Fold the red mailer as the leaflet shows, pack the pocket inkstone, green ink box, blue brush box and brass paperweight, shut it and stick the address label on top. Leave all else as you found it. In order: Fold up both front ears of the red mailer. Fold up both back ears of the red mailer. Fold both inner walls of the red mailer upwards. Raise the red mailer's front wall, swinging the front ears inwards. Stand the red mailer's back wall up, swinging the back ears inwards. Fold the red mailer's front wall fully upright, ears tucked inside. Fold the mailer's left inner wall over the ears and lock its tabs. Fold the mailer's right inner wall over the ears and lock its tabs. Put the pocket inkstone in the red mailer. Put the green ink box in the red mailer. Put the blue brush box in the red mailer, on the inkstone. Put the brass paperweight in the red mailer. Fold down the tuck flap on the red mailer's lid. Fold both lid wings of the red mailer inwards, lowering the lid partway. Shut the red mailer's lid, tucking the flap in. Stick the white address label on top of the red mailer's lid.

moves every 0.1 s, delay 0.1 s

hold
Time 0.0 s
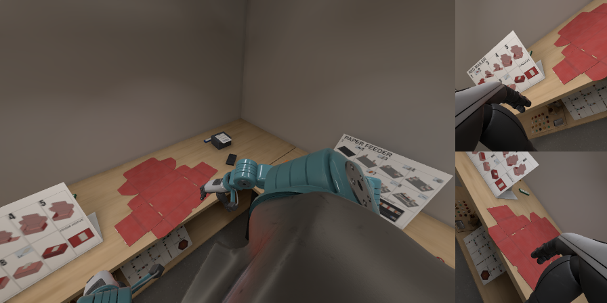C540 R487638340500600500412500547096t515488623i521606624m504606625e579588313 L432635272500600500588500453096t515512623i521394624m504394625e455618194 E438538

Le495499500
Le489498499
hold
hold
hold
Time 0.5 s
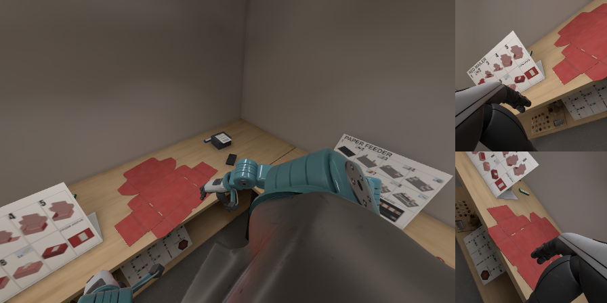C540 R487638340500600500412500547096t515488623i521606624m504606625e579588313 L432635272500600500588500453096t515512623i521394624m504394625e453617193 E438538

hold
B503495499
B507486496
B511477493
B515468491
B519461489
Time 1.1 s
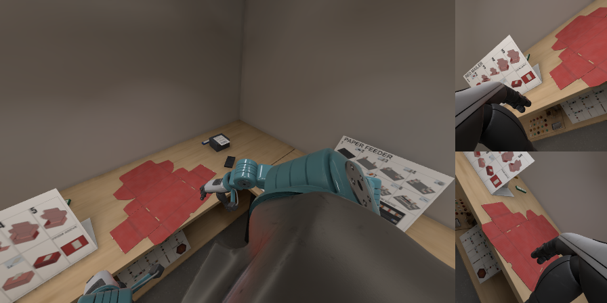C540 R487638340500600500412500547096t515488623i521606624m504606625e579588312 L432635272500600500588500453096t515512623i521394624m504394625e453617192 E438538

B522454487
B524449486
B526445485
B528442483
B529440483
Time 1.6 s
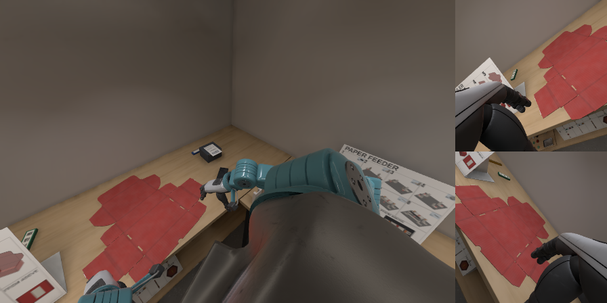C540 R487638340500600500412500547096t515488623i521606624m504606625e578588310 L432635272500600500588500453096t515512623i521394624m504394625e453617189 E438538

B529439483
B528440483
B527443484
B525447485
B523453486
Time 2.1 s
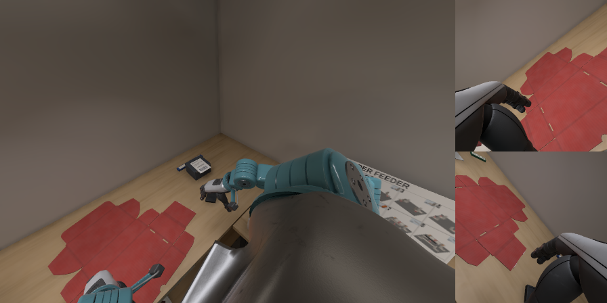C540 R487638340500600500412500547096t515488623i521606624m504606625e578588310 L432635272500600500588500453096t515512623i521394624m504394625e453617189 E438538

B520459488
B517466490
B513473493
B509482495
B504491498
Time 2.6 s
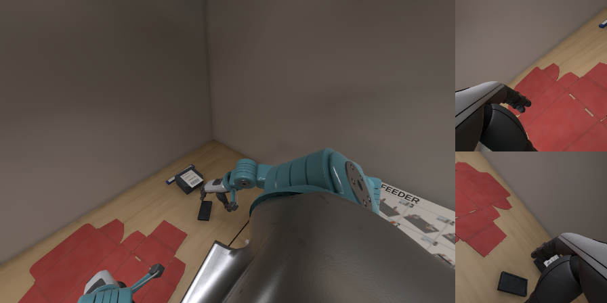C540 R487639340500600500412500547096t515488623i521606624m504606625e579588311 L432635272500600500588500453096t515512623i521394624m504394625e453617192 E438538

hold
hold
hold
hold
hold
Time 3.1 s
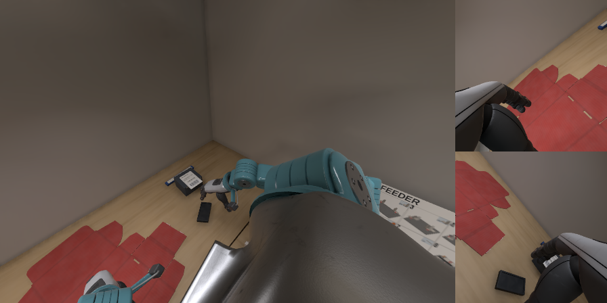C540 R487638340500600500412500547096t515488623i521606624m504606625e579588313 L432635272500600500588500453096t515512623i521394624m504394625e453617194 E438538

E509502
E531506
E563511
E596517
E623522
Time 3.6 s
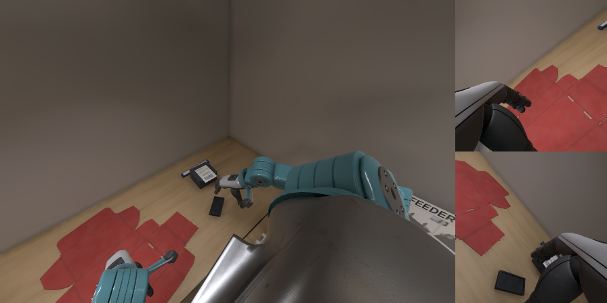C541 R506638341500600500420500561096t515488623i521606624m504606625e592587299 L441635282500600500580500439096t515512623i521394624m504394625e448617201 E447540

E638525
E641525
E630523
E607519
E574513
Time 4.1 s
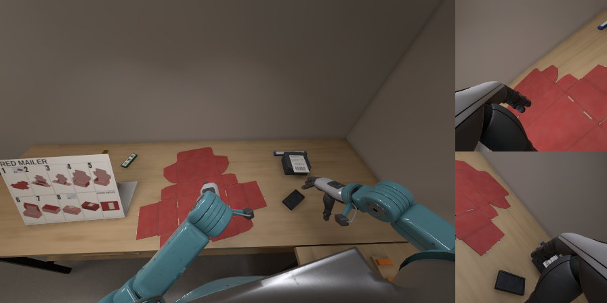C549 R579635309500600500480500598096t515488623i521606624m504606625e617584220 L492632307500600500520500402096t515512623i521394624m504394625e444614242 E489547

hold
hold
hold
hold
hold
hold
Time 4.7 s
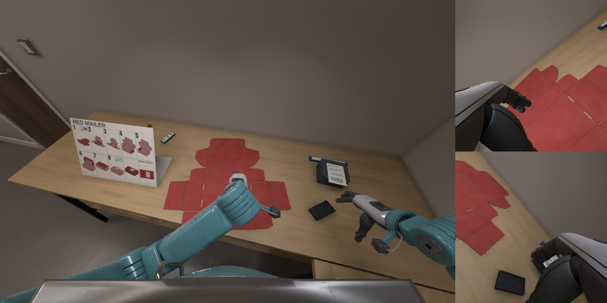C551 R593634292500600500500500600096t515488623i521606624m504606625e613583198 L507631308500600500500500400096t515512623i521394624m504394625e448613253 E500549

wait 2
Li498500500m500512501
Li496500500m500543488
Li495500500m501559464
Li496500500m502546454
Lm502522464
hold
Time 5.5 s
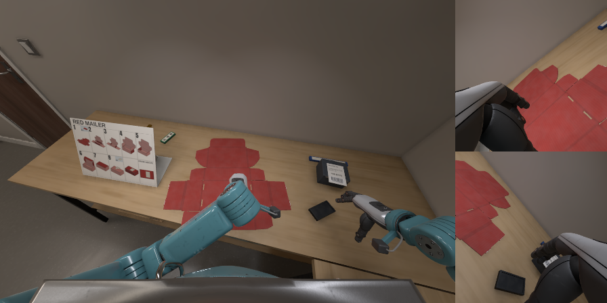C551 R593634292500600500500500600096t515488623i521606624m504606625e613583198 L507631308500600500500500400073t515512623i516395624m505453587e448613253 E500549

Lm500502493
Lm500501495
Rm500499500
Ri498500500m500488501
Ri496500500m500457488
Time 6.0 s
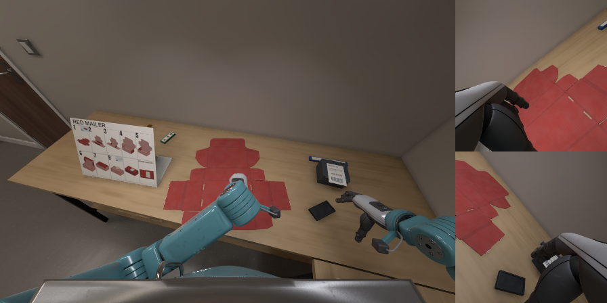C551 R593634292500600500500500600096t515488623i521606624m504606625e613583198 L507631308500600500500500400072t515512623i516395624m506457575e448613253 E500549

Ri495500500m501441464
Ri496500500m502454454
Rm502478463
Rm501495483
Rm500498493
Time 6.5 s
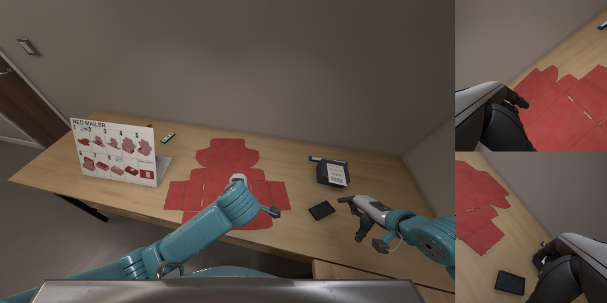C551 R593634292500600500500500600072t515488623i516605624m506545580e613583198 L507631308500600500500500400072t515512623i516395624m506457575e448613253 E500549

Rm500499495
R495504501501495501500t500505501i500490501 L494504500501505500500t500495501i500510501
R484512505502486502500t500510501i500485501 L482513500502514498500t500490501i500515501
R474519508504477502500t500511501i500484497 L471521500504523497500t500489501i500516497
R467523511505471503500t500511500i500487490 L463526500505529497500t500489500i500513490
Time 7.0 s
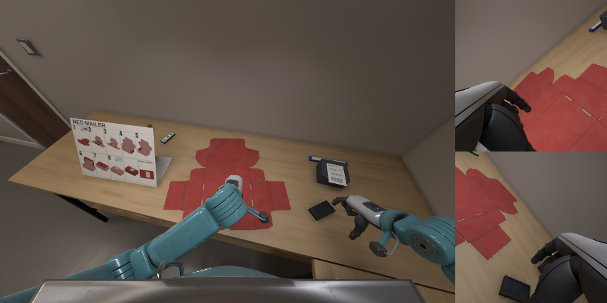C551 R589637293498600502486498599058t515495624i516593625m506543574e614582199 L503634308502600502487502401059t515505624i516407625m506457575e441614252 E500549

R464525511506468504500t500511495i500487483 L459528500505532496500t500489495i500513483
R464526511506467505500t500512488i501490486 L458530499505534496500t500488488i501510486
R465527511506467505500t500513483i500497492e518491553 L458530500505534495500t500487483i500503492e423464502
R467527512506468504500t500510486i500499498e506503549 L458529500505534495500t500490486i500501498e433456511
R471523511505472503500t499505498i500495499e494516537 L461526500505530495500t499495498i500505499m500500499e449456516
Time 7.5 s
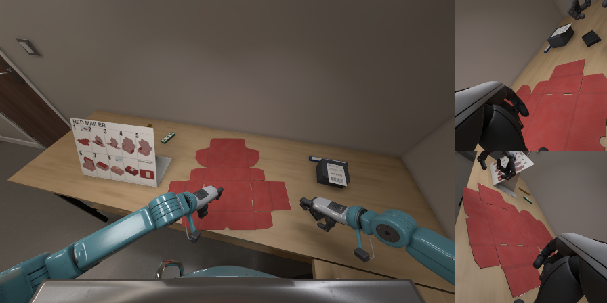C551 R570651299489599508434486574032t516513611i516577608m506543574e625577219 L482649307511599508434513426032t516486611i516423608m506457575e401605249 E500549

R477517509504478503500t500499500i500499500 L469520501504523496500t500501500i500501500
R480513506503482503500t500501499i500498499 L477515501503518497500t500499499i500502499
R482512505503484503500t501506496i501496499m500500498 L481513500502516498500t501494496i501504499m500500498
R484511506503485502500t501502497i500501500m500500501 L481513500501514498500t501498497i500499500m500500501
R488509505502488501500t500500501i500499500m500501500 L484511500501511498500t500500501i500501500m500499500e496473527
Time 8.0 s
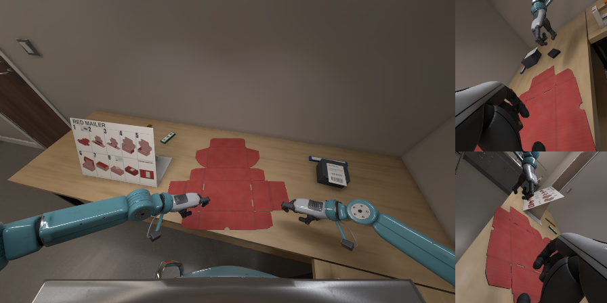C551 R558660303481598509413479545024t516519607i517573607m506543573e619587232 L469659307520598509412522457024t516481607i517427607m506457573e384586259 E500549

R491507504502492501500t500498500i499504501m500500501 L487508502501508499500t500502500i499496501m500500501e500483518
R492506502501493501500 L491507502501507500500e501497504
R492505502501493501500 L492506501501507500500e500509491
R493505503501493501500 L492506500501507499500
R493506502501493501500 L491506500501507499500
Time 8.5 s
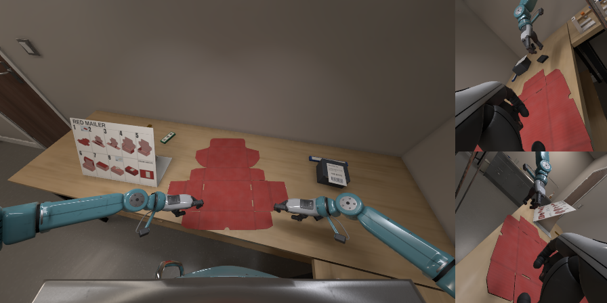C551 R553663305477597508408476530027t516518607i516576608m506543574e613593236 L463663308522597508407523471027t516482607i516424608m506456574e383580264 E500549

R492505503501493501500 L491506500501507499500
R493506503501494500500 L491506500501507499500
R492506503502493500500 L491506500502507499500
R488509504502489501500 L486510500502511499500
R483513506503484502500 L480514500503516499500
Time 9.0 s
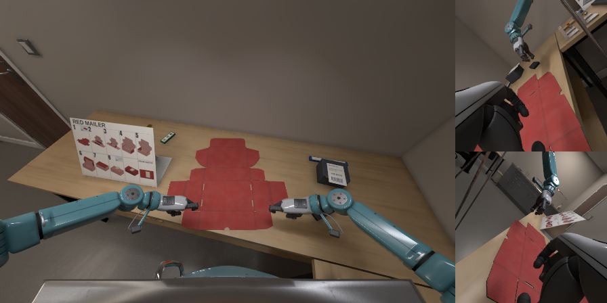C551 R549666306475597508405474516027t516518607i516577608m506543574e609597241 L458666308525597507405526484027t516482607i516423608m506457574e384585260 E500549

R486511505502487501500 L485511501502513498500
R493504503 L493505501
R499500500500499500500
hold
L500500500
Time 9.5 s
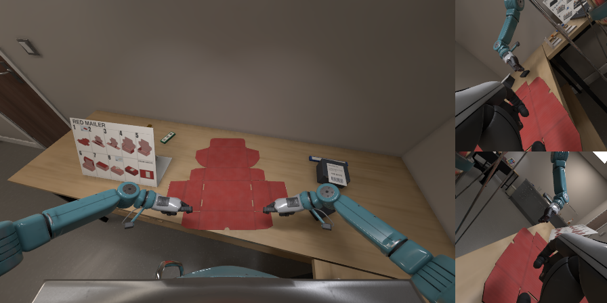C551 R544670308472596506404472502027t516518607i516577608m506543574e602601247 L453670308528596506404528499027t516482607i516423608m506457574e387588259 E500549

hold
L500499500
Re504501500 Le497500501
R500499500e506503499 Le495502501
Re507506499 Le494503501
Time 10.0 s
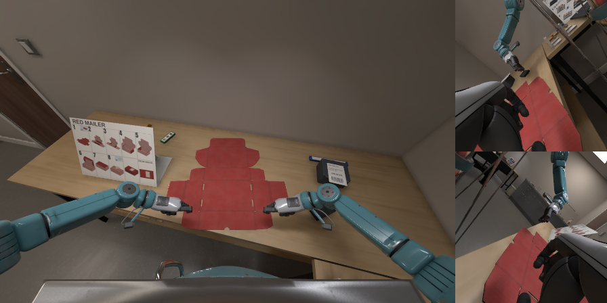C551 R545669307473596506404472502027t516518607i516577608m506543574e603600247 L453668308528596506404528498027t516482607i516423608m506457574e386587259 E500549

Re507507498 Le493504500
Re508509498 Le492505500
Re509510499 Le491506500
Re510510499 Le490507500
Re511511499 Le490507501
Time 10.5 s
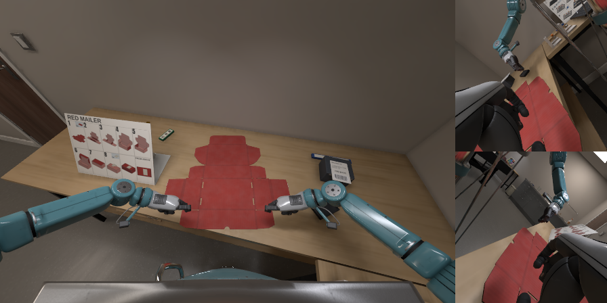C551 R545661306473596506404473502027t516518607i516577608m506543574e607597245 L453661306528596506404528498027t516482607i516423608m506457574e383582258 E500549

Re511512500 L500499500e490508501
R500499500e511512500 Le490509500
Re510512500 Le491509500
Re509512500 Le491508501
Re509512501 Le492508501
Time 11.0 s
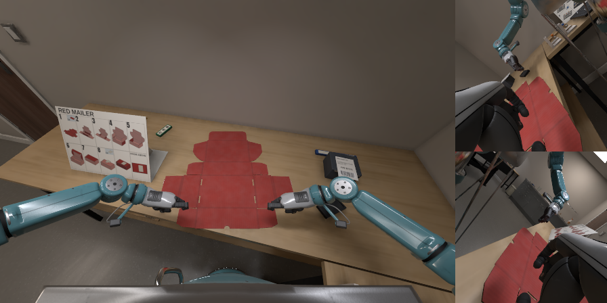C551 R545650303473596506404473502027t516518607i516577608m506543574e612592243 L453650304528596506404528498027t516482607i516423608m506457574e377576256 E500549

Re509511502 Le492509500
R500500500e509511502 Le492509500
Re509511502 L500500500e493509501
Re508511502 Le493510501
R500501500e508511503 Le493510500
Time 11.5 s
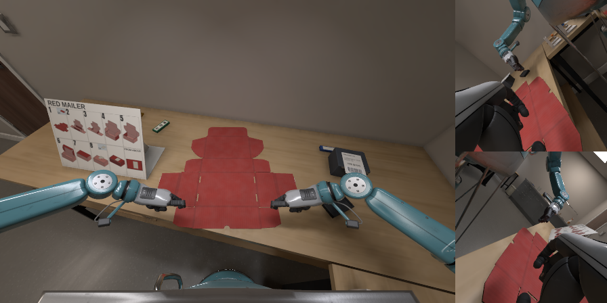C551 R545639300473596506404473502027t516518607i516577608m506543574e617587241 L453639301528596506404528498027t516482607i516423608m506457574e373569253 E500549

Re508511503 L500500500500500500500e494510500
Re507510503 L500501500e495509501
Re506507503 Le496507501
Re504506502 Le497506501
hold
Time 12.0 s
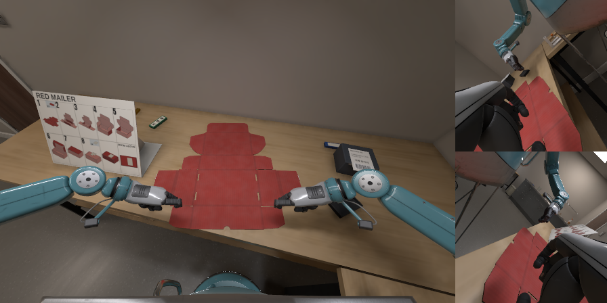C551 R545629297473596506404473502027t516518607i516577608m506543574e621582239 L453629297527596506404528498027t516482607i516423608m506457574e370564250 E500549

Re502504501 Le499504500
R500502500 L500501500
R500502500
hold
hold
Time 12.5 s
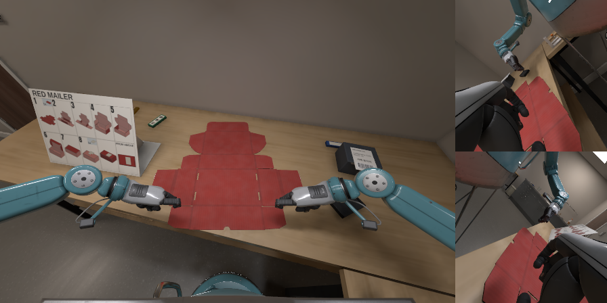C551 R545627296472596506404472502027t516518607i516577608m506543574e622581238 L453627296528596506404528498027t516482607i516423608m506457574e369563249 E500549

hold
R498513501 L501513500
R497525501 L501525500
R496531500 L501531500
R496530500 L500530501
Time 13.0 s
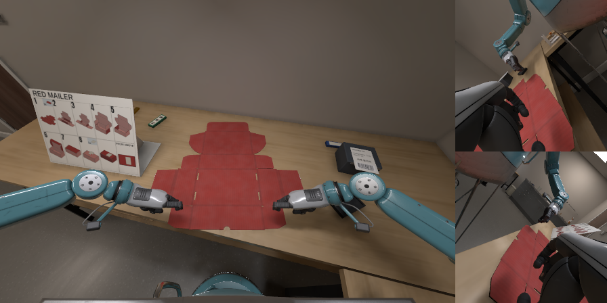C551 R544634296472596506404472502027t516518607i516577608m506543574e620584238 L453634297528596506404528498027t516482607i516423608m506457574e370566250 E500549

R497525500 L500526500
R498519500 L500520500
R499516500 L500516500
R499514500 L501513500
R499509500t499500500 L500508500
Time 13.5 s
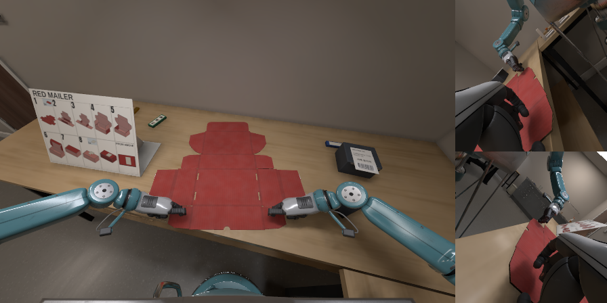C551 R542645297472596506404472502027t516518607i516577608m506543574e616590238 L453645297528596506404528498027t516482607i516423608m506457574e374573251 E500549

Lt499501500
Rt500499500
L501507500
Rt501498500 Lt500502501
R498506500 L502506500t501502501
R495505501 L504505500t501503501
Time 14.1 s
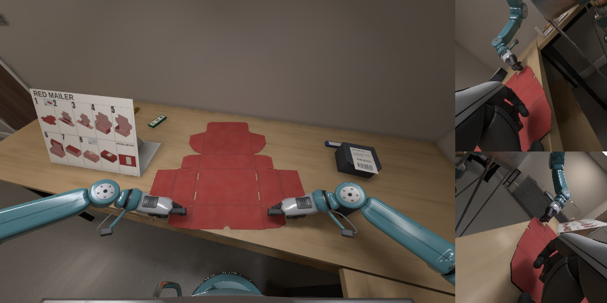C551 R543645297474596507403474502026t515519606i516577608m506543574e616590239 L453645297526596507404526498026t515481606i516423608m506457574e374573252 E500549

R493504501 L507504500
R491503500t501498501 L509503500
R492500499 L508501500t501501500
R495495499 L505495499
R495489499 L505489499
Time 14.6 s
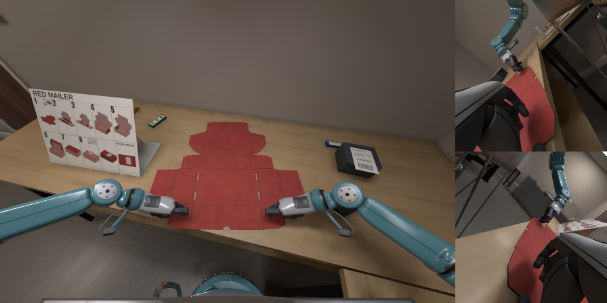C551 R540645297474596506404474502029t516516607i516577608m506543574e615591239 L455645297526596506403526498029t516484607i516423608m506457574e374573252 E500549

R494482500t501501499 L507482499t500498499
R490478500t500503499 L511478499e497490505
R485475500t500504498 L516475499t499496499
R477475499t499505498 L523476499t499495498
R469478499 L531479499
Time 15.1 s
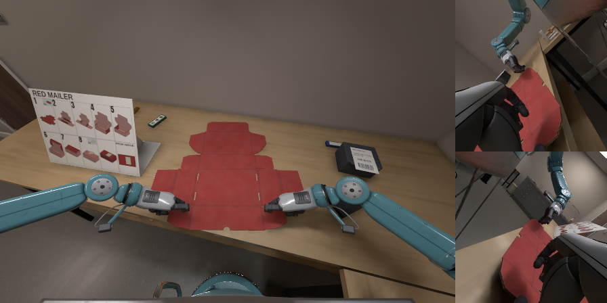C551 R538635297474596506404474502031t517513608i516577608m506543574e616589240 L458635297526596506404527498031t517486607i516423608m506457574e373568253 E500549

R463486499t498505498 L538486499t499494498
R458496500t499504499 L543495499
R458505501 L543505500
R460514501t500498501 L540514500t500503501
R468521501t501495501 L532521499
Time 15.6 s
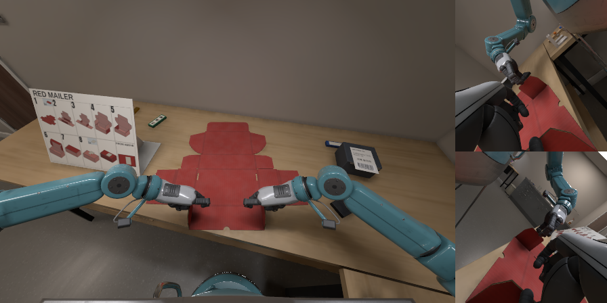C551 R520628297473596506404473502022t516523605i516577608m506543574e608595249 L476628297527596506404527498022t516477605i516423608m506457574e379572263 E500549

R479523500t501496501 L521523498t500503501e517515510
R489525499 L511525499t500503501
R496523499 L504523500
R499509499t500498500 L501509500
R500488499 L500488500t500501500
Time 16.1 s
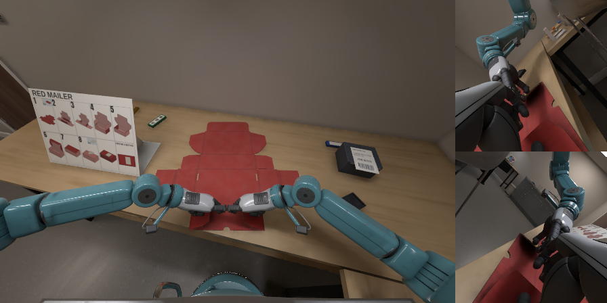C551 R510640296473596506404472502027t516517606i516575608m506543574e600601249 L485639296528596506404528498027t516483606i516424608m506457574e387580267 E500549

R503471500t500499500 L496471501t500501500
R509462501 L491462501
R518465508505504500500 L483465508504496500500
R528474520512511500500t500501500 L473474520511489500500t500499500
R535482532516516500500 L465482532517484500500
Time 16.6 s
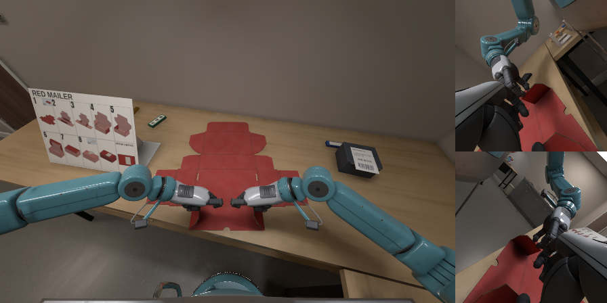C551 R514626298472596509404472504028t516516607i516577608m506543574e605597250 L481627298528596509404528497028t516484607i516423608m506457574e382573265 E500549

R539486539519518500500 L461486540519482499500
R536494546516515500500 L464494546516485499500
R530505552510509500500 L471505552510492500500
R524513557 L477512557504497500500
R520515558 L481515559e516507522
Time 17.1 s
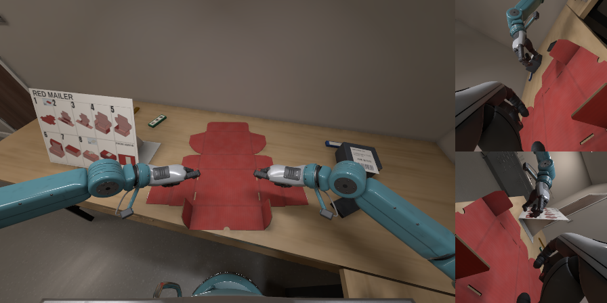C551 R532621321479589540407469520027t516517607i516577608m506543574e612592246 L463621321522589540407532481028t516483607i516423608m506457574e374567258 E500549

R519515555 L482515556
R517514551 L483516551
R515516544 L486516545
R511519534 L490519534
R506517521 L494517521
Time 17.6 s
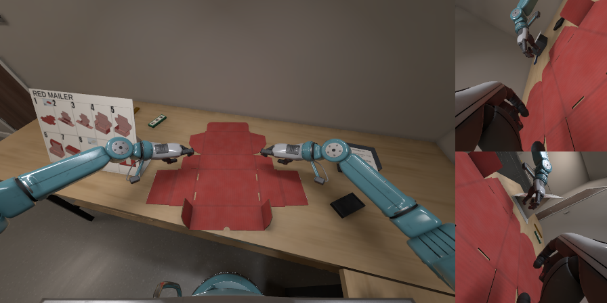C551 R542630349478589541407468520027t516517607i516577608m506543574e603593261 L454630349522589541407532481028t516483607i516423608m506457574e385576268 E500549

R502509509 L497509509
R501502502
R501500500
hold
hold
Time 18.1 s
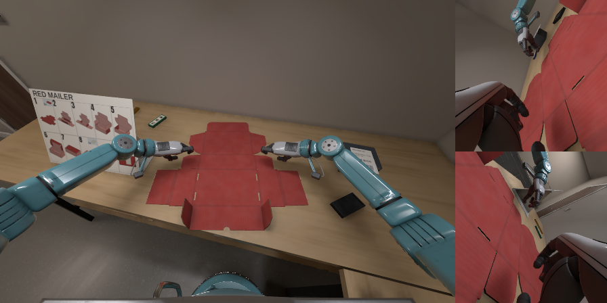C551 R543634354479589541407468520027t516517607i516577608m506543574e598593265 L452634355522589541407532481028t516483607i516423608m506457574e390579271 E500549

hold
hold
L499500500
hold
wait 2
R500511502 L501512502
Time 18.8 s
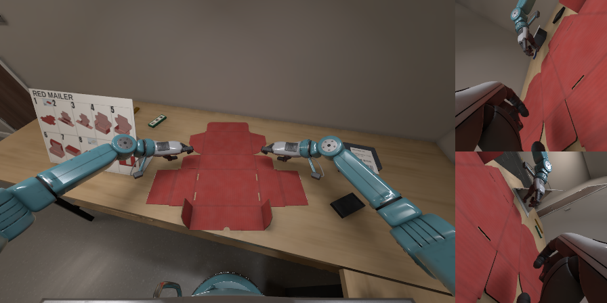C551 R543634354479589541407469520027t516517607i516577608m506543574e599593265 L452634355522589541407532481028t516483607i516423608m506457574e390579271 E500549

R500522504 L501523504
R499527504 L501527504
R497524503 L502524503
R493515502 L506514501
R490504501 L510504500
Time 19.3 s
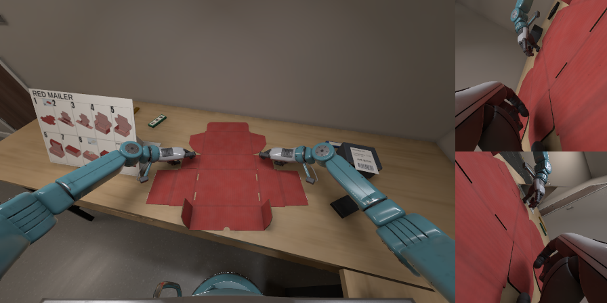C551 R543644356479589541407468520027t516518606i516577608m506543574e593596266 L453644356522588541407532481027t515482606i516423608m506457574e396585272 E500549

R492499500 L509498500e498496503
R494493500500500501500 L507492500500500500500t502500500
R493485500 L507485500
R491479499 L509479499t502498499
R486476499 L514477499t502498499
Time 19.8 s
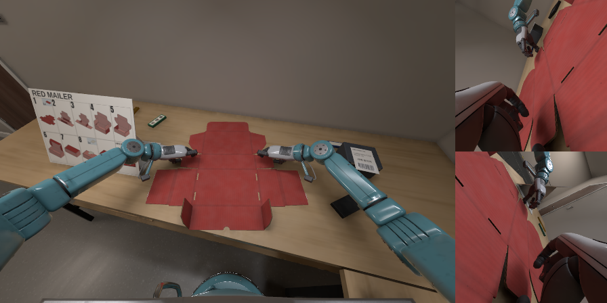C551 R541640356479589542407469520029t515515608i516577608m506543574e594596267 L455640356521589541407531480030t515485608i516423608m506457574e394582273 E500549

R480475500t502503498 L520476499t503497498
R472476500 L529476499
R466482499t503504498 L535481498
R460491500 L541491498t504498499e511491516
R458500500t504501499 L543500499
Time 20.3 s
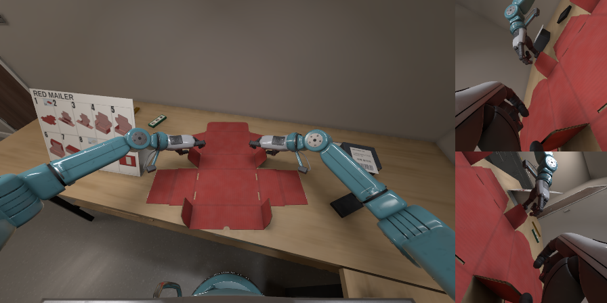C551 R530627357479588542407469520025t514520605i516577608m506543574e594593270 L466627357521588542407531480025t515480606i516423608m506457574e393576277 E500549

R458510500t504498500 L542511498
R462519499t504496501 L537519498t504503501
R472521500t503496501 L527522499t502503501
R484524499t501497501 L516524499t501503501
R493524499t500497501 L507525499t500502501
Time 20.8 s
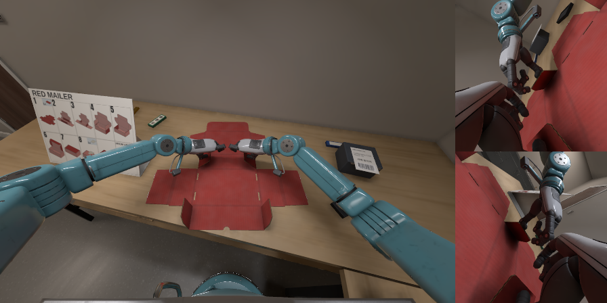C551 R512634356479589541407468520026t519518606i516577608m506543574e583596273 L484634356521589541407531480027t519482606i516423608m506457574e403577284 E500549

R498519500t499498500 L502519500t499502500
R500499500 L500499500
R502479500t499499500 L498479500t498501500e490483506
R506466500t499499500 L494466500e483474506
R513464499t498500500 L488464499e480476502
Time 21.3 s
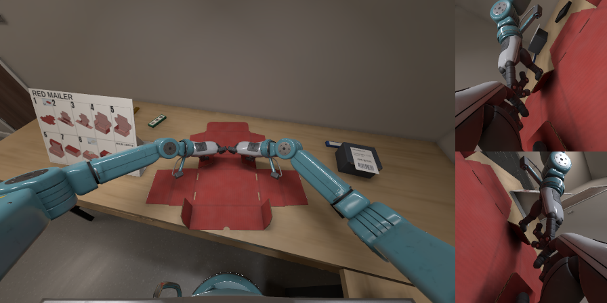C551 R511634356478588541407468520028t518516607i516576608m506543574e581597273 L484634356522588541407532481029t517484607i516423608m506457574e405579284 E500549

R525470495 L475470496t499499500e474482493
R537478490t499501500 L462478491e468487483
R548483486 L451483486e463490474
R554488482498499500500 L446487482498501500500e463492469
R555498477495495500500 L446498477495505500500e470497469
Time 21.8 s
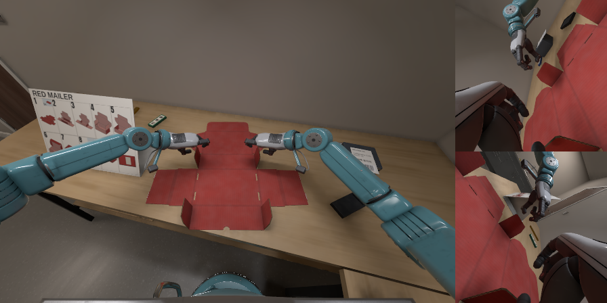C551 R529621351479588542407468520028t516517607i516577608m506543574e595593269 L466621351521589541407531480028t516483607i516423608m506457574e390569278 E500549

R552509472491491500500 L448509472491509500500
R549518468488489500500 L451518469488511500500
R545522467487488500500 L454522468487512500500
R541521470487488500500 L459521470487512500500
R536519474488489500500 L465519474488511500500
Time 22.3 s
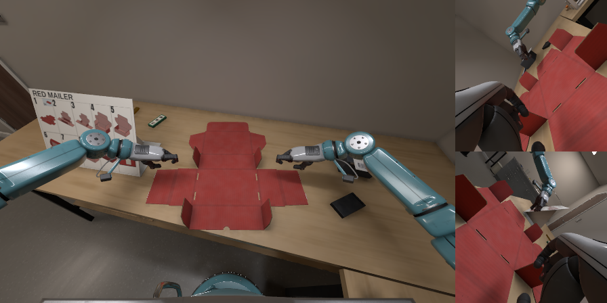C551 R555627335474594521405471510028t516517607i516577608m506543574e610587258 L440627335526594521405529491028t516483607i516423608m506457574e379569264 E500549

R528515479491491500500 L472516479490509500500
R521512484493494499500 L479512485493506501500
R512507491496497499500 L489506492496503501500
L496503497
L500501499
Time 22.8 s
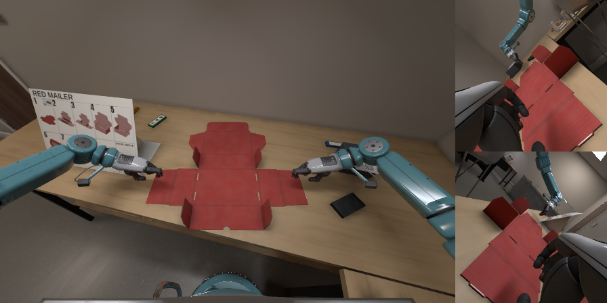C551 R566633326472596507404472502028t516517607i516577608m506543574e613585257 L429633326528596506404528498028t516483607i516423608m506457574e378570262 E500549

hold
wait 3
R499500500
hold
hold
hold
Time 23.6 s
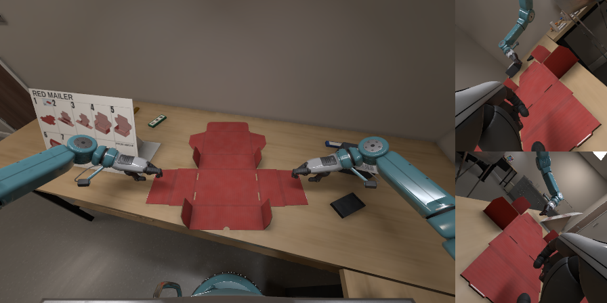C551 R566633326473596507404472502028t516517607i516577608m506543574e613585257 L429633326527596506404527498028t516483607i516423608m506457574e378570262 E500549

R499509500 L500508501e502501503
R499517500 L500517501e505505505
R499521500499500500500 L500521501
R499520500 L499520501
R499520500 L500519500
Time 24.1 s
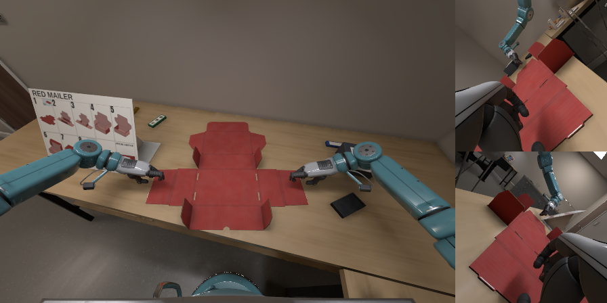C551 R566640326472596506404472503028t516517607i516577608m506543574e611587257 L429640327528596506404528498028t516483607i516423608m506457574e380572263 E500549

R499518501 L500518500
R497511501 L503511501
R495504500 L505504501
R493504500 L507504500
R493503500 L507503500
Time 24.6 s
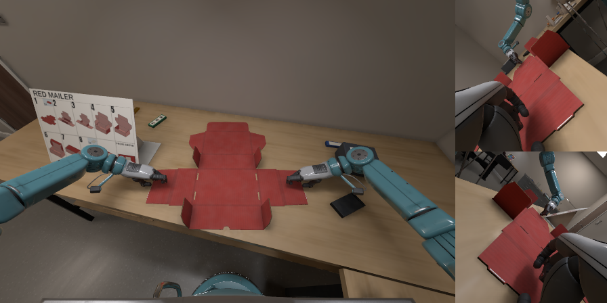C551 R564645327473596506404473503027t516517607i516577608m506543574e608590259 L430645327527596506404527498027t516482607i516423608m506457574e382576265 E500549

R493499500 L507498499
R493493499 L507492499
R492486499t500502499 L508486499t501498499
R490480499t500504498 L510480500
R486477500e505493501 L515476500t500496498
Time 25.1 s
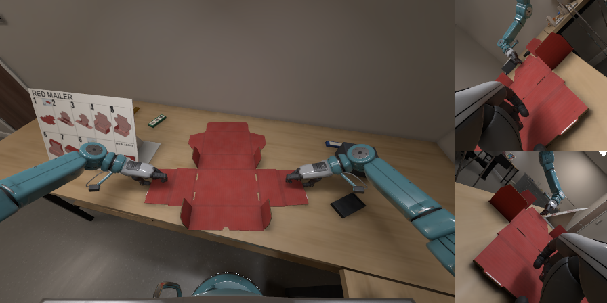C551 R563641326474596506404474503031t517514608i516577608m506543574e609589258 L431641327526596506404526498031t517486608i516423608m506457574e381574264 E500549

R480475500t499506497 L521475500t499495497
R472476500 L529477499t498494497
R468481500t499506497 L532480499t498494497e500494506
R481492500500499504500t499505498 L519491499500502496500t498494498e501497504
R502500500500499505500 L498500500500502495500e499502498
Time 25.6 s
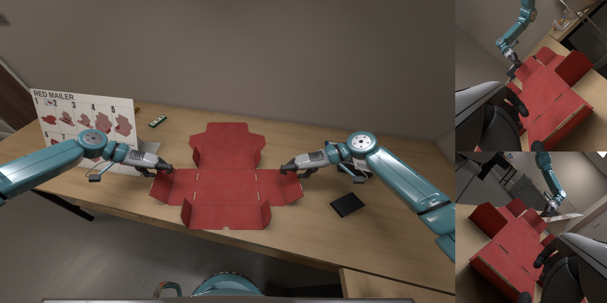C550 R554628327474596507404473503025t516520605i516577608m506543574e611586260 L441628328526596507404527498026t516480605i516423608m506457574e378569265 E500549

R522505501501499506500 L478505499501501494500
R532507504502499506500t500498501 L468507496502500494500t500502501
R528514512504500505500t500497501 L473514486503500495500t500503501
R516522520505500504500 L484523479504500496500t501503501
R507524522504500502500t500498501 L492525478504501497500
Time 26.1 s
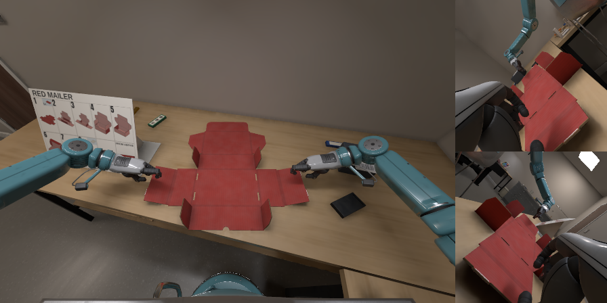C551 R565632330464593510407464501026t516519606i516577608m506543574e611587258 L430632323535593510406535500026t516481606i516423608m506457574e376570259 E500549

R504521518504500501500 L494521482504500498500
R503513510 L497512488
L499504495501500500500
hold
hold
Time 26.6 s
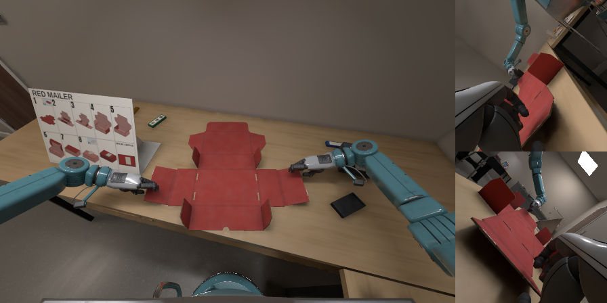C551 R566639336462592515407462499027t516518607i516577608m506543574e604589265 L428639317538592514407538503027t516482606i516423608m506457574e374572253 E500549

R492503499t501505500i501495500 L507503500t501496500i501505500
R484505498 L515506500
R482505498i501495500 L517506499t500496500i500505500e503501505
R485501499500500501500i500495500 L514502499500501499500t500497500i501505500e502500504
R490496499500500502500t500501500i500495500 L509496500i501505500
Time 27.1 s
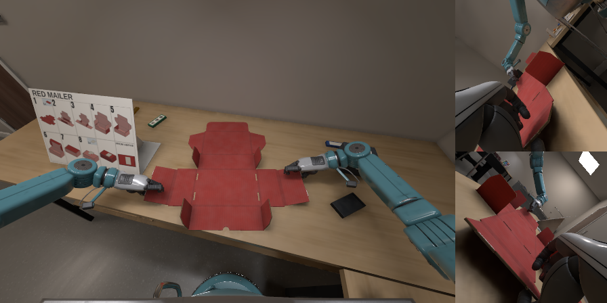C551 R561641335463592514407463499020t517522607i517571608m506543574e603591264 L433641316538592514407538503021t517479606i517428608m506457574e375573254 E500549

R494492500500500502500t500501500i500495500 L506492500500500498500i501505500
R498490501500500502500t500496500i501495500 L503489501500500498500t499504500i500505500
R498489501500500502500i501495500 L502489500500500498500i500505500
R498489501500499502500i501495500 L502489500500500498500i500505500
R498490500500499502500i500495500 L502490500500500498500i501505500
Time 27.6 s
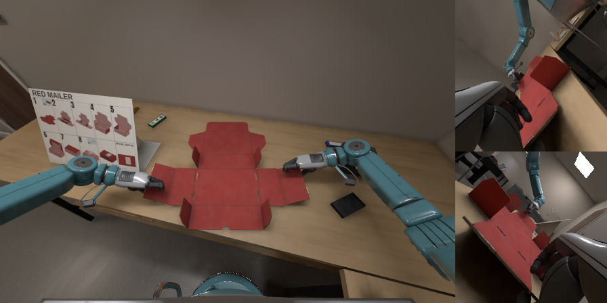C551 R558636335460590514409459499019t517519607i518564608m506543574e603591264 L436636317540590514409540503019t516481606i518436608m506457574e375572254 E500549

R498494500i500495500 L501493501500501498500i500505500
Ri500495500 Li501505500
R500500500i501495500 L500500500500500500500i500505500
Ri501495500 Li501505500
Ri501495500 Li500505500
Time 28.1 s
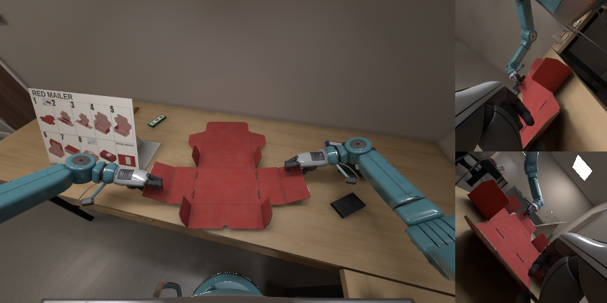C551 R557634335458590514409458498017t517518607i519557608m506543574e603590264 L437634317542590514409542504017t516481606i518443608m506457574e375572254 E500549

R499498500500500499500i500495500 L501498500500500501500i501505499
R493488500500501493500t500505499i500497498e509492498 L507489500500499508500t501496499i501503497
R486477500500502486500t500511497i501493494m500500497 L514478500499498515500t501489497i502507494m500500497
R480471500499503482500t501517495i503489490 L521471499500497518500t502483495i503511491
R476472500499503480500t501516495i503488492m500500497 L524471499500497519500t501484495i502511492m500500497
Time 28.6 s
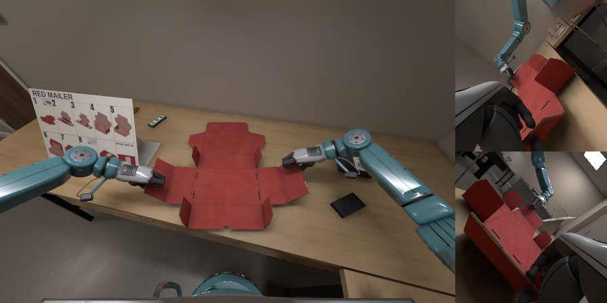C551 R554628336471595515404471500006t517525606i520550605m506543572e606588264 L440628317528595514404528502007t517475605i520450604m506457572e373567254 E500549

R472474500499503480500t501513496i502489495m500500497 L528473500499497519500t501487496i502511495m500500497
R469477500499503481500t502515495i502488495m500500497 L531476500499497519500t502485495i502512495m500500497
R467480500499503482500t503515493i503486492m500500497 L533480500499497519500i503514492m500500497
R465483501499503483500t503516490i503486489m500500497 L534484500500497518500t502485491i503514489m500500497
R464487501499503483500m500500497 L536488500500497517500i503515488m500500497e531495542
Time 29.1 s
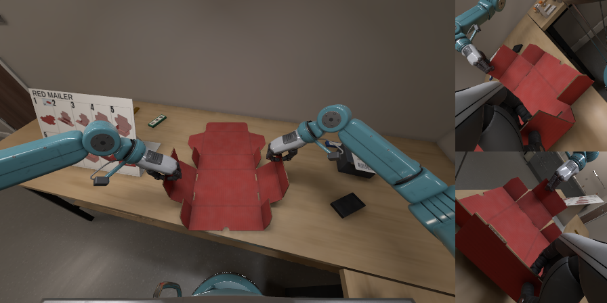C551 R540616336507599514400506505000t517533608i520546606m506544569e604580274 L454616316494599513400494497000t517467608i520454606m506456569e376560266 E500549

R463492500499502484500m500500497 L537492500500497517500
R462497500499502484500 L538497500499497516500
R462501500499502484500 L538501500499497515500m500500497
R462506500499503485500m500500497 L538507500499498515500
R463510500499503486500 L537511499499498514500
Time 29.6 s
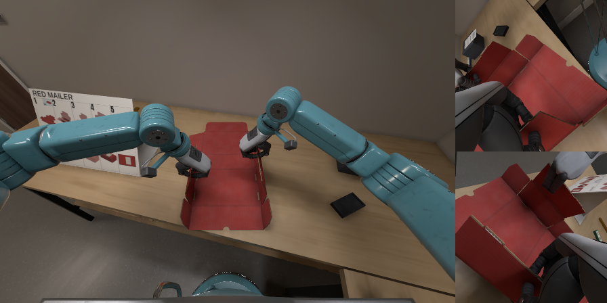C551 R522613336537592512407536509000t517533608i520546606m506545567e585576290 L473613317464592512407464493000t517467608i520454606m506454567e397558288 E500549

R468513500499502489500 L532513499499498512500m500500497
R475513500500501492500 L524514499500498509500
R486509500500501495500 L514510499
L505505499499499501500
hold
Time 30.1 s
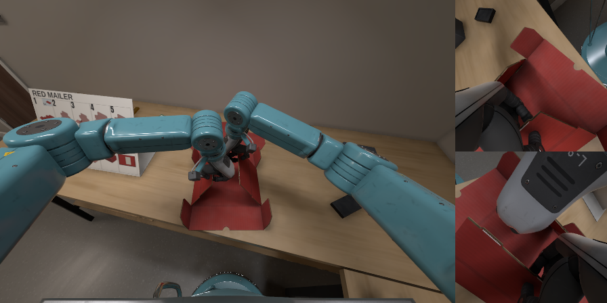C551 R509617336553584510415552511000t516533608i520546606m506546566e565573296 L485617316448585512415449490000t517467608i520454606m506453565e419559298 E500549

hold
R514494500500499509500t502513493i502489491m500500498 L485496499500501492500t502488493i502512490
R530488500500498516500t501504497i501496497m500500499 L470489499500502484500t501496498i501504497m500501500
R544487500501498521500t500499500i500500501m500500501 L456488500500502479500t500501500i500499500m500500501e428499466
R550491500501497524500t500498500i500501501m500499501 L450492500499503476500t500502500e425499454
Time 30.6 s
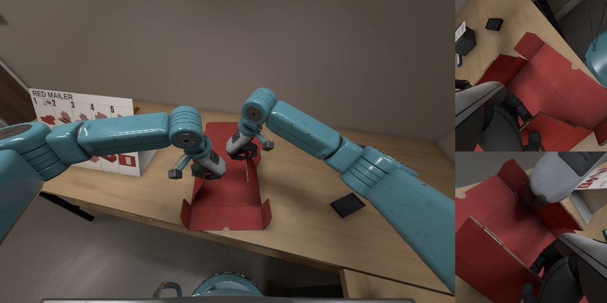C551 R516614336540591511408539509000t516533608i520546606m506547566e574575294 L478614316461591513408461492000t517467608i520454607m506453564e409559294 E500549

R554498500501497525500t500497500i500502501 L445498500499504475500t500502500i500498501
R553499500501497524500t500497500i500503501 L447499501500503476500t500503499i500497501
R541484500501498518500t500495501i499507501m500499501 L459485502500502482500t500505500i499493501m500501501
R525468496500499510500t500491500i498517501m500498504 L476469503500501490500t500509500i498483501m500502504
R509468480498500505500t499490498i497519500m500499504 L500467508499499496500t499510500i497481500m500501504
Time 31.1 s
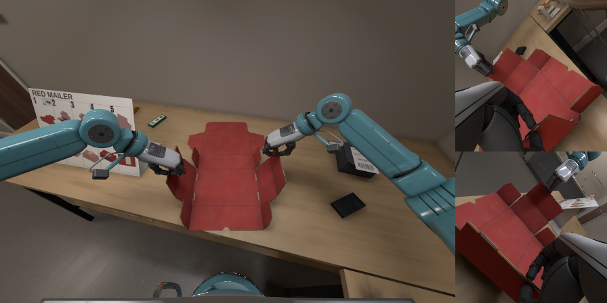C551 R539608336502599514400502505006t516527609i520551608m506546567e602578277 L455608317498599514400498497007t517473608i520449607m506453566e378558269 E500549

R499478461496501502500t500494498i498515500e519492485 L519476513498498498500t500506499i498485500m500501503
R493490446494501502500t500499499m500499504e521496479 L532487518497497499500t500501498m500501504
R491499439493501502500t501503499 L538495521497497500500t500497498m500501504
R490504436493501501500t501504500 L541500522496497500500t501496499m500501504
R489508438494501501500 L542504522497497500500m500501503
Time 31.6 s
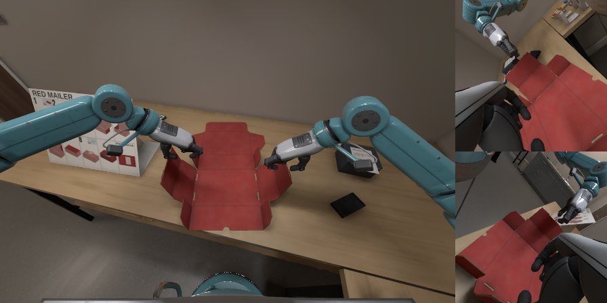C551 R537601311498600506400498506020t516522607i517569608m506544574e613576268 L468599325500600510400501494020t516478606i517431608m506455572e385556278 E500549

R490521452495500499500t500502500 L546517519497498499500e540507528
R493534470496499496500 L549529515497499499500t500499500
R494539484497498494500 L545535512496499499500
R495537492499498495500 L539535509497499499500
R497529496500499496500 L530528506498500499500
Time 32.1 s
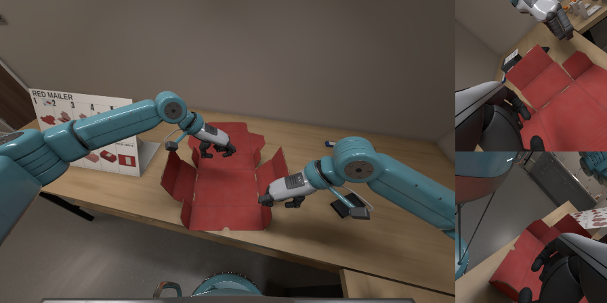C551 R533615292504600500400504505017t517524607i517569608m506544574e616580259 L492611333501600502400501491017t517476606i517431608m506456574e406562292 E500549

R498521497500499496500 L522521504499500499500
R499512498 L512512502
hold
hold
hold
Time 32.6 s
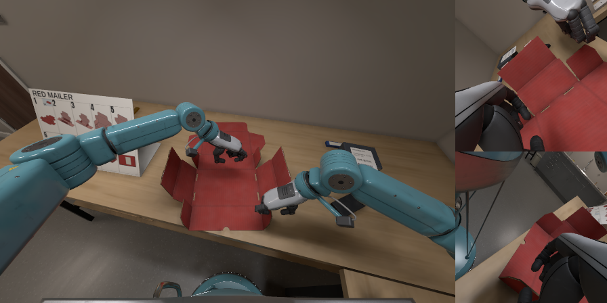C551 R533623291508600500400508504017t517524606i517569608m506544574e613584258 L500618335502600500400502490017t517476606i517431608m506456574e417567295 E500549

hold
Lt500500501i499498502
Lt501506509i499491511m499499512
Lt502518517i500478517m499491532
Lt499530516i503471514m498462547
Lt498530508i504477506m499440538
Lt499519501i502486500m499446520
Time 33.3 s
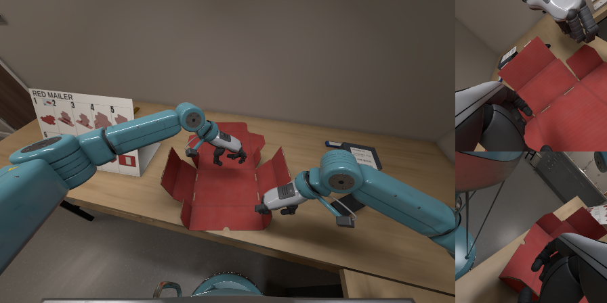C551 R533623291508600500400508504017t517524606i517569608m506544574e613584258 L500618334502600500400502490048t518492622i517409624m505448606e416567295 E500549

Lt498508499i502493499
Lt499504499m500489499
Li502499500
R500503500t500503500i500497500 L501503500i501500500
R498513500500500501500t500504500i500495500 L504512500
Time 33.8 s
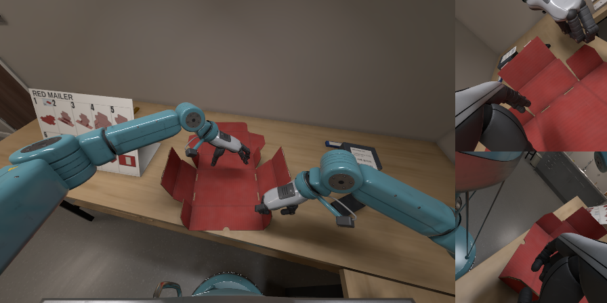C551 R533623291508600500400508504017t517524606i517569608m506544574e613584258 L500618334502600500400502490096t515512623i521394624m504394625e416567295 E500549

R497522500500499502500t501504500 L508523500
R497526501500499502500t501503500i501495500 L512533500500499500500
R497524501500499502500t501502500i501495500 L513537500
R498514500t500502500i500495500 L512535499e517514498
Rt500503500i500495500 L510530499
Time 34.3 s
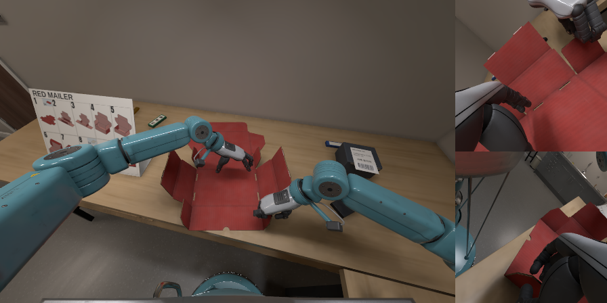C551 R531633292506600500400506503009t518529607i518563608m506543574e612587255 L504631334502600500401502490096t515512623i521395624m504394625e422573293 E500549

Rt500503500i500495500 L507524500
R500500500t500504500i501495500 L503519500
Rt500504500i501495500 L501516500
Rt500504500i501495500 L500514500
Rt500503500i500495500 L499514499m499499501
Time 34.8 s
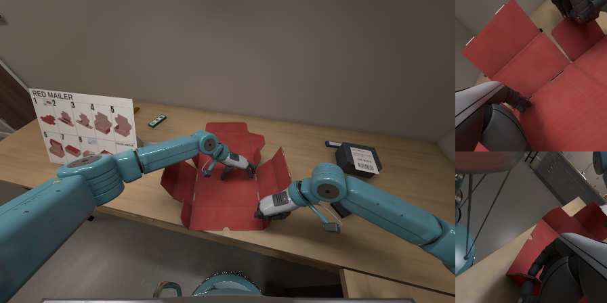C551 R531634292505600500400505503001t518533607i519556608m506543574e612587255 L508642335503600500401503490096t516513623i521395624m505395624e428578292 E500549

Rt500503500 L498514499t499497501
Rt500503497i500496497 Lm499497502
R500500503500500499500t501511493i502489492m500500497 Lt499495502m498496502
R495495509500498495500t502518487i504483486 Lm498495502
R491490514500496492500t503519487i505482485m500500497 Lt499494502
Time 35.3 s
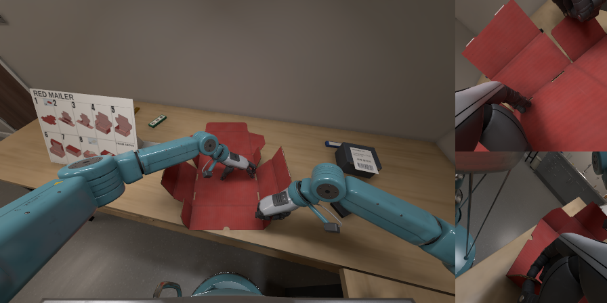C550 R531634292506600500400506503000t517536606i519552608m506543573e612588256 L509642335504600501401504489096t516515622i521395624m505396625e428579292 E500549

R492488519500497493500t503520488i504481486m500500497 Lt499494502m498494501
R497489522500500495500m500500497
R499491524500500496500m500500497 Lm499495501
R499493526500500497500m500500497 Lt499496501m500495500
R500497528501501497500
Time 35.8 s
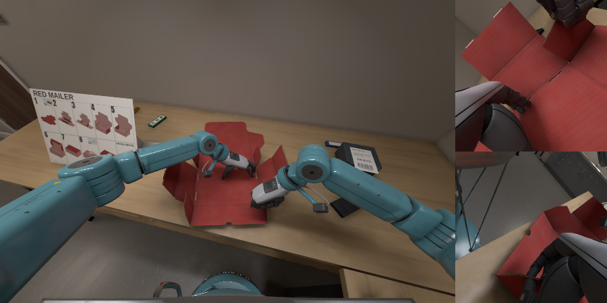C550 R528629300516599500401516499000t517537606i519551608m506544568e604588267 L508642336504600502401504489096t515512623i521395624m502394626e428579293 E500549

R502500528501501497500m500500497 Lm501496500
R502504528501500497500 Lm502496500
R502508527500500497500m500500497 Lt500497501
R502512526500501497500 Lm503496500
R502515524501501497500 Lt500497501
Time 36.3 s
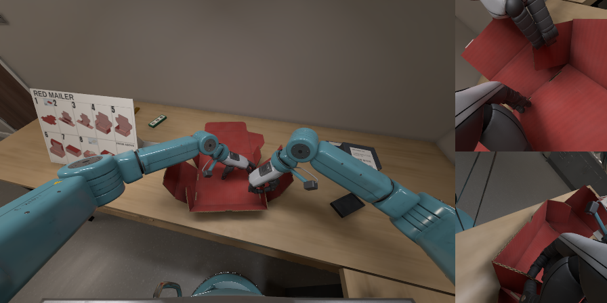C550 R528628312520598500402520499000t516537605i519551607m506544565e598587275 L508642336503600502401504489096t515512623i521395624m502393626e428579293 E500549

R502517521501500497500m500501499
R502517517501500497500 Lm503497500
R502513510
R502508504500500498500
Rt506521487i504483488
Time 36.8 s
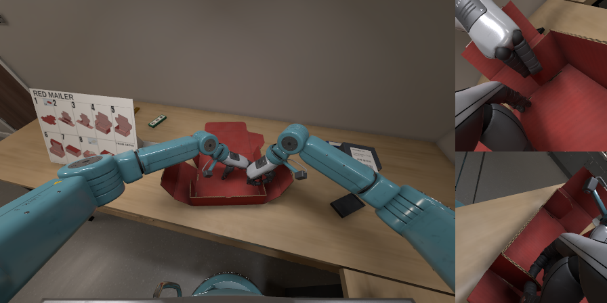C551 R528633321523597500403523499000t515536606i519551606m506545563e593587278 L508642336503600502401504488096t515512623i521395624m504393625e428579293 E500549

Lt500498501m502498500
Rt506520488i504484489
Rt503510495i502492495
Rt499500500i500499500 Lt499498500
Rt500499500i500501500
Rt500498500i500502501
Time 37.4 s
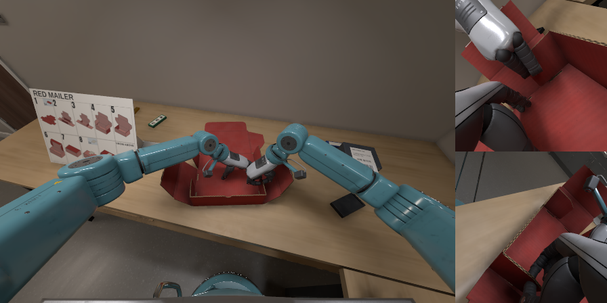C551 R528633322524597500403524499000t515535606i520550606m506545563e593587278 L508642336503600502401503488096t515512623i521395624m504393625e428579293 E500549

Rt501498500i500503500
Rt500496501i500504500 Lm503498501
Rt500492501i498512500m500499505
Rt501489500i498515501m500498507 Lt499499501m503499501
Rt501493499i498513501m500499508
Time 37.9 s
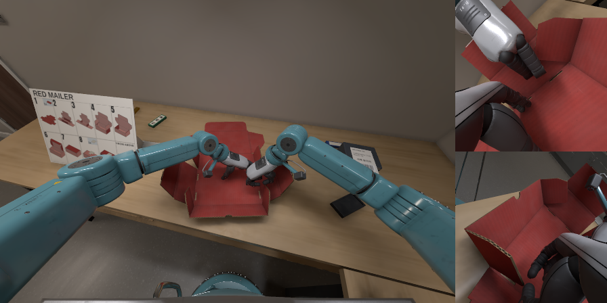C551 R528634321524597500403524499005t515530607i519556606m506545564e593587278 L509642336504600502401504488096t516512623i521395624m504393625e428579292 E500549

Rt502498499m500500506
Rt501501500m500500505 Lt499498500
Rm500500503
L496506496
L494494496
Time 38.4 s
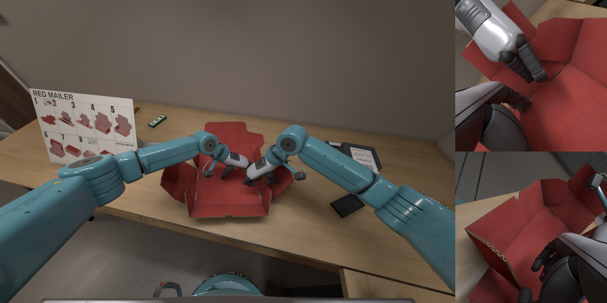C551 R528634321524597500403524499017t517524606i517569607m506543574e593587278 L509642336503600502401503488096t515513623i521395624m504393625e428578292 E500549

R500493499501500500500 L484485495
R499480496503500500500 L470481495t500501500m499502500
R499471498505500500500 L465485486t501502500m498502500e460490493
R500468504505500501500 L470491476
R501475519504500501500 L482495466
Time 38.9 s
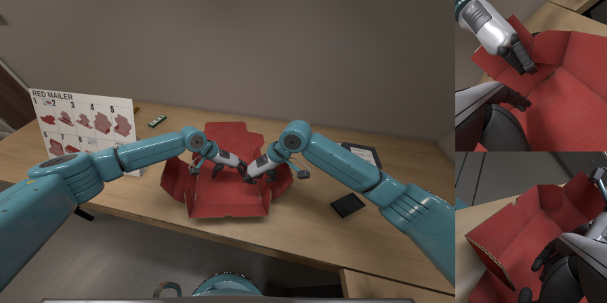C551 R528627320524597504403524500017t517524607i517569607m506543574e595585278 L498636332502600501401502489096t514511623i521395624m506393626e416575291 E500549

R501487537504500501500 L494499458m499500500
R501495551504500501500 L510502462
R502498558504500502500 L526505473
R504502556503500504500 L535506484
R507506549503501506500 L533506491
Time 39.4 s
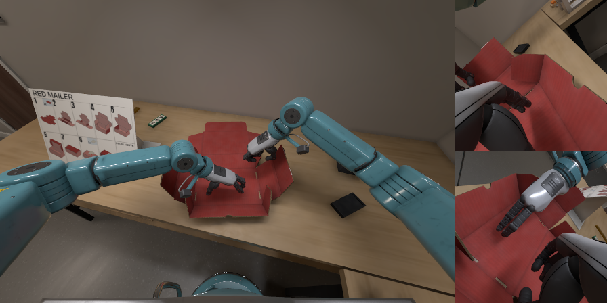C551 R528620341522597511402522502017t517524607i517569607m506543574e588579286 L498635314502600500401502489096t515512623i521395624m504394626e408576287 E500549

R508508538503501508500 L522504495
R508509529502501508500 L510502498
R506508518501501506500
R503504507
hold
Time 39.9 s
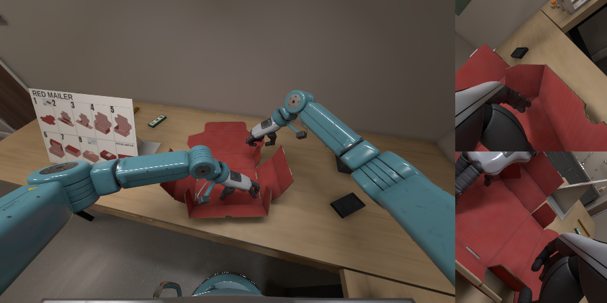C551 R531623359510599513401510504017t517524607i517569607m506543574e580576291 L508637311502600500401502489096t515512623i521395624m504394626e416579288 E500549

hold
hold
hold
R499508501t500504500i500496500 L502509502500498500500
R497516503500499500500t501505500 L504518504500497500500e507506499
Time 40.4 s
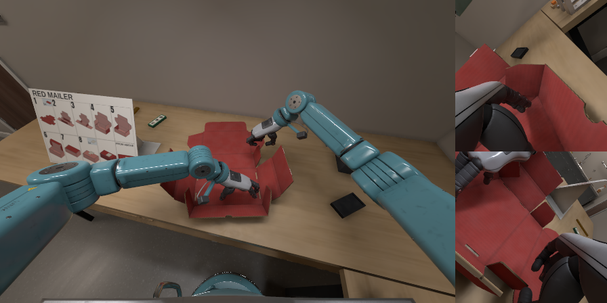C551 R532624359510599514401509504017t517524607i517569607m506543574e580576291 L508637311502600500401502489096t515512623i521395624m504394626e416579288 E500549

R497520503i501495500 L503522503
R497518503500499500500i501495500 L501518502
R497518502500499500500t500502500i500495500 L499515500
R497517503i500495500
R499511503t500502500i500495500 Lt500497501
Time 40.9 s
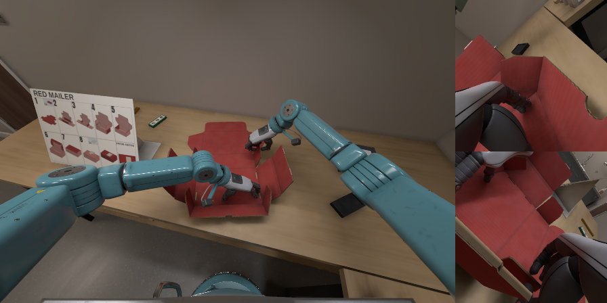C550 R530633361509599514400509502007t518530607i518562608m506543574e575578292 L510642313504600501401504487096t515515622i521395625m505396625e418581288 E500549

Rt500503500i500495500 Lm499496501
Rt500504500i500495500 Lt499495502
Rt500504500i501495500 Lm499495501
Rt500504500i501495500
Ri501495500 Lt499494502m498494501
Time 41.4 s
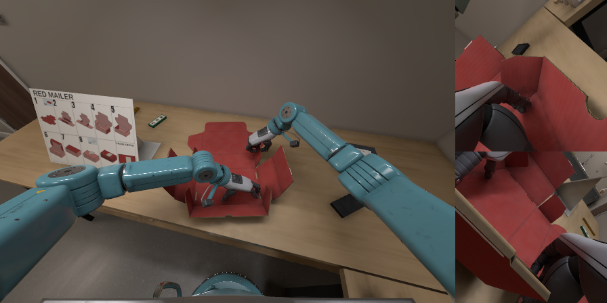C551 R530635361509599514400509502000t518534607i519555608m507543574e574578292 L510642313504600501401504487096t515515622i521395625m505396625e418582288 E500549

Rt500503500
R500500501500499500500t500502498i500497498 Lt499494502m498493501
R497496495500498498500t502510493i502490493m500500498 Lt499494502m498493500
R494491488500497495500t503517488i504484487m500500497
R495489482500498495500t503519487i505482486m500500497 Lt499494502m498492500
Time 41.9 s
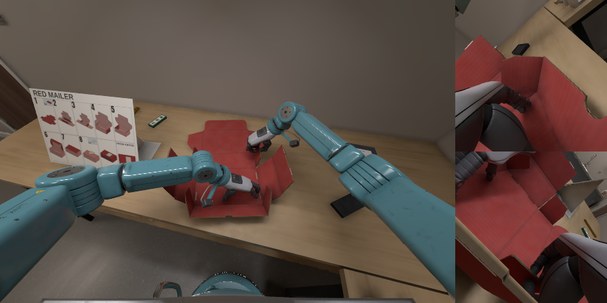C551 R529633360511598514401511500000t518536606i519552608m507543573e575579292 L510642313504600501401504487096t515513623i521395625m505395625e418581288 E500549

R498490479500500496500t502520487i504481485m500500497 Lt499493502
R500493476499501497500i504482486m500500497 Lm498495500
R500495475499501497500t502521486m500500497 Lm498497500
R500499475499500497500m500500497 L496514500m498501500
R501502475499500497500 Lt500493502m498502501
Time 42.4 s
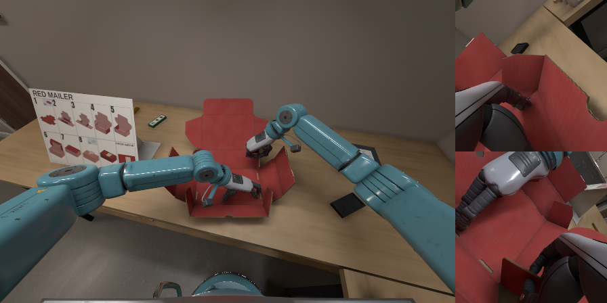C551 R528629348518597516402518500000t518537607i520550608m507544569e583582287 L510642313503600501401503487096t515513623i521395625m504388625e418581288 E500549

R501506475498501498500m500500497e514504490 Lm498503501
R501508476498501497500 Lm498505502
R501511478499500497500 Lm498506502
R501513480499500497500m500500497 Lm497507502
R501509487 Lm498508502
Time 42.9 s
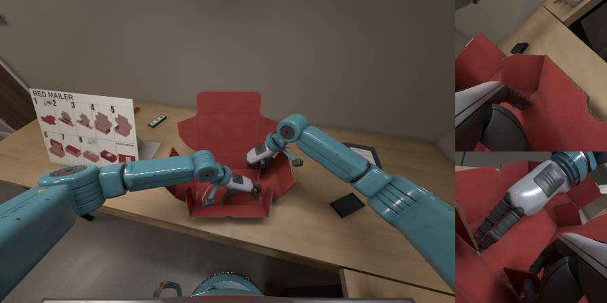C551 R528632337522596516402522501000t518537607i519551608m507544565e589584282 L510642313503600501401503487096t515513623i521395624m504388624e418581288 E500549

R500505493 Lt500492502m498509502
R500503497 Lm498510502
Lm498511502
Lm498511502
Lt500489503i500501500m498512502
L493506500t500485503i500506501m500513501
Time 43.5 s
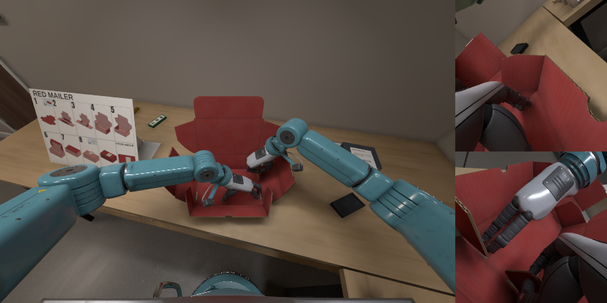C551 R529634335522596516403523501000t518537607i519551608m507544563e590586280 L510643313503600501401503488096t515514622i521395625m504389624e418581288 E500549

L491494500499501501500t500481502i500511500m500517501
L490481500500501502500i500509500
L491469499500501502500t500488500i500506499m501512500
L487462500501501504500t500489500i500507499m500512500
L483457501502501506500t500487500i500511500m500512500
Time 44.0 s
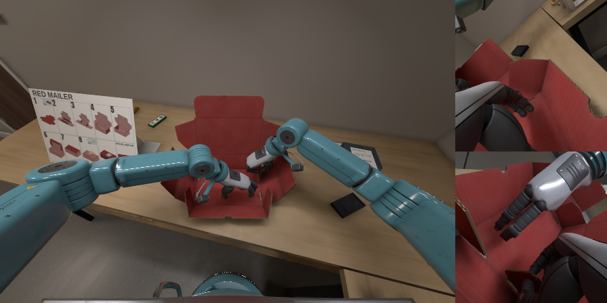C551 R528633335522596515403522501000t518537607i519551608m507544563e590585280 L506635312500600501401500489073t515495624i521408626m504406625e415577289 E500549

L478456500502500507500t500488500i500511500m500512500
L472459498502500507500t500490500i500512500m500512500e480470504
L464467496502501506500t500491500i500512500m500512500e472473497
L457476493502501504500t500501500i500505500m500503500e465479488
L453484491502502502500t501486497i500510498m500505499
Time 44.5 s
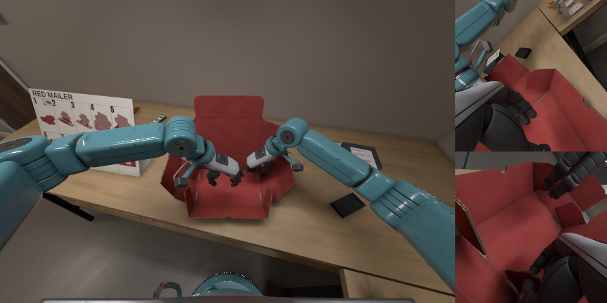C551 R528633335522596515403522501000t518537607i519551608m507544563e590585280 L493614312489599505401490490040t515480625i521424626m504425625e404563291 E500549

L454488490503503501500t500499500i500503500m500502500
L459496489503504498500t500495499i500505499
L466506487502505493500t501485496i500512497m500507498
L472514487502505490500t500499500i500501500m500501500
L478517487502506489500t501490498i500506499m500503499
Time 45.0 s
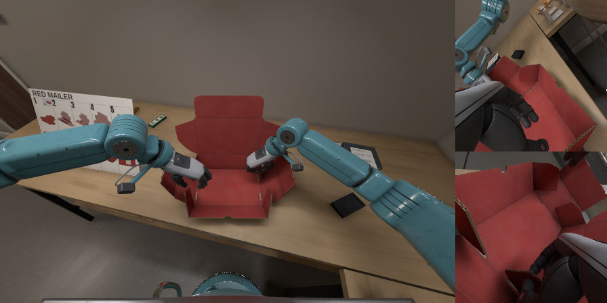C551 R528633335522596515403522501000t518537607i519551608m507544563e590585280 L471610306493599511400494495025t515472623i521433624m504430625e383559276 E500549

L486513491502505491500t499510502i500493502m500498501
L494506496m500499501
Lt499509502
hold
hold
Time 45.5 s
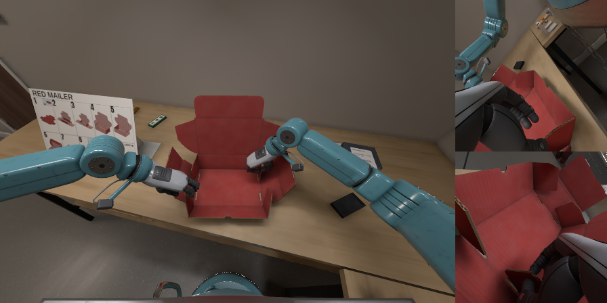C551 R528633335522596515403522501000t518537607i519551608m507544563e590585280 L465614302506599514400506501028t515474624i521431625m504431625e376560265 E500549

hold
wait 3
L501510501t500496500i500503500m500503500
Rt501519487i504483488m500501500 L503519502t500494500i500504500m500505500
Rt501518487i504484488 L504523502i500504500m500505500
Rt501518488i504485489 L504521501500501499500t500495500i500504500m500505500
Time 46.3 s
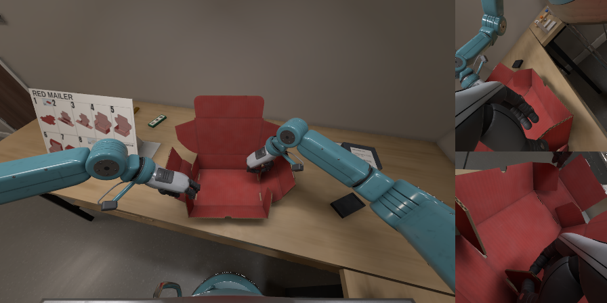C551 R528633335522596515403523501000t518537607i519551608m507544563e590585280 L466618303506599514400506501025t515473624i521433625m504433625e377562266 E500549

Rt500517488i503485489 L503513500t500496500i500504500m500505500
Rt500517489i503486490 L500505500500500500500t500496500i500504500m500505500
Lt500496500i500505500m500505500
Lt500496500i500505500m500505500
Lt500496500i500505500m500505500
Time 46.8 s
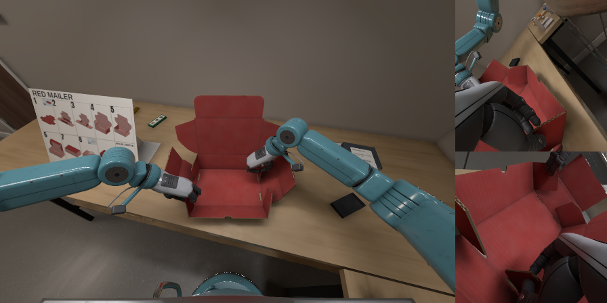C551 R528633335523596515403523501000t518536607i519551607m507545563e590585280 L466624303506599514400506502012t515466624i521439625m504441625e378565266 E500549

Lt500495500i500505500m500505500
Lt500495500i500505500m500505500
Lt500495500i500505500m500505500
Lt500499499i500502499m500501499
L501500501500500501500t501488496i500507497m500503498
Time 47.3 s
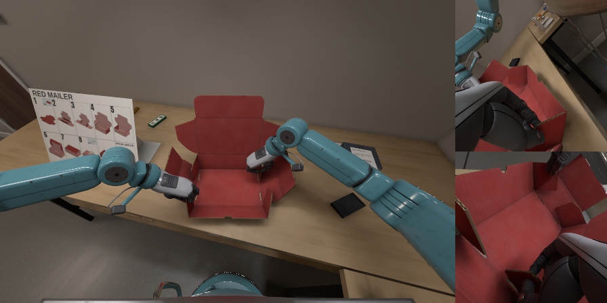C551 R528633335523596515403523501000t518536607i519551607m507545563e590585280 L466624303506599514400506502000t515462625i521445626m504447626e378565266 E500549

L503503506499499506500t503478490i499513494m501506496
L505505512498498510500t503472486i499517492m501509495
L505505517497498512500t503473487
R501503499500500499500 L504506519496499512500m500510495e521498526
R502504498506501498500 L503508520495499510500
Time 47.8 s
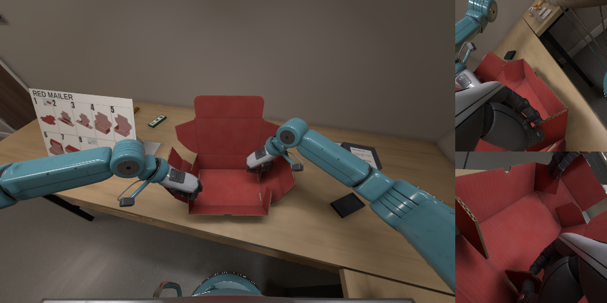C551 R528633335523596515403523501000t518536607i519551607m507545563e590585280 L468624307495599512400495500000t517460624i527448625m505448625e383565273 E500549

R503505496512502497500 L501510520495499509500
R503506495515502497500 L501513519495500508500
R504506496516502498500 L501515518494500508500
R504506496517502498500 L501516517494500507500
R504506496517502498500 L501516515495501505500
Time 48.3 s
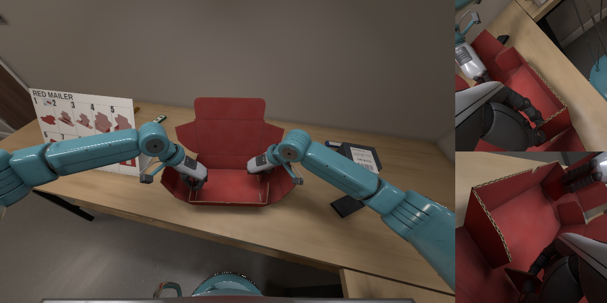C551 R529634334525591534403524508000t517536607i519551607m507545563e596588274 L470627317480598501402480500000t517461624i527451623m504448625e394565284 E500549

R503506497517501499500 L500513509
R502505498518500501500 L498508503499500501500
R503504499518499501500
R502504499518499501500 L498505500t504470486m501510494
R502504500518499501500
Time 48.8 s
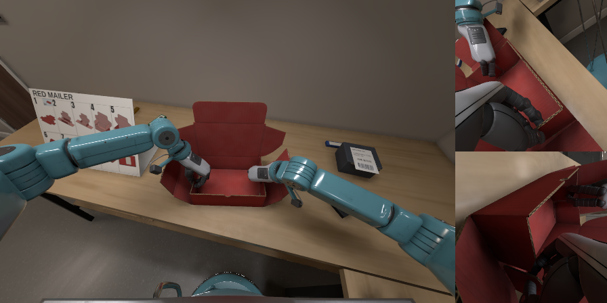C551 R530634333525576560403519516000t515537606i520551607m507545563e601593264 L470630321476597496403476501000t516462624i527452623m504448625e400566287 E500549

R502505500518499501500
R502504500517499500500
R502505499515499500500
R502505499514499500500 Lt504470486i493513494
R502505499513498500500t505516490i503486492
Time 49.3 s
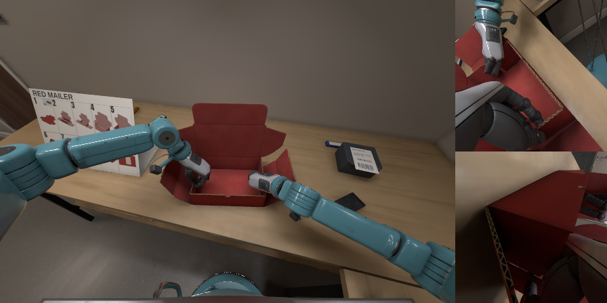C551 R530634333521555581402511518000t514537606i520551607m507545563e603598252 L470630321476597496403476501000t516462624i527452623m504448625e400566287 E500549

R502505500513498501500
R502505500513499501500 Lt505470486i497512494m500511494
R503507499
R503509498505500498500i503486489 Li499511495
Lt507470486i502509496m502512493
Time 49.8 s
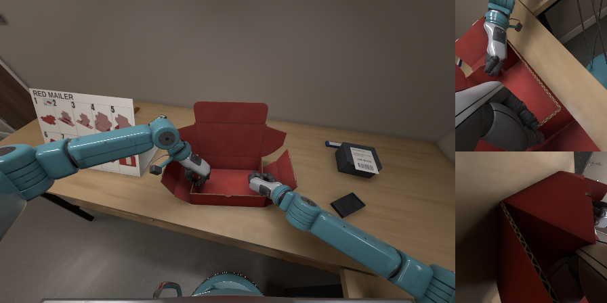C551 R530634333517541590402506517000t516537607i519551609m507545563e602602244 L470630321476597496403476501000t514462624i518450624m503448625e400566287 E500549

R503509500505500499500
hold
Li499510495m504513493
Lt503484495i499505498m503507497
Lt499500500i499500500m499500500
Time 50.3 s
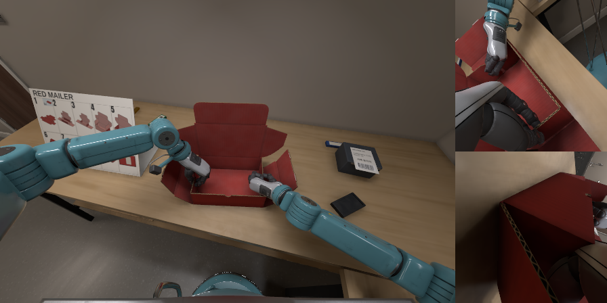C551 R530634333518542589402507516000t516537607i520551608m507545563e602601245 L470630321476597496403476502000t515462624i521450624m501448625e400566287 E500549

Lt499501500i501499500m499499500
Lt500501500i500498500m498498500
Lt500501499i500498500m499497500
Lt500502499i500497500m499497500
Lt501508500i501489501m500490500
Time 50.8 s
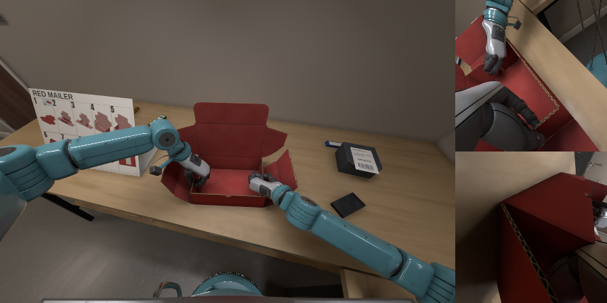C551 R530634333518542589402507516000t516537607i520551608m507545563e602601244 L470631321476597497403476501003t514464625i520448624m501446625e400566287 E500549

Lt501513500i501483501m502486500
Lt501516500i501480501m502484500
Lt500517500i500480501m501483500
Lt500513500i500486500m502485500
hold
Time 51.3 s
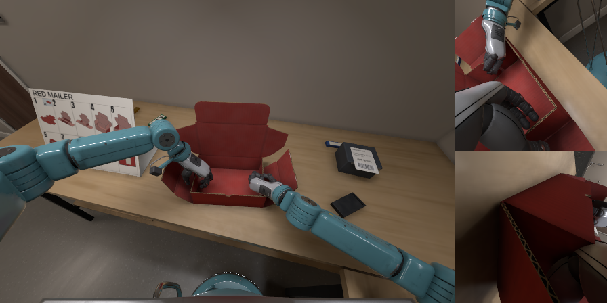C551 R530634333518542589402507516000t516537607i520551608m507545563e602601244 L470631321476597496403476501038t515480624i521426625m502428625e400566287 E500549

Lm502495500
hold
hold
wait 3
L500493501501501499500
L500480501502501497500
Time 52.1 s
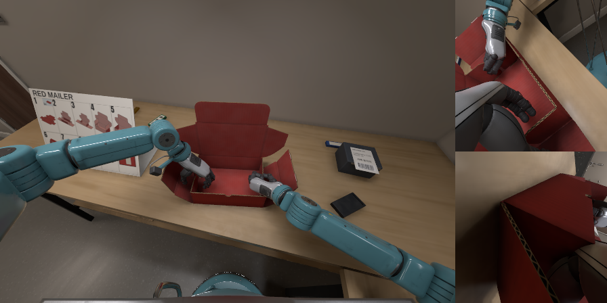C551 R530634333518542589402507516000t516537607i520551608m507545563e602601244 L470631321476597496403476501055t515488624i521418625m504418625e400566287 E500549

L499469500503501495500
L499465500503501494500
L499463500503502493500e486485495
L499463500503502493500e486484494
L491465503503502490500
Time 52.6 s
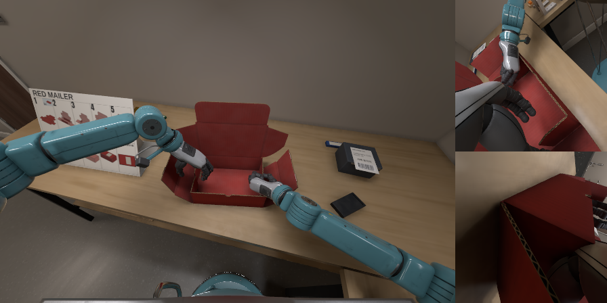C551 R530634333518542589402507516000t516537607i520551608m507545563e602601244 L470616321485599502401485503055t515488624i521418625m504418625e394561285 E500549

L479469507502502485500
L465475511501502479500
L453480516501502473500
L447490518501502469500
L448503517501503467500
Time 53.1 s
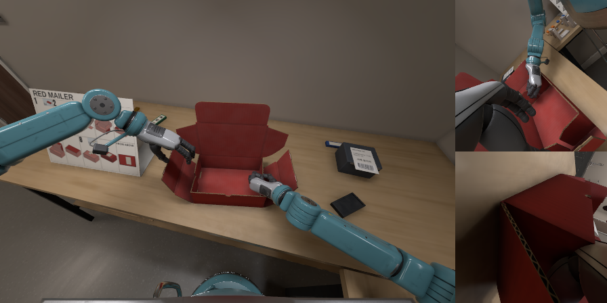C551 R530634333518542589402507516000t516537607i520551608m507546563e602601244 L457600325517598506402516506055t515488624i521418625m504418625e381559272 E500549

L455517515500503468500
L463528512499502471500
L471536510499502475500
L484542506499502481500e533538515
L499545503499501489500e535533515
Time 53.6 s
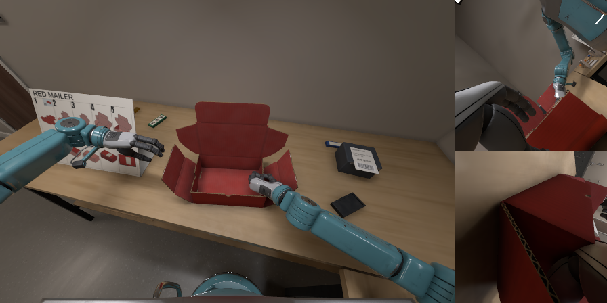C551 R530634333518542589402507516000t516537607i520551608m507546563e602601244 L437608332566575505425565510055t515488624i521418625m504418625e383573268 E500549

L516536499499501497500e522521507
L528520498500500505500e505508498
L534503498500499513500
L536490498500498519500
L538485497501498522500
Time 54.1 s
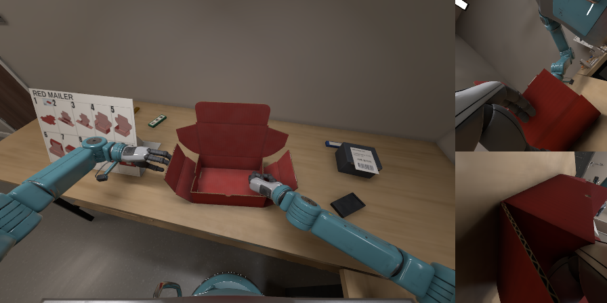C551 R530634333518542589402507516000t516537606i520551608m507546563e602601244 L445621332567574505426567511055t515488624i521418625m504418625e390582269 E500549

L539486497501497522500
L539491498501497519500
L538497498501498517500e505486516
L532505498501498519500
L524511498501498522500
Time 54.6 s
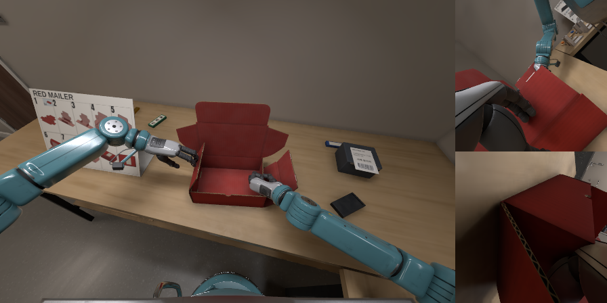C551 R530634333518542589402507516000t516537606i520551608m507546563e602601244 L463617331536593508407535508055t515488624i521419625m504418625e387574272 E500549

L517517499501498522500i500497501
L512521500501498520500i500495501
L505522500501498516500
L499519500501498513500i500497500
L497513500500499508500
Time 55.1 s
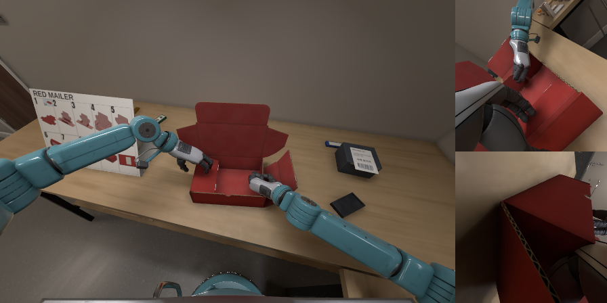C551 R530634333518542589402507517000t516537607i520551608m507546563e602601244 L470625330501599510400500505056t515488624i521417626m504418625e394569282 E500549

Li500501500
Li500501500
hold
Li500501500
Rt504519487i504483486 L500502501t500494500i500499500
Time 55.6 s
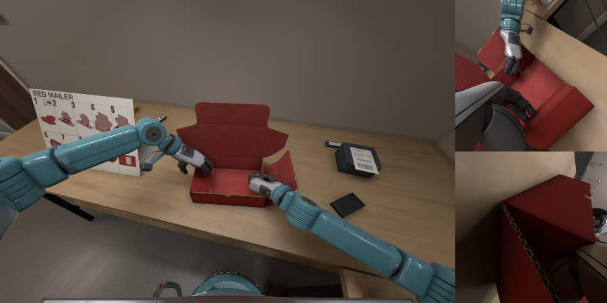C551 R530634333518542589402507517000t516537607i520551608m507546563e602601245 L469628330494599511400493504057t515489624i521416626m504417625e395569283 E500549

Rt504520486i504482485 L499505502501501500500t500489500
Rt504522486i504481484 L499508502501501499500t500488500m500500501
L498509502t500489500
R503508500505500499500 L498508502500500499500t500490500
R503507500503502500500 L499508503500501499500t500490500
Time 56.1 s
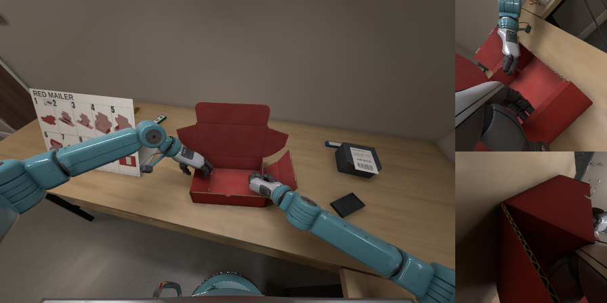C551 R530634333518542589402507516000t516537607i519551608m507546563e602601245 L469630330495599512400494504045t515476625i521415626m504416626e395571282 E500549

R503507499502503500500 L499508503501501499500t500490500
R503506499501503500500 L499508502t500499499i500503500m500502499
R504505499500503499500 L498508502t501500498i500504500m500503499
R503504499499503499500 L498508502500501499500t501498498i500507499m500506499
R503504499499503499500 L499507502i500506500
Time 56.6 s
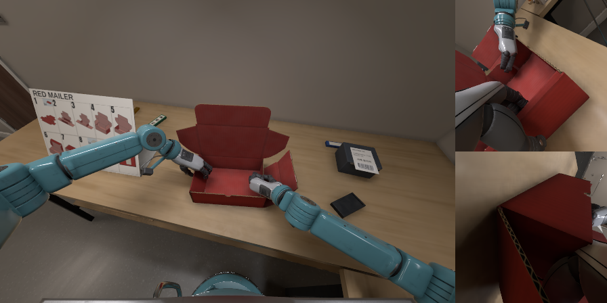C551 R530634332521546586402507520000t516537607i519551608m507545563e601602244 L468634331497599513400496506036t515468623i521417625m504418625e396572281 E500549

L499507501501500499500
L498508501501500499500t500498500i500503500
L497509502t500498500i500504500m500503500
L498507501504501499500t500497500
L498504500510501498500t500496499i500505500m500504500e489500491
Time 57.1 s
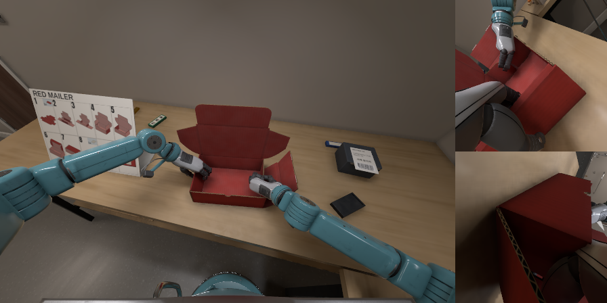C551 R530635332522546586403508521000t516537607i519551608m507545563e601602244 L468637332499599514400499507028t516464623i521421625m504421625e396574280 E500549

L498502498515500498500t500495499i500506500m500504500
L498501498517500499500t500495498i500507499m500505499
L498500499517500499500t500495498i500508499m500505499
L498500499517500499500t500495498i500509499m500506499
L498500499513500499500t500495499
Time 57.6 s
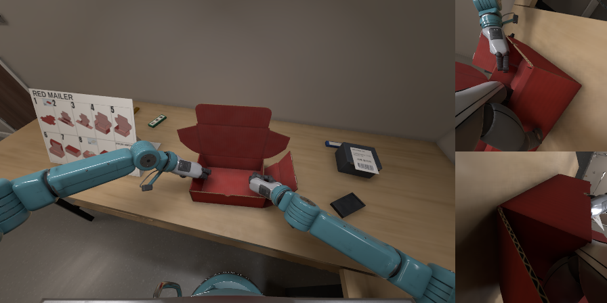C551 R530634331522546586403508521000t516537607i519551608m507545563e601602244 L468637332503592540400500507019t516458621i521423625m504424625e390575274 E500549

L498499500507500499500t501495499i499509499
Lt501494498i499510498m500505499
Lt501492497i499511498m500506499
Lt501491497i500512498m500507499
hold
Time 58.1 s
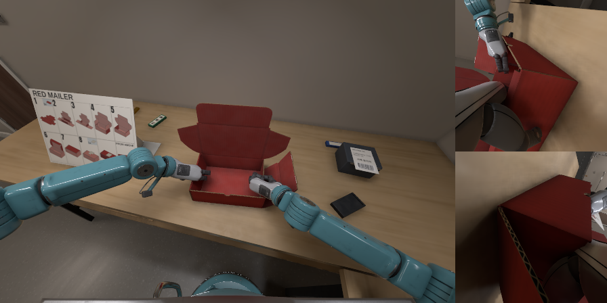C551 R530634331523546586403508521000t516537607i519551608m507545563e601602244 L468637332504587548400500508015t516456621i521425625m504426625e388576271 E500549

L500503500505499501500t502489496i500512498m501507499
L501505500511498501500t502488495i499513497m501508498
L502506499514498501500t502486494i499514497
L503508498514499501500t502487494i499512497
L503509499509499501500t503488495i500510498
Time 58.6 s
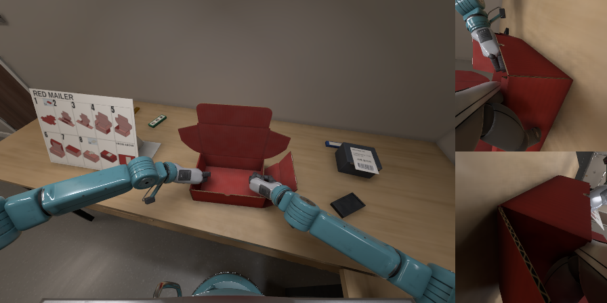C551 R531635332523546586403508522000t516537607i519551608m507545563e601602244 L468638333502579561400498505011t514455621i521429625m504429625e387579268 E500549

L503511499t504489496i500507499m500504499
L503514499t502490496i500507499
L502515499
L502515499502501500500i500504499
Lt503489496i500502499
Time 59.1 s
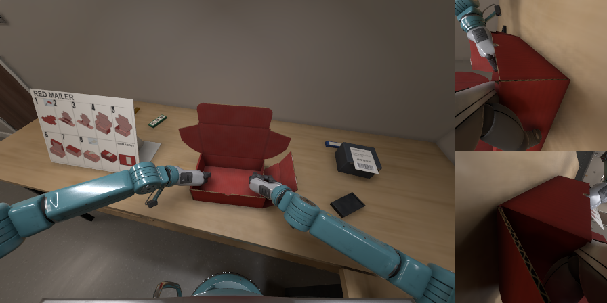C551 R531635332523546586403508522000t516537607i519551608m507545563e601602244 L469639333501577564400498504008t513457622i521436624m505433624e388582266 E500549

hold
Lt504489496
Lt504487496i500502500m500502500
Lt504483493i500505499m500503499
L500509500t506472486i499512496m500507498
L500506500503502499500t507470484i499513495m500507497
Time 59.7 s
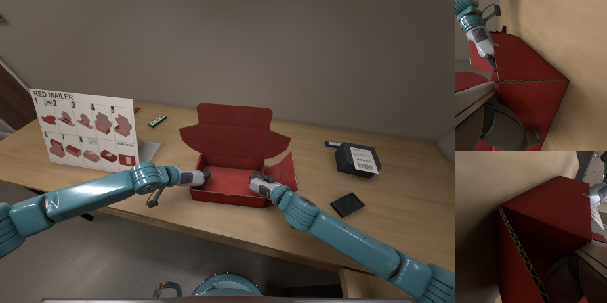C551 R531634332523546586403508522000t516537607i519551608m507545563e601602244 L469639333501577564400498504007t513458622i521437623m505435624e388582266 E500549

L500502500t507469484i499514495m500507498
L501499500t507469483
L501498500i500515495
Lt506470483i500516494m500507497
L502501500m500508497
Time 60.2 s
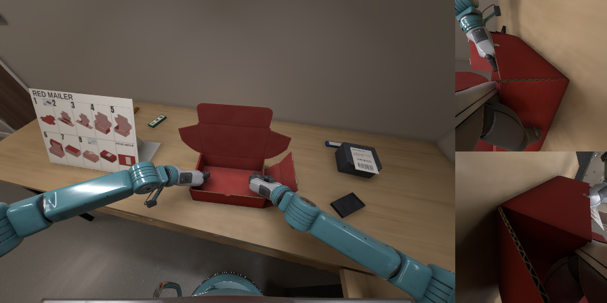C551 R530634331523546586403508522000t516537607i519551608m507545563e601602244 L469638332500577564400497504004t514456622i520438624m504436624e387582266 E500549

L502505500502501499500
L502508499
L501512499
L501514499502501500500
L501516499502501500500
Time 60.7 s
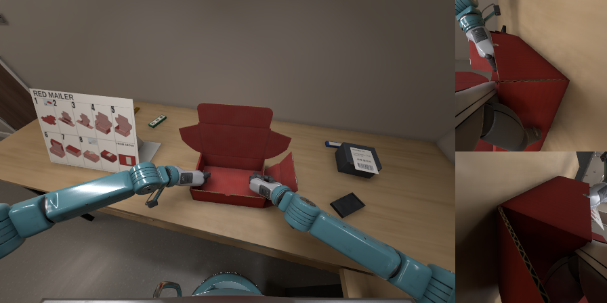C551 R531635332523546586403508522000t516537607i519551609m507545563e601602244 L469639333501577564400497504003t514456623i521439623m504437623e388583266 E500549

L501517499
hold
hold
R502503503497500500500 L502516500503503499500t505477489i500510496m500504498
R502502504496500500500 L503516500504504497500t501493497i500503499m500501499
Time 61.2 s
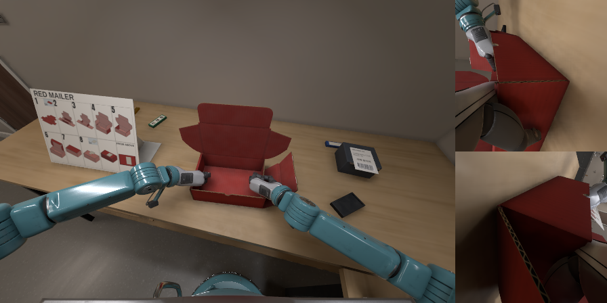C550 R531635332523546586403508522000t516537607i519551609m507545563e601602244 L469639333500577564400497504003t513457623i521439623m504438623e388583266 E500549

R502502504496500500500 L503516500505503497500t500500499i500499500m500499500
R502502504497501499500 L502516501506502499500t500500499i500497501m500498501
R502503503498501499500 L501516501506502500500t501499499i500496501m500496501
R502503503 L499516502506502500500t501497499i500496500m500496500
L498516501506501500500t501503500i500492501m500493501
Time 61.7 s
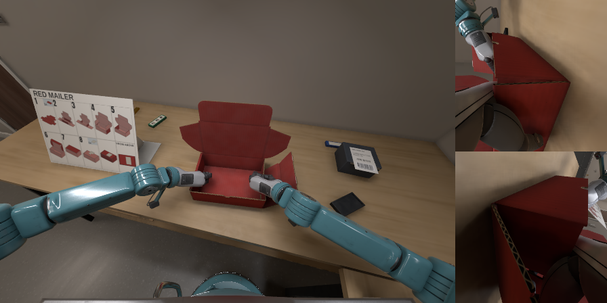C550 R531634332523550583403509522000t516537607i519551608m507545563e602601247 L471639333504575566400500506013t512465624i521438624m504437624e388583266 E500549

L497515501t503513500i500488501m500490501
L497511501504500500500t504515500i500490502
L496505501503500500500t504513500m500496501
L496499501502500500500t501505501i500500501m500501501
L497495501t500500501i500502500
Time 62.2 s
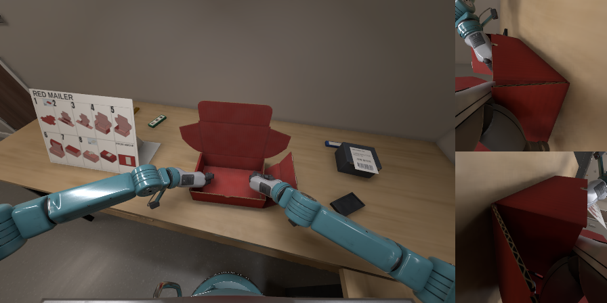C551 R531634332523550583403508521000t516537607i519551608m507545563e602601247 L471639332504575566400500507038t515479624i521425625m504426625e388583266 E500549

L498495500502501499500t499498500
hold
Li500501500
L500501501
hold
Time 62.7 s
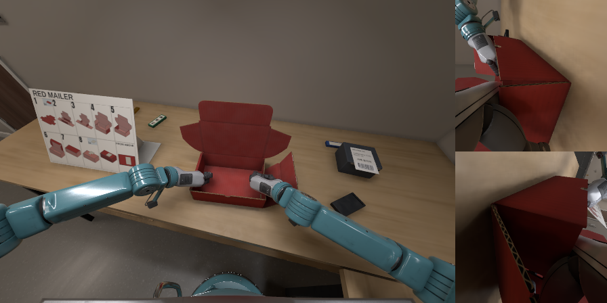C551 R531634332523550583403509522000t516537607i519551608m507545563e602601247 L470638332505575566400500507036t515479624i521427625m504428625e387582265 E500549

Rt502512493i502489492 L501502501t500496500i500505500m500505500
Rt499500500i500499500 L501503503500501500500
Rt500499500i500501500 L502504504499502500500i500505500m500505500
R501503501t500498500i500502501 L502505505499503500500t500496500i500505500m500505500
Rt501498499i500502500 L502505505499503500500i500505500m500505500
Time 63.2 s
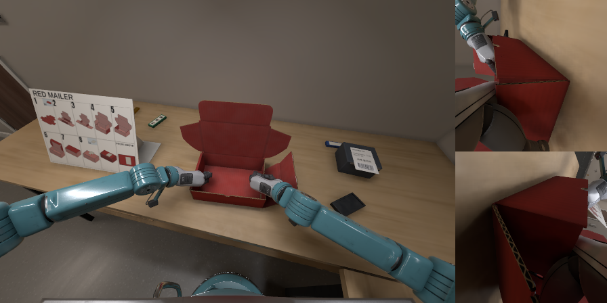C551 R531634332523550583403509522000t516536607i519551609m507545563e602601247 L471639333506575566400500509028t515475624i521432625m504432625e388582266 E500549

Rt501497499i500503500 L501506505499502501500t500497500i500505500m500505500
R500495501501501500500t501492500i499511499m500498504 L500506504500502501500t500496500i500505500m500505500
R500482501505502500500t500486500i498515499m500499505 Lt500496500i500505500m500505500
R501470499505502500500t500489501i498514499m500498508 Lt500496500i500505500m500505500
R503466497502501502500t500494500m500500506 Lt500496500i500505500m500506500
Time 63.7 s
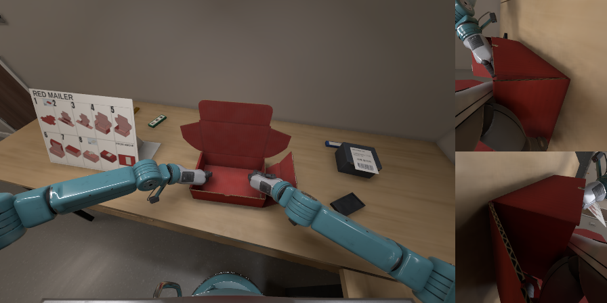C551 R531631332524548584403508523009t517528607i519562608m507544566e601601246 L472639335508576565401500513016t515470624i521440625m504440626e389579270 E500549

R508464496494498506500t500501500m499500506 L499505502t500501500i500505500m500506500
R513464493483492511500 Li500506500m500506500
R516466490477488513500e546438521 Li500506500m500505500
R516470490477488513500m500500501e541437515 Lt501485496i499508496m500504497
R515473490479490513500 Lt503470489i499516491m500508494
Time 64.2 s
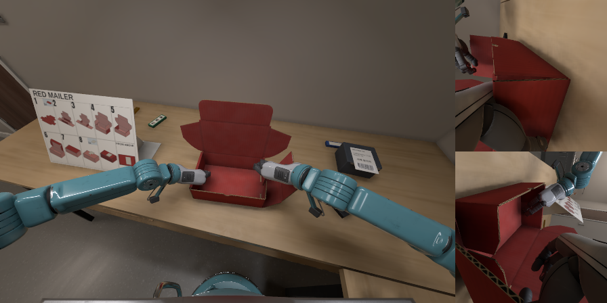C551 R535613328510564576401499514017t517524607i517570608m506544573e615584253 L472640335508576565401500513009t515471624i521447626m504447626e389579270 E500549

R516479493481491513500 Lt505461482i498521487m501511493
R518487496484492514500
R520491498486492515500e511481488 Lm501512494
R523497499487493516500e506498485 Li496521488
R526504501488493519500e501512485 Lm500513493
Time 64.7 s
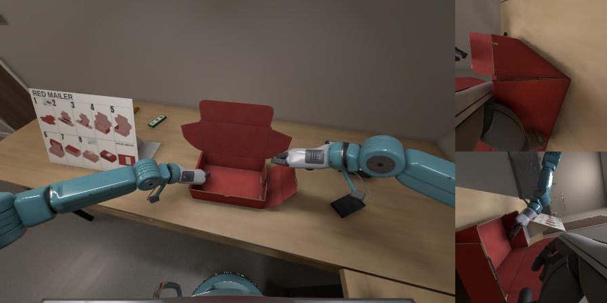C551 R543604323482584551402478501017t517524607i517570608m506544574e627564251 L472639335508576564401500512003t515466624i522449624m505448625e389579270 E500549

R528510502489493520500e496521487
R532513502488493523500
R538515502487492527500
R537515503488493526500
R531514502490494522500e479530514
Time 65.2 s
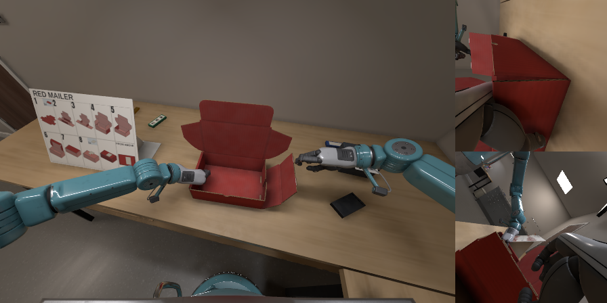C551 R559609323444578528419442498017t517524607i517570608m506544574e624574247 L472640335508576564401499513003t514467624i522449624m502448625e389579270 E500549

R519509501493495514500e482522512
R507505500496497506500e491510507
hold
hold
hold
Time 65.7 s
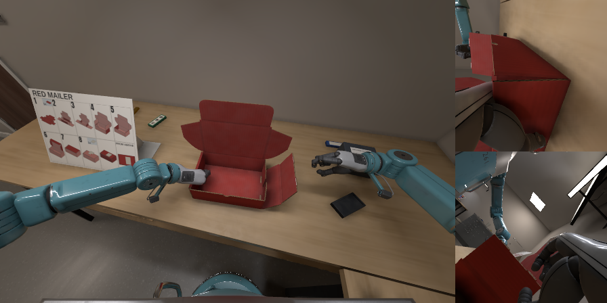C551 R567612323426565516434425500017t517524607i517570608m506544574e618583251 L472639335508577564401499513003t514467624i522449624m502448625e389579270 E500549

Ri500500501
Rt501497505i499505508m500500507
Rt501486515i500517516m499506526
Rt502474517i501530515m498530545
Rt499469511i503529508m498555544
Rt498476503i505518501m499552526
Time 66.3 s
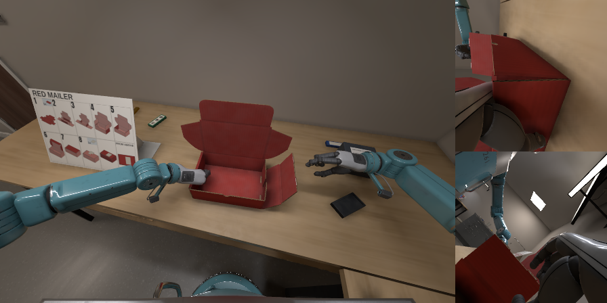C551 R567612323426566516434425500041t518512620i517587623m505548599e618583251 L472639335508577564401499513003t514467624i522449624m502448625e389579270 E500549

Rt497487499i504507499m500534508
Rm500517500
hold
R499501500500501500500t500503501i500493501m500497499
R497504496500503499500t500509501i500487501m500490499
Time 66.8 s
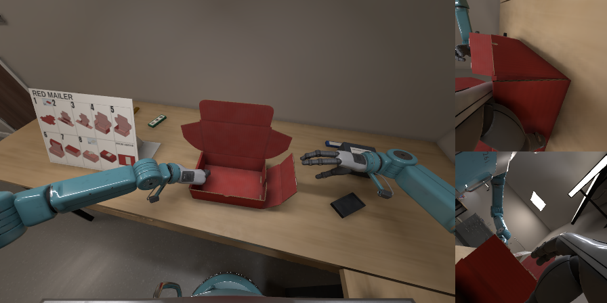C551 R567612323426566516434425500096t515488623i521605624m504605626e618583251 L472639335508577564401499513003t514467624i522449624m502448625e389579270 E500549

R496508492500504499500t500511501i500485501m500489499e501505486 Lt505463482m504514492
R495511495t500512500i500488500m500489500e496510490
R494514499t500511500i500489500m500488500
R494516501t500512500i500495500m500489500
R495516501t500506500i500495500m500495500 L499504501502500499500
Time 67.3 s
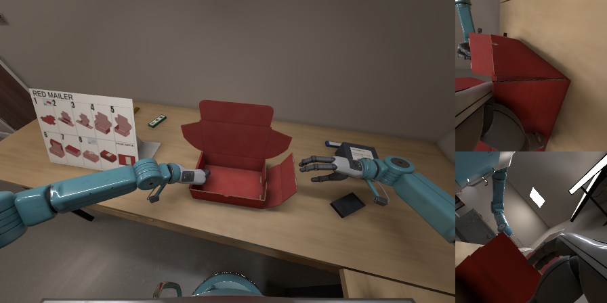C551 R565616321427566519433426503071t515502624i521587625m504590625e617586247 L472640335508577564401499513003t514467624i521449624m501448625e389579270 E500549

R495516501t500505500i500498500m500497500
R496514502i500498500
R497509501t500510500i500493500m500496500
R496502501500500499500t500502500i500498500m500499500
R485497503499500496500t500508500i500495500m500497500
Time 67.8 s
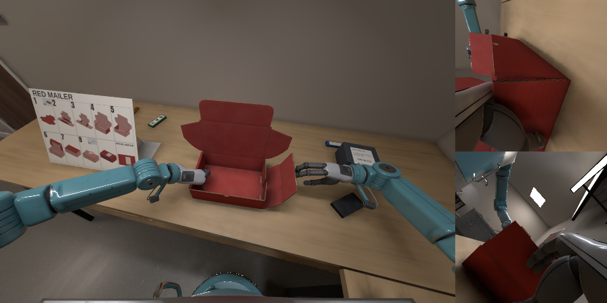C551 R562623321427566519433426503055t515511624i521581625m504582625e613589248 L472640335508577564401500513003t514467624i521449624m501448625e389579270 E500549

R474492505498501492500t500497500i500504500m500501500
R468488505497502485500i500503500
R467485505497502480500
R466484505497502479500
R464487505497502479500e505478523
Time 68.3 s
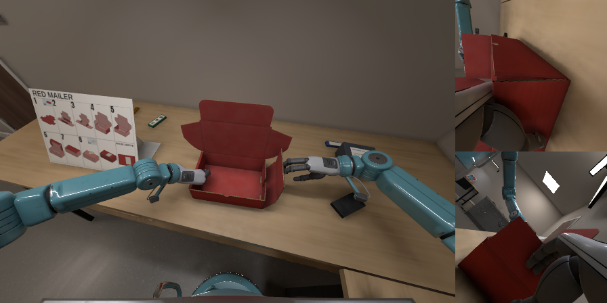C551 R550619323443580517420441507054t515513624i521582625m504582625e616585249 L472640335508577564401500513003t514467624i521449624m501448625e389579270 E500549

R463492505497502481500t500499500 Lm504515491
R465498506497502483500
R470506505497502481500
R477511503497503479500i500502500 Lm502513493
R485517502497503479500i500503500
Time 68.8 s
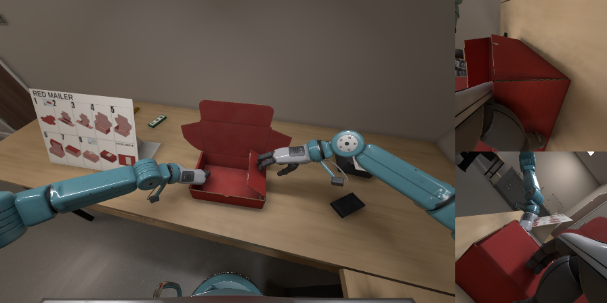C551 R533618325475596514404473512054t515511624i521580625m504582625e614578264 L472640335508576564401500512003t515467624i522449624m504448625e389579270 E500549

R491521502497503481500i500504500
R497522501497502484500i500504500 Lt505463481i498521489m504515491
R501518500498501488500
R502511500499501493500
Ri500499500 Li499521489m501513493
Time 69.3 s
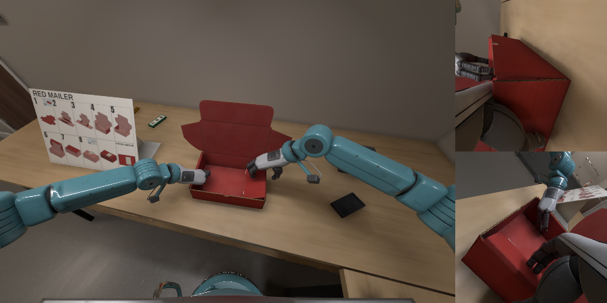C551 R531627325506599510401505516056t515511624i521583625m504582625e606579274 L472640335508577564401500512003t514466624i520449624m504448625e389579270 E500549

hold
Lm499511494
Li499520489m496508496
Rt500502500 Lm497509495
R501504500t500508500 Lt506463481m501513492
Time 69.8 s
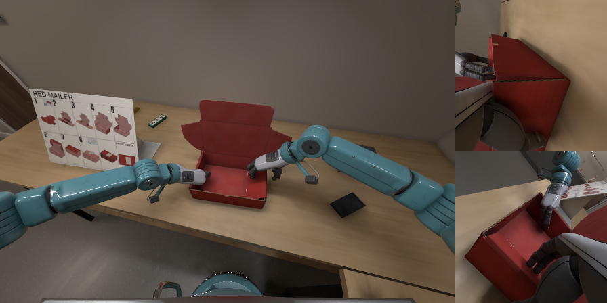C551 R531628325508599509402507517056t515511624i521583625m504582625e605579274 L472640335508577564401500512003t514466624i520449625m504448625e389579270 E500549

R502507500500499500500t500512500
R502508500501499501500t500511500
R502508501t500511500 Lm498510495
R502508501t500510500
R502508501501500501500t500510500
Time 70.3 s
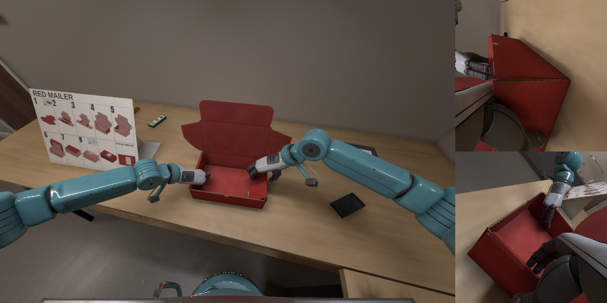C551 R531630325507599511401505516044t515524625i521583625m504582625e606580273 L472640335508576564401500512003t514466624i521449625m507448625e389579270 E500549

R502508501t500507500 Lt506463481m500512494
R502508501t500502498i500495500m500498500
R502508501501500500500
R502508500501500501500t500502499i500492500m500495500 Lm498511494
R502508500
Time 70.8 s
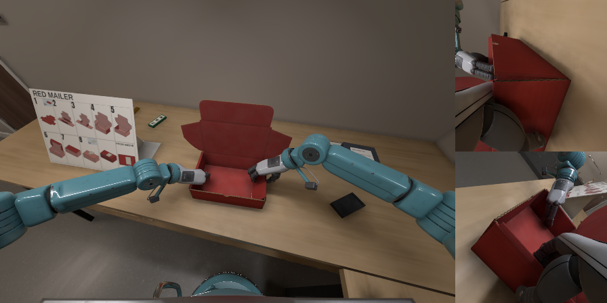C551 R532634326506599512401504516033t515533623i521581625m504581625e606581271 L472640335508576564401500512003t515466624i521449625m508448625e389579270 E500549

R502507501500500501500t500502500
R503508501
R504509500502500500500t500502500i500496500m500498500
R503507499507500500500t500502499i500495500 Lt507463481m499512494
R502504498512500499500t500503499
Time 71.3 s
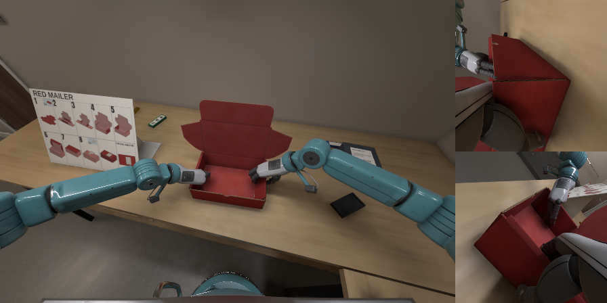C551 R533637326503599514401501516028t516535623i521578625m504578625e607582269 L472640335508577564401500512003t514466624i521449625m506448625e389579270 E500549

R501502498516500498500t500505498i500492499m500496499
R501501498517500497500t500505499
R501501499516500497500t501505499i500492499m500496499 Lm501513493
R502500500516500497500t501504499i499491499m500497500
R502500500511500497500t501505499i499490499m500496500
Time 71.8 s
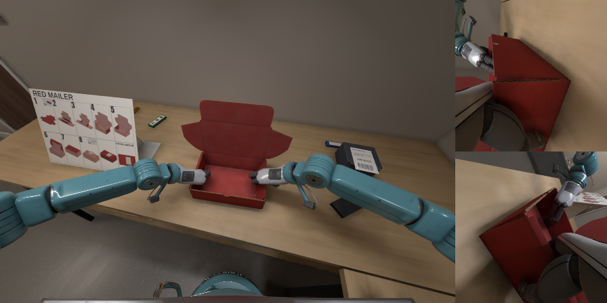C551 R533637325506592539401499516021t516540622i522577625m504576625e610584262 L472640335508577564401500512003t514466624i521449625m504448625e389579270 E500549

Rt500506498i499489499
Rt500508497i499488498m500495499
Rt500509497i499487498m500495499
Rt501510496m500495498
R501500502502501500500t501511496i500487497m500495498
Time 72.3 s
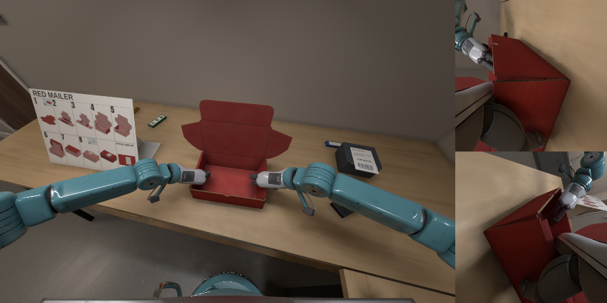C551 R533637325508588548401500516017t516542622i521574625m504573625e611586260 L472640335508577564401500512003t514466624i521449625m505448625e389579270 E500549

R500503502507501498500t502512495i500486497m500494498
R498505501512501496500 Lt508462480m500512493
R497506501514502496500t502513494i499486497
R496508501512502496500t502514494
R496510501507501497500t503513495i499490498m501498500
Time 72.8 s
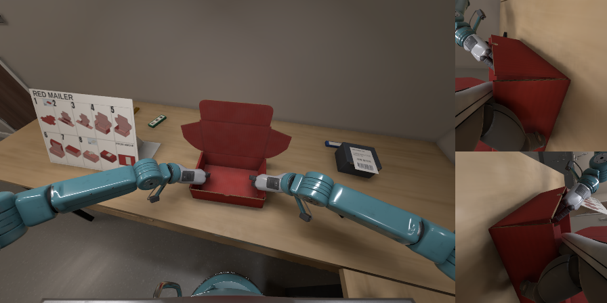C551 R532638326512580559402501517013t515542621i521570625m504570624e610590256 L472640335507576564401500512003t515466624i521449625m508448625e389579270 E500549

R496512501t503512496m501498500
R497514501
R498515501t503512496i500495499
R498515501t503513495i500497499
Rm500501500
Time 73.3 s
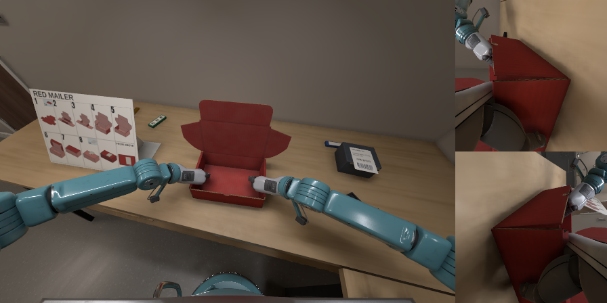C550 R532639326514577562402502519011t514539623i521563623m505567623e608592255 L472640335507576564401500512003t515466624i521449625m509448625e389580270 E500549

hold
Lt508462480i498519490
Rt504513495
R500511501504498500500t505523490i500493498m500496499
R500508501504498501500t506529486i500489496m500494498
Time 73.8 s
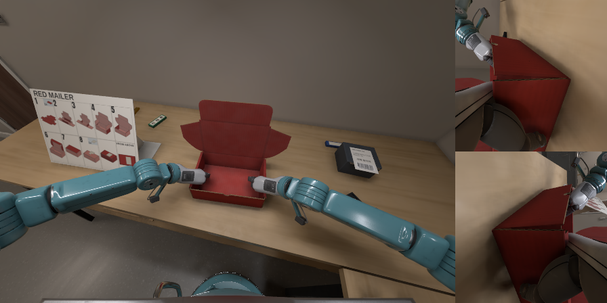C550 R531639326514577562402503519011t513539623i521562623m505568623e608592255 L472640335507576565401499512003t516467624i522449625m509448625e389580270 E500549

R500505501t506531485i499487496m500492498
R500501501t507532484i499487495
R499500501t506532483i499487495m500495499
R498500501
R498500501
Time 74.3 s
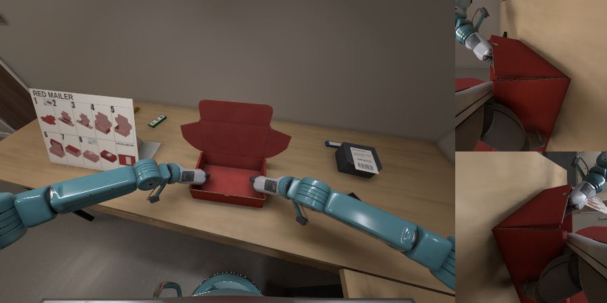C551 R532639326515577562402503519004t514541623i520560623m505561622e608592254 L472639335507576565401499512003t516467624i522449625m509448625e389580270 E500549

Lt508461479i497519490m496512493
Ri500486494
hold
Lt509461479m503510494
hold
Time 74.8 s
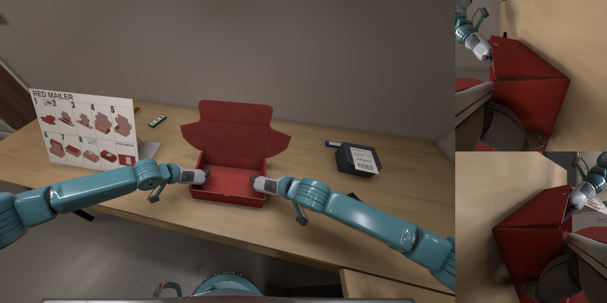C551 R532638326515577562402503519004t514541623i521560623m505561622e608592254 L471640335507576564401499512003t515467624i521449625m501448625e389579270 E500549

hold
hold
R498503501502498501500 Lm500512494
R498506501502498500500
R498510501
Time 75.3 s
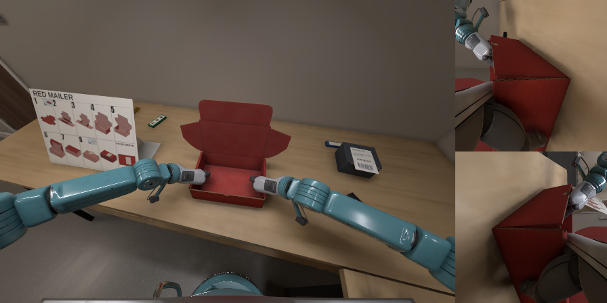C551 R532639326515577562402503520003t514541623i521559623m505561622e608592254 L471640335507576565401499512003t516466624i521449625m506448625e389580270 E500549

R498513501
R498516501t506532482i499487495
R498518501
hold
R499517501503498500500
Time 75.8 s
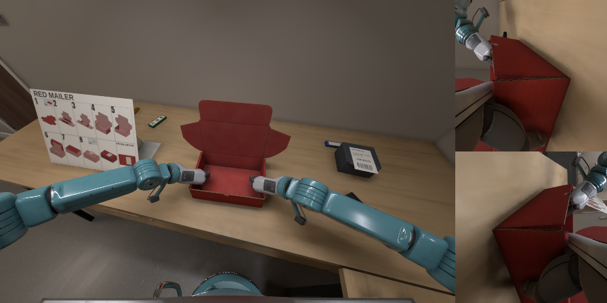C550 R532639327515577562402503520003t512540623i521558622m505560622e607593255 L471640336507576565401499512003t517466624i521449625m507448625e389580271 E500549

hold
hold
R497516502504496501500t506526488i500491496m500498499 L501509502501503499500t506470487i498514494m498510495
R496516502505495502500t502509497i500497499m500499500 L501512504502505499500t502489497i499505498m499503499
R496517503506496502500t500500499i500501500m500501500 L500513505503504499500t500500499i501499500m500499500
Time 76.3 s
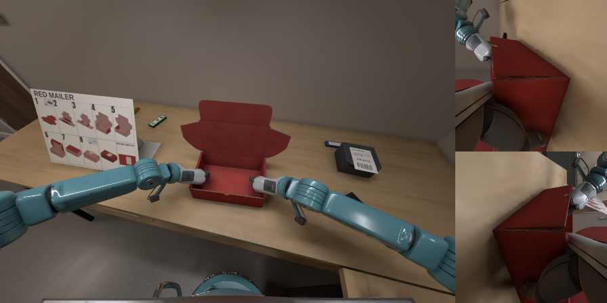C550 R531639327514577563402502519004t512539623i521558622m505560622e608593255 L472640336508575565401499514003t517467624i520449625m506449625e389579271 E500549

R497517503506497501500t500500499i500503500m500502500 L500513505503502498500t500500499i502498500m501498500
R499517503507497499500t500502499i500504501m500503500 L499514505504502498500t500500499i501497500m501497500
R501516503507498499500t501503499i500504501m500504501 L498514504504502499500t500500499i500496500m501496500
Rt502499499i500507501m500507501 Lt499502500i500492501m501492501
Rt503490499i500512502m500512502 Lt498507500i500486501m500486501
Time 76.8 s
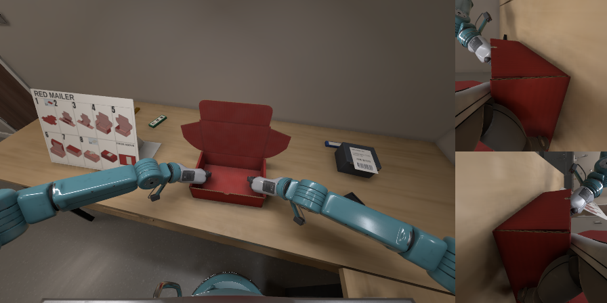C550 R530640327511575565401500517015t512531624i521561623m505563622e607593255 L472640337510574566401500515011t517472624i522446624m507445625e389579272 E500549

R502511502t504488500i500511502m500510502 L497510503t497511501i500484501m499484501
R503506502504499499500t504488500m500505502 L497505502502501500500t498510500m498488500
R503501502504500499500t501496501i500502501 L497499502t499503500i500493500m497494500
R503497501503500500500i500499501 L498495502501500499500t500498500m498498500
R502496501i500499500 L498495501
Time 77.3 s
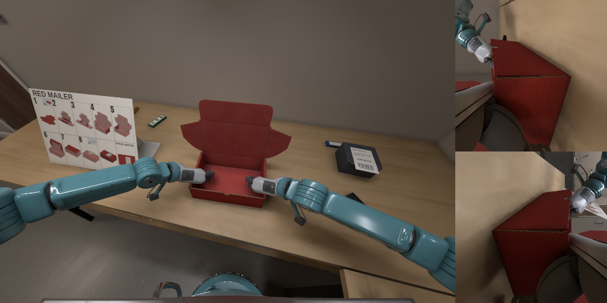C551 R530639326511576564401501517039t516519624i521573625m505573625e608592254 L472639336510575566401499516038t515482624i522429625m505428626e389578271 E500549

Rt500502500
hold
hold
L501501500
Rt500496500i500504500m500504500 Lt500504500i499496500m499495500
hold
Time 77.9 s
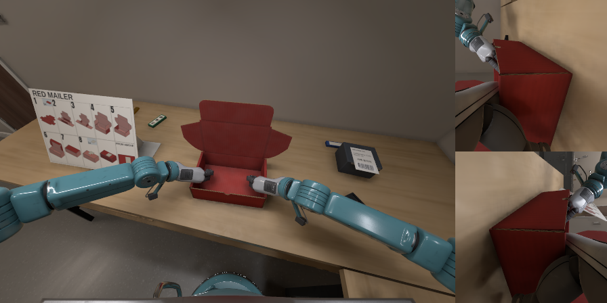C551 R530638327511575566401500516036t515521624i521572625m505573625e608592253 L472638336511574566401500516036t515479624i522428625m505428626e388577271 E500549

Lt500503500
hold
hold
hold
R500495500 L500495500
R500484500 L500485500
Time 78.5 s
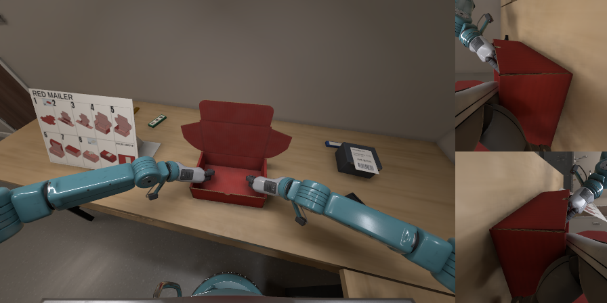C551 R530638327511574566401500516044t515517624i521576625m505577625e608592253 L472638336511574566401500516044t515482624i521424625m504423626e388577271 E500549

R500475500 L500477500
R500473499499500500500 L499475500499500500500
R501472498493500501500 L498473499493499501500
R503471495484501503500 L496472495484498502500
R506472492476502505500 L493472491476497503500
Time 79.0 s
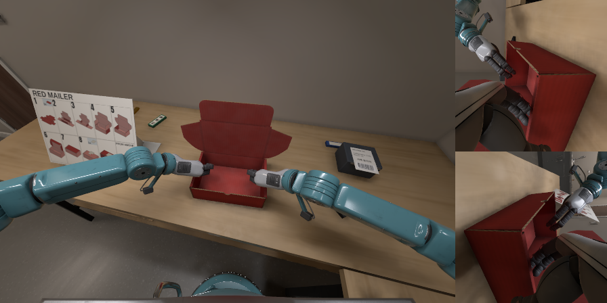C551 R531626326510577563401500516044t515517624i521576625m505577625e611587257 L471627336510577563401500515044t515482624i521424625m504423626e386572272 E500549

R510474489472503506500 L489472490471495503500
R518476487474506507500 L480474492473492501500e496478506
R529480486479512507500 L469479494478488499500e488481495
R532484486485514506500 L465484497484486498500
R529488489489513505500 L469488498488487499500
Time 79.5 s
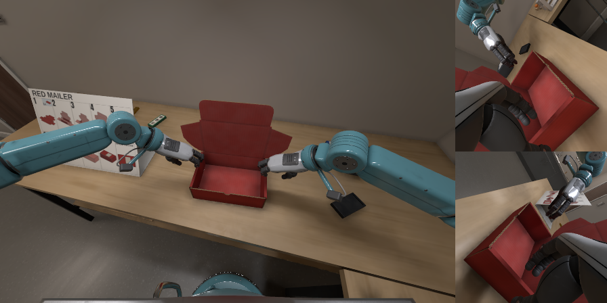C551 R538614318504597525404497527044t515517624i521576625m505577625e618574261 L462613330503597525400503502044t515482624i521424625m504423626e383559275 E500549

R520493493493509503500 L479493499492491499500
L490498500
R502500500
hold
hold
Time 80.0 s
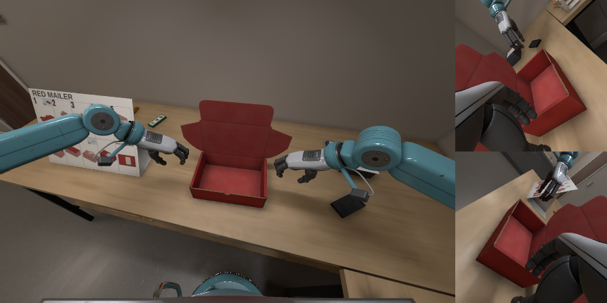C551 R547610315502599514408497540044t515517624i521576625m505577625e624569255 L453610329503599514401504489044t515482624i521424625m504423626e379557271 E500549

R511502505499502501500t500497500i500503500m500502500
R522504510498505501500t500492500i500509500m500508500
R531505513498506501500t500486500i500514500m500513500
R533506514499507501500t500483500i500517500m500517500
R530505513499506500500t500481500i500518500m500518500e507488492
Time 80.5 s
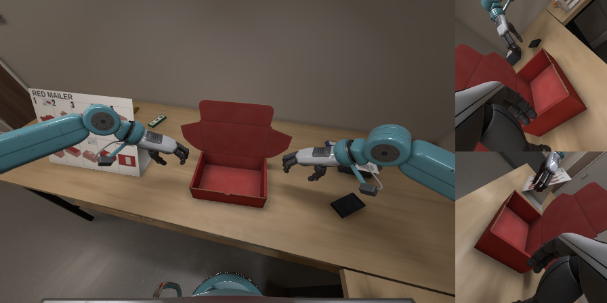C551 R556612319502599512411496546063t515508624i521587625m505586625e626566252 L453610329502599514401504489044t515482624i521424625m504423626e379557271 E500549

R523503510499505500500t500485499i500513500m500515500
R513502506
Ri500502500
Rt500499500
hold
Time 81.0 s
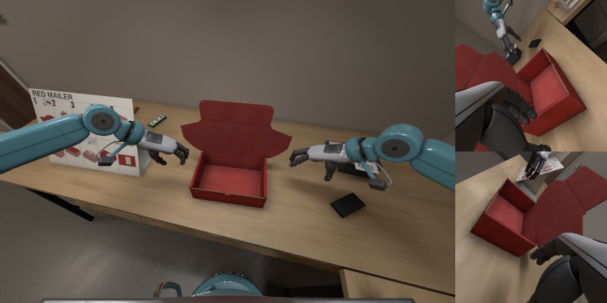C551 R565613322502599510414496551096t515491624i521603625m504603625e628563250 L453610329502599514401504489044t515482624i521424625m504423626e379557271 E500549

hold
B499504497
B496514489
L499500500 B492529477
B489542466
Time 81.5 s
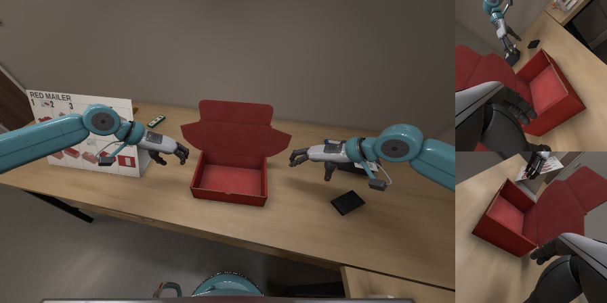C551 R564613322502599510414496551096t515491624i521603625m504604625e628562251 L453610328502599514401504489044t515482624i521424625m504423626e379557270 E500549

B487551459
B486555456
B486554456
B487548460
B490538468
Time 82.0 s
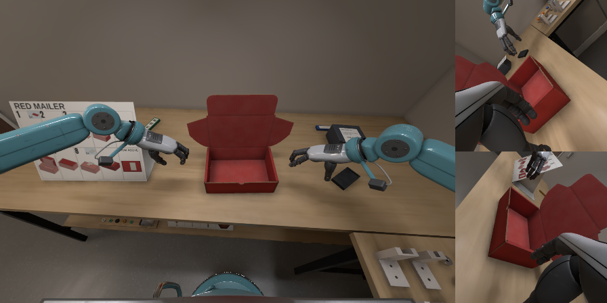C551 R565613322502599511414496551096t515491624i521603625m504604625e630563253 L453610329502599514401504489044t515482624i521424625m504423626e381557270 E500549

B493525479
B497510491
hold
hold
R500500500
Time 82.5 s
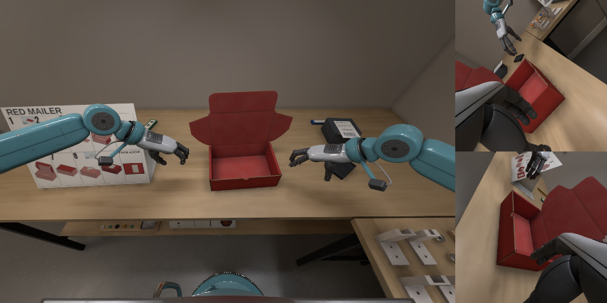C551 R564613322502599510414496551096t515491624i521603625m504604625e627563250 L453610329502599514401504489044t515482624i521424625m504423626e379557271 E500549

hold
hold
hold
R512502505499502500500
R524504511499505501500
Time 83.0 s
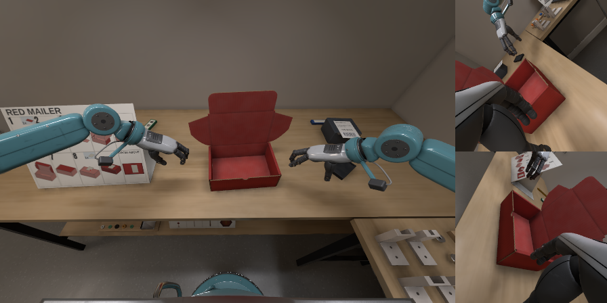C551 R565613322502599510414497551096t515491624i521603625m504604625e628563250 L453610329502599514401504489044t515482624i521424625m504423626e379557271 E500549

R536506515498508501500
R544507518498509501500
R551507522497511501500
R555508524497512501500
R556508524497512501500
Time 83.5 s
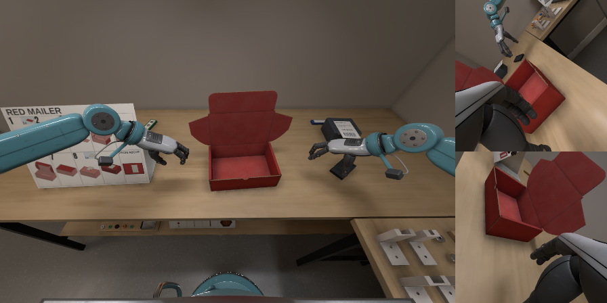C551 R587616332501600505424497565096t515491624i521603625m504604625e629561248 L453610329502599514401504489044t515482624i521424625m504423626e379557271 E500549

R555508523498511501500
R550507521498510500500
R543507518498509500500
R533505515498508500500
R524504511499506500500
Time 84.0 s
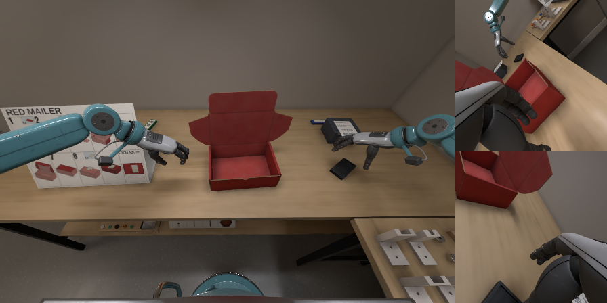C551 R613620342499600501437499578096t515491624i521603625m504604625e625565254 L453610329502599514401504489044t515482624i521424625m504423626e379557271 E500549

R513502506
R505501502500501499500
hold
hold
hold
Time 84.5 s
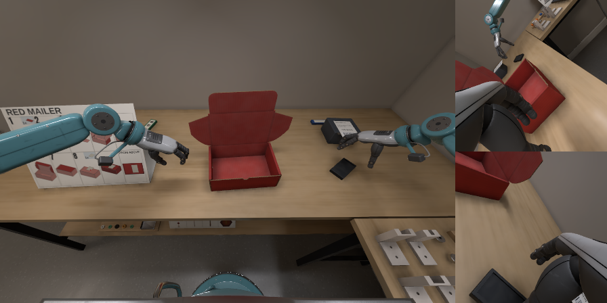C551 R618621345500600500440500580096t515491624i521603625m504604625e624566258 L453610329502599514401504489044t515482624i521424625m504423626e379557271 E500549

hold
hold
R501500500
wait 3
R501512501t500506500i500496500m500494500
R502524501t500511500i500490500m500488500
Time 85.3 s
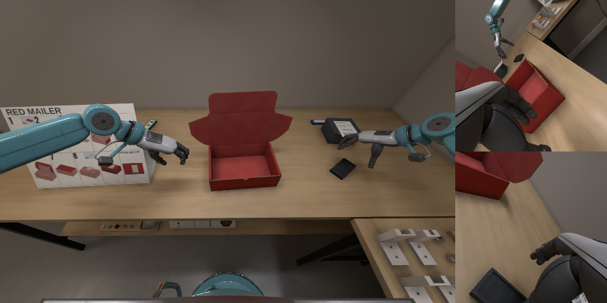C551 R618621345500600500440500580096t515491624i521603625m504604625e624566258 L453610329502599514401504489044t515482624i521424625m504423626e379557271 E500549

R502531501t500509500i500491500m500494500
R502530502500501500500t500510501i500495501m500497500
R502527501t500502500i500499500m500498500
R501523500t500507500i500496500
R500519500t501516500i500489500m500493500
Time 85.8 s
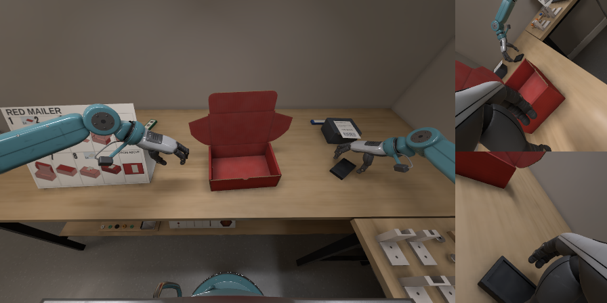C551 R619635345500600500440500580076t515503625i521593626m504595625e619572261 L453610329502599514401504489044t515482624i521424625m504423626e379557271 E500549

R500517501t500498499i500500499m500498500
R500511501i500502499
R500504500t500490499
Rt500495500i500502500
hold
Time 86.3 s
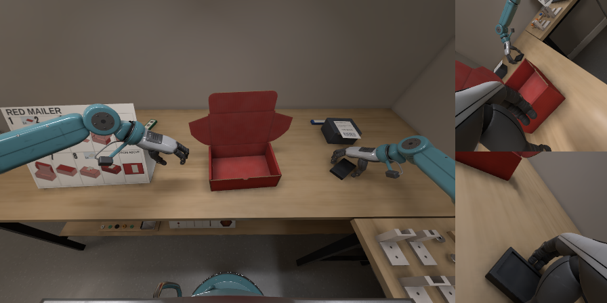C551 R619642345500600500441500580072t515504624i521591625m505591625e617575263 L453610329502599514401504489044t515482624i521424625m504423626e379557271 E500549

hold
Rt500506500i500494500m500495500
hold
hold
Rt500505500i500494500m500495500
Rt500505500i500494500m500495500
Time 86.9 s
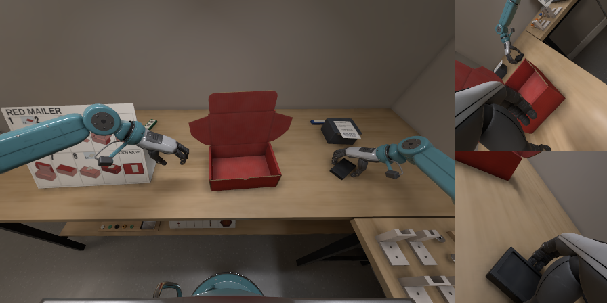C551 R619642345500600500441500580064t515507624i521586625m505588625e617575262 L453610329502599514401504489044t515482624i521424625m504423626e379557271 E500549

Rt500505500m500495500
Rt500505500i500495500m500495500
Rt500505500i500500501m500495500
hold
Rt500501500i500499500m499500500
Rt500512499i500491499m500497500
Rt501525496i500482497m500492499
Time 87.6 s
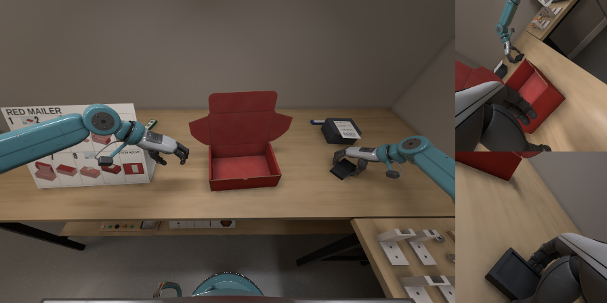C551 R619642345500600500441500580054t515512624i521582626m504581625e617575263 L453610329502599514401504489044t515482624i521424625m504423626e379557271 E500549

Rt502534492i499477496m500488498
hold
Rt503535491i499476495m500487497
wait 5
R500496500e504494499
R500489500
R501480501
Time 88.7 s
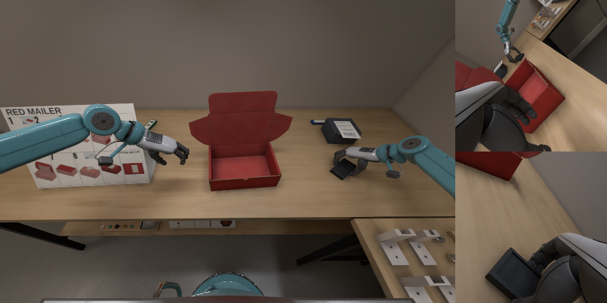C551 R619641345500600500440500580050t515515624i521579625m504580625e617574262 L453610329502599514401504489044t515482624i521424625m504423626e379557271 E500549

R500473500
R498462500
R492455500500499500500
R474459500500496500500
R453468499500493500500
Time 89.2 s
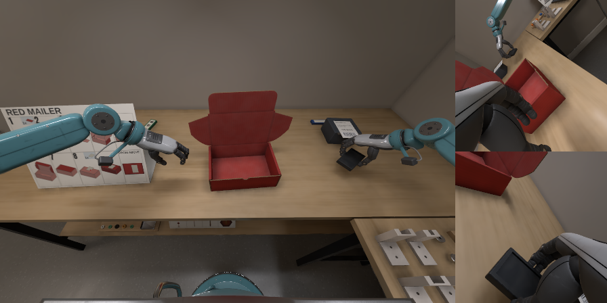C551 R616624345500600500440500580050t515515624i521579625m504580625e622567259 L453610329502599514401504489044t515482624i521424625m504423626e379557271 E500549

R439475499500491500500
R434479499500490501500
R433481499500490501500
R433482498500489501500e490501518
R432487498500487500500
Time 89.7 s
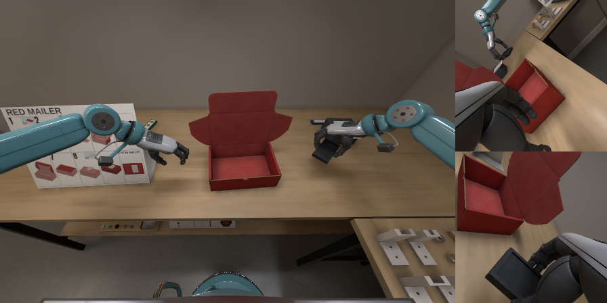C551 R584612345500600500427500569050t515515624i521579625m504580625e622566260 L453610329502599514401504489044t515482624i521424625m504423626e379557271 E500549

R431493498500485500500
R431501498500482501500
R431506497500479501500
R431509497500478501500
R431509497500478501500
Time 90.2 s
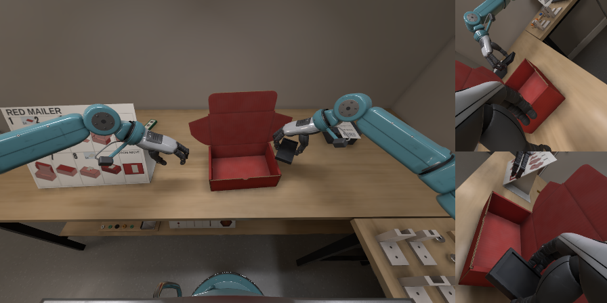C551 R547611343500600500409500542050t515515624i521579625m504580625e610571274 L453610329502599514401504489044t515482624i521424625m504423626e379557271 E500549

R431510497500478500500e455506531
R432509497500478500500
R438508497500480500500
R445507497501482500500
R457506498501486500500
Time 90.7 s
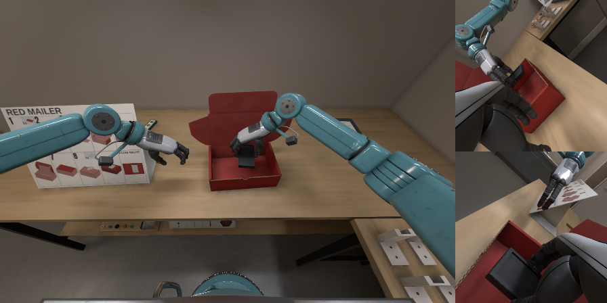C551 R513616342500600499400500504050t515515624i521579625m504580625e586574290 L453610329502599514401504489044t515482624i521424625m504423626e379557271 E500549

R468504498500490501500
R483501499500495501500
R494500500
hold
hold
hold
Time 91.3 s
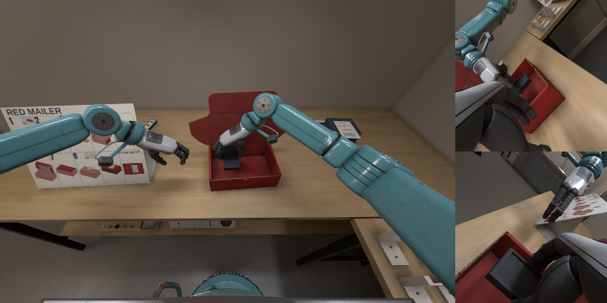C551 R501618341499600500400499492050t515515624i521579625m504580625e572574294 L453610329502599514401504489044t515482624i521424625m504423626e379557271 E500549

R501513500
R501527500
R501535500
R500534501
R500531500t502535491
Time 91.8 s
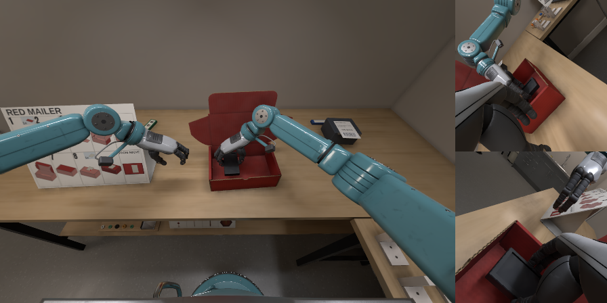C551 R502629341500600500400500492050t515515624i521579625m504580625e571578292 L453610329502599514401504489044t515482624i521424625m504423626e379557271 E500549

R500527500
R500521500
R500515500
R500507500
hold
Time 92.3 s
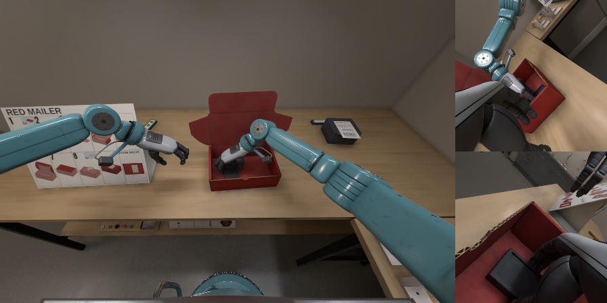C551 R501641341499600500400499492050t515515624i521579625m504580625e567583290 L453610329502599514401504489044t515482624i521424625m504423626e379557271 E500549

R500500500
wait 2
Rt501518497i500488498m500494499
Rt500499500i500499500m500499500
Ri500501500m500501500
Rt500499500i500502500m500502500
Rt500499500i500502500m500502500
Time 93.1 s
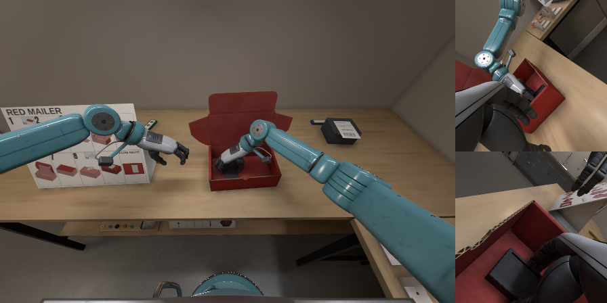C551 R501641341500600500400500492053t515512625i521580626m504581625e566583290 L453610329502599514401504489044t515482624i521424625m504423626e379557271 E500549

Rt500498500i500503500m500503500
Rt500491500i500508500m500508500
Rt500487500i500513500m500513500
Rt500490500i500509500m500510500
Rm500504500
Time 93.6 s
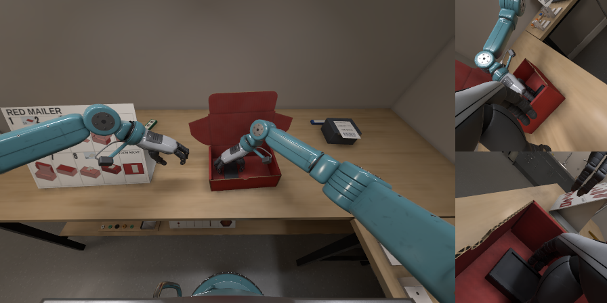C551 R501641341499600500400499492074t515502625i521591626m504591626e566583290 L453610329502599514401504489044t515482624i521424625m504423626e379557271 E500549

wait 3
Rt500501500
R500496500
R500488500
R500478501e508490506
R500469502
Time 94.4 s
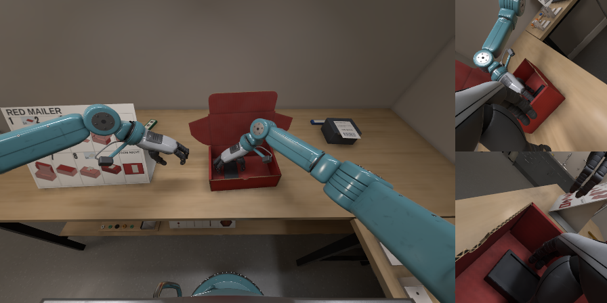C551 R501639341499600500400499492078t515500625i521593626m504593626e567582290 L453610329502599514401504489044t515482624i521424625m504423626e379557271 E500549

R502462501
R505455500500501500500
R519457498500505500500
R539466495500510500500
R556475493500513501500
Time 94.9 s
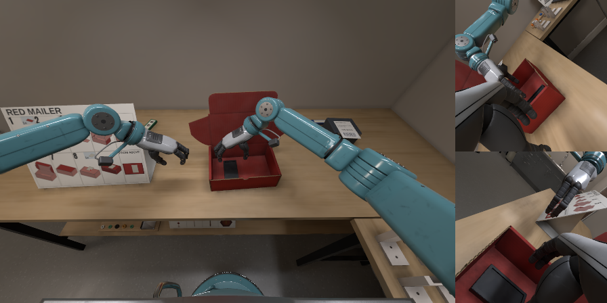C551 R505619341500600501400500495078t515500625i521593626m504593626e576575293 L453610329502599514401504489044t515482624i521424625m504423626e379557271 E500549

R562479493500514502500
R563481492500515502500e555491471
R563481492500516501500e552487469
R564481492500516501500e547486466
R564481492500515501500e541484465
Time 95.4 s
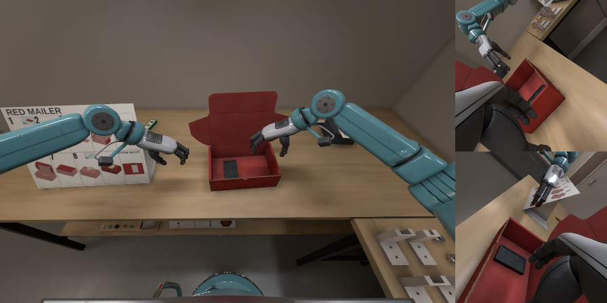C551 R536607338498600502402497521078t515500625i521593626m504593626e605571279 L453610329502599514401504489044t515482624i521424625m504423626e379557271 E500549

R563482492500515501500e537482463
R563482492500515501500e533480462
R563481492500515501500e529478462
R563481492500515501500e525476463
R563481493500515501500e521475463
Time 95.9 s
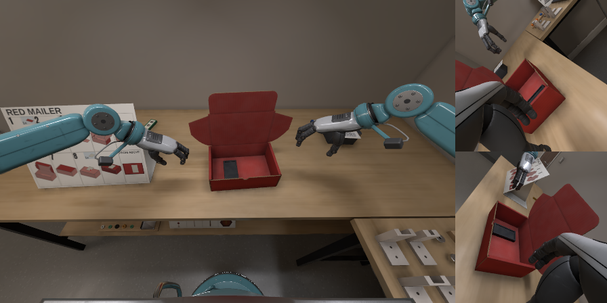C551 R570597333496600504412495548078t515500625i521593626m504593626e624561259 L453610329502599514401504489044t515482624i521424625m504423626e379557271 E500549

R564481493500516501500
R563481492501516501500
R563481492501515501500
R563481492500515501500
R563481493500515501500
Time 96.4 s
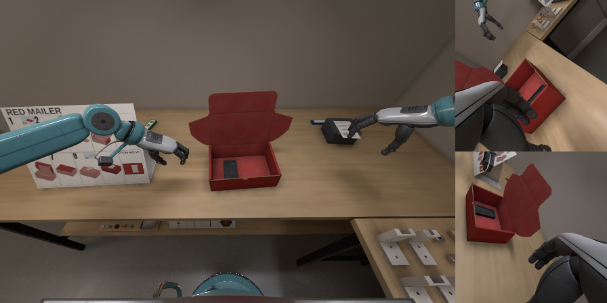C551 R603587330495600507429492570078t515500625i521593626m504593626e633548241 L453610329502599514401504489044t515482624i521424625m504423626e379557271 E500549

R559482493500515501500
R554484493500513501500
R545487494500511500500
R534490496500509500500
R521494497501506500500
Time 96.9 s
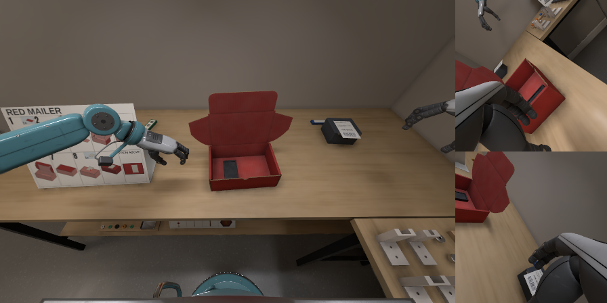C551 R633578326495600508449490586078t515500625i521593626m504593626e634541235 L453610329502599514401504489044t515482624i521424625m504423626e379557271 E500549

R509497499
hold
R500500500
hold
B500500501
B502503505
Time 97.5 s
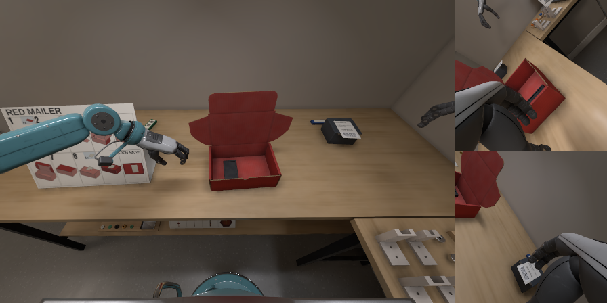C551 R639576325495599509454489588078t515500625i521593626m504593626e634540234 L453610329502599514401504489044t515482624i521424625m504423626e379557271 E500549

B506508513
B511514523
B515521533
B518527542
B521532550
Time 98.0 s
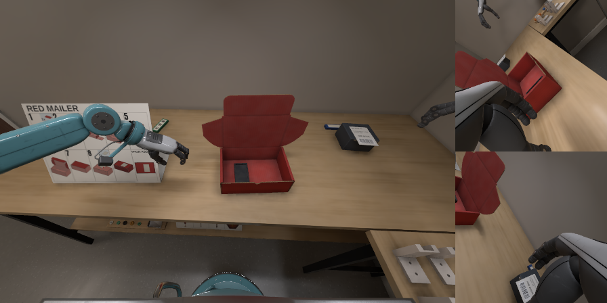C551 R638576325495599509454489588078t515500625i521593626m504593626e634540234 L453610329502599514401504489044t515482624i521424625m504423626e378557271 E500549

B523536557
B526540563
B528544569
B530547573
B531549576
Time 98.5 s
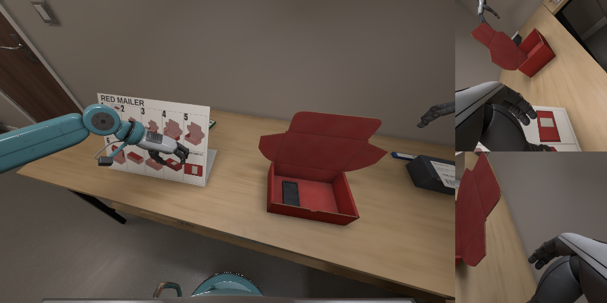C551 R638576325495599509454489588078t515500625i521593626m504593626e634540234 L453610329502599514401504489044t515482624i521424625m504423626e379557271 E500549

B531550578
B531551580
B531551579
B531550577
B530548574
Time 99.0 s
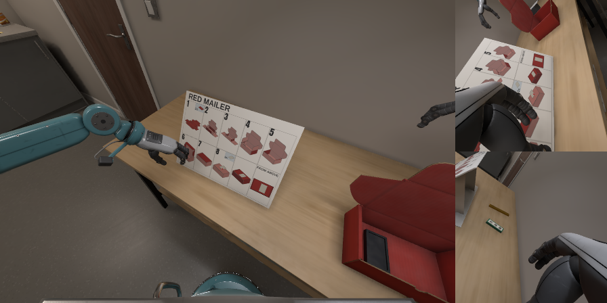C551 R639576325495599509454490588078t515500625i521593626m504593626e634540234 L453610329502599514401504489044t515482624i521424625m504423626e379557271 E500549

R500500500500500500500 B528545571
B527541566
B525537559
B522533552
R501500499 B518528544
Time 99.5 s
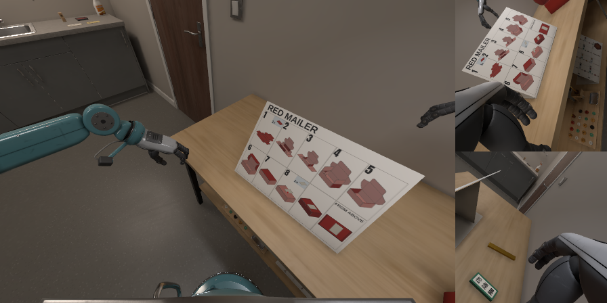C551 R639576325495600509454490588078t515500625i521593626m504593626e634540234 L453610329503599514401504489044t515482624i521424625m504423626e379557271 E500549

B515522536
B511517527
B508511517
B504505508
hold
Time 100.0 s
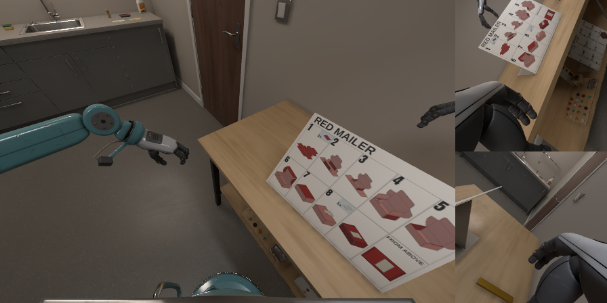C551 R639576325495600509454490588078t515500625i521593626m504593626e634540234 L453610329503599514401504489044t515482624i521424625m504423626e379557271 E500549

hold
hold
hold
hold
E488500
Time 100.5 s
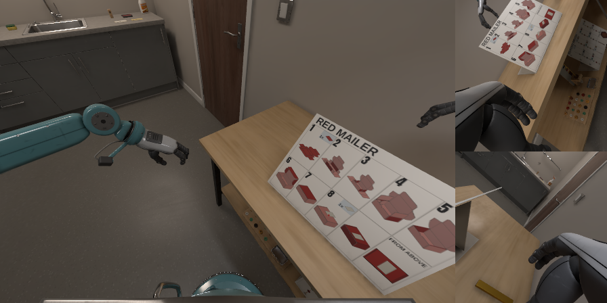C551 R639576325495599509454490588078t515500625i521593626m504593626e634540234 L453610329502599514401504489044t515482624i521424625m504423626e379557271 E500549

E464500
E432500
E400499
E375499
E359499
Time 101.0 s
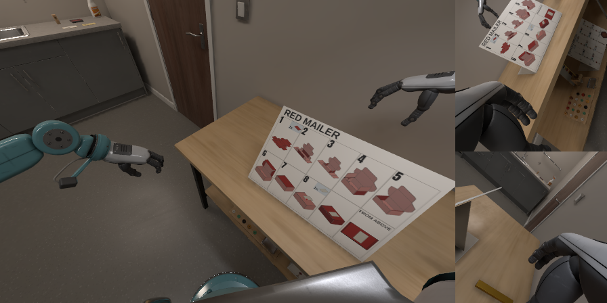C551 R611576356493599508434490574078t515500625i521593626m504593626e629540267 L430610315499599514406504465044t515482624i521424625m504423626e372557241 E486549

E354499
E361499
E379499
E407499
E442499
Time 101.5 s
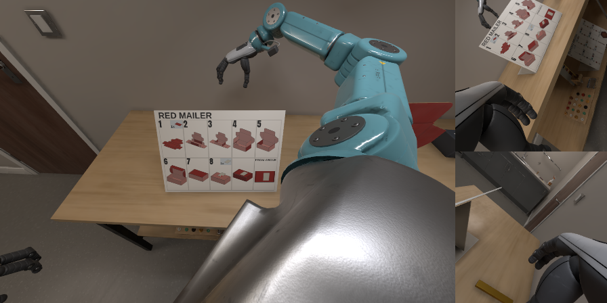C550 R492576398490599501401490509078t515500625i521593626m504593626e567540345 L389610244490599509455504411044t515482624i521424625m504423626e397557151 E443549

hold
hold
hold
hold
hold
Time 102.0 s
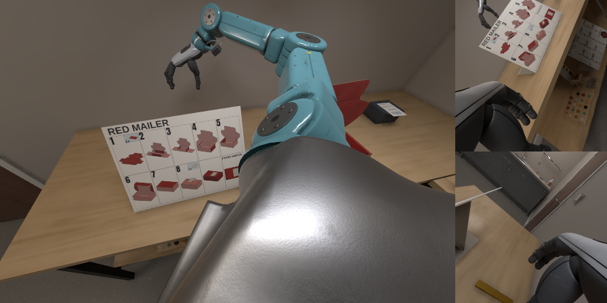C550 R458576394490599499401490489078t515500625i521593626m504593626e542540356 L388610222488599507474504403044t515482624i521424625m504423626e415557132 E431549

hold
R503513503500501499500
R507527507500503498500
R510539510500505498500
R512547512500506497500
R514555513500506496500
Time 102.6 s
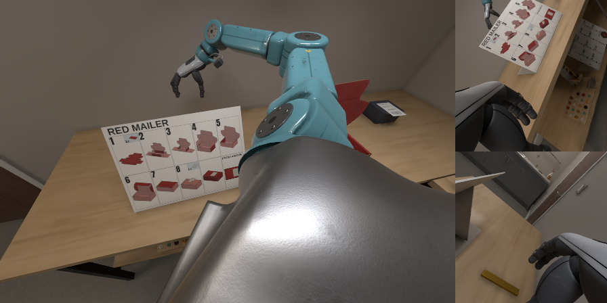C550 R461589397492600499401492493078t515500625i521593626m504593626e543540356 L388610222488599507474504403044t515482624i521424625m504423626e415557132 E431549

R515558514501506496500
R514554513501506497500
R512546512501505497500
R509537509500504497500
R507527507500503498500
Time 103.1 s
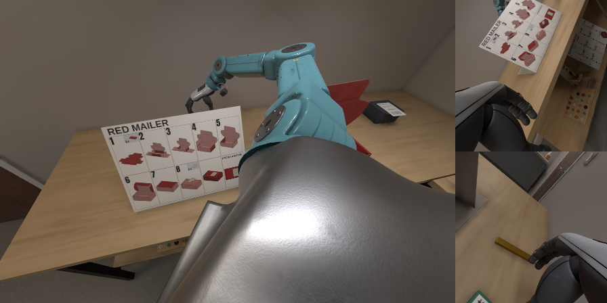C550 R469616403499600500400499504078t515500625i521593626m504593626e541546357 L388610222488599507474504403044t515482624i521424625m504423626e415557132 E431549

R504515503
hold
R500500500
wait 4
R500499500
hold
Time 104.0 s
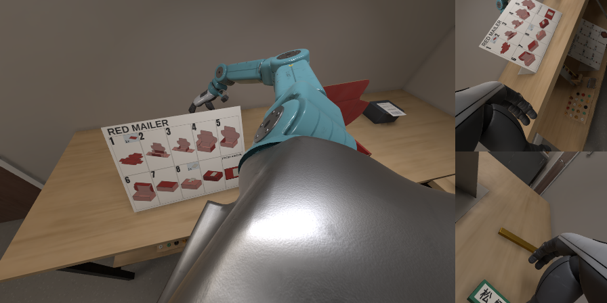C550 R470621405500600500400500505078t515500625i521593626m504593626e539549357 L388610222488599507474504403044t515482624i521424625m504423626e415557132 E431549

hold
hold
R504512501500501500500t500505500i500496500m500495500
R507524502500502500500t500510500i500490500m500489500
R508531502t500511500i500489500m500489500
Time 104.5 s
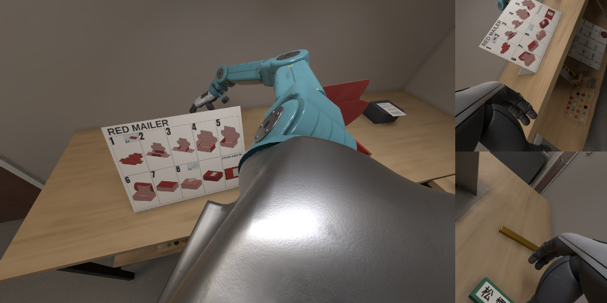C550 R471624405500600500400500506073t515502625i521591626m504591626e539550357 L388610222488599507474504403044t515482624i521424625m504423626e415557132 E431549

R508531502500502500500t500504500i500498500m500499500
R506527501t501517499i500490500m500495499
R503522500t500502500i500498500m500498500
R501520500t501508499i500493499m500495499
R500518500t500495500i500502500m500499500
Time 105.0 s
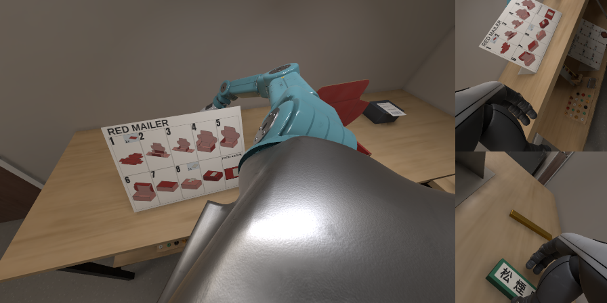C550 R474638406500600500400500508048t515517624i521580626m504581625e536557356 L388610222488599507474504403044t515482624i521424625m504423626e415557132 E431549

R500511500t500496500
R500504500m500501500
hold
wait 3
Rt500506500i500495500m500495501
hold
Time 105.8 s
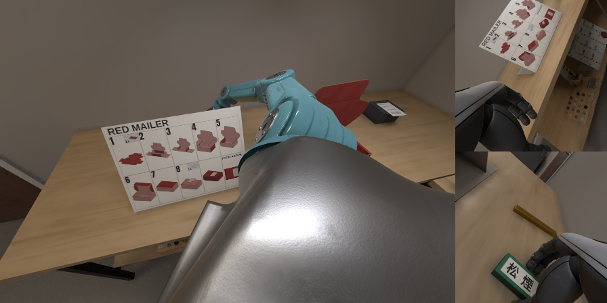C550 R474642406500600500400500508053t515513624i521581626m504581625e535561356 L388610222488599507474504403044t515482624i521424625m504423626e415557132 E431549

Rm500495500
Rt500505500i500494500m500494500
Rt500504500i500494500m500494500
Ri500494500m500495500
Rt500504500i500493500m500494500
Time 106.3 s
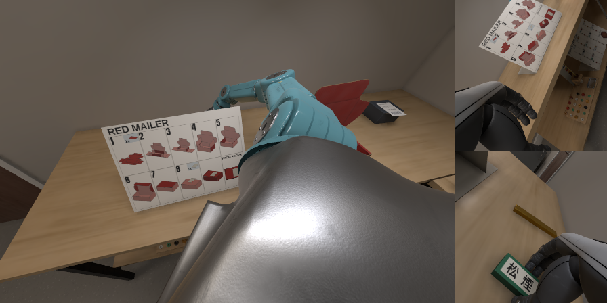C550 R474642406500600500400500508039t515519625i521574626m504573626e535561356 L388610222488599507474504403044t515482624i521424625m504423626e415557132 E431549

Rt500504500i500493500m500494500
Rt500501500i500493500m500497500
Rt500506499i500494499m500498499
Rt501520495i500487496m500494497
Rt503532490i500480493m501490496
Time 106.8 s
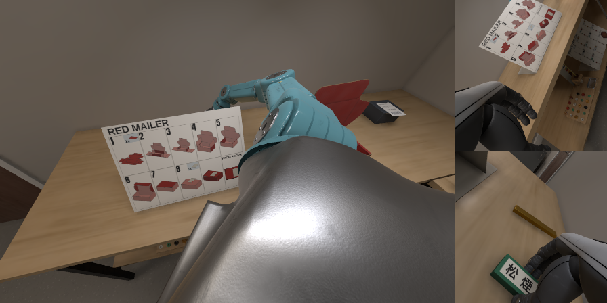C550 R474642406500600500400500508033t515520625i521568626m504569626e535561356 L388610222488599507474504403044t515482624i521424625m504423626e415557132 E431549

Rt503535488i499478492m501489496
Rt504535488i499477492m501488496
hold
Rm500488496
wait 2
R500496500
R500490500
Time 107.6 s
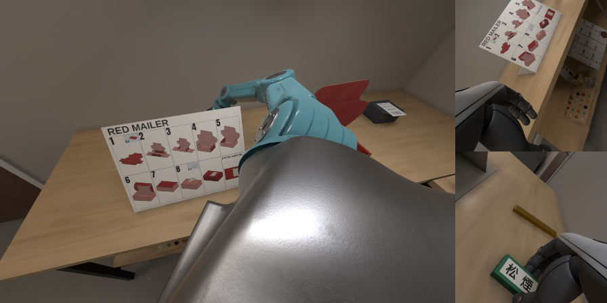C550 R474642406500600500400500508030t515523624i522567626m504568625e535561356 L388610222488599507474504403044t515482624i521424625m504423626e415557132 E431549

R500482501
R500477500
R499467500
R497459498
R491453492500499503500
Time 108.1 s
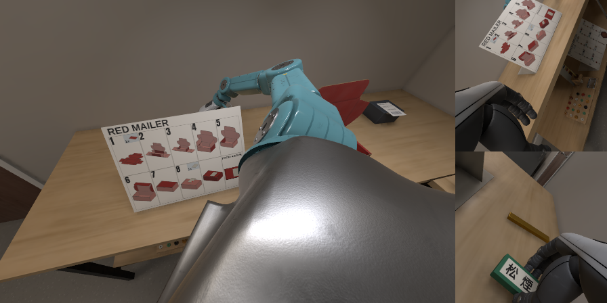C550 R474632405500600500400500508030t515523624i522567626m504568625e538554356 L388610222488599507474504403044t515482624i521424625m504423626e415557132 E431549

R483451485500498505500
R474451478500497507500
R468452473500496509500
R466453471500496510500
R466454471499496510500
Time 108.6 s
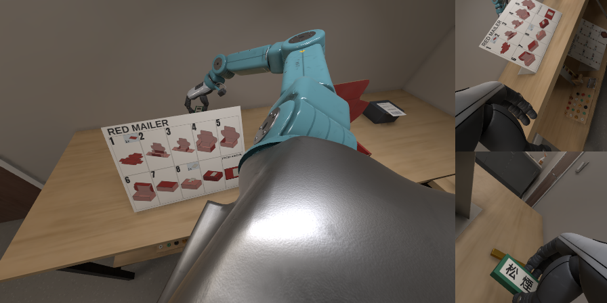C550 R463607397490600501401490504030t515523624i522567626m504568625e544539356 L388610222488599507474504403044t515482624i521424625m504423626e415557132 E431549

R466454471499496509500
R467454472500496509500t505535487
R470458474500496509500
R474464478500497508500
R479472483500498506500
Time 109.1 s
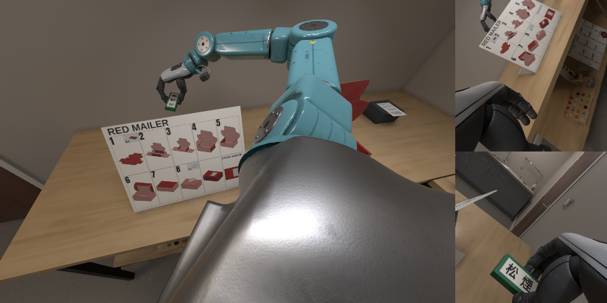C550 R445583382474597499403474498029t516523624i522567626m504568625e545535355 L388610222488599507474504403044t515482624i521424625m504423626e415557132 E431549

R484479487500498505500
R491488492
hold
hold
hold
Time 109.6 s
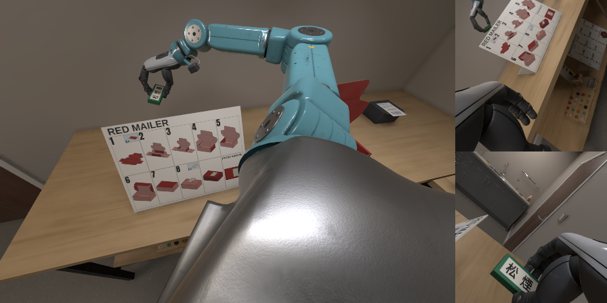C550 R438573376468595499406468495029t516523624i522567626m504568625e544537356 L388610222488599507474504403044t515482624i521424625m504423626e415557132 E431549

hold
hold
R500501500
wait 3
B499498498
B496494494
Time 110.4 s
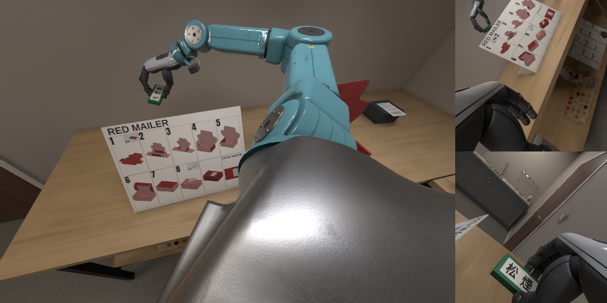C550 R438574376468595499406468495029t516523624i522567626m504568625e544537356 L388610222488599507474504403044t515482624i521424625m504423626e415557132 E431549

B491487488
R501500501 B486480481
B482473475
B478468470
B474463465
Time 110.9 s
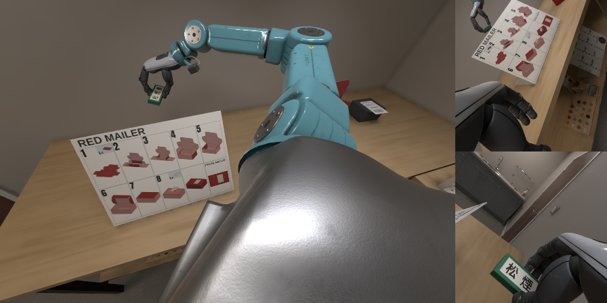C550 R438574376468595499406468495029t516523624i522567626m504568625e540537355 L388610222488599507474504403044t515482624i521424625m504423626e415557130 E431549

B471458459
B468454455
B465451452
B462448449
B460445447
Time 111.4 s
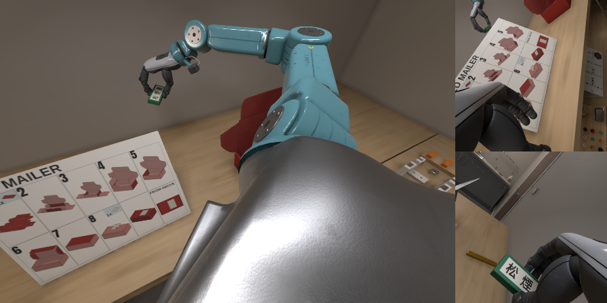C550 R438574376468595499406468495029t516523624i522567626m504568625e538537354 L388610222488599507474504403044t515482624i521424625m504423626e414557128 E431549

B460444446
B460444445
B459444445
B460445446
B462447448
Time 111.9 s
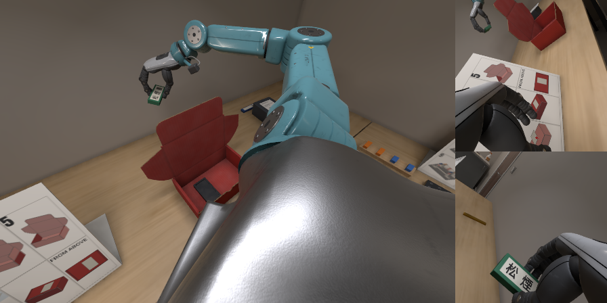C550 R438574376468595498406467495029t516523624i522567626m504568625e538537354 L388610222488599507474504403044t515482624i521424625m504423626e414557128 E431549

B464449451
B466452454
B468456457
B472461461
B476466467
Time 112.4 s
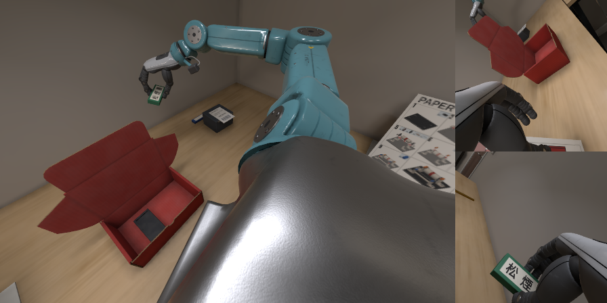C550 R438574376467595498406467495029t516523624i522567626m504568625e539537354 L388610222488599507474504403044t515482624i521424625m504423626e414557129 E431549

B480471472
B484477478
B489483484
B494490490
hold
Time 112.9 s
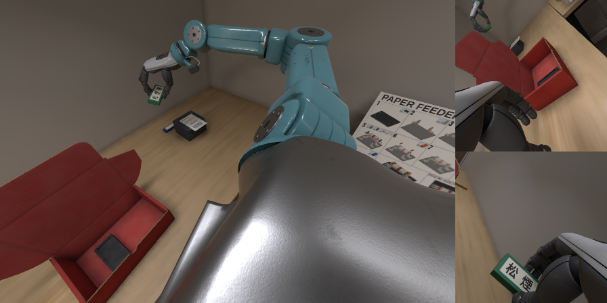C550 R438574376467594498406467495029t516523624i522567626m504568625e542537355 L388610222488599507474504403044t515482624i521424625m504423626e414557131 E431549

hold
hold
hold
hold
hold
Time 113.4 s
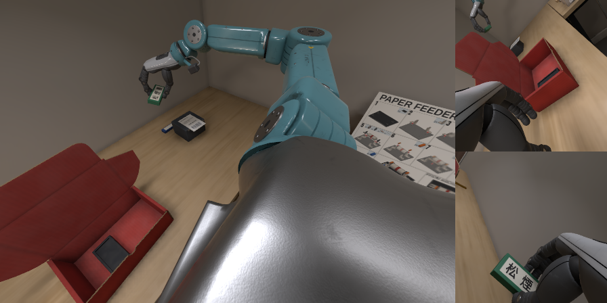C550 R438574376468595499406468495029t516523624i522567626m504568625e543537356 L388610222488599507474504403044t515482624i521424625m504423626e415557132 E431549

hold
E503500
E519500
E548500
E583500
E612500
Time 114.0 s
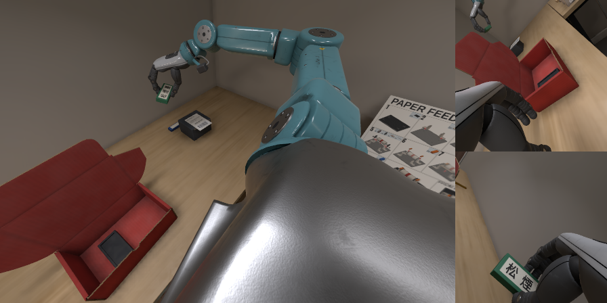C550 R450574380468595501405468502029t516523624i522567626m504568625e553537352 L388610230489599508467504406044t515482624i521424625m504423626e408557138 E435549

E630500
E633500
E622500
E597500
E561500
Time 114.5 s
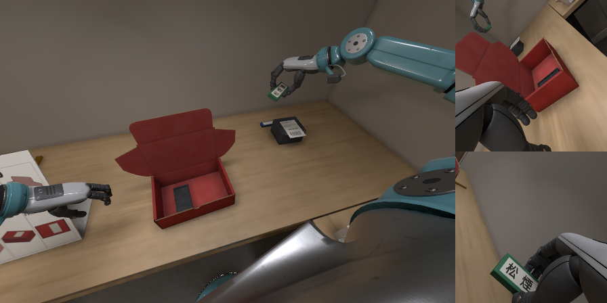C550 R553574378475595521426468559029t516523624i522567626m504568625e618537293 L413610297496599513416504445044t515482624i521424625m504423626e372557212 E473549

hold
hold
hold
hold
hold
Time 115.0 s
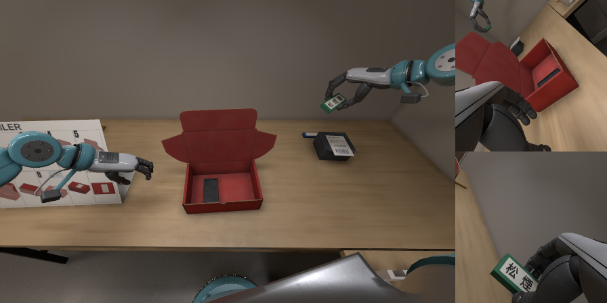C550 R583574363480595525441468574029t516523624i522567626m504568625e629537266 L429610314499599514407504464044t515482624i521424625m504423626e372557239 E485549

hold
R490503492500498499500
R479506482499496499500
R469509474499494498500
R463511469499493498500
R457513464499491497500
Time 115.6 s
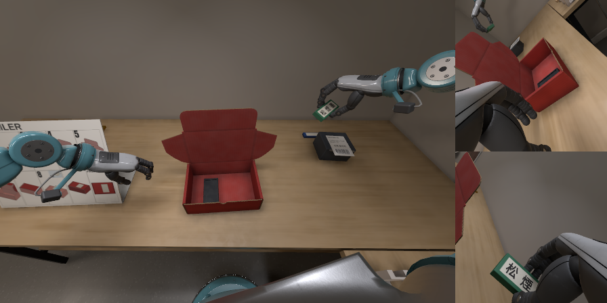C550 R574577355481595523435470570029t516523624i522567626m504568625e629533264 L429610314499599514407504464044t515482624i521424625m504423626e372557240 E485549

R454515461498490497500
R452516461498490497500
R451518464498488497500
R451524471498485496500
R453530479497482495500e488584530
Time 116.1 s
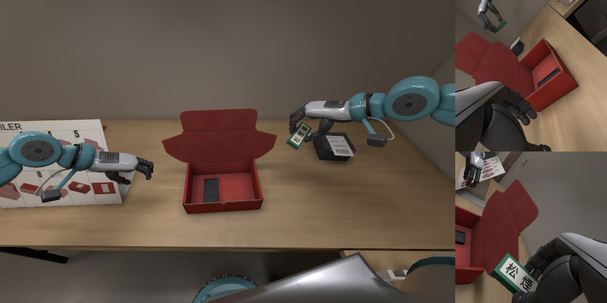C550 R549586335483597517421476557029t516523624i522567626m504568625e629532265 L429610314499599514407504464044t515482624i521424625m504423626e372557240 E485549

R453534486496479494500e473593536
R450536488497476492500
R448537488497475492500
R449537488497476492500
R454534489497479493500
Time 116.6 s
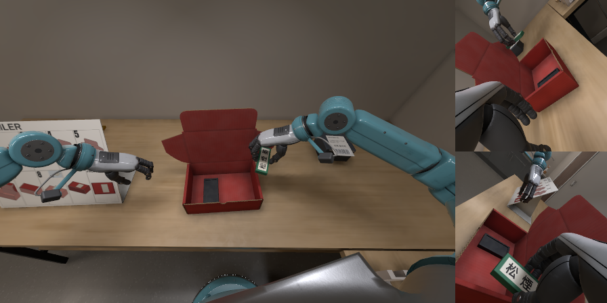C550 R524605327491599506403490521029t516523624i522567626m504568625e614572283 L429610314499599514407504464044t515482624i521424625m504423626e372557240 E485549

R460530490497481494500
R469523492498485495500
R477517494499489497500
R487510497499494498500
hold
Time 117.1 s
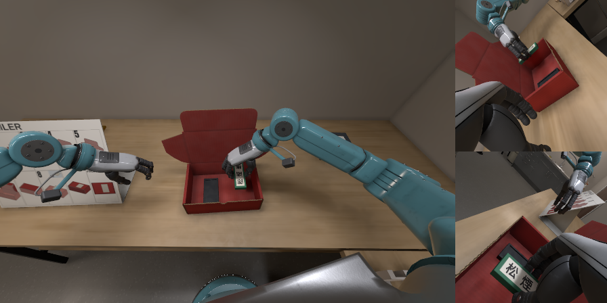C550 R507618323500600500400500493029t516523624i522567626m504568625e593584294 L429610314499599514407504464044t515482624i521424625m504423626e372557240 E485549

hold
hold
hold
Ri498476491
hold
hold
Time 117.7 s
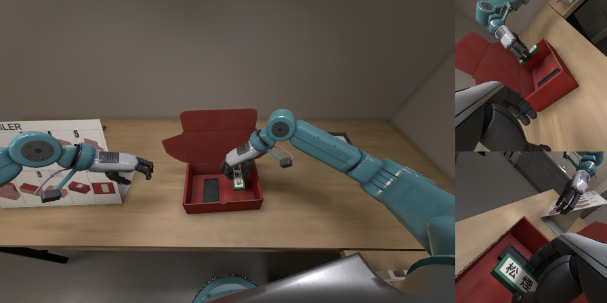C550 R506618323500600500400500493029t516523624i521567626m504568625e591584295 L429610314499599514407504464044t515482624i521424625m504423626e372557239 E485549

R499513500
R499527500
R499535500
R500535500
R500532499
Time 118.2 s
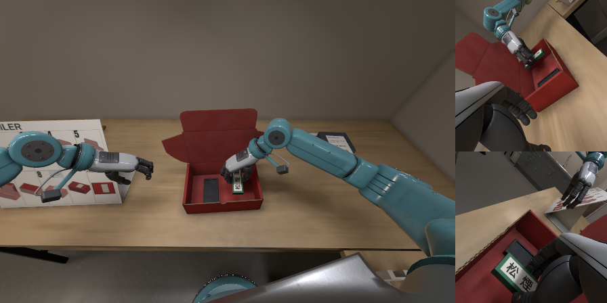C550 R506627323500600500400500493029t517523624i520567626m504567625e591587292 L429610314499599514407504464044t515482624i521424625m504423626e372557239 E485549

R500528499
R500522500
R500515500t502534487m501490497
R500508500
hold
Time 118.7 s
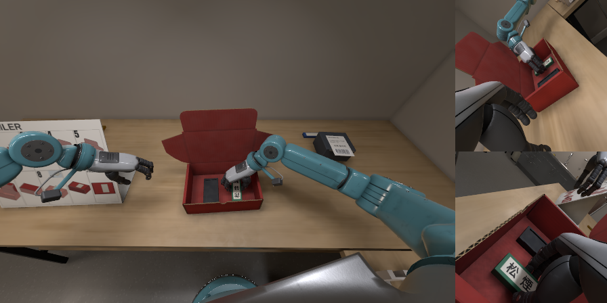C550 R506641323500600500400500493029t517523624i520568626m504567625e590592289 L429610314499599514407504464044t515482624i521424625m504423626e372557239 E485549

hold
Rt501526492i500482494m500492497 L495488499499494499500
Rt500509498i500494498m500497499 L489475498498488499500
Rt500499500i500501500m500501500 L485466498497484499500
R500499500t500499500i500501500m500501500 L485464498496482498500
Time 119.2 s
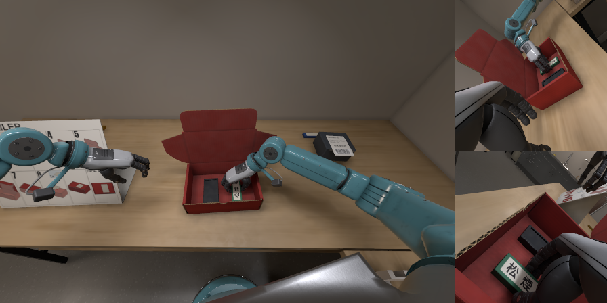C550 R506641323500600500400500493030t516523624i520568626m504568626e589592289 L427605314499599513410504457044t515482624i521424625m504423626e371555237 E485549

R500491501t500499500i500502500m500502500 L486467498496484498500
R500482501t500499500i500502500m500502500 L489474498497487499500
R500472501t500496500i500506500m500505500 L494486499
R500465502t500493500i500508500m500508500 L498495500500498500500
R503457502500501500500t499495500i501507500
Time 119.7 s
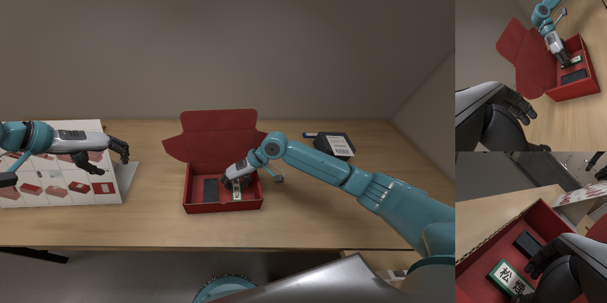C550 R506635323500600500400500493037t516520624i520572626m504571626e590590290 L421591312498600507424503436044t515482624i521424625m504423626e368549233 E485549

R509452502500502500500t499498500i501503500
R525453505500506500500
R542457508499511500500
R552460510499513500500
R554462511499513500500
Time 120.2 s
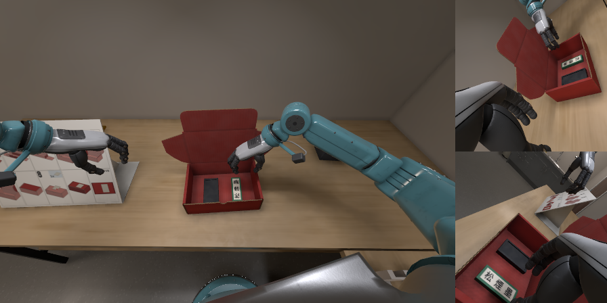C550 R516611325500600500400500502048t515515624i521578626m504578626e600579292 L421591312498600507424503436044t515482624i521424625m504423626e368549233 E485549

R555463511500514500500
R555464512500514500500
R553469517500516500500
R548479525499519500500
R531503538499521499500
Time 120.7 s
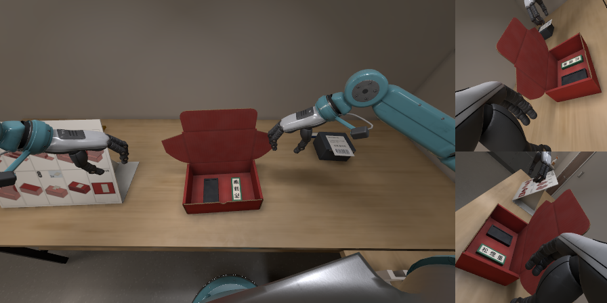C550 R545592332499600501404499528048t515515624i521578626m504578626e619561281 L421590313498600507424503436044t515482624i521424625m504423626e368549233 E485549

R513527548500522499500
R503537549500520500500
R501534543501518500500
R500527533501514499500
R499520524501510499500
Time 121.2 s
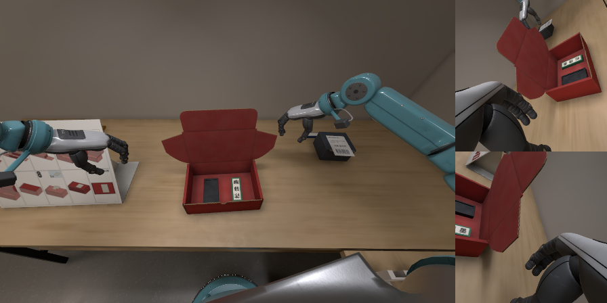C550 R554602354499600499421500561048t515515624i521578626m504578626e615567284 L421591312498600507424503436044t515482624i521424625m504423626e368549232 E485549

R498511514501506499500
R499505505
hold
hold
hold
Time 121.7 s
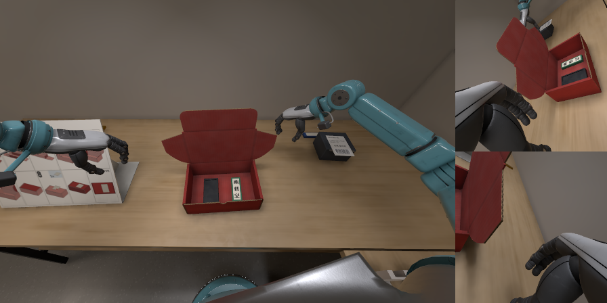C550 R554607361500600500427500568048t515515624i521578626m504578626e611570287 L421590312498600507424503436044t515482624i521424625m504423626e368549233 E485549

R499502501 L500503500
R499509501e500508501 L500509500e500516502
R500517500e501518502 L500517500499500500500e500531503
R500525500499500500500e501526501 L500525501e500539504
R500528501e500527501 L500528501e500539503
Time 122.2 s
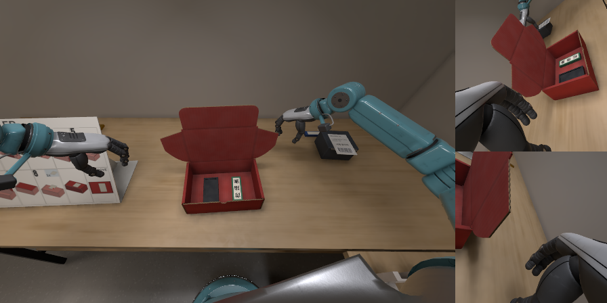C550 R554608359500600500427500568048t515515624i521578626m504578626e612569285 L421591311498600506424503436044t515482624i521424625m504423626e369551232 E485549

R500526500e500525501 L500526500e500535502
R500522500e502522501 L500522500e499530502
R500520500e502521502 L500520501e499528503
R500520500e502521502 L500520500e499528503
R500519500e503520502 L500520499e499529502
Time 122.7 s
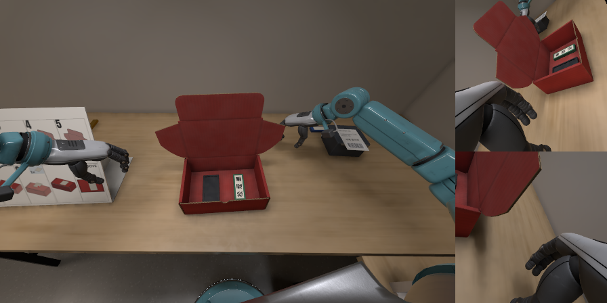C550 R555610354500600499427501568048t515515624i521578626m504578626e613571281 L422593306498600506424503436044t515482624i521424625m504423626e370557228 E485549

R500517500e503520502 L500518499e499529503
R500512500e504518502 L500512500e499528504
Re503510501 L500504500e500518503
R500500499 Le500506501
hold
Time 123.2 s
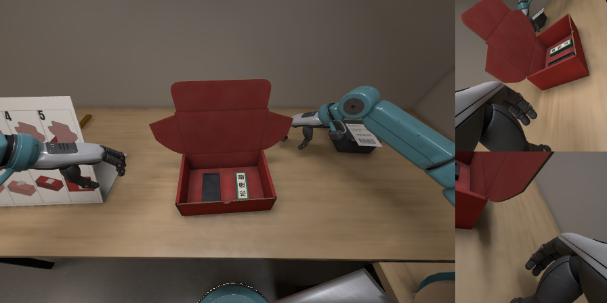C550 R556606350500600500427500568048t515515624i521578626m504578626e616571278 L424589302498600507424503436044t515482624i521424625m504423626e370562225 E485549

R500501499500500500500 L500501500500500500500
hold
L500501500
R506499505500503500500
R516497513500508500500
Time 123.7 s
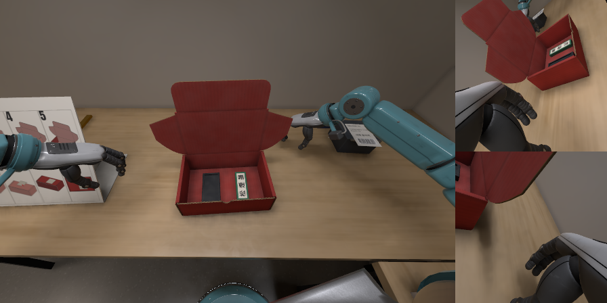C550 R556607350500600500427500569048t515515624i521578626m504578626e616571278 L423590302498600507424503436044t515482624i521424625m504423626e370562226 E485549

R527495521500513500500
R536493528500518500500
R542491534501521500500
R547490537501523500500
R549490539500525500500
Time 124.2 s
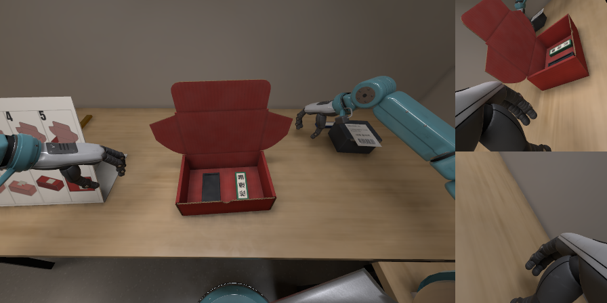C550 R574603364500600500450500587048t515515624i521578626m504578626e616569280 L423590302498600507424503436044t515482624i521424625m504423626e370562226 E485549

R550490539500525500500
R546491537501523500500
R542491533501521499500
R535493527500518499500
R526494521500514499500
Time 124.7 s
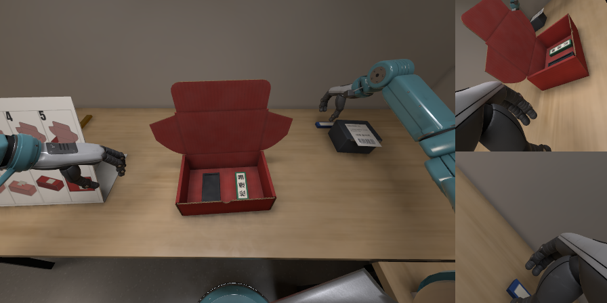C550 R598598383499600500490500599048t515515624i521578626m504578626e610566289 L423590302498600507424503436044t515482624i521424625m504423626e370562226 E485549

R517496514501509499500
R508498507
hold
hold
hold
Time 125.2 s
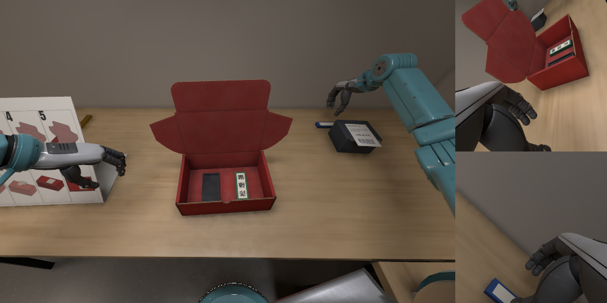C550 R604597388499600500501500600048t515515624i521578626m504578626e606564294 L423590302498600507424503436044t515482624i521424625m504423626e370562226 E485549

R499512501t500501500m500499500
R497525502
R497532502
R498531502
R498527501
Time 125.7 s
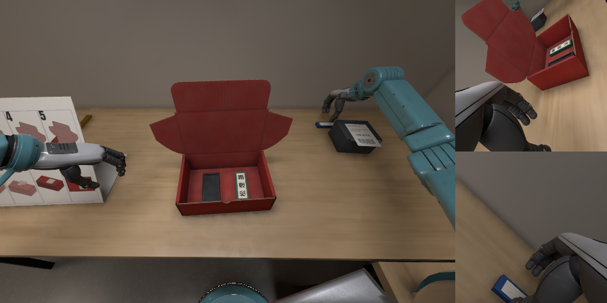C550 R603606389499600500501500600046t516516624i521578626m504577626e605567293 L423590302498600507424503436044t515482624i521424625m504423626e370562226 E485549

R499523501
R499519501
R499518500
R500512499
hold
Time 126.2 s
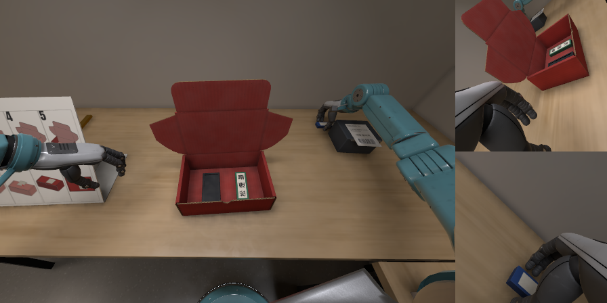C550 R602617389499600500501500600046t516516625i521577626m504577626e602571293 L423590302498600507424503436044t515482624i521424625m504423626e370562226 E485549

hold
Rt500503500i500496500m500497500
Rt500505500i500494500m500495500
Ri500494500m500494500
Rt500505500i500493500m500494500
Rt500505500i500493500m500494500
Ri500493500m500494500
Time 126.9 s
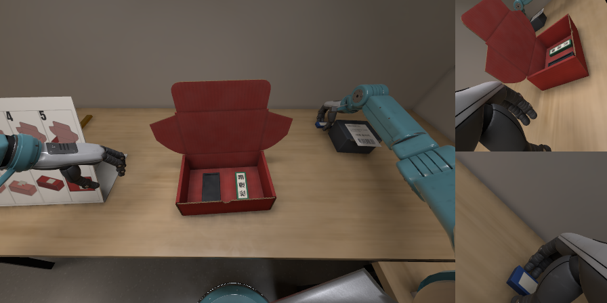C550 R602617389499600501501499600038t516519625i521572626m504571626e602572293 L423590302498600507424503436044t515482624i521424625m504423626e370562226 E485549

Rt500505500i500492500m500494500
Rt500506500i500492500m500494500
Ri500492499m500494500
Rt500501500i500491499m500499500
Rt500508498i500493498m500497498
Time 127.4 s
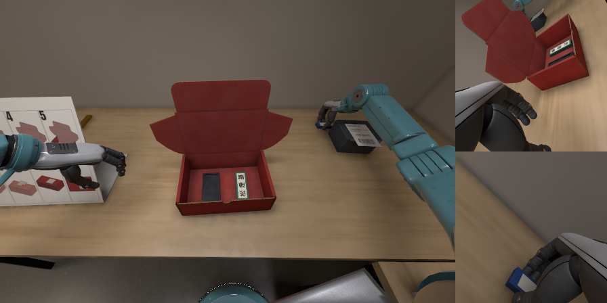C550 R602617389499600501501499600025t516524625i521564627m504564626e602572293 L423590302498600507424503436044t515482624i521424625m504423626e370562226 E485549

Rt501521494i499486495m500493497
Rt503533488i499479491m500489495
Rt503536486i499477490m500488495
Ri499477490
Ri497477490
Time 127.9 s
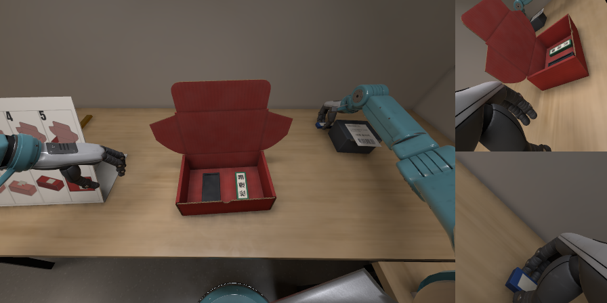C550 R602617389499600501501499600021t516525624i524561626m504562625e602572293 L423590302498600507424503436044t515482624i521424625m504423626e370562226 E485549

hold
Rt504535487i492479491
hold
Rt506535486
hold
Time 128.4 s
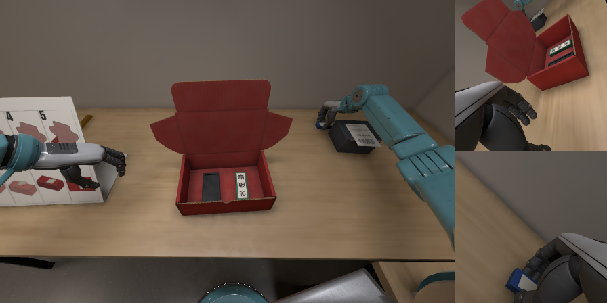C550 R602617389499600501501499600021t514525624i521561626m504563625e602572293 L423590302498600507424503436044t515482624i521424625m504423626e370562226 E485549

hold
R501497500 L489499494500498500500
R502492500 L476497488500497500500
R501485500 L464495482500496499500
R500479500 L456495478499494499500
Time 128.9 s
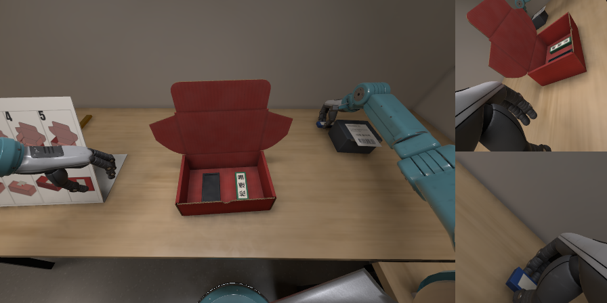C550 R603615389499600500501500600021t516526624i520562626m504562625e603571293 L417589299498600507425503433044t515482624i521424625m504423626e369559221 E485549

R500472500 L449495475499493499500
R500465499 L446494473499493499500
R498457498500499500500 L444493472499493499500
R495455495500496500500 L443493472499493499500
R486463488500490500500 L443494472499493499500
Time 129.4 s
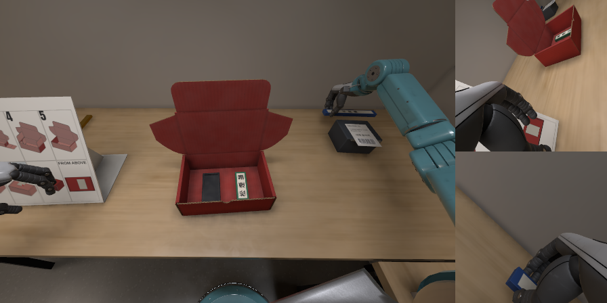C550 R602597388499600501499499600021t516526624i520562626m504562625e605566294 L389586285500600505434504425044t515482624i521424625m504423626e366541197 E485549

R479474481500484500500t503534487i499476490e513493491 L444494472499493500500
R478484480499484500500 L444494473499493500500
R482490483499487500500 L444493472499493499500
R489495490500492500500 L444494472499493499500
Rt501534486m501491496 L446494473499493500500
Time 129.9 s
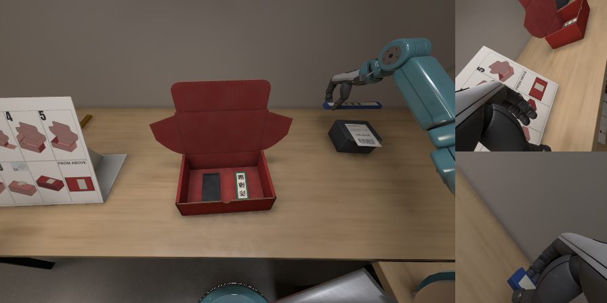C550 R593586380500600501476499597020t517526624i515562626m503560625e610562290 L359582270501600505445504417044t515482624i521424625m504423626e371528185 E485549

L451495476499494500500
Rt500534486 L457496479499495500500
L467497483499496500500
L476498488499497500500
Rt499534486i504475489 L487499494499498500500
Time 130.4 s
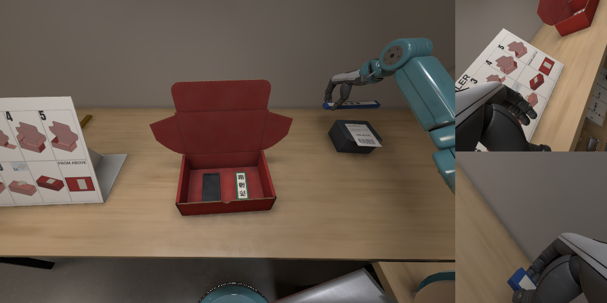C550 R592586379500600501475499597020t516526624i516562626m504560625e610562290 L337580258502600504453505412044t515482624i521424625m504423626e370529186 E485549

L495500498
hold
Rt503534487i498478491
hold
Rt508534487i496481492m500487494
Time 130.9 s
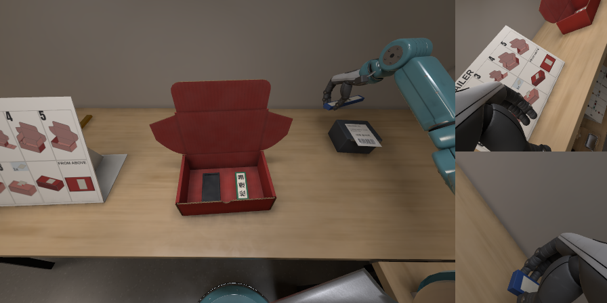C550 R592586379500600501475499597021t509525624i524559625m505563626e610562290 L335579257502600504454504411044t515482624i521424625m504423626e370530187 E485549

B500501500
Rt509535487i496480491 B500505497
L500500500 B500513493
B500523488
Rt509535487i499478491m500488495 B500532482
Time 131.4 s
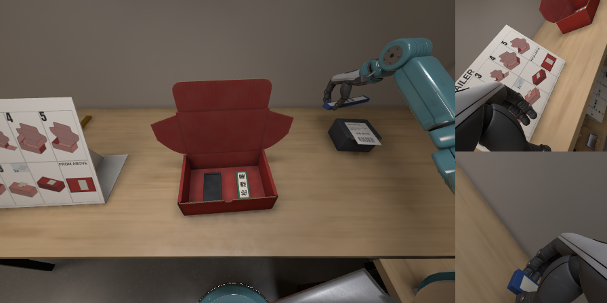C550 R592587379500600501475499597021t512525624i520561626m504563625e611562290 L335579257501600503454504411044t515482624i521424625m504423626e371530186 E485549

B501541477
B501548474
B501554471
Rt503535486i502476490m501491496 B501559468
B501563465
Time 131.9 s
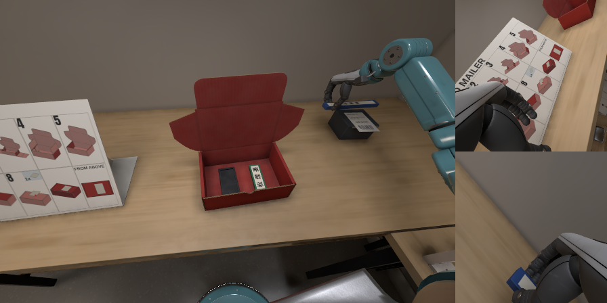C550 R592586379500600501475499597020t517525624i517562626m503560624e612563292 L335579257501600503454504411044t515482624i521424625m504423626e373530186 E485549

B502566463
B502568463
Rt501535486m501492497 B502568463
B501566464
B501563465
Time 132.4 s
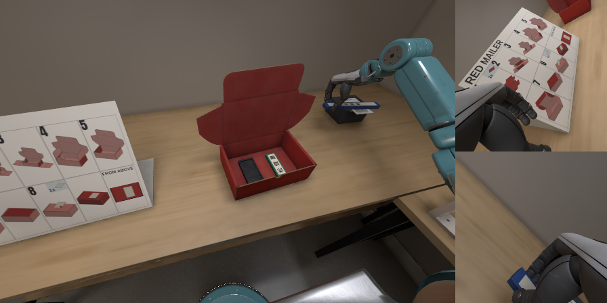C550 R592586379500600501475499597020t517525624i516562626m503560625e613563292 L335579257502600503454504411044t515482624i521424625m504423626e374530186 E485549

Rt500535486i504475489 B501559467
B502554470
B501547474
Ri500476490 B500540478
B500532482
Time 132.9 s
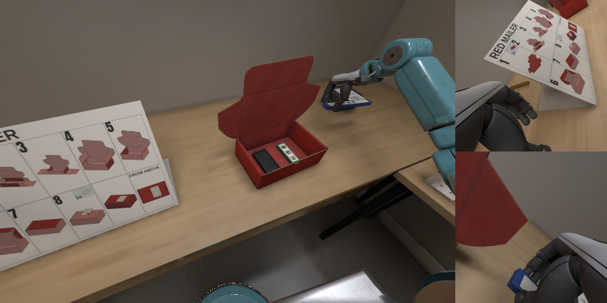C550 R593586379500600501475499597021t513526624i521561626m504562626e612562291 L335580257502600503454504411044t515482624i521424625m504423626e372530186 E485549

R501500500 B500523487
B500514492
hold
hold
hold
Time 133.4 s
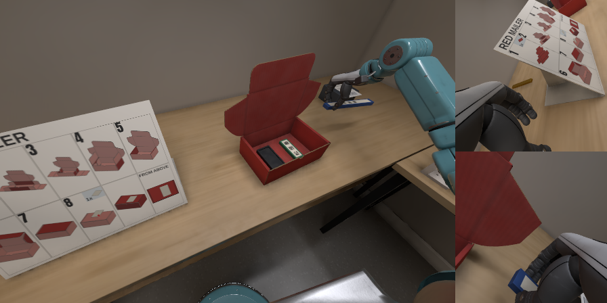C550 R593586379500600501475499597021t512526624i517562626m503562626e611562290 L335579257502600503454504411044t515482624i521424625m504423626e370530187 E485549

hold
hold
hold
hold
R493501487501498500500
R485501473501496500500
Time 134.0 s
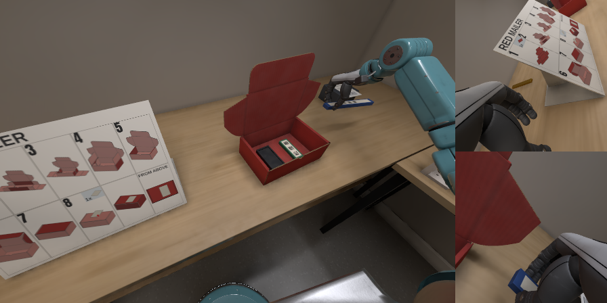C550 R593586379500600501475499597021t512526624i517562626m503562626e610562290 L335579257501600504454504411044t515482624i521424625m504423626e370530187 E485549

R477501465501494499500
R469501464501494500500
R461502468501495500500
R456502473501495500500
R453502477501495500500
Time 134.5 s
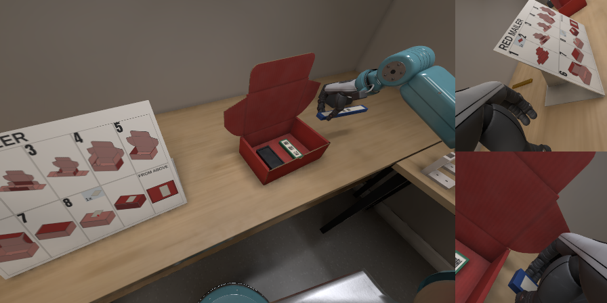C550 R579587364501600504467497594021t512526624i517562626m503562626e619562279 L335579257502600504454504411044t515482624i521424625m504423626e370530187 E485549

R452501479501496500500t506534487i503475489m501489495
R452501479501496500500
R453501479501496500500
R453501479500496501500
R453501479500496501500
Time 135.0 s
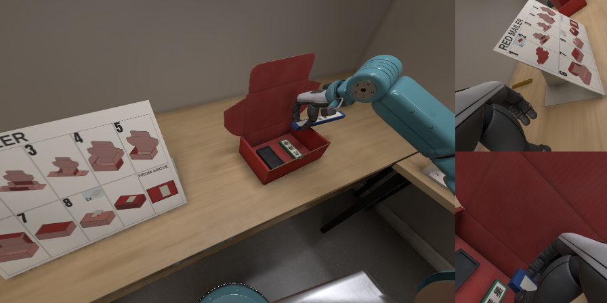C550 R554588352501600506460495591021t514526624i517562626m503562625e614568282 L335579257501600503454504411044t515482624i521424625m504423626e370530187 E485549

R454501479501496500500
R456501480501496500500
R462501484501496500500
R471501488
R485500493500499500500
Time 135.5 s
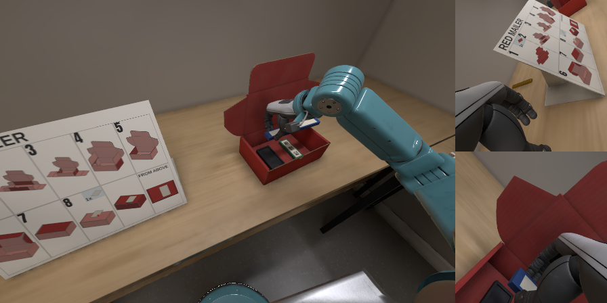C550 R531588342500600508453493588021t514526624i517562626m503562625e602575291 L335579257501600503454504411044t515482624i521424625m504423626e370530187 E485549

R495499497500499500500
hold
hold
R500514501500499500500
R499528502500497500500
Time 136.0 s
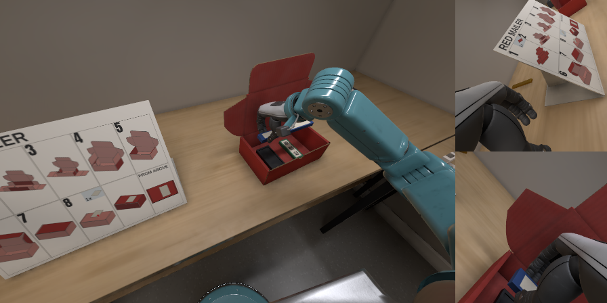C550 R527588340500600508452493588021t514526624i517562626m503562625e599576293 L335579257501600503454504411044t515482624i521424625m504423626e370530187 E485549

R499536503500497500500
R499535502500498500500
R500533501t503534487m501491496
R500529500500499500500
R500522500
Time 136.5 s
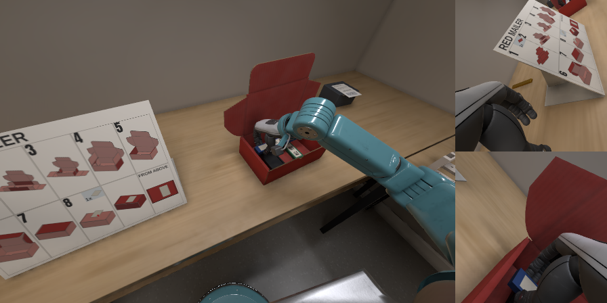C550 R527605341500600508449493586021t514526624i517562626m503562625e601582286 L335579257502600504454504411044t515482624i521424625m504423626e370530187 E485549

R500515500
R500508500
hold
hold
hold
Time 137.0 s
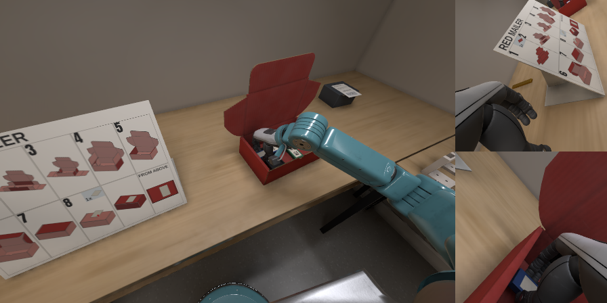C550 R527612341500600507448493585021t513526624i517562626m504562625e602584284 L335579257502600504454504411044t515482624i521424625m504423626e370530187 E485549

R500500500t502518495i502486495m500495498 L502505513500497500500t500505500i500495500m500496500
Rt500501500i500499500m500499500 L504511528499495500500t500510500i500490500m500490500
Rt500499500i500501500m500501500 L506515539499493500500
R500499500t500499500i499502500m500502500 L506516542499492500500
R501491499t500499500i499502500m500502500 L506514537500493501500
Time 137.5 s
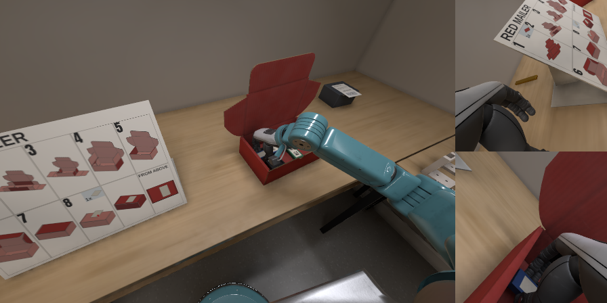C550 R527612341500600507448494585025t513523625i517563626m503563626e602584284 L337584269502600502461503408061t515491624i521415625m504415626e368535191 E485549

R502482497t500498500i499502500m500503500 L505510529500494501500
R504473492t501494499i501510499m500509499 L503505516
R506467488t502494500i501511499m501510500
R504459491t502497500i503508499
R502454497t501500500i503503500
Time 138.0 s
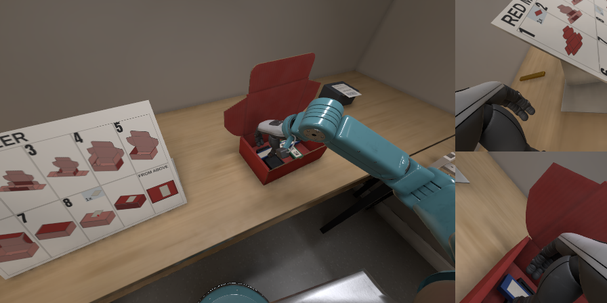C550 R528600337500600508448493585040t514517624i517573625m504573625e604580286 L338588279501600502468502405063t515492624i521414625m504414626e366543198 E485549

R500458500t501502500i503500500
R500468500
R500482500
R500494500
hold
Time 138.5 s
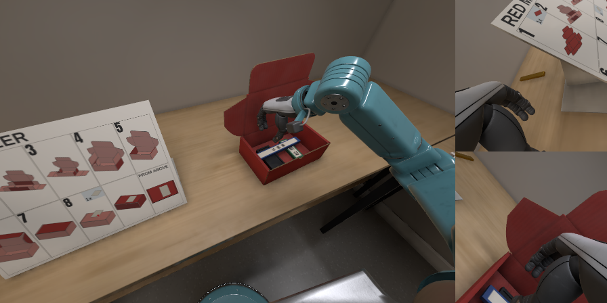C550 R529583337500600508448493585040t515519624i521574625m504574625e601574293 L338588279501600502467502405063t515492624i521414625m504414626e366543198 E485549

hold
hold
hold
L501500500
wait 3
B499501498
B496506492
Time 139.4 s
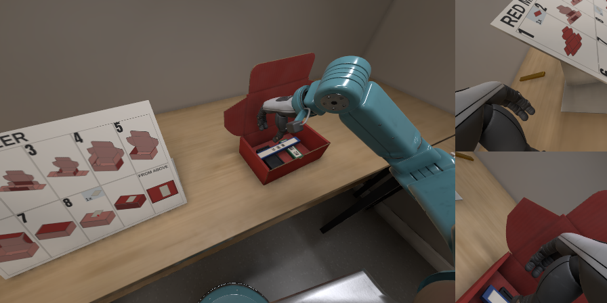C550 R529583337500600507448493585040t515519624i521574625m504574625e601574293 L338588279501600502467502405063t515492624i521414625m504414626e366542198 E485549

B492514484
B488521476
B485528467
B481535459
B478541453
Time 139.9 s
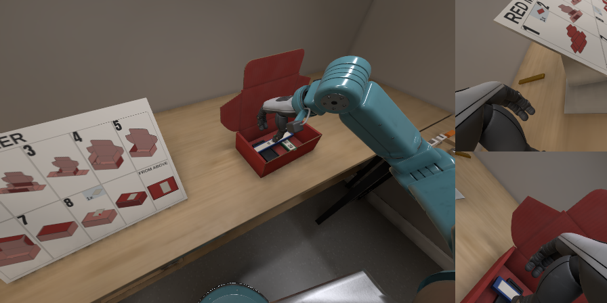C550 R529583337500600507448493585040t515519624i521574625m504574625e601574293 L338588279501600502467502405063t515492624i521414625m504414626e366542198 E485549

B476546447
B474551442
B472555437
B470558433
B469560431
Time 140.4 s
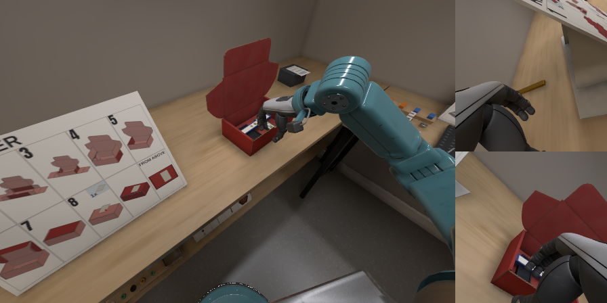C550 R529583337500600507448493585040t515519624i521574625m504574625e601574293 L338588279501600502467502405063t515492624i521414625m504414626e366542198 E485549

B469561430
B470562429
B470561429
B470560431
B470557434
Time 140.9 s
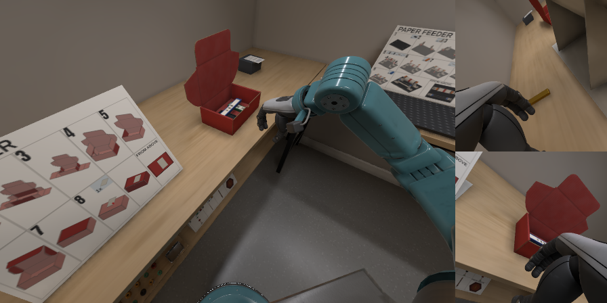C550 R529583337500600508448493585040t515519624i521574625m504574625e601574293 L338588279501600502467502405063t515492624i521414625m504414626e366542198 E485549

B472554437
B474550441
B476546447
B479540454
B482534460
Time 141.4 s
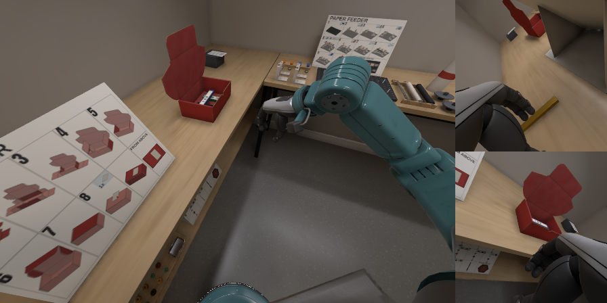C550 R529583337500600508448493585040t515519624i521574625m504574625e601574293 L338588279501600502467502405063t515492624i521414625m504414626e366542198 E485549

B485528467
B488521475
B492513484
B496506493
hold
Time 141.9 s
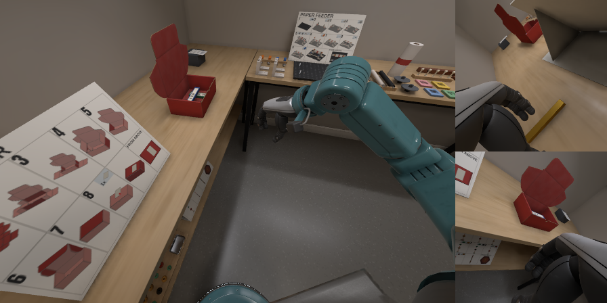C550 R529583337500600508448493585040t515519624i521574625m504574625e601574293 L338588279501600502467502405063t515492624i521414625m504414626e367542198 E485549

hold
hold
hold
L502505513500497500500
L505511528499495500500
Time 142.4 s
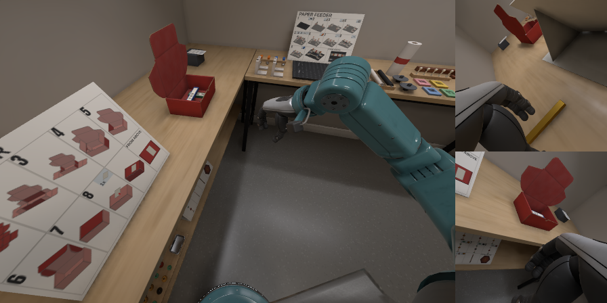C550 R529583337500600507448493585040t515519624i521574625m504574625e601574293 L338588279501600502467502405063t515492624i521414625m504414626e366542198 E485549

L507515539499493500500
L507516542499492501500
L506514538499493501500
L505511530499495501500
L503506516500497500500
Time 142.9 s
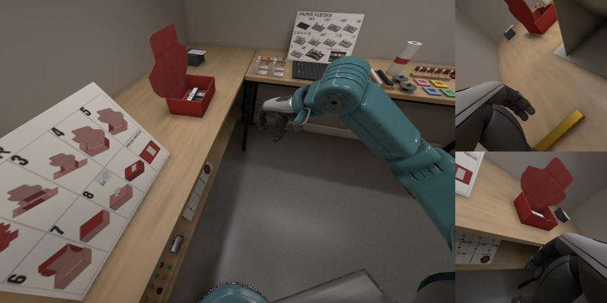C550 R529583337500600508448493585040t515519624i521574625m504574625e601574293 L341595297500600500479500402063t515492624i521414625m504414626e367554213 E485549

L501502505
hold
hold
hold
L499512500t500493500i500505500m500506500
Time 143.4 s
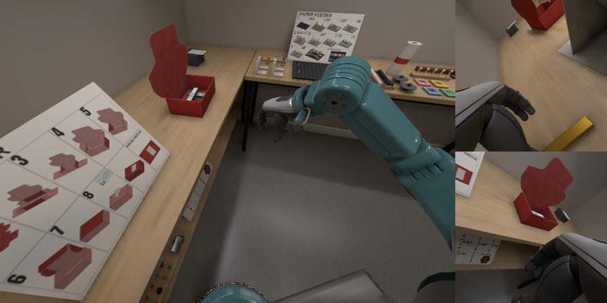C550 R529583337500600507448493585040t515519624i521574625m504574625e601574293 L342596302500600500481500402063t515492624i521414625m504414626e367556216 E485549

L499524501500501500500t500489500i500511500m500511500
L499531502500502500500t500494500i500503500m500502500
L499531502t501483498i500510499m501505499
L499527501t500498500i500503500m500504500
L499522501t500498500i500505500
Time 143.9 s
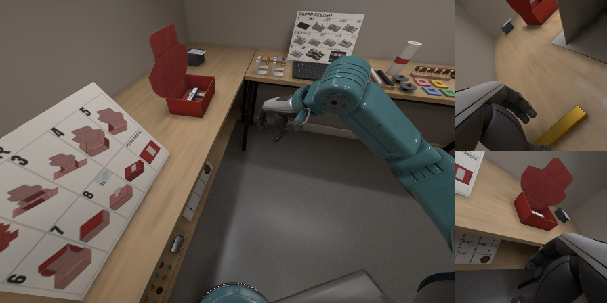C550 R529583337500600507448493585040t515519624i521574625m504574625e601574293 L342609302500600500479500402042t515479624i521423625m504421625e368560217 E485549

L499520501t500499500i500502500m500502500
L500518500t501485497i500510498m500504498
L500511500t500501500i501500500m500501500
hold
Li500494501m500499501
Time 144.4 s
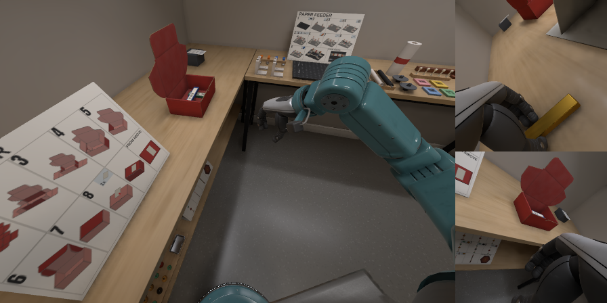C550 R529583337500600507448493585040t515519624i521574625m504574625e601574293 L341617303500600500480500402030t516473623i521430625m504427625e370564219 E485549

L500501500t500506501i500496501
hold
Lt500496500i500504500m500505500
L500501500500501500500i500505500
Lt500494500i500506500
Lt500495500i500506500m500505500
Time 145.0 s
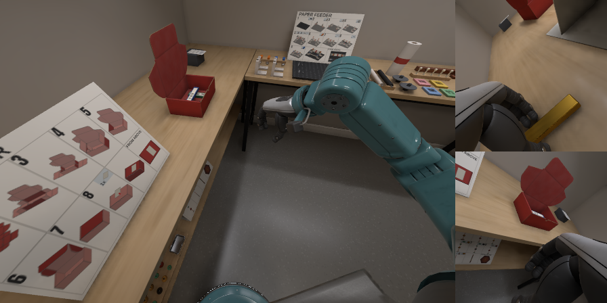C550 R529583337500600508448493585040t515519624i521574625m504574625e601574293 L341617303500600500479500402035t515478624i521428626m504429625e369564219 E485549

Lt500496500i500506500m500505500
Lt500496500i500506500m500505500
Lt500495500i500506500m500505500
Lt500495500i500506500m500501500
L500502499t500495500i500502500m500499500
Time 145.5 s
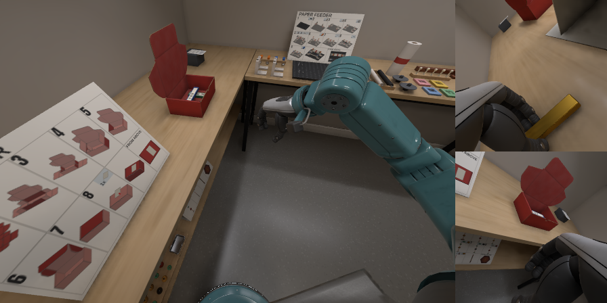C550 R529583337500600507448493585040t515519624i521574625m504574625e601574293 L341617303500600500479500402022t515473625i521435626m504435626e369564219 E485549

Lt500499499i500503499m500501499
Lt501487496i499510496m500506498
Lt502476491i499519493m500510496
Lt503468486i499524490m501512495
hold
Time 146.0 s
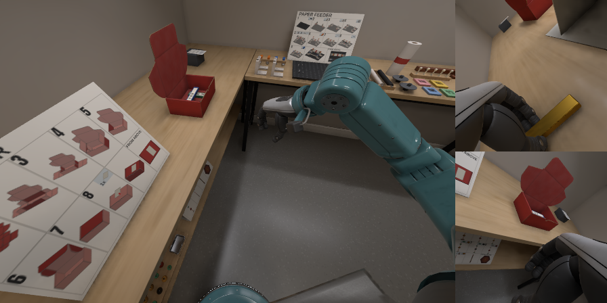C550 R529583337500600507448493585040t515519624i521574625m504574625e601574293 L341617303500600500479501402017t516470624i521438625m504437625e369564219 E485549

Li498522491
Lm500511496
hold
hold
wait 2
R508500495 L499496500t505469487
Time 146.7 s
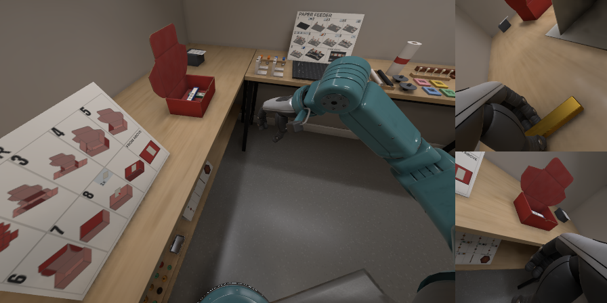C550 R529583337500600508448493585040t515519624i521574625m504574625e601574293 L341617302500600500479500402016t515469624i523439625m505437625e369564219 E485549

R516500489 L499490500
R521500486 L500483500
R521500486 L500477500
R520500487 L500469500e496486497
R517500488 L500463498e495483496
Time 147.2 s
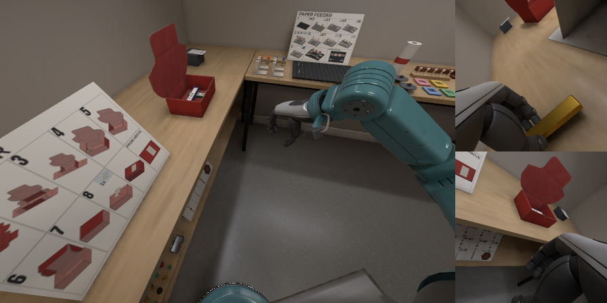C550 R536583332500600508448493585040t515519624i521574625m504574625e610571286 L341612302500600500479500402016t515469624i523439625m504438625e369562218 E485549

R511500492 L498461485500503500500
L497465470500507500500
L495475454500510500500
L494485443500512500500
L493490439500513500500
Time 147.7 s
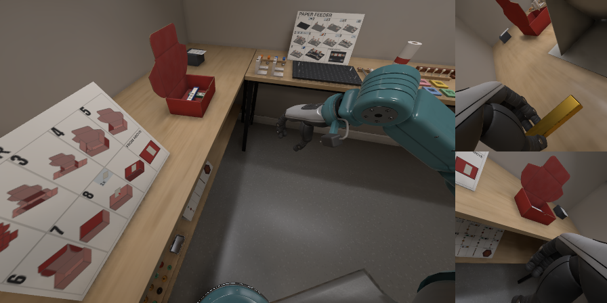C550 R541583328500600508448493585040t515519624i521574625m504574625e616568280 L340595291500600500471500404016t515469624i523439625m504438625e366551208 E485549

L493490440500513499500
L494491446499512499500
L495492453499511500500
L496493462500509500500t506469487m500511495
L497495471500506500500
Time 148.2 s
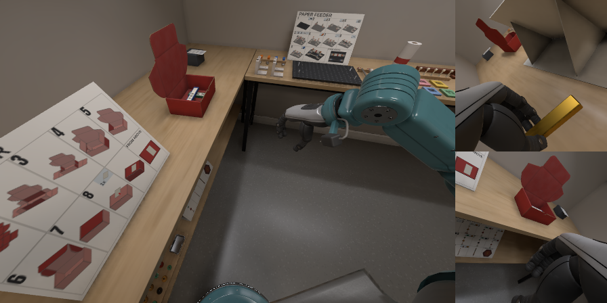C550 R541583328500600507448493585040t515519624i521574625m504574625e616568281 L337590262500600500450500413016t515469624i523439625m504438625e368532191 E485549

L498497485
L500499495499501499500
L500499499
hold
R501500500
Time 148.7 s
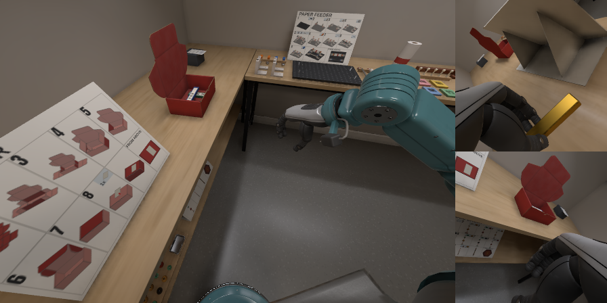C550 R541583328500600507448493585040t515519624i521574625m504574625e616568281 L336589254500600500445500416016t517470624i523439625m504439625e370529188 E485549

R501498500 L501497500
R501491499e501491498 L501490500e500499496
R500482499501500500500e500482497 L500481499501500501500t503468486e500494494
R500475499e499477497 L500474499e500489495
R500473499e497478499 L500473499e500486497
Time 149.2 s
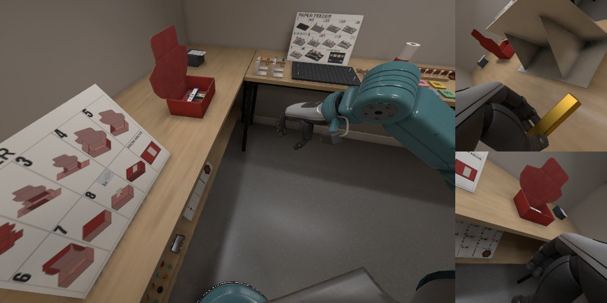C550 R541582330500600508448493585040t515519624i521574625m504574625e615567281 L336588256500600501445500416016t517470624i523439625m504439625e369531188 E485549

R500476500e497479498 L500475501e499486499
R500479500e498479497 L500477500e499485499
R501479500e498480497 L501478500e499485500
R501480501e498481497 L500480500e500486500
R500483501e498482496 L500481501e499486501
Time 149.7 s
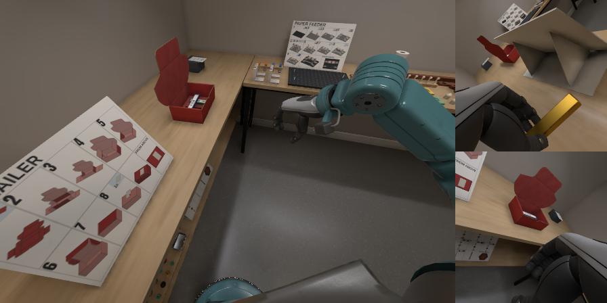C550 R540581335500600508448493585040t515519624i521574625m504574625e613568286 L334587261500600501445500416016t517470624i523439625m504439625e368535192 E485549

R499489501499500500500e499483494 L500487501e499486501
Re500491496 L501494500499500500500e499493502
L500499500e500499502
Le500501501
hold
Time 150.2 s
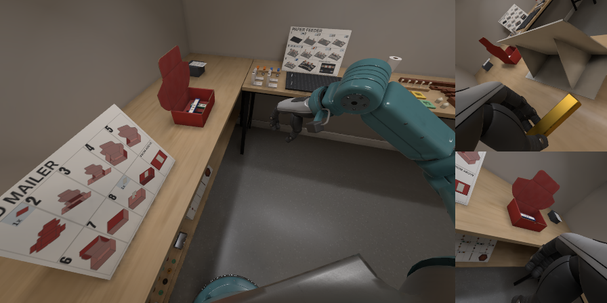C550 R539584338500600507448494585040t515519624i521574625m504574625e611569287 L333590264500600500445499416016t517470624i523439625m504439625e367539196 E485549

Lt502469486
hold
B501497503
B504491511
B507483522
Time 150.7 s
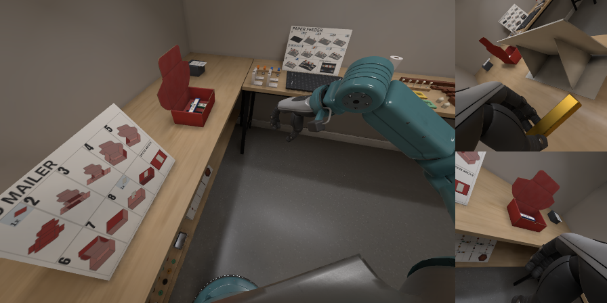C550 R539584338500600507448494585040t515519624i521574625m504574625e612569287 L334590264500600500445500416016t516469624i523439625m504438625e367538196 E485549

B511475533
B515468542
B518461551
B521455559
B524450566
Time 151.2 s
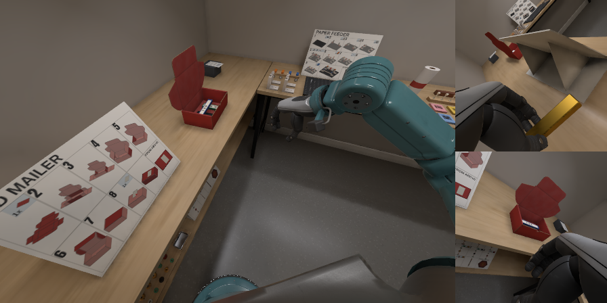C550 R539584338500600507448494585040t515519624i521574625m504574625e612569287 L334590264500600500445500416016t516469624i523439625m504438625e367538196 E485549

B526447571
B527444574
B528443576
B529442578
B529443577
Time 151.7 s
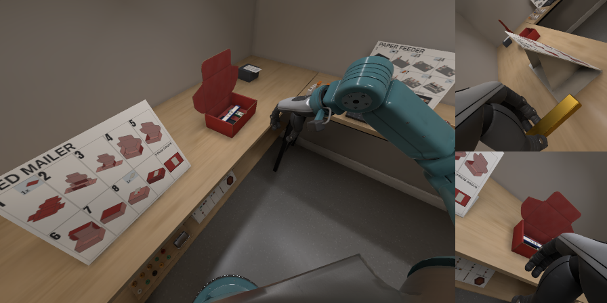C550 R539584338500600507448494585040t515519624i521574625m504574625e611569287 L333589264500600500446500416016t516469624i523439625m504438625e367538196 E485549

B527444574
B526447570
B524451565
B521456559
B517462551
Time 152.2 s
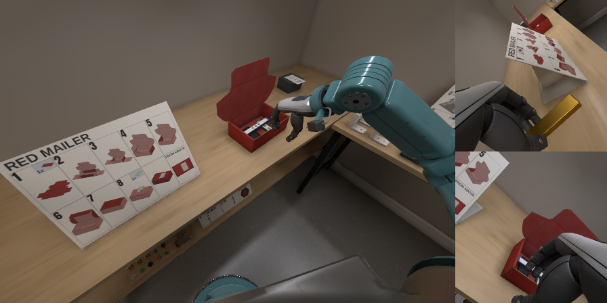C550 R539584338500600507448494585040t515519624i521574625m504574625e611569287 L333589264500600500446500416016t516469624i523439625m504438625e366538196 E485549

B514469542
B511476532
B507484521
B503492511
B501496504
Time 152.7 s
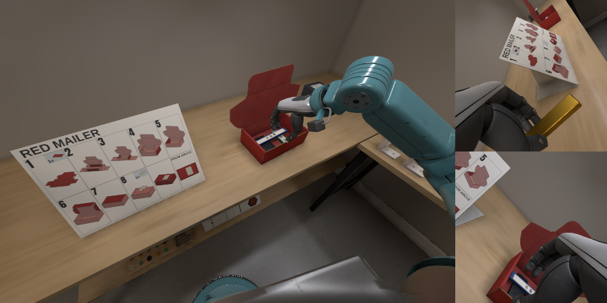C550 R539584338500600507448494585040t515519624i521574625m504574625e611569287 L333589264500600500446500416016t516469624i523439625m504438625e366538195 E485549

B501492502
B502484504
B503475506
B504468509
B505461511
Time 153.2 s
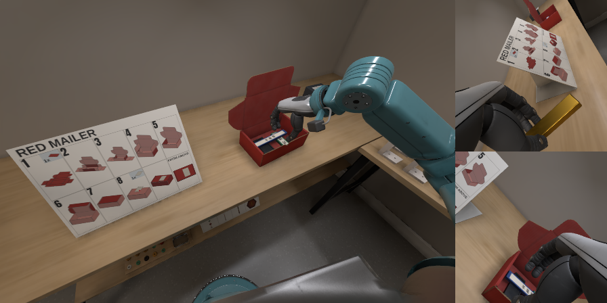C550 R539584338500600507448494585040t515519624i521574625m504574625e612569287 L334590264500600500445500416016t516469624i523439625m504438625e367538196 E485549

Lt503469487i497523490 B506455513
B507449515
B507444516
Li504522491 B508439517
R501500500 B509436518
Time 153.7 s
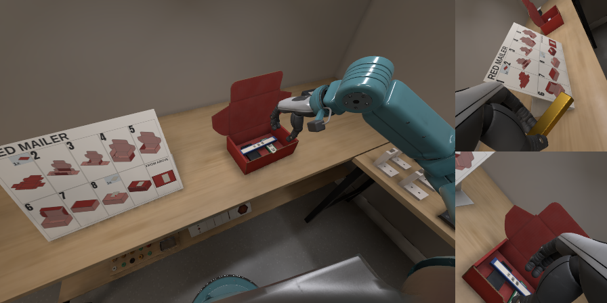C550 R539584338500600507448494585040t515519624i521574625m504574625e611569287 L334590264500600500445500416015t517469624i515439625m504440624e367538196 E485549

Lt501469487m501508497 B509434519
B509432519
B509431520
B509431520
B509432519
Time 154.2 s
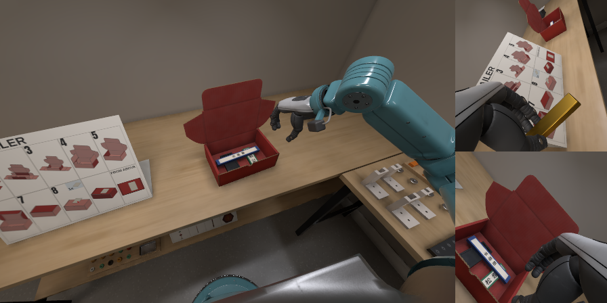C550 R539584338500600507448494585040t515519624i521574625m504574625e611569287 L334589264500600500445500416016t516469624i523439625m505438625e367538196 E485549

B509434518
B509437518
B508441517
B507446516
B506451514
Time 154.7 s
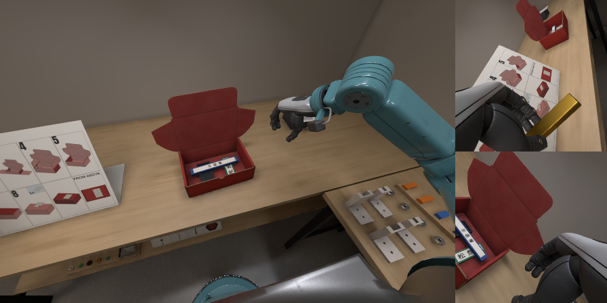C550 R539584338500600507448494585040t515519624i521574625m504574625e611569287 L333589264500600500446500416016t516469624i523439625m505438625e367538195 E485549

B505457512
B505463510
Lt503469487i497523490m500511495 B504471509
B503478507
B502486504
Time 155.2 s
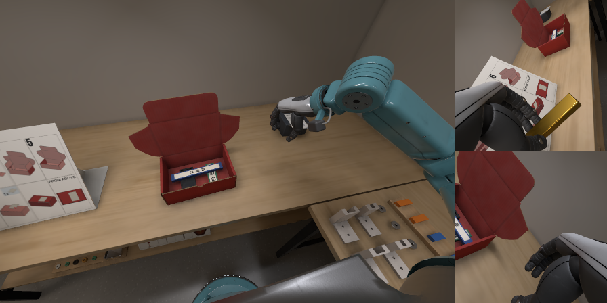C550 R539584338500600507448494585040t515519624i521574625m504574625e611569287 L333589264499600500446499416016t516469624i523439625m505438625e366538195 E485549

B501494501
hold
hold
hold
hold
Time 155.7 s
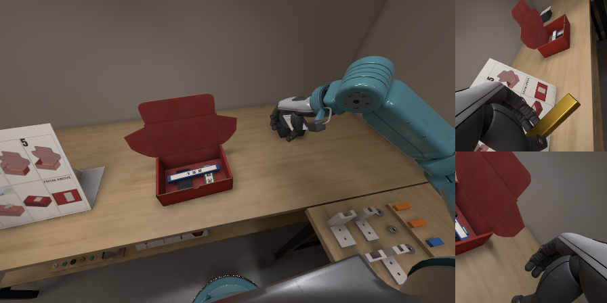C550 R539584338500600507448494585040t515519624i521574625m504574625e612569287 L334590264500600500446500416016t516469624i521439625m505438625e367538196 E485549

hold
hold
E501500
E513501
E535502
E554503
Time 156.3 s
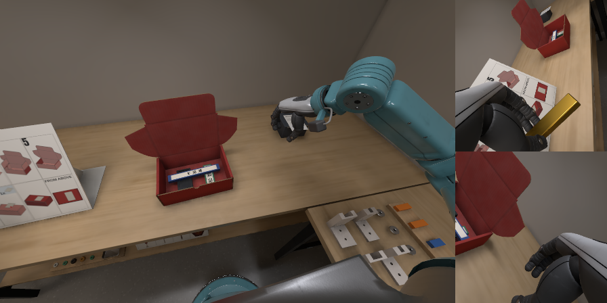C550 R540584337500600507449494586040t515519624i521574625m504574625e612569286 L334589266500600500444500417016t516469624i521439625m505438625e366538197 E486549

E557502
E539501
hold
hold
hold
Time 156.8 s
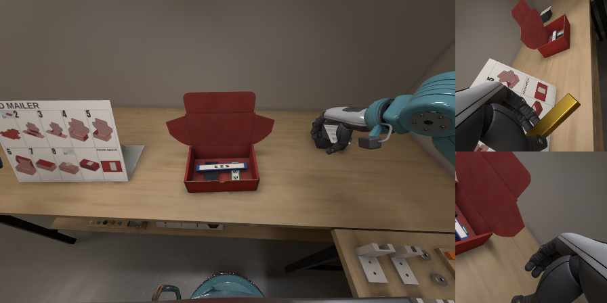C551 R564583325502600507471494595040t515519624i521574625m504574625e622569258 L347589303500600500427500432016t516469624i521439625m505438625e363538229 E500549

hold
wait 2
L514501503500498500500
L530504506500495500500
L544506507500493500500
L553508508500491500500
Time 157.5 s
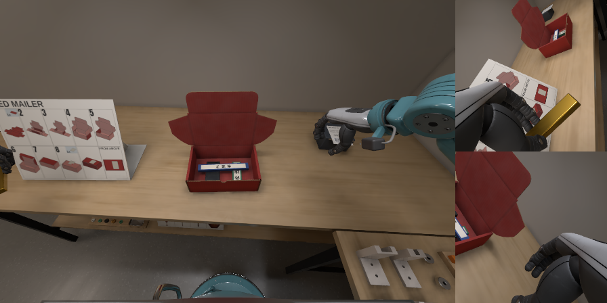C551 R565583325502600507471494596040t515519624i521574625m504574625e623569257 L354590305499600500428499430016t516469624i521439625m505438625e363535227 E500549

L561510510500490500500
L565510512501489499500
L567510512501489499500
L567510512501489499500
L568511512500489499500
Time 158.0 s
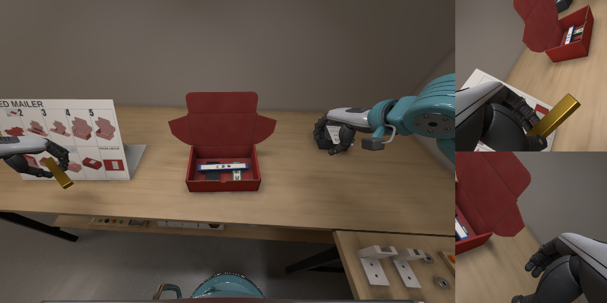C551 R565583325502600507471494596040t515519624i521574625m504574625e623569257 L384596311499600499442499418016t515470624i521439625m505438625e364529224 E500549

L568510512500489499500
L567510513501489500500
L566510513501489500500
L565509514501488499500
L565509513501488499500e534565551
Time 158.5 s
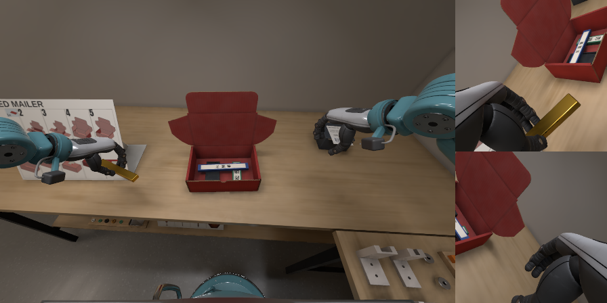C551 R565583325502600507471494596040t515519624i521574625m504574625e623569257 L420603317499600499459498409016t515470624i521439625m504438625e365554239 E500549

L566510512501489500500e543555553
L567510512501489500500
L567510512501489500500
L566510512501489500500t504469487i499522490
L566511512500489500500
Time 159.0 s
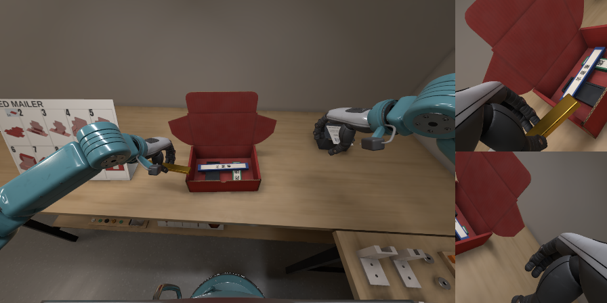C551 R565583324502600507471494596040t515519624i521574625m504574625e623569257 L454608324500600500480500402016t515469624i521439625m504438625e389583266 E500549

L565511511500490500500
L560510510500491500500
L553508509501492500500e553504518
L542506507501493500500t506468486i492521490m500512494e541500512
L530505505500495500500
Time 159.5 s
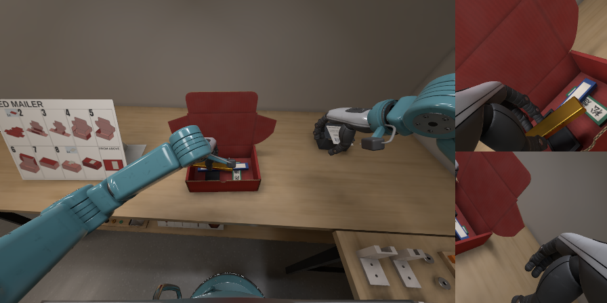C551 R565583325502600507471494596040t515519624i521574625m504574625e622569257 L486614330500600500498500400016t515470624i528442625m505438625e422591281 E500549

L516502503
Lt506467486i500521491m500509496
Lt503467486i502520492m500506498
hold
Lt501468486i501522491
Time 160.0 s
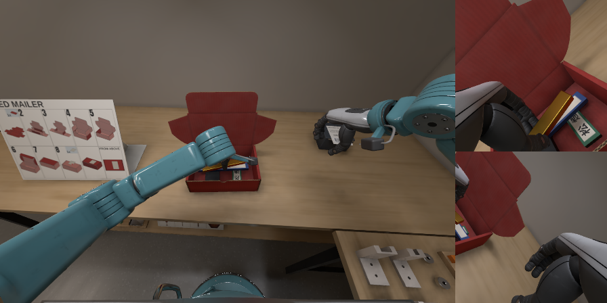C551 R565584325502600507471494596040t515519624i521574625m504574625e623569257 L495615331499600500502500400015t519470624i519439625m504441623e430591283 E500549

L500504500500503499500
L500511500500510499500t500469487m501507497
L500517500501514499500
L499522500501515499500t501469487i497523490m500509496
L500526500500512499500
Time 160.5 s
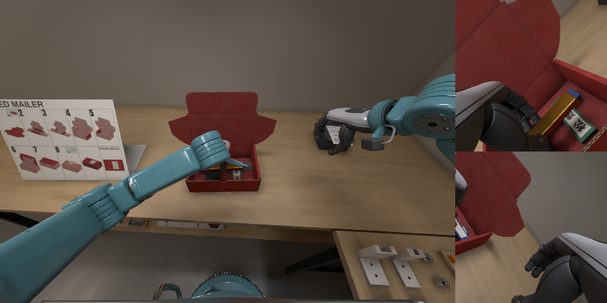C551 R565584325502600507471494596040t515519624i521574625m504574625e623569257 L495620332500600500491500400016t517469624i523439626m505439625e426592281 E500549

L500528500500507499500
L500526500i493522490m500512495
L500520500500501500500
L500513500t505468486i492521490
hold
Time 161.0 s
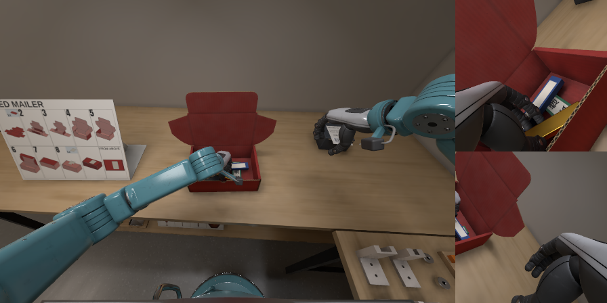C551 R565584325502600507471494596040t515519624i521574625m504574625e623569257 L495633332501600500479500402016t515471624i528442625m504438625e423596277 E500549

Lt507467486i494519491m501510496
Lt509466486i502516493
hold
hold
L499501500499499500500
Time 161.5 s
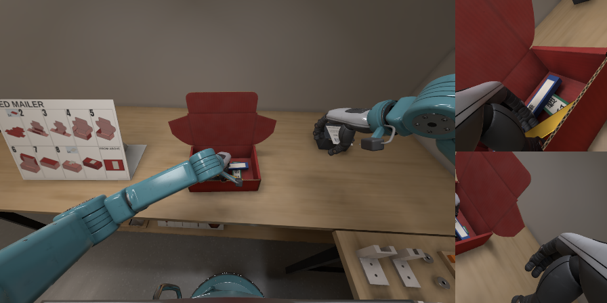C551 R565584325502600507471494596040t515519624i521574625m504574625e623569257 L495634332502600501478501402016t514472624i519441624m505440624e423596277 E500549

L499498500499497500500
L499498501500494500500
L500499501500491500500i501519492m499509496e507500502
L500499500500489501500
L500500500500489501500t501469486i500522491
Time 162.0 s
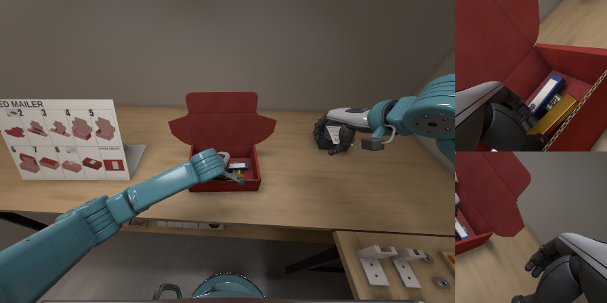C551 R565584325502600507471494596040t515519624i521574625m504574625e623569257 L495634332502600500486500401015t519469624i519439625m505439625e424596277 E500549

L500500500500490500500
L500500500500490500500
L500501500500490501500
L500502500500491501500
L500503501500492500500t499469487
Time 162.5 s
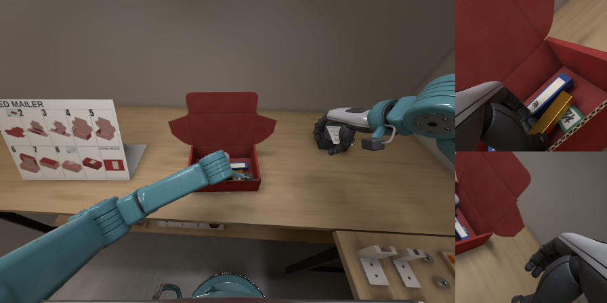C551 R565583325502600507471494596040t515519624i521574625m504574625e623569257 L495634332500600500505500400015t519469624i517438625m504440624e430598276 E500549

L500504501499493500500
L499504500
Lt498469487
hold
hold
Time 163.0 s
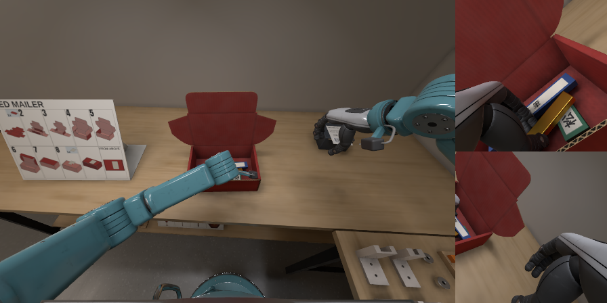C551 R565584325502600507471494596040t515519624i521574625m504574625e622569257 L495634332500600501514501401015t519469624i517438625m504440624e433598276 E500549

Rt500496500i500504500m500504500 Lt499483495i502512496m500504499
Lt501500500i500499500m500501500
Lt501501500m500499500
Lt501501500i499498500m500498500
Lt500500499i499498500m500497500
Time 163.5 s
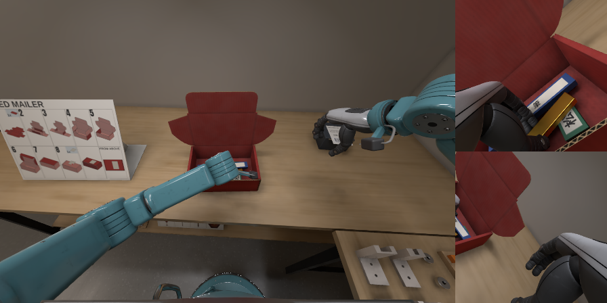C551 R565584325502600507471494596047t515516624i521578625m504578625e622569257 L495634332500600501514501401018t519472625i517437625m504440624e433598276 E500549

Lt500501499i499497500m500496500
Lt498507499i501491500m500488501
Lt497514500i501486500m500483502
Lt497512500i503487500m500478502
Lt498507500m500479501
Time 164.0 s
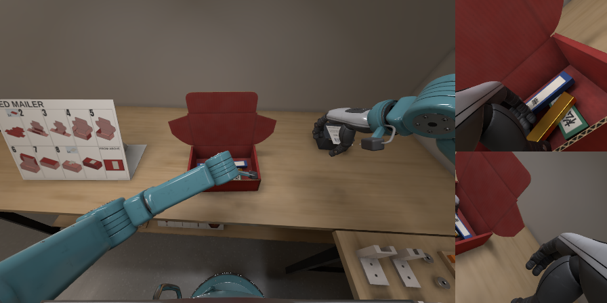C551 R565584325502600507471493596048t515515624i521578625m504578625e623569257 L495634332500600500514500401038t517481624i517427625m504430624e433598276 E500549

Li503497500m500483500
L500502500500500500500m500490500
Lm500496500
Li501500500m500501501
L500496500m500504501
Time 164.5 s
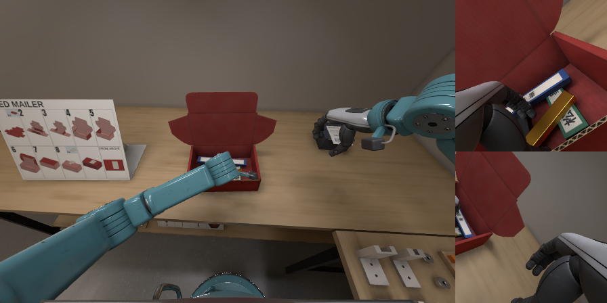C551 R565583325502600507471494596048t515515624i521578625m504578625e623569257 L495635332500600500514500401054t516485624i521422625m504410624e433599276 E500549

L500489501m500506501
L500479503m500508500
L500472507m500507500e502489513
L499465508500501499500m500506500e499487514
L496457506501504496500e493487512
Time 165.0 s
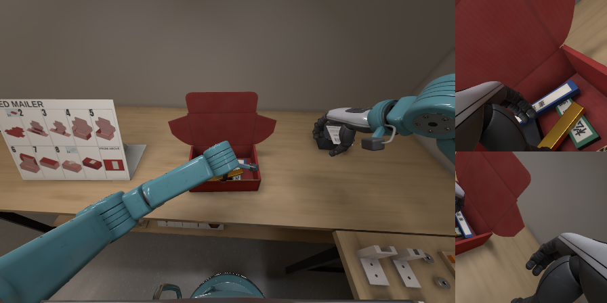C551 R565583325502600507471494596048t515515624i521578625m504578625e623569257 L495625334500600500514500401050t516485624i521422625m504419625e433596279 E500549

L491454504503508490500e479490506
L485456505506514484500
R494497504500497505500 L481459506508518480500
R485490511501492514500 L480461507509519478500
R477484517502488521500 L480462507509520477500
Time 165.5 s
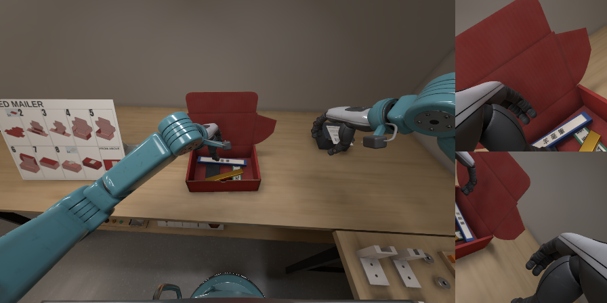C551 R563582326496600507468492595048t515515624i521578625m504578625e623569257 L489602337526596507493509401048t516485624i521422625m504422625e419592280 E500549

R473481520502485526500 L480462507508520478500
R470480523503484529500 L480462508508520478500
R469480524503484530500 L481463509509520477500
R469481524503484529500 L481464509509519477500
R469481524503483529500 L480463510508519477500
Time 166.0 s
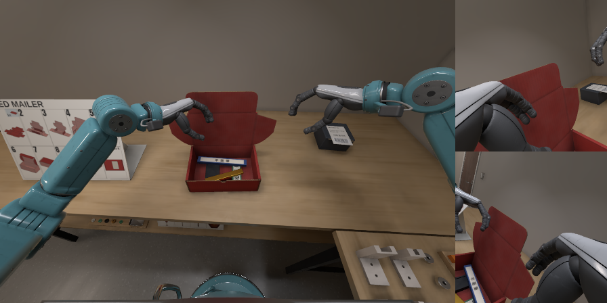C551 R546572337448585503453468582048t515515624i521578625m504578625e615577263 L480581341564577505466533412048t516485624i521422625m504422625e399588271 E500549

R468482524503483529500 L480463512508519477500
R467483525503484529500 L481463515508519477500
R467486530502487525500 L484470521507517480500
R467491536501490518500 L487481532505511487500
R470496536501494511500 L491491536503505493500
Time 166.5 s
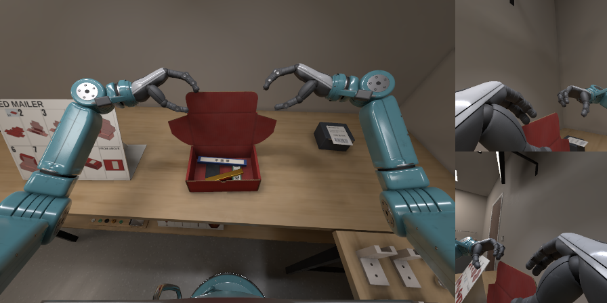C551 R528561350415551486454442567048t515515624i521578625m504578625e593585278 L471563349587548489459559431048t516485624i521422625m504422625e402586275 E500549

R477501530 L494497532501502498500
R487502520 L497501521
R495501509
L500501502
hold
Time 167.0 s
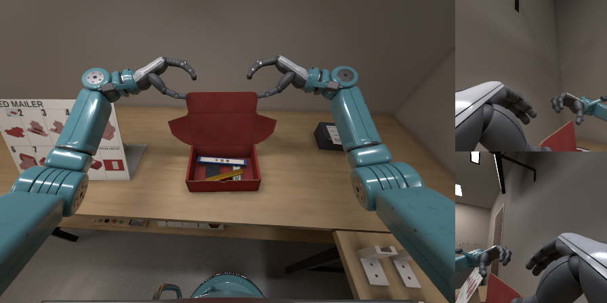C551 R519561361412545483456438565048t515515624i521578625m504578625e579579289 L469561360588545487458562433048t516485624i521422625m504422625e410579286 E500549

hold
hold
hold
R496514500499500500500 L504514499499500500500
R492528499 L508528499
R490535498500500500500 L509535498500500500500
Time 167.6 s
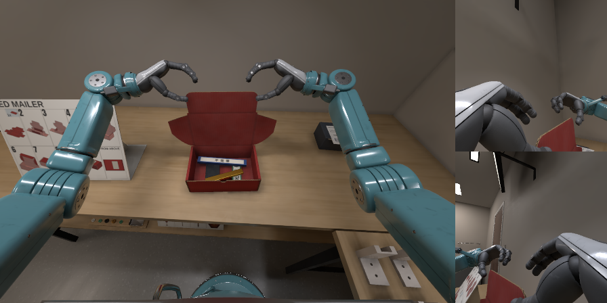C551 R518565361412545483456439566048t515515624i521578625m504578625e579580289 L470565360588546487458561432048t516485624i521422625m504422625e410580285 E500549

R492533497504500500500 L508532497504500500500
R494521496514500500500 L505521496514500500500
R498508496524500500500 L502508496524500500500
R500501494529500501500 L501501494529500500500
R500500492529500501500 L501501492529500501500
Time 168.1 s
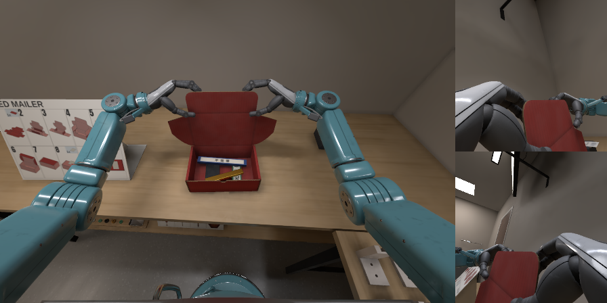C551 R515576360412548494456425549048t515515624i521578625m504578625e575587285 L473576359588547498458575449048t516485624i521422625m504422625e415588282 E500549

R500501491529500500500 L500502491529500501500
R500502491529500500500 L500502491529500501500
R500504491529499501500 L500503491529500501500
R500505492529499501500i501500500 L501505492530500501500t499499501
R500507492530500500500t498500500 L501507492530501500500t497500501
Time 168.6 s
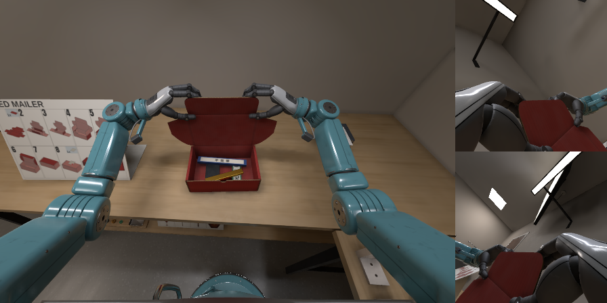C551 R515577356411543519457410503048t517516624i520579625m504578625e572593281 L473577355587543524457590494048t518485624i521421625m504422625e418593278 E500549

R500509492530500500500e498506495 L501509492529501501500
R500514491528500500500t496499500e504505494 L501514491528500501500t496501500
R500519489524500500500i501498501e505506492 L501519489524500501500t496502500
R500525489511500500500t497498501e502509490 L501526490511500500500t496502500i500503501
R499530491498500500500t497497500i500496500e500510489 L501530492498500500500t497503500
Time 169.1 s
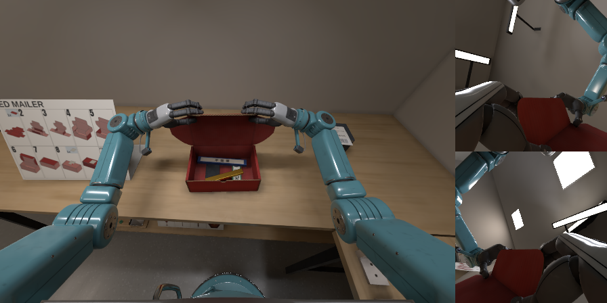C551 R515582352411528537458418462048t515517624i521581626m504578625e571596278 L473582351587528541456582536048t515483625i521419625m504422625e422598275 E500549

R499529497488500500500t499498500i500495500e500508491 L500528496488500500500
R499524501482501500500t501500500i500494500 L500524501482499500500t500501500i501507500
R500520505479501499500i500494500 L500520505480498500500t502500500i501507499
R500518508479502499500i500494499 L500519508479498500500e496500498
R499518511480503499500 L501519511479498500500i500504499e496498501
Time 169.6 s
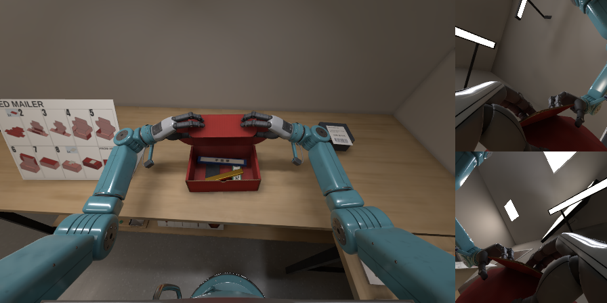C551 R515594351412536530458411484050t514515625i521577626m504582626e572600274 L473594350587536535457589515050t514485625i522423626m504417626e422601271 E500549

R499517512482503500500i500500499m500495499 L500517512481497500500i500501499m500506499
R500510508488502500500i500503500m500494499 L500510508488498500500i500498500m500507499
Rm500494499 Li500496501m500507499
Rm500495499 Li500497501m500507499
Ri500501500
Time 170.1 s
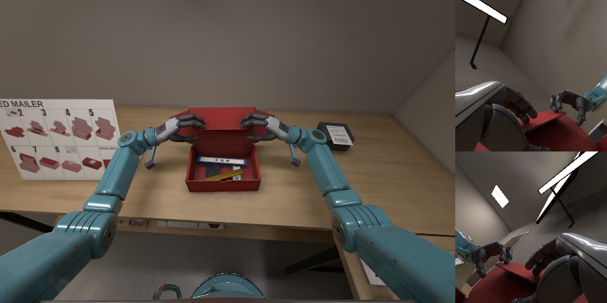C551 R515599354412542525458409504048t514515625i521577625m504579625e571599275 L473599353586542528458591494049t515485625i522423626m504420626e421600271 E500549

hold
R500499499t501503500i500498500m500499500 L499500499t500497500i499504500m500502500
R503491491499498500500t501506499i500495500m500501500 L496491491499502500500t500495500i499506500m500501500
R509481483497496500500 L491481483497503500500t500495500i500506500m500500499
R521474482492496499500t500505500i500495500 L480474481492503500500t500495500m500500499
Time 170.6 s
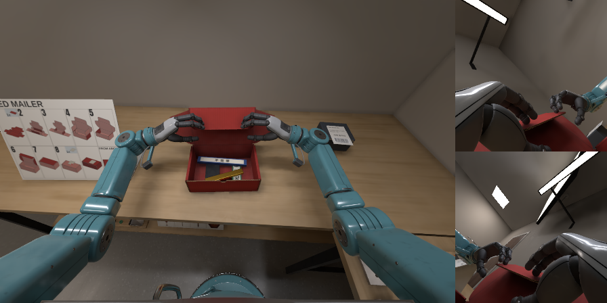C551 R516597351412542523458410504042t515519624i521575625m504578625e572600273 L472597350587542527458590494043t515482625i521426626m504422626e420601270 E500549

R532472485487498499500t500503500i500499500m500498500 L470472484486502500500t500497499i500503499m500502499
R536475491481503500500t500506499i499497499m500496500 L465475490481498500500t500495499i500504499m500504500
R533480495477508499500t500501500i500499500m500499500 L467480494477492500500t500495499i500505499m500504500
R524488498476514498500m500496500e533497478 L476487497476486501500m500503500
R515494500476519497500t500503500i500498500m500499500 L485494500476481502500t501495499i500503499m500503500
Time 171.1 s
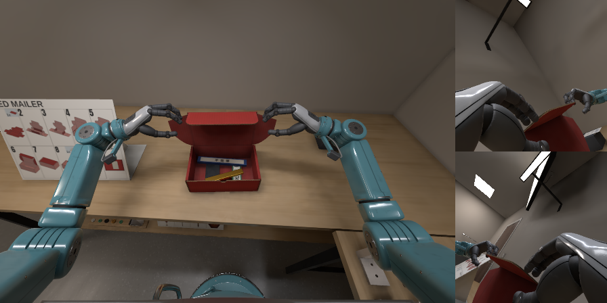C551 R532585345414550514457416534034t515524624i521571625m504576625e587600266 L457585343585550517459584464032t515476624i521432625m504425625e406600262 E500549

R510498502477521496500t501515497i500491498m500495499 L489498501477479503500t500503501i500497501m500501501
R509498503477522495500t500499500i500501500m500497500 L490498502477478504500i500496501m500503501
R509497503477522495500i500503501 L491497502477478504500
R510497502477521496500 L491497502477478503500m500502500
R510497502477521496500e516483502 L491497502477478503500
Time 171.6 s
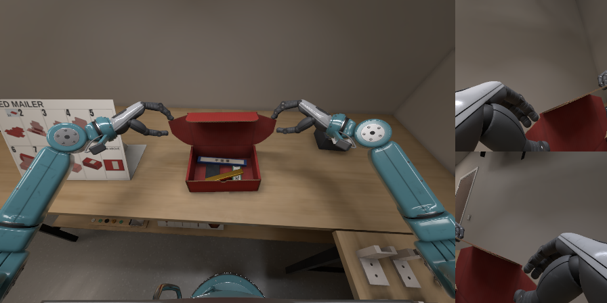C551 R538584347426565520473444578031t515525624i521570625m504571625e605593257 L451584345573565524476556420033t515477625i521429626m504429626e390594251 E500549

R509497504476522496500e504490509 L490497504476478503500
R510498505476523496500e498493516 L489497505476478503500
R511498506477523496500 L489498505477477503500
R511501508479523499500 L489501507478477500500
R511505511482523504500 L488505511481477495500
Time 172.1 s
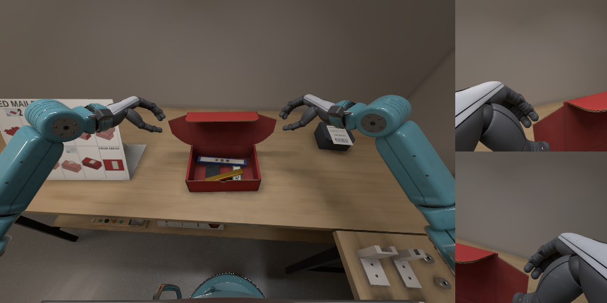C551 R544583349439577517506483598033t515523624i521571626m504571625e608587262 L445583346560578520511517402034t515478625i521429626m504429626e384585256 E500549

R510514516490520514500 L489515516491480486500
R508521520499517522500 L491522519501483478500
R506523518505514522500 L493523518506486478500
R505519515506511518500 L494519515507489482500
R503512509504506511500 L497511509505494489500
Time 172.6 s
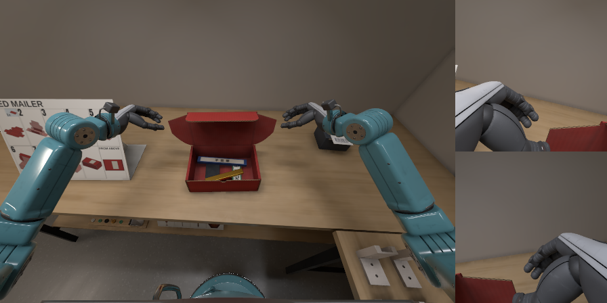C551 R548591358426559531538500592033t515523624i521571626m504571625e601594261 L440591355573559535543500410034t515478625i521429626m504429626e391593255 E500549

L499504503
hold
hold
hold
R500501500 L500501500
Re499498498 Le501498498
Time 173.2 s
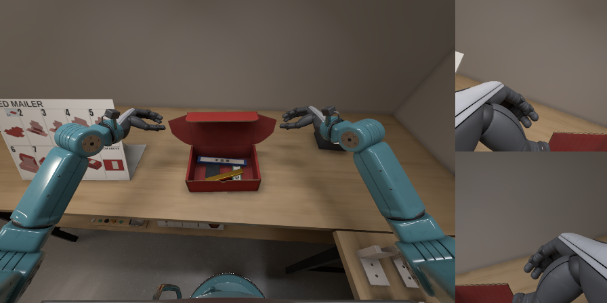C551 R548593359423553535542500591033t515523624i521571626m504571625e599598258 L440593357575553539546500411034t515478625i521429626m504429626e394597252 E500549

R500501500e498495496 L500501500e502494497
Re497491494 L500501500e503491495
Re497488493 Le504488494
Re497486492 Le504486494
Re496485493 Le504485494
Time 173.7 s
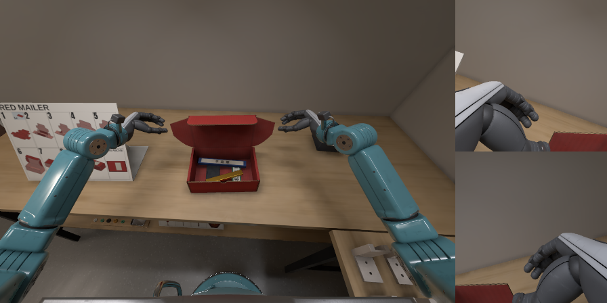C551 R548598361423553535541500591033t515523624i521571626m504571625e598600258 L440599359575553539546500411034t515478625i521429626m504429626e395599253 E500549

Re496485493 L500500500e505485494
R500500500e497486494 Le504486495
Re498488495 Le503489496
R500500500e498492497 L500500500e502492497
R500499500e499496498 Le501496499
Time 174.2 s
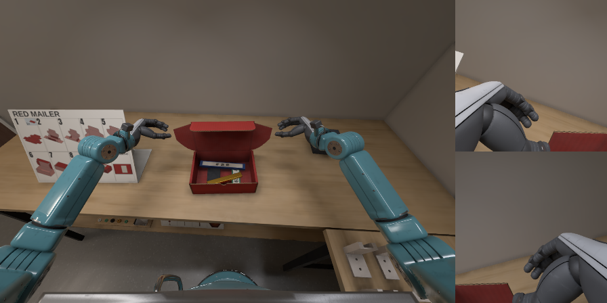C551 R548607364423553535541500591033t515523624i521571626m504571625e596601258 L440607362575553539546500411034t515478625i521429626m504429626e397600253 E500549

Re500499499
hold
hold
Le497497500
Le487489502
Le478481503
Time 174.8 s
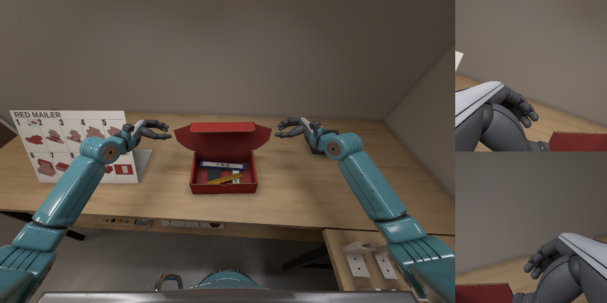C551 R548608365423553535542500591033t515523624i521571626m504571625e596601257 L440608362575553539546500411034t515478625i521429626m504429626e397600253 E500549

Le475477504
Le477476505
Le480477506
Le484478506
Re511492501
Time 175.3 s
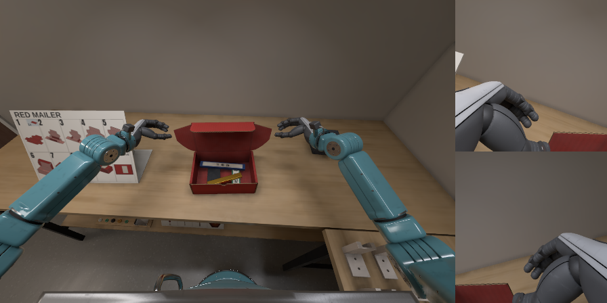C551 R548608365423553535541500591033t515523624i521571626m504571625e596601258 L440608362575553539546500411034t515478625i521429626m504429626e386589255 E500549

Re521483503
Re525479505
Re523478506
Re521477506
Ri500499500e518477507 Lt500498500i500502500m500501500
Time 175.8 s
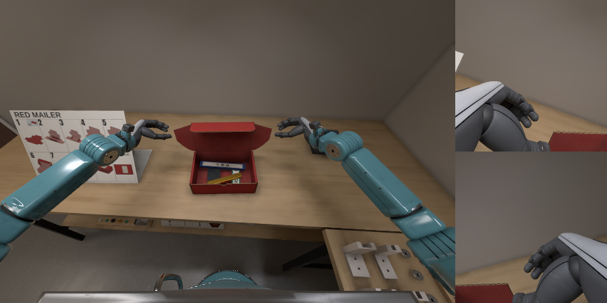C551 R548608365423553535542500591033t515523624i521571626m504571625e605593259 L440608362575553539546500411034t515478625i521429626m504429626e384586256 E500549

R494501500501501501500t500504501i500494500m500496501e508488506 L507501500t500494500i500506500m500506500e503502502
R483504500501501502500 L517503501501499499500e510510503
R476505501501501502500t500505500i500494500m500495500 L523504501501499498500t500494500i500506500m500506500
R476505501501501502500t500506500i500494500m500494500 L524504501501499497500t500495500i500506500m500506500
R483503500t500506500i500494500m500494500 L517503501t500495500i500506500m500506500
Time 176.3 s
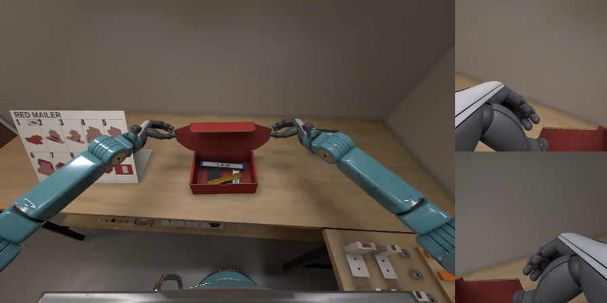C551 R542609365422551537543500590025t515526625i521566626m504567626e606590262 L446609363576552540547500411023t515472625i521435626m504435626e387589257 E500549

R492501500501500501500t500505500i500494500m500495500 L508502500t500495500i500506500m500506500
R498500500t500505500i500494500m500494500 Lt500495500i500507500m500506500
Rt500506500i500494500m500494500 L500500500t500495500i500506500m500506500
Ri500494500m500494500 Lt500494500i500507500m500506500
Rt500506500i500493500m500494500 Lt500494499i500506499m500506499
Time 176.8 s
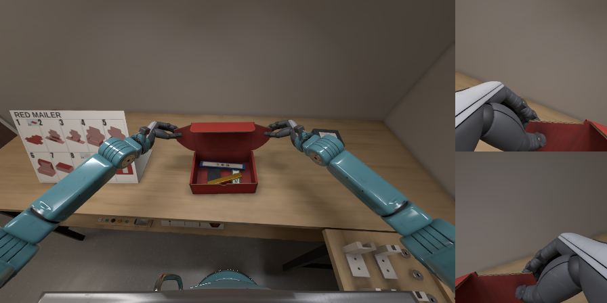C551 R538610365422550538543499590009t515534625i521557626m504559626e602593262 L450610363576550541547500412006t515465625i521444626m504443626e391592257 E500549

Rm500494499 Lt500496498i499504498m500502498
Rt500505498i500496498m500498498 Lt501489495i499507496m500503497
Rt501513495i499493496m500498497 Lt502482493i499509496m500505497
Rt502520492i499490495m500496497 Lt502482493i499509496m500506497
Rt502520492m500494497
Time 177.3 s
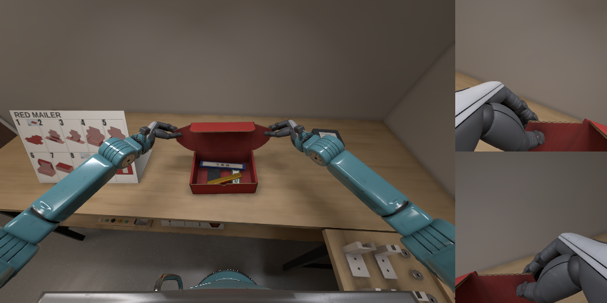C551 R537610365422550537543500590001t515537625i521551625m504555625e602593262 L450610363576550540547500412000t515462624i521449625m504445625e391592258 E500549

Rt502518493i499490496 Lm500507497
R499500495500503500500 L502500495500497500500
R495500487500507500500 L505500487500493500500
R492500479500511501500 L509500480500489499500
R489501475501514502500 L512501476501486498500
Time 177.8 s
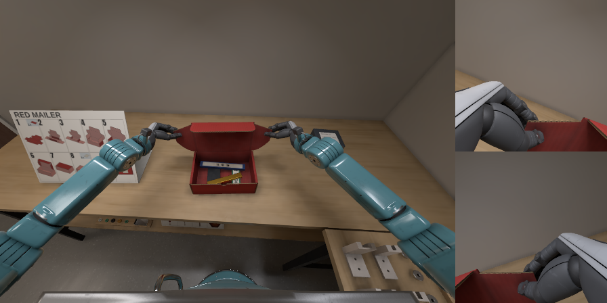C551 R537610363424550541547499588000t515539624i521551625m504555625e600596260 L451610361574550544551500414000t515461623i520449625m503446625e393595255 E500549

R486502475501517502500 L515502475502483498500
R483502476502518503500e457531473 L517502476502482498500
R482502479502519503500t503514495i499488495e451527475 L519502479502481497500
R481502483502519503500e450521480 L519502483503481497500t502486495i500511495e554523480
R479502487502519502500e455513490 L521502487502481498500e550516488
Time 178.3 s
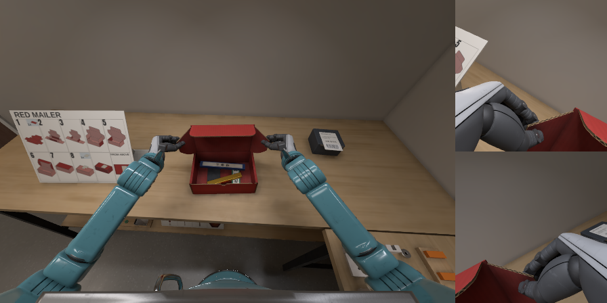C551 R532610351438546563571500570000t515540624i521552625m504554624e582611245 L456610350559547566574500433000t515460623i520447625m503447625e412611241 E500549

R477502490502519502500t501516494m500497499e463507501 L523501491502481498500e542509499
R478504490502517502500e471503505 L523503491502483498500e531505503
R480508488503514501500e479502502 L520508489503486498500t501483494i498511496m501502499e521503501
R486515484503509501500e494501497 L514514484504491498500e504501496
R492522480504503502500e507501488 L508521480504497498500e488500490
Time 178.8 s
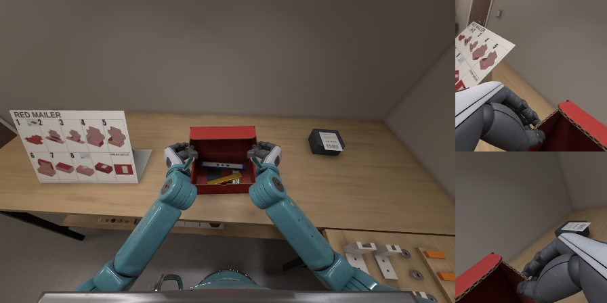C551 R524612346461541582590500543000t517539624i522553626m504552624e565615243 L464612345536542584592500461000t517461624i522447625m504448624e431616239 E500549

R497528479504499503500e512502481 L504528479504501498500t500485494i499513495m500504498e483500483
R498532481504498503500e510502479 L503532481504502498500e490501477
R498533485505499503500e507501482 L502533485505502497500e498501476
R498532489505499502500 L502532489505501497500e499500482
R497524493504498502500 L503524493504501498500
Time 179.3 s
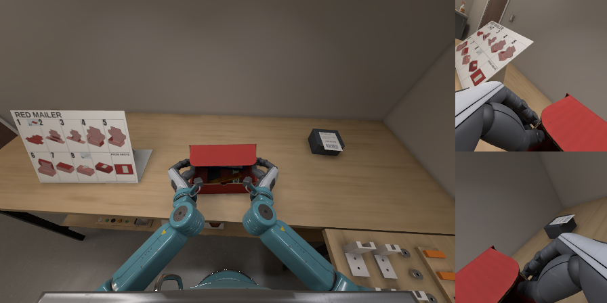C551 R524624337463531588592500539000t516539624i523553626m504553624e569616235 L465623335534531589593501464000t516461624i522446626m504447625e426616230 E500549

R497513498 L503513497
hold
hold
Rt501516494m500498499
Rt500508498i498494498m500499500
Rt500499500i500501500m500501500
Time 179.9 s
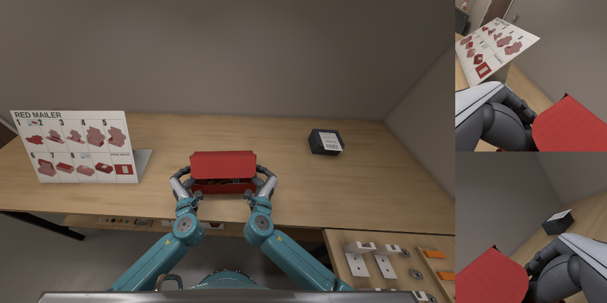C551 R524629334462526589592500540000t516539624i523553626m504553624e570616233 L465629333534527590594501465000t516461624i522446626m504447625e426616227 E500549

hold
Rt500499500i501501500m500502500
Rt500498500i500502500m500502500
Rt500497500i500503500m500504500
Rt500491500i500511499m500509500
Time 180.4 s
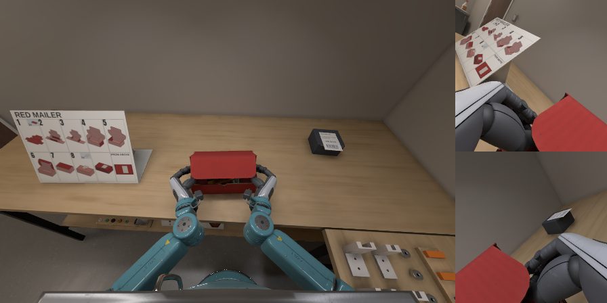C551 R523629334461527588592500540004t516536624i523557626m504555625e570616233 L465629333534527590594501465000t516461624i522446626m504447625e426616227 E500549

Rt500486500i499518499m500514501
Rt500482500i499523497m500516500
Rt500481500i498519499m500518501 Lt500485494i498514494
Ri499511500m500515500
Ri500503501
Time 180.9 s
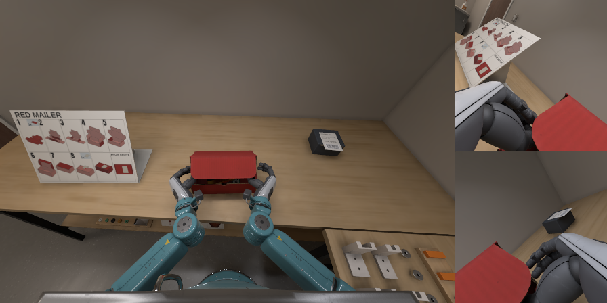C551 R523630334461527588591500541048t516516625i521582624m504576625e570616233 L465629333534527590594501465000t515461624i521446626m504447625e426616227 E500549

Ri500500501
hold
hold
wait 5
R502500493500499500500
R504499481500497500500
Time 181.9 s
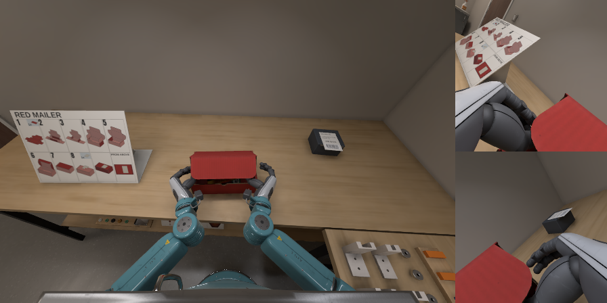C551 R523630334461527588591500541057t516511625i521583625m504583625e570616233 L465629333534527590593501465000t515461624i520446625m504447625e426616227 E500549

R512498479498492498500
R523498488496488496500
R536498504493483493500e561478505
R546497517489479490500e575464521
R550495524488476489500e577451531
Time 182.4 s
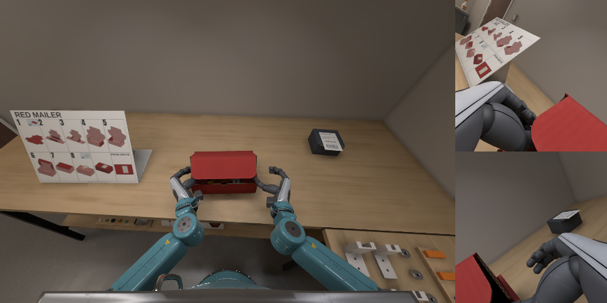C551 R534629329446537575581498559057t516511625i521583625m504583625e588611228 L465629333534527590593501464000t515461624i520446625m504447625e426616227 E500549

R547494525488476488500e568441534
R529486524490476486500e551442538
R506475522492476484500
R487467520494476482500
R476462518495476481500
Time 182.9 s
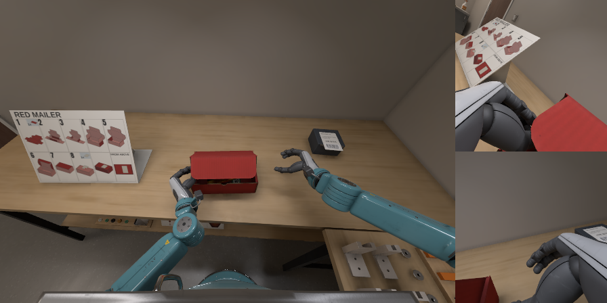C551 R547622340434564540547494588057t516511625i521583625m504583625e618584247 L465629333534527590593501465000t515461624i520447625m504447625e426616227 E500549

R469461516495476480500
R465462515496476480500
R458469506496480478500
R449480494496486474500e462485553
R442491483496492472500e449492554
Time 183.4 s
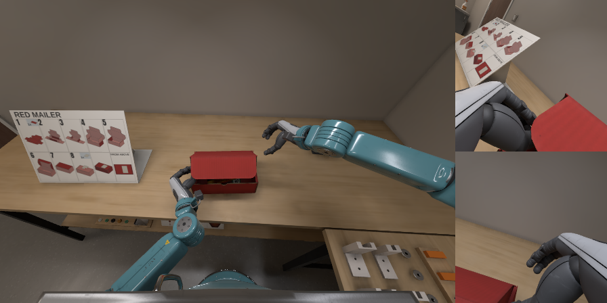C551 R530605345454588511506491599057t516511625i521583625m504583625e614568272 L465629333534527590594501465000t515461624i520447625m504447625e426616227 E500549

R442499479498496472500e436496551
R449503478499499476500e434498541
R458504481500500480500e440496530
R471508486500500486500
R483514492500500492500
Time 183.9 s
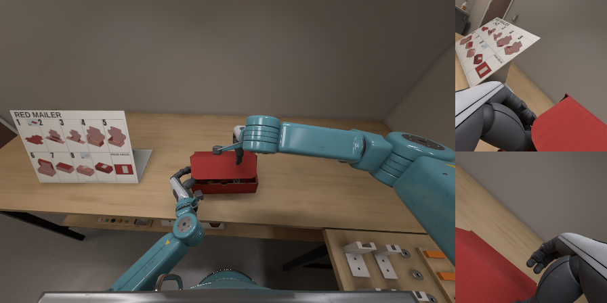C551 R505606334494600506497493600057t516511625i521583625m504583625e584566296 L465629333534527590594501465000t515461624i520447625m504447625e426616227 E500549

R493519497500500496500
R498521500
R500516501
R500508500
Lt500484494m501503498
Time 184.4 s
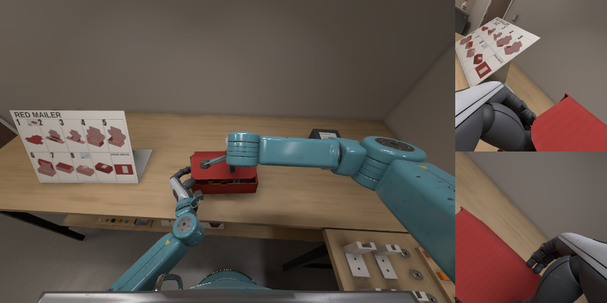C551 R502614333500600507497493600057t516511625i521583625m504583625e576569297 L465629333534527590593501464000t515461624i520447625m504447625e426616227 E500549

hold
Rt499500500
Lt500489496i500509496m500502499
Ri500499500m501499500 Lt500497499i500503499m500501500
Lt500501500i500499500m500499500
Lt500501500i500499500
Lt500502500i500498500m500498500
Rt500501500 Lt500502500i500498500m500497500
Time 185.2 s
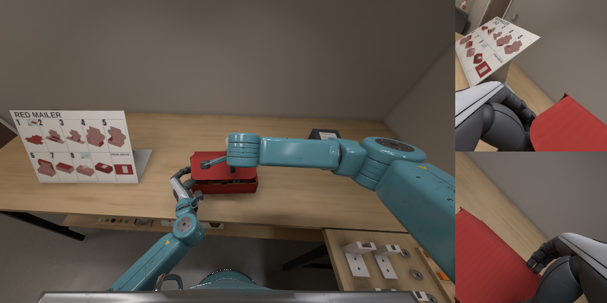C551 R502614333500600507497493600057t515510625i521583625m505583625e576569296 L466629333534527590593501464003t514463624i520445626m505446624e426616227 E500549

Lt500507500i500492500m500492501
Lt501512500i500485499m500486500
Lt501510500i501484498
Li501491499m500492500
Rm499500501 Li501499501
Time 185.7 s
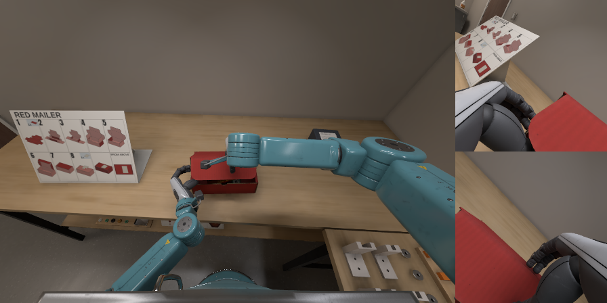C551 R502614333500600507497493600057t515510625i521583625m505583625e576569296 L466629333535528590593500464028t515474624i520429624m505432625e426616227 E500549

hold
hold
hold
L499500498500501500500
Rt501502499m500499499 L498499487500502500500
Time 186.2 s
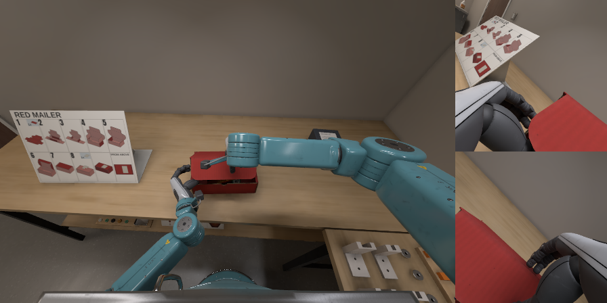C551 R502614333500600507497493600057t515510625i521583625m504583626e576569296 L466629333535528590593500463029t515475624i521430626m505431625e426616227 E500549

L494498478499504500500
L486498480498507501500
Rt500501500 L476498489495511504500
Rt500500501 L463498504492516507500e438476506
L454497516490520509500e424463521
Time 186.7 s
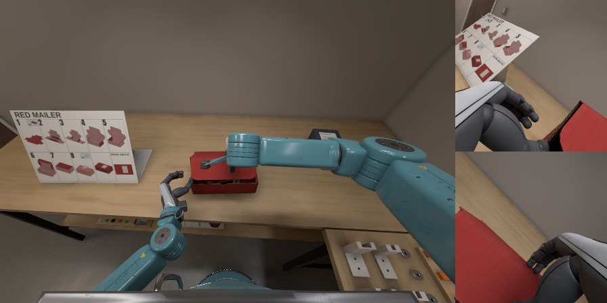C551 R502614333500600507497493600056t516512624i521583625m504583625e576569296 L459629325546534582587501451029t515475624i521431626m505431625e414613220 E500549

L453497520489521509500e425453528
L457497518489520509500
Rt500499500m501500500 L464497515491516507500
L473498511493511505500
Rt499499500 L486499506496506503500
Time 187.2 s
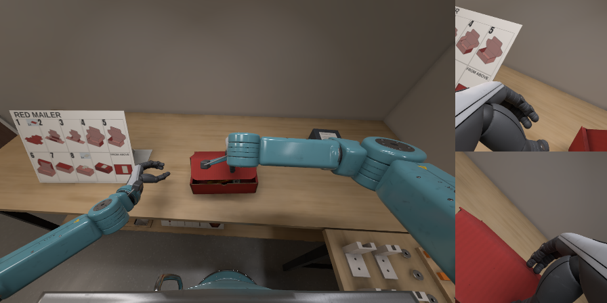C551 R502614333500600506497494600056t515511625i521583625m504583625e576569296 L438628333563554556566502425029t515475624i521431626m505431625e381590232 E500549

L495500502
hold
hold
R500501500501500500500m499500500
R501504499507501500500t500505500m499495500
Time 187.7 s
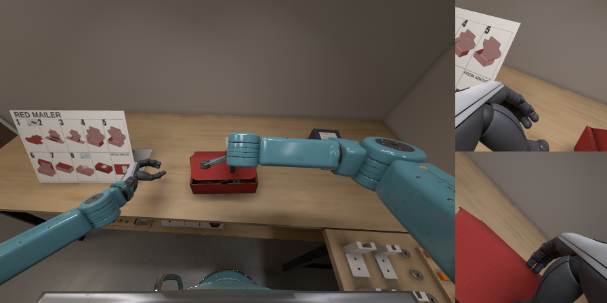C551 R502614333500600507497493600057t515511625i521583625m505583625e576569296 L435628334563557553563501423029t515475624i521431626m505431625e377585234 E500549

R502507497515501500500t501500500
R502510496519500500500m500500501
R501511496519500501500t500506500i500495500m500499500e501511494
R501512496519500501500m500501500e499511495
R500512497520500500500t499507499m500498499
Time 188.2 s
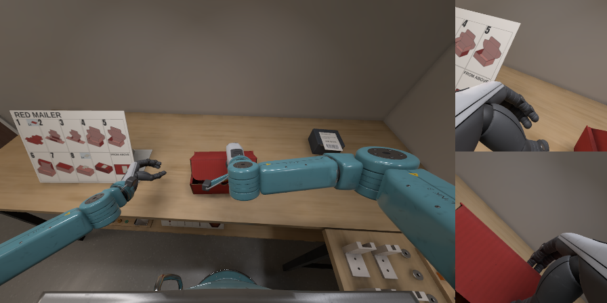C551 R502618332499594534498466594052t515513625i521581625m504581626e577574294 L435628334563557553563501423029t515475624i521431626m505431625e377585234 E500549

R500512497520500500500t499506499i500495499m500496499
R500512497520500500500i500495499m500495499
R500514496518500500500i500495500
R500517494515500500500t500504500i500495500m500496500
R501518493513500500500e491513492
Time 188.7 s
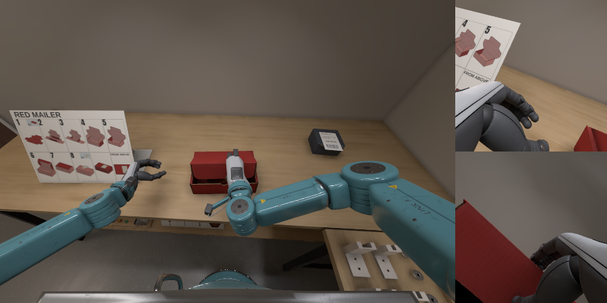C551 R502623331499577564498436577044t515518624i521577625m504577625e574582291 L435628334563557553563501423029t515475624i521431626m505431625e377585234 E500549

R501517493509500500500t500504500i500496500e492511494
R499511495498500500500e498504498
R499504496487500500500e504497502
R499498498482500500500m500497500e507491504
R498498498481500500500
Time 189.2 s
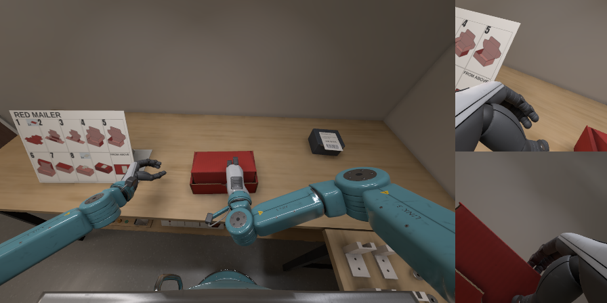C551 R502628329499578562499438578042t515519624i521576626m504576625e572585289 L435628334563557553563501423029t515475624i521431626m505431625e377585234 E500549

R498499498488499500500t500504499i500494499m501495499 L500500500
Rt500504499m500496499
R500500500499500500500t500497500i500501500m501500500
Rt500495501
Rm500501500
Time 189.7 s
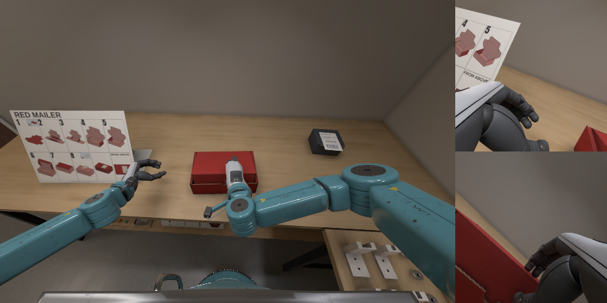C551 R502627328498586550498450586037t515522624i521574625m504575625e574583290 L435628334563557553563501423029t515475624i521431626m505431625e377585234 E500549

R500502499496500499500t500494500i500504500m500504500
R500505498488500499500t500496500i500505500m499504500
R501507497482500500500
R501508498482500500500e503493504
R501509499484500500500i501500500
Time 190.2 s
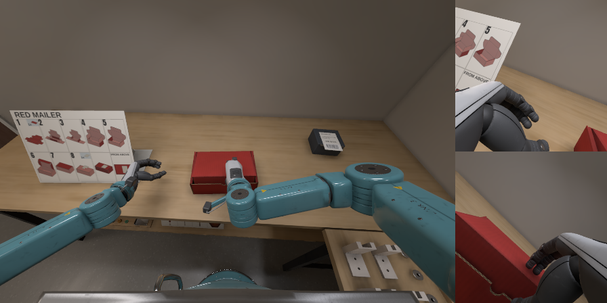C551 R502629326499594534498466594050t515515624i521580625m504581625e575582290 L435628334563557553563501423029t515475624i521431626m505431625e377585234 E500549

R500510499487500500500i500499500
R500511499489500500500i500498500m500498501
R500511500490500499500m500497500
R500504500492500500500m500496500
R500493499497500500500m500496500
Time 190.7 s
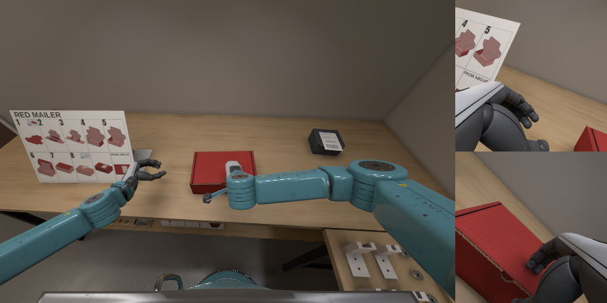C551 R502635325500599513498487599049t515515624i521579625m504581626e576580291 L435628334563557553563501423029t515475624i521431626m505431625e377585234 E500549

R501483500m500497500
R500478500502500500500m500499500
R500478500m500501500e501490505
R500480500502500500500e500490505
R500486501e500493504
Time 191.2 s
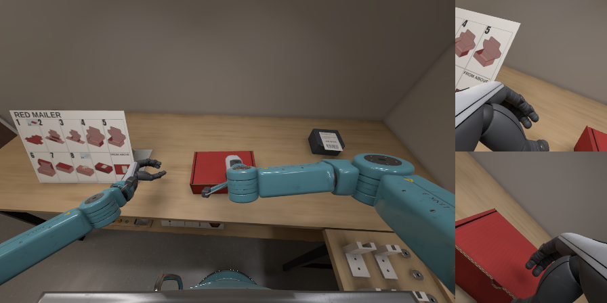C551 R502625325500599514498486599048t515515624i521578625m504578625e576577293 L435628334563557553563501423029t515475624i521431626m505431625e377585234 E500549

R500494500
hold
hold
R512500504502502498500t500503500i500497500m500497500
R526501508504503495500t500508500i500492500m500491500
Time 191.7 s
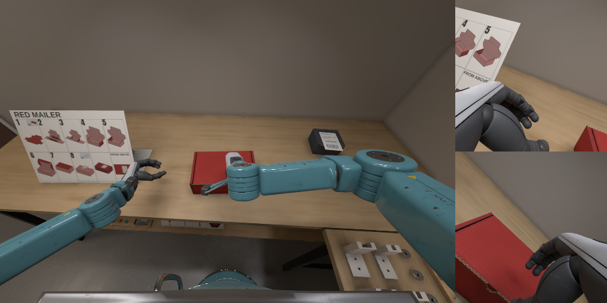C551 R502623325500599515498485599048t515515624i521578625m504578626e576575293 L435628334563557553563501423029t515475624i521431626m505431625e377585234 E500549

R539502511507503493500t500503500i500498500m500499500
R548502513508504491500t501515498i500491499m500495499e529491493
R554502516509505490500t500502500i500497500m500496500e531489492
R558502518510505489500t500503500i500495500e532489489
R560503518510505488500i500499500m500498500e531491486
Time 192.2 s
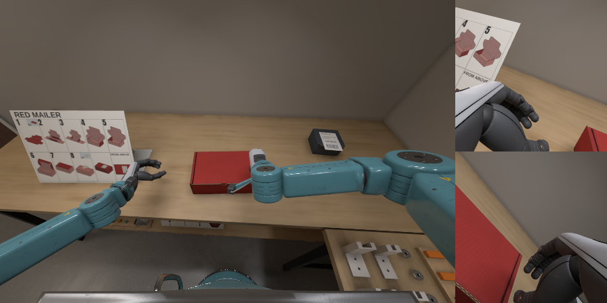C551 R527623332516595528502472596029t515526624i521570625m504571625e589572290 L435628334563556553563501423029t515475624i521431626m505431625e377585234 E500549

R560503517510505488500t501513497i500491498m500496498e529492485
R559503517511505489500t500500501i500498500m500498500e527493485
R559503518511505489500t500503500i500498500m500498500e525493484
R560502519510506488500t501510497i499494498m500495499e522494484
R560503518510506488500t500498500i500502500m500500501e519495485
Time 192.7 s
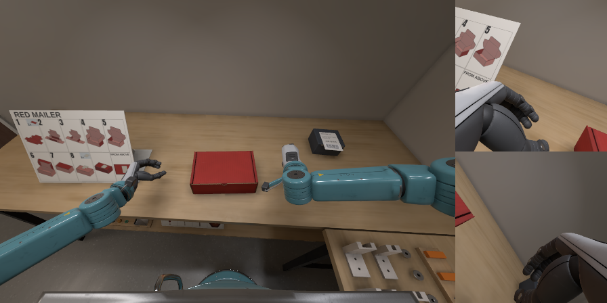C551 R559624342538582542503454589023t515528624i521565625m504567625e604568282 L435628334563557553563501423029t515475624i521431626m505431625e377585234 E500549

R560504517510505489500i500503501m500501501e516497486
R558503518510505489500t499492502m500503501e513498487
R553503516509505490500e509499490
R546503514508504491500e506500493
R536502511507503493500e503501496
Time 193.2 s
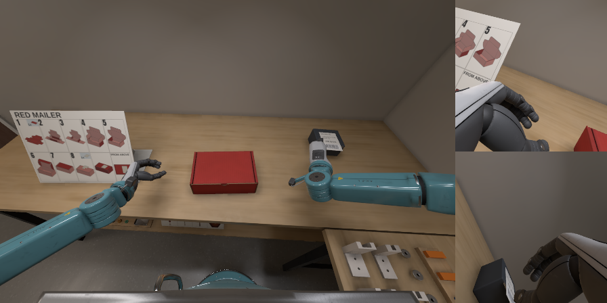C551 R590626352557565550500439579025t515527624i521567625m504567625e612566276 L435628334563557553563501423029t515475624i521431626m505431625e377585234 E500549

R527501508505502495500
R515501504
R505501501501501499500
R500500500
hold
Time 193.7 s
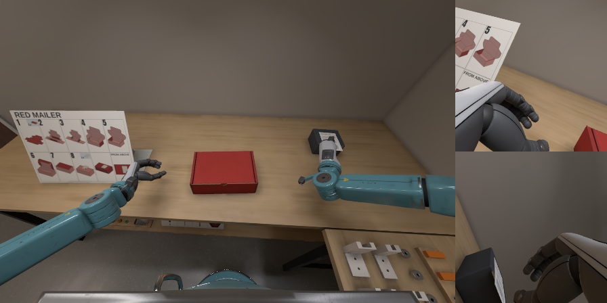C551 R600626355562558553498434575026t515526624i521567625m504567625e613567274 L435628334563557553563501423029t515475624i521431626m505431625e377585234 E500549

hold
R504512506503500500500
R508524512506499499500
R510529515507499499500
R511525516506500499500
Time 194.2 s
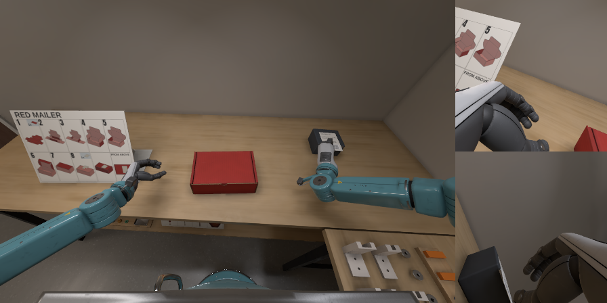C551 R602632358562555556497430571026t515526624i521567625m504567625e610571275 L435628334563557553563501423029t515475624i521431626m505431625e377585234 E500549

R512516517504500500500
R513508518
R513503519
R512502517e491500508
R508500510
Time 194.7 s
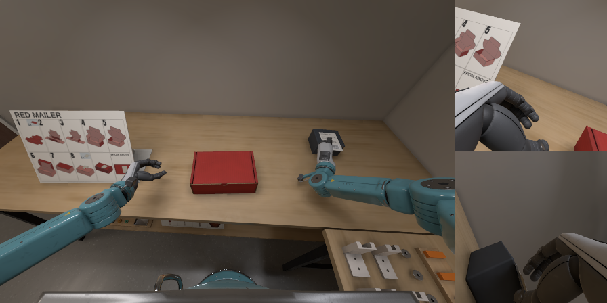C551 R609638368562552559497427568026t515526624i521567625m504567625e602578278 L435628334563557553563501423029t515475624i521431626m505431625e377585234 E500549

R503499504
hold
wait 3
Rt500503500i500497500m500497500
Rt500505500i500495500m500495500
Ri500495500m500495500
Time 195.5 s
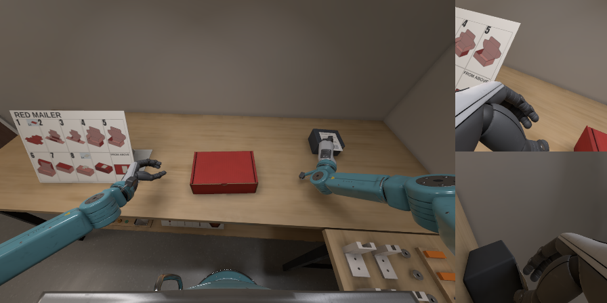C551 R610638370562552559497427568023t515528624i521566625m504566625e601577280 L435628334563557553563501423029t515475624i521431626m505431625e377585234 E500549

Rt500504500i500495500m500495500
Rt500503500i500495500m500495500
Rt500503500i500495500m500495500
Rt500504500i500494500m500495500
Rt500504500i500499500m500495500
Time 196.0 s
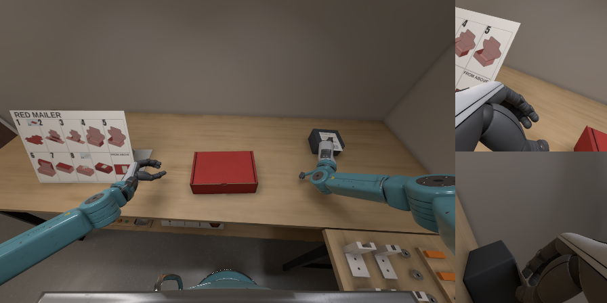C551 R610638370562552559497427568010t515533624i521559626m504558625e601577280 L435628334563557553563501423029t515475624i521431626m505431625e377585234 E500549

Rt500504500i500500499m500495500
Rt500499500m500494500
Rt500503499i500493498m500499499
Rt500508497i500490497m500499498
Rt501513496i499487497m500499498
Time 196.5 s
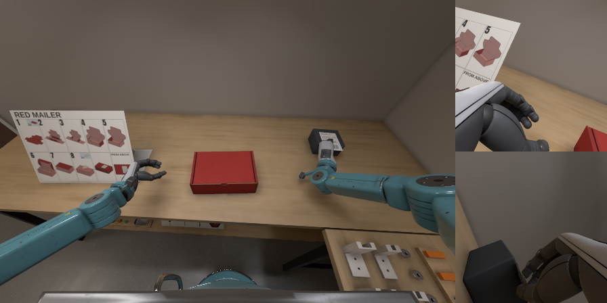C551 R610638370562552559497427568004t516536624i521559626m504552625e601577280 L435628334563557553563501423029t515475624i521431626m505431625e377585234 E500549

hold
Rt502509497i499488496
hold
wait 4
R499502500t501507498
R498498498
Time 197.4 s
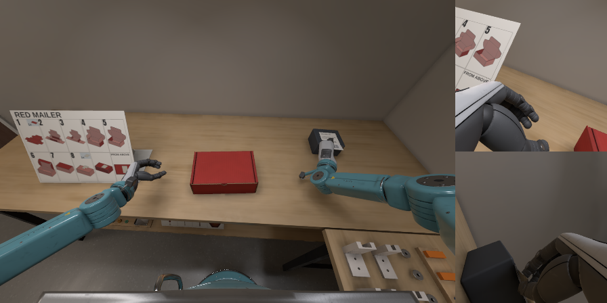C551 R610638370562551559497426567000t515540623i521557626m504551624e601577280 L436628334563556553563501423029t515475624i521431626m505431625e377585234 E500549

R497493497
R496489495t501507498i499487496m501498500
R494484493t501507497m501498499
R494476493t500506498i499493498m500499500
R495471493t500505499i500497499
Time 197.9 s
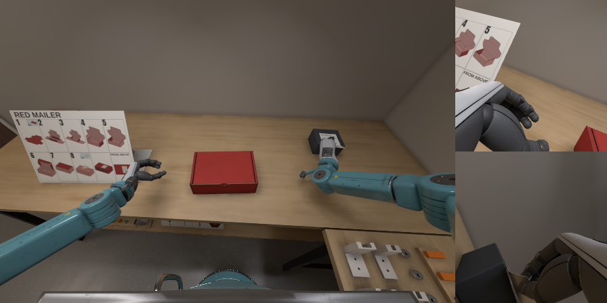C551 R609633368562552559497427568000t516540623i521552625m504551624e605574279 L435628334563556553563501423029t515475624i521431626m505431625e377585234 E500549

R495467492t501506498
R494466491t501507498i500496499m500498499e516479494
R495470493t501508497i499495498
R496476494t501508497i499494497m501497498
R498486497i500494498
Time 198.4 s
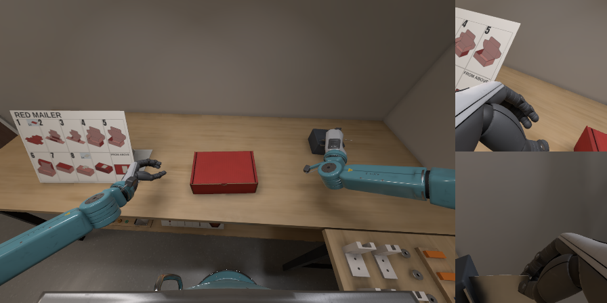C551 R606617364562552559497427568000t516540623i521552625m504552624e614564275 L435628334563556553563501423029t515475624i521431626m505431625e377585234 E500549

Rt501506498i500496498m500497499
R500500500
hold
hold
hold
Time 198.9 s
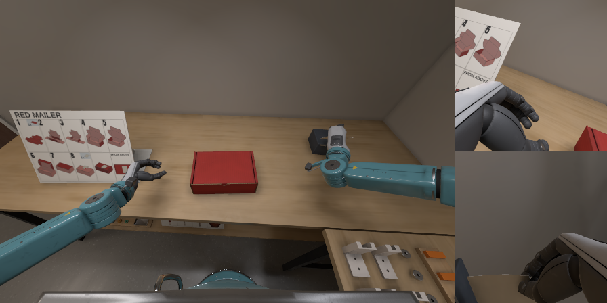C551 R605613363562552559497427568000t516540623i521552625m504551624e615562274 L435628334563557553563501423029t515475624i521431626m505431625e377585234 E500549

R486499497
R471497494501499500500
R458495492502498499500e488505512
R452494490502498499500e484506515
R449493490502498500500e481508516
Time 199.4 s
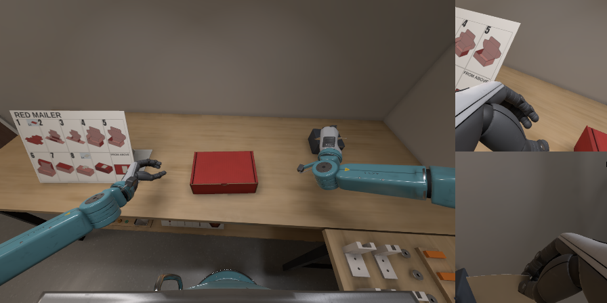C551 R595612361562551560496426567000t516540623i521552625m504551624e612564277 L435628334563557553563501423029t515475624i521431626m505431625e377585234 E500549

R449493489502498500500e478510516
R449494489502498500500e475511517
R448494489502498500500e472511517
R448495489502499500500t500505498i500496499m501497498e469512517
R448496489502499499500
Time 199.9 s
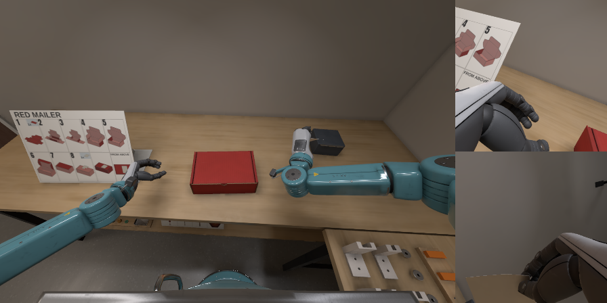C551 R567608355559548564493423564000t516540623i521552625m504551624e601569285 L435628334563557553563501423029t515475624i521431626m505431625e377585234 E500549

R448497489502498499500e466521508
R448498489502498500500e467529500
R448500489502498500500e465534495
R448501489502498500500e462534492
R448502489503497500500e460533488
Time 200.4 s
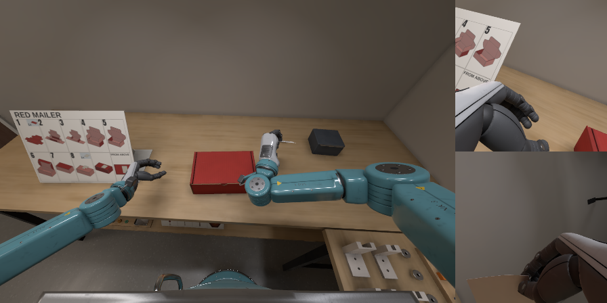C551 R539607349558546568491421561000t516540623i521552625m505550624e582581288 L435628334563557553563501423029t515475624i521431626m505431625e377585234 E500549

R448503489t500508498i499495498m500497498e458532484
R448505489502498500500t500506499i499496499m500497499e455529481
R448506489503498500500t500508498i499495498e454526478
R450506489503497499500t500509497i500494498m500496498e454522475
R453505490502497499500i500493497e457514478
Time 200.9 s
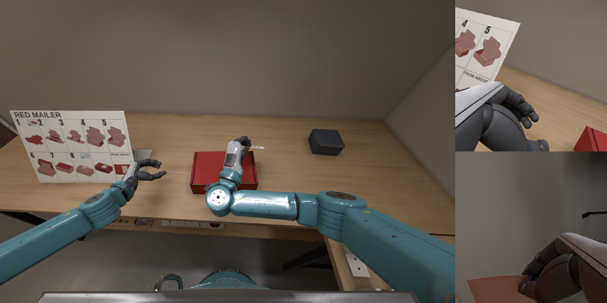C551 R512609343555543571490419557000t516540624i521552625m505551624e559597279 L435628334563557553563501423029t515475624i521431626m505431625e377585234 E500549

R461504492t501510496m500495497
R471504494501498500500
R484502497
Rt500508497i499495498m500496498
Rt500506499i499496499m500497499
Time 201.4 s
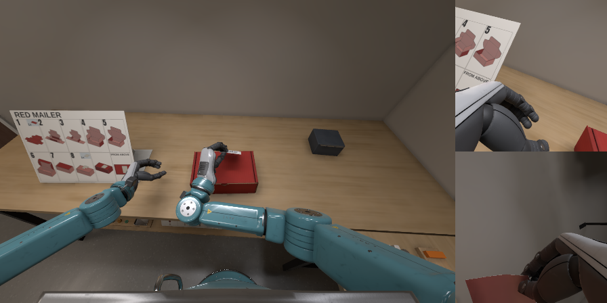C551 R494611340554541574487418555000t516540623i521551625m504550624e542600272 L435628334563557553563501423029t515475624i521431626m505431625e377585234 E500549

hold
R500500500t500506498
R499504499500497499500
R499512499500492495500
R499517499500491494500
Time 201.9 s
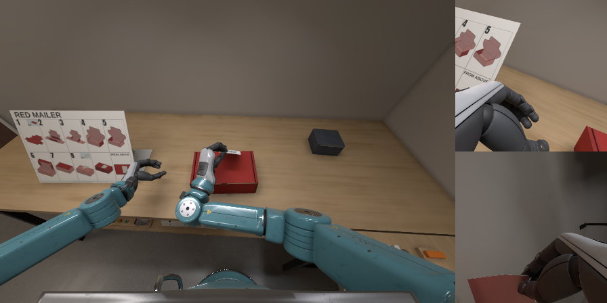C551 R493611340552541575486418555000t516540624i521552625m504550624e542601272 L435628334563557553563501423029t515475624i521431626m505431625e377585234 E500549

R500517499500494496500
R499515497499497498500
R500515495497499499500
R500515493494500500500
R500515491492500500500
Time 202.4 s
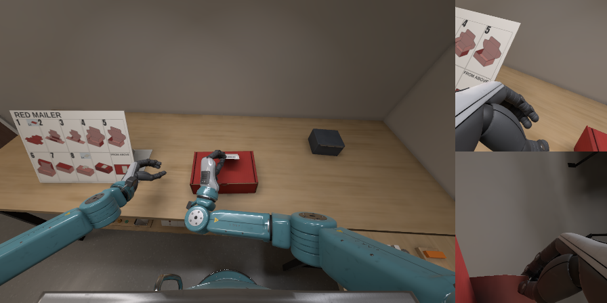C551 R493620338548539579475420554000t516539624i521552625m504550624e546603271 L435628334563557553563501423029t515475624i521431626m505431625e377585234 E500549

R500515491491500500500
R500515493490500500500
R500515495489500500500
R500514496488500500500
R500510497490500500500e502500501
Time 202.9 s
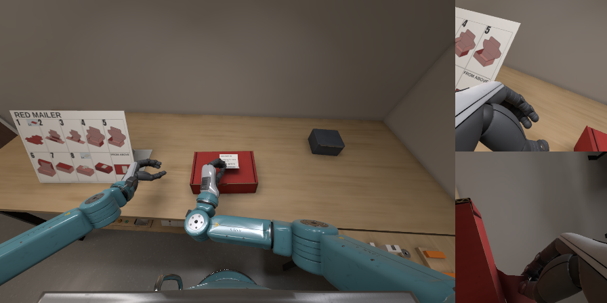C551 R493628334548551571475430567000t516539624i521552625m504550624e546605267 L435628334563557553563501423029t515475624i521431626m505431625e377585234 E500549

hold
R500501500498500500500
hold
R500499500500500500500
hold
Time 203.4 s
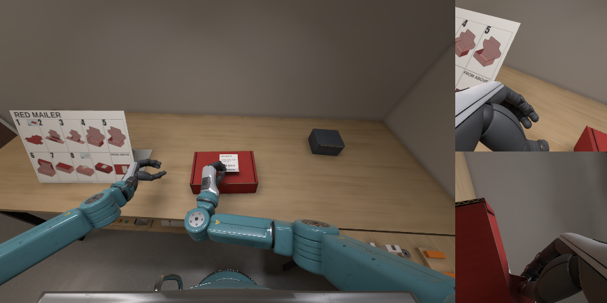C551 R493631333548558566475437574000t516539624i521552625m504550624e547605268 L435628334563557553563501423029t515475624i521431626m505431625e377585234 E500549

hold
R499499503491504500500t500503499i500498499m500499499
R499499506482508500500t500499500i500499500m500499500e487489513
R499499507478510500500i500501500m500501500e485481521
R499500508478510500500t500498500i500502500m500502500e485478523
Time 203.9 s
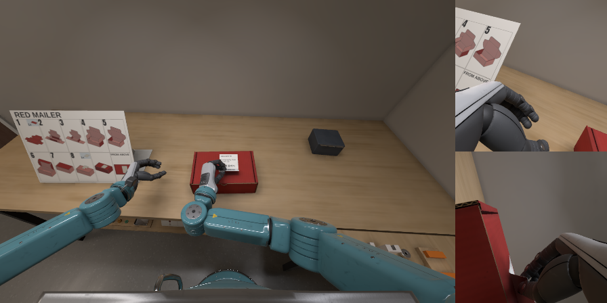C551 R493631334551565556479446582000t516539624i521552626m504549624e544603270 L435628334563557553563501423029t515475624i521431626m505431625e377585234 E500549

R500501508478510501500t500498500i500502500m500504500e485478521
R501502508478509501500t501497500i500503500m500504500e485477520
R502503508478509500500t501491500i500511500m500511501e484475518
R503504509478510500500t501484500i500515500m500516501e482473517
R503505508478510500500t501483500m500514501e481472515
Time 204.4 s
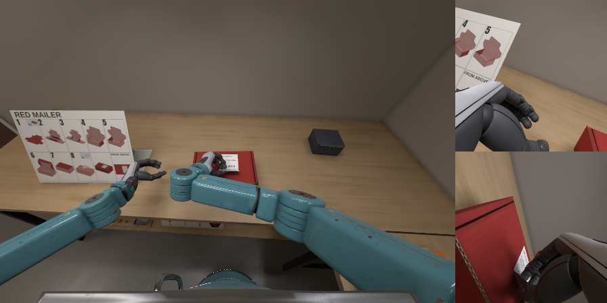C551 R493632336558580517495483598007t515533624i521557626m504555624e536591281 L435628334563556553563501423029t515475624i521431626m505431625e377585234 E500549

R502505507480509501500t500487500e481473512
R500502503487506501500t500491500e487482506
Rt499493500
R501503498i501505501
Rt499503500m500501500
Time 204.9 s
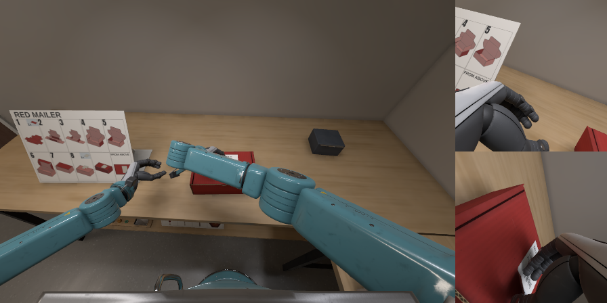C551 R494633338558581487508510599035t516517624i520566625m504569625e528580286 L435628334563557553563501423029t515475624i521431626m505431625e377585234 E500549

Rt500507500i501500500m500499500
R501503499499499500500t500505500i501502500m500501500
R501503496498498501500t500498500i501508500m500506500
R501502495498498501500t499491501i501514501m500513501e508501503
R501502495t499490500i501515500m500513500e507498504
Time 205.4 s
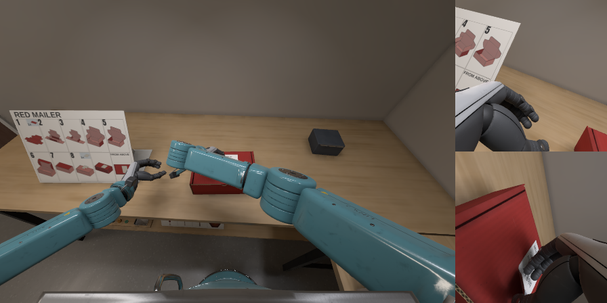C551 R494632337557581487507511599034t516520624i520568625m504570625e529581286 L435628334563557553563501423029t515475624i521431626m505431625e377585234 E500549

R501503496499499501500t500493500i501514501m500509500e506498504
R501503497499499501500i501514501e505499503
R501503497i502514501e504499502
R501503498498499500500i502514500e503499503
R501503499i503513500e503499502
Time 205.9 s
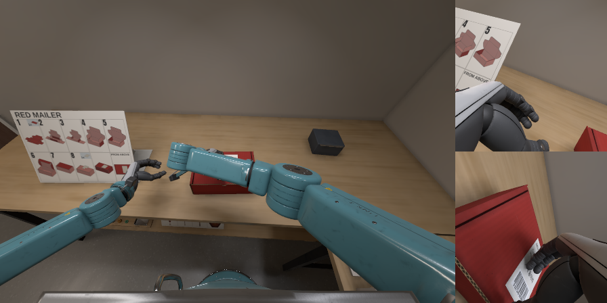C551 R493632335557581487505512599055t515511624i520579625m504583625e531579288 L435628334563556553563501423029t515475624i521431626m505431625e377585235 E500549

Ri503513500
hold
hold
R502499501501500501500
R502495502503500502500i503510499e509497505
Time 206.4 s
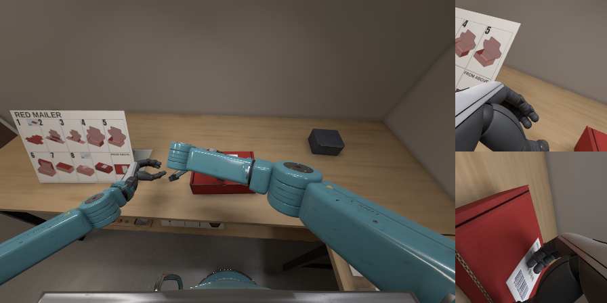C551 R493632335557581487504513599058t515510624i520585625m504583625e532579289 L435628334563556553563501423029t515475624i521431626m505431625e377585235 E500549

R504493507504499509500i503505499e522494512
R506492511504498516500i499495500e536492516
R508494513504498520500i498491501e543494514
R507496513505498521500e543499508
R507499513505497521500i499495500
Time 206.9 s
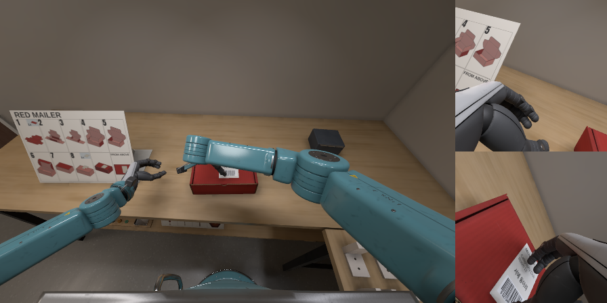C551 R495629339536593495499506600059t515510624i522587625m504583625e545576294 L435628334563557553563501423029t515475624i521431626m505431625e377585234 E500549

R507502513505497521500
R508506514505498520500
R507508513505498519500
R504512509503499512500
R502514506501500505500
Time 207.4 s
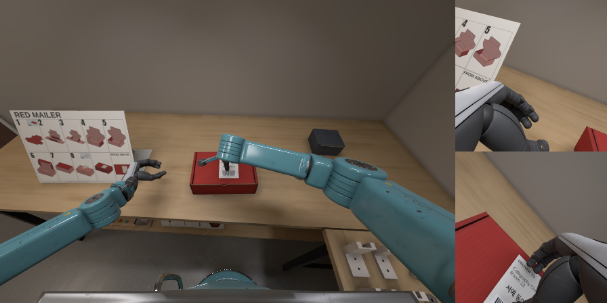C551 R498631346501600504495496600058t515510624i521583625m504583625e565581292 L435628334563557553563501423029t515475624i521431626m505431625e377585234 E500549

R500511503
R500507500
R501501498
R503495496
R506494489
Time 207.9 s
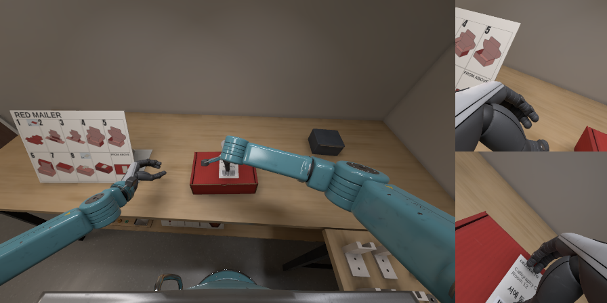C551 R498633347499600504495496600058t515510624i521583625m504583625e567582291 L435628334563557553563501423029t515475624i521431626m505431625e377585234 E500549

R508497482e514501497
R507505485
R504509494
R501509499
R501507500
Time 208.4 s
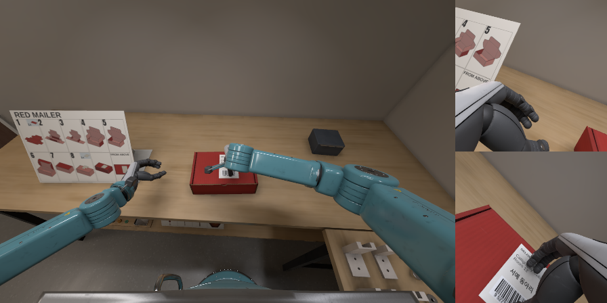C551 R500634342499600504495495600058t515510624i521584625m504583625e571584290 L435628334563557553563501423029t515475624i521431626m505431625e377585234 E500549

hold
hold
R501494499
R503481499499499499500
R511471498499496500500
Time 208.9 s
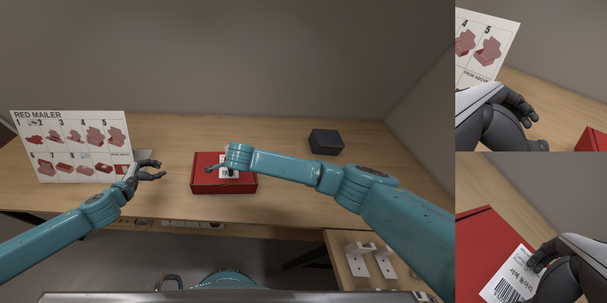C551 R501632341499600503495497600058t515510624i521584625m504583625e572583290 L436628334563557553563501423029t515475624i521431626m505431625e377585234 E500549

R522472493498493500500
R538477488499487500500e548483493
R551481484499482499500e563479484
R559483480499479499500e570476473
R562482479499478500500e569472463
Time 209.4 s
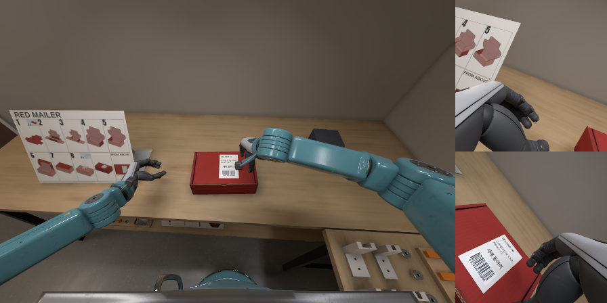C551 R519619336500600502473498596058t515511624i521584625m504583625e591576287 L435628334563556553563501423029t515475624i521431626m505431625e377585234 E500549

R564481478499478500500e565467456
R563482479499478500500e557464452
R558483481499480500500
R551484483499482500500
R541488486499486500500
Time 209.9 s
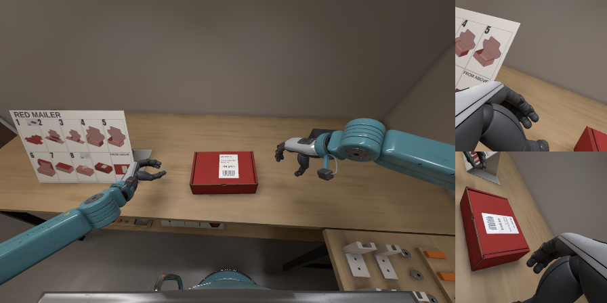C551 R550610325500600501439499579058t515511624i521584625m504583625e622559265 L435628334563556553563501423029t515475624i521431626m505431625e377585234 E500549

R530492491499490500500
R517496496499494500500
R506498499
hold
hold
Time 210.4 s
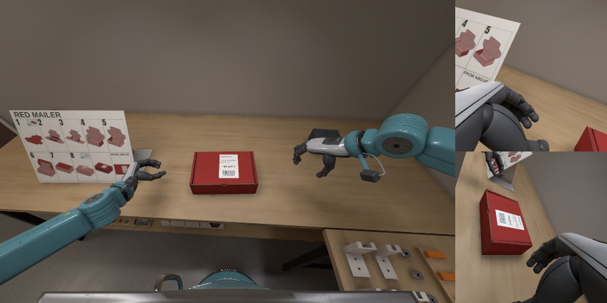C551 R561607321500600500429500571058t515511624i521584625m504583625e629552254 L435628334563557553563501423029t515475624i521431626m505431625e377585234 E500549

hold
hold
hold
hold
hold
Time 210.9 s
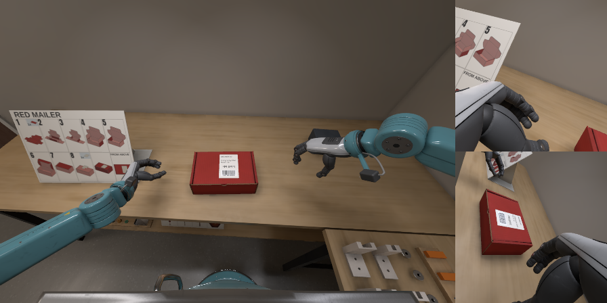C551 R561607321500600500429500571058t515511624i521584625m504583625e629552254 L435628334563557553563501423029t515475624i521431626m505431625e377585234 E500549

hold
hold
hold
hold
hold
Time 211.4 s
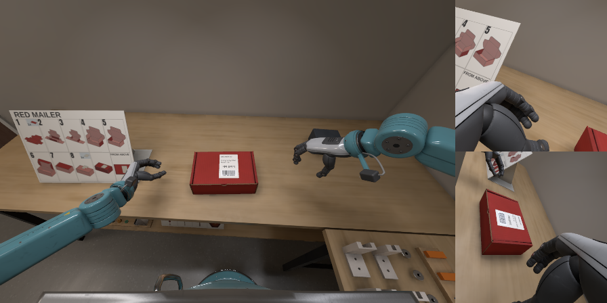C551 R561607321500600500429500571058t515511624i521584625m504583625e629552254 L435628334563557553563501423029t515475624i521431626m505431625e377585234 E500549

done
